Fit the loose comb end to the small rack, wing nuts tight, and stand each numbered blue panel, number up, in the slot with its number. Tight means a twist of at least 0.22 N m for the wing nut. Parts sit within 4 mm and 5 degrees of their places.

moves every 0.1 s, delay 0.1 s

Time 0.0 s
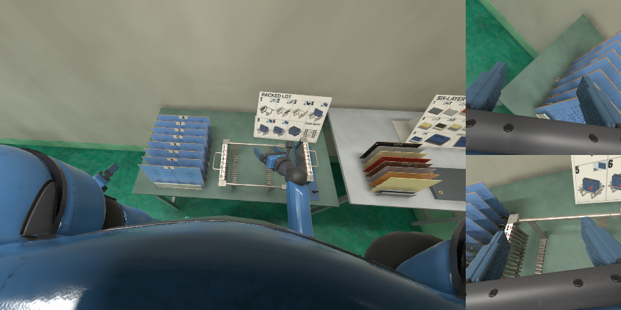C562 R538674350470552580595525520094e554649223 L361675323482564575584470545094e446650255

hold
B503503497
B511511490
B520522481
B528530474
B532533470
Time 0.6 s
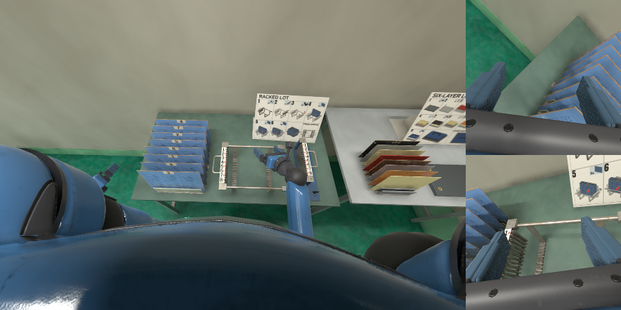C562 R538674350469551580595525520094e553649224 L360674324482563575584470545094e445650255

B532532471
B526527476
B517518483
hold
hold
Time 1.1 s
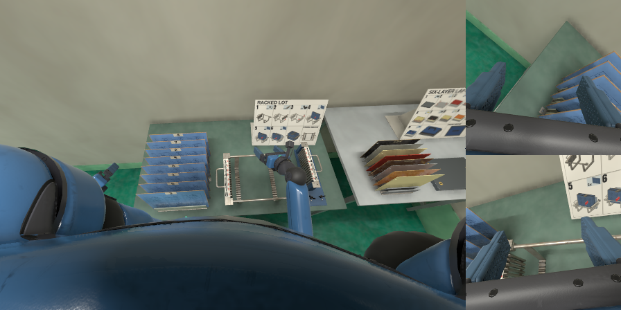C562 R539674348470552580595524520094e556648220 L361676322482564574584470546094e448650251

hold
hold
hold
hold
hold
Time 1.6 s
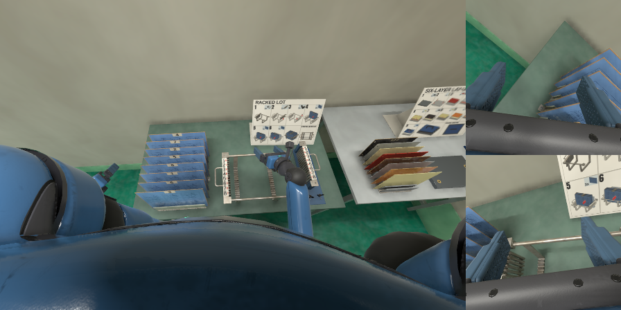C562 R538674350469551580595525520094e553649223 L361675324482564575584470545094e446650255

hold
hold
hold
R515498497497500498500
R530498497493501495500
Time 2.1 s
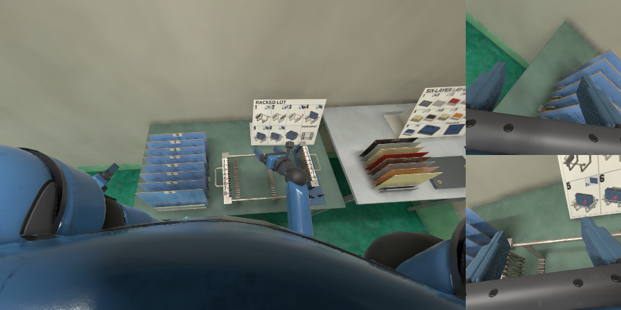C562 R539674350470552580595525520094e553649223 L360675324482564575584470545094e446650255

R542497497489502493500
R551496496487502492500
R556495493486502492500
R558494492486502491500
R557493493486502491500
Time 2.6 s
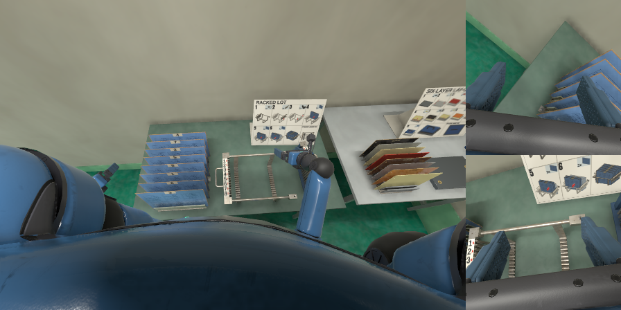C562 R565672346480571567598516513094e552650231 L361675323482564575584470545094e446650254

R556494494486502491500
R554494494486502491500
R551494493486502491500
R542495493488502493500
R531496495492501495500
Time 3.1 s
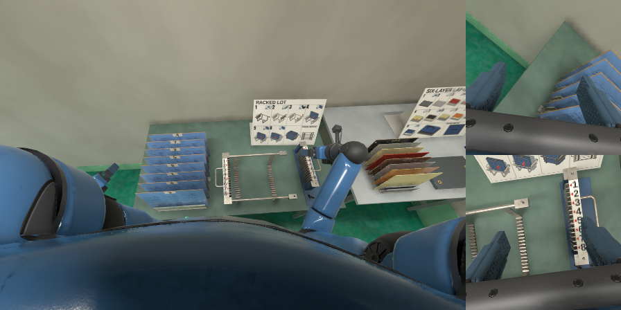C562 R594669341494588548600503507094e560649249 L361675323482564575584470545094e446650254

R517497497496501497500
R506499499
hold
hold
hold
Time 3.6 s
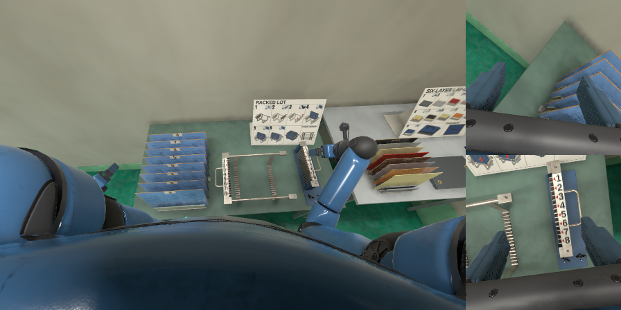C562 R600668341497590543600500506094e563648254 L361675324482564575584470545094e446650255

hold
hold
R500500501
hold
hold
hold
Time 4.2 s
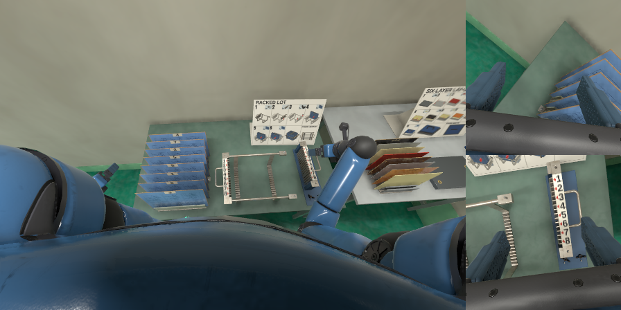C562 R600668341497590543600500506094e563648254 L361675324482564575584470545094e446650255

R503512503500500500462
R506526506
R508539508
R510546509
R510550510500501499500
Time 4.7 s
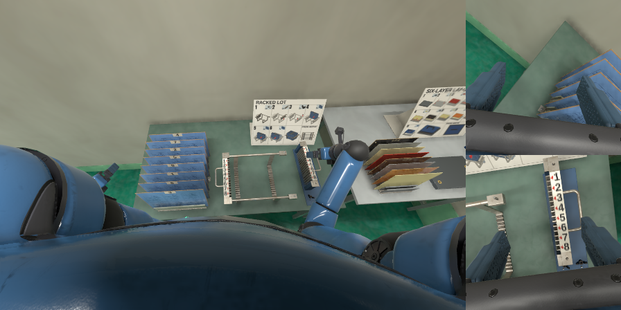C562 R602681344497591542600501506090e563648254 L361675324482564575584470545094e446650255

R510551510
R510551511
R511548511
R509538508
R506526505
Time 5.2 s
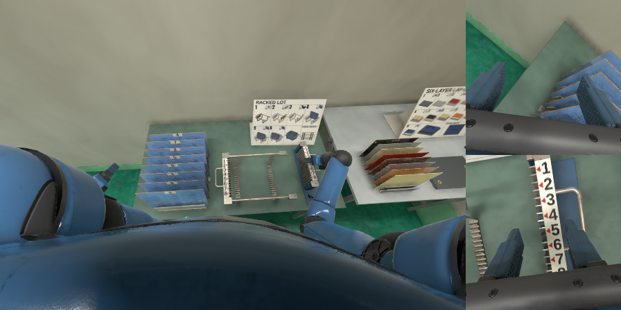C562 R608708349498591542600500505056e566647257 L361675323482564575584470545094e446650254

R503513502
hold
R500499500
hold
R500501501
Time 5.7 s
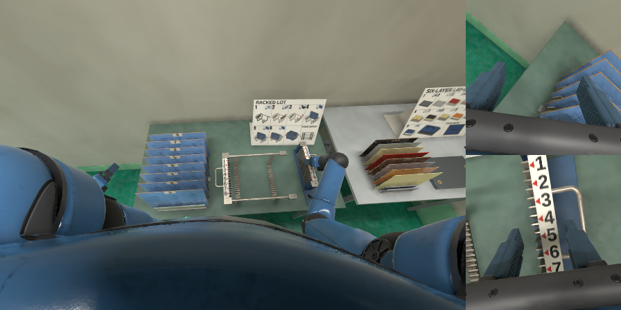C562 R609713350498591542600500505056e567647259 L361675324482564575584470545094e446650255

R499508503
R498515505499501500500
R499515504
R499513503
R499512503
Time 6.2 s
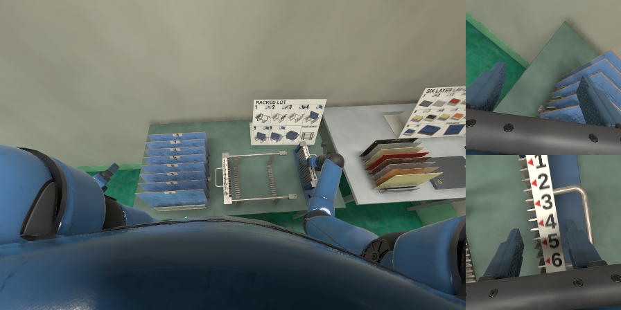C562 R609719352498591542600500504056e568646262 L361675323482564575584470545094e446650254

R500511503
R500507501
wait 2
R500499500500500500460
R500500500500500500460
R500500500500500500460
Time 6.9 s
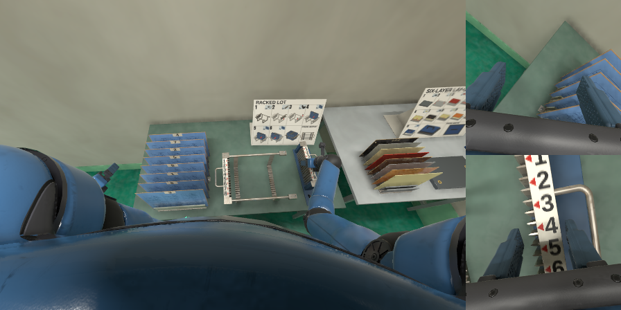C562 R608723353498591542600500504056e569645264 L361675323482564575584470545094e446650255

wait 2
R500500500500500500460
R499500499500500500490
R499500499500500500490
R499500499500500500490
hold
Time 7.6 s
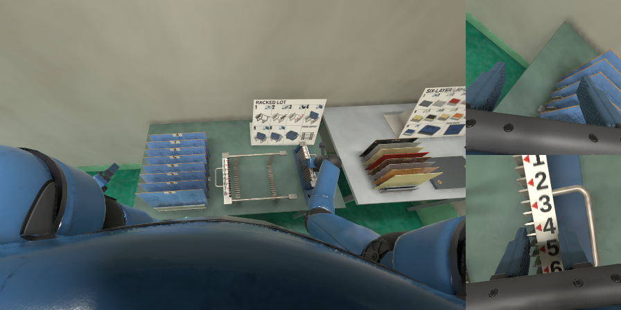C562 R609723353499591542600499504038e569645264 L361675323482564575584470545094e446650254

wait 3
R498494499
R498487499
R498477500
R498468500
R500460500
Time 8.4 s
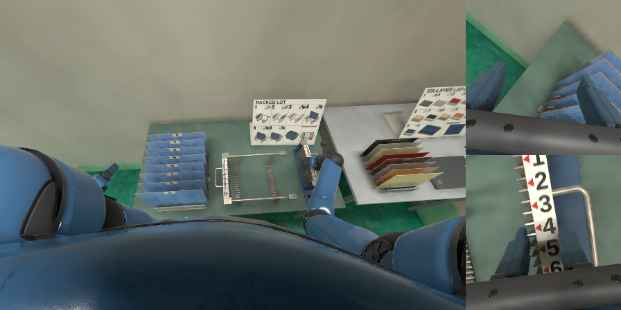C562 R608717352499591541600500504038e568646262 L360675323482564575584470545094e446650254

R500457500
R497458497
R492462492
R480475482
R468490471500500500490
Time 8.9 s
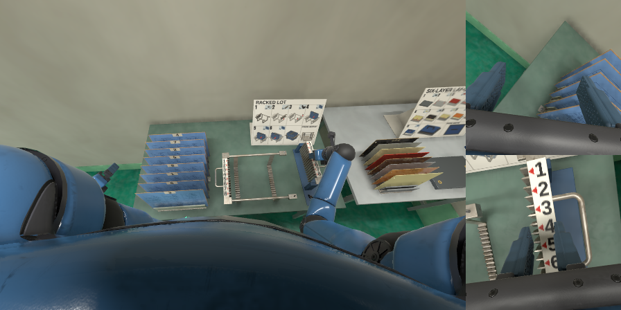C562 R605696350499591542600499504028e566647258 L360675323482564575584470545094e446650254

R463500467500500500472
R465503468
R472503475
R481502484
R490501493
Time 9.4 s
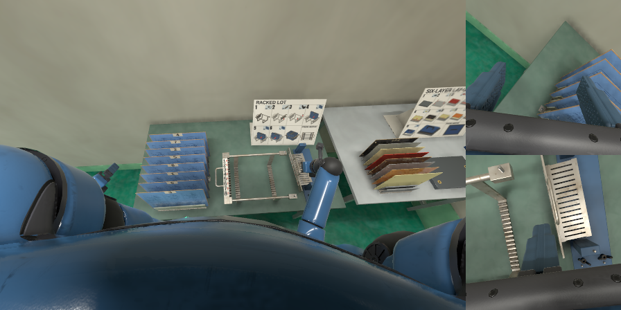C562 R588696335499591542600499504000e555650240 L361675324482564575584470545094e446650255

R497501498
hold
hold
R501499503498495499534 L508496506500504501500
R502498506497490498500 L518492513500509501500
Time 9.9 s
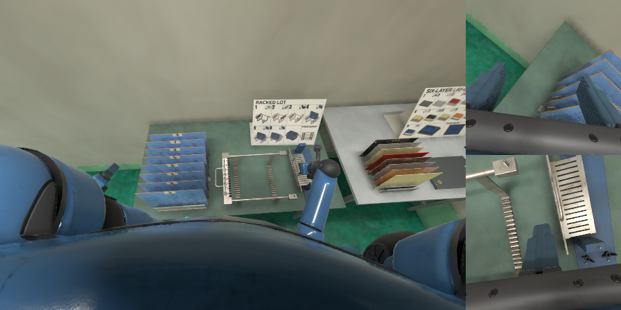C562 R586696334499591541600499505000e553650237 L361675324483564575584470545094e446650254

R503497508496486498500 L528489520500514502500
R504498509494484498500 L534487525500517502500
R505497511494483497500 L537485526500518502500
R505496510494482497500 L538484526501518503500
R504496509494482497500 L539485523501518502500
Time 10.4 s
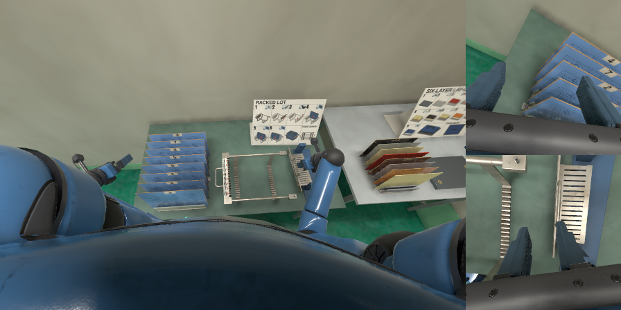C562 R588695339492595531594496534034e558649247 L378668336502564577595474519094e446650255

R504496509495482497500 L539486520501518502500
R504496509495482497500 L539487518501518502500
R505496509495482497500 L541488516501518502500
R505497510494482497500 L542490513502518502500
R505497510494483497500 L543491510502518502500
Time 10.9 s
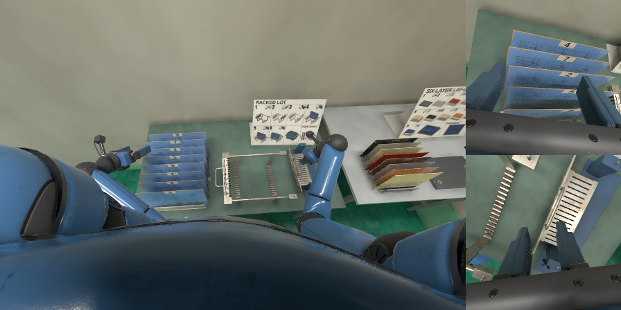C562 R591693344489598518577497564034e564647260 L400661346524563574597479486094e446650256

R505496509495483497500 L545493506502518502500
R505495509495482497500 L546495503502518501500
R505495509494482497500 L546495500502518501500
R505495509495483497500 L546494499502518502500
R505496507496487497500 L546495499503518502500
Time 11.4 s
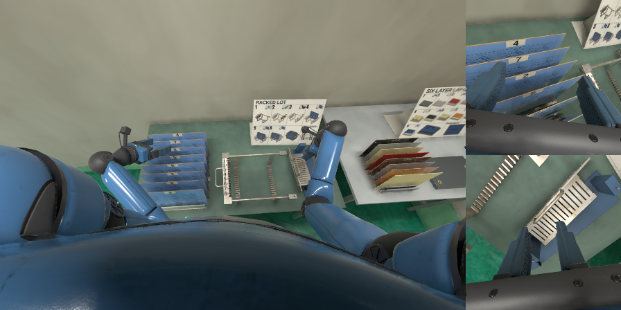C562 R594691349491600504551501586034e568642273 L425658348545562564587484454094e448650254

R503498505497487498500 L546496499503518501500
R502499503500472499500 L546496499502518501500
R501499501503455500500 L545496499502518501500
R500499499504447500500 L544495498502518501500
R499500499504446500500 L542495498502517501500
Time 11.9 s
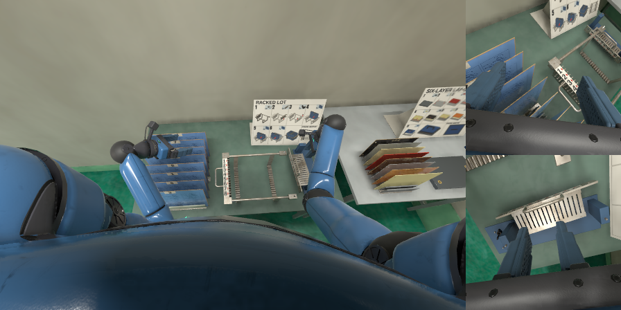C562 R595690351493600499497501600034e570640278 L451656347563561548567489427094e448650253

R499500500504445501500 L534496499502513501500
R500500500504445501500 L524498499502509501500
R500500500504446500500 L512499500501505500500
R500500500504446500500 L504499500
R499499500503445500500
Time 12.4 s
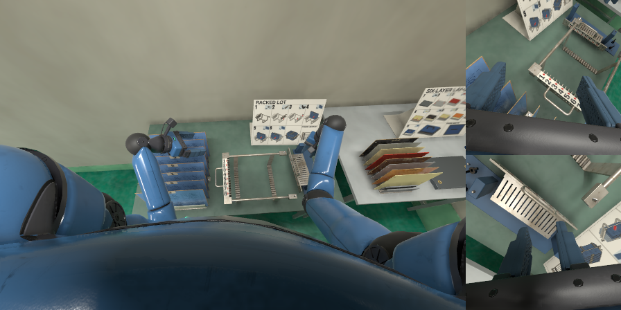C562 R595690351493600500413494548034e569640277 L464655346570561538553492415094e447650254

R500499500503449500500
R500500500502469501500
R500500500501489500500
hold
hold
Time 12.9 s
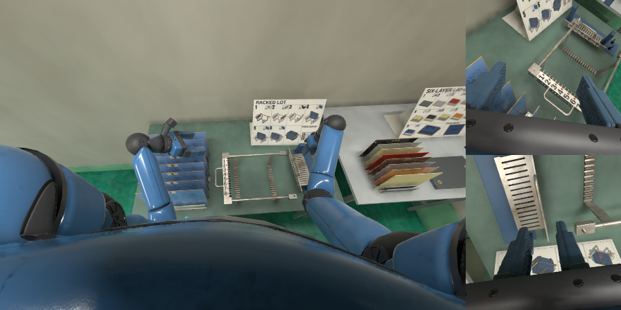C562 R595690351493600500401493490034e569640277 L464655346570561538553492415094e447650254

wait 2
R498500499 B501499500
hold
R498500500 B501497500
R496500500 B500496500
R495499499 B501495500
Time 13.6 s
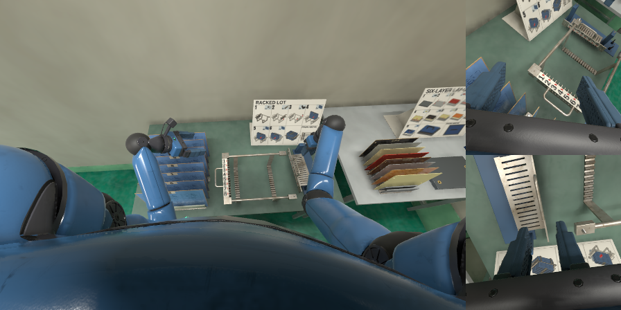C562 R594690351493600500401493491034e569640277 L464655346570561538553492415094e447650254

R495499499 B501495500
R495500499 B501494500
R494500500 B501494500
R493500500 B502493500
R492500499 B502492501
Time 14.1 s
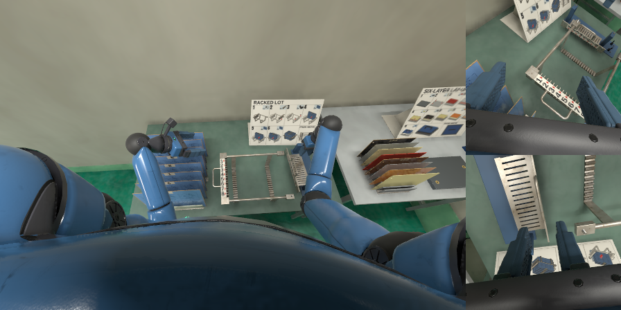C562 R591690351493600500401493491034e568641276 L464655346570561538553492415094e447650255

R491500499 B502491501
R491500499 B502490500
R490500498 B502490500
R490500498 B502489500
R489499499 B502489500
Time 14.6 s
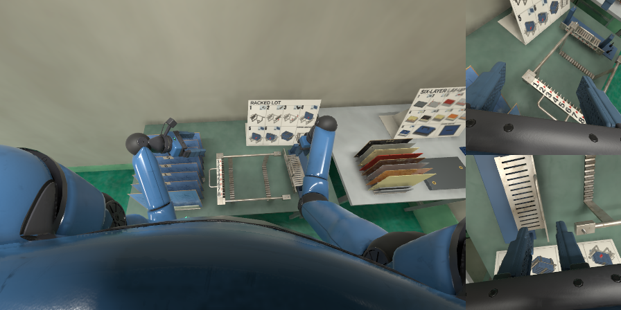C562 R586690350493600500401493491034e566642275 L464655346570561538553492415094e447650254

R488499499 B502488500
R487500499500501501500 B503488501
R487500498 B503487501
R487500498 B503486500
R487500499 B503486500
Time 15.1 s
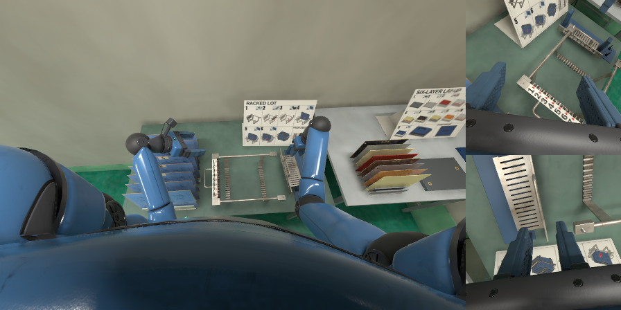C562 R579690350493600500401493491034e563643273 L464655346570561538553492415094e447650255

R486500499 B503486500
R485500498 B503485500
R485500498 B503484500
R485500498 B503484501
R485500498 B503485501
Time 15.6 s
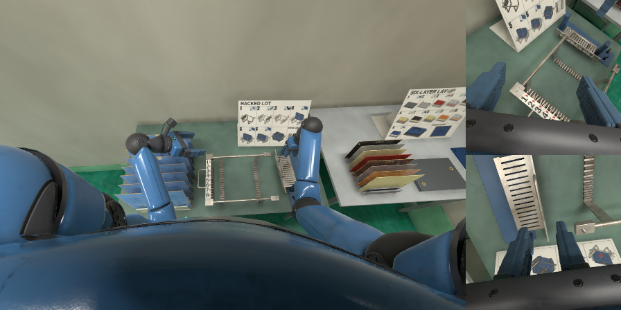C562 R571690349493600500401493491034e561644272 L464655346570561538553492415094e447650254

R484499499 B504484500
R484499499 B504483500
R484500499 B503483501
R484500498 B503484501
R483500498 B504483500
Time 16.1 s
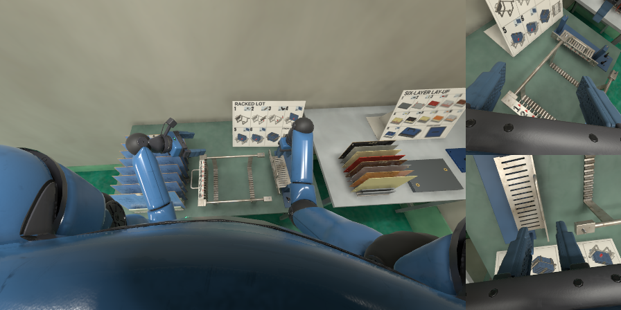C562 R563690349493600500401493492034e558644270 L464655346570561538553492415094e447650254

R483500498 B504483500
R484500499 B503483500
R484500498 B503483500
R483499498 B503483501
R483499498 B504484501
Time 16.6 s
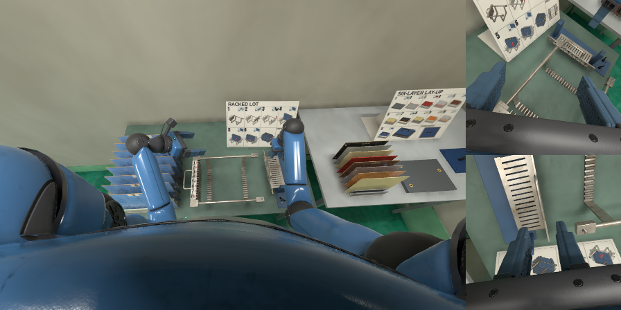C562 R553690348493600500401493491034e555645269 L464655346570561538553492415094e447650254

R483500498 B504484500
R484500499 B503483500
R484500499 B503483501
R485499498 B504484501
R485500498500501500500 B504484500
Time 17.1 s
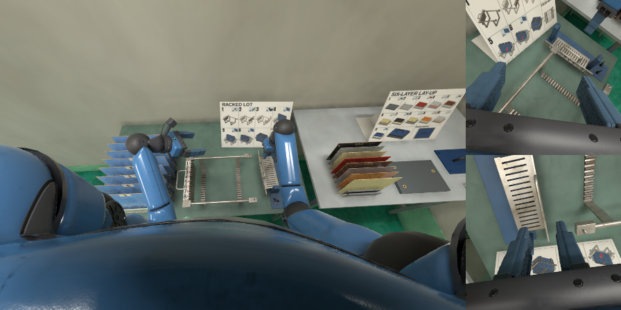C562 R544690347493600500401493491034e553645268 L464655346570561538553492415094e447650254

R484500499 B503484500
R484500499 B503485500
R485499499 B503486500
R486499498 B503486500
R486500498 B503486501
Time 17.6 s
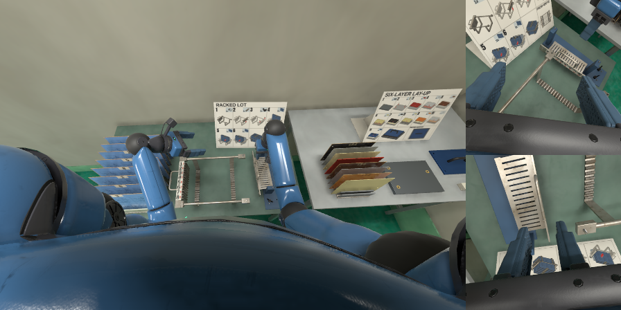C562 R536690347493600500401493492034e550645268 L464655346570561538553492415094e447650254

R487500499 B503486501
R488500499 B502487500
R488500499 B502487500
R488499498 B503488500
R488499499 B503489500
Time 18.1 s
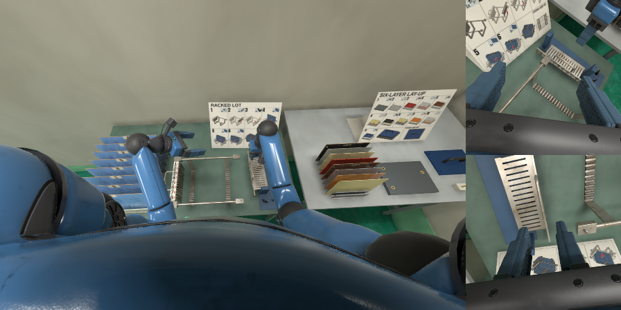C562 R529690346493600500401493492034e548645269 L464655346570561538553492415094e447650254

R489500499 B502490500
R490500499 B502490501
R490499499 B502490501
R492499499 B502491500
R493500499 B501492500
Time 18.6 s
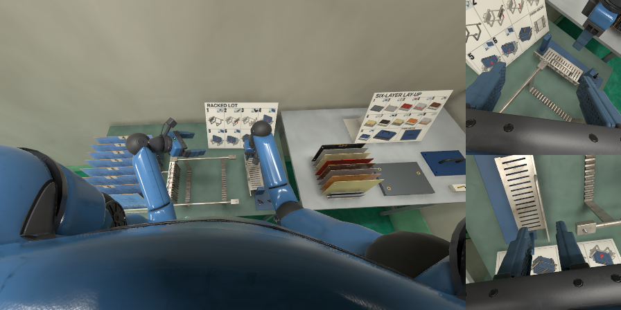C562 R523690346493600500401493492034e546644269 L464655346570561538553492415094e447650254

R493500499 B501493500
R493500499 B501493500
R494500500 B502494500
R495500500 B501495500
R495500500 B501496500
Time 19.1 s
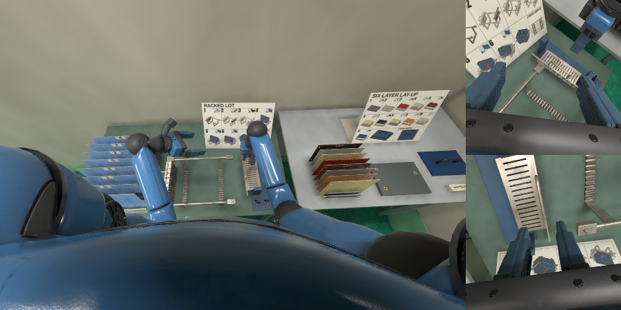C562 R519690346493600500401493492034e545644270 L464654346570561538553492415094e447650255

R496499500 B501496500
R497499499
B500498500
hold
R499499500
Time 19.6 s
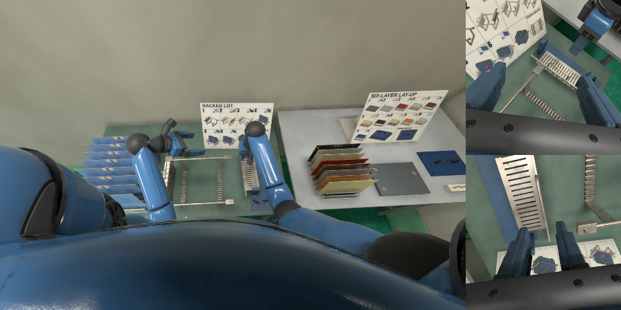C562 R517690345493600500401493492034e544644270 L464655346570561538553492415094e447650254

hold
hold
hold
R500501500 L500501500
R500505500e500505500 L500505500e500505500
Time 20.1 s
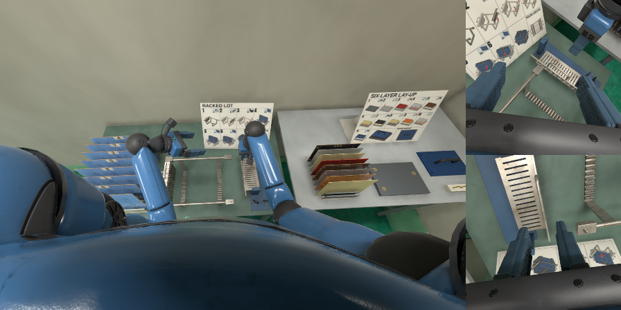C562 R517690345493600500401493492034e545644270 L464655346570561538553492415094e447650254

R500512500e500513500 L500512500e500513500
R500519500e500519500 L500519500e500519500
R500525500e500521499 L500525500e501521498
R500525500e500521499 L500525500e501521498
R500522499e500521499 L500522500e500520499
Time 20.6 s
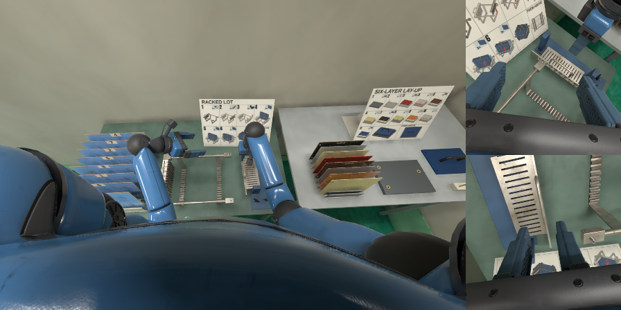C562 R517692345493600500401493492034e545643270 L464656346570561538553492415094e447649254

R500519499e500520500 L500519499e500520500
R500519500e500520500 L500519499e500520500
R500519500e500520500 L500519500e500520500
R500519500e500520500 L500519500e500520500
R500519500e500520500 L500518500e500520501
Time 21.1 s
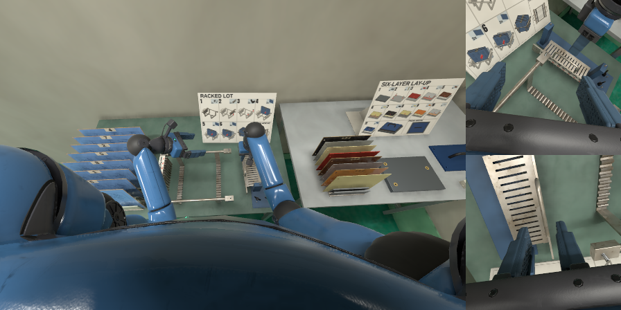C562 R517692345493600500401493492034e545643270 L464656346570561538553492415094e447649254

R500515500e500520501 L500515500e499520502
R500507500e500514501 L500507500e499514503
hold
hold
hold
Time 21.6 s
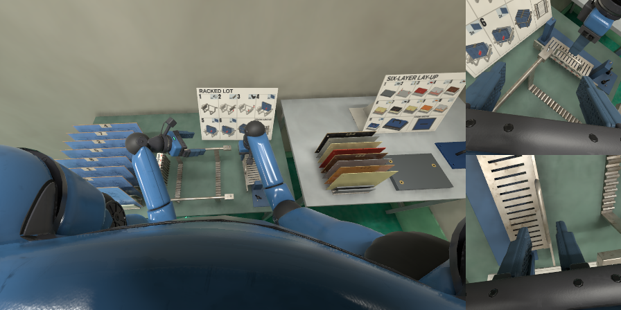C562 R517690345493600500401493492034e545644270 L464654346570561538553492415094e447650255

hold
R499510500500500499500
R498519500
R498524500499500499500
R498526500
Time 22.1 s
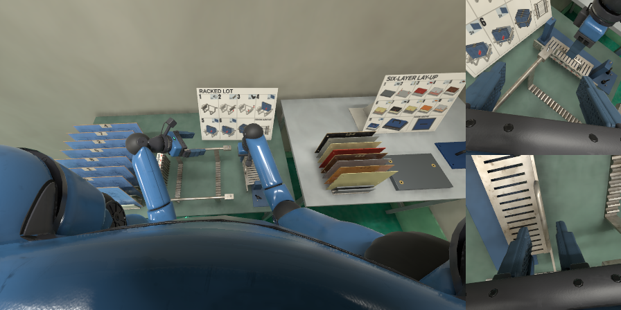C562 R517695345494600500400494492034e544644270 L464654346570561538553492415094e447650255

R498526500
R499524499
R499519499
R499515499
R499513499
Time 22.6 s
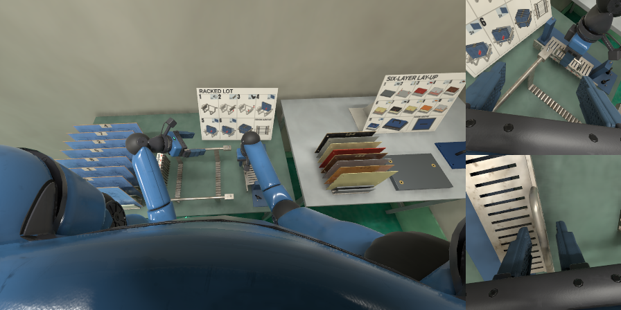C562 R516708345494600499400494492034e544644270 L464654346570561538553492415094e447650255

R499512500
R499507500
R500502500
hold
R500500500500500500466
hold
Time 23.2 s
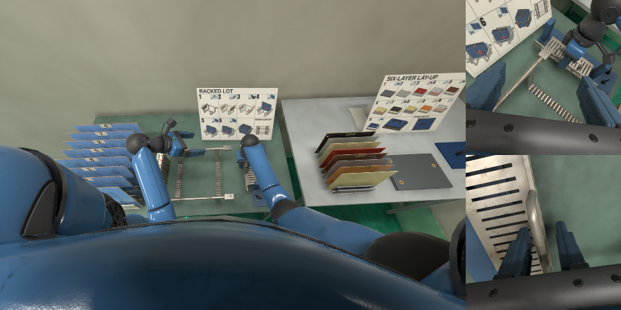C562 R515712345494600499400494492034e544644270 L464654346570561538553492415094e447650255

hold
hold
hold
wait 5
R501499499
hold
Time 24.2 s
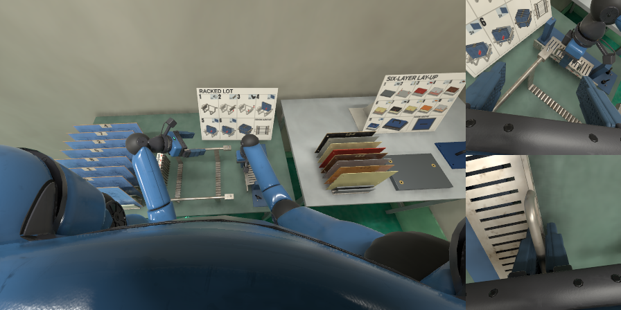C562 R515712345494600499400494492012e544644270 L464654346570561538553492415094e447650255

hold
hold
R500494500
R500487501
R499478501500500501500
R499470501500501503500
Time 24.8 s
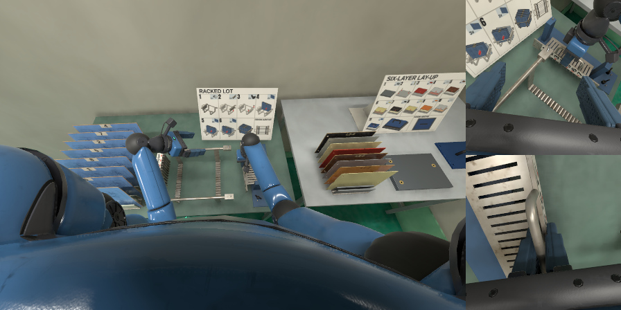C562 R516709345494600499400494492012e544644270 L464654346570561538553492415094e447650254

R499465500500501505500
R499464500499501507500
R498466499499501511500
R499468499499501516500
R500470499499500518500
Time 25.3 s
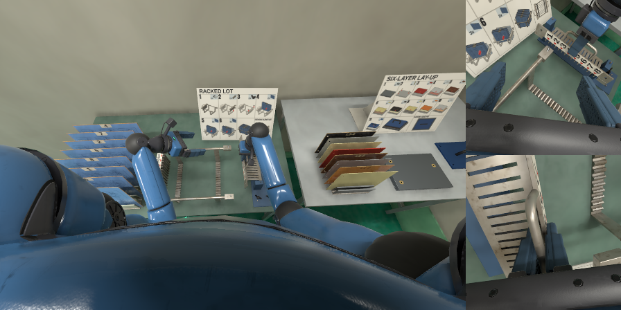C562 R515691345478598499403478495012e546644269 L464654346570561538553492415094e447650254

R500471499499500518500
R499471500499501518500
R499472500499501519500
R499477500499500519500
R499482499499500519500
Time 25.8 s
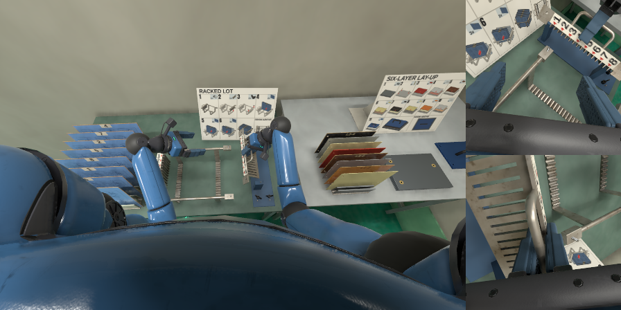C562 R514676345445584498417445496012e551645269 L464654346570561538553492415094e447650254

R500485499499500519500
R500485498499500519500
R500485498499500519500
R500486497499500519500
R500489494499500519500
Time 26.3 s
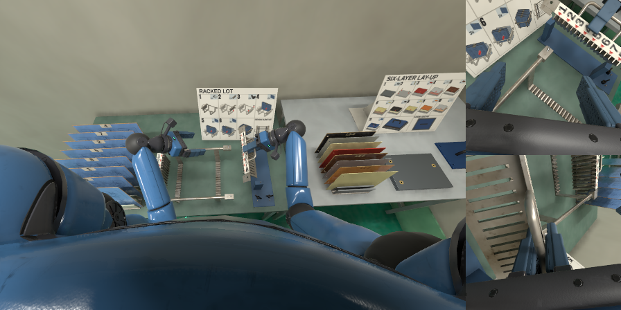C562 R514668344419558497442419497012e556645267 L464654346570561538553492415094e447650254

R500493490499500519500
R500495486499500519500
R499497483499500519500
R499498482499500519500
R499498482499500519500
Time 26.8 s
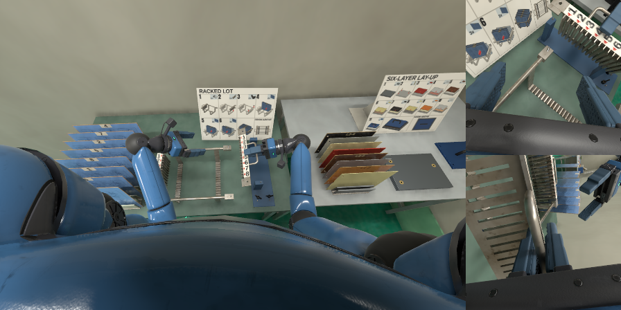C562 R514665338403526496474403498012e558647262 L464654346570561538553492415094e447650254

R498498482498500518500
R496499483498500518500
R493501486499500515500
R491502489500500510500
R494501494500499506500
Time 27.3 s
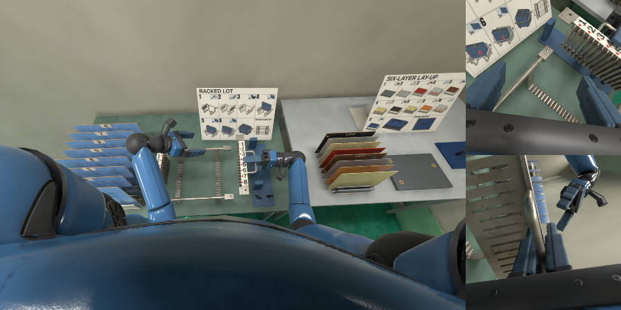C562 R511665329400495496505400500012e557648255 L464654346570561538553492415094e447650254

hold
R500499500
hold
R498499500
R490502500499501501500
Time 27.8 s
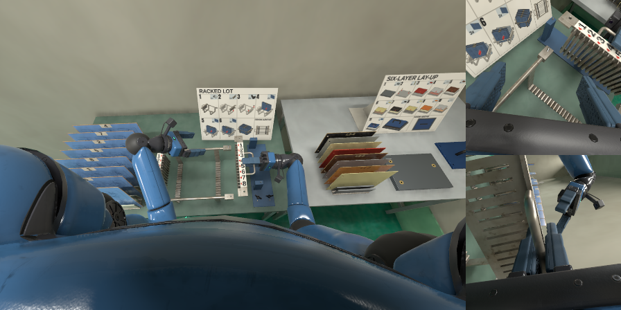C562 R510666328400492495508400500012e557648255 L464654346570561538553492415094e447650254

R482506500499501502500
R476509499499500502500
R476511499
R481513499
R487514499
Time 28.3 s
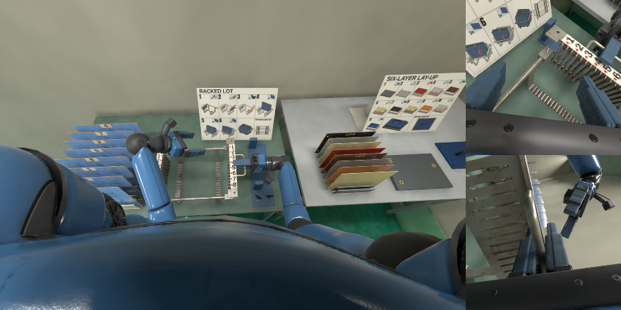C562 R500671329401490496510401501012e555648256 L464654346570561538553492415094e447650254

R493515500
R497514500
R499508500
hold
R500499499
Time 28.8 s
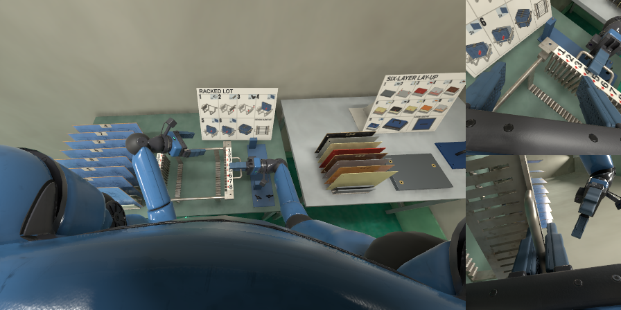C562 R496678329401490496510401501012e554648259 L464654346570561538553492415094e447650254

R500499499500500501500
hold
hold
R500505499
R500511498500500501500
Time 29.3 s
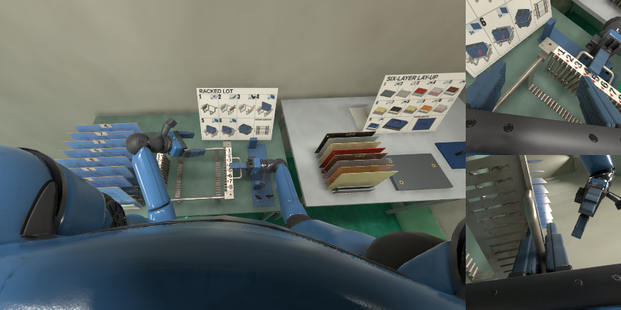C562 R496678329401490496510401501012e554648259 L464654346570561538553492415094e447650254

R500508499
R500501500
hold
hold
R501502499
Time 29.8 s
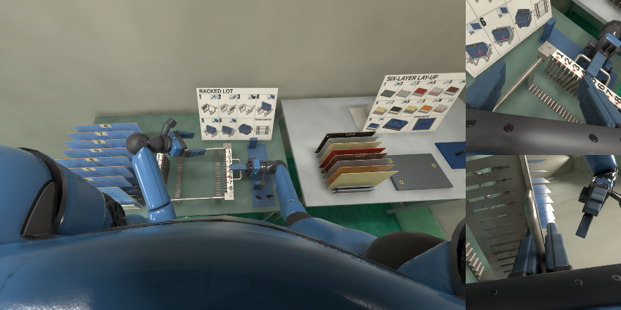C562 R497681328401489496511401501012e554647261 L464654346570561538553492415094e447650254

R501504500
R501505500
R501506500500500500528
hold
hold
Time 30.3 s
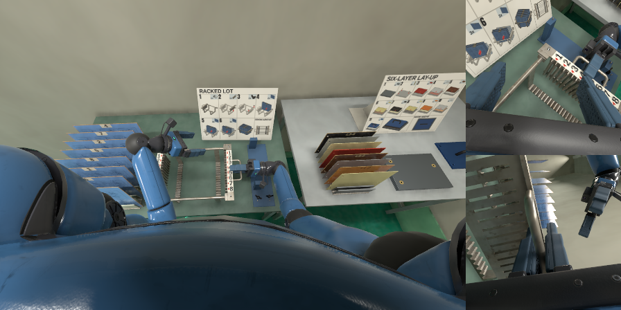C562 R497683328401489496511401500012e555647263 L464654346570561538553492415094e447650255

hold
hold
hold
hold
hold
hold
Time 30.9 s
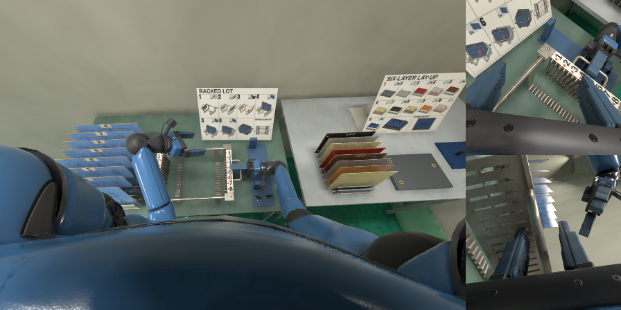C562 R497684328401489496511401501040e554646264 L464655346570561538553492415094e447650254

hold
R511500501
R523500501
R531499501
R533498501
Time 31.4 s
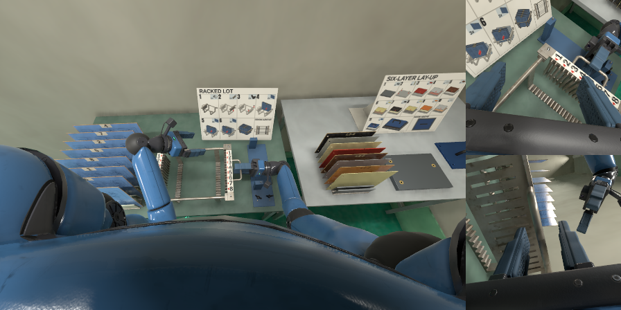C562 R504684329401489496511401501040e556646264 L464654346570561538553492415094e447650254

R528498501
R521499501
R511500501 L500500500
R504500500
hold
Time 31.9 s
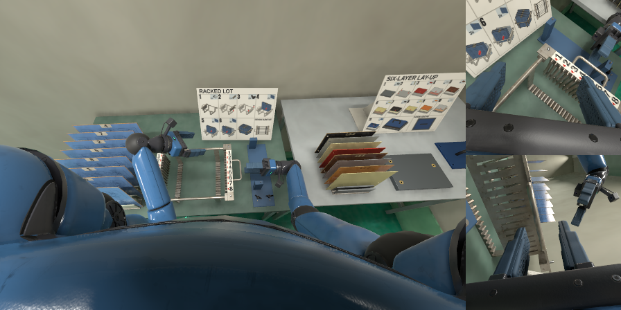C562 R515683329401489496511401501040e560646266 L464654346570561538553492415094e447650254

hold
R499499500
R499495500e500496501 L500496500e500496500
R500489500e500489501 L500489500e500489500
R500481500e500482500 L500481500e500482500
R500475500e500480498 L500475499e500479501
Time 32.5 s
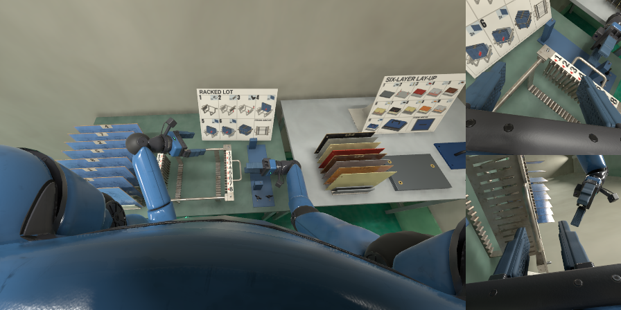C562 R515683329401489496511401501040e560646266 L464654346570561538553492415094e447650254

R500473499e499480496 L500473499e499479502
R500476499e500480498 L500476500e500479501
R500479500e500479500 L500479500e500479500
R500479500e500479501 L500480500e500479500
R500480500e500479501 L500480500e500479499
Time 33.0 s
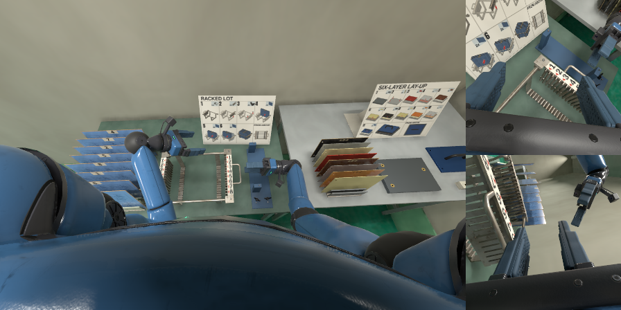C562 R515681329401489496511401501040e559646265 L464653346570561538553492415094e447650255

R500480500e500479501 L500480500e500479500
R500480500e500479502 L500480499e500479499
R500485500e501478505 L500485499e501479497
R500493499e501486505 L500493500e501487498
hold
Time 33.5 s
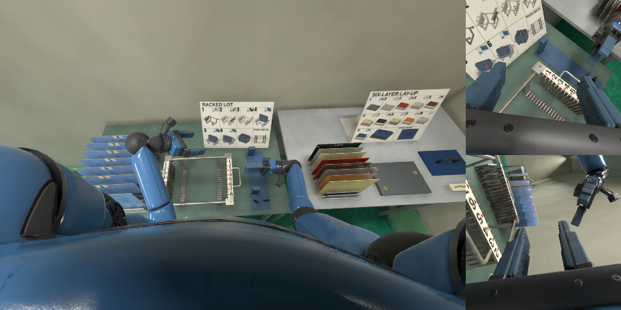C562 R515683329401489496511401501040e560646266 L464654346570561538553492415094e447650255

hold
hold
R500499500
R500499500499500500480
R501501498497500498500
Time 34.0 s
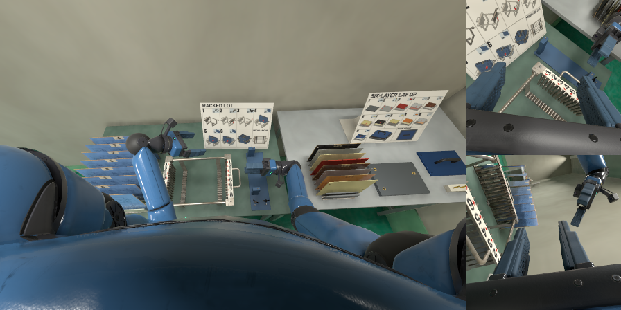C562 R515683329401489496511401501040e560646266 L464655346570561538553492415094e447650254

R503503497495501494500
R505505495492501490500
R507507493489501488500
R508508493488501487500
R507508493488501486500
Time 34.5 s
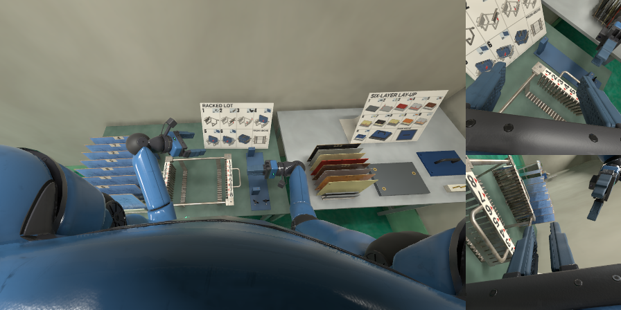C562 R518686326400504498495401516020e559647259 L464655346570561538553492415094e447650254

R507507493488501486500
R508507493489501486500
R508508493489501487500
R508508492488502487500
R509507492488501486500
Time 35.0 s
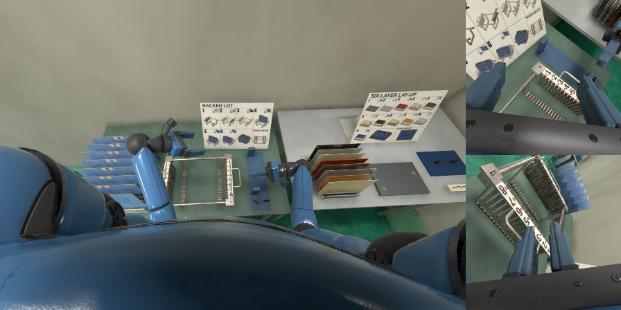C562 R522691322404529496472412538020e558649252 L464655346570561538553492415094e447650254

R508506491488501486500
R508506491488501487500
R509506491488501487500
R509506492489502486500
R509507492490503486500
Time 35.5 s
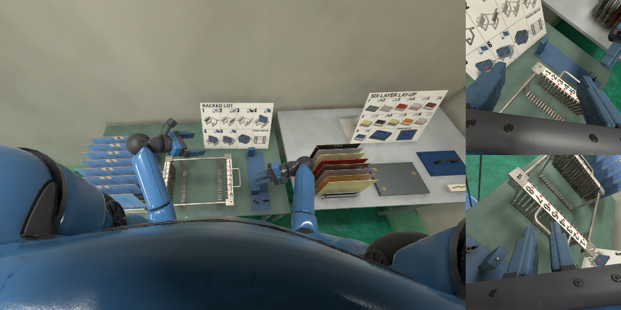C562 R527694318415551489453433557020e557649248 L464655346570561538553492415094e447650254

R509507492491506486500
R509507492493508486500
R509507493494510486500
R510507493495511487500
R510507493495511487500
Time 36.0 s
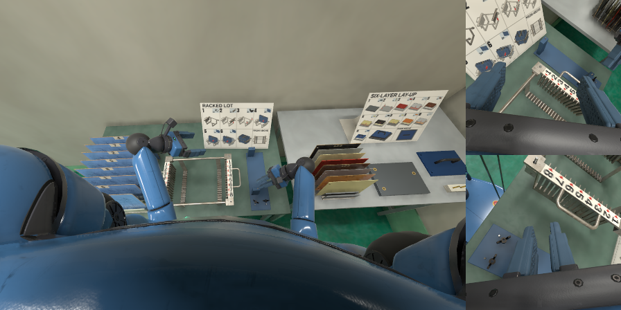C562 R532698314429570492448456573020e555650242 L464655346570561538553492415094e447650254

R509507494495510486500
R509506494495510486500
R509506494495511486500
R510506493495511486500
R510506493495510487500
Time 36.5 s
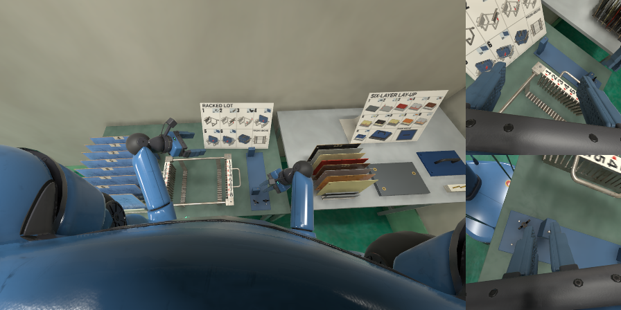C562 R537702310449586496456477587020e553650234 L464655346570561538553492415094e447650254

R510506493495510487500
R510505493496511486500
R510506493496511486500
R509509493496511486500
R508519494497511487500
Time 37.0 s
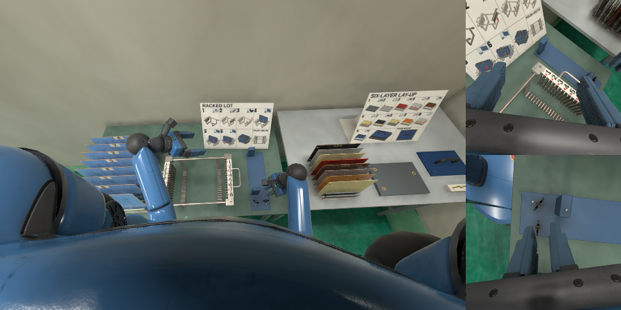C562 R542706306472596496471495596020e553649229 L464655346570561538553492415094e447650255

R507531495499512487500
R507541497500512487500
R506545499502512488500
R505539499502510490500
R504528499502508493500
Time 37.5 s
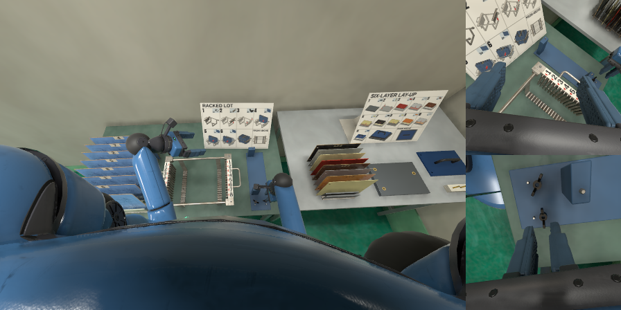C562 R546725304494600499493501600020e555649227 L464655346570561538553492415094e447650254

R502515500502504496500
R501505499501501498500
R500501499
hold
hold
R499507500
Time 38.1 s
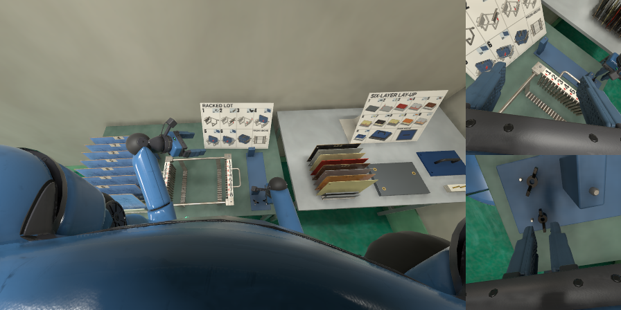C562 R547731304500600500498500600020e555649228 L464655346570561538553492415094e447650255

R499516499499499501500
R499518499
R499515500
R500513500
R500511499
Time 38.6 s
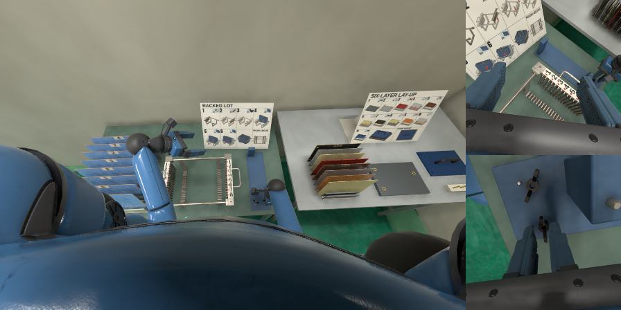C562 R546738304499600500497500600020e555650230 L464655346570561538553492415094e447650254

R500507500
hold
hold
R500499500500500500480
hold
hold
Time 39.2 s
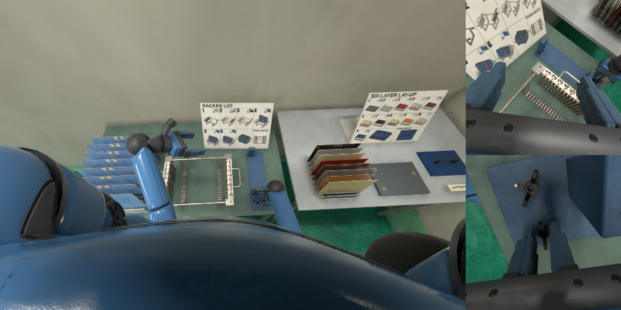C562 R546741304499600500497500600020e555650232 L464655346570561538553492415094e447650254

hold
hold
hold
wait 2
R500492500
R500483500500499500500
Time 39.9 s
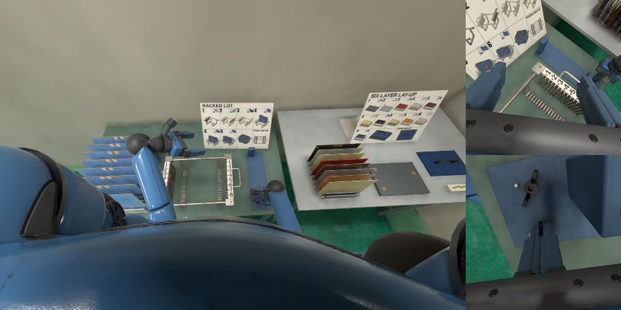C562 R546741304499600500497500600003e555650232 L464655346570561538553492415094e447650254

R500476498
R500472497500498500500
R500463498500496500500
R501456499500494500500
R500452500500492499500
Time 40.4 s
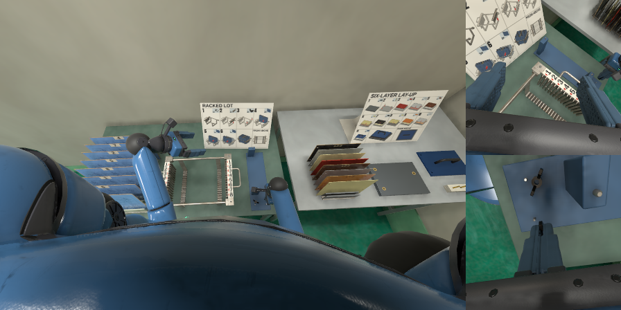C562 R546727303499600500493500600003e556649226 L464655346570561538553492415094e447650254

R500452499499490499500
R499453498499489500500
R499456497499489500500
R500465497499491500500
R501476498500494500500
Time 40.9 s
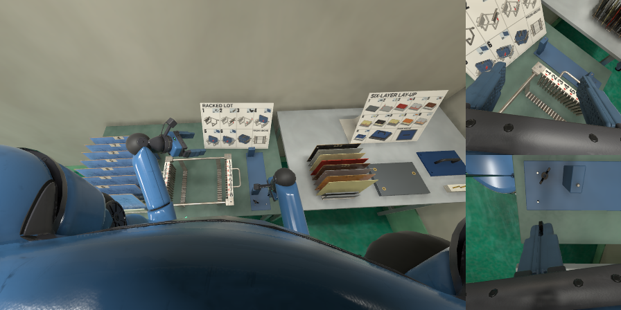C562 R546701302500600500475500597003e556649223 L464655346570561538553492415094e447650254

R501487499500497500500
hold
hold
hold
B499502500
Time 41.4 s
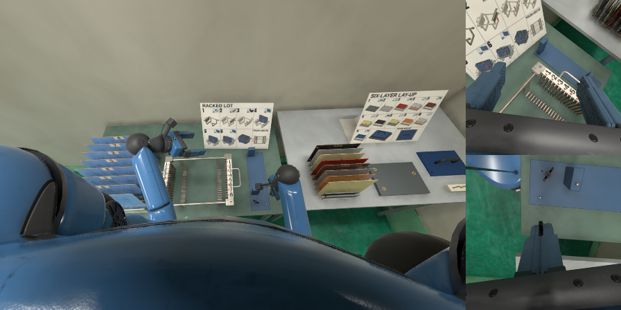C562 R547695302500600500470500595003e556649223 L464655346570561538553492415094e447650254

B498508500
B496517499
B494526499
B492533499
B491539499
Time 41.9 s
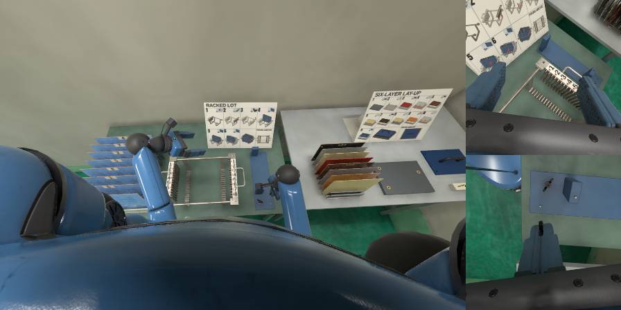C562 R546695302499600500470500595003e556649223 L464655346569561538553492415094e447650255

B490542499
B489544499
B489544498
B490543498
B490540499
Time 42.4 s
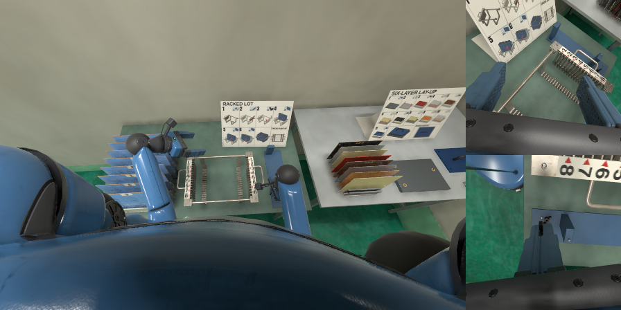C562 R547695302500600500470500595003e559649224 L464655346570561538553492415094e450650255

R500500500 B491535499
B493529499
B496521499
B497512500
hold
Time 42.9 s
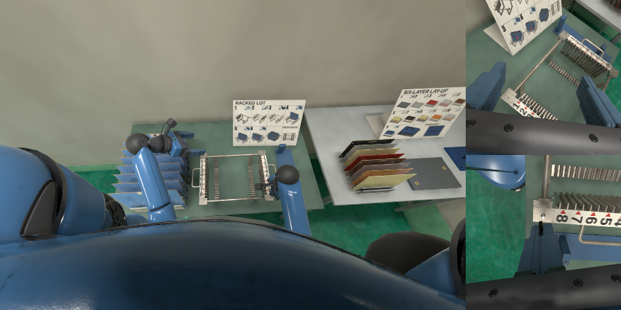C562 R547695302500600500470500595003e558649224 L465655346570561538553492415094e450650255

hold
hold
hold
hold
hold
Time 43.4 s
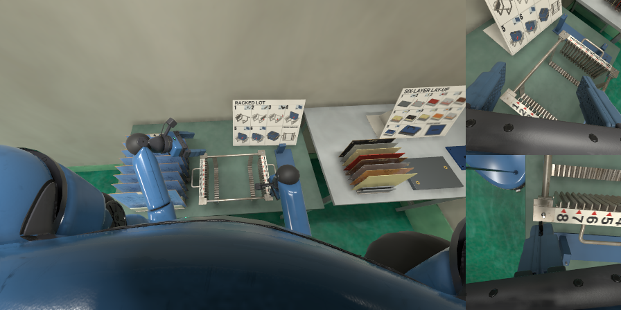C562 R546695302500600500470500595003e555649223 L464655346570561538553492415094e446650255

hold
hold
hold
hold
R500510500
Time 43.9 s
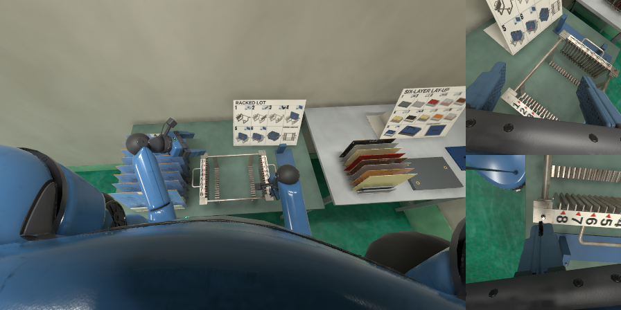C562 R546695302500600500470500595003e556649223 L464655346570561538553492415094e447650254

R500520500
R500520500
R500514500
R500507500
hold
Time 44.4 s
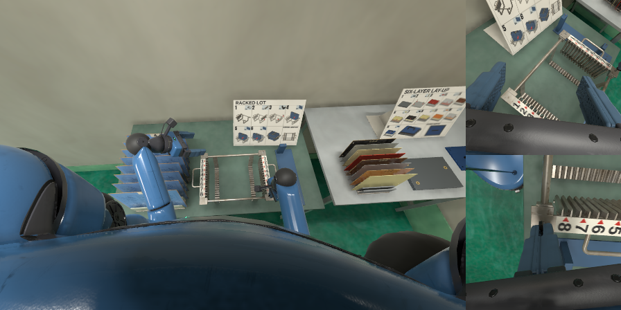C562 R547703302500600500470500595003e556648223 L464655346570561538553492415094e448650254

hold
hold
R499500500
R499501500
hold
hold
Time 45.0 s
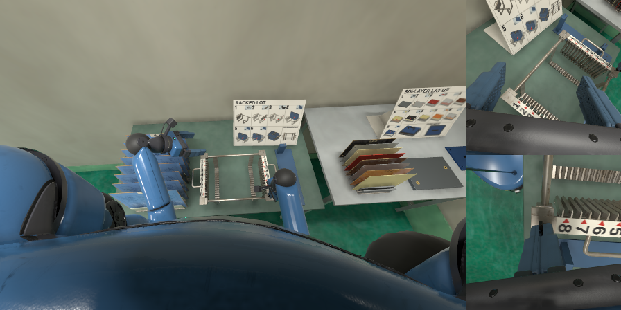C562 R547704302500600500470500595003e556648223 L464655346570561538553492415094e447650254

hold
R500503499
R499505498
R499504499
hold
hold
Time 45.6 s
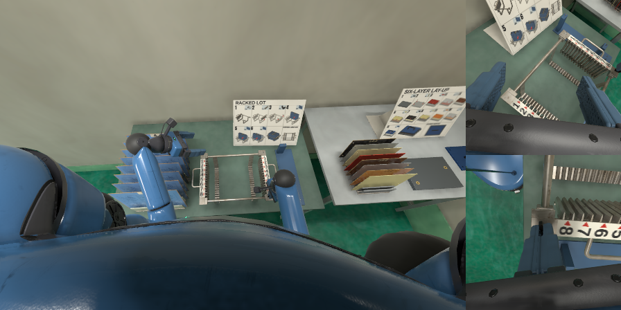C562 R546705301500600500470500595003e556648222 L464655346570561538553492415094e447650254

hold
R500501499
R500503499500503500500
R500503499500521500500
R500502499500539500500
R500502500500548500500
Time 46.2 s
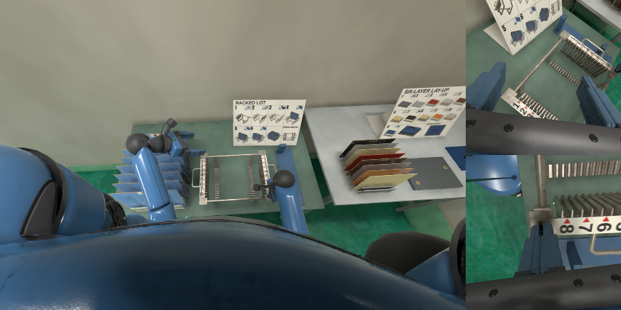C562 R546706301500600500491500600003e556648222 L464655346570561538553492415094e447650255

R500502500500550500500
R500502500500549500500
R500502500500549500500
R500502500499550500500
R500502500499547500500
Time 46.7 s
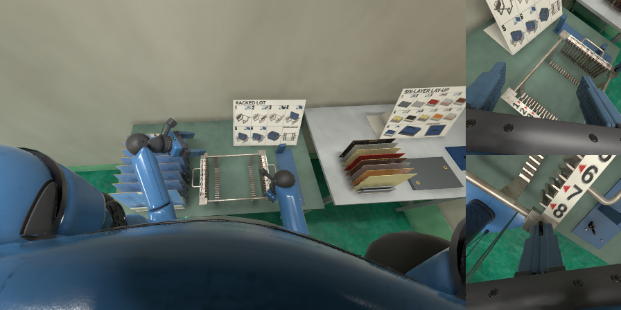C562 R546706302500600500573500568003e556648222 L464655346570561538553492415094e447650255

R500502500500530499500
hold
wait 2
R500502500499500500540
R500502500499500500540
R500502500500500500540
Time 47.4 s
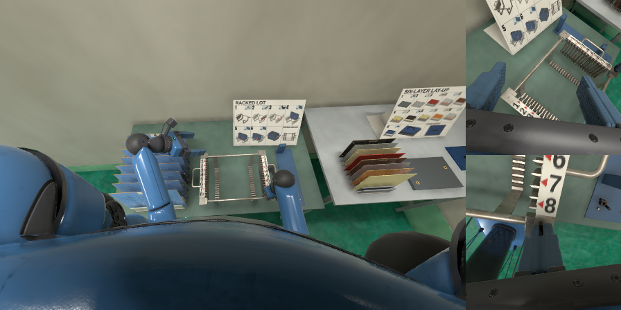C562 R546706302500600500592500538003e556648222 L464655346570561538553492415094e447650255

R500502500500500500540
R500502500499500500540
R500501500500501500534
hold
R500499499500500500500
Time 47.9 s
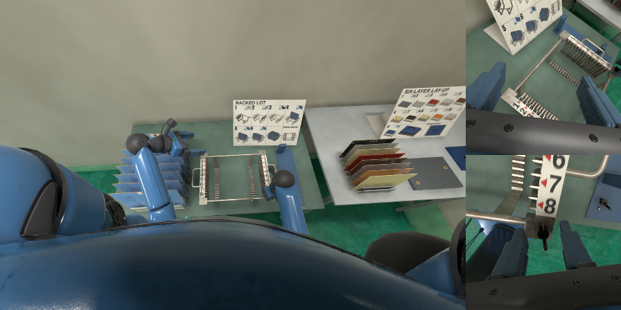C562 R546706301500600500593500537043e556648222 L464655346570561538553492415094e447650254

hold
R500500500
R500500501500488500500
R500500501500466500500
R500500500500451500500
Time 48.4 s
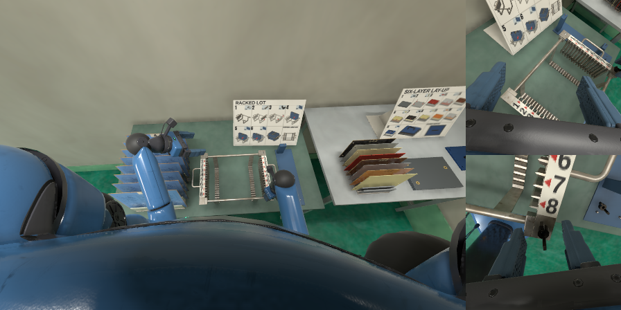C562 R546706301500600500586500551048e556648222 L464655346570561538553492415094e447650255

R500500499500446500500
R500500499500446500500
R500500499500446500500
R500500500500446500500
R500499500500446501500
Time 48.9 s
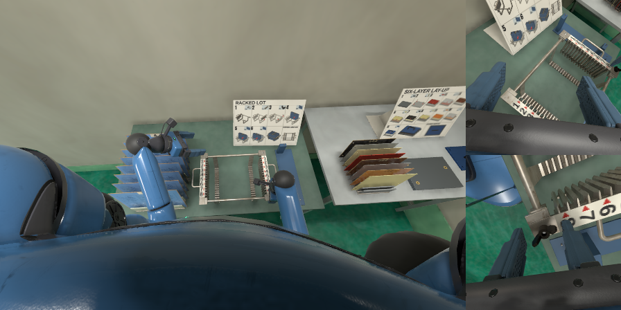C562 R546706301500600500503500600048e556648222 L464655346570561538553492415094e447650255

R500499500500445501500
R500500500500446500500
R500500501500446500500
R500500501500446500500
R500500500500446500500
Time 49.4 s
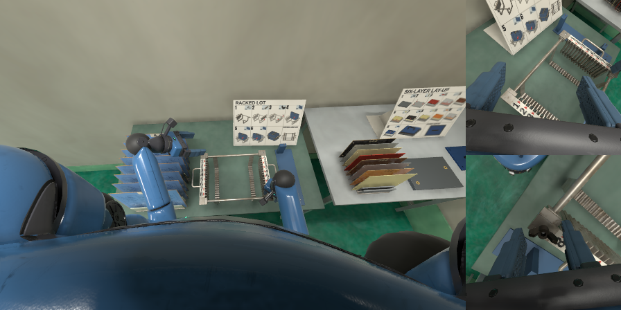C562 R546706302499600500416500554048e556648222 L464655346570561538553492415094e447650254

R500500500500446500500
R500500500500446500500
R500500500500446500500
R500500500500446500500
R501499499500446500500
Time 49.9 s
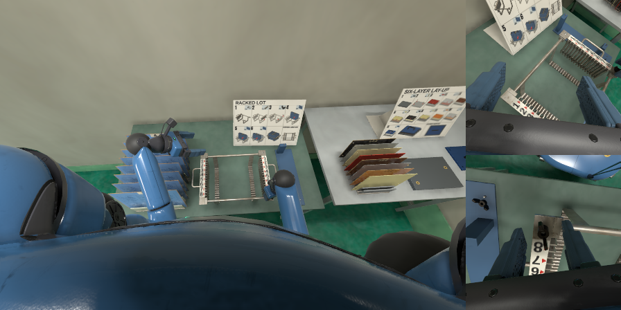C562 R546706302500600499410500456048e556648222 L464655346570561538553492415094e447650254

R501499499500446500500
R500500500500446500500
R500500500500445500500
R500500500500446500500
R500499500500446500500
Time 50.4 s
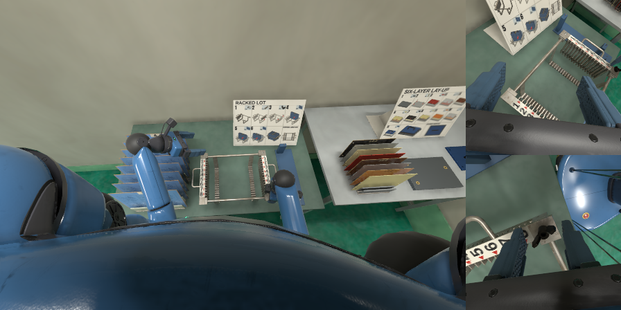C562 R546706301500600499492499400048e556648222 L464655346570561538553492415094e447650254

R500500500500446500500
R500500500500446500500
R500500500500446500500
R500500500500446501500
R500500500500446501500
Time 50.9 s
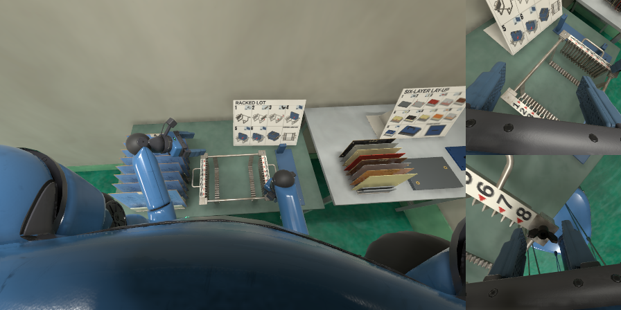C562 R546706301500600500581499441048e556648222 L464655346570561538553492415094e447650254

R500500500500458500500
R500500500500480500500
R500500500500495500500
hold
hold
R499498499
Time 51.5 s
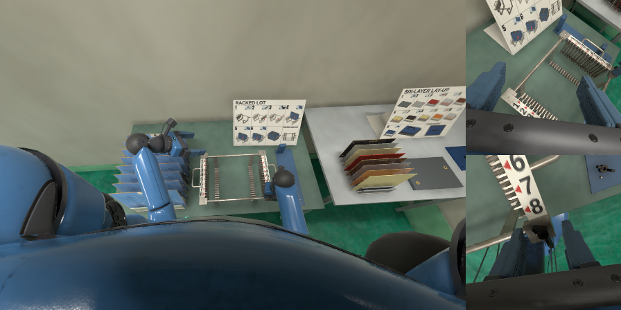C562 R546706301500600500599500486048e556648222 L464655346570561538553492415094e447650254

R499496498500500500460
R499497499500500500460
R500499500500500500460
hold
R500500500500500500460
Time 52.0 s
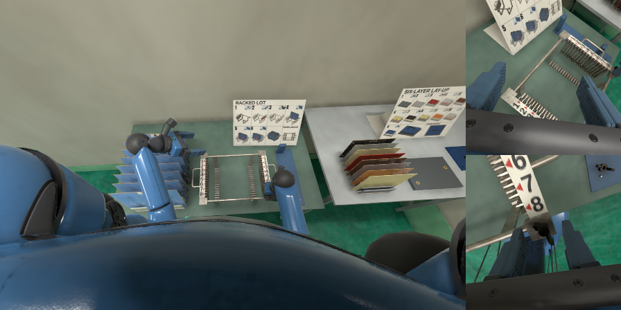C562 R546705301500600500599500486046e556648222 L464655346570561538553492415094e447650255

R500500500500500500469
hold
hold
R500500500500504500500
R500500500500523500500
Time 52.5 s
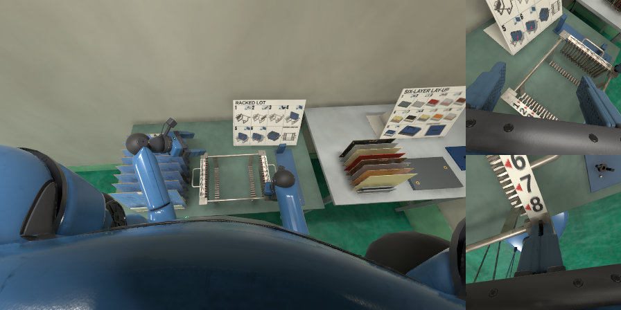C562 R546705301500600500599500486004e556648222 L464655346570561538553492415094e447650255

R500500500500543500500
R500500500500552500500
R500500500500554500500
R500500500500554499500
R500500499500555499500
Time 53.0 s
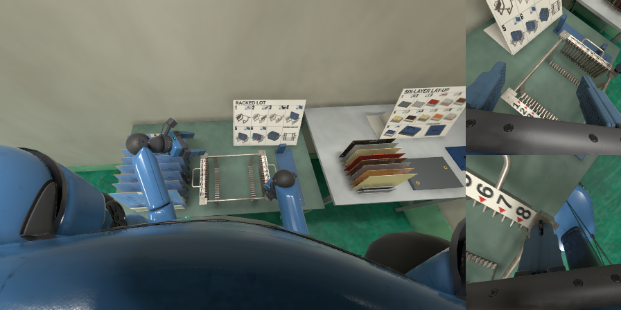C562 R546705301500600500564500423003e556648222 L464655346570561538553492415094e447650254

R500500499500555500500
R500500499500554500500
R500500499500554499500
R500500499499554499500
R500500498499554500500
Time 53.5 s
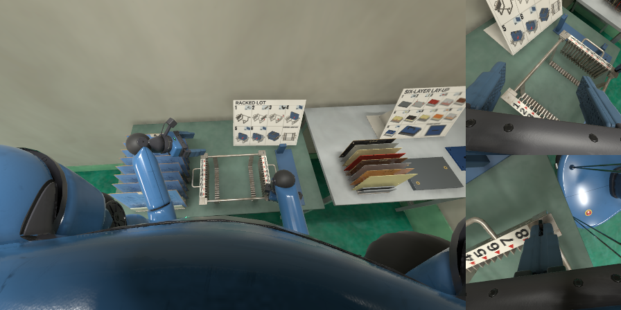C562 R546705301500600500466500406003e556648222 L464655346570561538553492415094e447650254

R500500498499554500500
R500500499499555499500
R500500499499555500500
R500500499499554500500
R500500499499554500500
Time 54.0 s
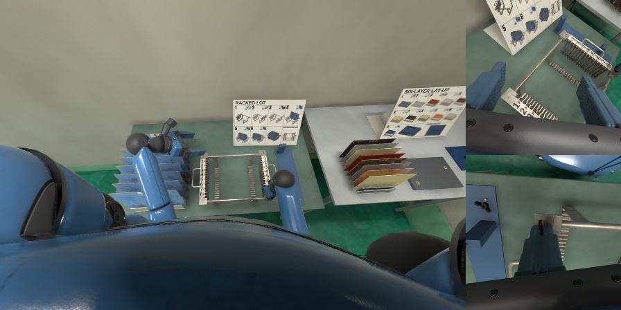C562 R546706301500600500402500480003e556648222 L464655346570561538553492415094e447650254

R500500498499554500500
R499500498499554500500
R499500498499555500500
R499500499500554500500
R499499499500554500500
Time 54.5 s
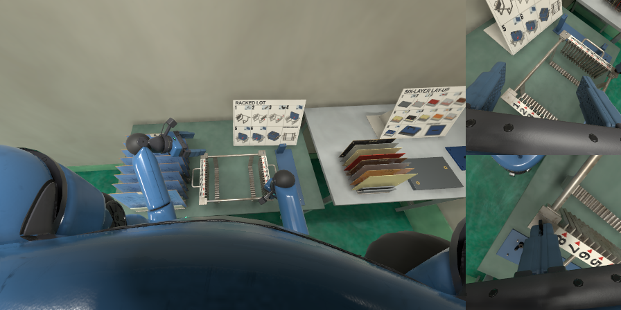C562 R546706301500600500433500574003e556648222 L464655346570561538553492415094e447650254

R499499500500554500500
R499500500500554500500
R499500500500555500500
R499500500500555500500
R499500500500554500500
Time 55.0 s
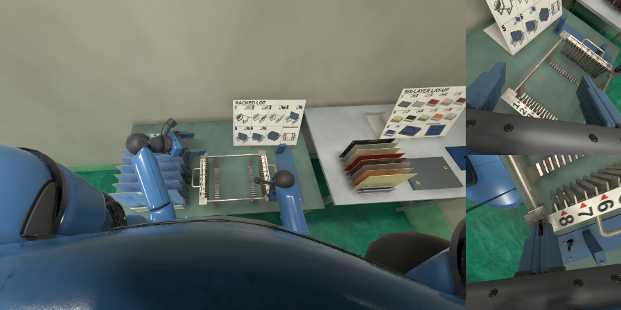C562 R546706301500600500529500596003e556648222 L464655346570561538553492415094e447650255

R499500500500554500500
R499500501500551500500
R499500501500531500500
R499500501500511500500
hold
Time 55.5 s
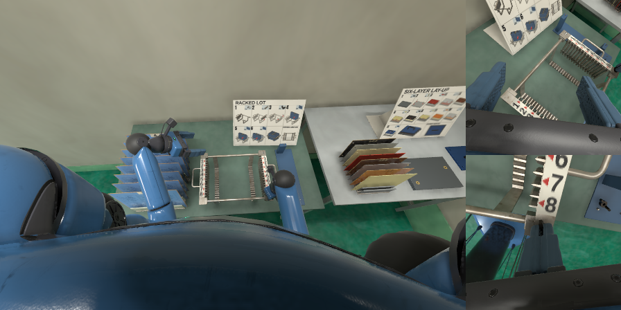C562 R546706301500600500592500539003e556648222 L464655346570561538553492415094e447650255

hold
R500500501500500500540
R500500501500500500540
R500500501500499500540
R499500501500499500540
R499500501500500500540
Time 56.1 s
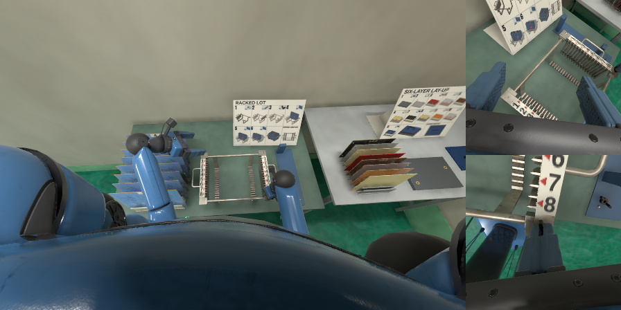C562 R546706301500600500593500537003e556648222 L464655346570561538553492415094e447650255

R500500501500500500540
R500500501500499500540
R499499500500500500531
R499499500500500500500
hold
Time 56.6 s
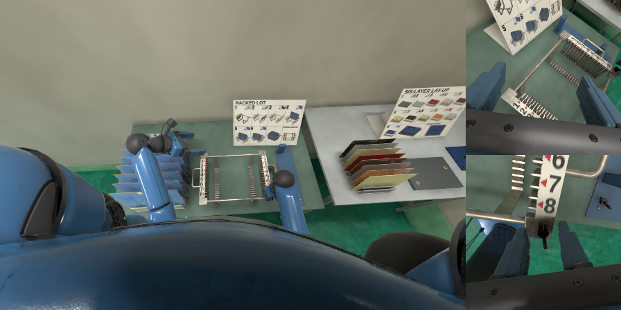C562 R546706301500600500593500537044e556648222 L464655346570561538553492415094e447650254

hold
hold
R500500500500496500500
R500500500500477500500
R500500499500457500500
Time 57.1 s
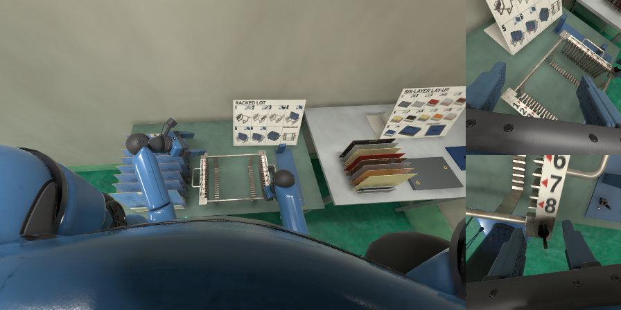C562 R546706301500600500592500540049e556648222 L464655346570561538553492415094e447650254

R500500499500448500500
R500500500500446500500
R500500500500446501500
R500500500500446501500
R500500500500446500500
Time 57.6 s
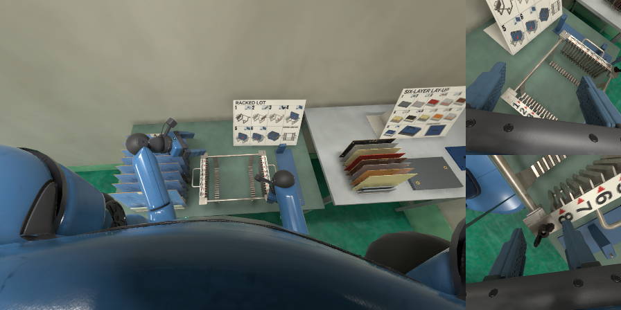C562 R546706301500600500523500597049e556648222 L464655346570561538553492415094e447650255

R500500500500446500500
R500500500500446500500
R501499499500446500500
R500499499500446500500
R500500500500446500500
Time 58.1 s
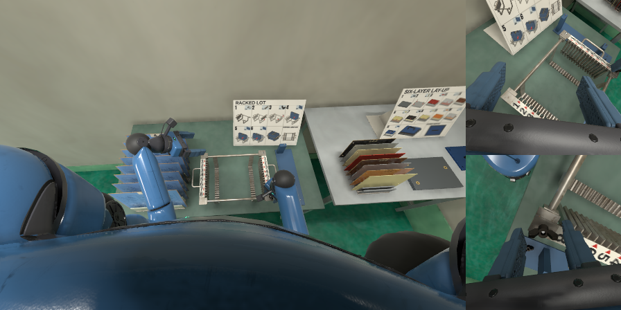C562 R546706301500600500429500570049e556648222 L464655346570561538553492415094e447650254

R500500500500446500500
R500500500500446500500
R500500500500446500500
R500500500500446500500
R500500500500446500500
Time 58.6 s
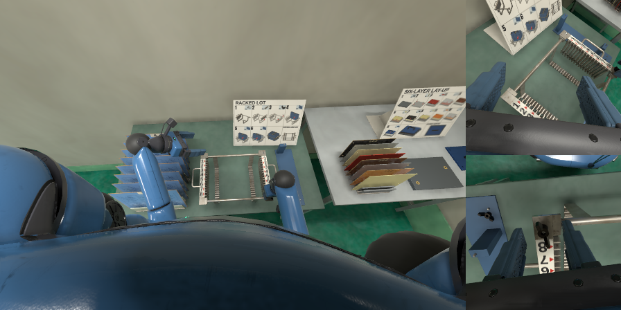C562 R546706301500600500403500475049e556648222 L464655346570561538553492415094e447650254

R500500500500446500500
R500500500500445500500
R500499500500446500500
R500499500500446500500
R500500500500446500500
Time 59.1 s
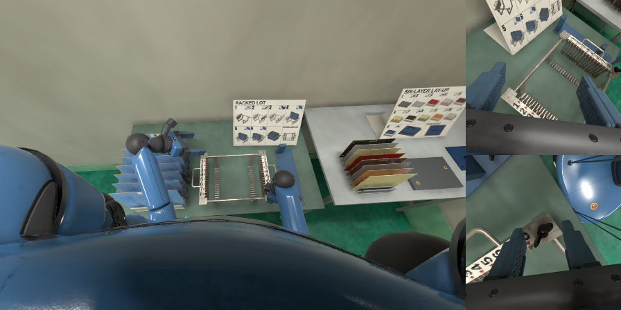C562 R546706301500600500471500404049e556648222 L464655346570561538553492415094e447650254

R500500500500446500500
R500500500500446500500
R500500500500446500500
R500500500500446500500
R500499500500446500500
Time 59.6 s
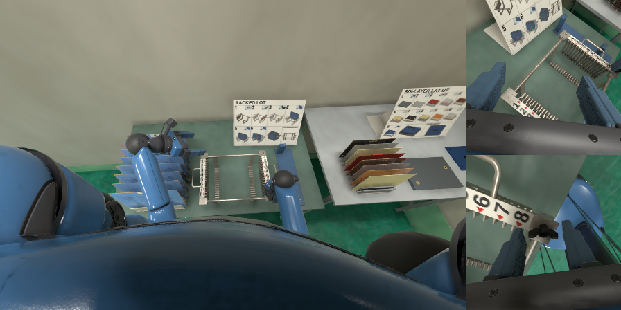C562 R546706301500600500567500426049e556648222 L464655346570561538553492415094e447650254

R500499500500449500500
R500500500500469500500
R500500499500489500500
hold
hold
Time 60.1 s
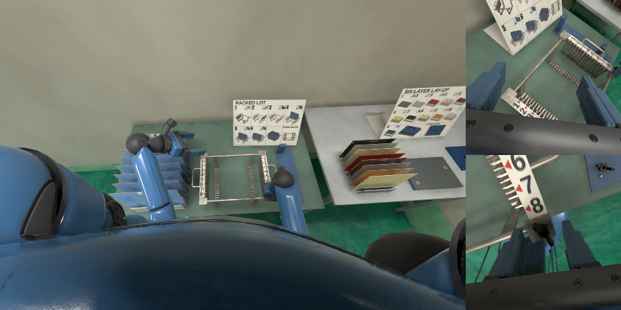C562 R546706301500600500599500486049e556648222 L464655346570561538553492415094e447650254

R500500500500501500460
R500500500500500500460
R500500500500500500460
hold
R500500500500500500460
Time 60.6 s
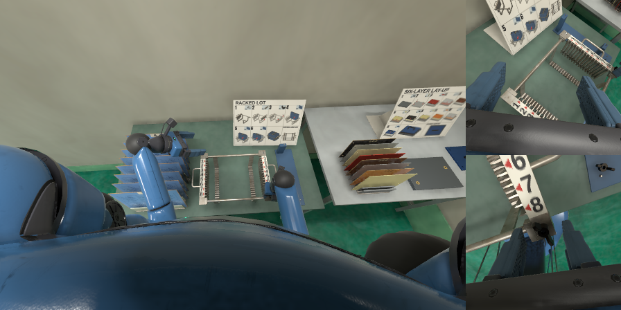C562 R546706301500600500599500486045e556648222 L464655346570561538553492415094e447650254

R500499500500500500470
hold
hold
hold
hold
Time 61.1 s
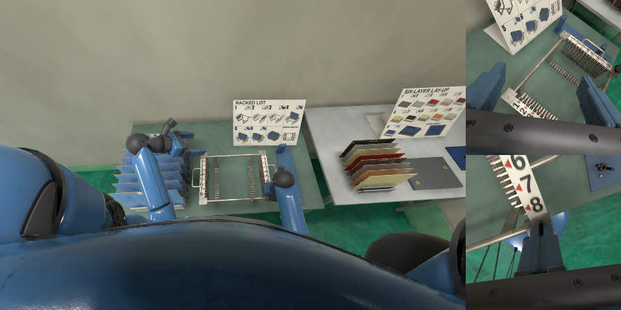C562 R546706301500600500599500486004e556648222 L464655346570561538553492415094e447650255

R500500500500504500500
R500500500500523500500
R500500500500543500500
R500500500500552500500
R500500500500554500500
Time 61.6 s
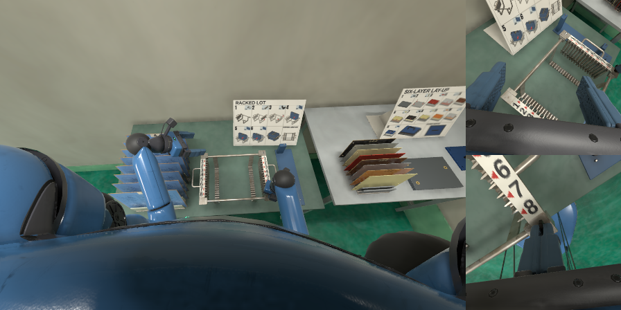C562 R546706301500600500589500454003e556648222 L464655346570561538553492415094e447650255

R500500500500554500500
R500500500500554500500
R500500499500554499500
R500500499500554499500
R500500500500554500500
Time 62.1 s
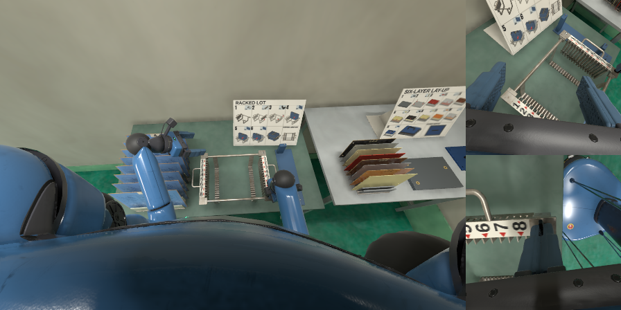C562 R546706301500600500507500400003e556648222 L464655346570561538553492415094e447650254

R500500500499555500500
R500500499499554500500
R500500499500554500500
R500500499500554499500
R500500499499555500500
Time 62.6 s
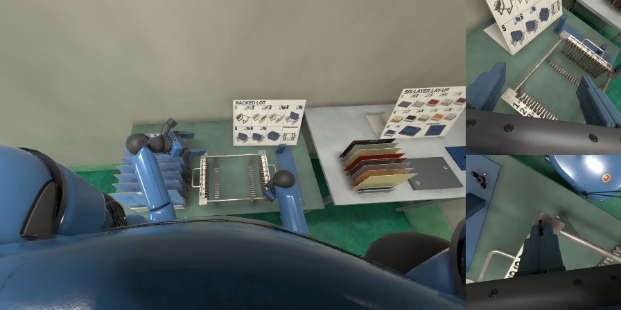C562 R546706301500600500418500442003e556648222 L464655346570561538553492415094e447650254

R500500499499555500500
R500500499500554500500
R500500499500554500500
R500500499499554500500
R500500499500554500500
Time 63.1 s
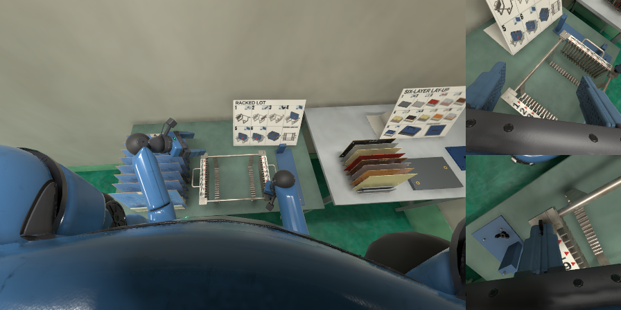C562 R546706301500600500409500541003e556648222 L464655346570561538553492415094e447650254

R500500499500554500500
R499500500500554500500
R499501500500555500500
R499501500500554500500
R499501500500554500500
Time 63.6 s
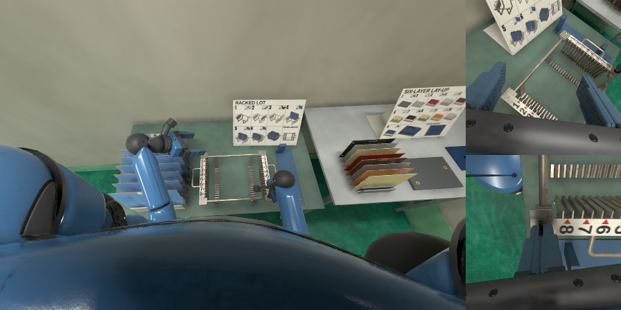C562 R546706301500600500488500599003e556648222 L464655346570561538553492415094e447650255

R499501500500554500500
R499501500500554500500
R499500501500554500500
R499500501500551500500
R499500501500532500500
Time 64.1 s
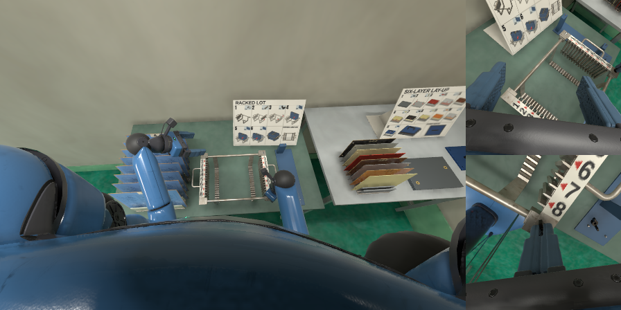C562 R546706301500600500578500562003e556648222 L464655346570561538553492415094e447650255

R499500501500511500500
hold
hold
R500500501500499500540
R500500501500499500540
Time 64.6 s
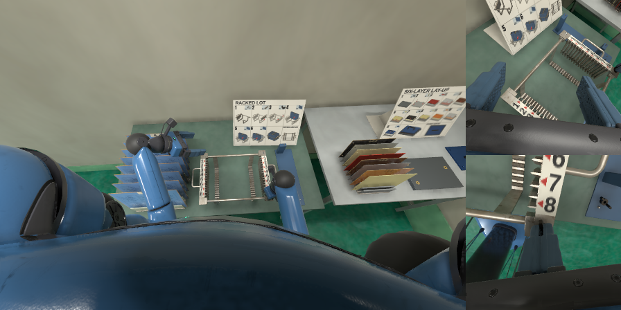C562 R546706301500600500593500537003e556648222 L464655346570561538553492415094e447650255

R500500501500500500540
R500500501500500500540
R500500500500500500529
hold
hold
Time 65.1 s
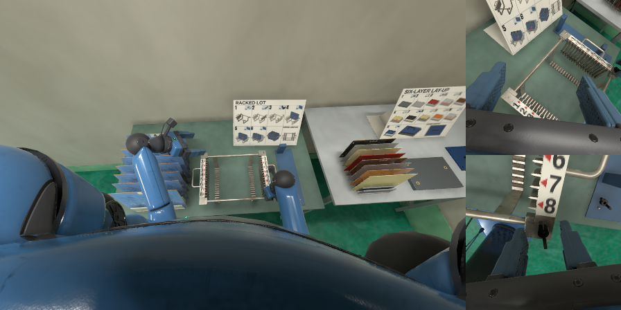C562 R546706301500600500593500538043e556648222 L464655346570561538553492415094e447650254

hold
R500500500500496500500
R500500500500477500500
R500500500500457500500
R500500500500448500500
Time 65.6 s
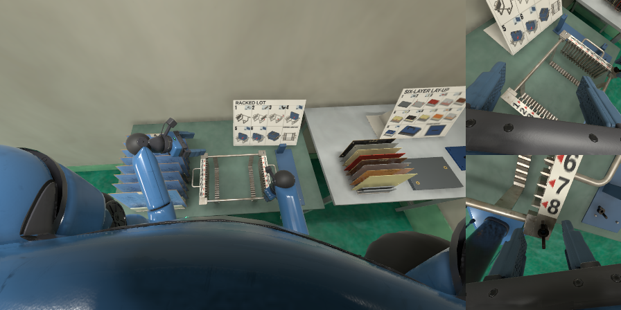C562 R546706301500600500581500559048e556648222 L464655346570561538553492415094e447650254

R500500500500446500500
R500500500500445500500
R500500500500446500500
R500500500500446500500
R500499500500446500500
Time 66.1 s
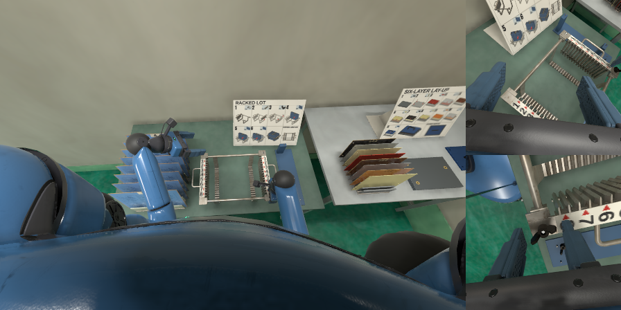C562 R546706301500600500492500600048e556648222 L464655346570561538553492415094e447650255

R500499500500446500500
R499500500499446500500
R500500500499446500500
R500500500500446501500
R500500500500446501500
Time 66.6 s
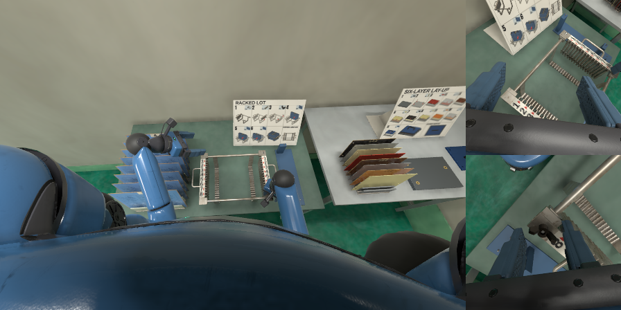C562 R546706301500600499411500545048e556648222 L464655346570561538553492415094e447650254

R500500500500446500500
R500499500500446500500
R500500499500446500500
R500500500500446500500
R500500500500446500500
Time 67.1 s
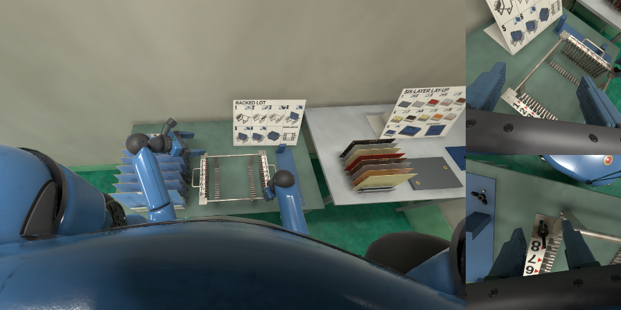C562 R546706301500600499416500446048e556648222 L464655346570561538553492415094e447650254

R500500500500446500500
R501500499500446500500
R501500499500446500500
R500499500500446500500
R500499500500446500500
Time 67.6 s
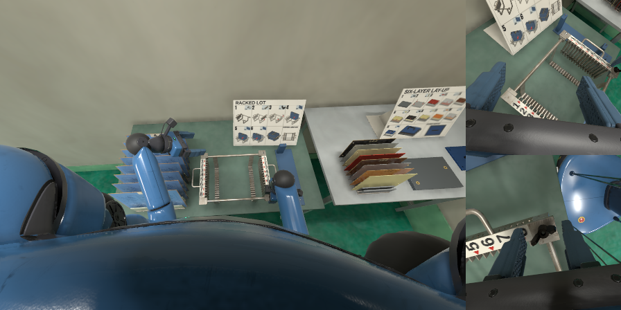C562 R546706301500600499502499400048e556648222 L464655346570561538553492415094e447650254

R500500500500446501500
R500500500500446501500
R500500500500445500500
R500500500500445500500
R499500500500450500500
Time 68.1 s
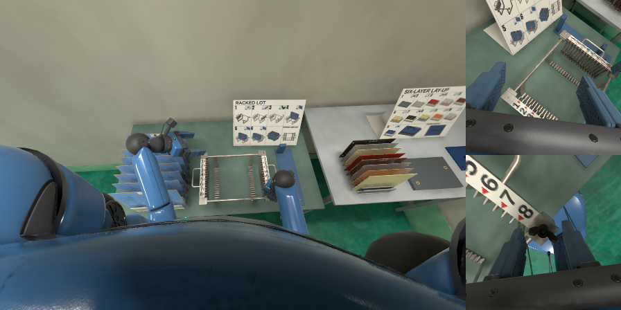C562 R546706301500600499587499451048e556648222 L464655346570561538553492415094e447650254

R499500500500469500500
R500500500
hold
R500499500500500500500
hold
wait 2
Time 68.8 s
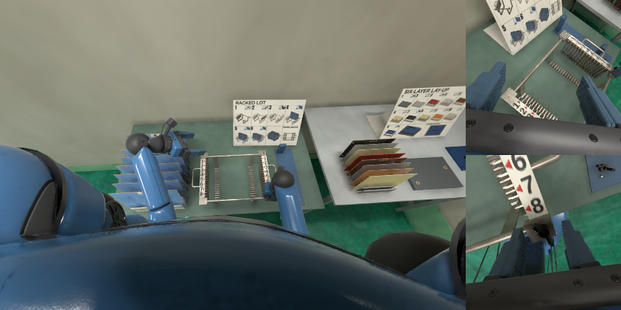C562 R546706301500600499599499487048e556648222 L464655346570561538553492415094e447650254

R501499499500500500460
R501499499500500500460
R500500499500500500460
hold
R500500500500500500460
hold
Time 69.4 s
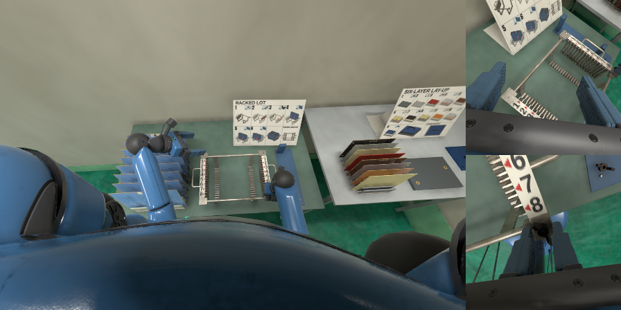C562 R546706301501600499599499487018e556648222 L464655346570561538553492415094e447650254

hold
hold
R500500500500504500500
R500500500500523500500
R500500500500543500500
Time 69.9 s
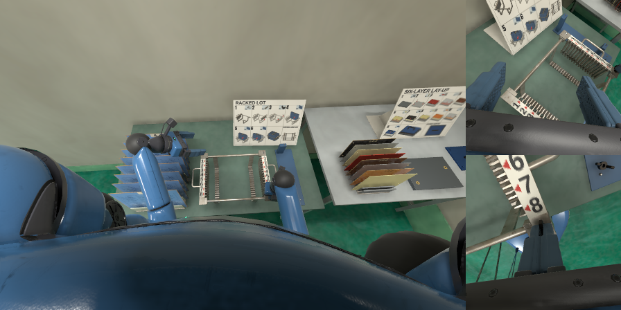C562 R546706301500600500598500480003e556648222 L464655346570561538553492415094e447650255

R500500500500552500500
R500500500500554500500
R500500500500554499500
R500500500500554499500
R500500500500554499500
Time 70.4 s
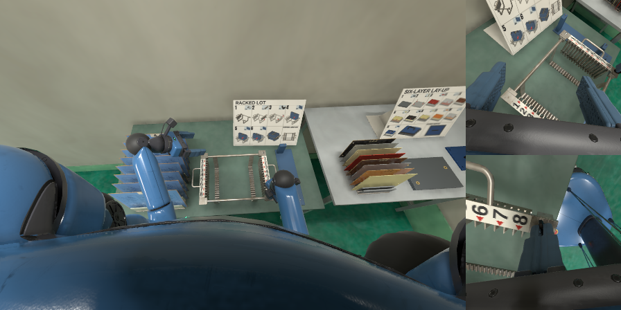C562 R546706301500600499537499407003e556648222 L464655346570561538553492415094e447650254

R500500500500554499500
R500500500500555499500
R500500500500555499500
R501500499500554499500
R501500499499554499500
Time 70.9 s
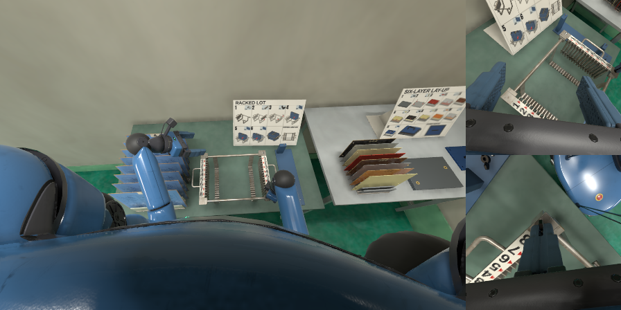C562 R546706301500600500439500420003e556648222 L464655346570561538553492415094e447650254

R500500499499554500500
R500500498499554500500
R500500498499554500500
R500500498499554500500
R500500498499554500500
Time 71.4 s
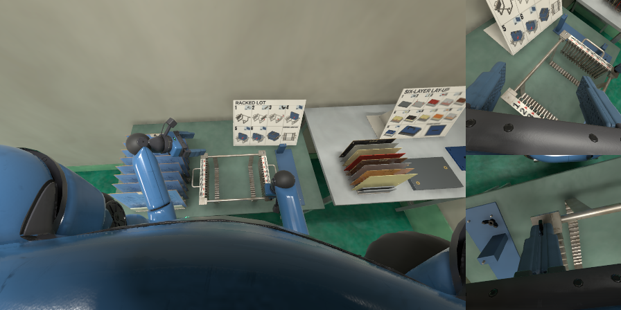C562 R546706301500600500401500510003e556648221 L464655346570561538553492415094e447650254

R500500498499554500500
R499500498499554500500
R499500498499554500500
R500500499500554500500
R500500499500554500500
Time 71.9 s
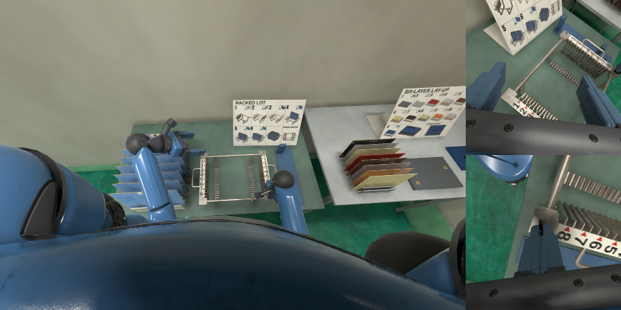C562 R546706301500600500457500590003e556648222 L464655346570561538553492415094e447650254

R499500499500555500500
R499500499500554500500
R499500500500554500500
R499500500500554500500
R499500500500554500500
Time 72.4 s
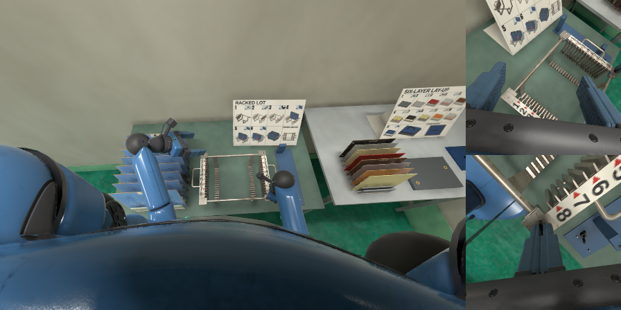C562 R546706301500600500555500583003e556648222 L464655346570561538553492415094e447650254

R499500500500551500500
R499500500500532500500
hold
hold
R500500501500500500500
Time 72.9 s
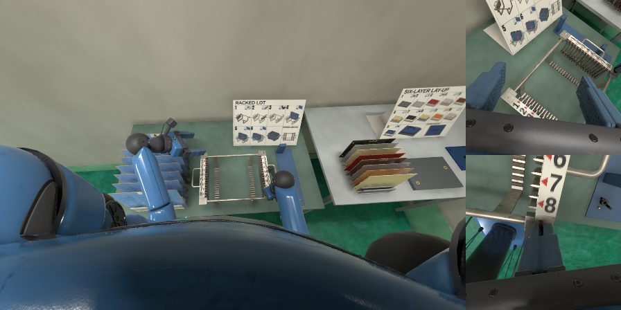C562 R546706301500600500592500538003e556648222 L464655346570561538553492415094e447650254

R500500501500500500540
R499500501500500500540
R499500501500500500540
R499500501500500500540
R499500501500500500540
R500500500500500500532
hold
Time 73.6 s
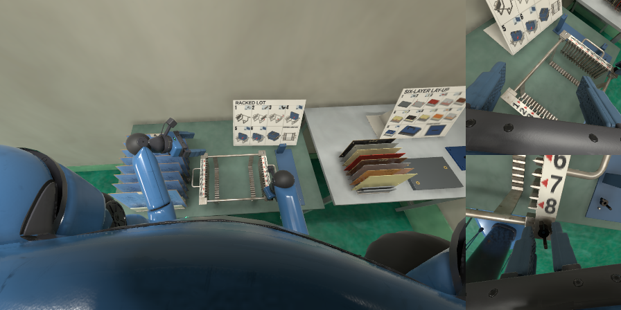C562 R546706301500600500592500538031e556648222 L464655346570561538553492415094e447650254

hold
hold
hold
R500500500500496500500
R500500500500477500500
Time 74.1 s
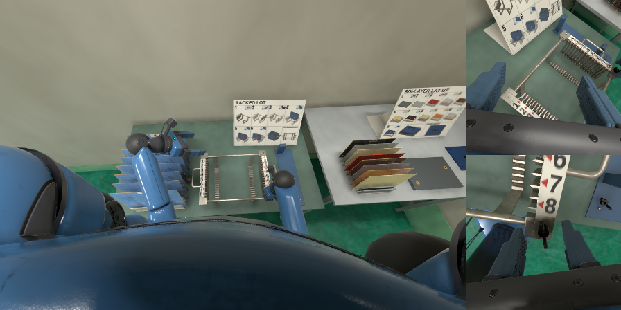C562 R546706301500600500592500538048e556648222 L464655346570561538553492415094e447650255

R500500500500457500500
R500500500500448500500
R500499499500446500500
R500499499500445500500
R500500499500445500500
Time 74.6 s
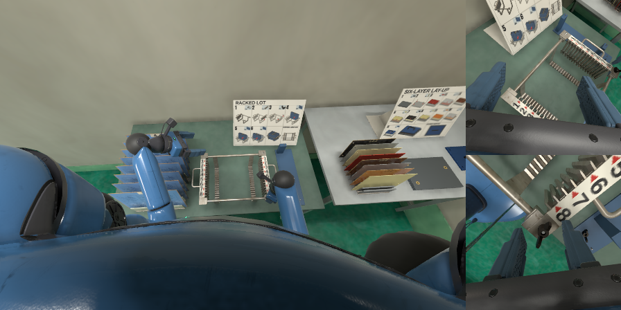C562 R546706301500600500542500591048e556648222 L464655346570561538553492415094e447650254

R500500500500446500500
R500500500499446500500
R500500500499446500500
R500500500500446501500
R500499500500446501500
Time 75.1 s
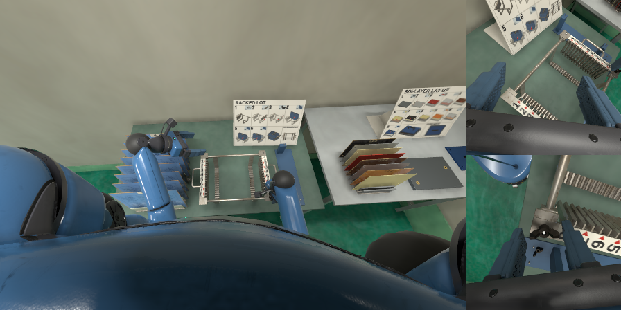C562 R546706301500600499443501582048e556648222 L464655346570561538553492415094e447650254

R500499500500446500500
R500500500500446500500
R500500500500446500500
R500500500500446500500
R500500500500446500500
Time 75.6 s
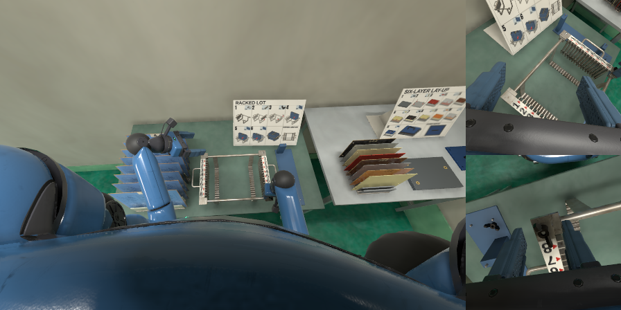C562 R546706301500600499400500494048e556648222 L464655346570561538553492415094e447650255

R500500500500445500500
R500500500500446500500
R500500500500446500500
R500499500500446500500
R500499500500446500500
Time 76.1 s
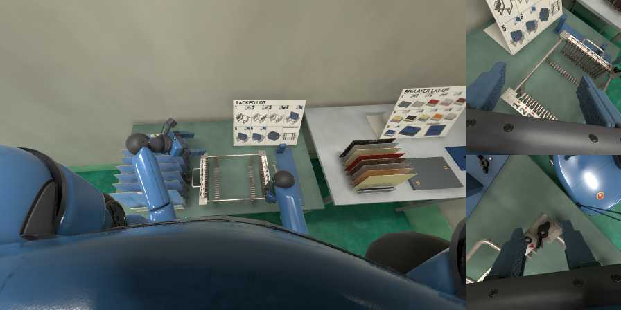C562 R546706301500600499453500412048e556648222 L464655346570561538553492415094e447650254

R500500500500446500500
R500500500500446500500
R500500500500446500500
R500500500500445500500
R501500500500445500500
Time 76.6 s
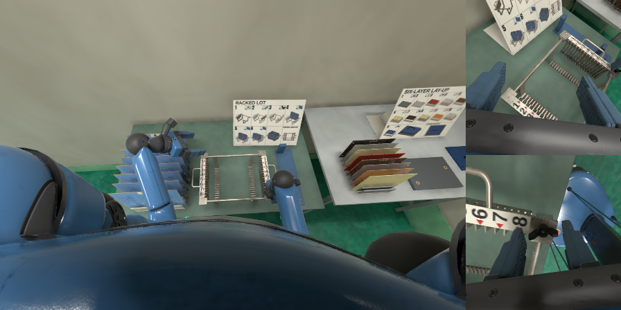C562 R546706301501600500551499414048e556648222 L464655346570561538553492415094e447650254

R501499500500446500500
R500499500500450501500
R500500500500469500500
R500500500500489500500
hold
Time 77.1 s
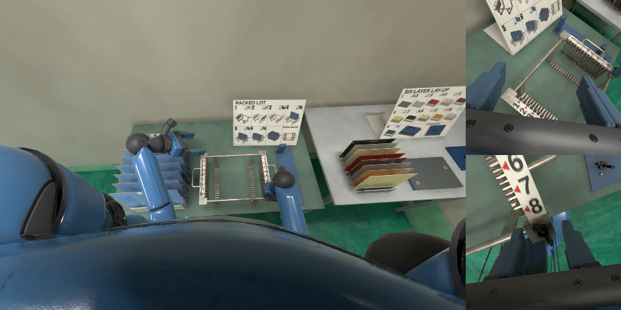C562 R546706301500600500599500486048e556648222 L464655346570561538553492415094e447650254

hold
R500500500500501500460
R500500500500500500460
R500500500500500500460
hold
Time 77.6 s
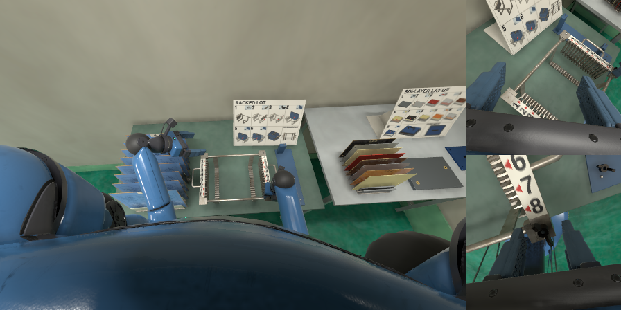C562 R546706301500600500599500487048e556648222 L464655346570561538553492415094e447650254

R500499500500500500460
R500499500500500500472
hold
hold
hold
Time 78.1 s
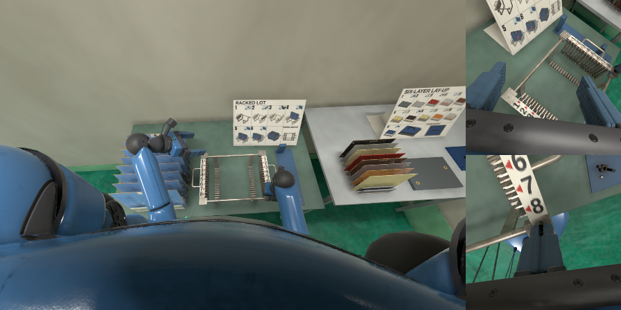C562 R546706301500600500599500487004e556648222 L464655346570561538553492415094e447650254

hold
R500500499500504500500
R500500499500523500500
R500500499500543500500
R500500500500552500500
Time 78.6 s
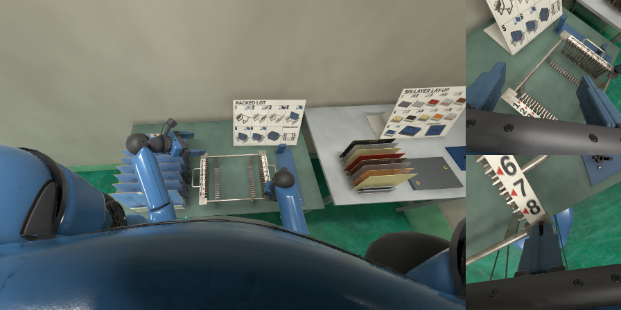C562 R546706301500600500593500464003e556648222 L464655346570561538553492415094e447650254

R500500500500554500500
R500500499500554499500
R500500499500554499500
R500500499500554500500
R500500500500555500500
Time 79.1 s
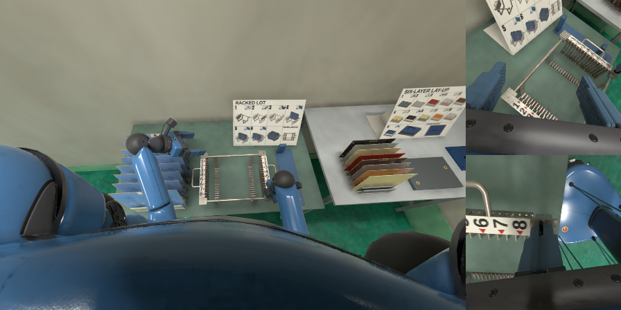C562 R546706301500600500518500402003e556648222 L464655346570561538553492415094e447650254

R500500500500555500500
R500500500500554500500
R500500500499554500500
R500500500499555500500
R500500500500555500500
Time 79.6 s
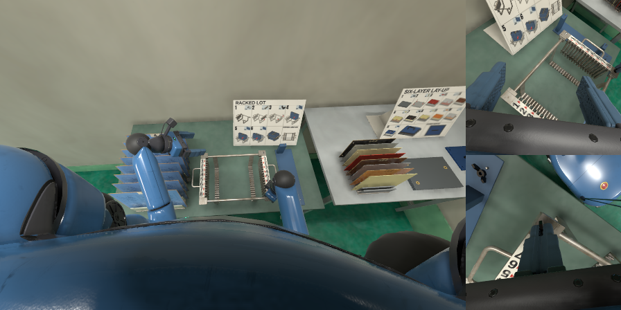C562 R546706301500600500425499434003e556648222 L464655346570561538553492415094e447650255

R500500500500554499500
R500500500500554499500
R500500500500554500500
R500500500500554500500
R500500500500554500500
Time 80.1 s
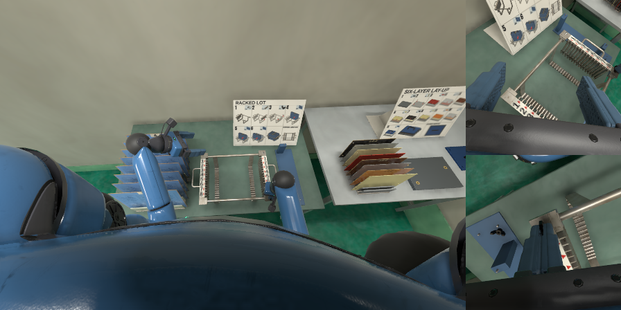C562 R546706301500600500405500530003e556648222 L464655346570561538553492415094e447650255

R501500500500554500500
R501500500500555500500
R501500500500555500500
R501500500500554500500
R501500500500554500500
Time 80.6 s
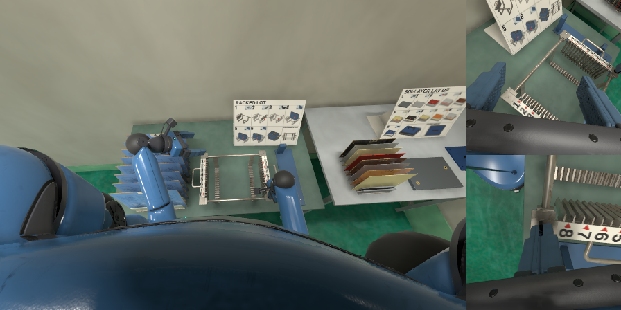C562 R546706301500600500477500597003e557648222 L464655346570561538553492415094e448650254

R501500500500551500500
R501500500500533500500
hold
hold
hold
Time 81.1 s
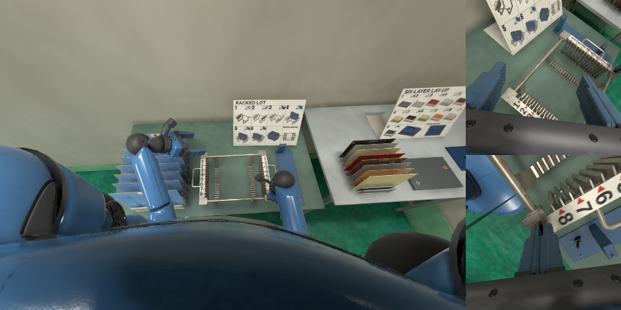C562 R546706301500600500534500594004e556648222 L464655346570561538553492415094e447650254

R501500500500501500517
hold
hold
hold
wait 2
R500494500
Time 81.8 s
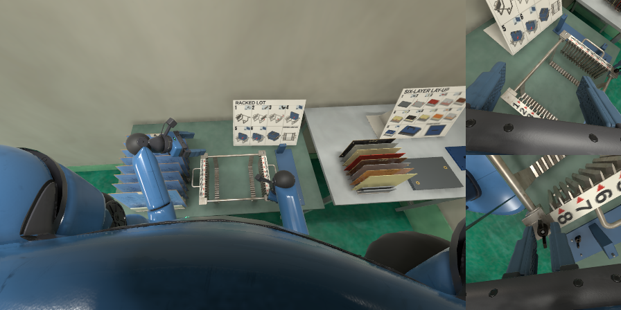C562 R546706301500600500535500594021e556648222 L464655346570561538553492415094e447650254

R501483499500501500500
R511480501500502500500
R528488506500504500500
R539499509500505500500
R543509510500505499500
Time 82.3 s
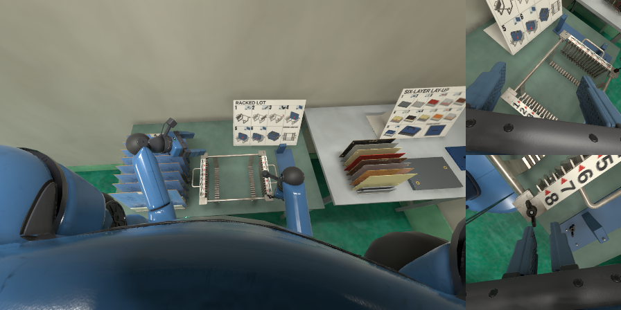C562 R555700303499600500539500592021e555648223 L464655346570561538553492415094e447650255

R544515511500505499500
R544518510500505499500
R538525508500505499500
R528535506500504499500
R519542504500503499500
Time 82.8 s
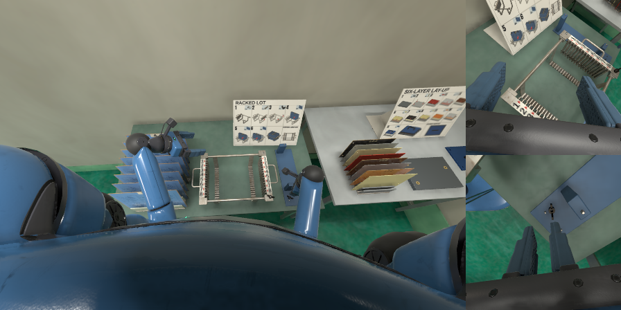C562 R576711307500600500548500588021e552650230 L464655346570561538553492415094e447650254

R513545501
R508540500500501499500
R504530500
R502517501501501500500
R500507500
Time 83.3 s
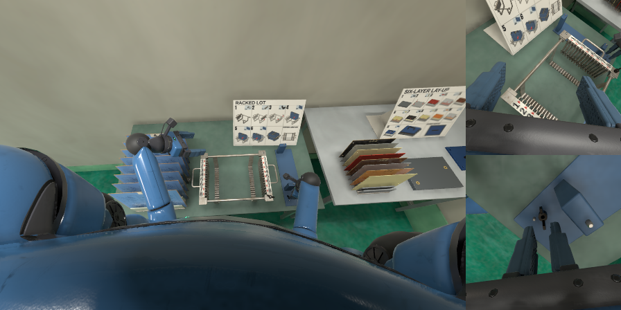C562 R582730308500600499550500587021e553650236 L464655346570561538553492415094e447650254

hold
hold
hold
R499509500
R498517501500501500500
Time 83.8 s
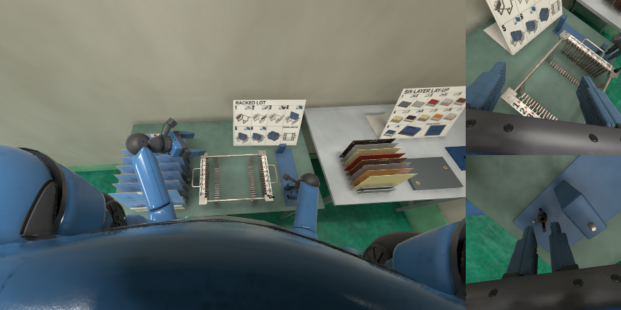C562 R582732308500600500551500586021e553650237 L464655346570561538553492415094e447650255

R498517501
R499513501
R499511500
R499509500
R499505500
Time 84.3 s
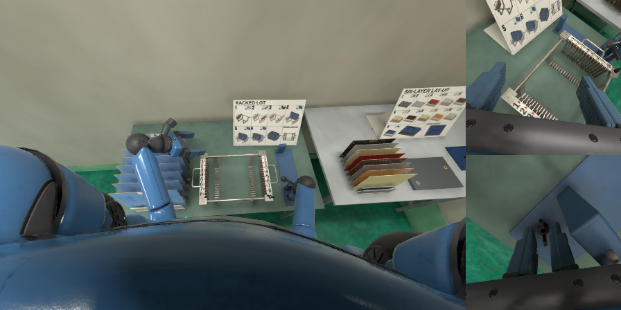C562 R581740308500600500551500586021e554650239 L464655346570561538553492415094e447650254

R500503499
hold
R500502498499500500480
hold
hold
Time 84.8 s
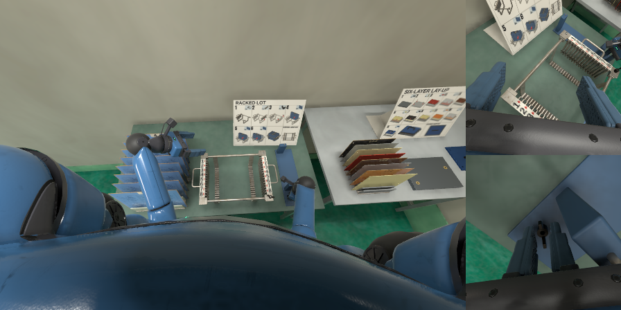C562 R581740308500600501551499586021e555650239 L464655346570561538553492415094e447650254

hold
hold
hold
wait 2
R499493499
R499483499499499500500
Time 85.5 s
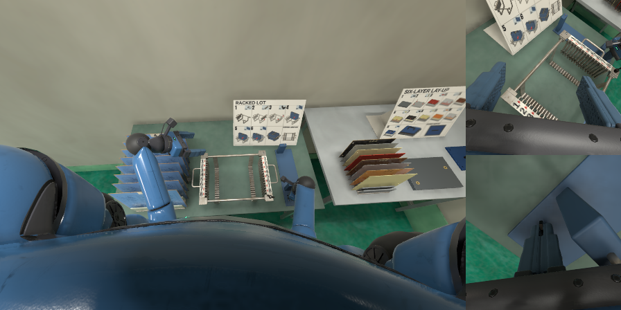C562 R581740308500600501551499586003e555650239 L464655346570561538553492415094e447650255

R499471502499495500500
R497462503500492500500
R497453504500490500500
R497448505499488500500
R496446507499487500500
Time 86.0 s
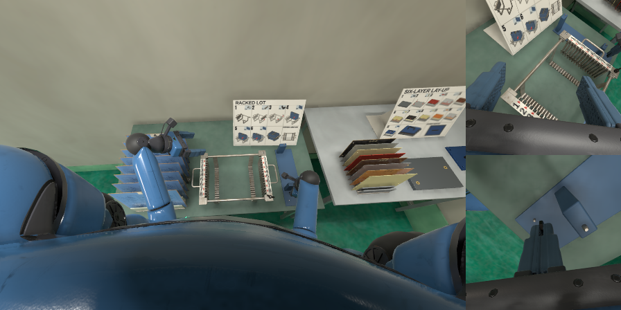C562 R580723309500600501542499591003e553650235 L464655346570561538553492415094e447650255

R493447508500487500500
R487454516500485500500
R480464526499484501500
R474479537499485501500
R471493544500486500500
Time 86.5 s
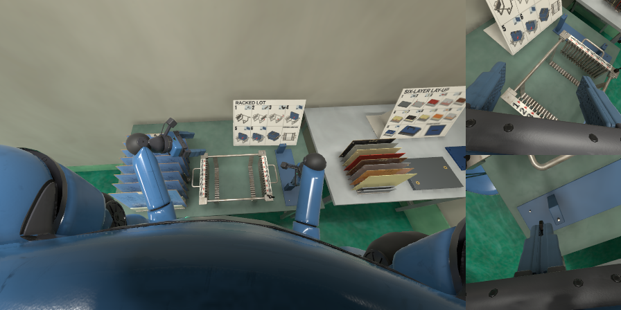C562 R574698317501600500516500599003e554650240 L464655346570561538553492415094e447650255

R469498545500486500500
R467498544500487501500
R467498544501488501500
R469498544501487500500
R470499544501487500500
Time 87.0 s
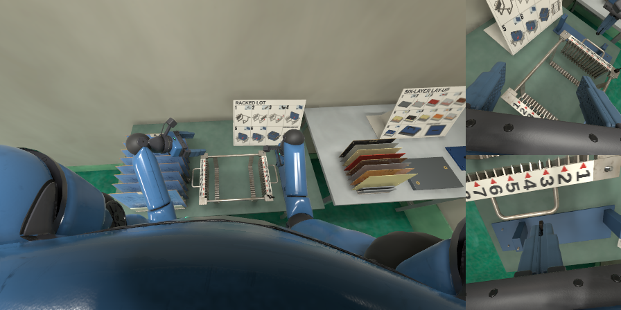C562 R557696341500600500491500600003e555647262 L464655346570561538553492415094e447650254

R471499542501488501500
R476499534500490501500
R483499525500493500500
R492499513
R498499503501499500500
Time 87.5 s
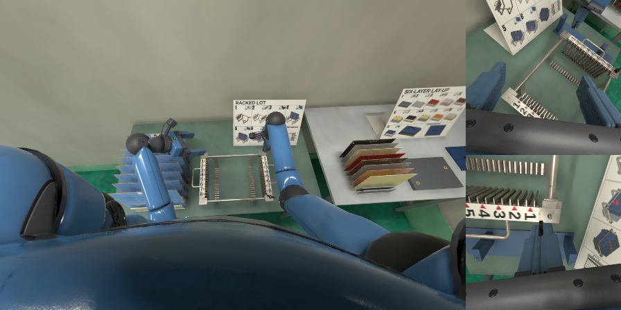C562 R544695361501600499471501596003e550639282 L464655346570561538553492415094e447650254

hold
hold
hold
hold
R501508502
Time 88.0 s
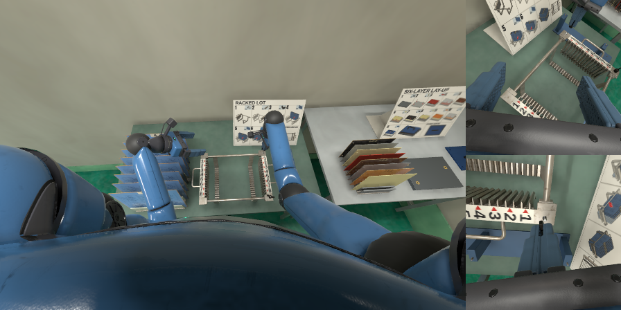C562 R543695362500600500470500595003e550639283 L464655346570561538553492415094e447650255

R501515503
R501515502
R500512501
R500507500
hold
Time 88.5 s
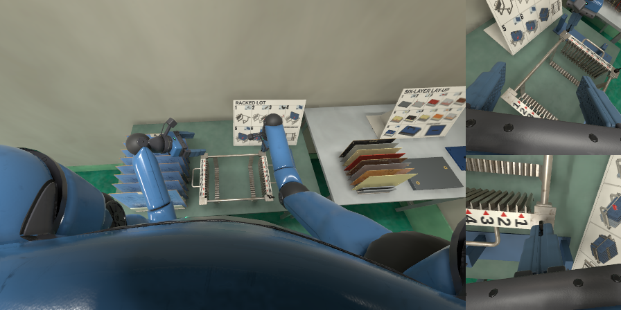C562 R543701363501600500470500595003e550638284 L464655346570561538553492415094e447650254

hold
hold
R500500499
R501501499
hold
R500500499
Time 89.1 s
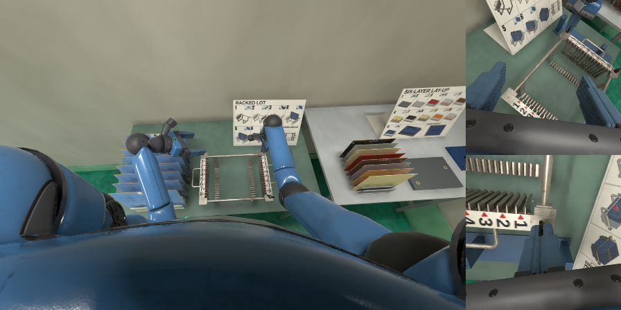C562 R544702363501600500470500595003e550638283 L464655346570561538553492415094e447650254

hold
hold
R500503499
R500506499
R500505499
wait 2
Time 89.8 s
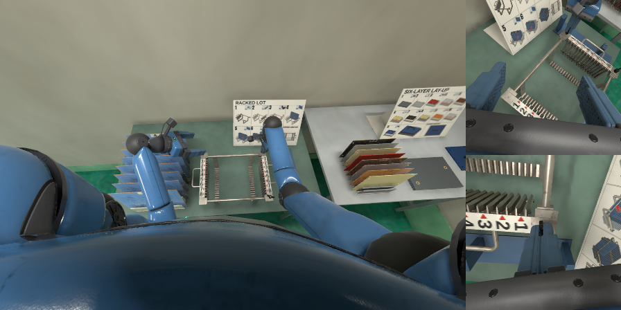C562 R543704363501600500470500595003e550638283 L464655346570561538553492415094e447650254

hold
R500501500
R500502500500503500500
R500502499500521500500
R500501499500540500500
R500501499500549500500
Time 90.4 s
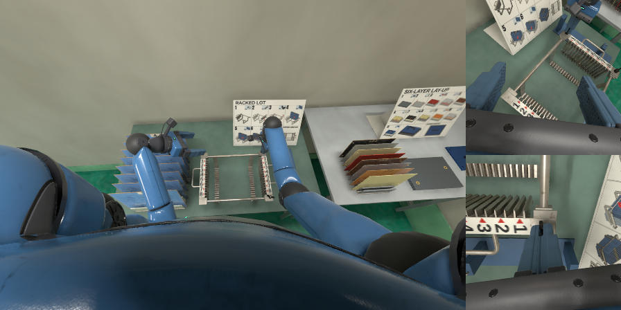C562 R543705363500600500483500599003e550638283 L464655346570561538553492415094e447650254

R500501499500551500500
R500501498500550500500
R500501498500550500500
R500501498500551500500
R500501498500548500500
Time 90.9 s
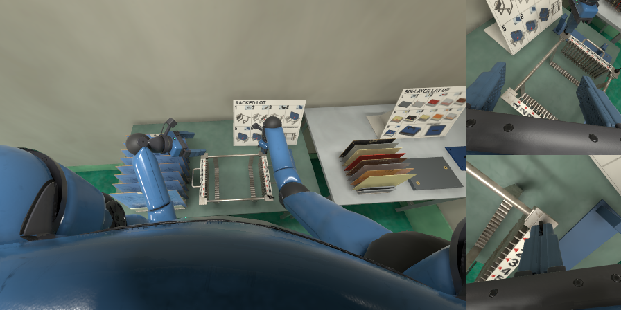C562 R544705363501600500569499572003e550638283 L464655346570561538553492415094e447650254

R500501497500530500500
hold
hold
hold
R499501497500500501540
R499501497500500501540
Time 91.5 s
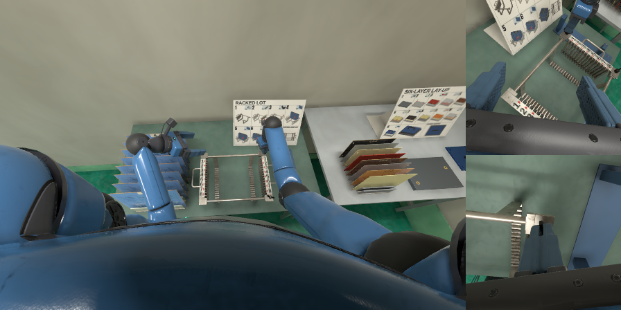C562 R544705363501600500594499535003e550638283 L464655346570561538553492415094e447650254

R499501497500500500540
R499501497500500500540
R500500499500500500538
hold
hold
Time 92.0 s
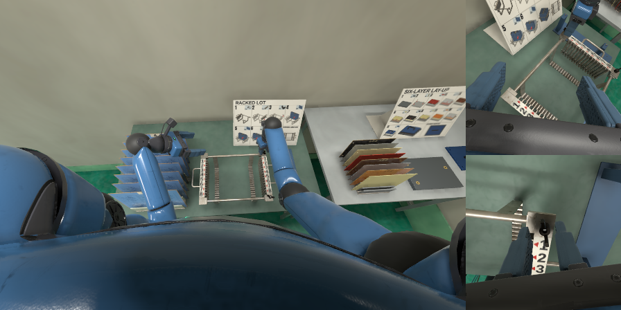C562 R544705362501600500594499534039e550638283 L464655346570561538553492415094e447650255

hold
R500500500500488501500
R499500500500466500500
R499499500500451500500
R500499500500446500500
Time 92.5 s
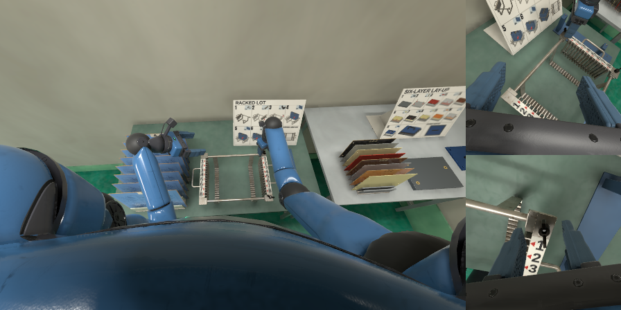C562 R544705362500600500583500555048e550638283 L464655346570561538553492415094e447650254

R501499500500446500500
R500500500500446500500
R500500500500446500500
R500500499500446500500
R500500499500446500500
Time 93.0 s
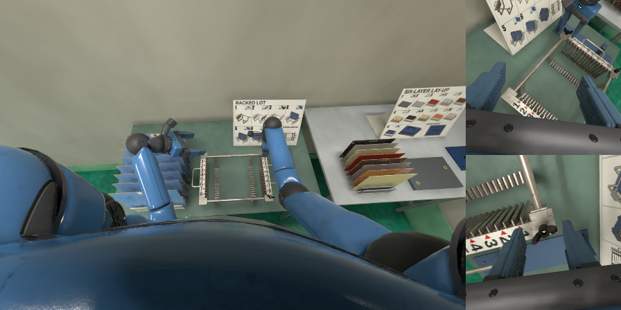C562 R544705363500600500496500600048e550638283 L464655346570561538553492415094e447650254

R500500500500445500500
R500499500500446500500
R500499500500446500500
R500500500500446500500
R500500500500446500500
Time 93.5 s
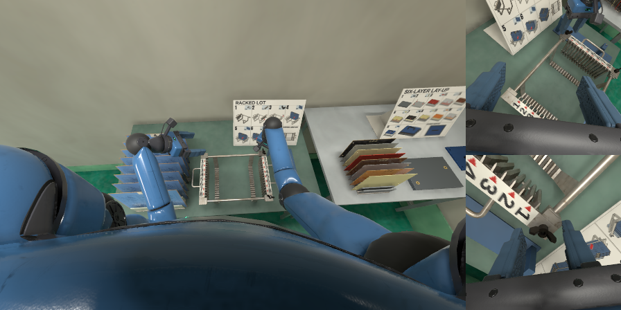C562 R543705363500600501412500548048e550638283 L464655346570561538553492415094e447650254

R500500500500446500500
R500500500500446500500
R500500500500446499500
R500500500500446499500
R500500500500446500500
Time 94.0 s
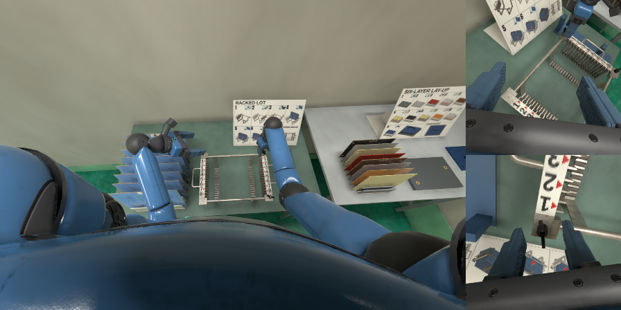C562 R543705363500600500414500450048e550638283 L464655346570561538553492415094e447650254

R500499500500446500500
R500499500500446500500
R500500500500445500500
R500500499500445500500
R500500499500446500500
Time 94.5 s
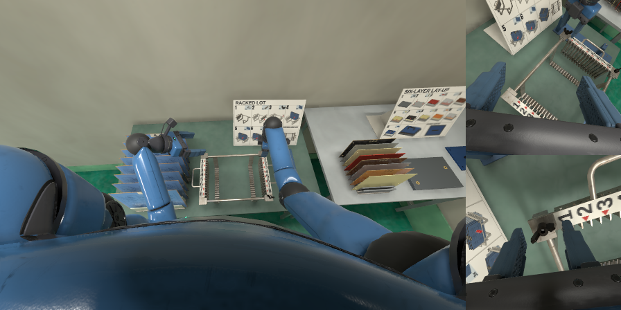C562 R543705363500600500499500400048e550638283 L464655346570561538553492415094e447650254

R500499499500446500500
R500499500500446500500
R500499500500446500500
R500500500500446500500
R501500500500458500500
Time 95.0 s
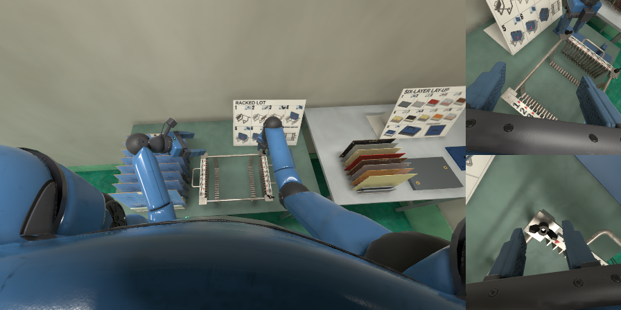C562 R543705362500600499585500447048e550638283 L464655346570561538553492415094e447650254

R501499500500480500500
R500499500
hold
hold
R500501500
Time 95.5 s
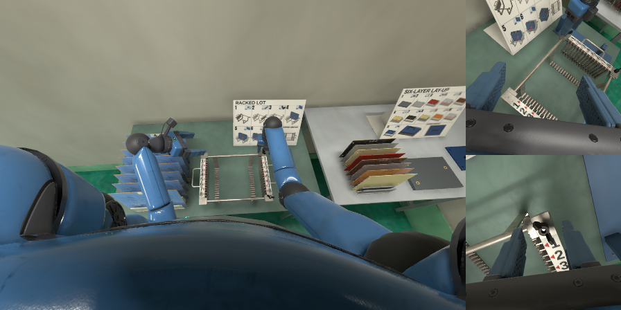C562 R544705362500600499598500483048e550638284 L464655346570561538553492415094e447650254

R500502500500500500460
R500502500500500500460
R500500500500500500460
hold
R500500500501500500460
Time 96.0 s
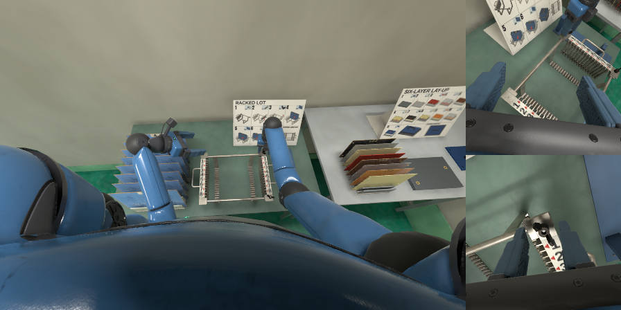C562 R544706362500600499598500483034e550638284 L464655346570561538553492415094e447650254

R500500500
hold
hold
hold
hold
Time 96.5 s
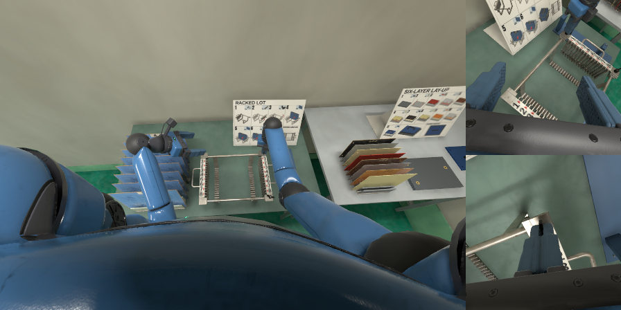C562 R544706363500600500598500483004e550638283 L464655346570561538553492415094e447650254

R500500500500504500500
R500500500500523500500
R499500500500543500500
R499500500500552500500
R500500500500554500500
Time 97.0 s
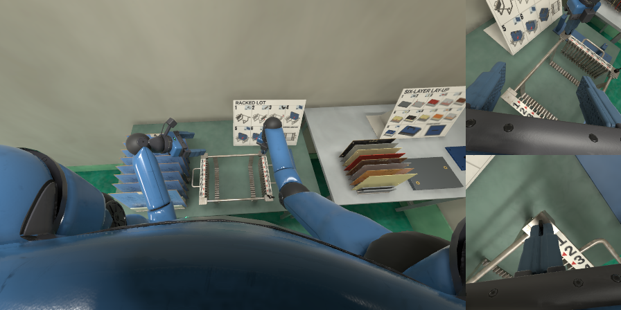C562 R544706363500600500582500442003e550638283 L464655346570561538553492415094e447650254

R500500500500554500500
R500500500500554500500
R500500499500554500500
R500500499500554500500
R500500499500555500500
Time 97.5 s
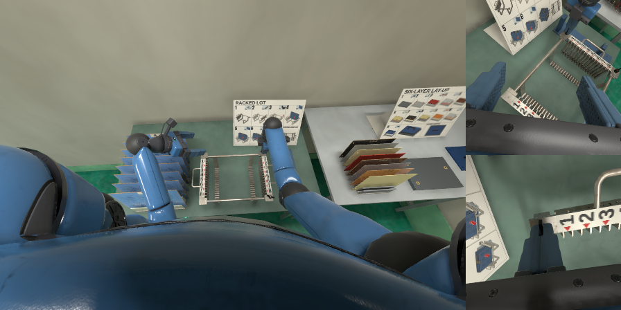C562 R544706363500600500493500400003e550638283 L464655346570561538553492415094e447650254

R500500499500555500500
R500500499500554500500
R500500498500554500500
R500500498500555501500
R499501498500554501500
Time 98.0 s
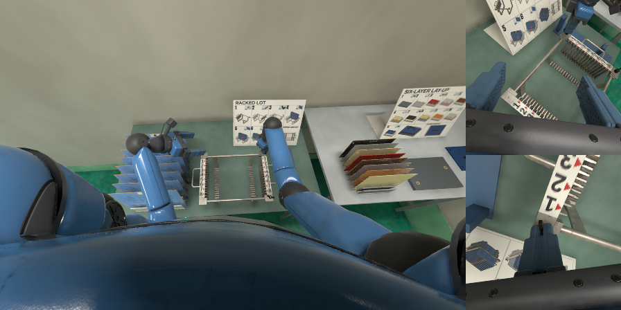C562 R544706363500600500411500455003e550638283 L464655346570561538553492415094e447650254

R499501498500554500500
R499501498500554500500
R499501498500554500500
R499501498500554500500
R499501498500554500500
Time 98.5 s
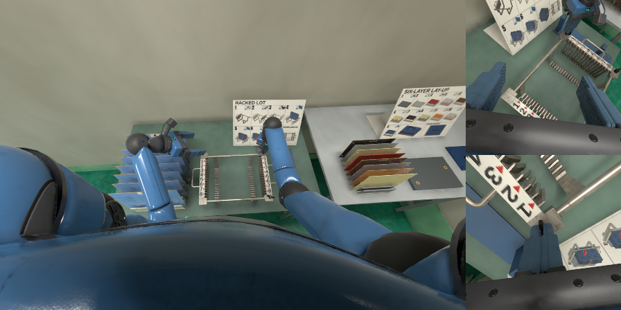C562 R544706363500600500415500553003e550638284 L464655346570561538553492415094e447650254

R499500498500555500500
R498500498500555500500
R498501498500554500500
R498501498500554500500
R498501499500554500500
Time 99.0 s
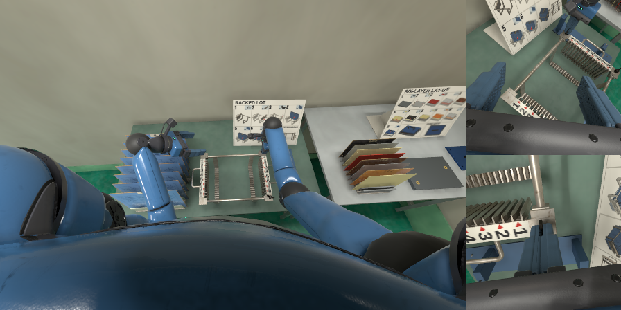C562 R544706363500600500502500600003e550638284 L464655346570561538553492415094e447650254

R498501499500554500500
R498500499500554500500
R498501499500555500500
R498501499500551500500
R499501499500531500500
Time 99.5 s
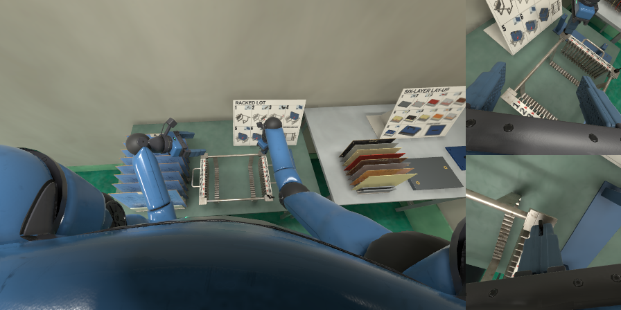C562 R544706362500600500586500550003e550638283 L464655346570561538553492415094e447650254

R499501499500511500500
hold
hold
R499501500500499500540
R499501500500499500540
R499501500500499500540
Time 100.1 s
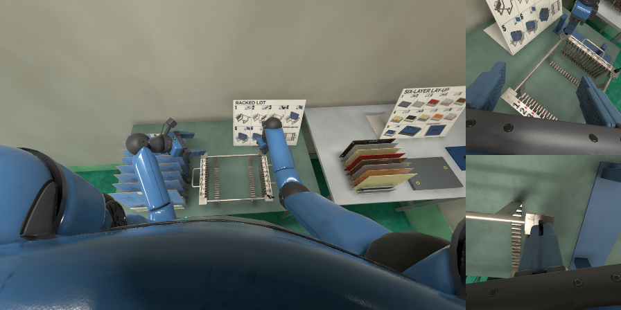C562 R544706362500600500594500533003e550638283 L464655346570561538553492415094e447650255

R499500500500499500538
hold
hold
hold
hold
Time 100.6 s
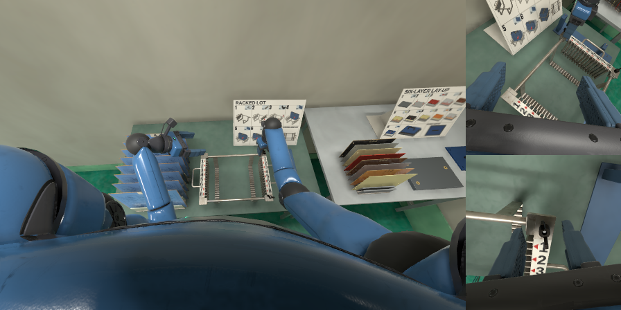C562 R544706362500600500594500534048e550638283 L464655346570561538553492415094e447650254

R500500500500497500500
R500500500500478500500
R500499500500457500500
R500499500500447500500
R500500500500446500500
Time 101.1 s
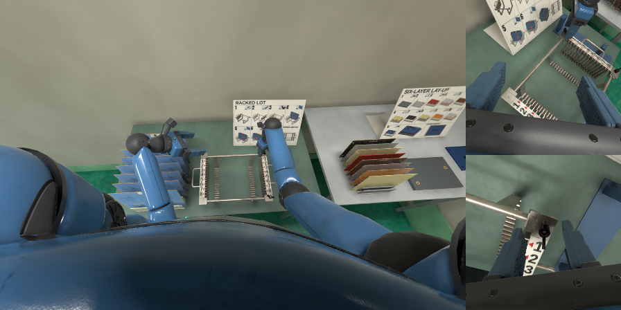C562 R544706362500600500578500563048e550638283 L464655346570561538553492415094e447650254

R500500499500446500500
R500500499500446500500
R500500500500445500500
R500500500500446500500
R500500500500446500500
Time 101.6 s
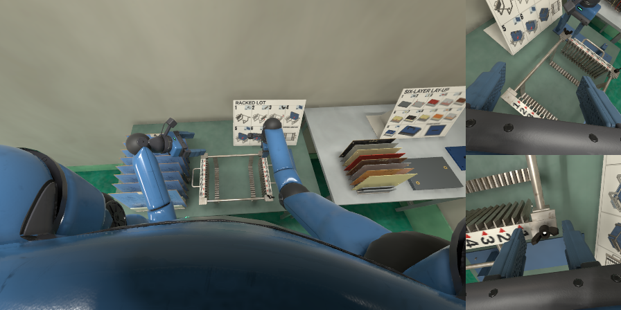C562 R544706362500600500486500599048e550638283 L464655346570561538553492415094e447650254

R500500500500446500500
R500499500500446500500
R500499500500446500500
R500500500500446500500
R500500500500446500500
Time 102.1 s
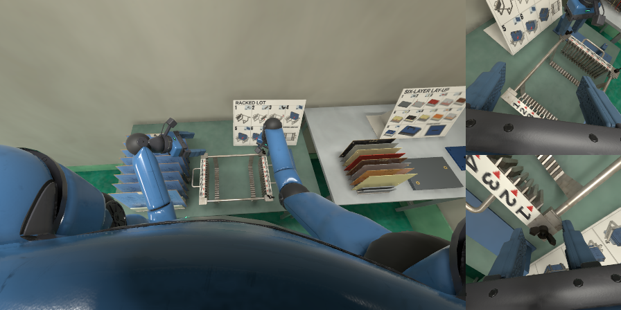C562 R544706363500600501408499539048e550638283 L464655346570561538553492415094e447650254

R500499500500445499500
R500499500500446499500
R500500500500446500500
R500500500500446500500
R500500499500446500500
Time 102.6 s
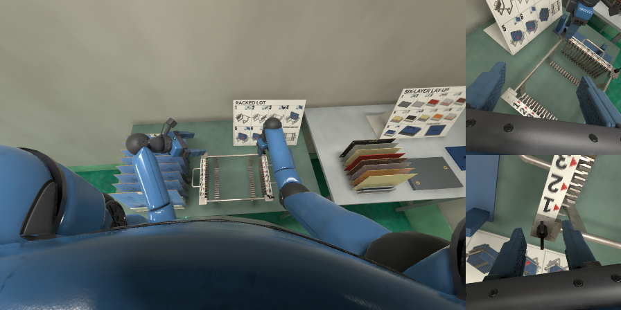C562 R544706363500600500419500441048e550638283 L464655346570561538553492415094e447650254

R500500499500446500500
R500500500500446500500
R500499500500446500500
R500499500500446500500
R501500500500446500500
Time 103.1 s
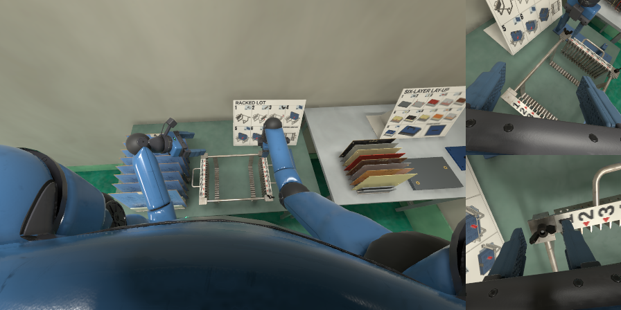C562 R543706362500600500508500400048e550638283 L464655346570561538553492415094e447650254

R501500500500446500500
R500500500500446500500
R499500500500446500500
R500500500500450500500
R500499500501468500500
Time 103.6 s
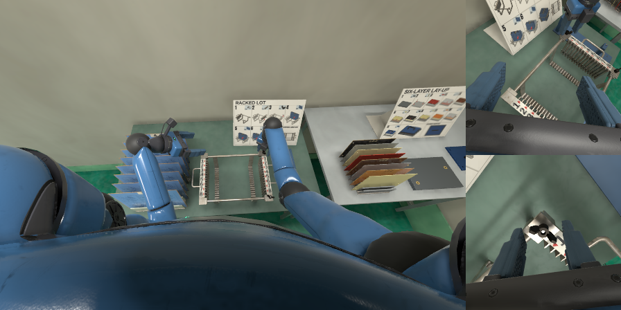C562 R544706362500600499590500455048e550638284 L464655346570561538553492415094e447650254

hold
hold
hold
hold
R501499500500500500460
R501499500500500500460
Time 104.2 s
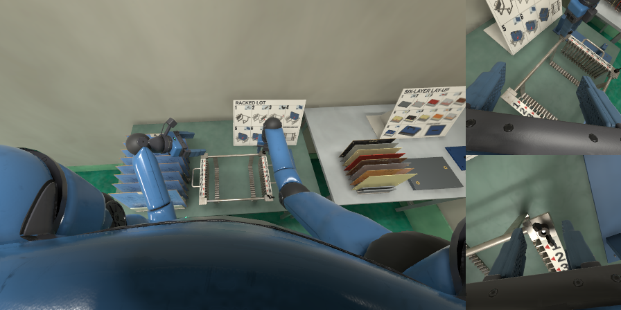C562 R544706363500600500598500482048e550638283 L464655346570561538553492415094e447650254

R500499500500500500460
hold
R500500500500500500461
hold
hold
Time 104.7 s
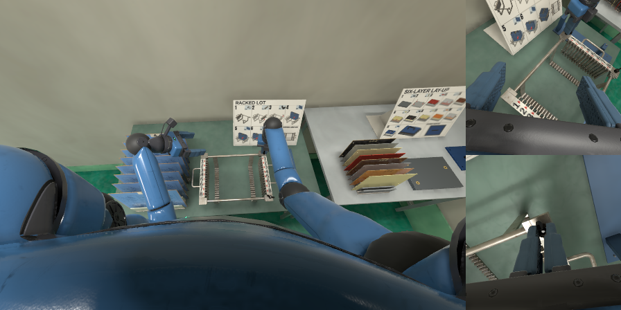C562 R544706363500600500598500482007e550638283 L464655346570561538553492415094e447650254

hold
hold
hold
R500499500500504500500
R500499500500523500500
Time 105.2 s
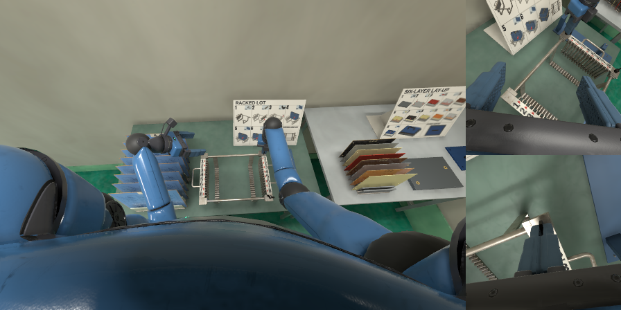C562 R544706363500600500598500481003e550638283 L464655346570561538553492415094e447650254

R500499500500543500500
R500499500500552500500
R500499500500554500500
R500499500500554500500
R500499500500554500500
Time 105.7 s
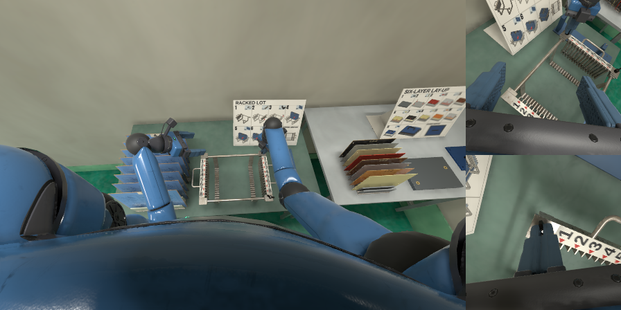C562 R544706363500600500551500414003e550638283 L464655346570561538553492415094e447650254

R500499500500554500500
R500500499500554500500
R500500499500554500500
R500499499500555500500
R500499499500554500500
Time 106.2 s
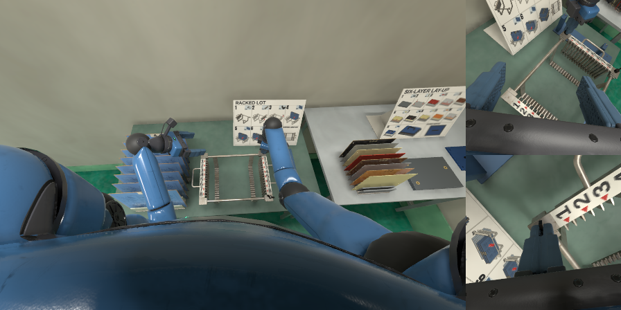C562 R544706363500600500453500412003e550638283 L464655346570561538553492415094e447650254

R500499499500554500500
R500499499500555500500
R500500499500554500500
R500500499500554500500
R500500499500554500500
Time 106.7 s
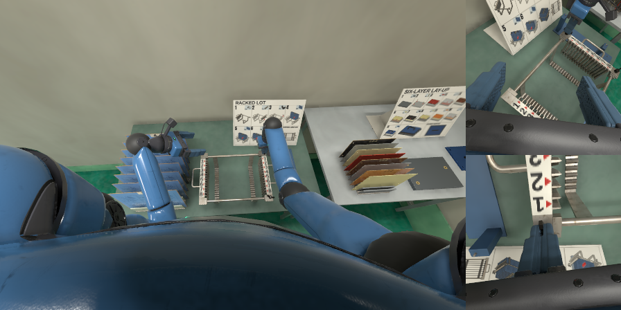C562 R544706363500600500400500494003e550638283 L464655346570561538553492415094e447650254

R500500499500555500500
R500500499500554500500
R499500499500554500500
R499500499500554500500
R499500499500555500500
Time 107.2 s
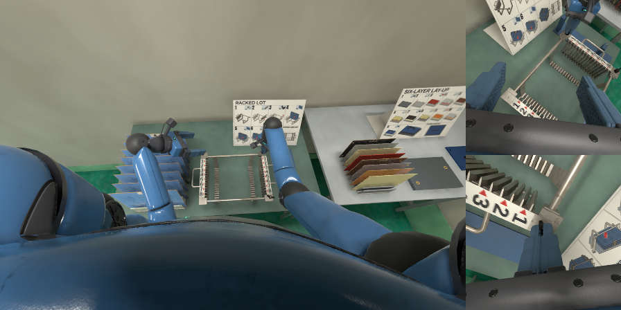C562 R544706363500600500444500583003e550638284 L464655346570561538553492415094e447650254

R499500499500554500500
R499500499500554500500
R499500499500554500500
R499500499500554500500
R499499499500554500500
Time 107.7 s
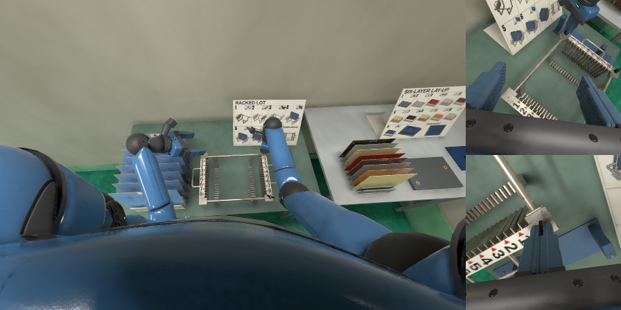C562 R544706363500600500542500591003e550638284 L464655346570561538553492415094e447650254

R499499499500554500500
R499499499500550500500
R499499499500532500500
hold
hold
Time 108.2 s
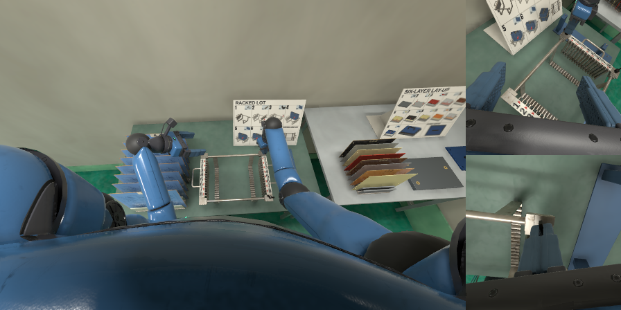C562 R544706362500600500594500534003e550638283 L464655346570561538553492415094e447650254

hold
R499499499500500500540
R499499499500500500540
R499499499500499500540
R499499499500499500540
R500499500500500500539
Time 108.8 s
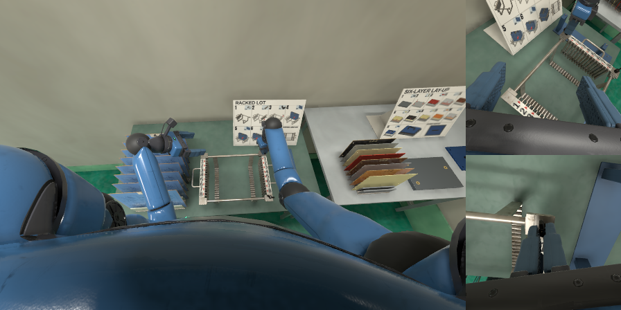C562 R544706362500600500594500534016e550638283 L464655346570561538553492415094e447650254

R500500500500500500500
hold
hold
hold
hold
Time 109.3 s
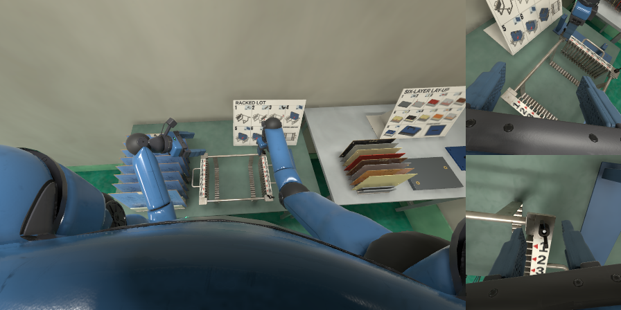C562 R544706362500600500594500534048e550638283 L464655346570561538553492415094e447650254

R500499500500488500500
R500499500500466500500
R500500500500451500500
R500500500500446500500
R500500500500446500500
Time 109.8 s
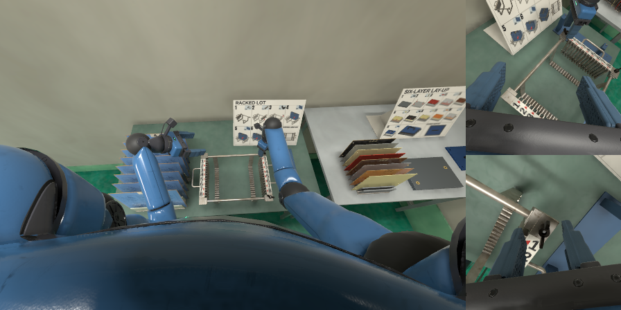C562 R544706363500600500563500577048e550638283 L464655346570561538553492415094e447650254

R500499500500446500500
R500499500500446500500
R500500500500446500500
R500500500500446500500
R500500500500446500500
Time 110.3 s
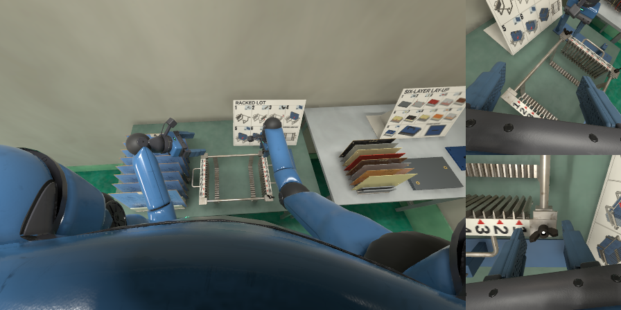C562 R544706363500600500466500594048e550638283 L464655346570561538553492415094e447650254

R500500500500446500500
R501500500500446500500
R501500499500446500500
R500500499500446500500
R500500500500446500500
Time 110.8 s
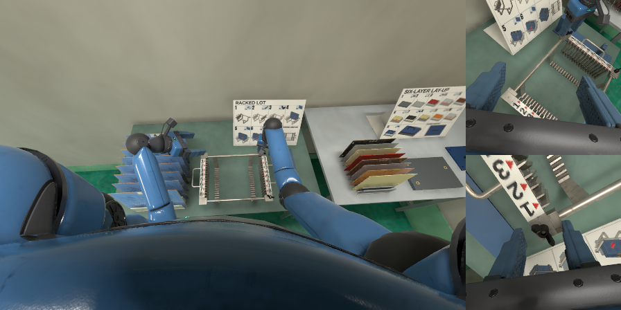C562 R544706363500600500402500520048e550638283 L464655346570561538553492415094e447650254

R500500500500446500500
R500500500500445500500
R499500500500445500500
R499499500500446500500
R500499499500446499500
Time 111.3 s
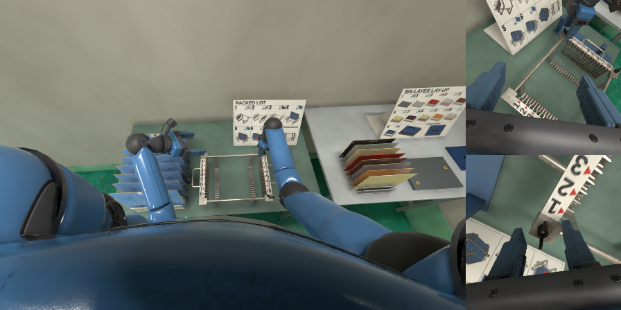C562 R544706363499600500433500426048e550638283 L464655346570561538553492415094e447650254

R500499500500446500500
R500500500500446500500
R501500500500446500500
R500500500500446500500
R500499500500446500500
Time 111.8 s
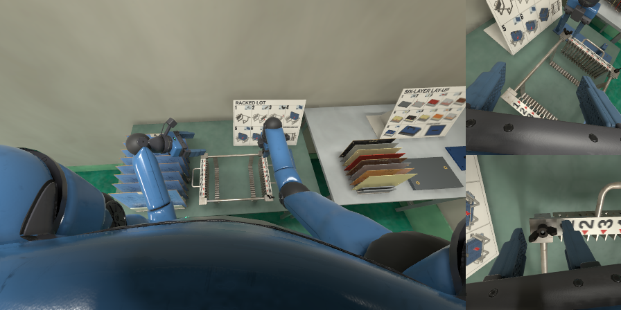C562 R544706363500600499528499404048e550638284 L464655346570561538553492415094e447650254

R500499500500446500500
R500500500500446500500
R500500500500446500500
R500499500500458500500
R500499500501480500500
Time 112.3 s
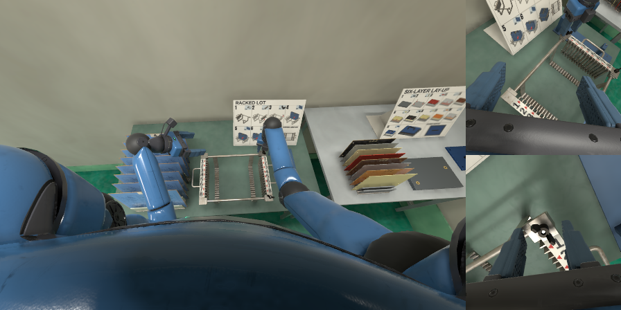C562 R544706363500600499596499472048e550638284 L464655346570561538553492415094e447650254

hold
R501500499500500500500
hold
R500500500500500500460
R500500500500500500460
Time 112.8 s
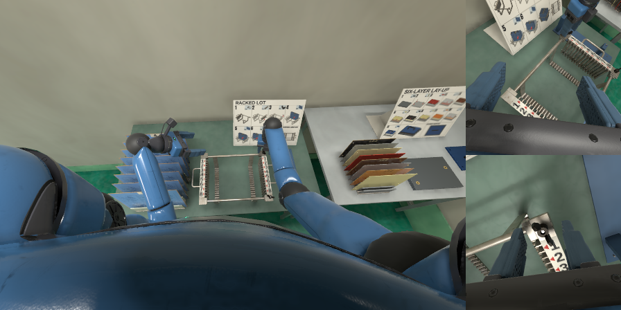C562 R544706363501600500598499482048e550638284 L464655346570561538553492415094e447650254

R500500500500500500460
R500500500500500500460
R500500500500500500471
hold
hold
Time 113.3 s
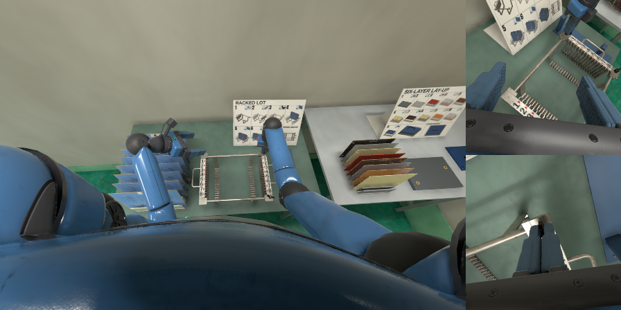C562 R544706363500600500598499482006e550638284 L464655346570561538553492415094e447650254

hold
hold
hold
R500499500500512500500
R500499500500534500500
R500500500500549500500
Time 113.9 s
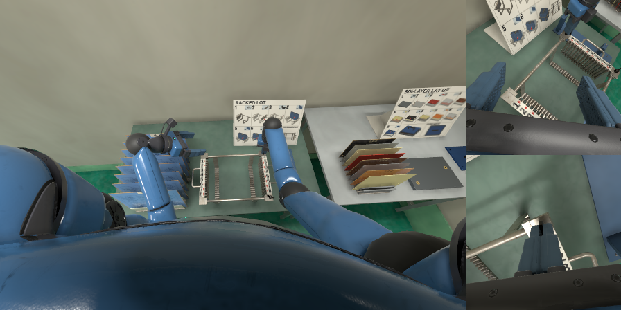C562 R544706363500600500597500475003e550638284 L464655346570561538553492415094e447650254

R499500500500554500500
R500500500500554500500
R500500500500554500500
R500500500500554500500
R500500500500554500500
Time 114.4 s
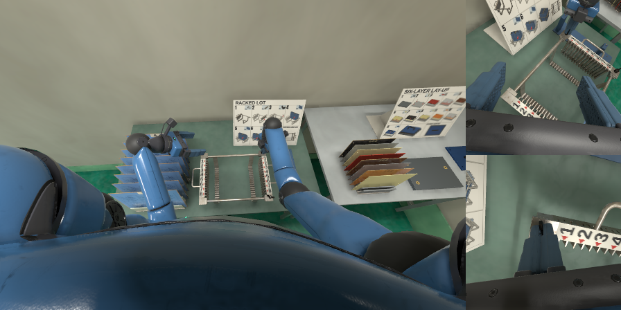C562 R544706363500600500533500406003e550638284 L464655346570561538553492415094e447650254

R500500500500554500500
R500500500500555500500
R500500500500554500500
R500499499500554500500
R500499499500554500500
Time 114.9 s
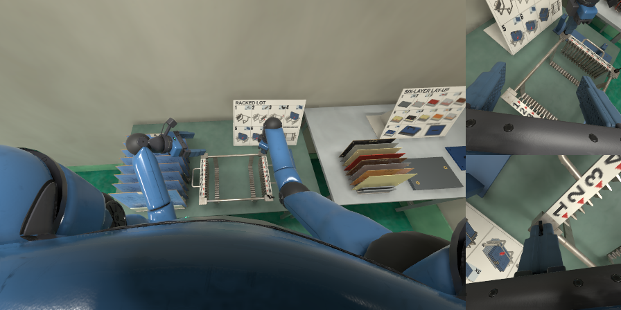C562 R544706363500600500436500423003e550638284 L464655346570561538553492415094e447650254

R500499499500554500500
R500500499500554500500
R500500499500554500500
R499500499500555500500
R499500499500554500500
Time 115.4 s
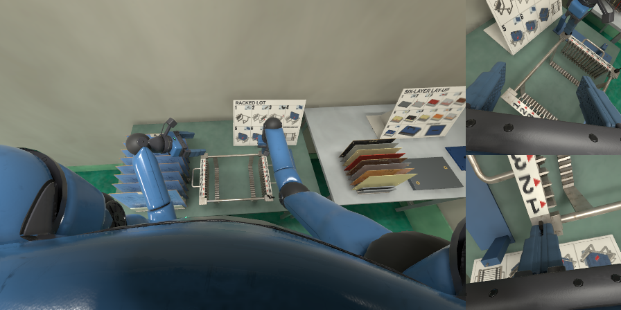C562 R544706363500600500401500515003e550638284 L464655346570561538553492415094e447650254

R499500499500554500500
R499500499500554500500
R499500499500554500500
R499500499500554500500
R499500499500554500500
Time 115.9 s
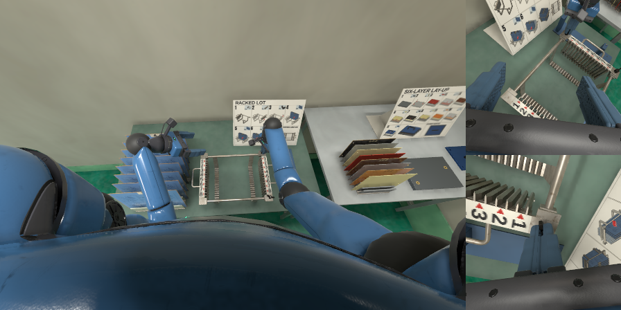C562 R544706363500600500461500592003e550638284 L464655346570561538553492415094e447650254

R499500499500554500500
R500500499500554500500
R500500499500554500500
R500500499500555500500
R500500499500555500500
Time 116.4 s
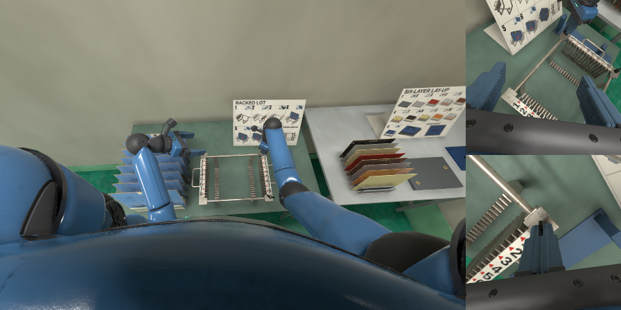C562 R544706363500600500559500581003e550638283 L464655346570561538553492415094e447650254

R500500499500542500500
R500500499500520500500
hold
hold
R500500499500500500540
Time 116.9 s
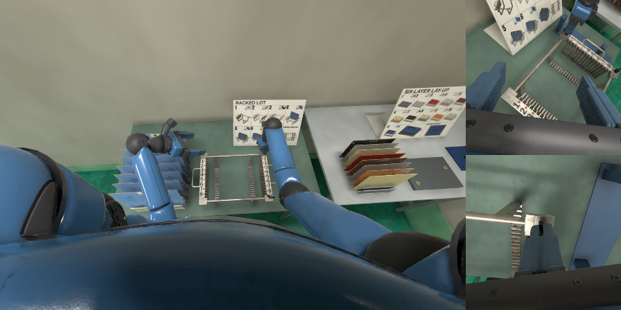C562 R544706362500600500594500534003e550638283 L464655346570561538553492415094e447650254

R500500499500500500540
R500500499500500500540
R500500499500500500540
R500500499500500500540
R500499500500500500529
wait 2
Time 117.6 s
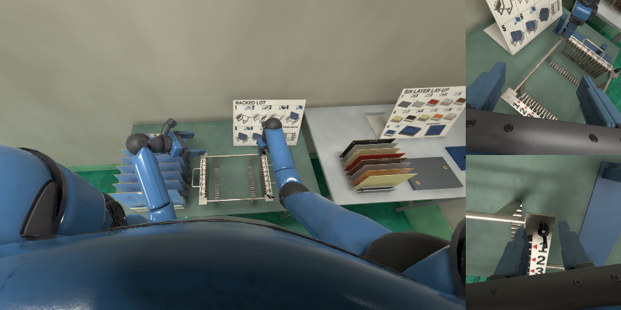C562 R544707362500600500594500534043e550638283 L464655346570561538553492415094e447650255

R500500500500496500500
R500500500500477500500
R500499500500456500500
R500499500500447500500
R500500500500446500500
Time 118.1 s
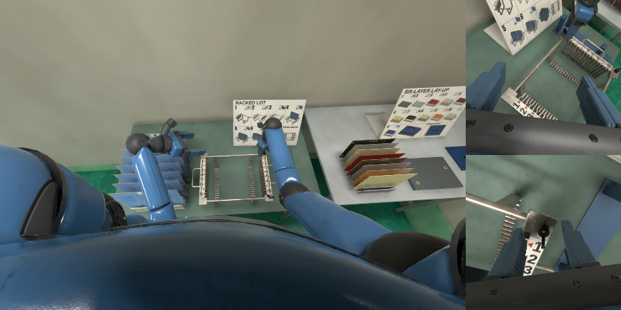C562 R544706362500600500577500564048e550638283 L464655346570561538553492415094e447650254

R500500500500446500500
R500500500500446500500
R500500500500446500500
R500500500500446500500
R500499500500446500500
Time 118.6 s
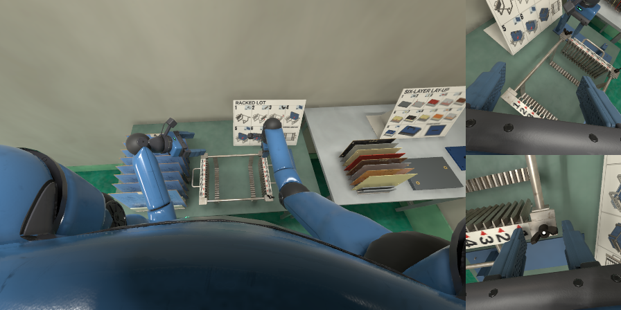C562 R544707363500600500486500599048e550638283 L464655346570561538553492415094e447650254

R500499500500446500500
R500499499500446500500
R500500499500446500500
R500500500500446500500
R500500500500446500500
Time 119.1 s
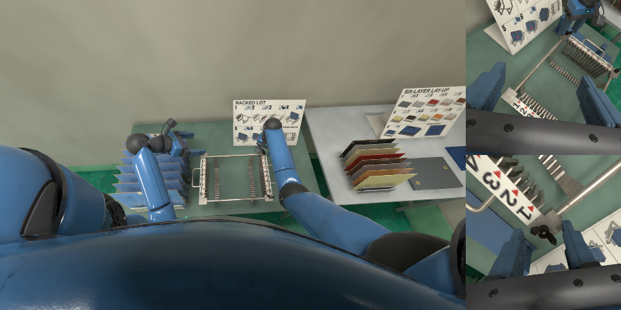C562 R544706362500600501408500539048e550638283 L464655346570561538553492415094e447650254

R500500500500446500500
R500500500500446500500
R500499500500446500500
R500499500500446500500
R500500500500446500500
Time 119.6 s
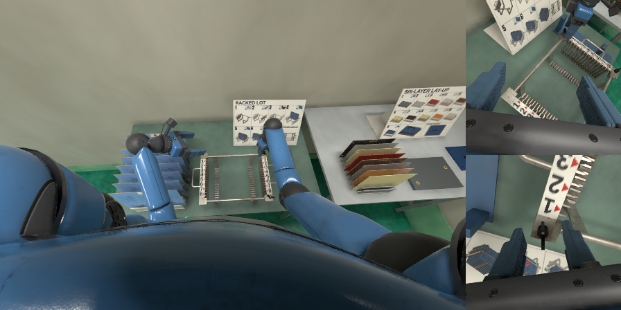C562 R544706363499600500419500441048e550638283 L464655346570561538553492415094e447650254

R500500500500446499500
R500499500500445499500
R500499500500445500500
R500500500500446500500
R500500499500446500500
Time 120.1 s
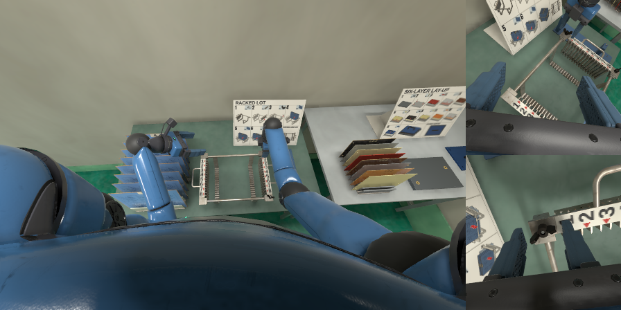C562 R544706363500600500509500400048e550638284 L464655346570561538553492415094e447650254

R500500499500446500500
R500500500500446500500
R500500500500446500500
R499500500500450500500
R500500500500469500500
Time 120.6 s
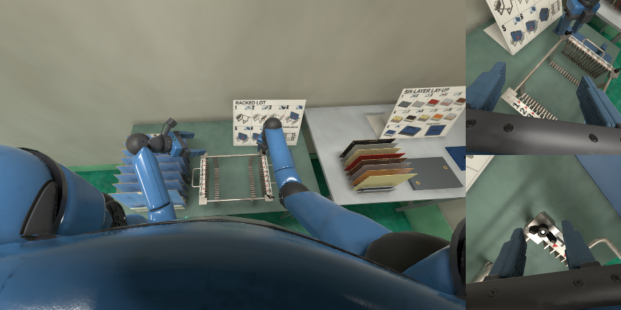C562 R544706362500600500590500456048e550638284 L464655346570561538553492415094e447650254

R500499500500489500500
hold
hold
R500500500500500500460
R500500500500500500460
R500500500500500500460
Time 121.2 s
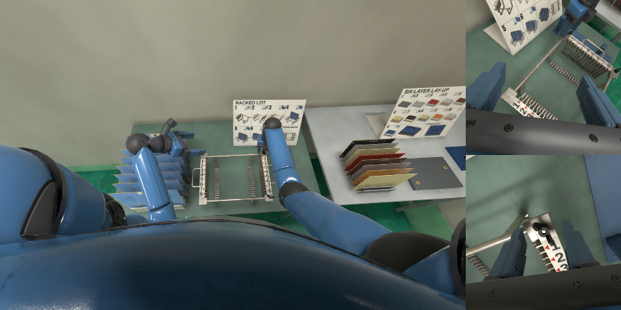C562 R544706362500600500598500483048e550638284 L464655346570561538553492415094e447650254

R500500500500500500460
R500500500500500500472
hold
hold
hold
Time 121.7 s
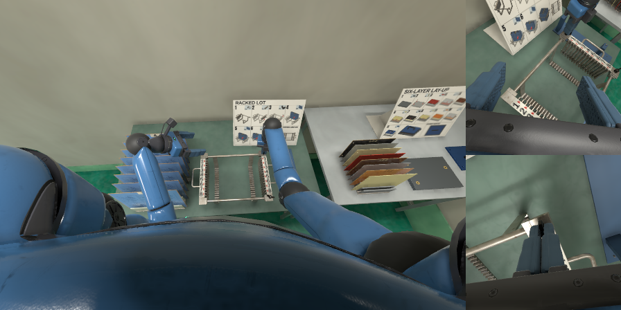C562 R544707363500600500598500483004e550638284 L464655346570561538553492415094e447650254

R500499500500504500500
R500499500500523500500
R500499500500543500500
R500499500500552500500
R500499500500553500500
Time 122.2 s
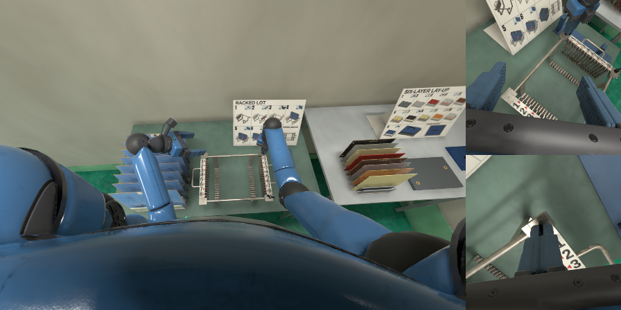C562 R544707362500600500587500451003e550638284 L464655346570561538553492415094e447650254

R500499500500553500500
R500499500500554500500
R500499500500554500500
R500499499500554500500
R500499499500554500500
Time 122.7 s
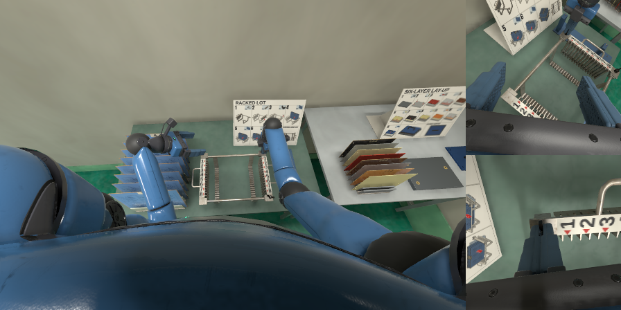C562 R543707363500600500504500400003e550638284 L464655346570561538553492415094e447650254

R501499499500554500500
R501499499500554500500
R501499498500554500500
R501499498500554500500
R500499499500553500500
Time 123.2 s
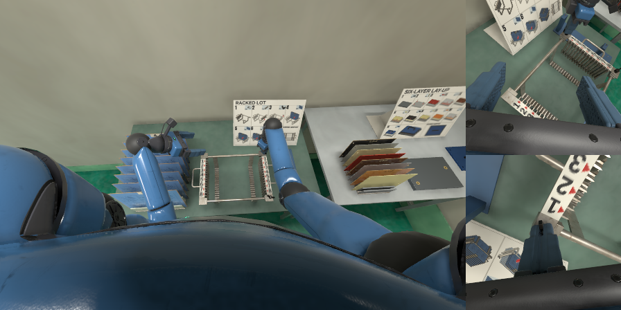C562 R544707363500600500417500444003e551638283 L464655346570561538553492415094e447650254

R500499499500554500500
R500499499500554500500
R500499499500554500500
R500499499500553500500
R500499499500554500500
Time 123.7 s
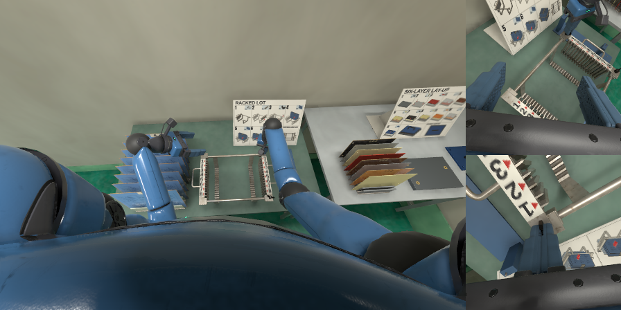C562 R544707363500600500409500542003e550638283 L464655346570561538553492415094e447650254

R499499499500554500500
R499499499500553500500
R499499499500554500500
R499499499500554500500
R499499499500550500500
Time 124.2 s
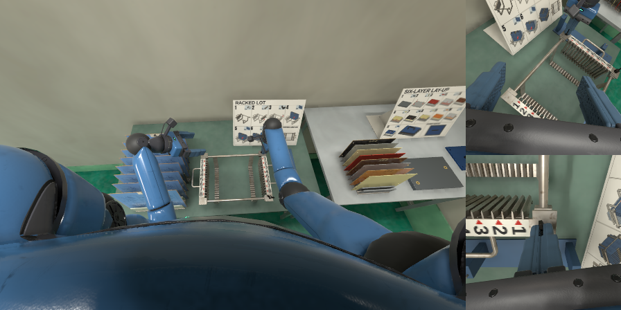C562 R544707363500600500488500599003e550638283 L464655346570561538553492415094e447650254

R499499499500532500500
R499499500500512500500
hold
hold
R499499500500501500517 L499500500500500500460
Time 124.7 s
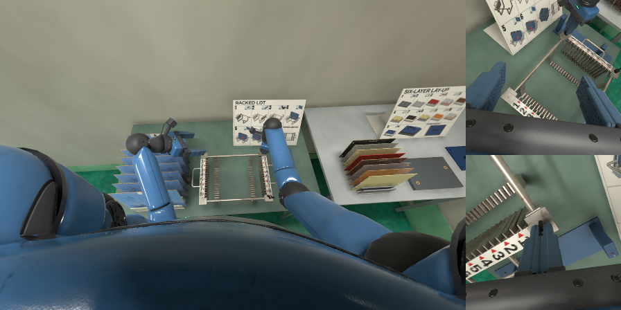C562 R544707363500600500534500594004e550638284 L464655346570561538553492415094e447650254

L499500500500500500460
L500500500500500500460
hold
L500499499500500500460
L500499499500500500460
L500500500500500500469
L500500500
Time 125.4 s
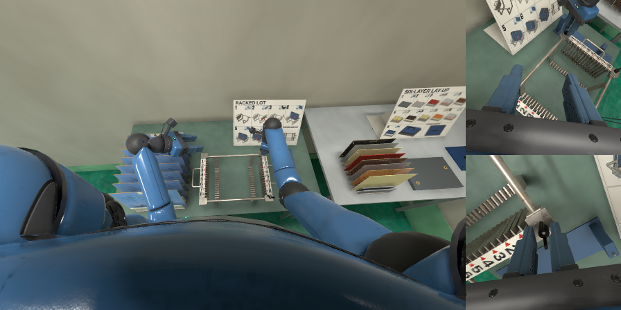C562 R544707363500600500535500594021e550638284 L464655346570561538553492415047e447650254

hold
hold
R500492500501499500500
R500478500501497501500
R502466499502493502500
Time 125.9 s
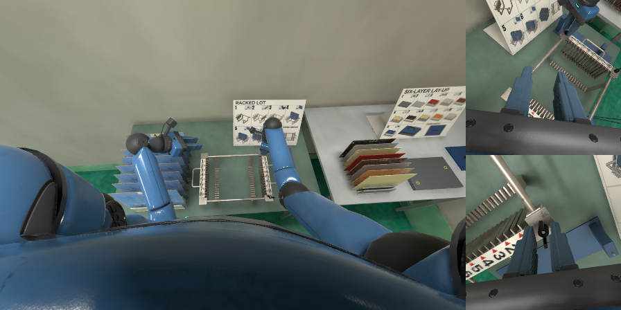C562 R544705363500600500534500594021e550638283 L464655346570561538553492415030e447650254

R506459496503488502500
R512464491504484502500 L500499499508507505500
R518478486505482502500 L500499499523520513500
R523491483505482502500 L501500500533530518500
R526497482505482502500 L501500500536533520500
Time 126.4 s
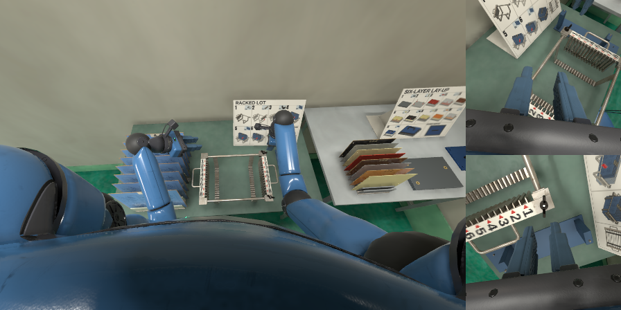C562 R549688359496600507512494599021e553642276 L464655346569561538540510409030e447650254

R526499482505482502500 L501500500537532520500
R526500482506483501500 L500500500537532520500
R525500483506483501500 L499500500537533521500
R525499483506482501500 L499499500537533521500
R524499482506482501500 L500499500537532520500
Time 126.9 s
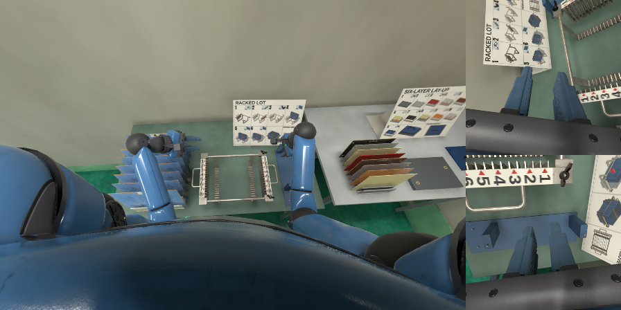C562 R563687349489598515479483596021e558647263 L464655346570561537471572437030e447650255

R524499481506483501500 L500500500537532520500
R525499482507483500500 L500500499536532521500
R527499483507483498500 L500500499536532521500
R527499483508483497500 L500500500537533521500
R526499483509484496500 L500500500537533521500
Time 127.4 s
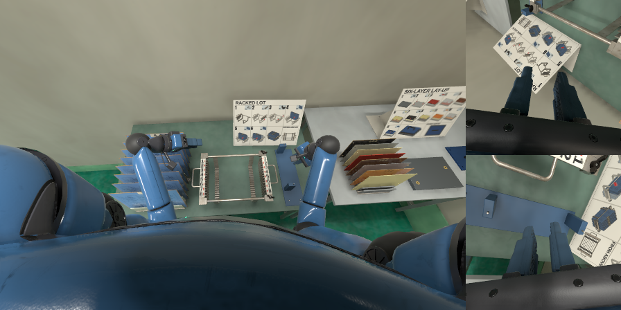C562 R576686339482596523449471581021e559649253 L464655346570561537429567523030e447650255

R526499482509484496500 L500499500537533521500
R525499483508484496500 L500499500536532520500
R525499483508484496500 L500500500528525515500
R525500483509484496500 L500500500514512508500
R525500484509484496500
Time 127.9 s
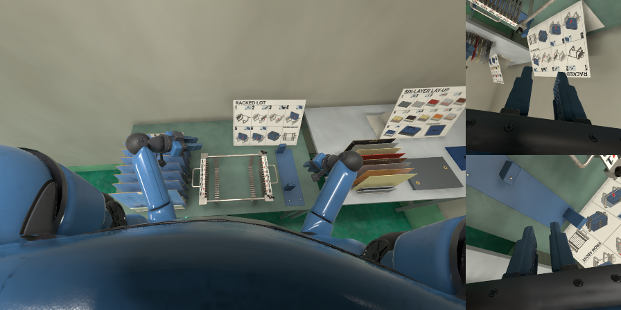C562 R590686330480592533425464556021e559650246 L464655346570561537450505586030e447650255

R525499484509484496500
R525499483509485495540
R526499483509485493540
R525499483509485492540
R525498483509486491540
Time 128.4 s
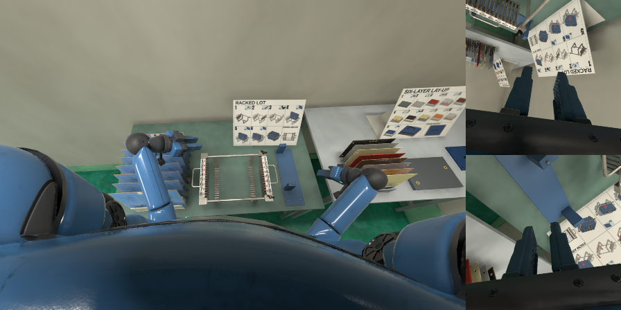C562 R604685320477587543410464524027e559650243 L464655346569561538452501588030e447650255

R525498482509487491540
R526498482509487491538
R527498482509487491500
R527498482509487490500
R526498483509487490500
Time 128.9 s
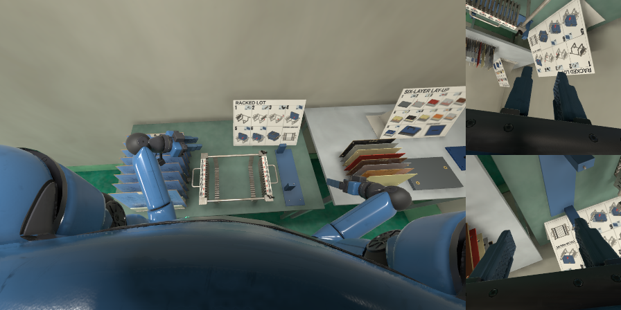C562 R618684310479583552402479495086e561650242 L464655346569561538452501588030e447650255

R525498484509487491500
R522498485508488492500
R517499488506491494500
R511500492503494496500
R505500497501498498500
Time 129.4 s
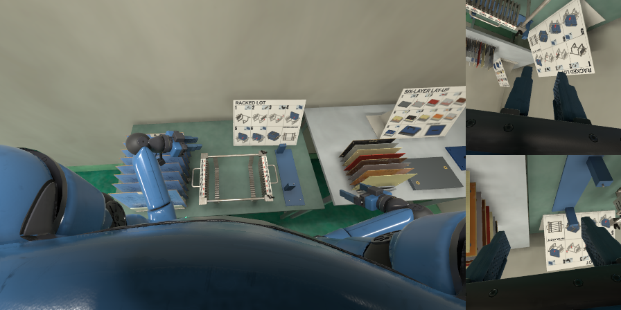C562 R631683302479577560404497471094e567649243 L464655346569561538452501588030e447650255

hold
R499499500
R499499500500500500500
B500502500
B498508500
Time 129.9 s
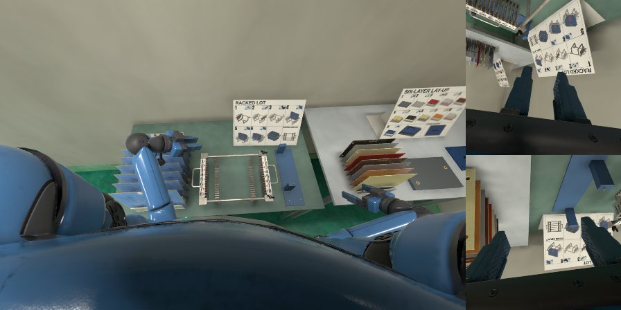C562 R632683301479577561405499469094e568649243 L464655346569561538452501588030e447650255

B496516499
B495524499
R496497499 B494531498
B492537498
B491543498
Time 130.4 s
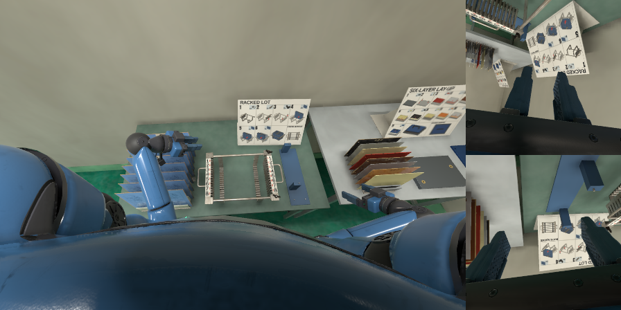C562 R631684301479577561405498469094e567649243 L464654346569562538452501588030e446650255

B490546498
B490549497
B489550497
B489551497
B489550498
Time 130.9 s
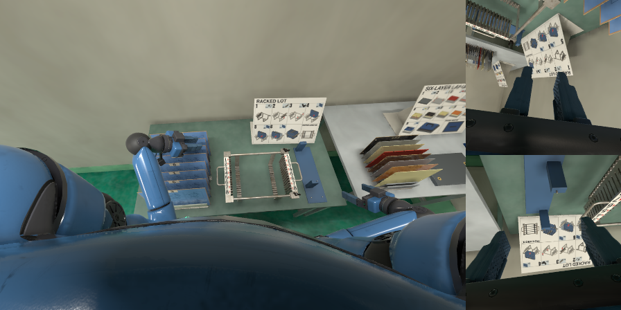C562 R632683301479577561405499469094e568649243 L464655346569561538452501588030e447650255

B490548498
B491543498
B493538498
L503500500 B494532498
B495525498
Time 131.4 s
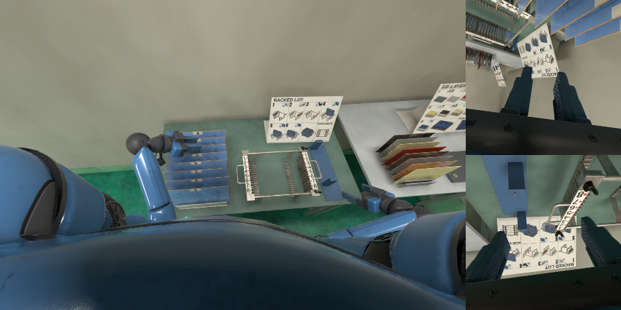C562 R632683301479577561405499469094e570649243 L465655346570561538452501588030e449650255

B496517499
B498509500
hold
hold
hold
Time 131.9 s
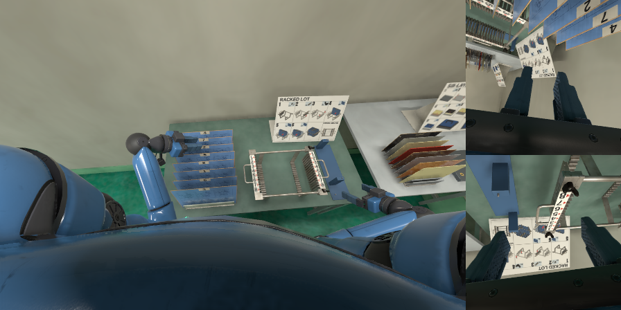C562 R632683301479577561405499469094e569649243 L465655346570561538452501588030e448650255

hold
hold
hold
L502505493499502503500
L506510485499505506500
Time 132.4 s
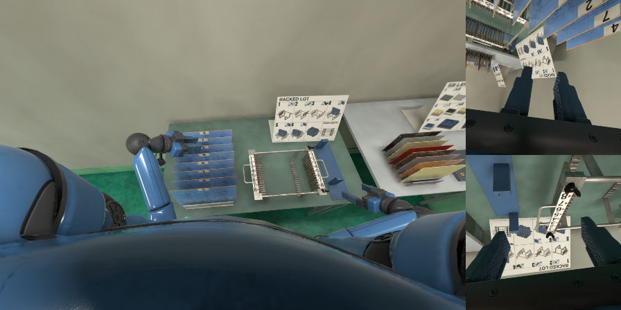C562 R632683301479577561405499469094e568649243 L464655346569561538452501588030e447650254

L509513479498507508500
L511514475497508510500
L511517472497509511500
L510519469497509512500
L508521467498510512500
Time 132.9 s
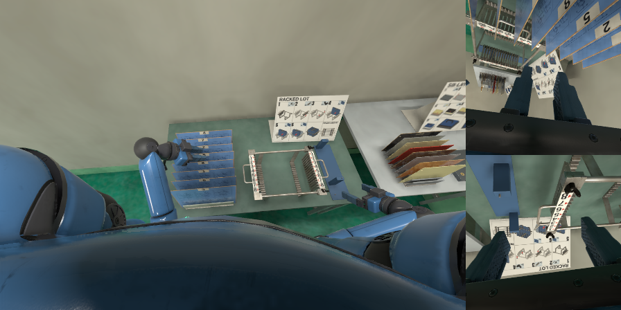C562 R632683301479577561405499469094e568649243 L469662334563573526463498593030e449650247

L507521465498510512500
L506522464498510511500
L505521463498510510500
L500520464499509509500
L495518465500507508500
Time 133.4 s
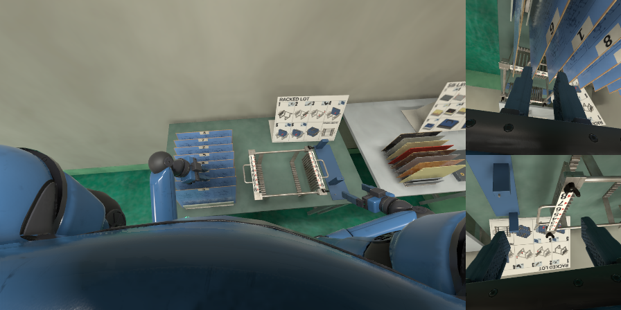C562 R632683301479577561405499469094e568649243 L472674315549586513482495598030e449647231

L491515467500506505500
L489511471501505503500
L492506483
hold
hold
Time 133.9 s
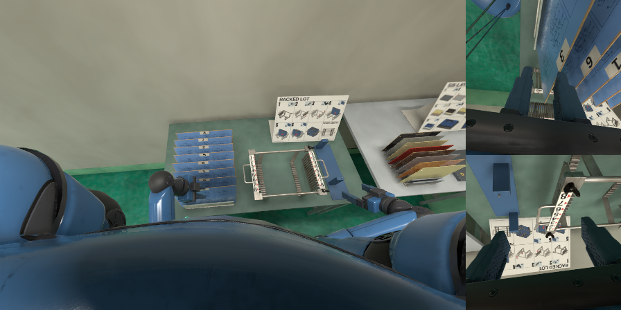C562 R632683301479577561405499469094e568649243 L468681300542590510493493599030e451641216

hold
hold
hold
L500505511495500500500
L500510521490501500500
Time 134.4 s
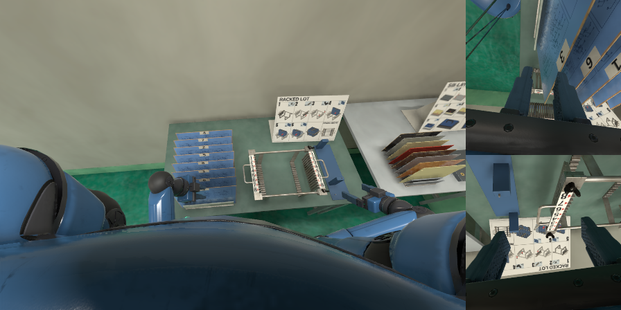C562 R632683301479577561405499469094e568649243 L468681300542590510493493599030e451641215

L500514519488501500500
L500517511489500499500
L499518504491500499500
L499514499494500500500
L499507498497500500500
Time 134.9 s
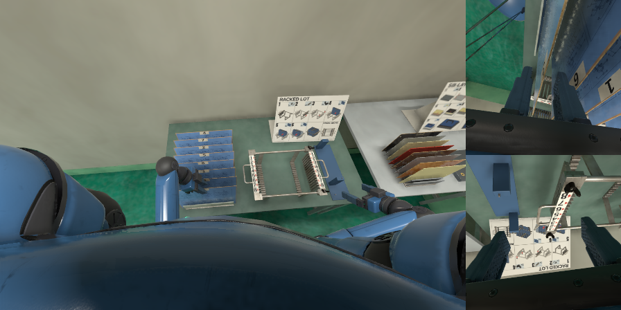C562 R632683301479577560405499469094e568649242 L468689306543590492493512599030e449647232

hold
L500500500
L500500500500500500470
hold
hold
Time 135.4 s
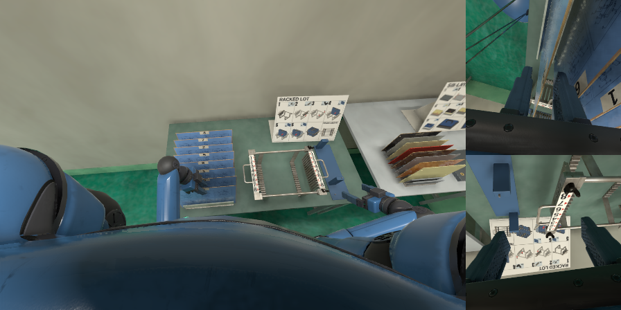C562 R632683301479577561405499469094e568649243 L468691307543590489493515599030e449648234

L500500500
hold
hold
hold
hold
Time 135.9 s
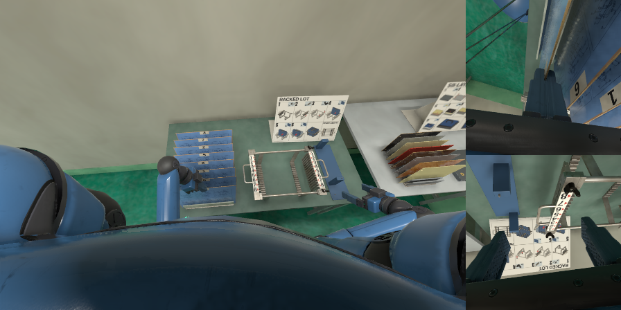C562 R632683301479577561405499469094e568649243 L468691307543590490493515599001e449648234

hold
hold
L501490496502500501500
L503479491505500501500
L507468486508501500500
L511461483510501500500
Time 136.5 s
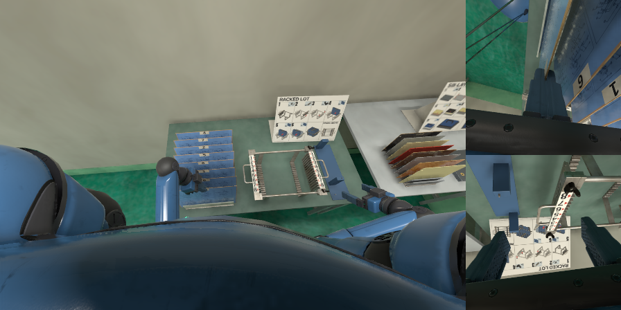C562 R632683301479577561405499469094e568649242 L469687305542591493493511599001e449647230

L515464484510500501500
L515472487508500501500
L509484493504500500500
L503495498501500499500
hold
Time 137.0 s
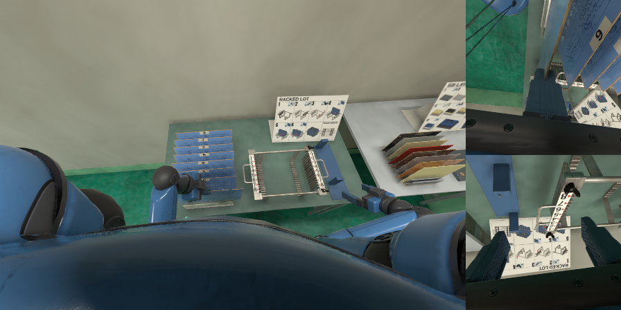C562 R632683301479577561405499469094e568649243 L475671298541591507493495600001e444642219

hold
hold
hold
hold
hold
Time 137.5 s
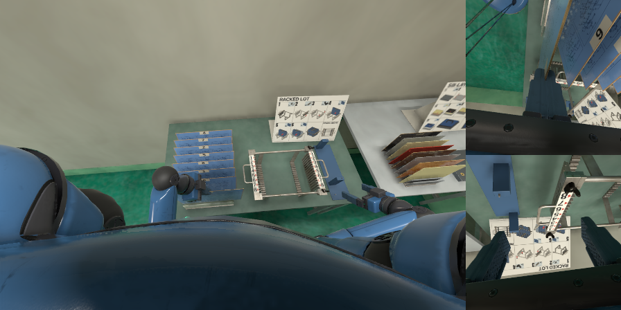C562 R632683301479577561405499469094e568649243 L475671298541591507493495600001e444642218

hold
hold
hold
hold
hold
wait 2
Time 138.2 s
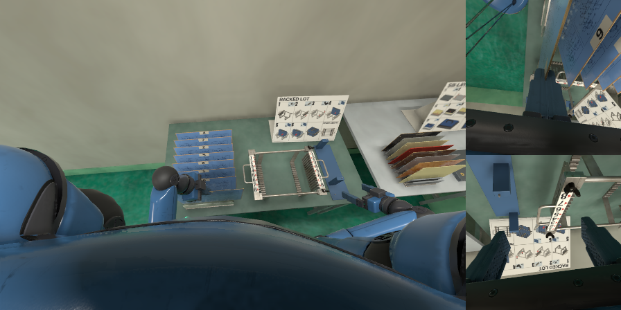C562 R632683301479577561405499469094e568649243 L475671298541591507493495600001e444642218

hold
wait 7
L499496511500499494500
L498492521501497489500
L501484522502496486500
L506477519501496485500
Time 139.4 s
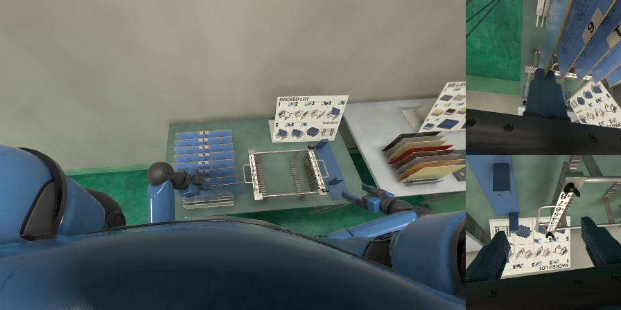C562 R632683301479577561405499469094e568649243 L475669303551585509490496599001e448644222

L516474515500497486500
L526475513499498488500
L534478512498499490500
L539481512498499493500
L543483511498499496500
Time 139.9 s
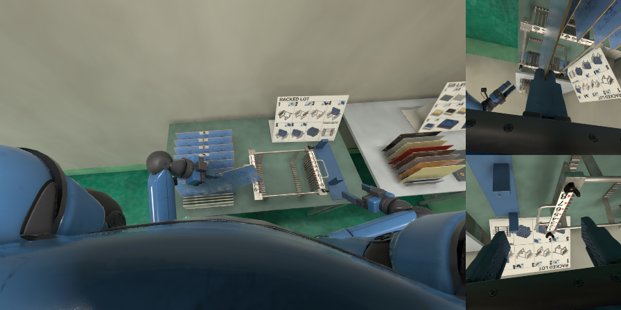C562 R632683301479577561405499469094e568649243 L488656311569572510485501599001e448647232

L546484511497500498500
L547484510497500500500
L547484510497500501500
L547486511497500502500
L547488512498501504500
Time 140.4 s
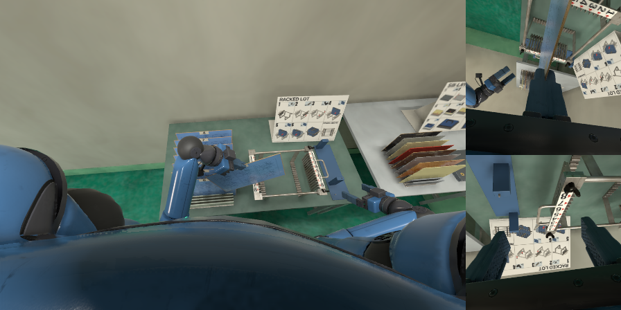C562 R632683301479577561405499469094e568649243 L513648317569572506485507599001e446650249

L548489514498501504500
L548490516499501505500
L545493518500502505500
L543495520500502505500
L541499522501502506500
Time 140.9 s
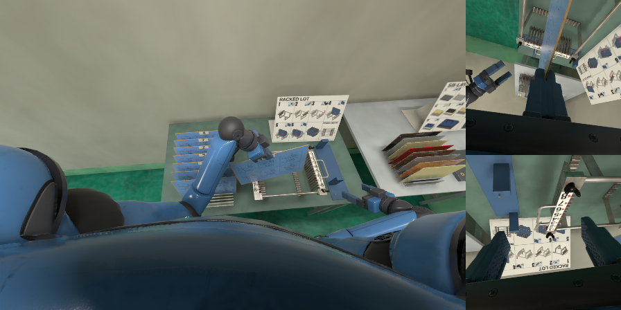C562 R632683301479577561405499469094e568649243 L538644325562579502487508599001e461647272

L539502523502503506500
L537503524502503505500
L534504525502503505500
L530505525503502505500
L527505523503502504500
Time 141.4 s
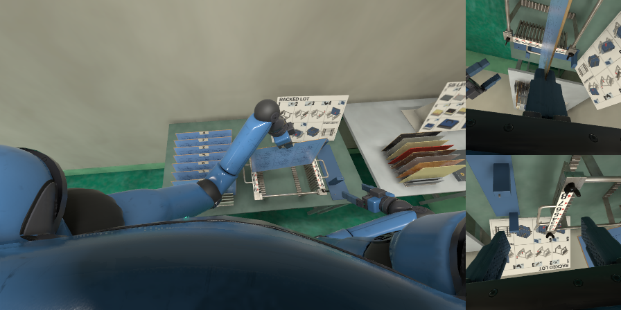C562 R632683301479577561405499469094e568649243 L559646338552585501491504600001e479638287

L522505518503502503500
L516505514502502503500
L509502507
L503500502501500500500
hold
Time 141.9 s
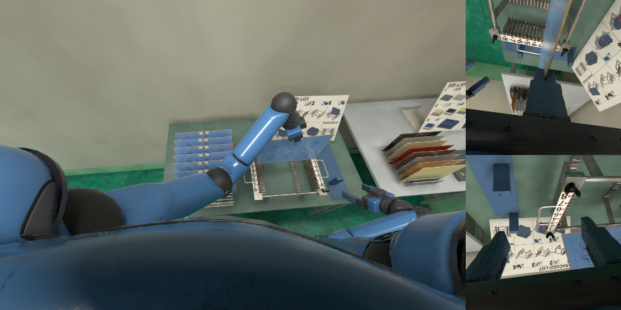C562 R632683301479577561405499469094e568649243 L568648346548588502494500600001e487630293

L499499499
hold
hold
L499509499
L499518499
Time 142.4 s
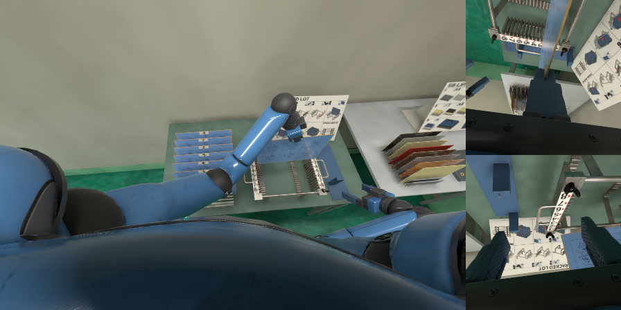C562 R632683301479577561405499469094e568649243 L568649346548588503494500600001e488631293

L499518499
L499513500
L496508499
L495504499
L500506500500500502500
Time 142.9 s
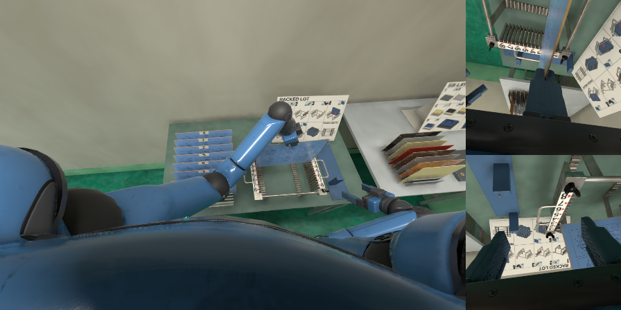C562 R632683301479577561405499469094e568649243 L567657345548587503494500600001e485633291

L505511501499500505500
L504508501
hold
hold
hold
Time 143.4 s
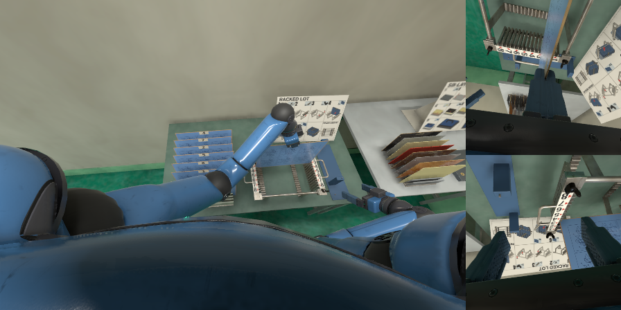C562 R632684301479577561405499469094e568649243 L568660346546589502494501600001e486632291

L499515499
L500530499501500502500
L501533499
L500527500
L499515500
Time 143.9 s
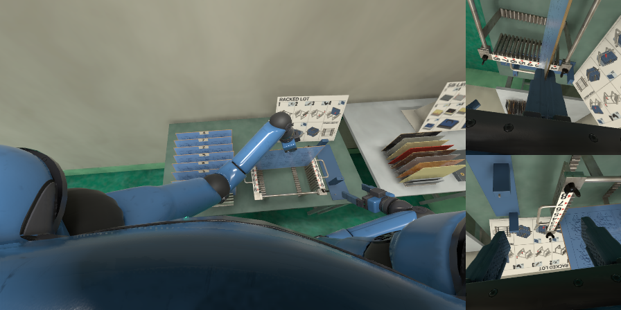C562 R632683301479577561405499469094e568649243 L569672346545589503494500600001e485633290

hold
hold
L499501499500500503500
L500503499499500505500
L500505499499500505500
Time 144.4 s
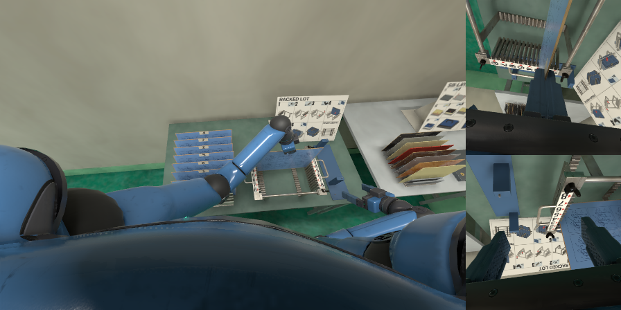C562 R632683301479577561405499469094e568649243 L570675346544590503494500600001e485634290

L500508499
L500521499
L500533499
L499533499
L499525499
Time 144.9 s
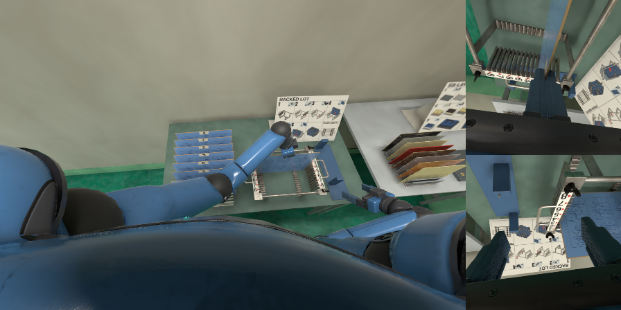C562 R632683301479577561405499469094e568649243 L571686345542591502494500600001e487633290

L499514499
hold
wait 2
L499501500500500501515
L499501500500500501513
hold
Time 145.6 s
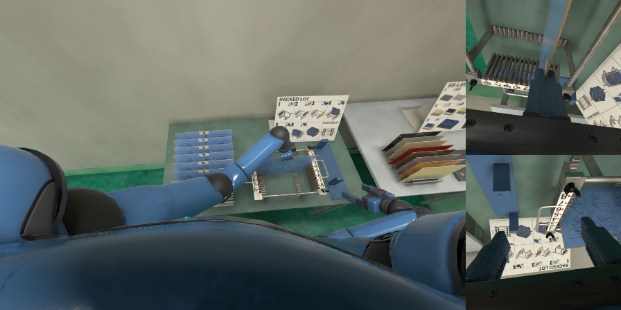C562 R632683301479577561405499469094e568649243 L571691345542591503494500600001e487632290

hold
hold
L500499500500500501500
L500497500
L500489500
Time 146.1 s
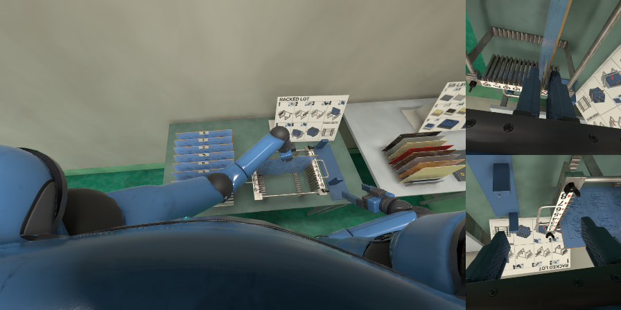C562 R632683301479577561405499469094e568649243 L570692345541591502494500600014e487632290

L498481499
L490479495
L480481492500500500516
L472485489
L467489487499500500500
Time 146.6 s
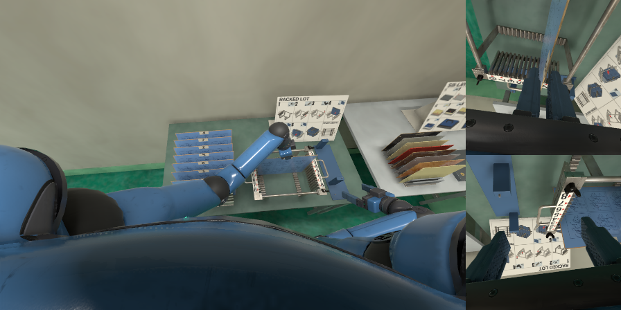C562 R632683301479577561405499469094e568649243 L566683344540591503494500600014e483635288

L462492486
L457494486
L454495487
L451497487
L449499487499500500500
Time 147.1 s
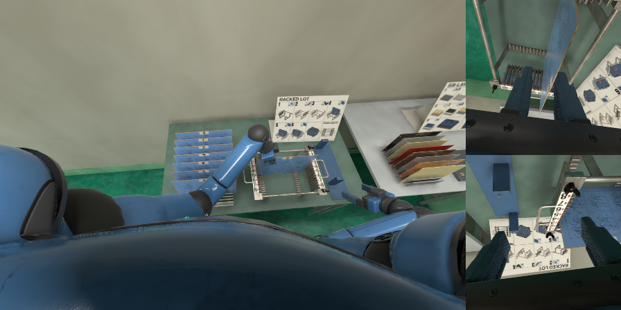C562 R632683301479577561405499469094e568649243 L545678337541591502494500600030e469644278

L448502486
L448503485
L448503485
L448504486
L449504486499500500500
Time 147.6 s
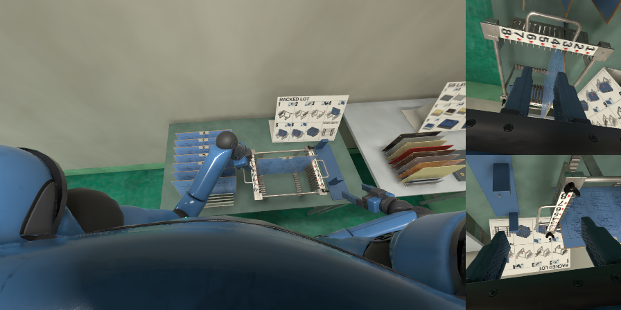C562 R632683301479577561405499469094e568649243 L516679330541591502494501600030e453649263

L450504486
L451505486
L452505487
L453505487499500500500
L457506488
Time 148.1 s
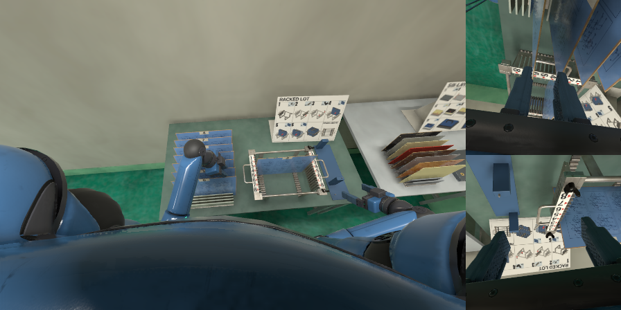C562 R632683301479577561405499469094e568649243 L489681323541591501494502600030e446650248

L462506490499500501500
L469505492499500501500
L475504494
L486503497
L495501499
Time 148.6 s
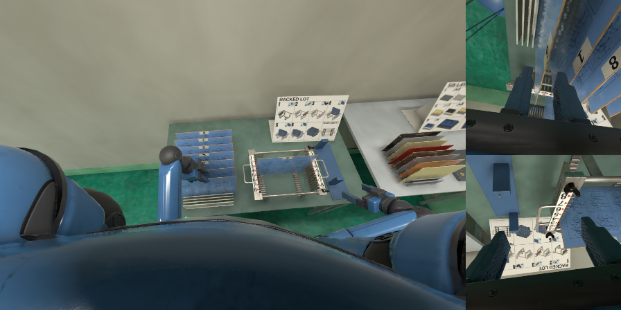C562 R632683301479577561405499469094e568649243 L470683318542591500493503600030e448649241

hold
hold
L499508501496500499500
L498516502493499498500
L498517502493499499500
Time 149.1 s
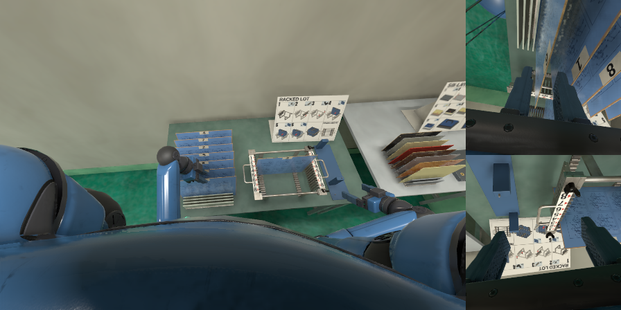C562 R632683301479577561405499469094e568649243 L469685318542591498493506600030e448649242

L499514501494500500500
L500509499
L500503499499500500500
hold
L500499500500500500470
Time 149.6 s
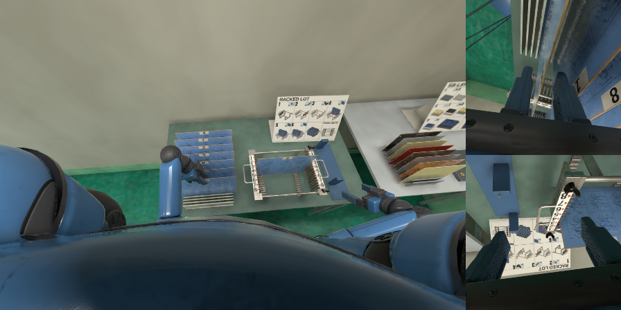C562 R632683301479577561405499469094e568649243 L468691318543590490493514599030e448649245

hold
hold
hold
hold
hold
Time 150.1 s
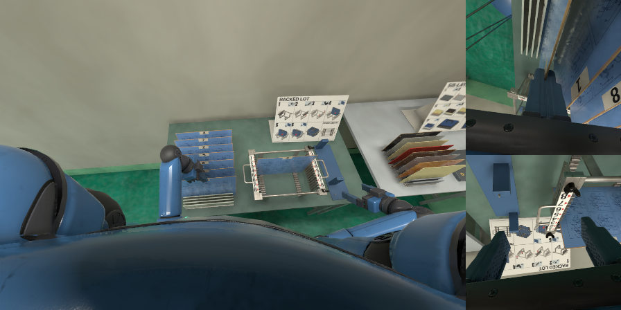C562 R632683301479577561405499469094e568649243 L468691318543590490493515599001e448649245

hold
hold
L500490497503500500500
L502478492505500501500
L506467487508500501500
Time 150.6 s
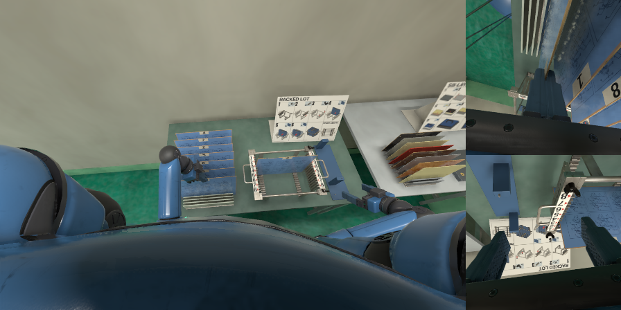C562 R632683301479577561405499469094e568649243 L468688317542590493493511599001e448649244

L511461483510500501500
L513464482510500501500
L513472485508500500500
L508485492
L502495498501501499500
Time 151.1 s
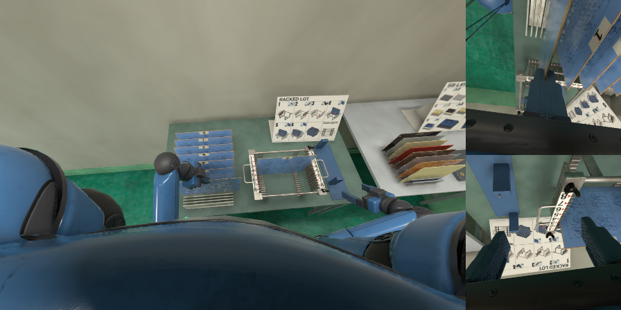C562 R632683301479577561405499469094e568649243 L474671309541591507493495600001e446647232

hold
hold
hold
hold
hold
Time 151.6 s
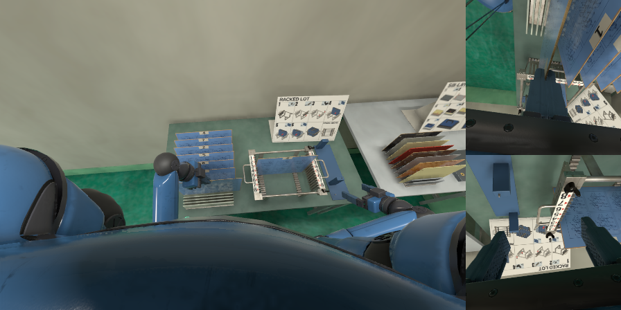C562 R632683301479577561405499469094e568649243 L474671309541591507493495600001e446647230

hold
hold
hold
hold
hold
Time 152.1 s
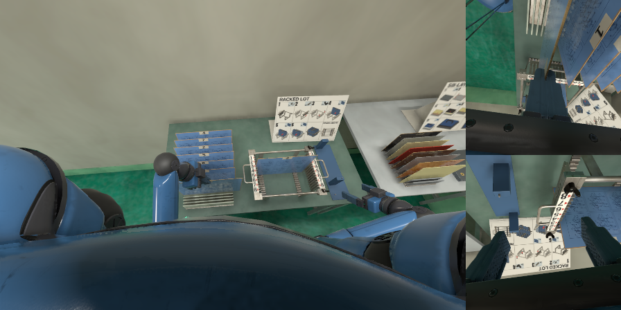C562 R632683301479577561405499469094e568649243 L474671309541591507493495600001e446647230

hold
hold
hold
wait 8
L501493497502500495500
L503487494504499489500
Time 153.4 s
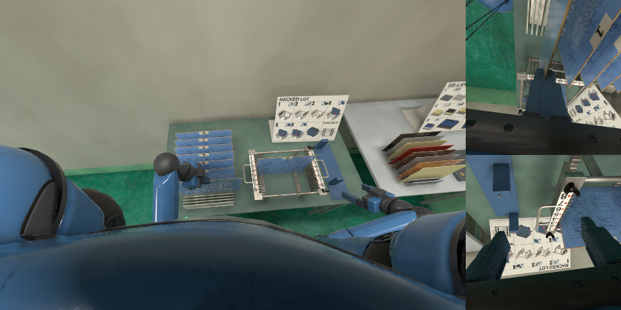C562 R632683301479577561405499469094e568649243 L474671309541591507493495600001e446647231

L506482494504500486500
L509478498503501485500
L516477503502501486500
L523480508500502489500
L531483512499502493500
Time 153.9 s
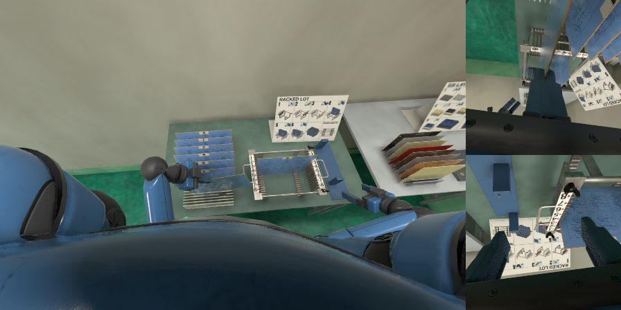C562 R632683301479577561405499469094e568649243 L479661308563577512492491599001e451646228

L536484514499501496500
L540484513499501498500
L543484511499501500500
L545484510499500502500
L547484509499500504500
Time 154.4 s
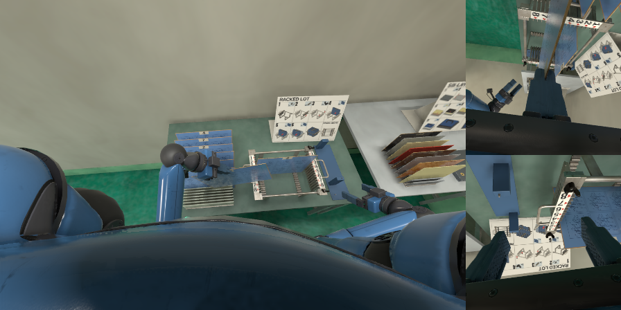C562 R632683301479577561405499469094e568649243 L499653314568573508494494600001e445649241

L549485510499500504500
L551487511499500505500
L552489512498500505500
L552491512498500505500
L551493511499500505500
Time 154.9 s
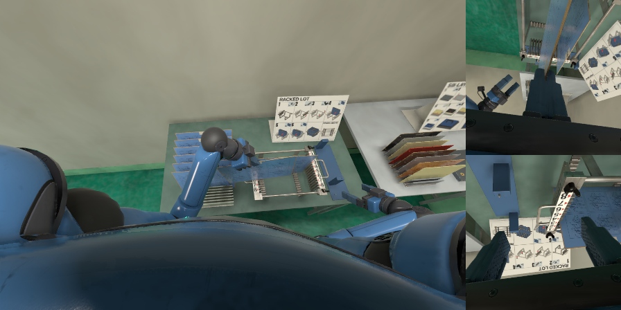C562 R632683301479577561405499469094e568649243 L526646319560580506495497600001e455649264

L550496509499499505500
L549499509499499505500
L547501508499499504500
L544503507499500504500
L539504507499500503500
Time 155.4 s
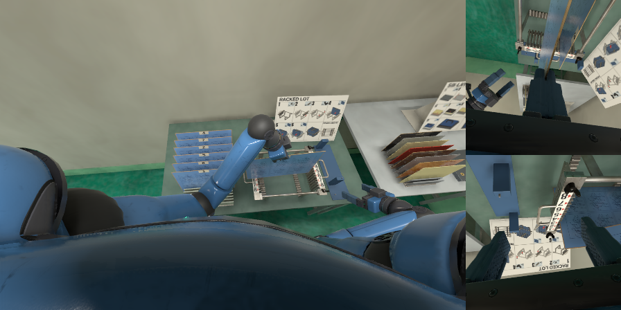C562 R632683301479577561405499469094e568649243 L553645324552585504494499600001e475642279

L532505506500499502500
L524505504500499502500
L513503502
hold
hold
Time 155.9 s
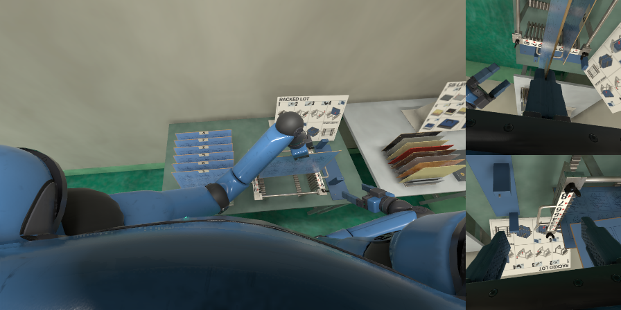C562 R632683301479577561405499469094e568649243 L569648326548588503494500600001e485636283

hold
L499510500
L499520500
L498521499
L498514499
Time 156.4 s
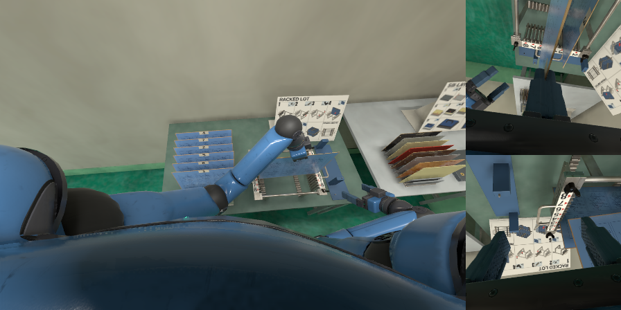C562 R632683301479577561405499469094e568649243 L569653326548588503494500600001e484638282

L496508499
L495504500
L500507500500501502500
L505511500500501505500
L504508500
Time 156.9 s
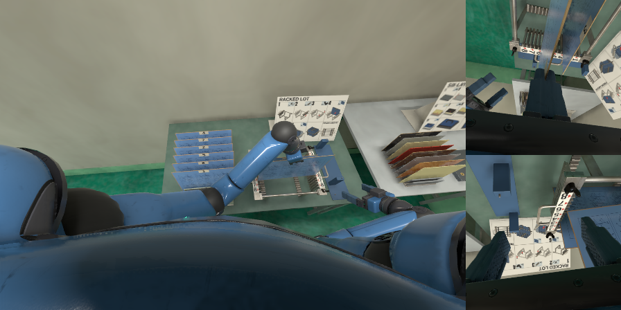C562 R632683301479577561405499469094e568649243 L568658326548588503494500600001e482639280

hold
hold
L498499500
L499502500
L501515500500500502500
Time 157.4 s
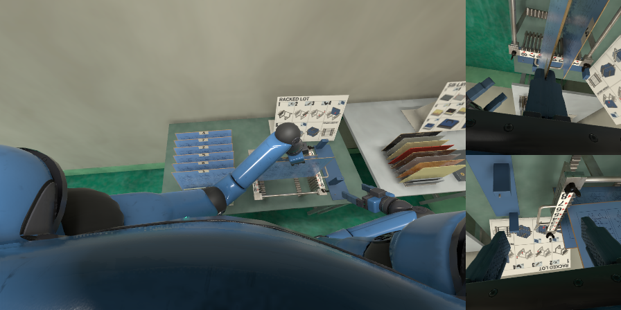C562 R632683301479577561405499469094e568649243 L569660326546589503494500600001e483638280

L503529500
L502532500500500502500
L501526500
L499514500
L499503500
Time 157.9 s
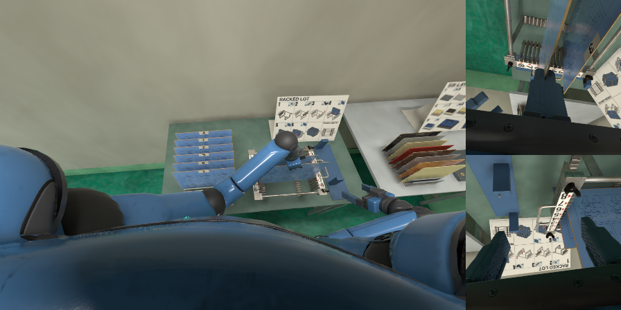C562 R632683301479577561405499469094e568649243 L571674326544590503494500600001e482639279

hold
hold
hold
L499500499500500502500
L499501498500500503500
L499503498500500504500
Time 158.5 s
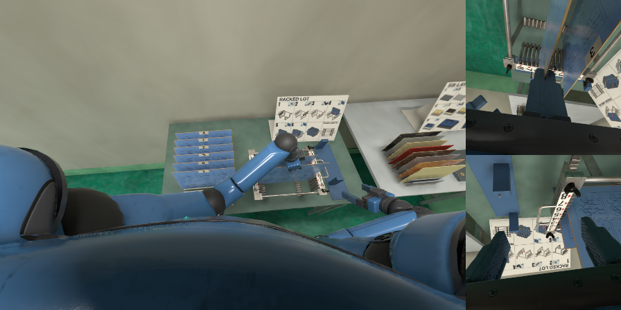C562 R632683301479577561405499469094e568649243 L571675326544590503494500600001e482639279

L500507499
L500522498
L500535498
L500534499
L499525500
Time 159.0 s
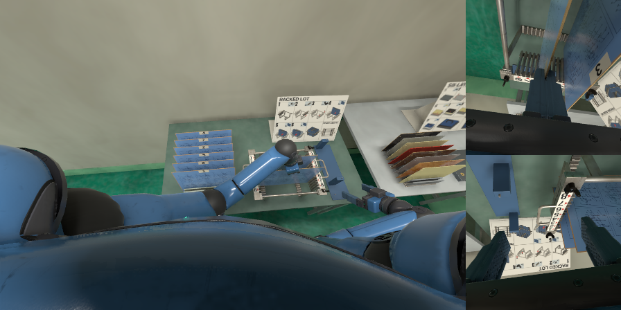C562 R632683301479577561405499469094e568649243 L572686326542591503494500600001e482639279

L499513499
L499504499
hold
hold
L499501499499500501514
L499501500499500501513
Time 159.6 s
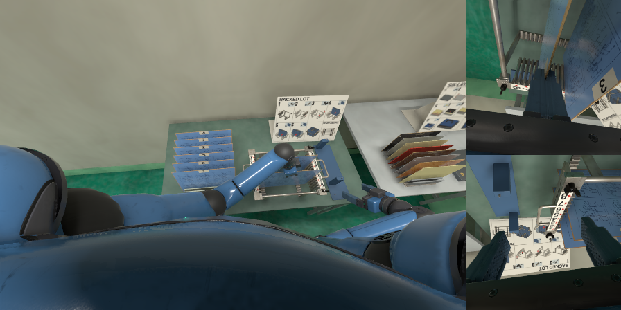C562 R632683301479577561405499469094e568649243 L572691326542591503494500600001e482640278

hold
hold
hold
hold
L500494500
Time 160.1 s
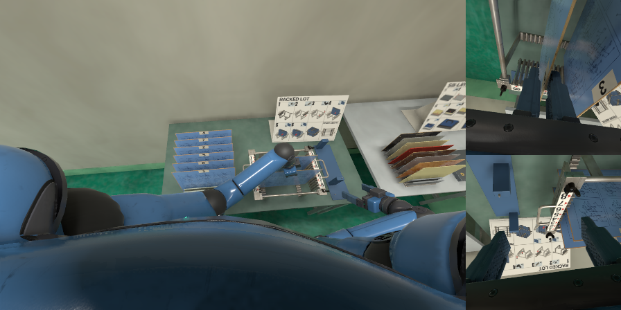C562 R632683301479577561405499469094e568649243 L572691326541591502494500600014e482639279

L499485500
L494478500
L485476500
L476479500500500500516
L469484501
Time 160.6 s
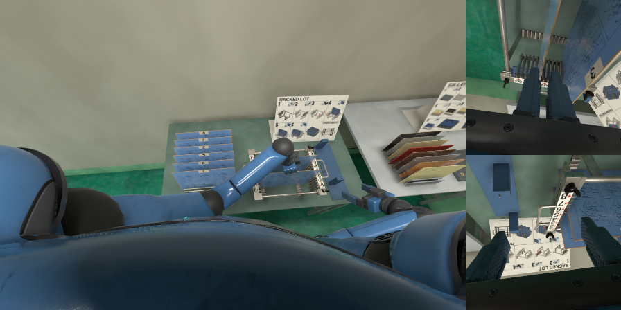C562 R632683301479577561405499469094e568649243 L567682326541591502494500600014e480640278

L462489501
L456493501500499500500
L452496501
L451499500
L450501500
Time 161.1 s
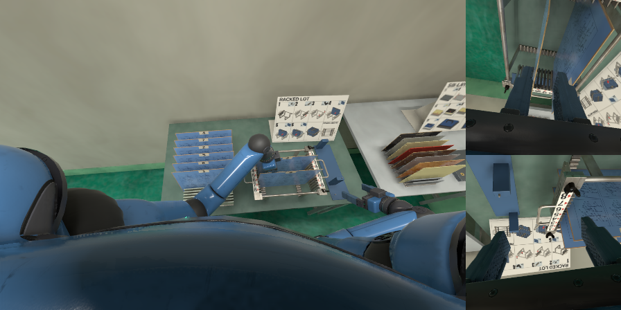C562 R632683301479577561405499469094e568649243 L544677327541591503493500600030e467646272

L449502501
L447503501501500500500
L445504501
L445505501500499500500
L446506501
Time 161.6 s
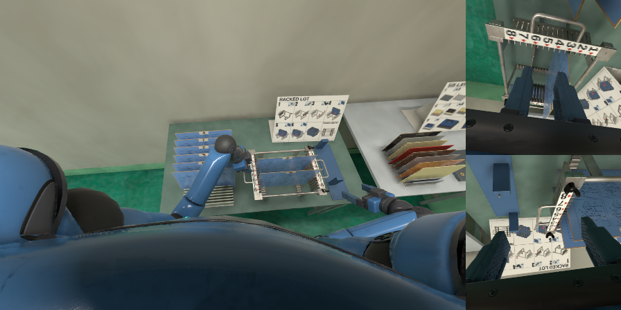C562 R632683301479577561405499469094e568649243 L516678328542591504493499600030e452649262

L447506502
L449506502499500500500
L450506502
L451506501499500501500
L453506500499500501500
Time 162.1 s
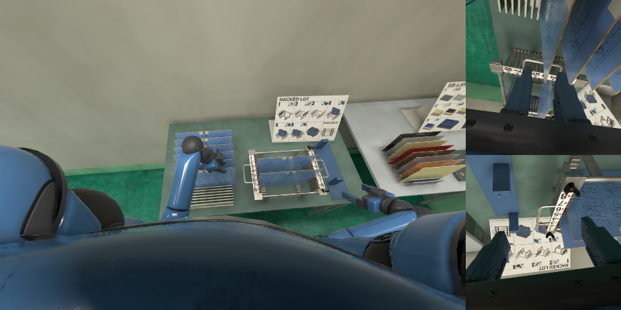C562 R632683301479577561405499469094e568649243 L487681329543590503492501600030e447650252

L457505500499500501500
L463504501498500501500
L469503501498501501500
L479502501498501501500
L490501501
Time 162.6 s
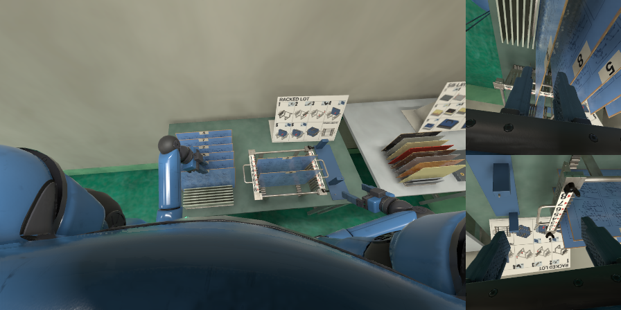C562 R632683301479577561405499469094e568649243 L467683329542591500493503600030e448650252

hold
hold
hold
L502509500497499499500
L503518500493499498500
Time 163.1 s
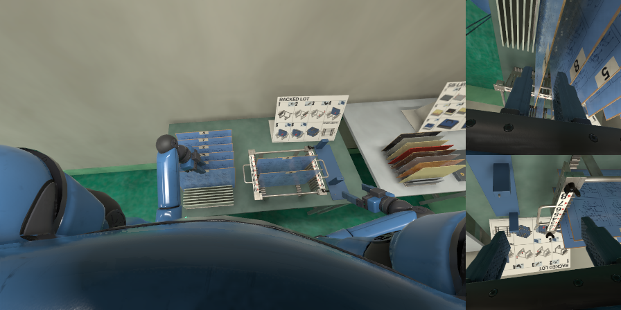C562 R632683301479577561405499469094e568649243 L466684329542591499493505600030e447650253

L503519500492500499500
L501515499494500499500
L500508499497500500500
L500502499
L500500499500500500500
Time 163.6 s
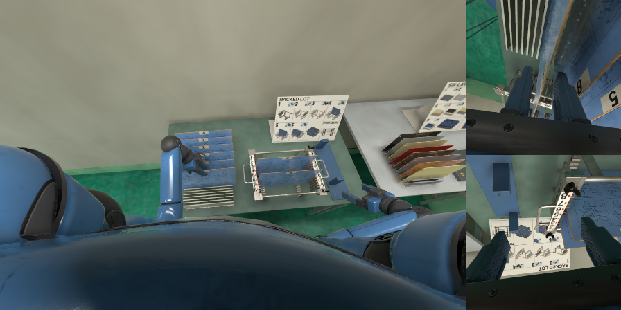C562 R632683301479577561405499469094e568649243 L467691329543590489493515599030e447650256

L500499499500500500470
L500499500
hold
hold
hold
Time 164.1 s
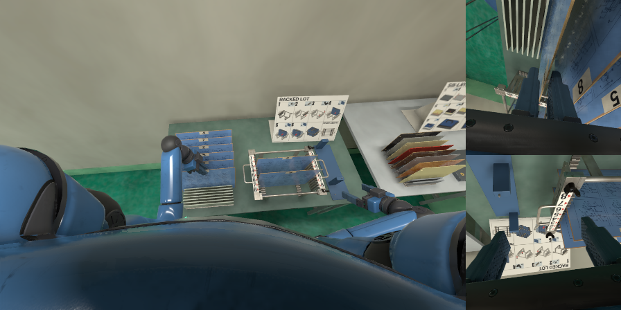C562 R632683301479577561405499469094e568649243 L467691329543590489493515599009e447650256

hold
hold
hold
hold
L501490496502500500500
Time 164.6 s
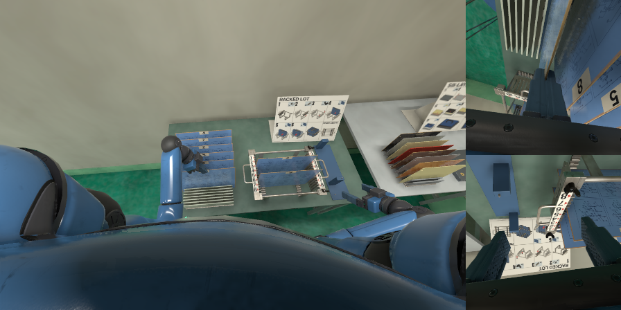C562 R632683301479577561405499469094e568649243 L467691329543590490493514599001e447650256

L503478492506500500500
L508467488509500501500
L512461485510500501500
L515465485510500501500
L515473487508500500500
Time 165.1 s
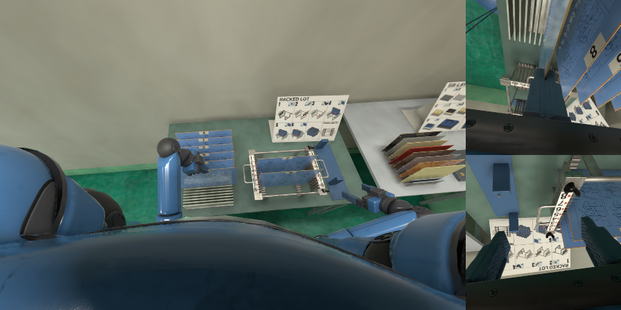C562 R632683301479577561405499469094e568649243 L471677323542591503493500600001e448650247

L509485493
hold
L500500501
hold
hold
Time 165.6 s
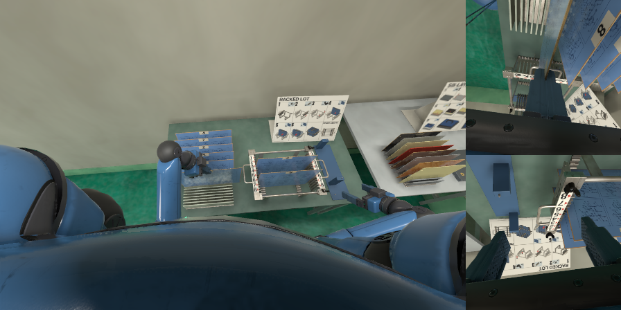C562 R632683301479577561405499469094e568649243 L474672320542591507493495600001e447649242

hold
L500499499501500500500
hold
hold
hold
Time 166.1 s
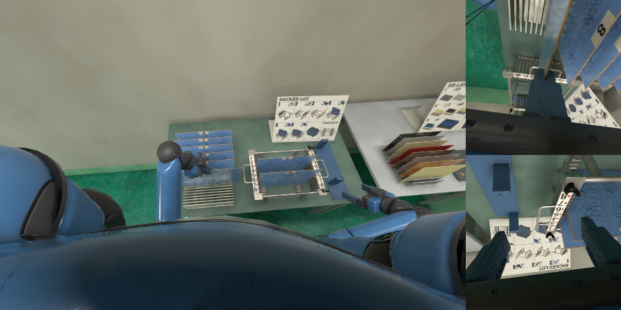C562 R632683301479577561405499469094e568649243 L474672321542590508493494600001e447649242

L492495498502496498500
L485491495505493496500
L482486493505491495500
L484482493504490493500
L490479496502490491500
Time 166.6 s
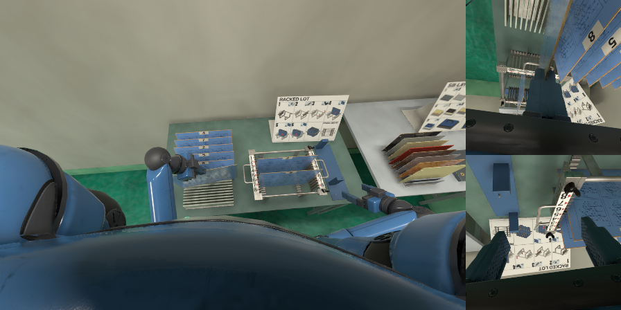C562 R632683301479577561405499469094e568649243 L468667319546587518481490598001e449648236

L498478501501490491500
L510477508499492491500
L521477513497493491500
L531480518496494492500
L538482521496494494500
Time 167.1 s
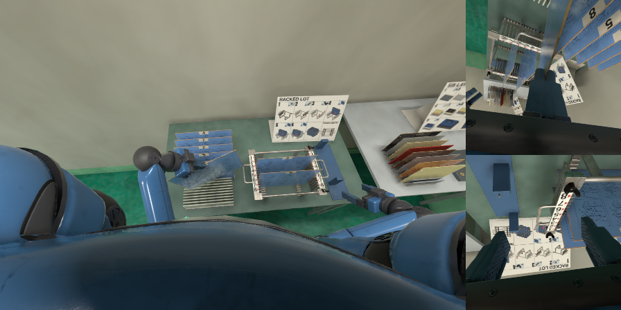C562 R632683301479577561405499469094e568649243 L473655322557578525464496593001e450648237

L543483522497495496500
L546484522498495498500
L547485522499496499500
L546487522499497499500
L546488523499498500500
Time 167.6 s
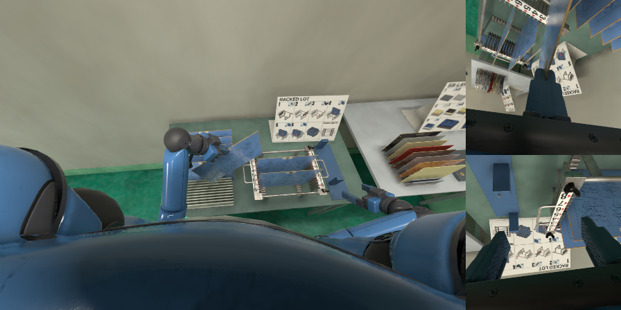C562 R632683301479577561405499469094e568649243 L497647334558577526456503590001e447650254

L546490524500499501500
L547492523501501502500
L549494522501503502500
L550495521500505502500
L551496521500506503500
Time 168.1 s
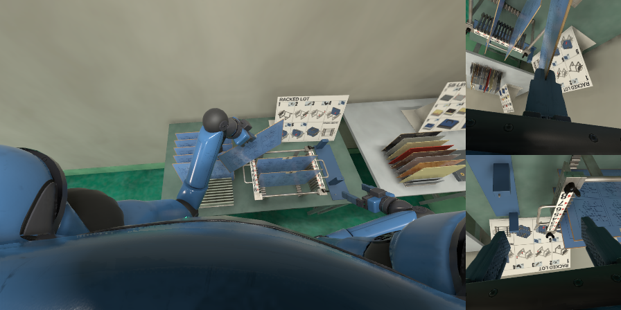C562 R632683301479577561405499469094e568649243 L524643346556579525457502590001e458647274

L550499519501509504500
L550502517501511504500
L548504514500512504500
L544505512500513505500
L540505510500513505500
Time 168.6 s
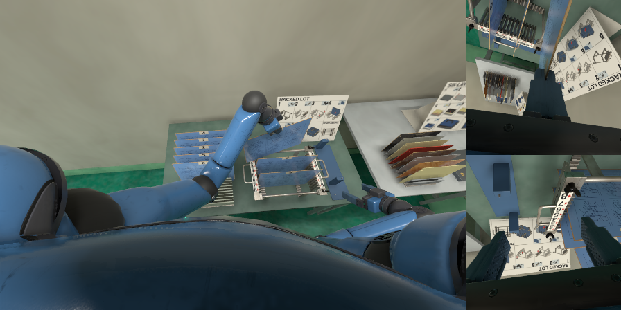C562 R632683301479577561405499469094e568649243 L551645354553584514474500597001e475637291

L536505509499513504500
L530506507499511504500
L523505504500508503500
L512502502500505502500
hold
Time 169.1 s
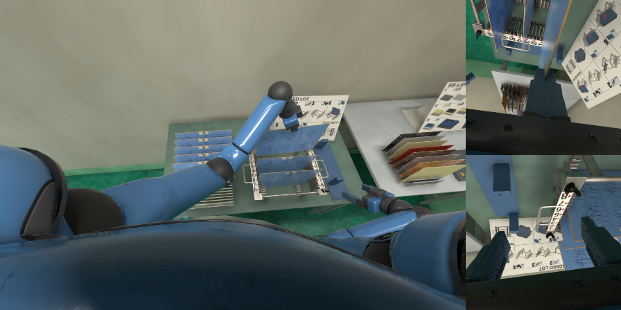C562 R632683301479577561405499469094e568649243 L567648358548588503493500600001e488626300

hold
hold
L498511501
L498522501
L498522500500500499500
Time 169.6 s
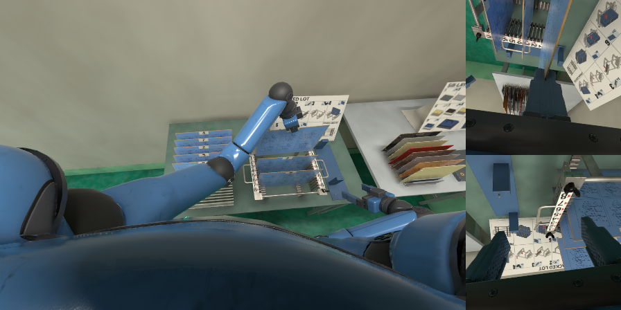C562 R632683301479577561405499469094e568649243 L567651358548588503494500600001e489625301

L498514500
L495508500
L494504499
L500506499500500502500
L506511500500500505500
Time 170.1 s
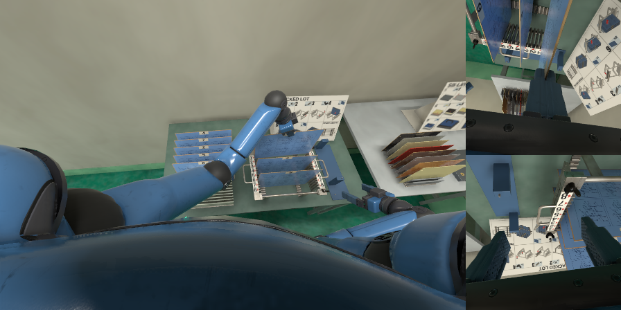C562 R632683301479577561405499469094e568649243 L566658358549587503494500600001e486628299

L505508500
hold
hold
L499499499500500501500
L499502500
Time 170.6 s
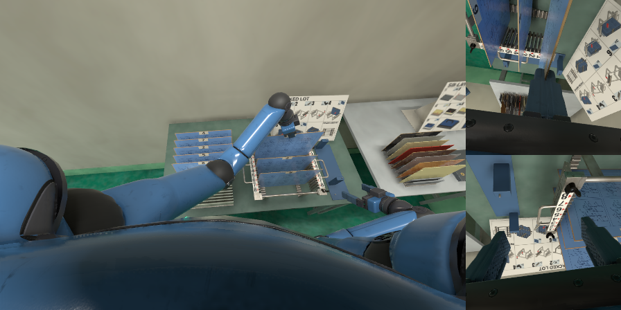C562 R632683301479577561405499469094e568649243 L568661358546589503494500600001e488626299

L500514500500500502500
L502528500
L501531500499499502500
L500525499
L499513499500500501500
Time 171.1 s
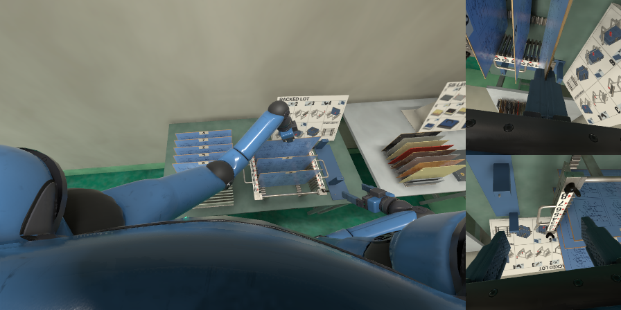C562 R632683301479577561405499469094e568649243 L569672359545589502494500600001e488627299

L499504499
hold
hold
L499501500500500502500
L500503500500500503500
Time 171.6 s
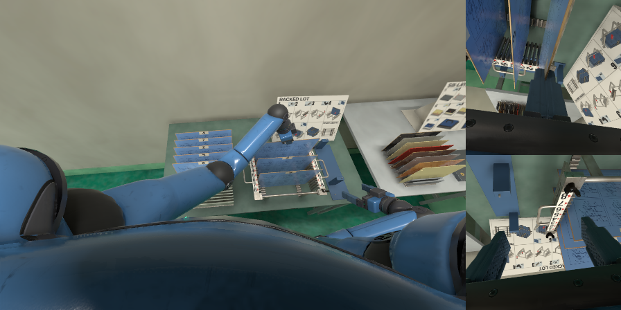C562 R632683301479577561405499469094e568649243 L569674358545589503494500600001e488627298

L500505500500500504500
L500509500
L500522500
L501533500
L500532500
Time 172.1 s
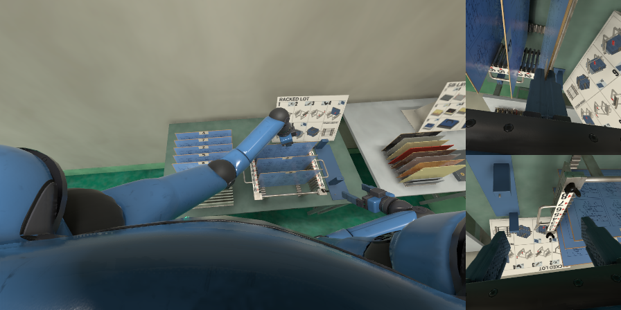C562 R632683301479577561405499469094e568649243 L570682359542591503494500600001e490626299

L499525499
L499514499
hold
hold
hold
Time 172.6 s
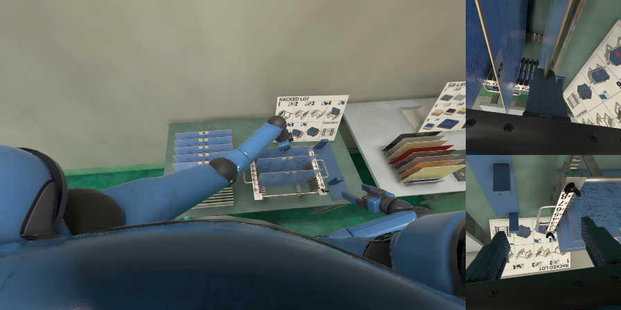C562 R632683301479577561405499469094e568649243 L570691359542591503494500600001e491624300

L499500500500500501514
L499500500500500501513
hold
hold
hold
hold
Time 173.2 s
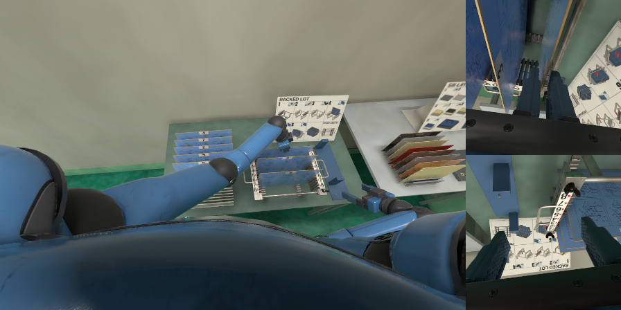C562 R632683301479577561405499469094e568649243 L570692359541591503494500600014e491624300

L500498500
L500490500
L499482499
L491476498
L480475496500500500516
L470479495
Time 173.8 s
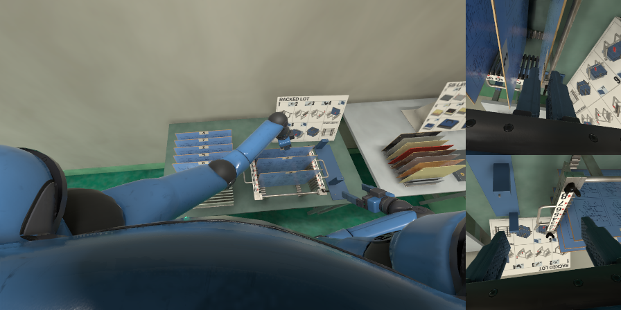C562 R632683301479577561405499469094e568649243 L568685358541591503494500600014e489626298

L463485494
L459490493499500500500
L456494493
L453498492
L451500490500500500500
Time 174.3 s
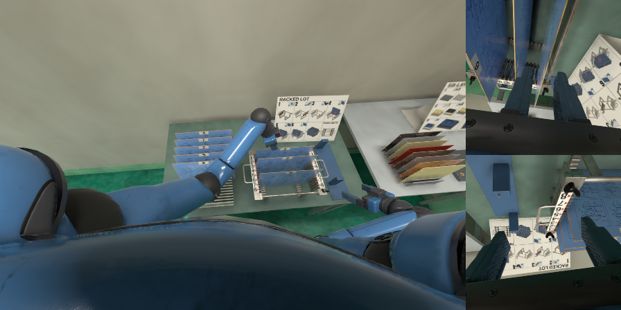C562 R632683301479577561405499469094e568649243 L549677355541591503494500600030e476637291

L449502489
L448503489
L447504490499499500500
L445505490
L446507490
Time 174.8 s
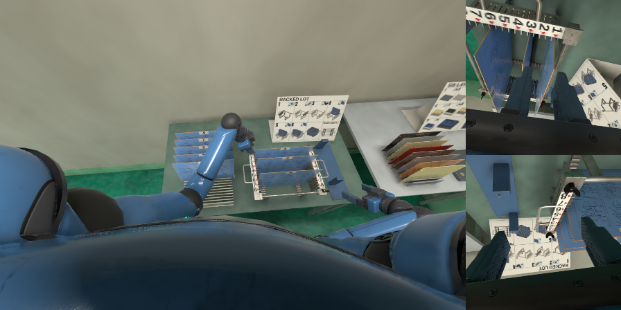C562 R632683301479577561405499469094e568649243 L521678350542591503493500600030e461645280

L447507490
L447507491
L448507492
L450507491
L452506492499500500500
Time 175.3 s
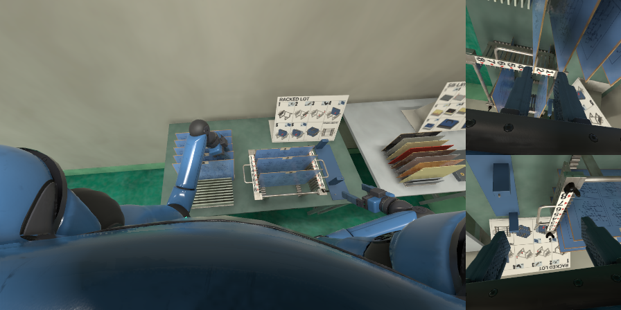C562 R632683301479577561405499469094e568649243 L492681346542591503492500600030e451649269

L456505492
L461505492498501501500
L467504493498501501500
L474503494
L485501497499500500500
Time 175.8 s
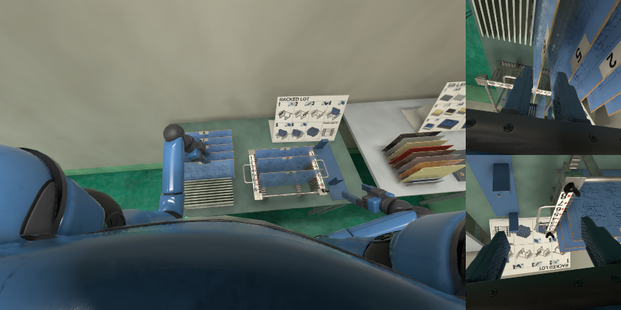C562 R632683301479577561405499469094e568649243 L469683342542591501493502600030e447649264

L495500499
hold
hold
hold
hold
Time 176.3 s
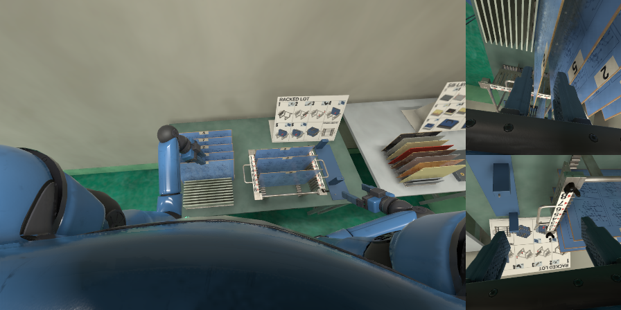C562 R632683301479577561405499469094e568649243 L465684341542591500493503600030e447649263

L501508500496500500500
L502516499492500500500
L501517499492500499500
L500514500494500499500
L500508500
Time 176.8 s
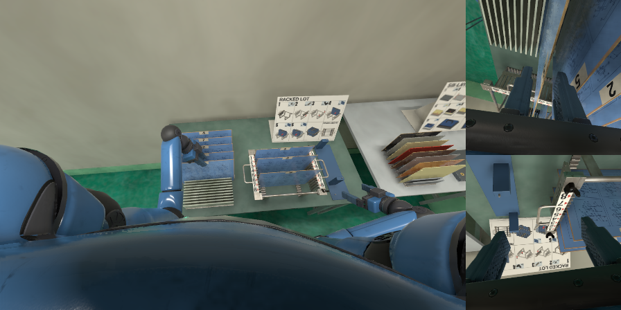C562 R632683301479577561405499469094e568649243 L466690340543590491493513599030e446649267

hold
L500500499
L500500499500500500470
hold
hold
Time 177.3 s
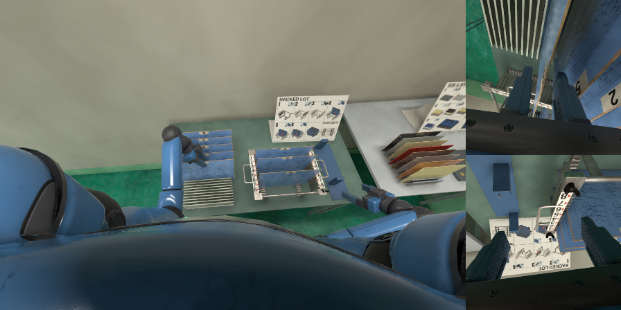C562 R632683301479577561405499469094e568649243 L466691340543590489493515599030e446649268

hold
hold
hold
hold
hold
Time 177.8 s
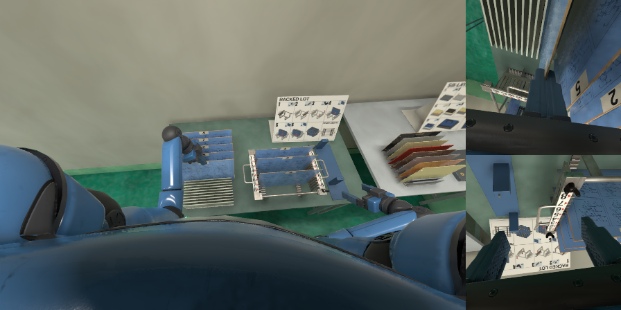C562 R632683301479577561405499469094e568649243 L466691340543590490493515599001e446649268

L500489496503500501500
L502478492506500501500
L508467487508500501500
L514461484510501501500
L516464483510501501500
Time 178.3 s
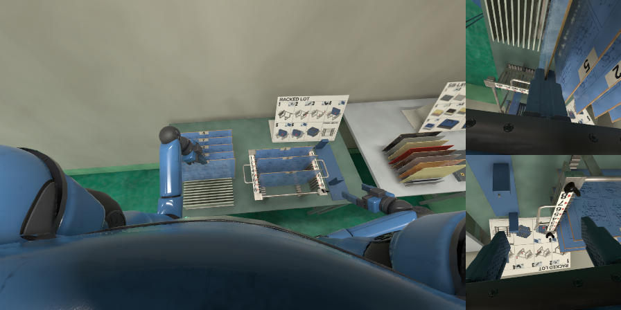C562 R632683301479577561405499469094e568649242 L468681336541591499493504600001e447650261

L515472485507500500500
L509485492504500499500
hold
L500500501
hold
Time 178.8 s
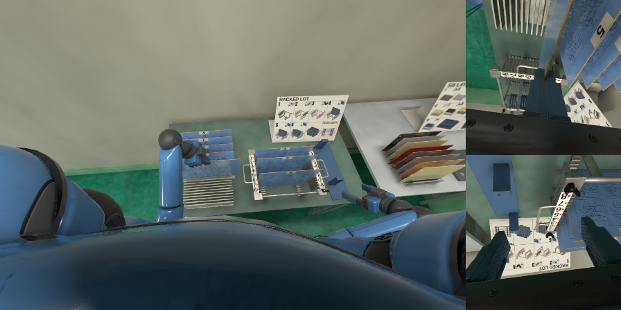C562 R632683301479577561405499469094e568649243 L473671331541591508493495600001e447650254

hold
hold
hold
hold
hold
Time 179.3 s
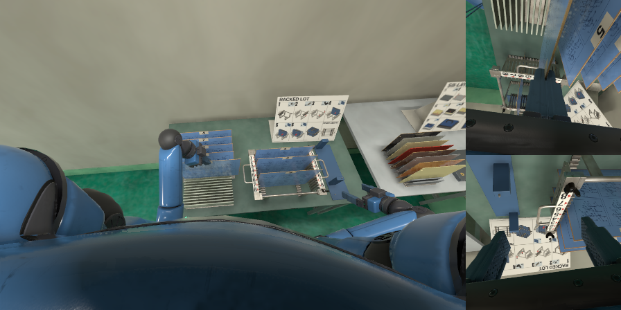C562 R632683301479577561405499469094e568649243 L473671332541591507493495600001e447650254

hold
hold
hold
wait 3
L493496498504497499500
L486492497508495498500
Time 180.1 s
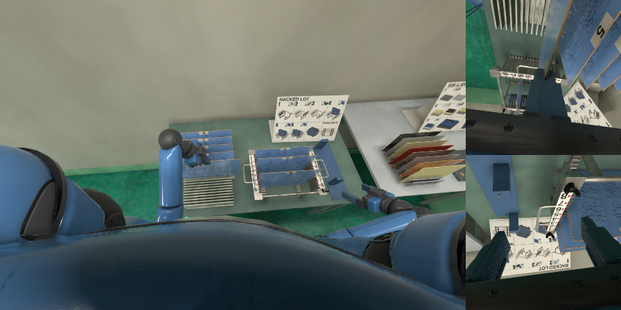C562 R632683301479577561405499469094e568649243 L473671331541591507493495600001e447650254

L484484496510494495500
L488476496509494493500
L496470497507495492500
L505466499505496490500
L516465502504498489500
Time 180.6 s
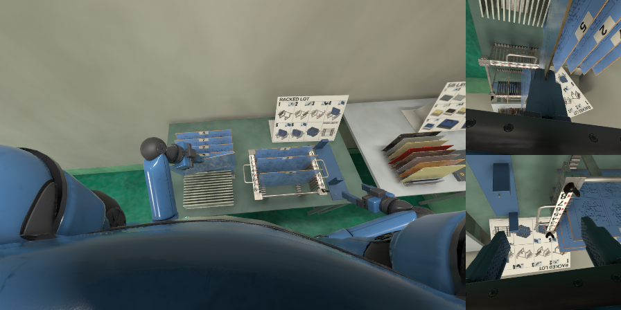C562 R632683301479577561405499469094e568649243 L467661330549584526482481596001e449649246

L526466504502500488500
L534467505500501488500
L539469504498502489500
L544471501496504491500
L547474497495504493500
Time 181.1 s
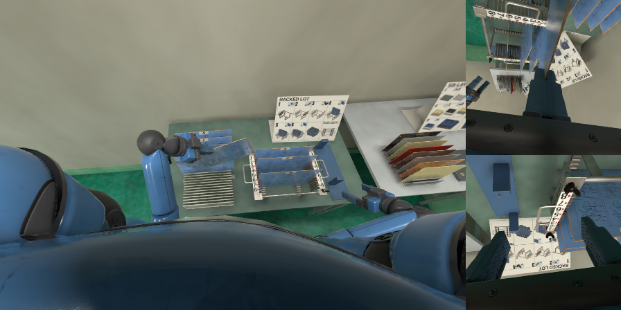C562 R632683301479577561405499469094e568649243 L482643331565571527477484596001e448650252

L549478492494504494500
L550481488494504496500
L550484485494504499500
L549487482495504500500
L549492481495504501500
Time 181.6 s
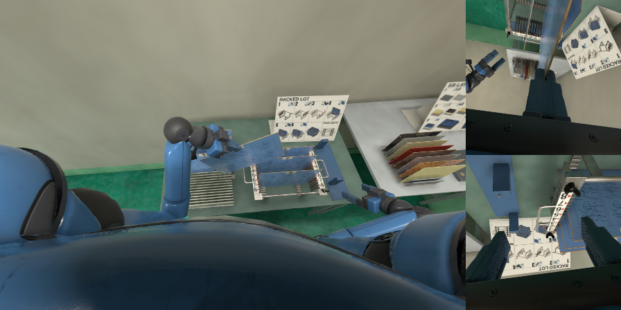C562 R632683301479577561405499469094e568649243 L509632326572568514484497599001e451649265

L550497482496503503500
L551502484497503505500
L551506485498503506500
L549512488499502507500
L547517490499502508500
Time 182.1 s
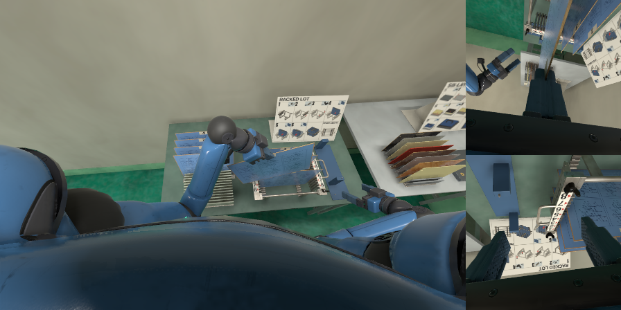C562 R632683301479577561405499469094e568649243 L536632317567574505489503599001e462647272

L545520493500503509500
L544521495500502508500
L539522497501502508500
L534521498501502507500
L528517499501501506500
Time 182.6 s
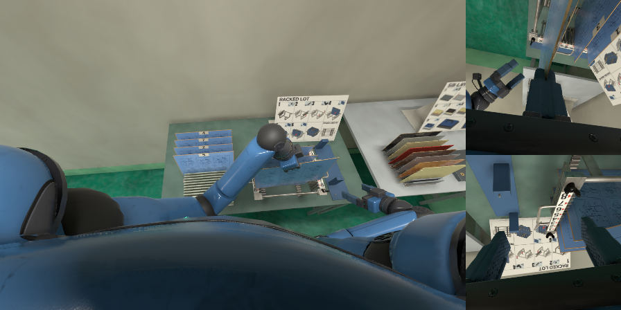C562 R632683301479577561405499469094e568649243 L560643313554584503493502600001e477642275

L521513500501501505500
L511507500
hold
L499500500500500500500
hold
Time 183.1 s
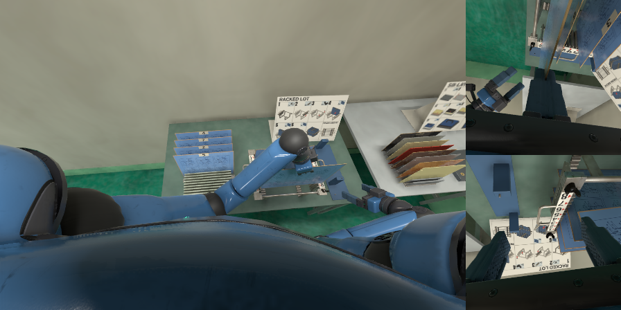C562 R632683301479577561405499469094e568649243 L569649313548588503494500600001e483640276

L499501500
L500508501
L499517502
L499518501
L498513500
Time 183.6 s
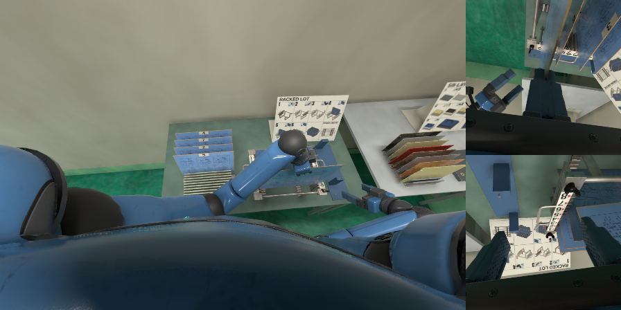C562 R632683301479577561405499469094e568649243 L569653313548588503494500600001e482640275

L496507499
L495504499
L500508500500500502500
L505512500500500505500
L505508500500500505500
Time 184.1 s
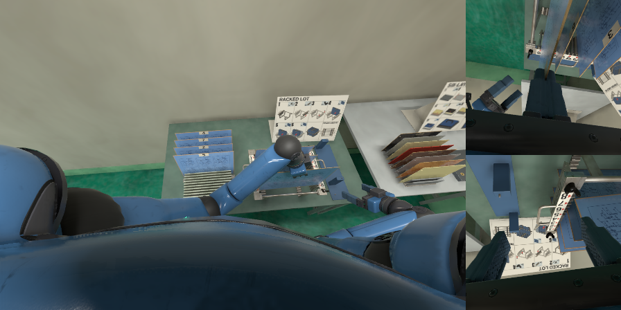C562 R632683301479577561405499469094e568649243 L569658313548587503494500600001e479642274

hold
hold
hold
L499515499
L501530499
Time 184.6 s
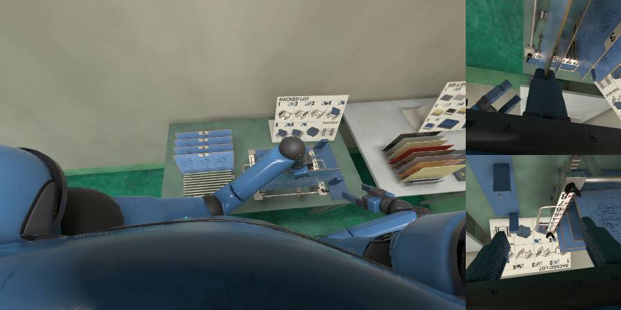C562 R632683301479577561405499469094e568649243 L570660313546589503494500600001e481641274

L501533499499500502500
L499527499
L498516499
L498505499
hold
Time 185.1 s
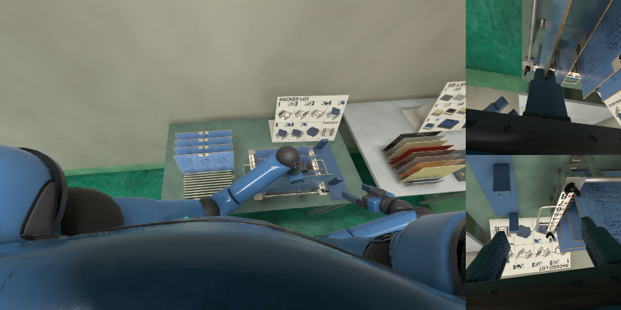C562 R632683301479577561405499469094e568649243 L571675313545589502494501600001e478643272

hold
L498500500500500503500
L499502501500500505500
L500503501500500505500
L500507500500500504500
L500521499
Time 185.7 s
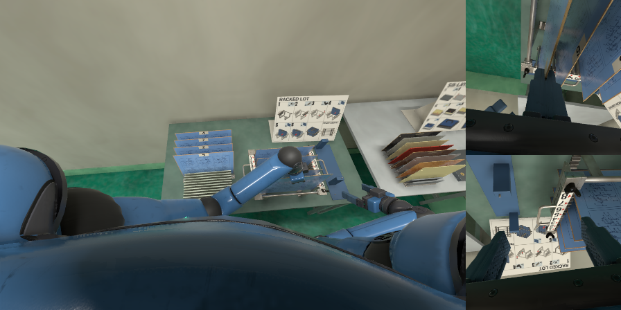C562 R632683301479577561405499469094e568649243 L572676313543590502494500600001e479642273

L500534499
L500533499500500502500
L499526500
L499514500
hold
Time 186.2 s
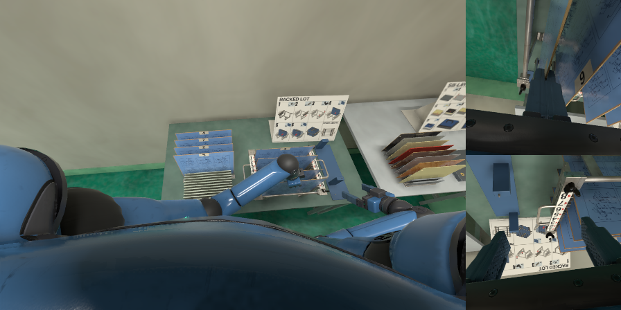C562 R632683301479577561405499469094e568649243 L573690313542591503494500600001e479642272

hold
hold
L498500500500500501514
L498500500500500501513
hold
hold
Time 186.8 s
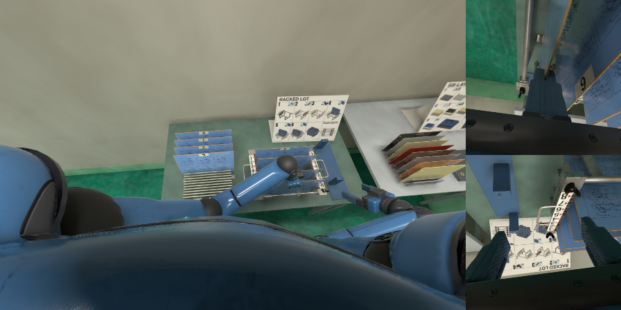C562 R632683301479577561405499469094e568649243 L572692313541591503494500600008e479642272

hold
hold
L501495500
L501485500
L495478502
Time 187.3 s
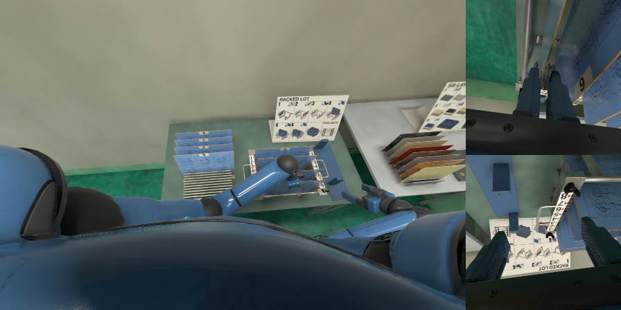C562 R632683301479577561405499469094e568649243 L572691313541591503494500600014e479642272

L486476505
L477479508500500500516
L471483510
L466488512
L461492513
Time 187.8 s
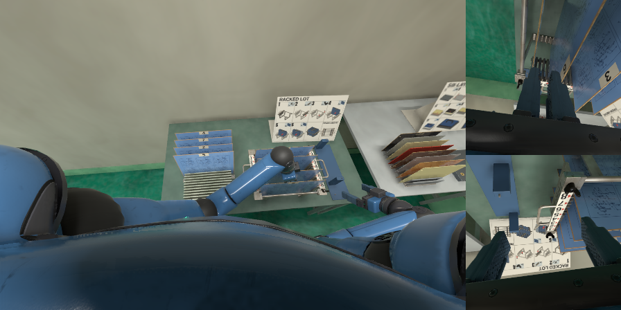C562 R632683301479577561405499469094e568649243 L563679317541591503494500600014e474644272

L457495514
L455497514499500500500
L453498515
L450500516
L449501516
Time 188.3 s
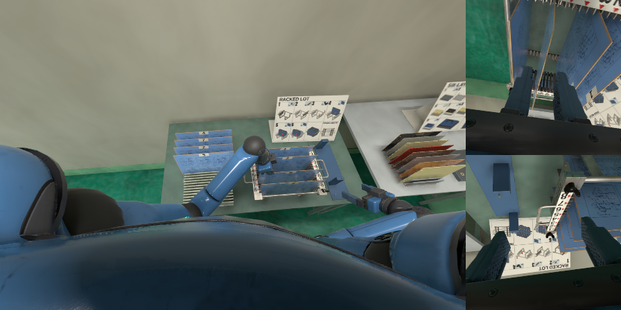C562 R632683301479577561405499469094e568649243 L540676325541591502494501600030e462647269

L448503516
L447504516499500500500
L448504517
L449504518
L450505518
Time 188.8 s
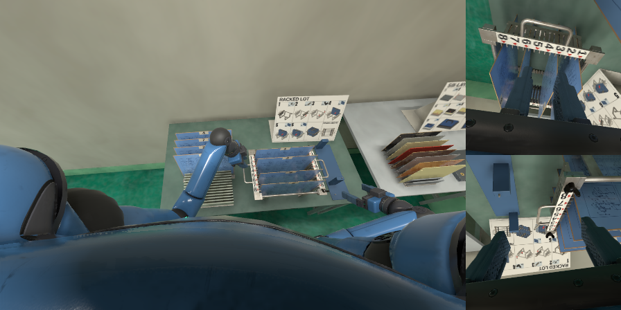C562 R632683301479577561405499469094e568649243 L512678334542591501494502600030e453649266

L452506517
L454506517499499501500
L456506518
L457506517
L460506515
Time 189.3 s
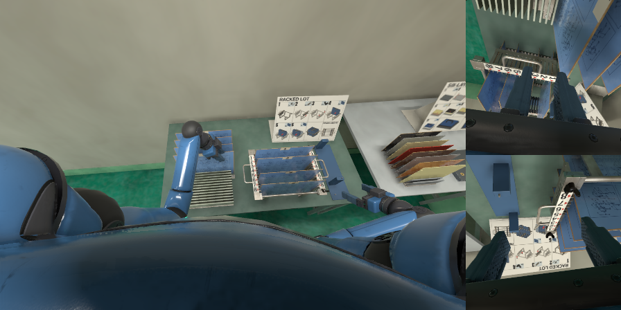C562 R632683301479577561405499469094e568649243 L486681344542591500493503600030e449649268

L463506513
L468505511499500500500
L475503509
L484502506
L493501503
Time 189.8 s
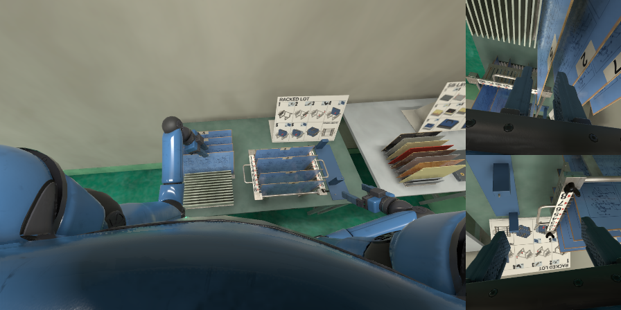C562 R632683301479577561405499469094e568649243 L467683351542591500493504600030e446648273

hold
hold
hold
hold
L500508500496500500500
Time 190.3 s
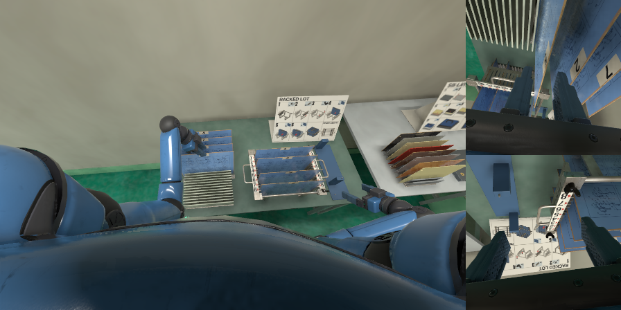C562 R632683301479577561405499469094e568649243 L465684352542591500493503600030e446648274

L501516501493500499500
L500517501493500499500
L499514500494500499500
L499508499
L500502499
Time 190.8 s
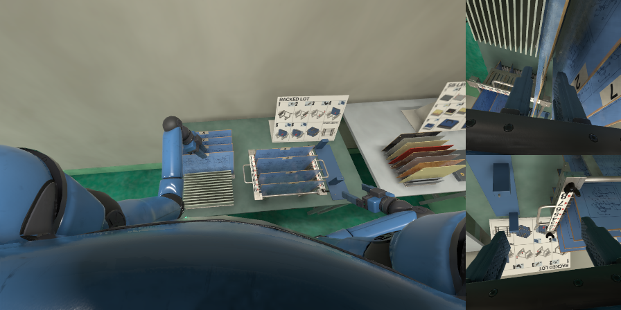C562 R632683301479577561405499469094e568649243 L465691352543590490493514599030e446647278

hold
L500499499500500501470
hold
hold
hold
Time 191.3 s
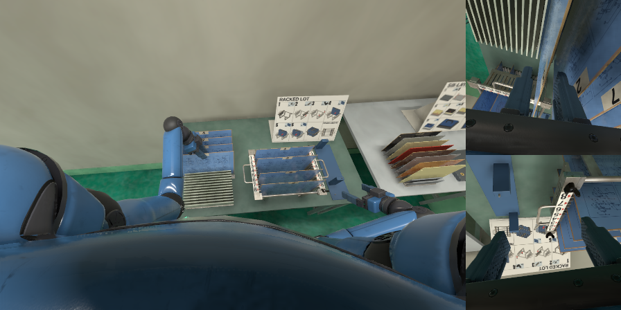C562 R632683301479577561405499469094e568649243 L465691352542590490493514599030e446647278

hold
hold
hold
hold
hold
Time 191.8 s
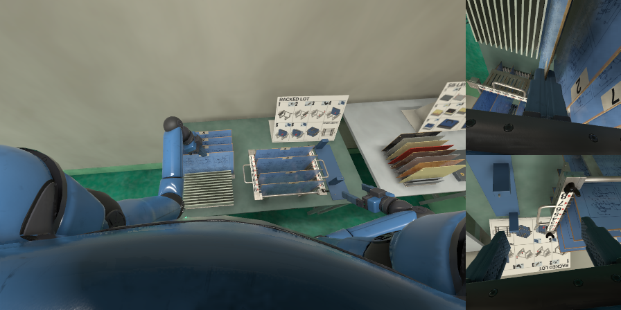C562 R632683301479577561405499469094e568649243 L465691352542590490493514599001e446647278

hold
L501490496503500500500
L503478491506500501500
L507468487508500501500
L511462485510500501500
L515464484510501500500
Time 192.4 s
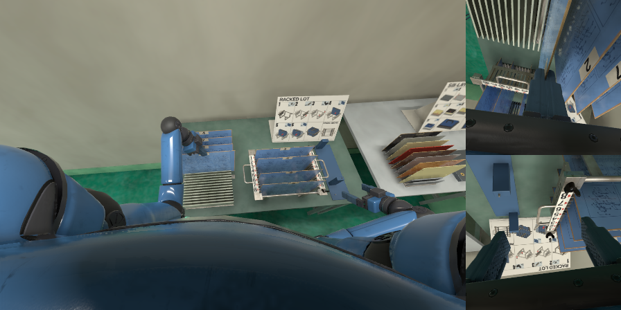C562 R632683301479577561405499469094e568649243 L467681347541591499493504600001e447648272

L515472487508501500500
L509484493
hold
hold
hold
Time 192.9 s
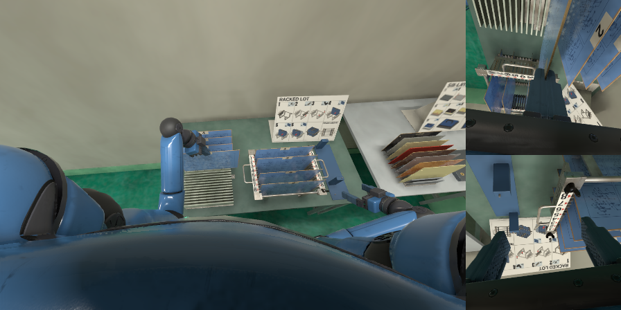C562 R632683301479577561405499469094e568649243 L472671343541591507494495600001e447649265

L500499499
hold
hold
hold
hold
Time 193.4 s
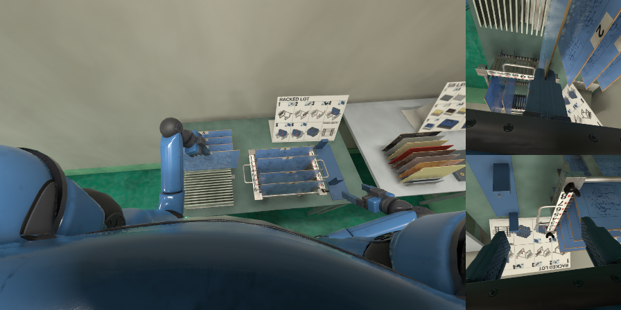C562 R632683301479577561405499469094e568649243 L472671343541591507494495600001e447649265

hold
L501493501506498498500
L502485501511496495500
L505478495511496494500
L508473487509498494500
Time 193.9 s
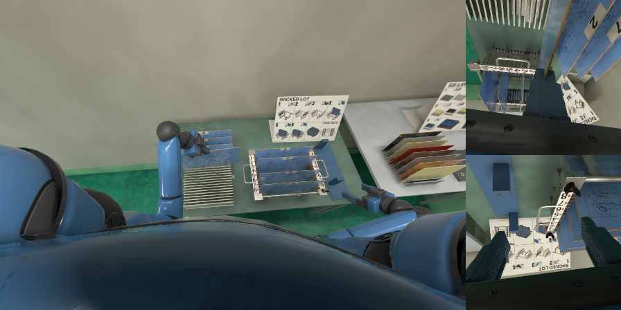C562 R632683301479577561405499469094e568649242 L473667343545588518489485598001e447650261

L512472479507500494500
L516474474504501495500
L522480470501503497500
L528486468498504498500
L536491473497504498500
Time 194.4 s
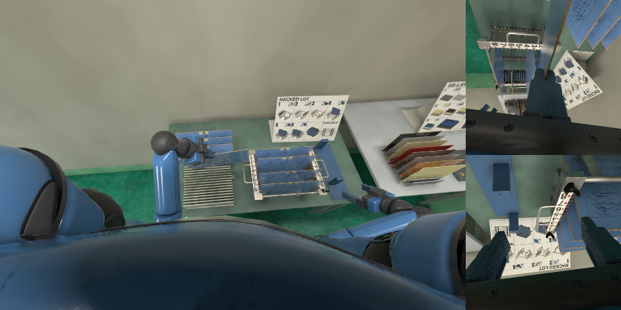C562 R632683301479577561405499469094e568649243 L482654330552582524489479597001e447650250

L543494481496504499500
L548493490496503500500
L552492498496502500500
L552493504496501501500
L552494508497501501500
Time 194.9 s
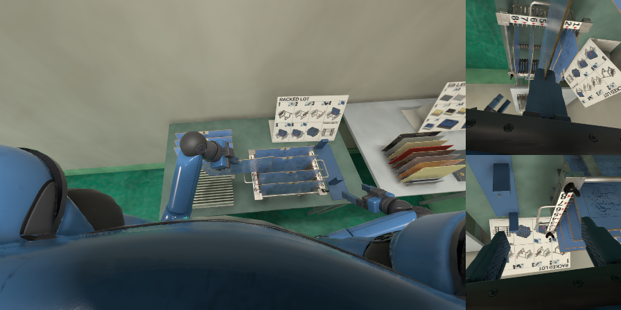C562 R632683301479577561405499469094e568649243 L507651323553583515494486599001e448650254

L553494509497500501500
L554493508496500501500
L554494509496500501500
L554495512497500501500
L553496512497500501500
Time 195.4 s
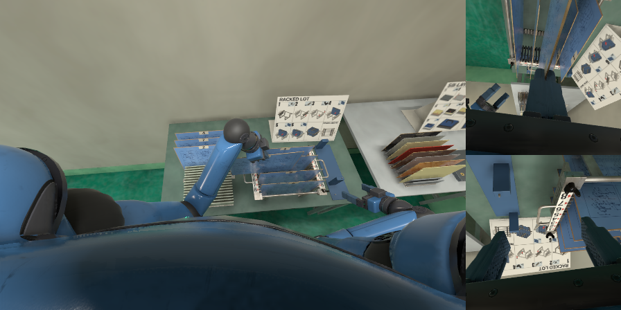C562 R632683301479577561405499469094e568649243 L535648327550586509495493600001e462647272

L552497511497499501500
L549497510497499501500
L545497510497500501500
L538499508498500500500
L530500506498499500500
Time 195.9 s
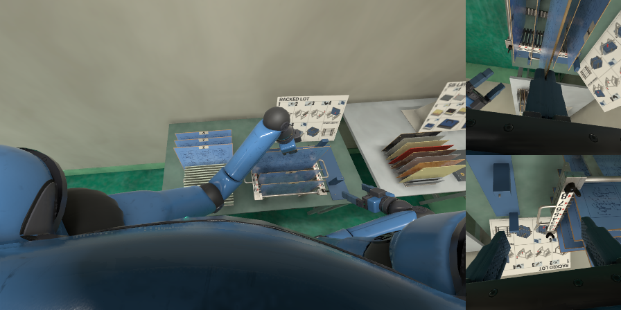C562 R632683301479577561405499469094e568649243 L562647332548588504494499600001e481638284

L517500503
hold
hold
hold
hold
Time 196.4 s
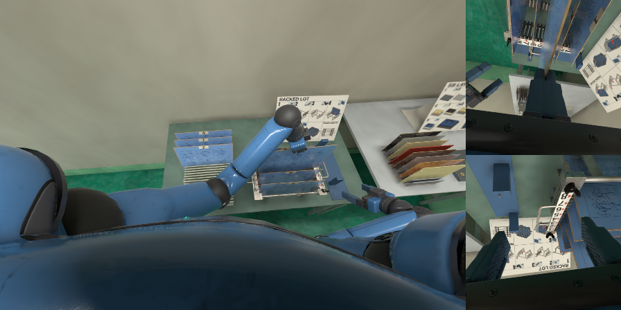C562 R632683301479577561405499469094e568649243 L568648333548588503493500600001e486635286

hold
L501511500500501500500
L501522499
L500522499
L499515500
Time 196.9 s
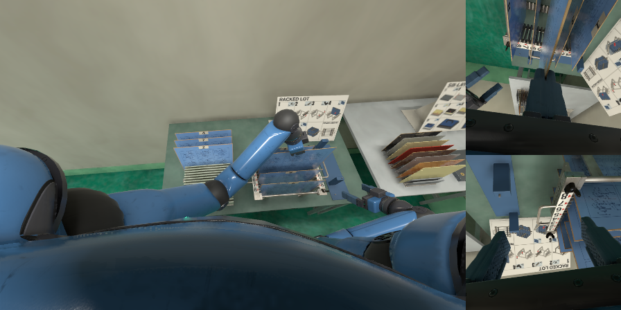C562 R632683301479577561405499469094e568649243 L568654333548588503494500600001e485636285

L497508500
L495504499
L500506499500500502500
L506510500500500504500
L506508500
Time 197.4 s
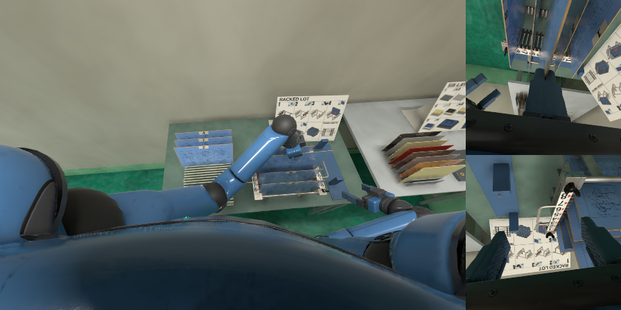C562 R632683301479577561405499469094e568649243 L569659333546589503494500600001e483637284

hold
hold
hold
hold
hold
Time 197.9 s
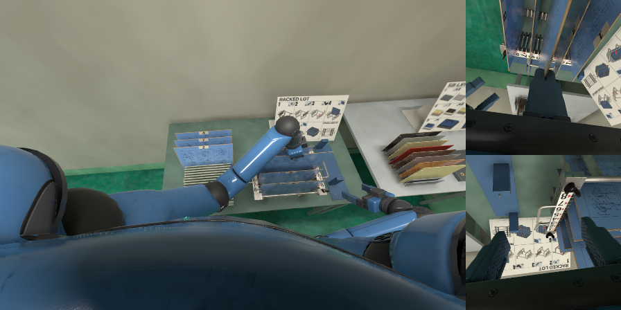C562 R632683301479577561405499469094e568649243 L570661333545589503494500600001e485636284

hold
L500498500
hold
hold
hold
L500515499
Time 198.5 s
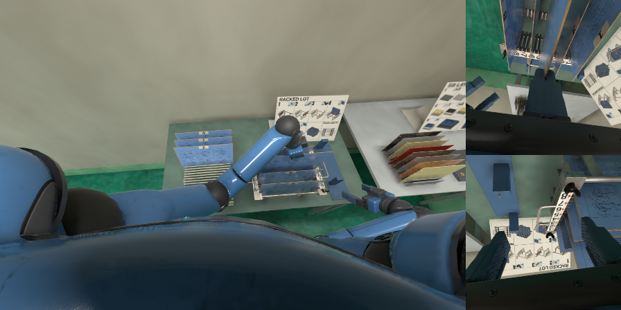C562 R632683301479577561405499469094e568649243 L570660333544590503494500600001e485636284

L501530499
L500533499
L499526499
L499514499
hold
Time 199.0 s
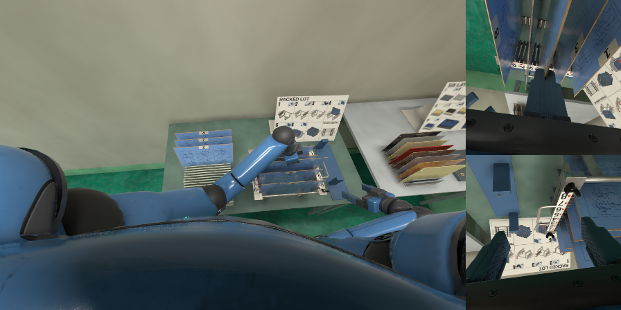C562 R632683301479577561405499469094e568649243 L570674332545589503494500600001e483638282

hold
hold
L500500500500500502500
L501501500499500503500
L501503500499500503500
L501507499500500503500
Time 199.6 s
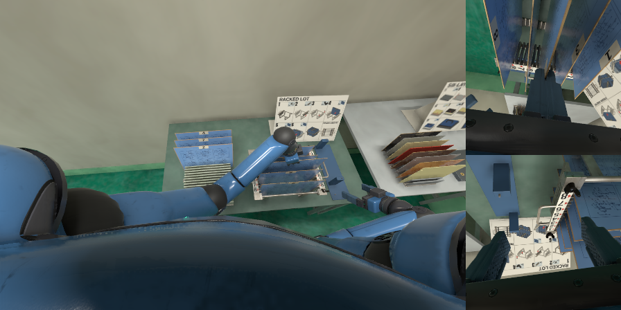C562 R632683301479577561405499469094e568649243 L570675332543590502494500600001e483638282

L501521499
L501534500
L501534500
L500526501
L500514501
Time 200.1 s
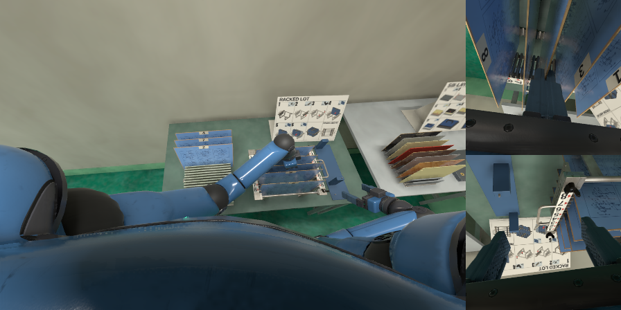C562 R632683301479577561405499469094e568649243 L572688332541591502494500600001e484637282

hold
hold
L500501499500500500514
L500501499500500500513
hold
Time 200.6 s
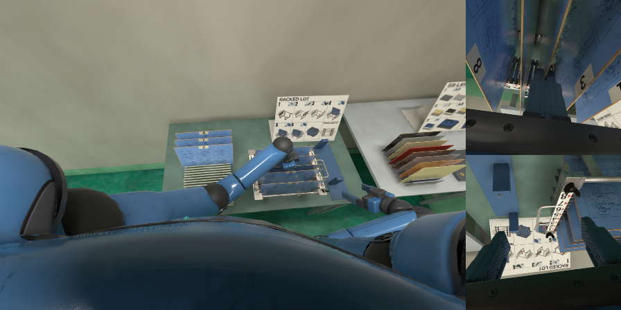C562 R632683301479577561405499469094e568649243 L572691333541591502494500600001e484637283

hold
hold
hold
L500498500
L499490500
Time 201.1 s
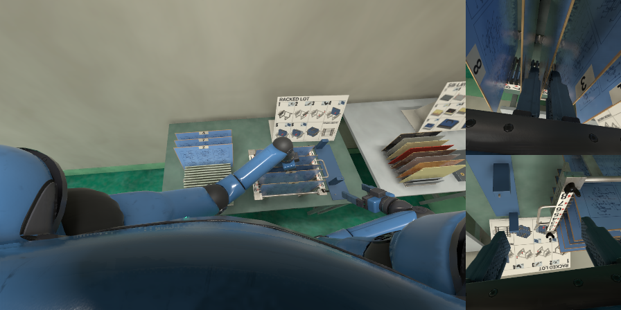C562 R632683301479577561405499469094e568649243 L572691332541591502494500600014e484637282

L497481501
L489477503
L479477506499500500516
L468481508
L460486510
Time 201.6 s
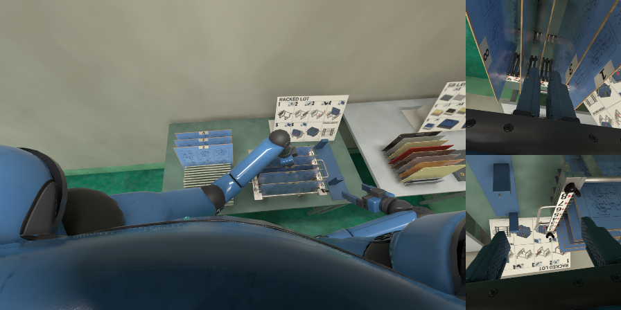C562 R632683301479577561405499469094e568649243 L565681335541591502494500600014e481639282

L455490511
L452493513
L449496513499500500500
L449499513
L450502513
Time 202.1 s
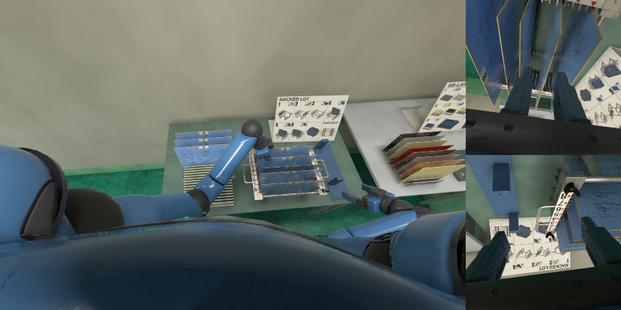C562 R632683301479577561405499469094e568649243 L539677341542591501494501600030e469643280

L449503514
L448503515499500500500
L447504516
L447506516
L447507515
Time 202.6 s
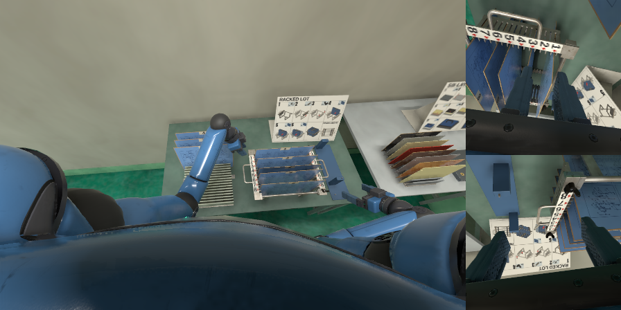C562 R632683301479577561405499469094e568649243 L511678350542591500494502600030e458646278

L448507513
L449506512499499500500
L450505513
L452504514
L455505513
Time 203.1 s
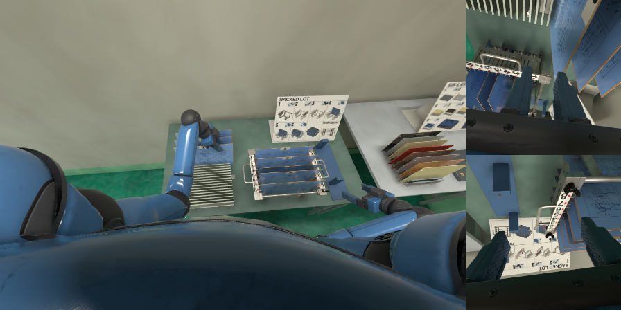C562 R632683301479577561405499469094e568649243 L483682358543590500494503600030e451646280

L460505510
L467504509
L475503507
L486502503
hold
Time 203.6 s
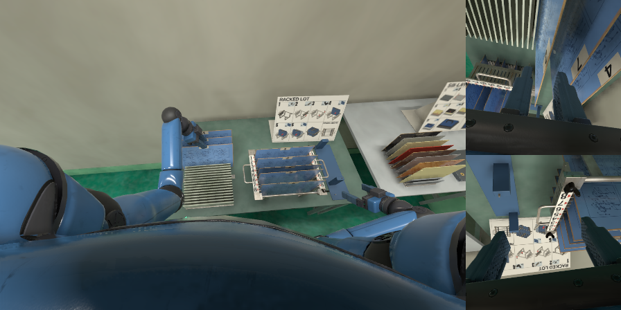C562 R632683301479577561405499469094e568649243 L465684363543590500494503600030e446645284

hold
L500500500499500500500
hold
hold
L500507499497500500500
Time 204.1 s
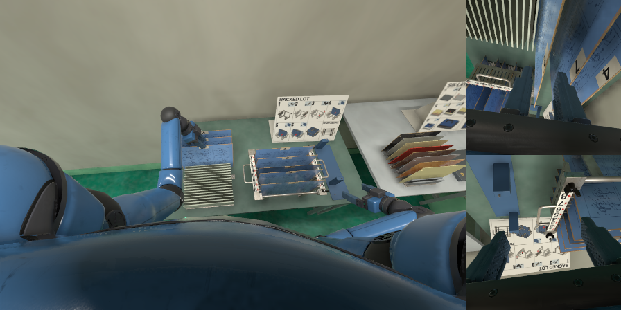C562 R632683301479577561405499469094e568649243 L464684363543590499494504600030e445644285

L501514499494499500500
L501516499494499500500
L500514499495500500500
L500508499497500500500
hold
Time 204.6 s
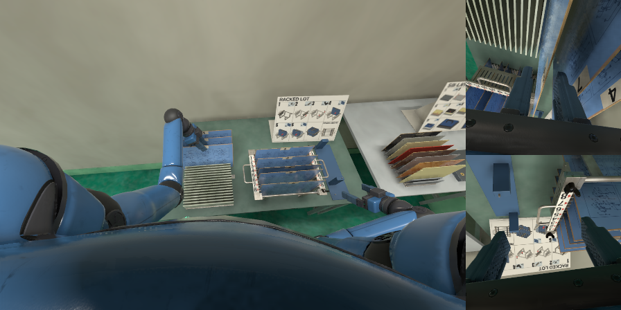C562 R632683301479577561405499469094e568649243 L465691363543590491493513599030e445643288

hold
L500500499500500500470
hold
hold
hold
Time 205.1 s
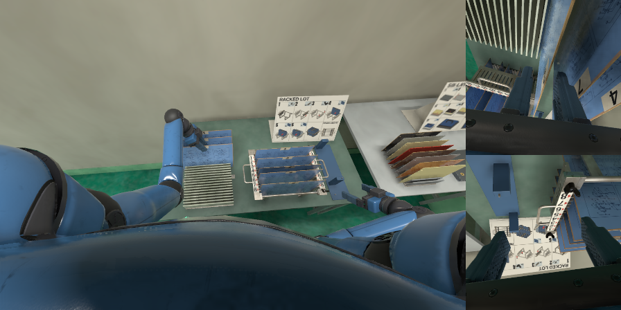C562 R632683301479577561405499469094e568649243 L465691362543590491493514599030e445643288

hold
hold
hold
hold
L500489496503500500500
L502478491506500501500
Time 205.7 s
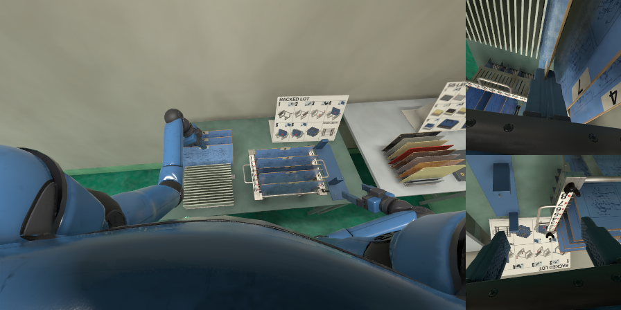C562 R632683301479577561405499469094e568649243 L465691362543590491493513599001e445643288

L507468487508500501500
L512462484509500501500
L515464485509500501500
L515472487508500500500
L510484492
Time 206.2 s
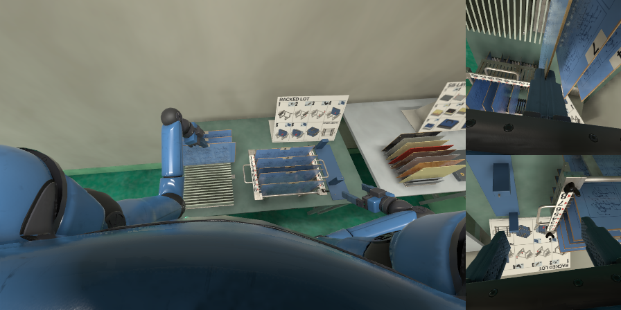C562 R632683301479577561405499469094e568649243 L469675356541591505492498600001e447647277

hold
hold
hold
hold
hold
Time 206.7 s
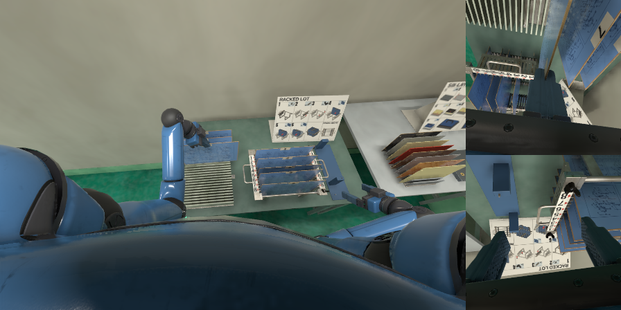C562 R632683301479577561405499469094e568649242 L472671354541591508493495600001e447647275

hold
hold
hold
L505491503504498498500
L511482506507496496500
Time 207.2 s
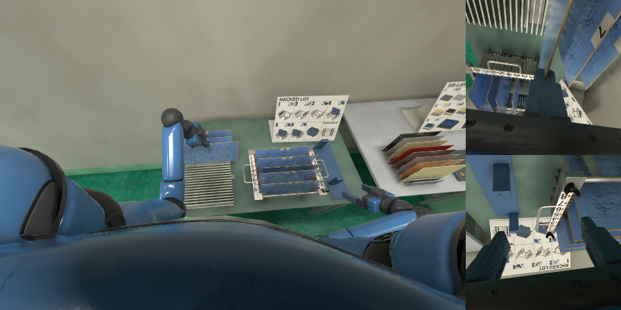C562 R632683301479577561405499469094e568649243 L472671354541591508493495600001e447647275

L516472507508495495500
L521465507508495495500
L526460503507496494500
L530458499506496493500
L534459496505497493500
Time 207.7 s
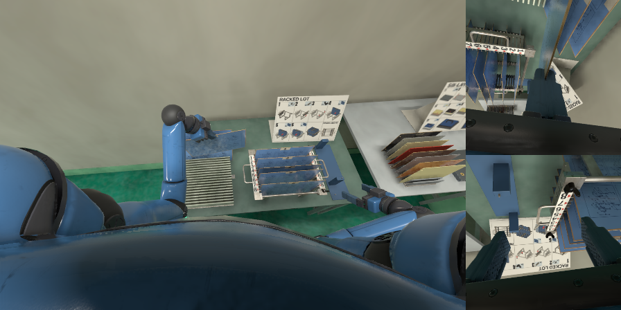C562 R632683301479577561405499469094e568649243 L481656357548584523483483597001e449648275

L537461494504498494500
L540464491503499494500
L543468488501499495500
L545474487500500496500
L547479486499502496500
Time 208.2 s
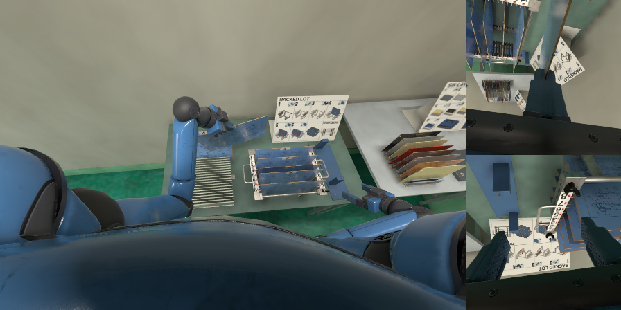C562 R632683301479577561405499469094e568649243 L502636353556577530477479595001e455646280

L547483487498503497500
L547488489496503498500
L548495492495503500500
L548501494495504502500
L547509498495505503500
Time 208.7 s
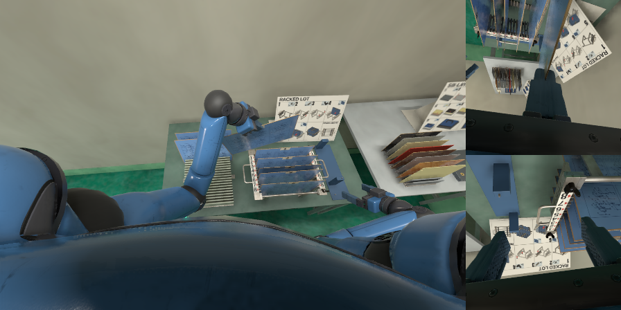C562 R632683301479577561405499469094e568649243 L528628346559577523480486597001e466642286

L547515502495505504500
L545520507495505505500
L543523511495505505500
L538524512496504504500
L534523511496503504500
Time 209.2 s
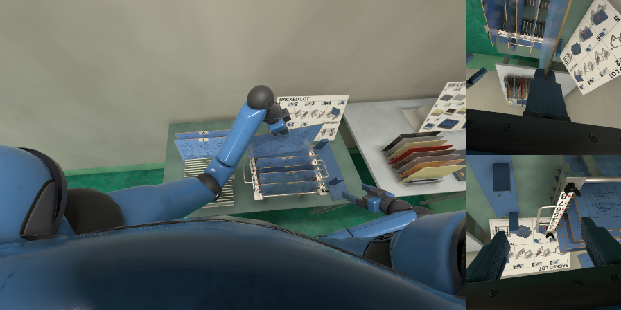C562 R632683301479577561405499469094e568649243 L554637348553584510490495599001e480634293

L528521510497502504500
L521517508498502503500
L510510505499501502500
L502503502
hold
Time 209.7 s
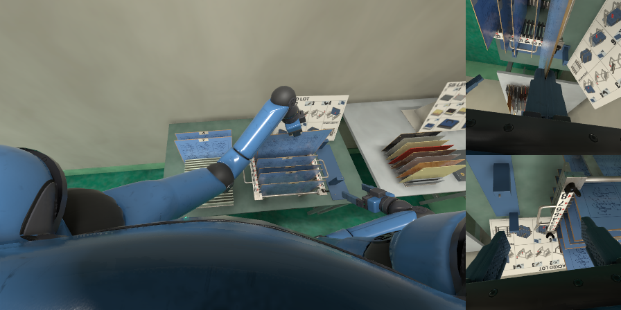C562 R632683301479577561405499469094e568649243 L568648352548588503494500600001e489627297

L498499500
hold
hold
hold
L500500501
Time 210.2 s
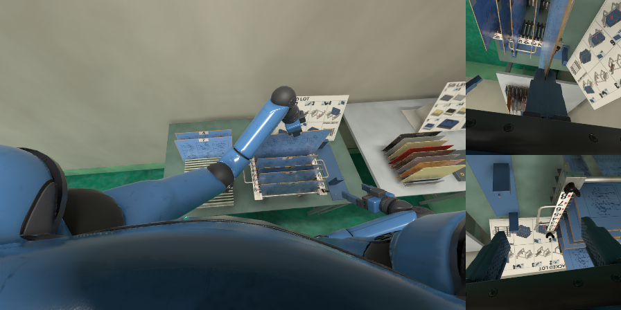C562 R632683301479577561405499469094e568649243 L568648352548588503494499600001e489627297

hold
L499499500
hold
hold
L499503499499500499500
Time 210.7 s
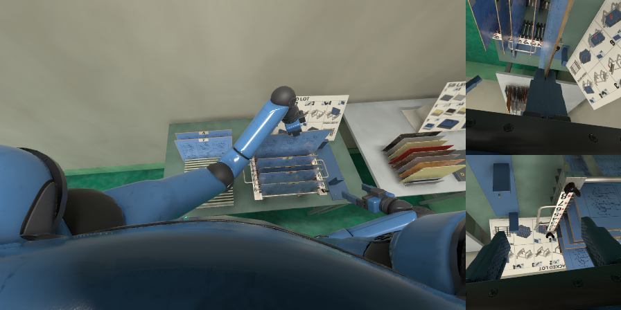C562 R632683301479577561405499469094e568649243 L568648352548588503494499600001e489627297

L499507498
L499511498
L499513499
L499513499
L498511500
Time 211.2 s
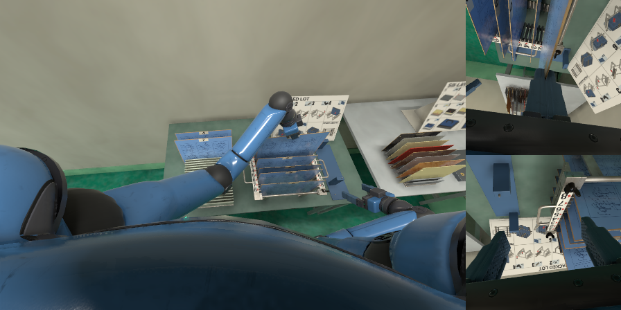C562 R632683301479577561405499469094e568649243 L568654352548587503494500600001e487629296

L497507500
L496504499
L500507499500500502500
L506510499499500504500
L505507499
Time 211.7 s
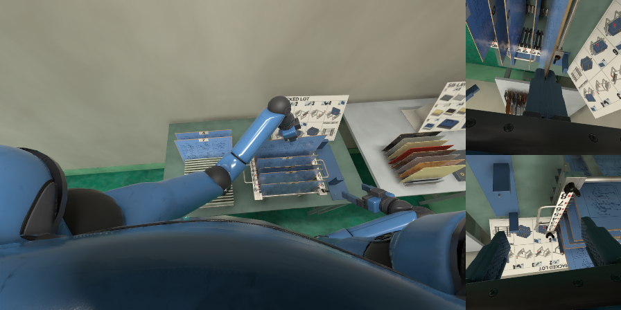C562 R632683301479577561405499469094e568649243 L568659352547588503494500600001e487630295

L502502500500500502500
hold
hold
L498498499
hold
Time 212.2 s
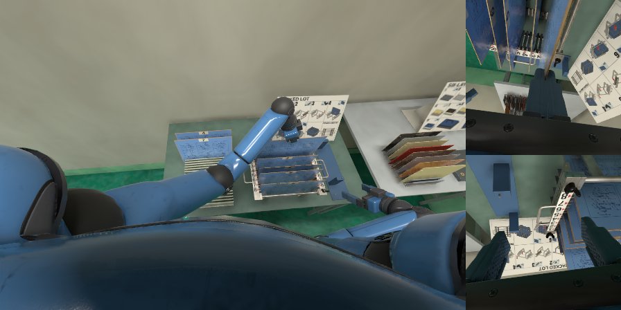C562 R632683301479577561405499469094e568649243 L569660352545589502494500600001e488629295

L499508500
L500523501
L500532501
L499531500
L499522500
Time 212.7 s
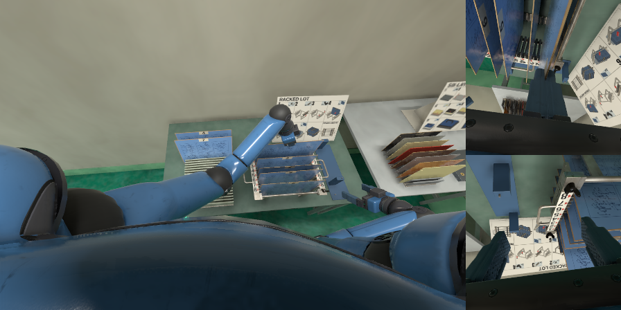C562 R632683301479577561405499469094e568649243 L569670352545589502494500600001e487630295

L498510499
hold
hold
L499499500500500501500
hold
hold
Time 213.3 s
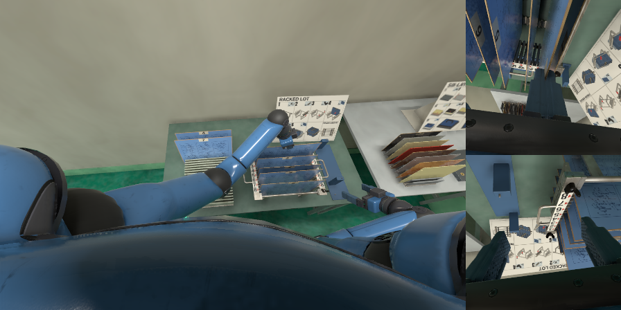C562 R632683301479577561405499469094e568649243 L569675352546589502494500600001e486631294

hold
L499499499500500503500
L500501499500500504500
L500503499500500504500
L501508499500500504500
L501522499
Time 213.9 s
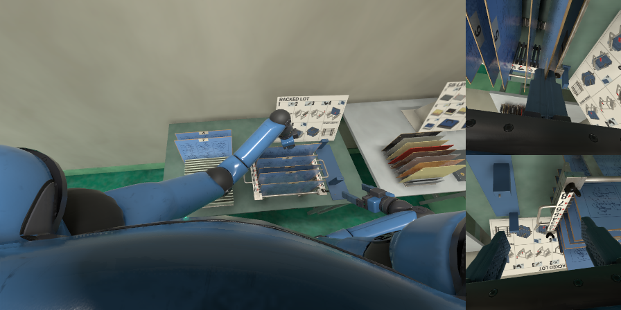C562 R632683301479577561405499469094e568649243 L569675352543590503494500600001e488630294

L501534500
L501534500
L501526500
L500514499
L500503499500500500500
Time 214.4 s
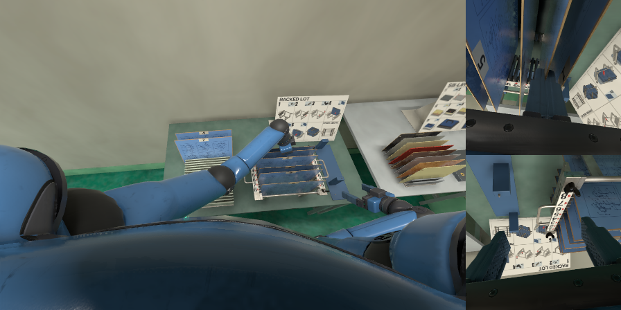C562 R632683301479577561405499469094e568649243 L571690352541591502494500600001e490628295

hold
hold
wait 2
L500501500500500500514
L500501500500500500513
hold
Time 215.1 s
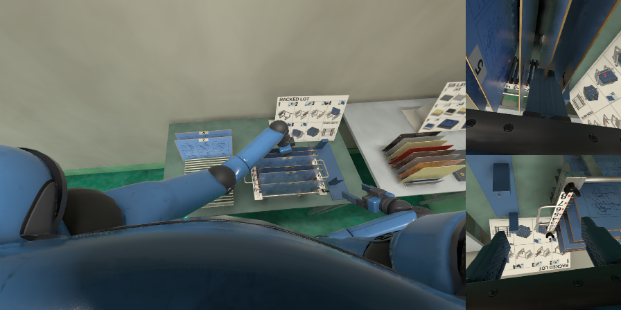C562 R632683301479577561405499469094e568649243 L571691352541591502494500600001e490628295

hold
hold
hold
L500494499
L499485499
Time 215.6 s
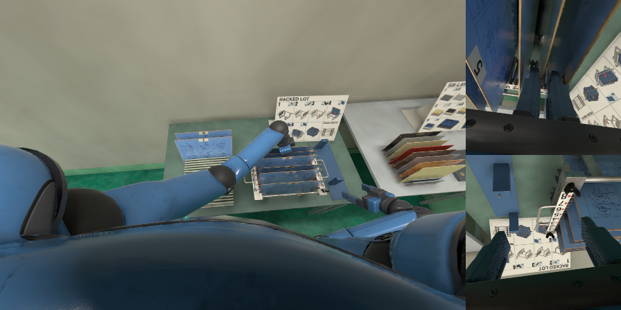C562 R632683301479577561405499469094e568649243 L571692352541591502494500600014e490628295

L494478501
L484476503
L473478506500500500516
L465482509499500500500
L460487510
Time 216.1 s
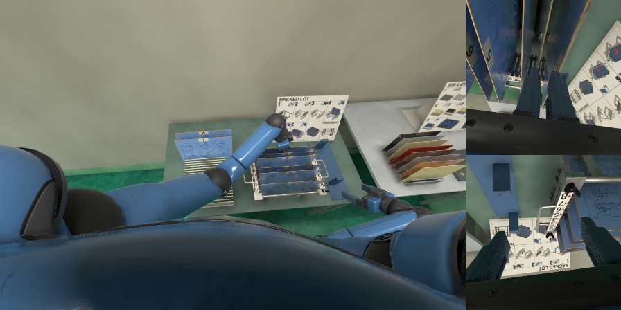C562 R632683301479577561405499469094e568649243 L564681354541591503494500600014e485632294

L455491510
L451494509
L449496508499500500500
L448499509
L447501510
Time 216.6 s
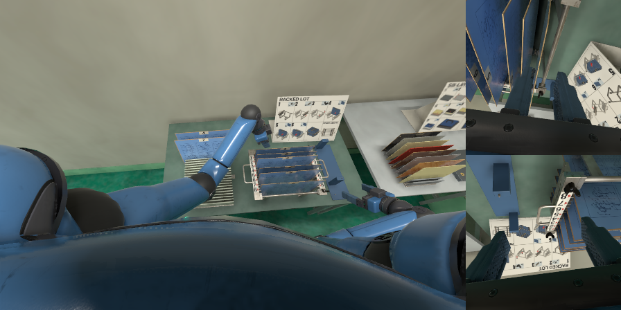C562 R632683301479577561405499469094e568649243 L539676359542591502494501600030e472638292

L447503510
L447504510499500500500
L447505509
L448505510
L449505510
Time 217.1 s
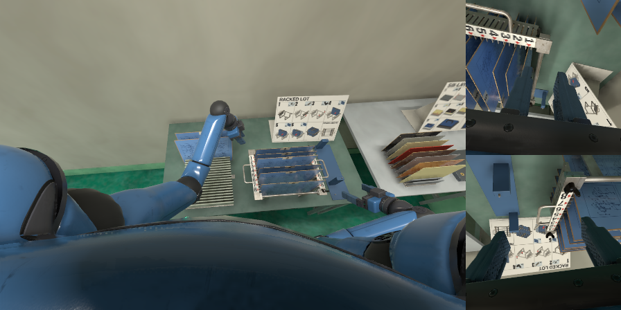C562 R632683301479577561405499469094e568649243 L510678365542591501494502600030e460641291

L448506510499500500500
L448507509
L450506509
L453505509
L458505509
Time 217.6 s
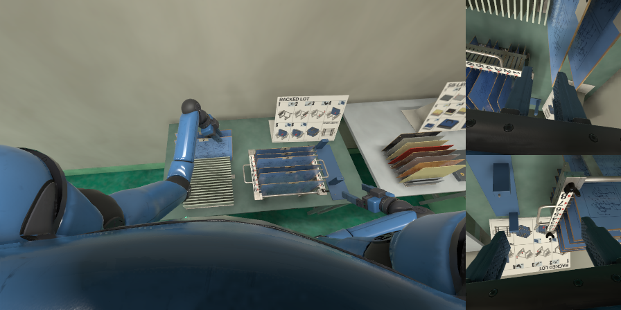C562 R632683301479577561405499469094e568649243 L482681370543590500494503600030e451642292

L464505508
L470505506
L480503504499499500500
L491501501
hold
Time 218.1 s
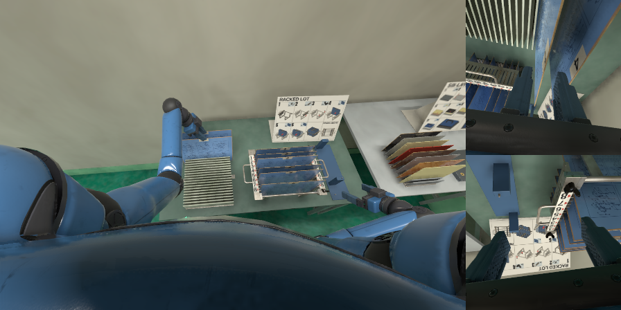C562 R632683301479577561405499469094e568649243 L464683375543590499494504600030e444640296

hold
L501500500
L501504500499500500500
L501511499495500500500
L501516498493500500500
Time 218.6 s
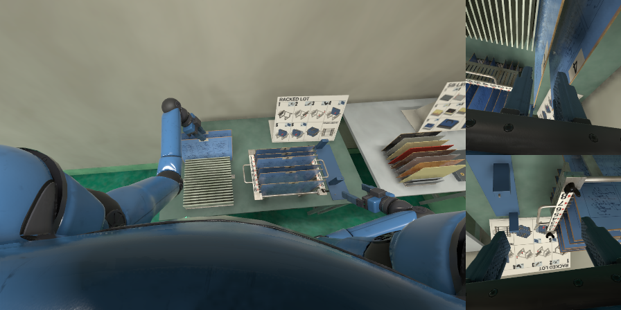C562 R632683301479577561405499469094e568649243 L464684375543590499493505600030e444640296

L501516499494500500500
L500511499496500500500
L500504499498500500500
L500500500
hold
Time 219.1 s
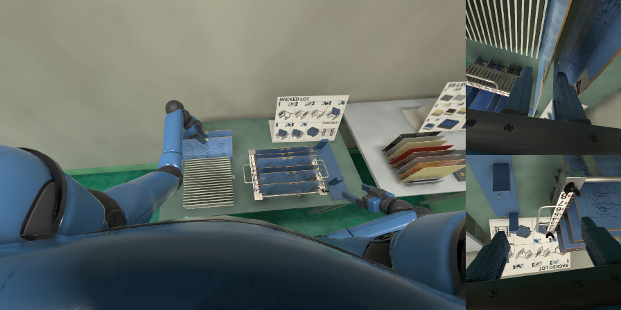C562 R632683301479577561405499469094e568649243 L464691374543590490493514599030e444638300

L500500500500500500470
hold
hold
hold
hold
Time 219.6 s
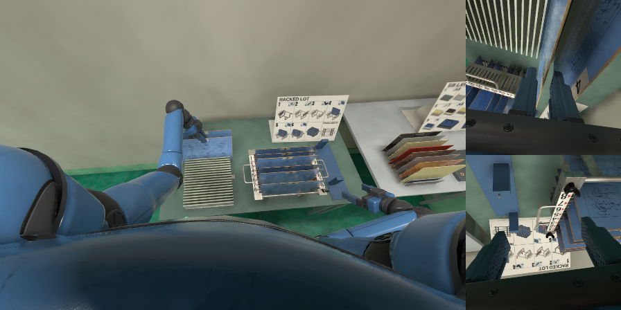C562 R632683301479577561405499469094e568649243 L464691374543590490493514599013e444637300

hold
hold
hold
L501489496503500501500
L503478491506500501500
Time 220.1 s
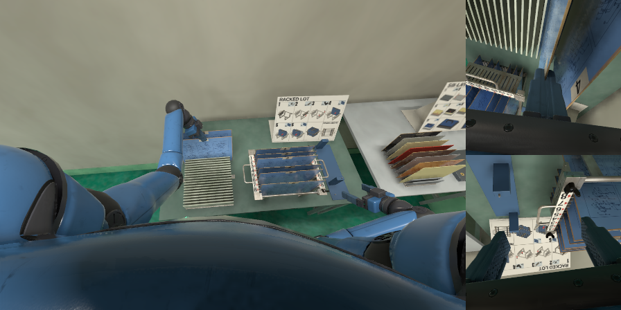C562 R632683301479577561405499469094e568649243 L464691374542590491493514599001e444637300

L507468486509500501500
L511462483510501501500
L515464482509501500500
L515472485507500500500
L510485492504500500500
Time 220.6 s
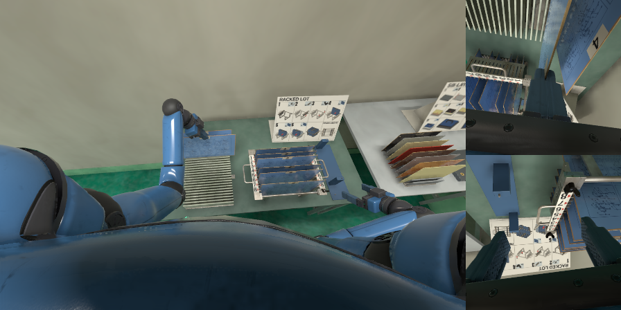C562 R632683301479577561405499469094e568649243 L469673366541591506493497600001e446644288

hold
hold
L499499501
hold
hold
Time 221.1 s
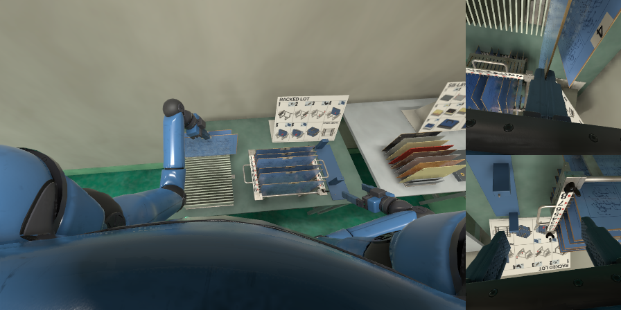C562 R632683301479577560405499469094e568649242 L471671365541591508493495600001e447645285

L507491499502499498500
L513483499504497495500
L517474497505496494500
L520467494506495493500
L524463491506495492500
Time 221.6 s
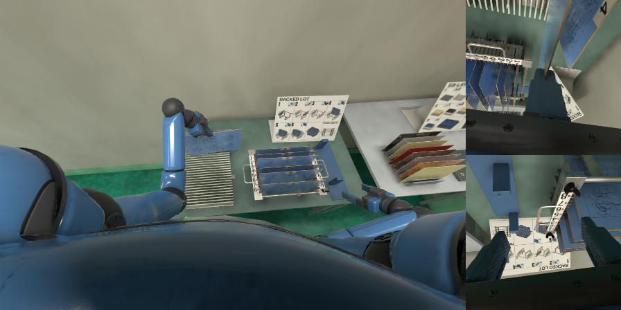C562 R632683301479577561405499469094e568649243 L477662364547587515488489599001e448645283

L526461488505495492500
L529460485504496492500
L531461483503497491500
L532463479502497491500
L533466475502497492500
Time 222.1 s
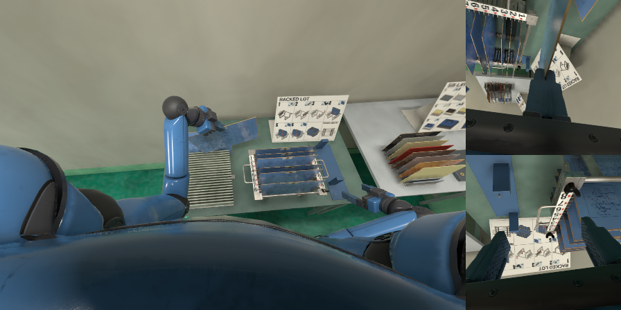C562 R632683301479577561405499469094e568649243 L492642356558577526477484596001e450646279

L535471471501499493500
L536475468499500493500
L537480467498501494500
L538483466497501495500
L540486466497502496500
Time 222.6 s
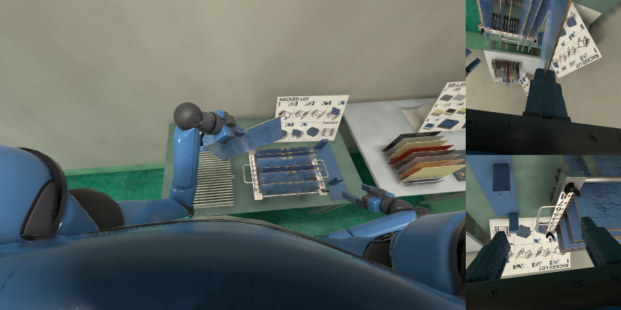C562 R632683301479577561405499469094e568649243 L512628339566570526474489596001e454647275

L542489466496503497500
L543493468496503499500
L542498471496504501500
L541504476497505502500
L540508483497505504500
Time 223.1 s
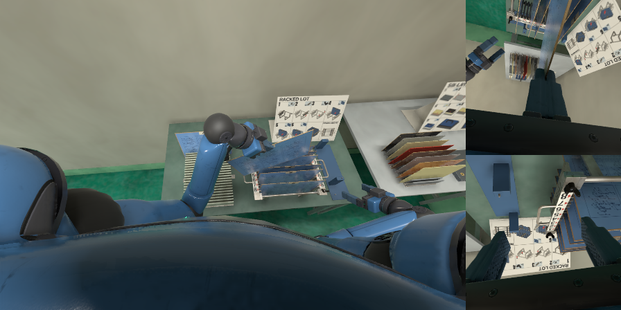C562 R632683301479577561405499469094e568649243 L534625321568571517479496598001e463646274

L538514490497505506500
L536519496498505507500
L535524501498505508500
L535527503498505509500
L533528504499505508500
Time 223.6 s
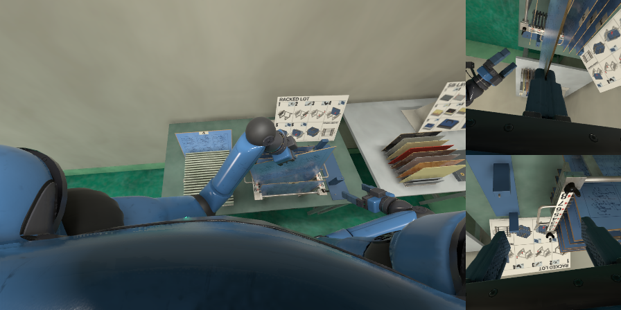C562 R632683301479577561405499469094e568649243 L555635318559581508488499599001e474643276

L530527504499504507500
L525524504499503507500
L520520504499502505500
L511511503499501503500
L502503502
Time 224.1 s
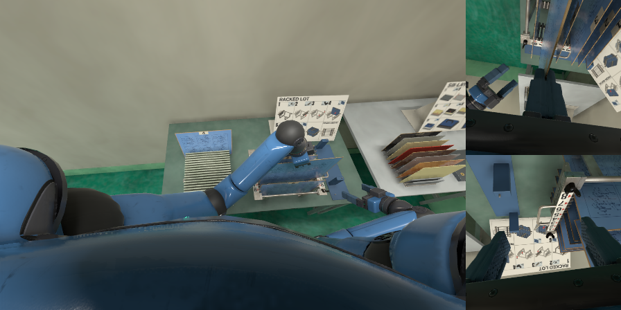C562 R632683301479577561405499469094e568649243 L569648319548587503494500600001e483639279

hold
hold
L500509501
L501518501
L500519501
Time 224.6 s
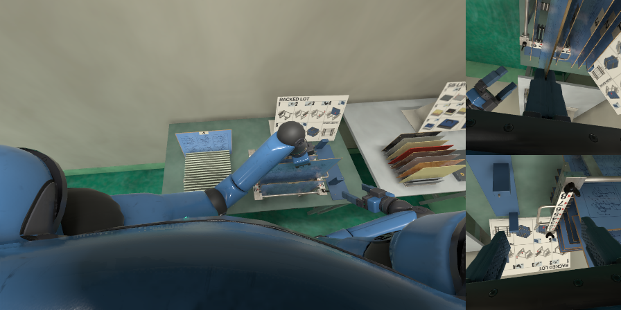C562 R632683301479577561405499469094e568649243 L569651320548588503494500600001e484638279

L499513500
L497507500
L495503500
L500506501500500502500
L505511501500500504500
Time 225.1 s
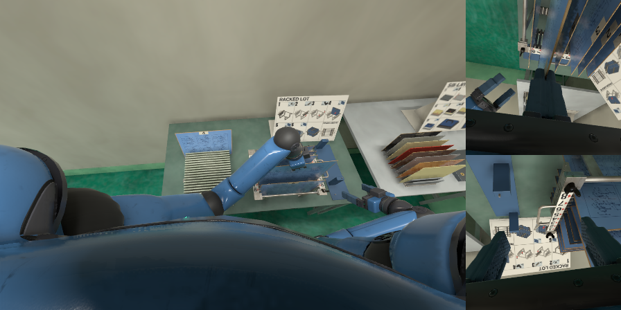C562 R632683301479577561405499469094e568649243 L569657320548588503494500600001e481640277

L504508500
L501502500
hold
hold
L499499500501500501500
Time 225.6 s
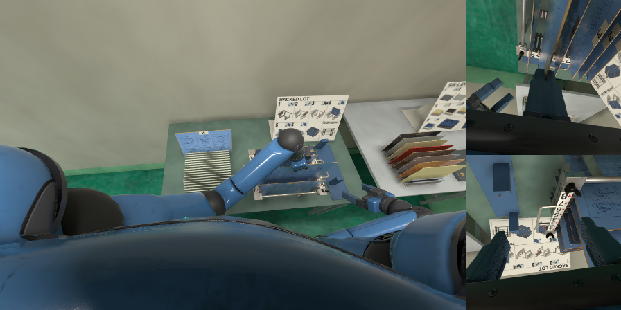C562 R632683301479577561405499469094e568649243 L570660320546589503494500600001e482639278

hold
L500508499
L502523498500500502500
L502531498
L500529498
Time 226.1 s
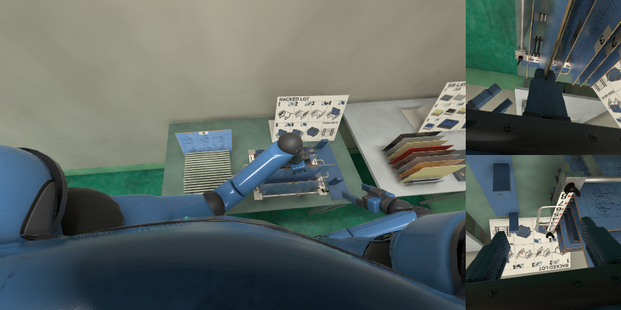C562 R632683301479577561405499469094e568649243 L571667320545589503494500600001e482640277

L499520499
L499509500
hold
hold
L499501500500501502500
L500503500500501503500
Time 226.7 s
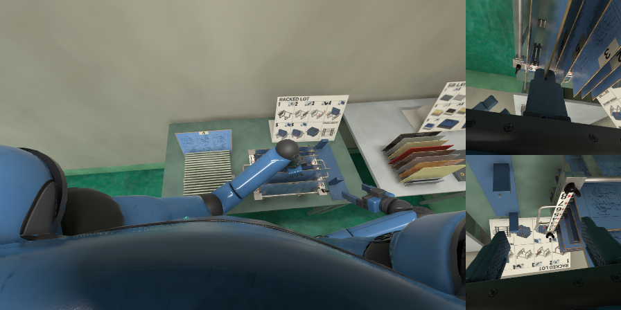C562 R632683301479577561405499469094e568649243 L571674320545589503494500600001e480641275

L500505500500500504500
L500508500
L500521499
L500533499
L500533500
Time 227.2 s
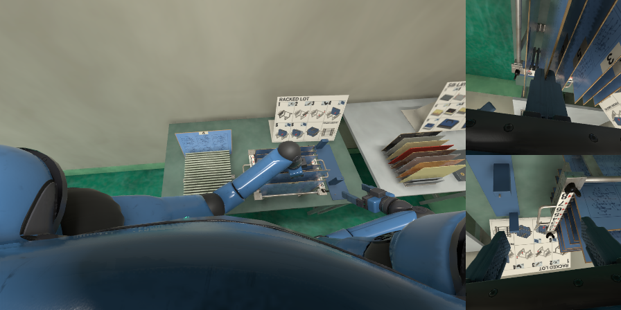C562 R632683301479577561405499469094e568649243 L572680320542591503494500600001e481641276

L499526501
L499514500
hold
L499499500
hold
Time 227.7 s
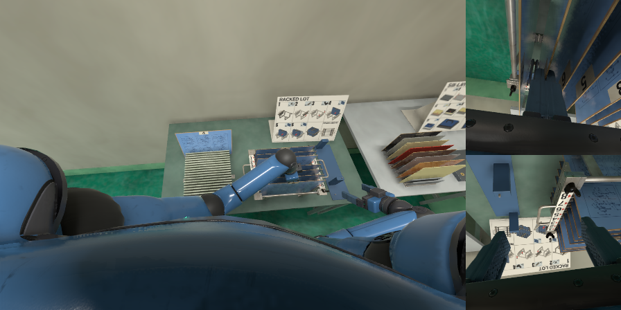C562 R632683301479577561405499469094e568649243 L572691320542591503494500600001e480641275

L499500500499500500514
L499500500499500500513
hold
hold
hold
hold
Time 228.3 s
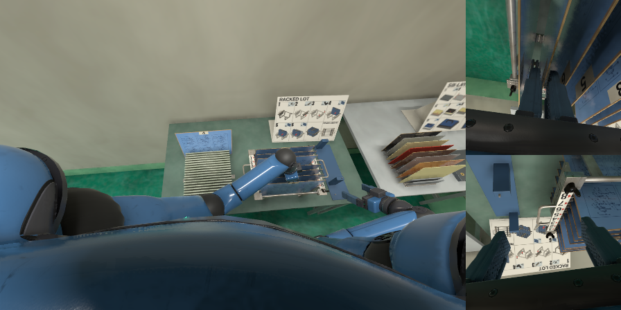C562 R632683301479577561405499469094e568649243 L572691320542591502494500600014e480641275

L500498500
L500490500
L499482501
L492478504
L483478509500500501516
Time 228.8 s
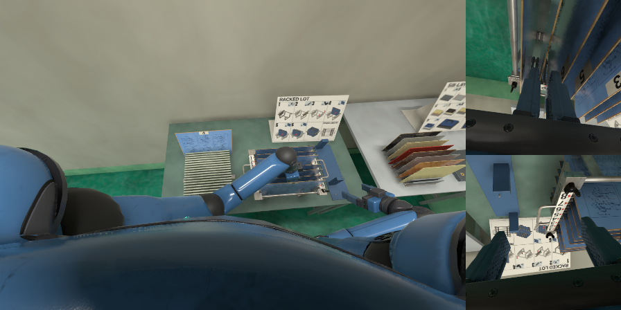C562 R632683301479577561405499469094e568649243 L572687320542591502494500600014e481641276

L475482514
L469486518
L465491520
L462494522
L459496525499500500500
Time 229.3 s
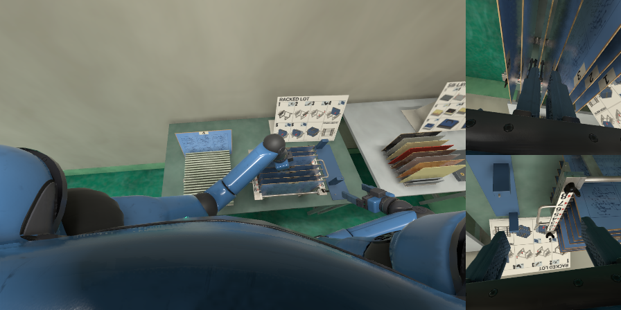C562 R632683301479577561405499469094e568649243 L558678328541591502494500600014e474643277

L457499526
L456500526
L455500526500500500500
L454501525
L454501525
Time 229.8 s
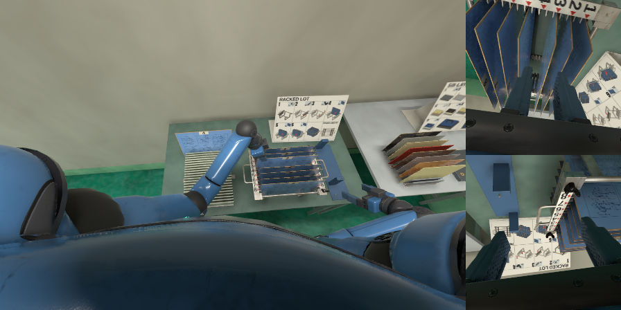C562 R632683301479577561405499469094e568649243 L534677343542591501494501600030e465645279

L455502526499499500500
L455503527
L455504527
L455504526
L455503525
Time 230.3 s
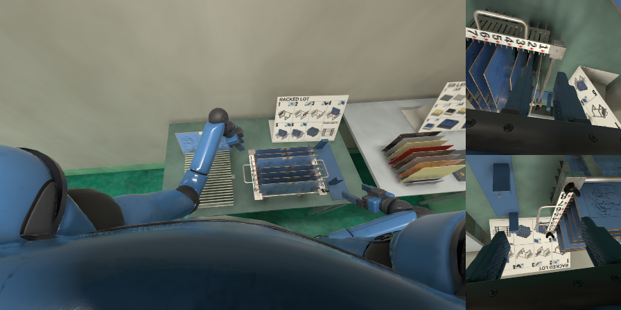C562 R632683301479577561405499469094e568649243 L510679357542591500494503600030e458644284

L455503526
L455504527499500500500
L456505527
L459505525
L461505522
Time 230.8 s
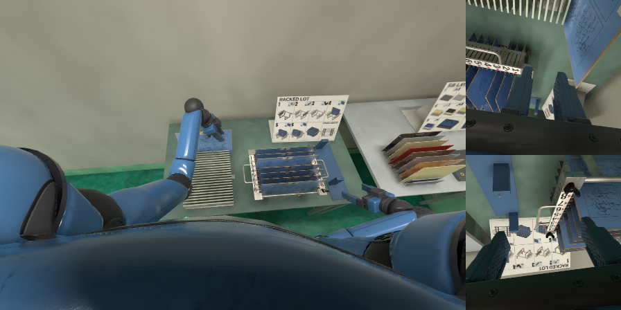C562 R632683301479577561405499469094e568649243 L485681372543590499494504600030e452640295

L464504521
L468503519
L473502516
L479502512
L489501506
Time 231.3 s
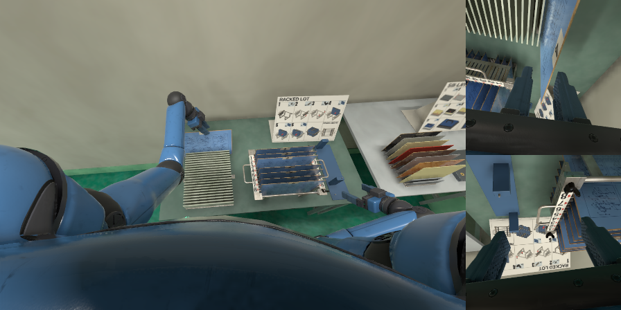C562 R632683301479577561405499469094e568649243 L467683384543590499494504600030e445635304

hold
hold
hold
L500500500
L499501500499500500500
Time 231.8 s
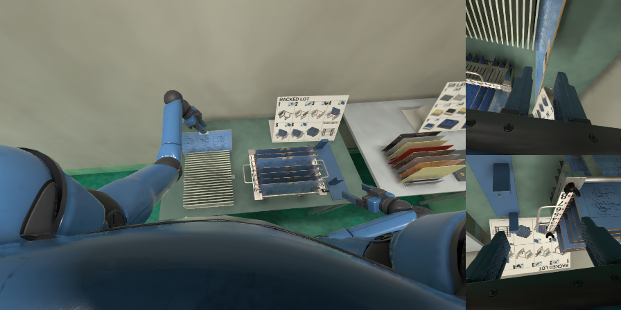C562 R632683301479577561405499469094e568649243 L464684385542591499494503600030e444634306

L498509500496499500500
L498517500493499500500
L499517500493499499500
L499514500494500499500
L499508499
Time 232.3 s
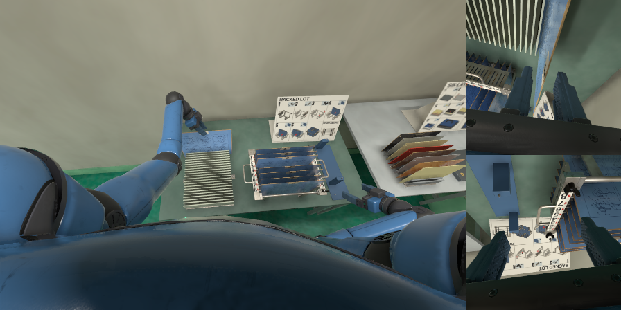C562 R632683301479577561405499469094e568649243 L463689385543590492493512599030e444630310

hold
hold
L500499500500500500470
hold
hold
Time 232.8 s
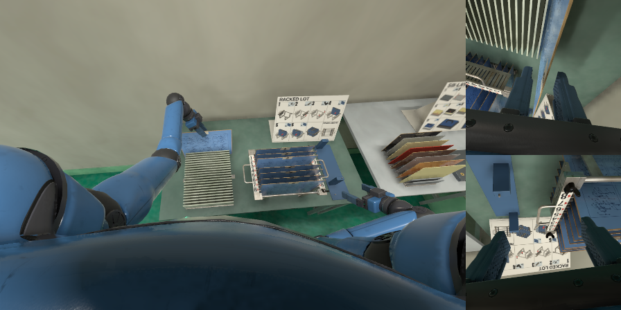C562 R632683301479577561405499469094e568649243 L463691385543590489493515599030e443629312

hold
hold
hold
hold
hold
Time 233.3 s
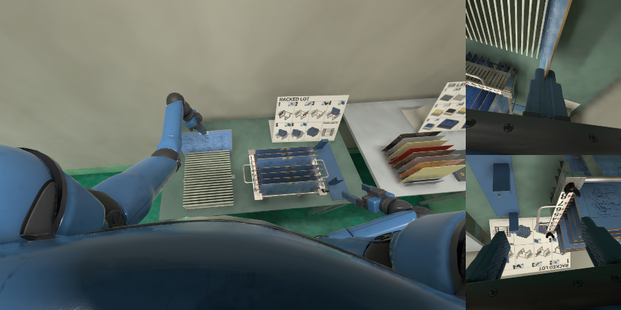C562 R632683301479577561405499469094e568649243 L463691385543590490493515599001e443629312

L501490496502500501500
L504479491505500501500
L508468486508500501500
L512462483510500500500
L514464483510500500500
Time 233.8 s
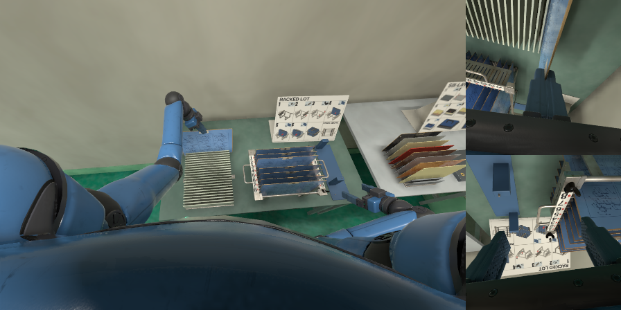C562 R632683301479577560405499469094e568649242 L465684381542591497493507599001e445635303

L514472486508500500500
L509485492
hold
hold
hold
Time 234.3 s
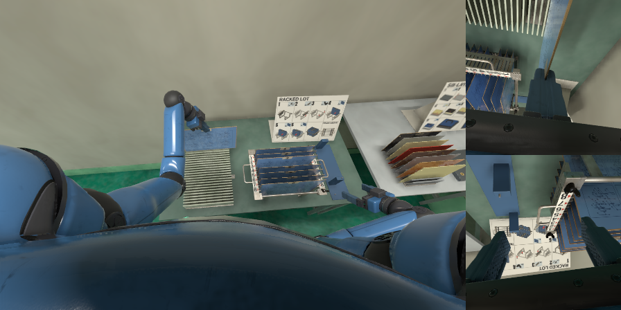C562 R632683301479577561405499469094e568649243 L470672376541591507492496600001e447640295

L507490497501500498500
L515480493503499497500
L521474489503497496500
L526470487503497494500
L531467487504497494500
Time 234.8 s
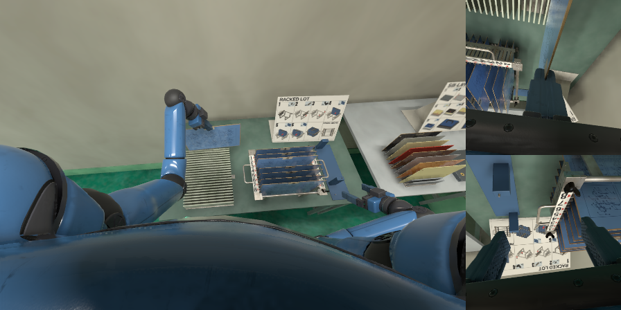C562 R632683301479577561405499469094e568649243 L475665374545589510490493599001e448641293

L533464487504497493500
L535463485504497493500
L536462483503497493500
L537462480502497493500
L537464479502498493500
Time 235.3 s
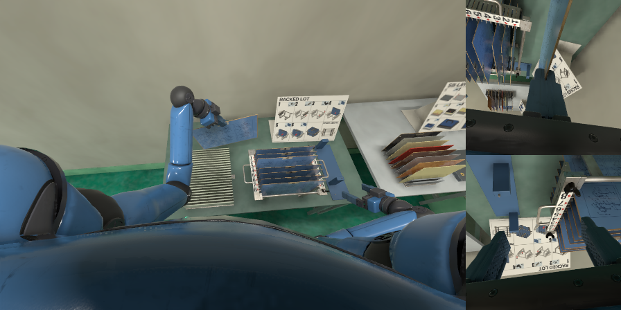C562 R632683301479577561405499469094e568649243 L494646365555582520483488598001e452643288

L538468478502498493500
L539471477500499493500
L541476475499500495500
L543480474499500496500
L544484474498501497500
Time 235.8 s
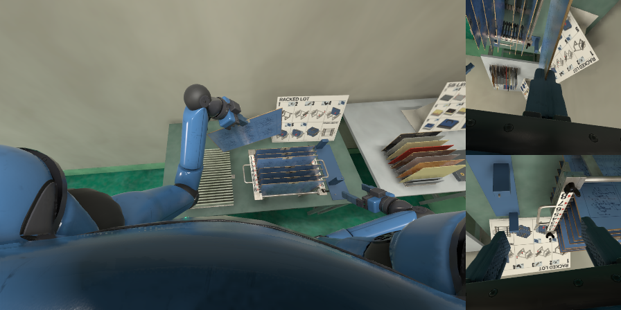C562 R632683301479577561405499469094e568649243 L515629353563575522478490597001e459643287

L545488474497502498500
L545494477497503500500
L544499481496504502500
L541506486496504504500
L538514492497505505500
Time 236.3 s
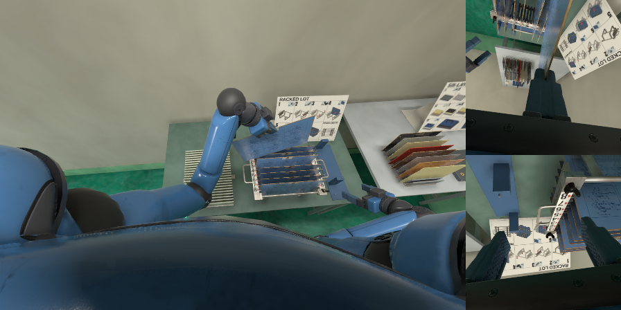C562 R632683301479577561405499469094e568649243 L539625339563576516481495598001e471640288

L536522498497505506500
L534528502498505507500
L532531503498505507500
L529531503498504506500
L525528504499503506500
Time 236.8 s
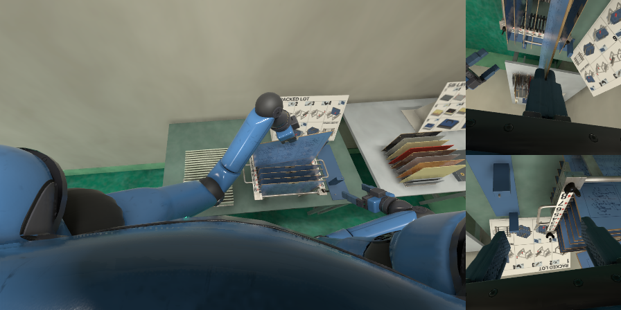C562 R632683301479577561405499469094e568649243 L559638338554584506491499600001e482636289

L519524504499502505500
L510514503
hold
L498499501
hold
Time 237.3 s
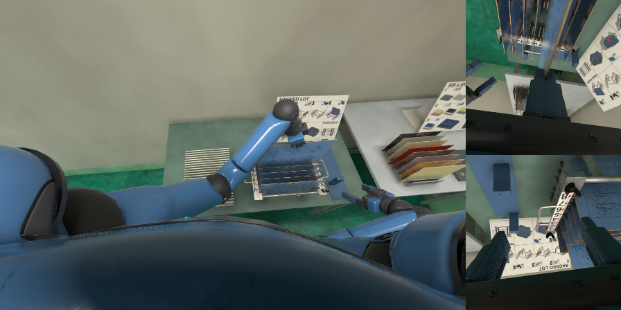C562 R632683301479577561405499469094e568649243 L568648339548588503494500600001e487633289

hold
hold
L500510499500501500500
L500520498
L499521499
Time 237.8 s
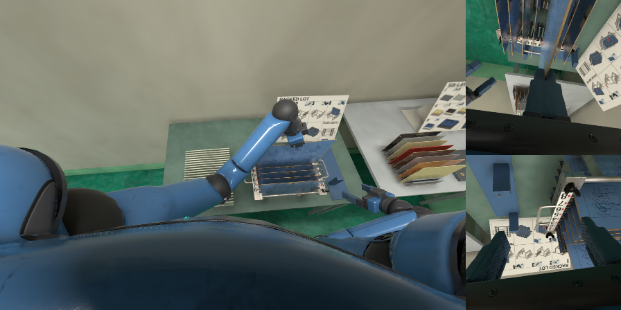C562 R632683301479577561405499469094e568649243 L568650339548587503494500600001e486633289

L498514499
L496507499
L496504499
L501507500500500502500
L506511500500500505500
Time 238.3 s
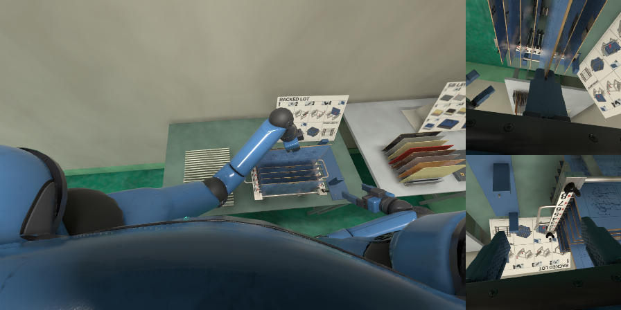C562 R632683301479577561405499469094e568649243 L567657339549587503494500600001e484635287

L505507500
L501502500
hold
hold
hold
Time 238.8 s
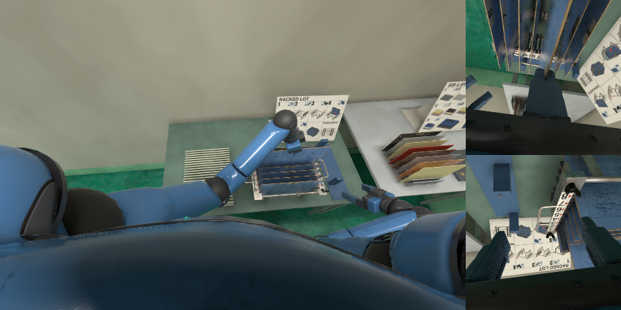C562 R632684301479577561405499469094e568649243 L569661339545589503494500600001e485634287

hold
L499499499
hold
hold
hold
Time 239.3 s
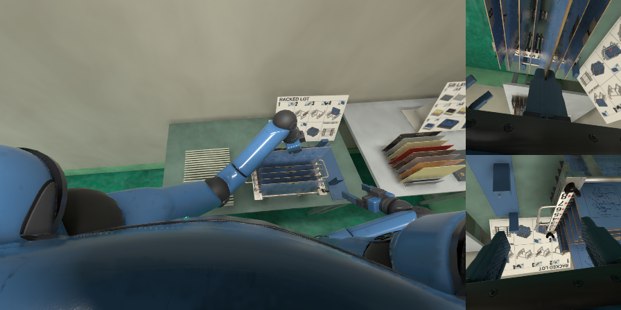C562 R632683301479577561405499469094e568649243 L569661339545589503495500600001e485634287

L500514499
L501529499
L501532500
L500527501
L499515500
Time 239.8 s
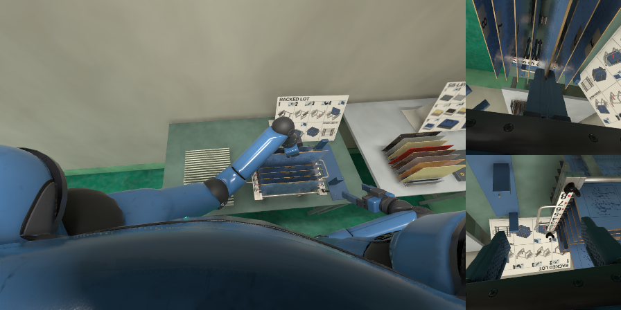C562 R632683301479577561405499469094e568649243 L570670339545589503495500600001e484636286

hold
hold
L499500500499499502500
L499501500499499504500
L499503500
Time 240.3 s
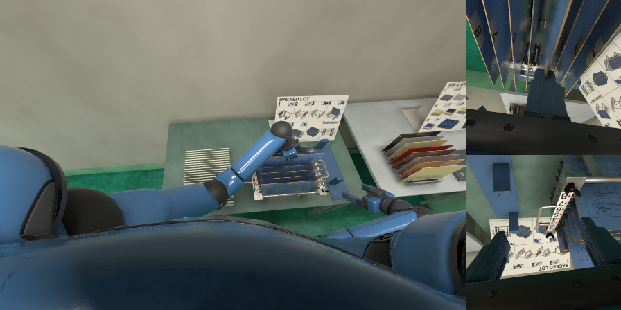C562 R632683301479577561405499469094e568649243 L570675339545589503494500600001e484636286

L499507499499500504500
L499520500
L499534500500500502500
L498535500
L497527500
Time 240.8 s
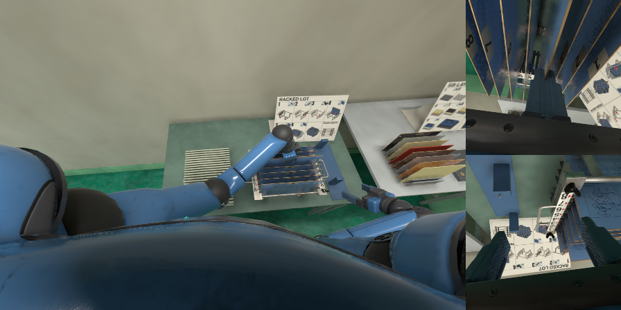C562 R632683301479577561405499469094e568649243 L571684339542591502494500600001e485635286

L497514500
L497505499
hold
L497500499
L497500499500499501514
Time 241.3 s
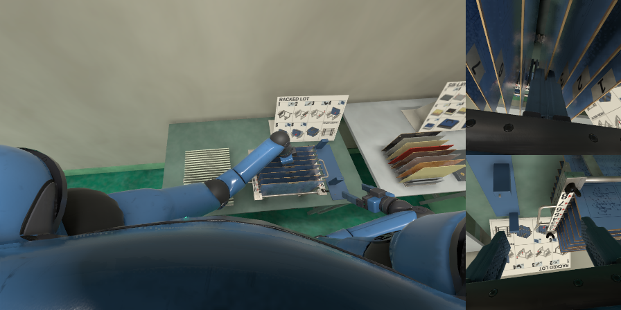C562 R632684301479577561405499469094e568649243 L570691339542591502494500600001e484635286

L497500499500499501513
hold
hold
hold
hold
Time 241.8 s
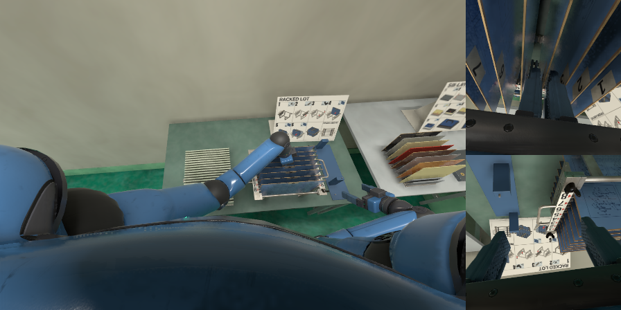C562 R632683301479577561405499469094e568649243 L570691339542591503494500600014e484636286

L500498500
L501490500
L499480500
L490475497
L480475495501500501540
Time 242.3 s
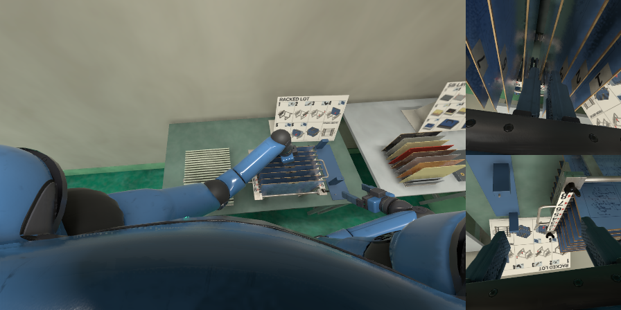C562 R632683301479577561405499469094e568649243 L570687339542591503493500600014e484636286

L472477494502500501540
L466479493503500500540
L461481493504500500540
L458482494504501501540
L458484493503501501540
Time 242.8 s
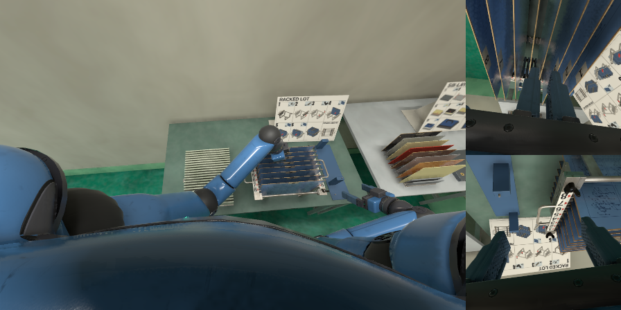C562 R632683301479577561405499469094e568649243 L554674336541591507493495600014e474642279

L459486492503500501540
L460487492503500501540
L463489494503500500540
L469491495503500500540
L476494496502500501540
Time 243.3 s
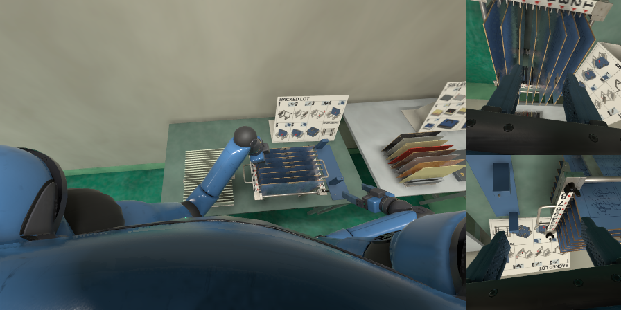C562 R632683301479577561405499469094e568649243 L532666333541590513494489599054e461647270

L487497498501500501500
L496499500
hold
hold
hold
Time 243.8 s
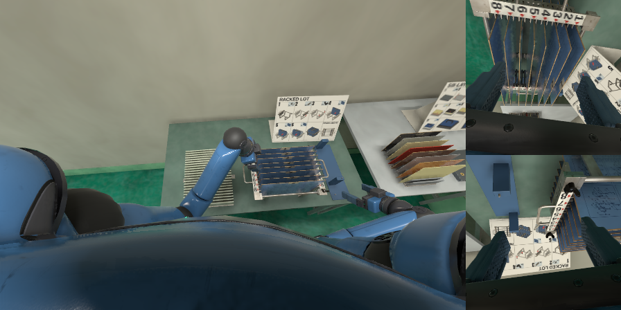C562 R632683301479577561405499469094e568649243 L526664332540590515494486599094e458648268

hold
hold
hold
hold
hold
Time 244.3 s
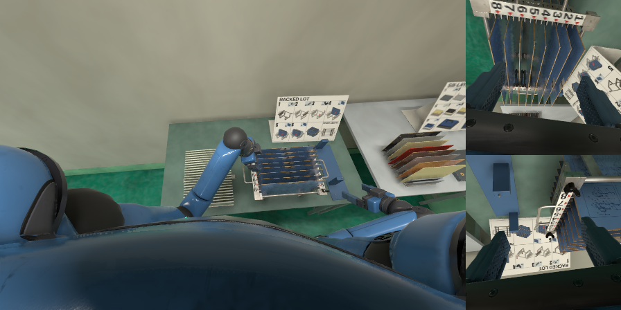C562 R632683301479577561405499469094e568649243 L526664332540590515494486599094e458648268

hold
hold
hold
hold
hold
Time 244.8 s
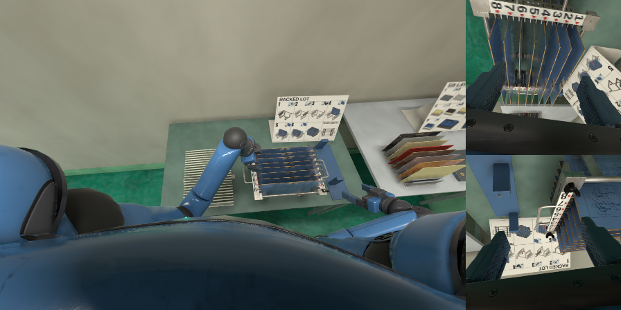C562 R632683301479577561405499469094e568649243 L526664332540590515494486599094e458648268

done
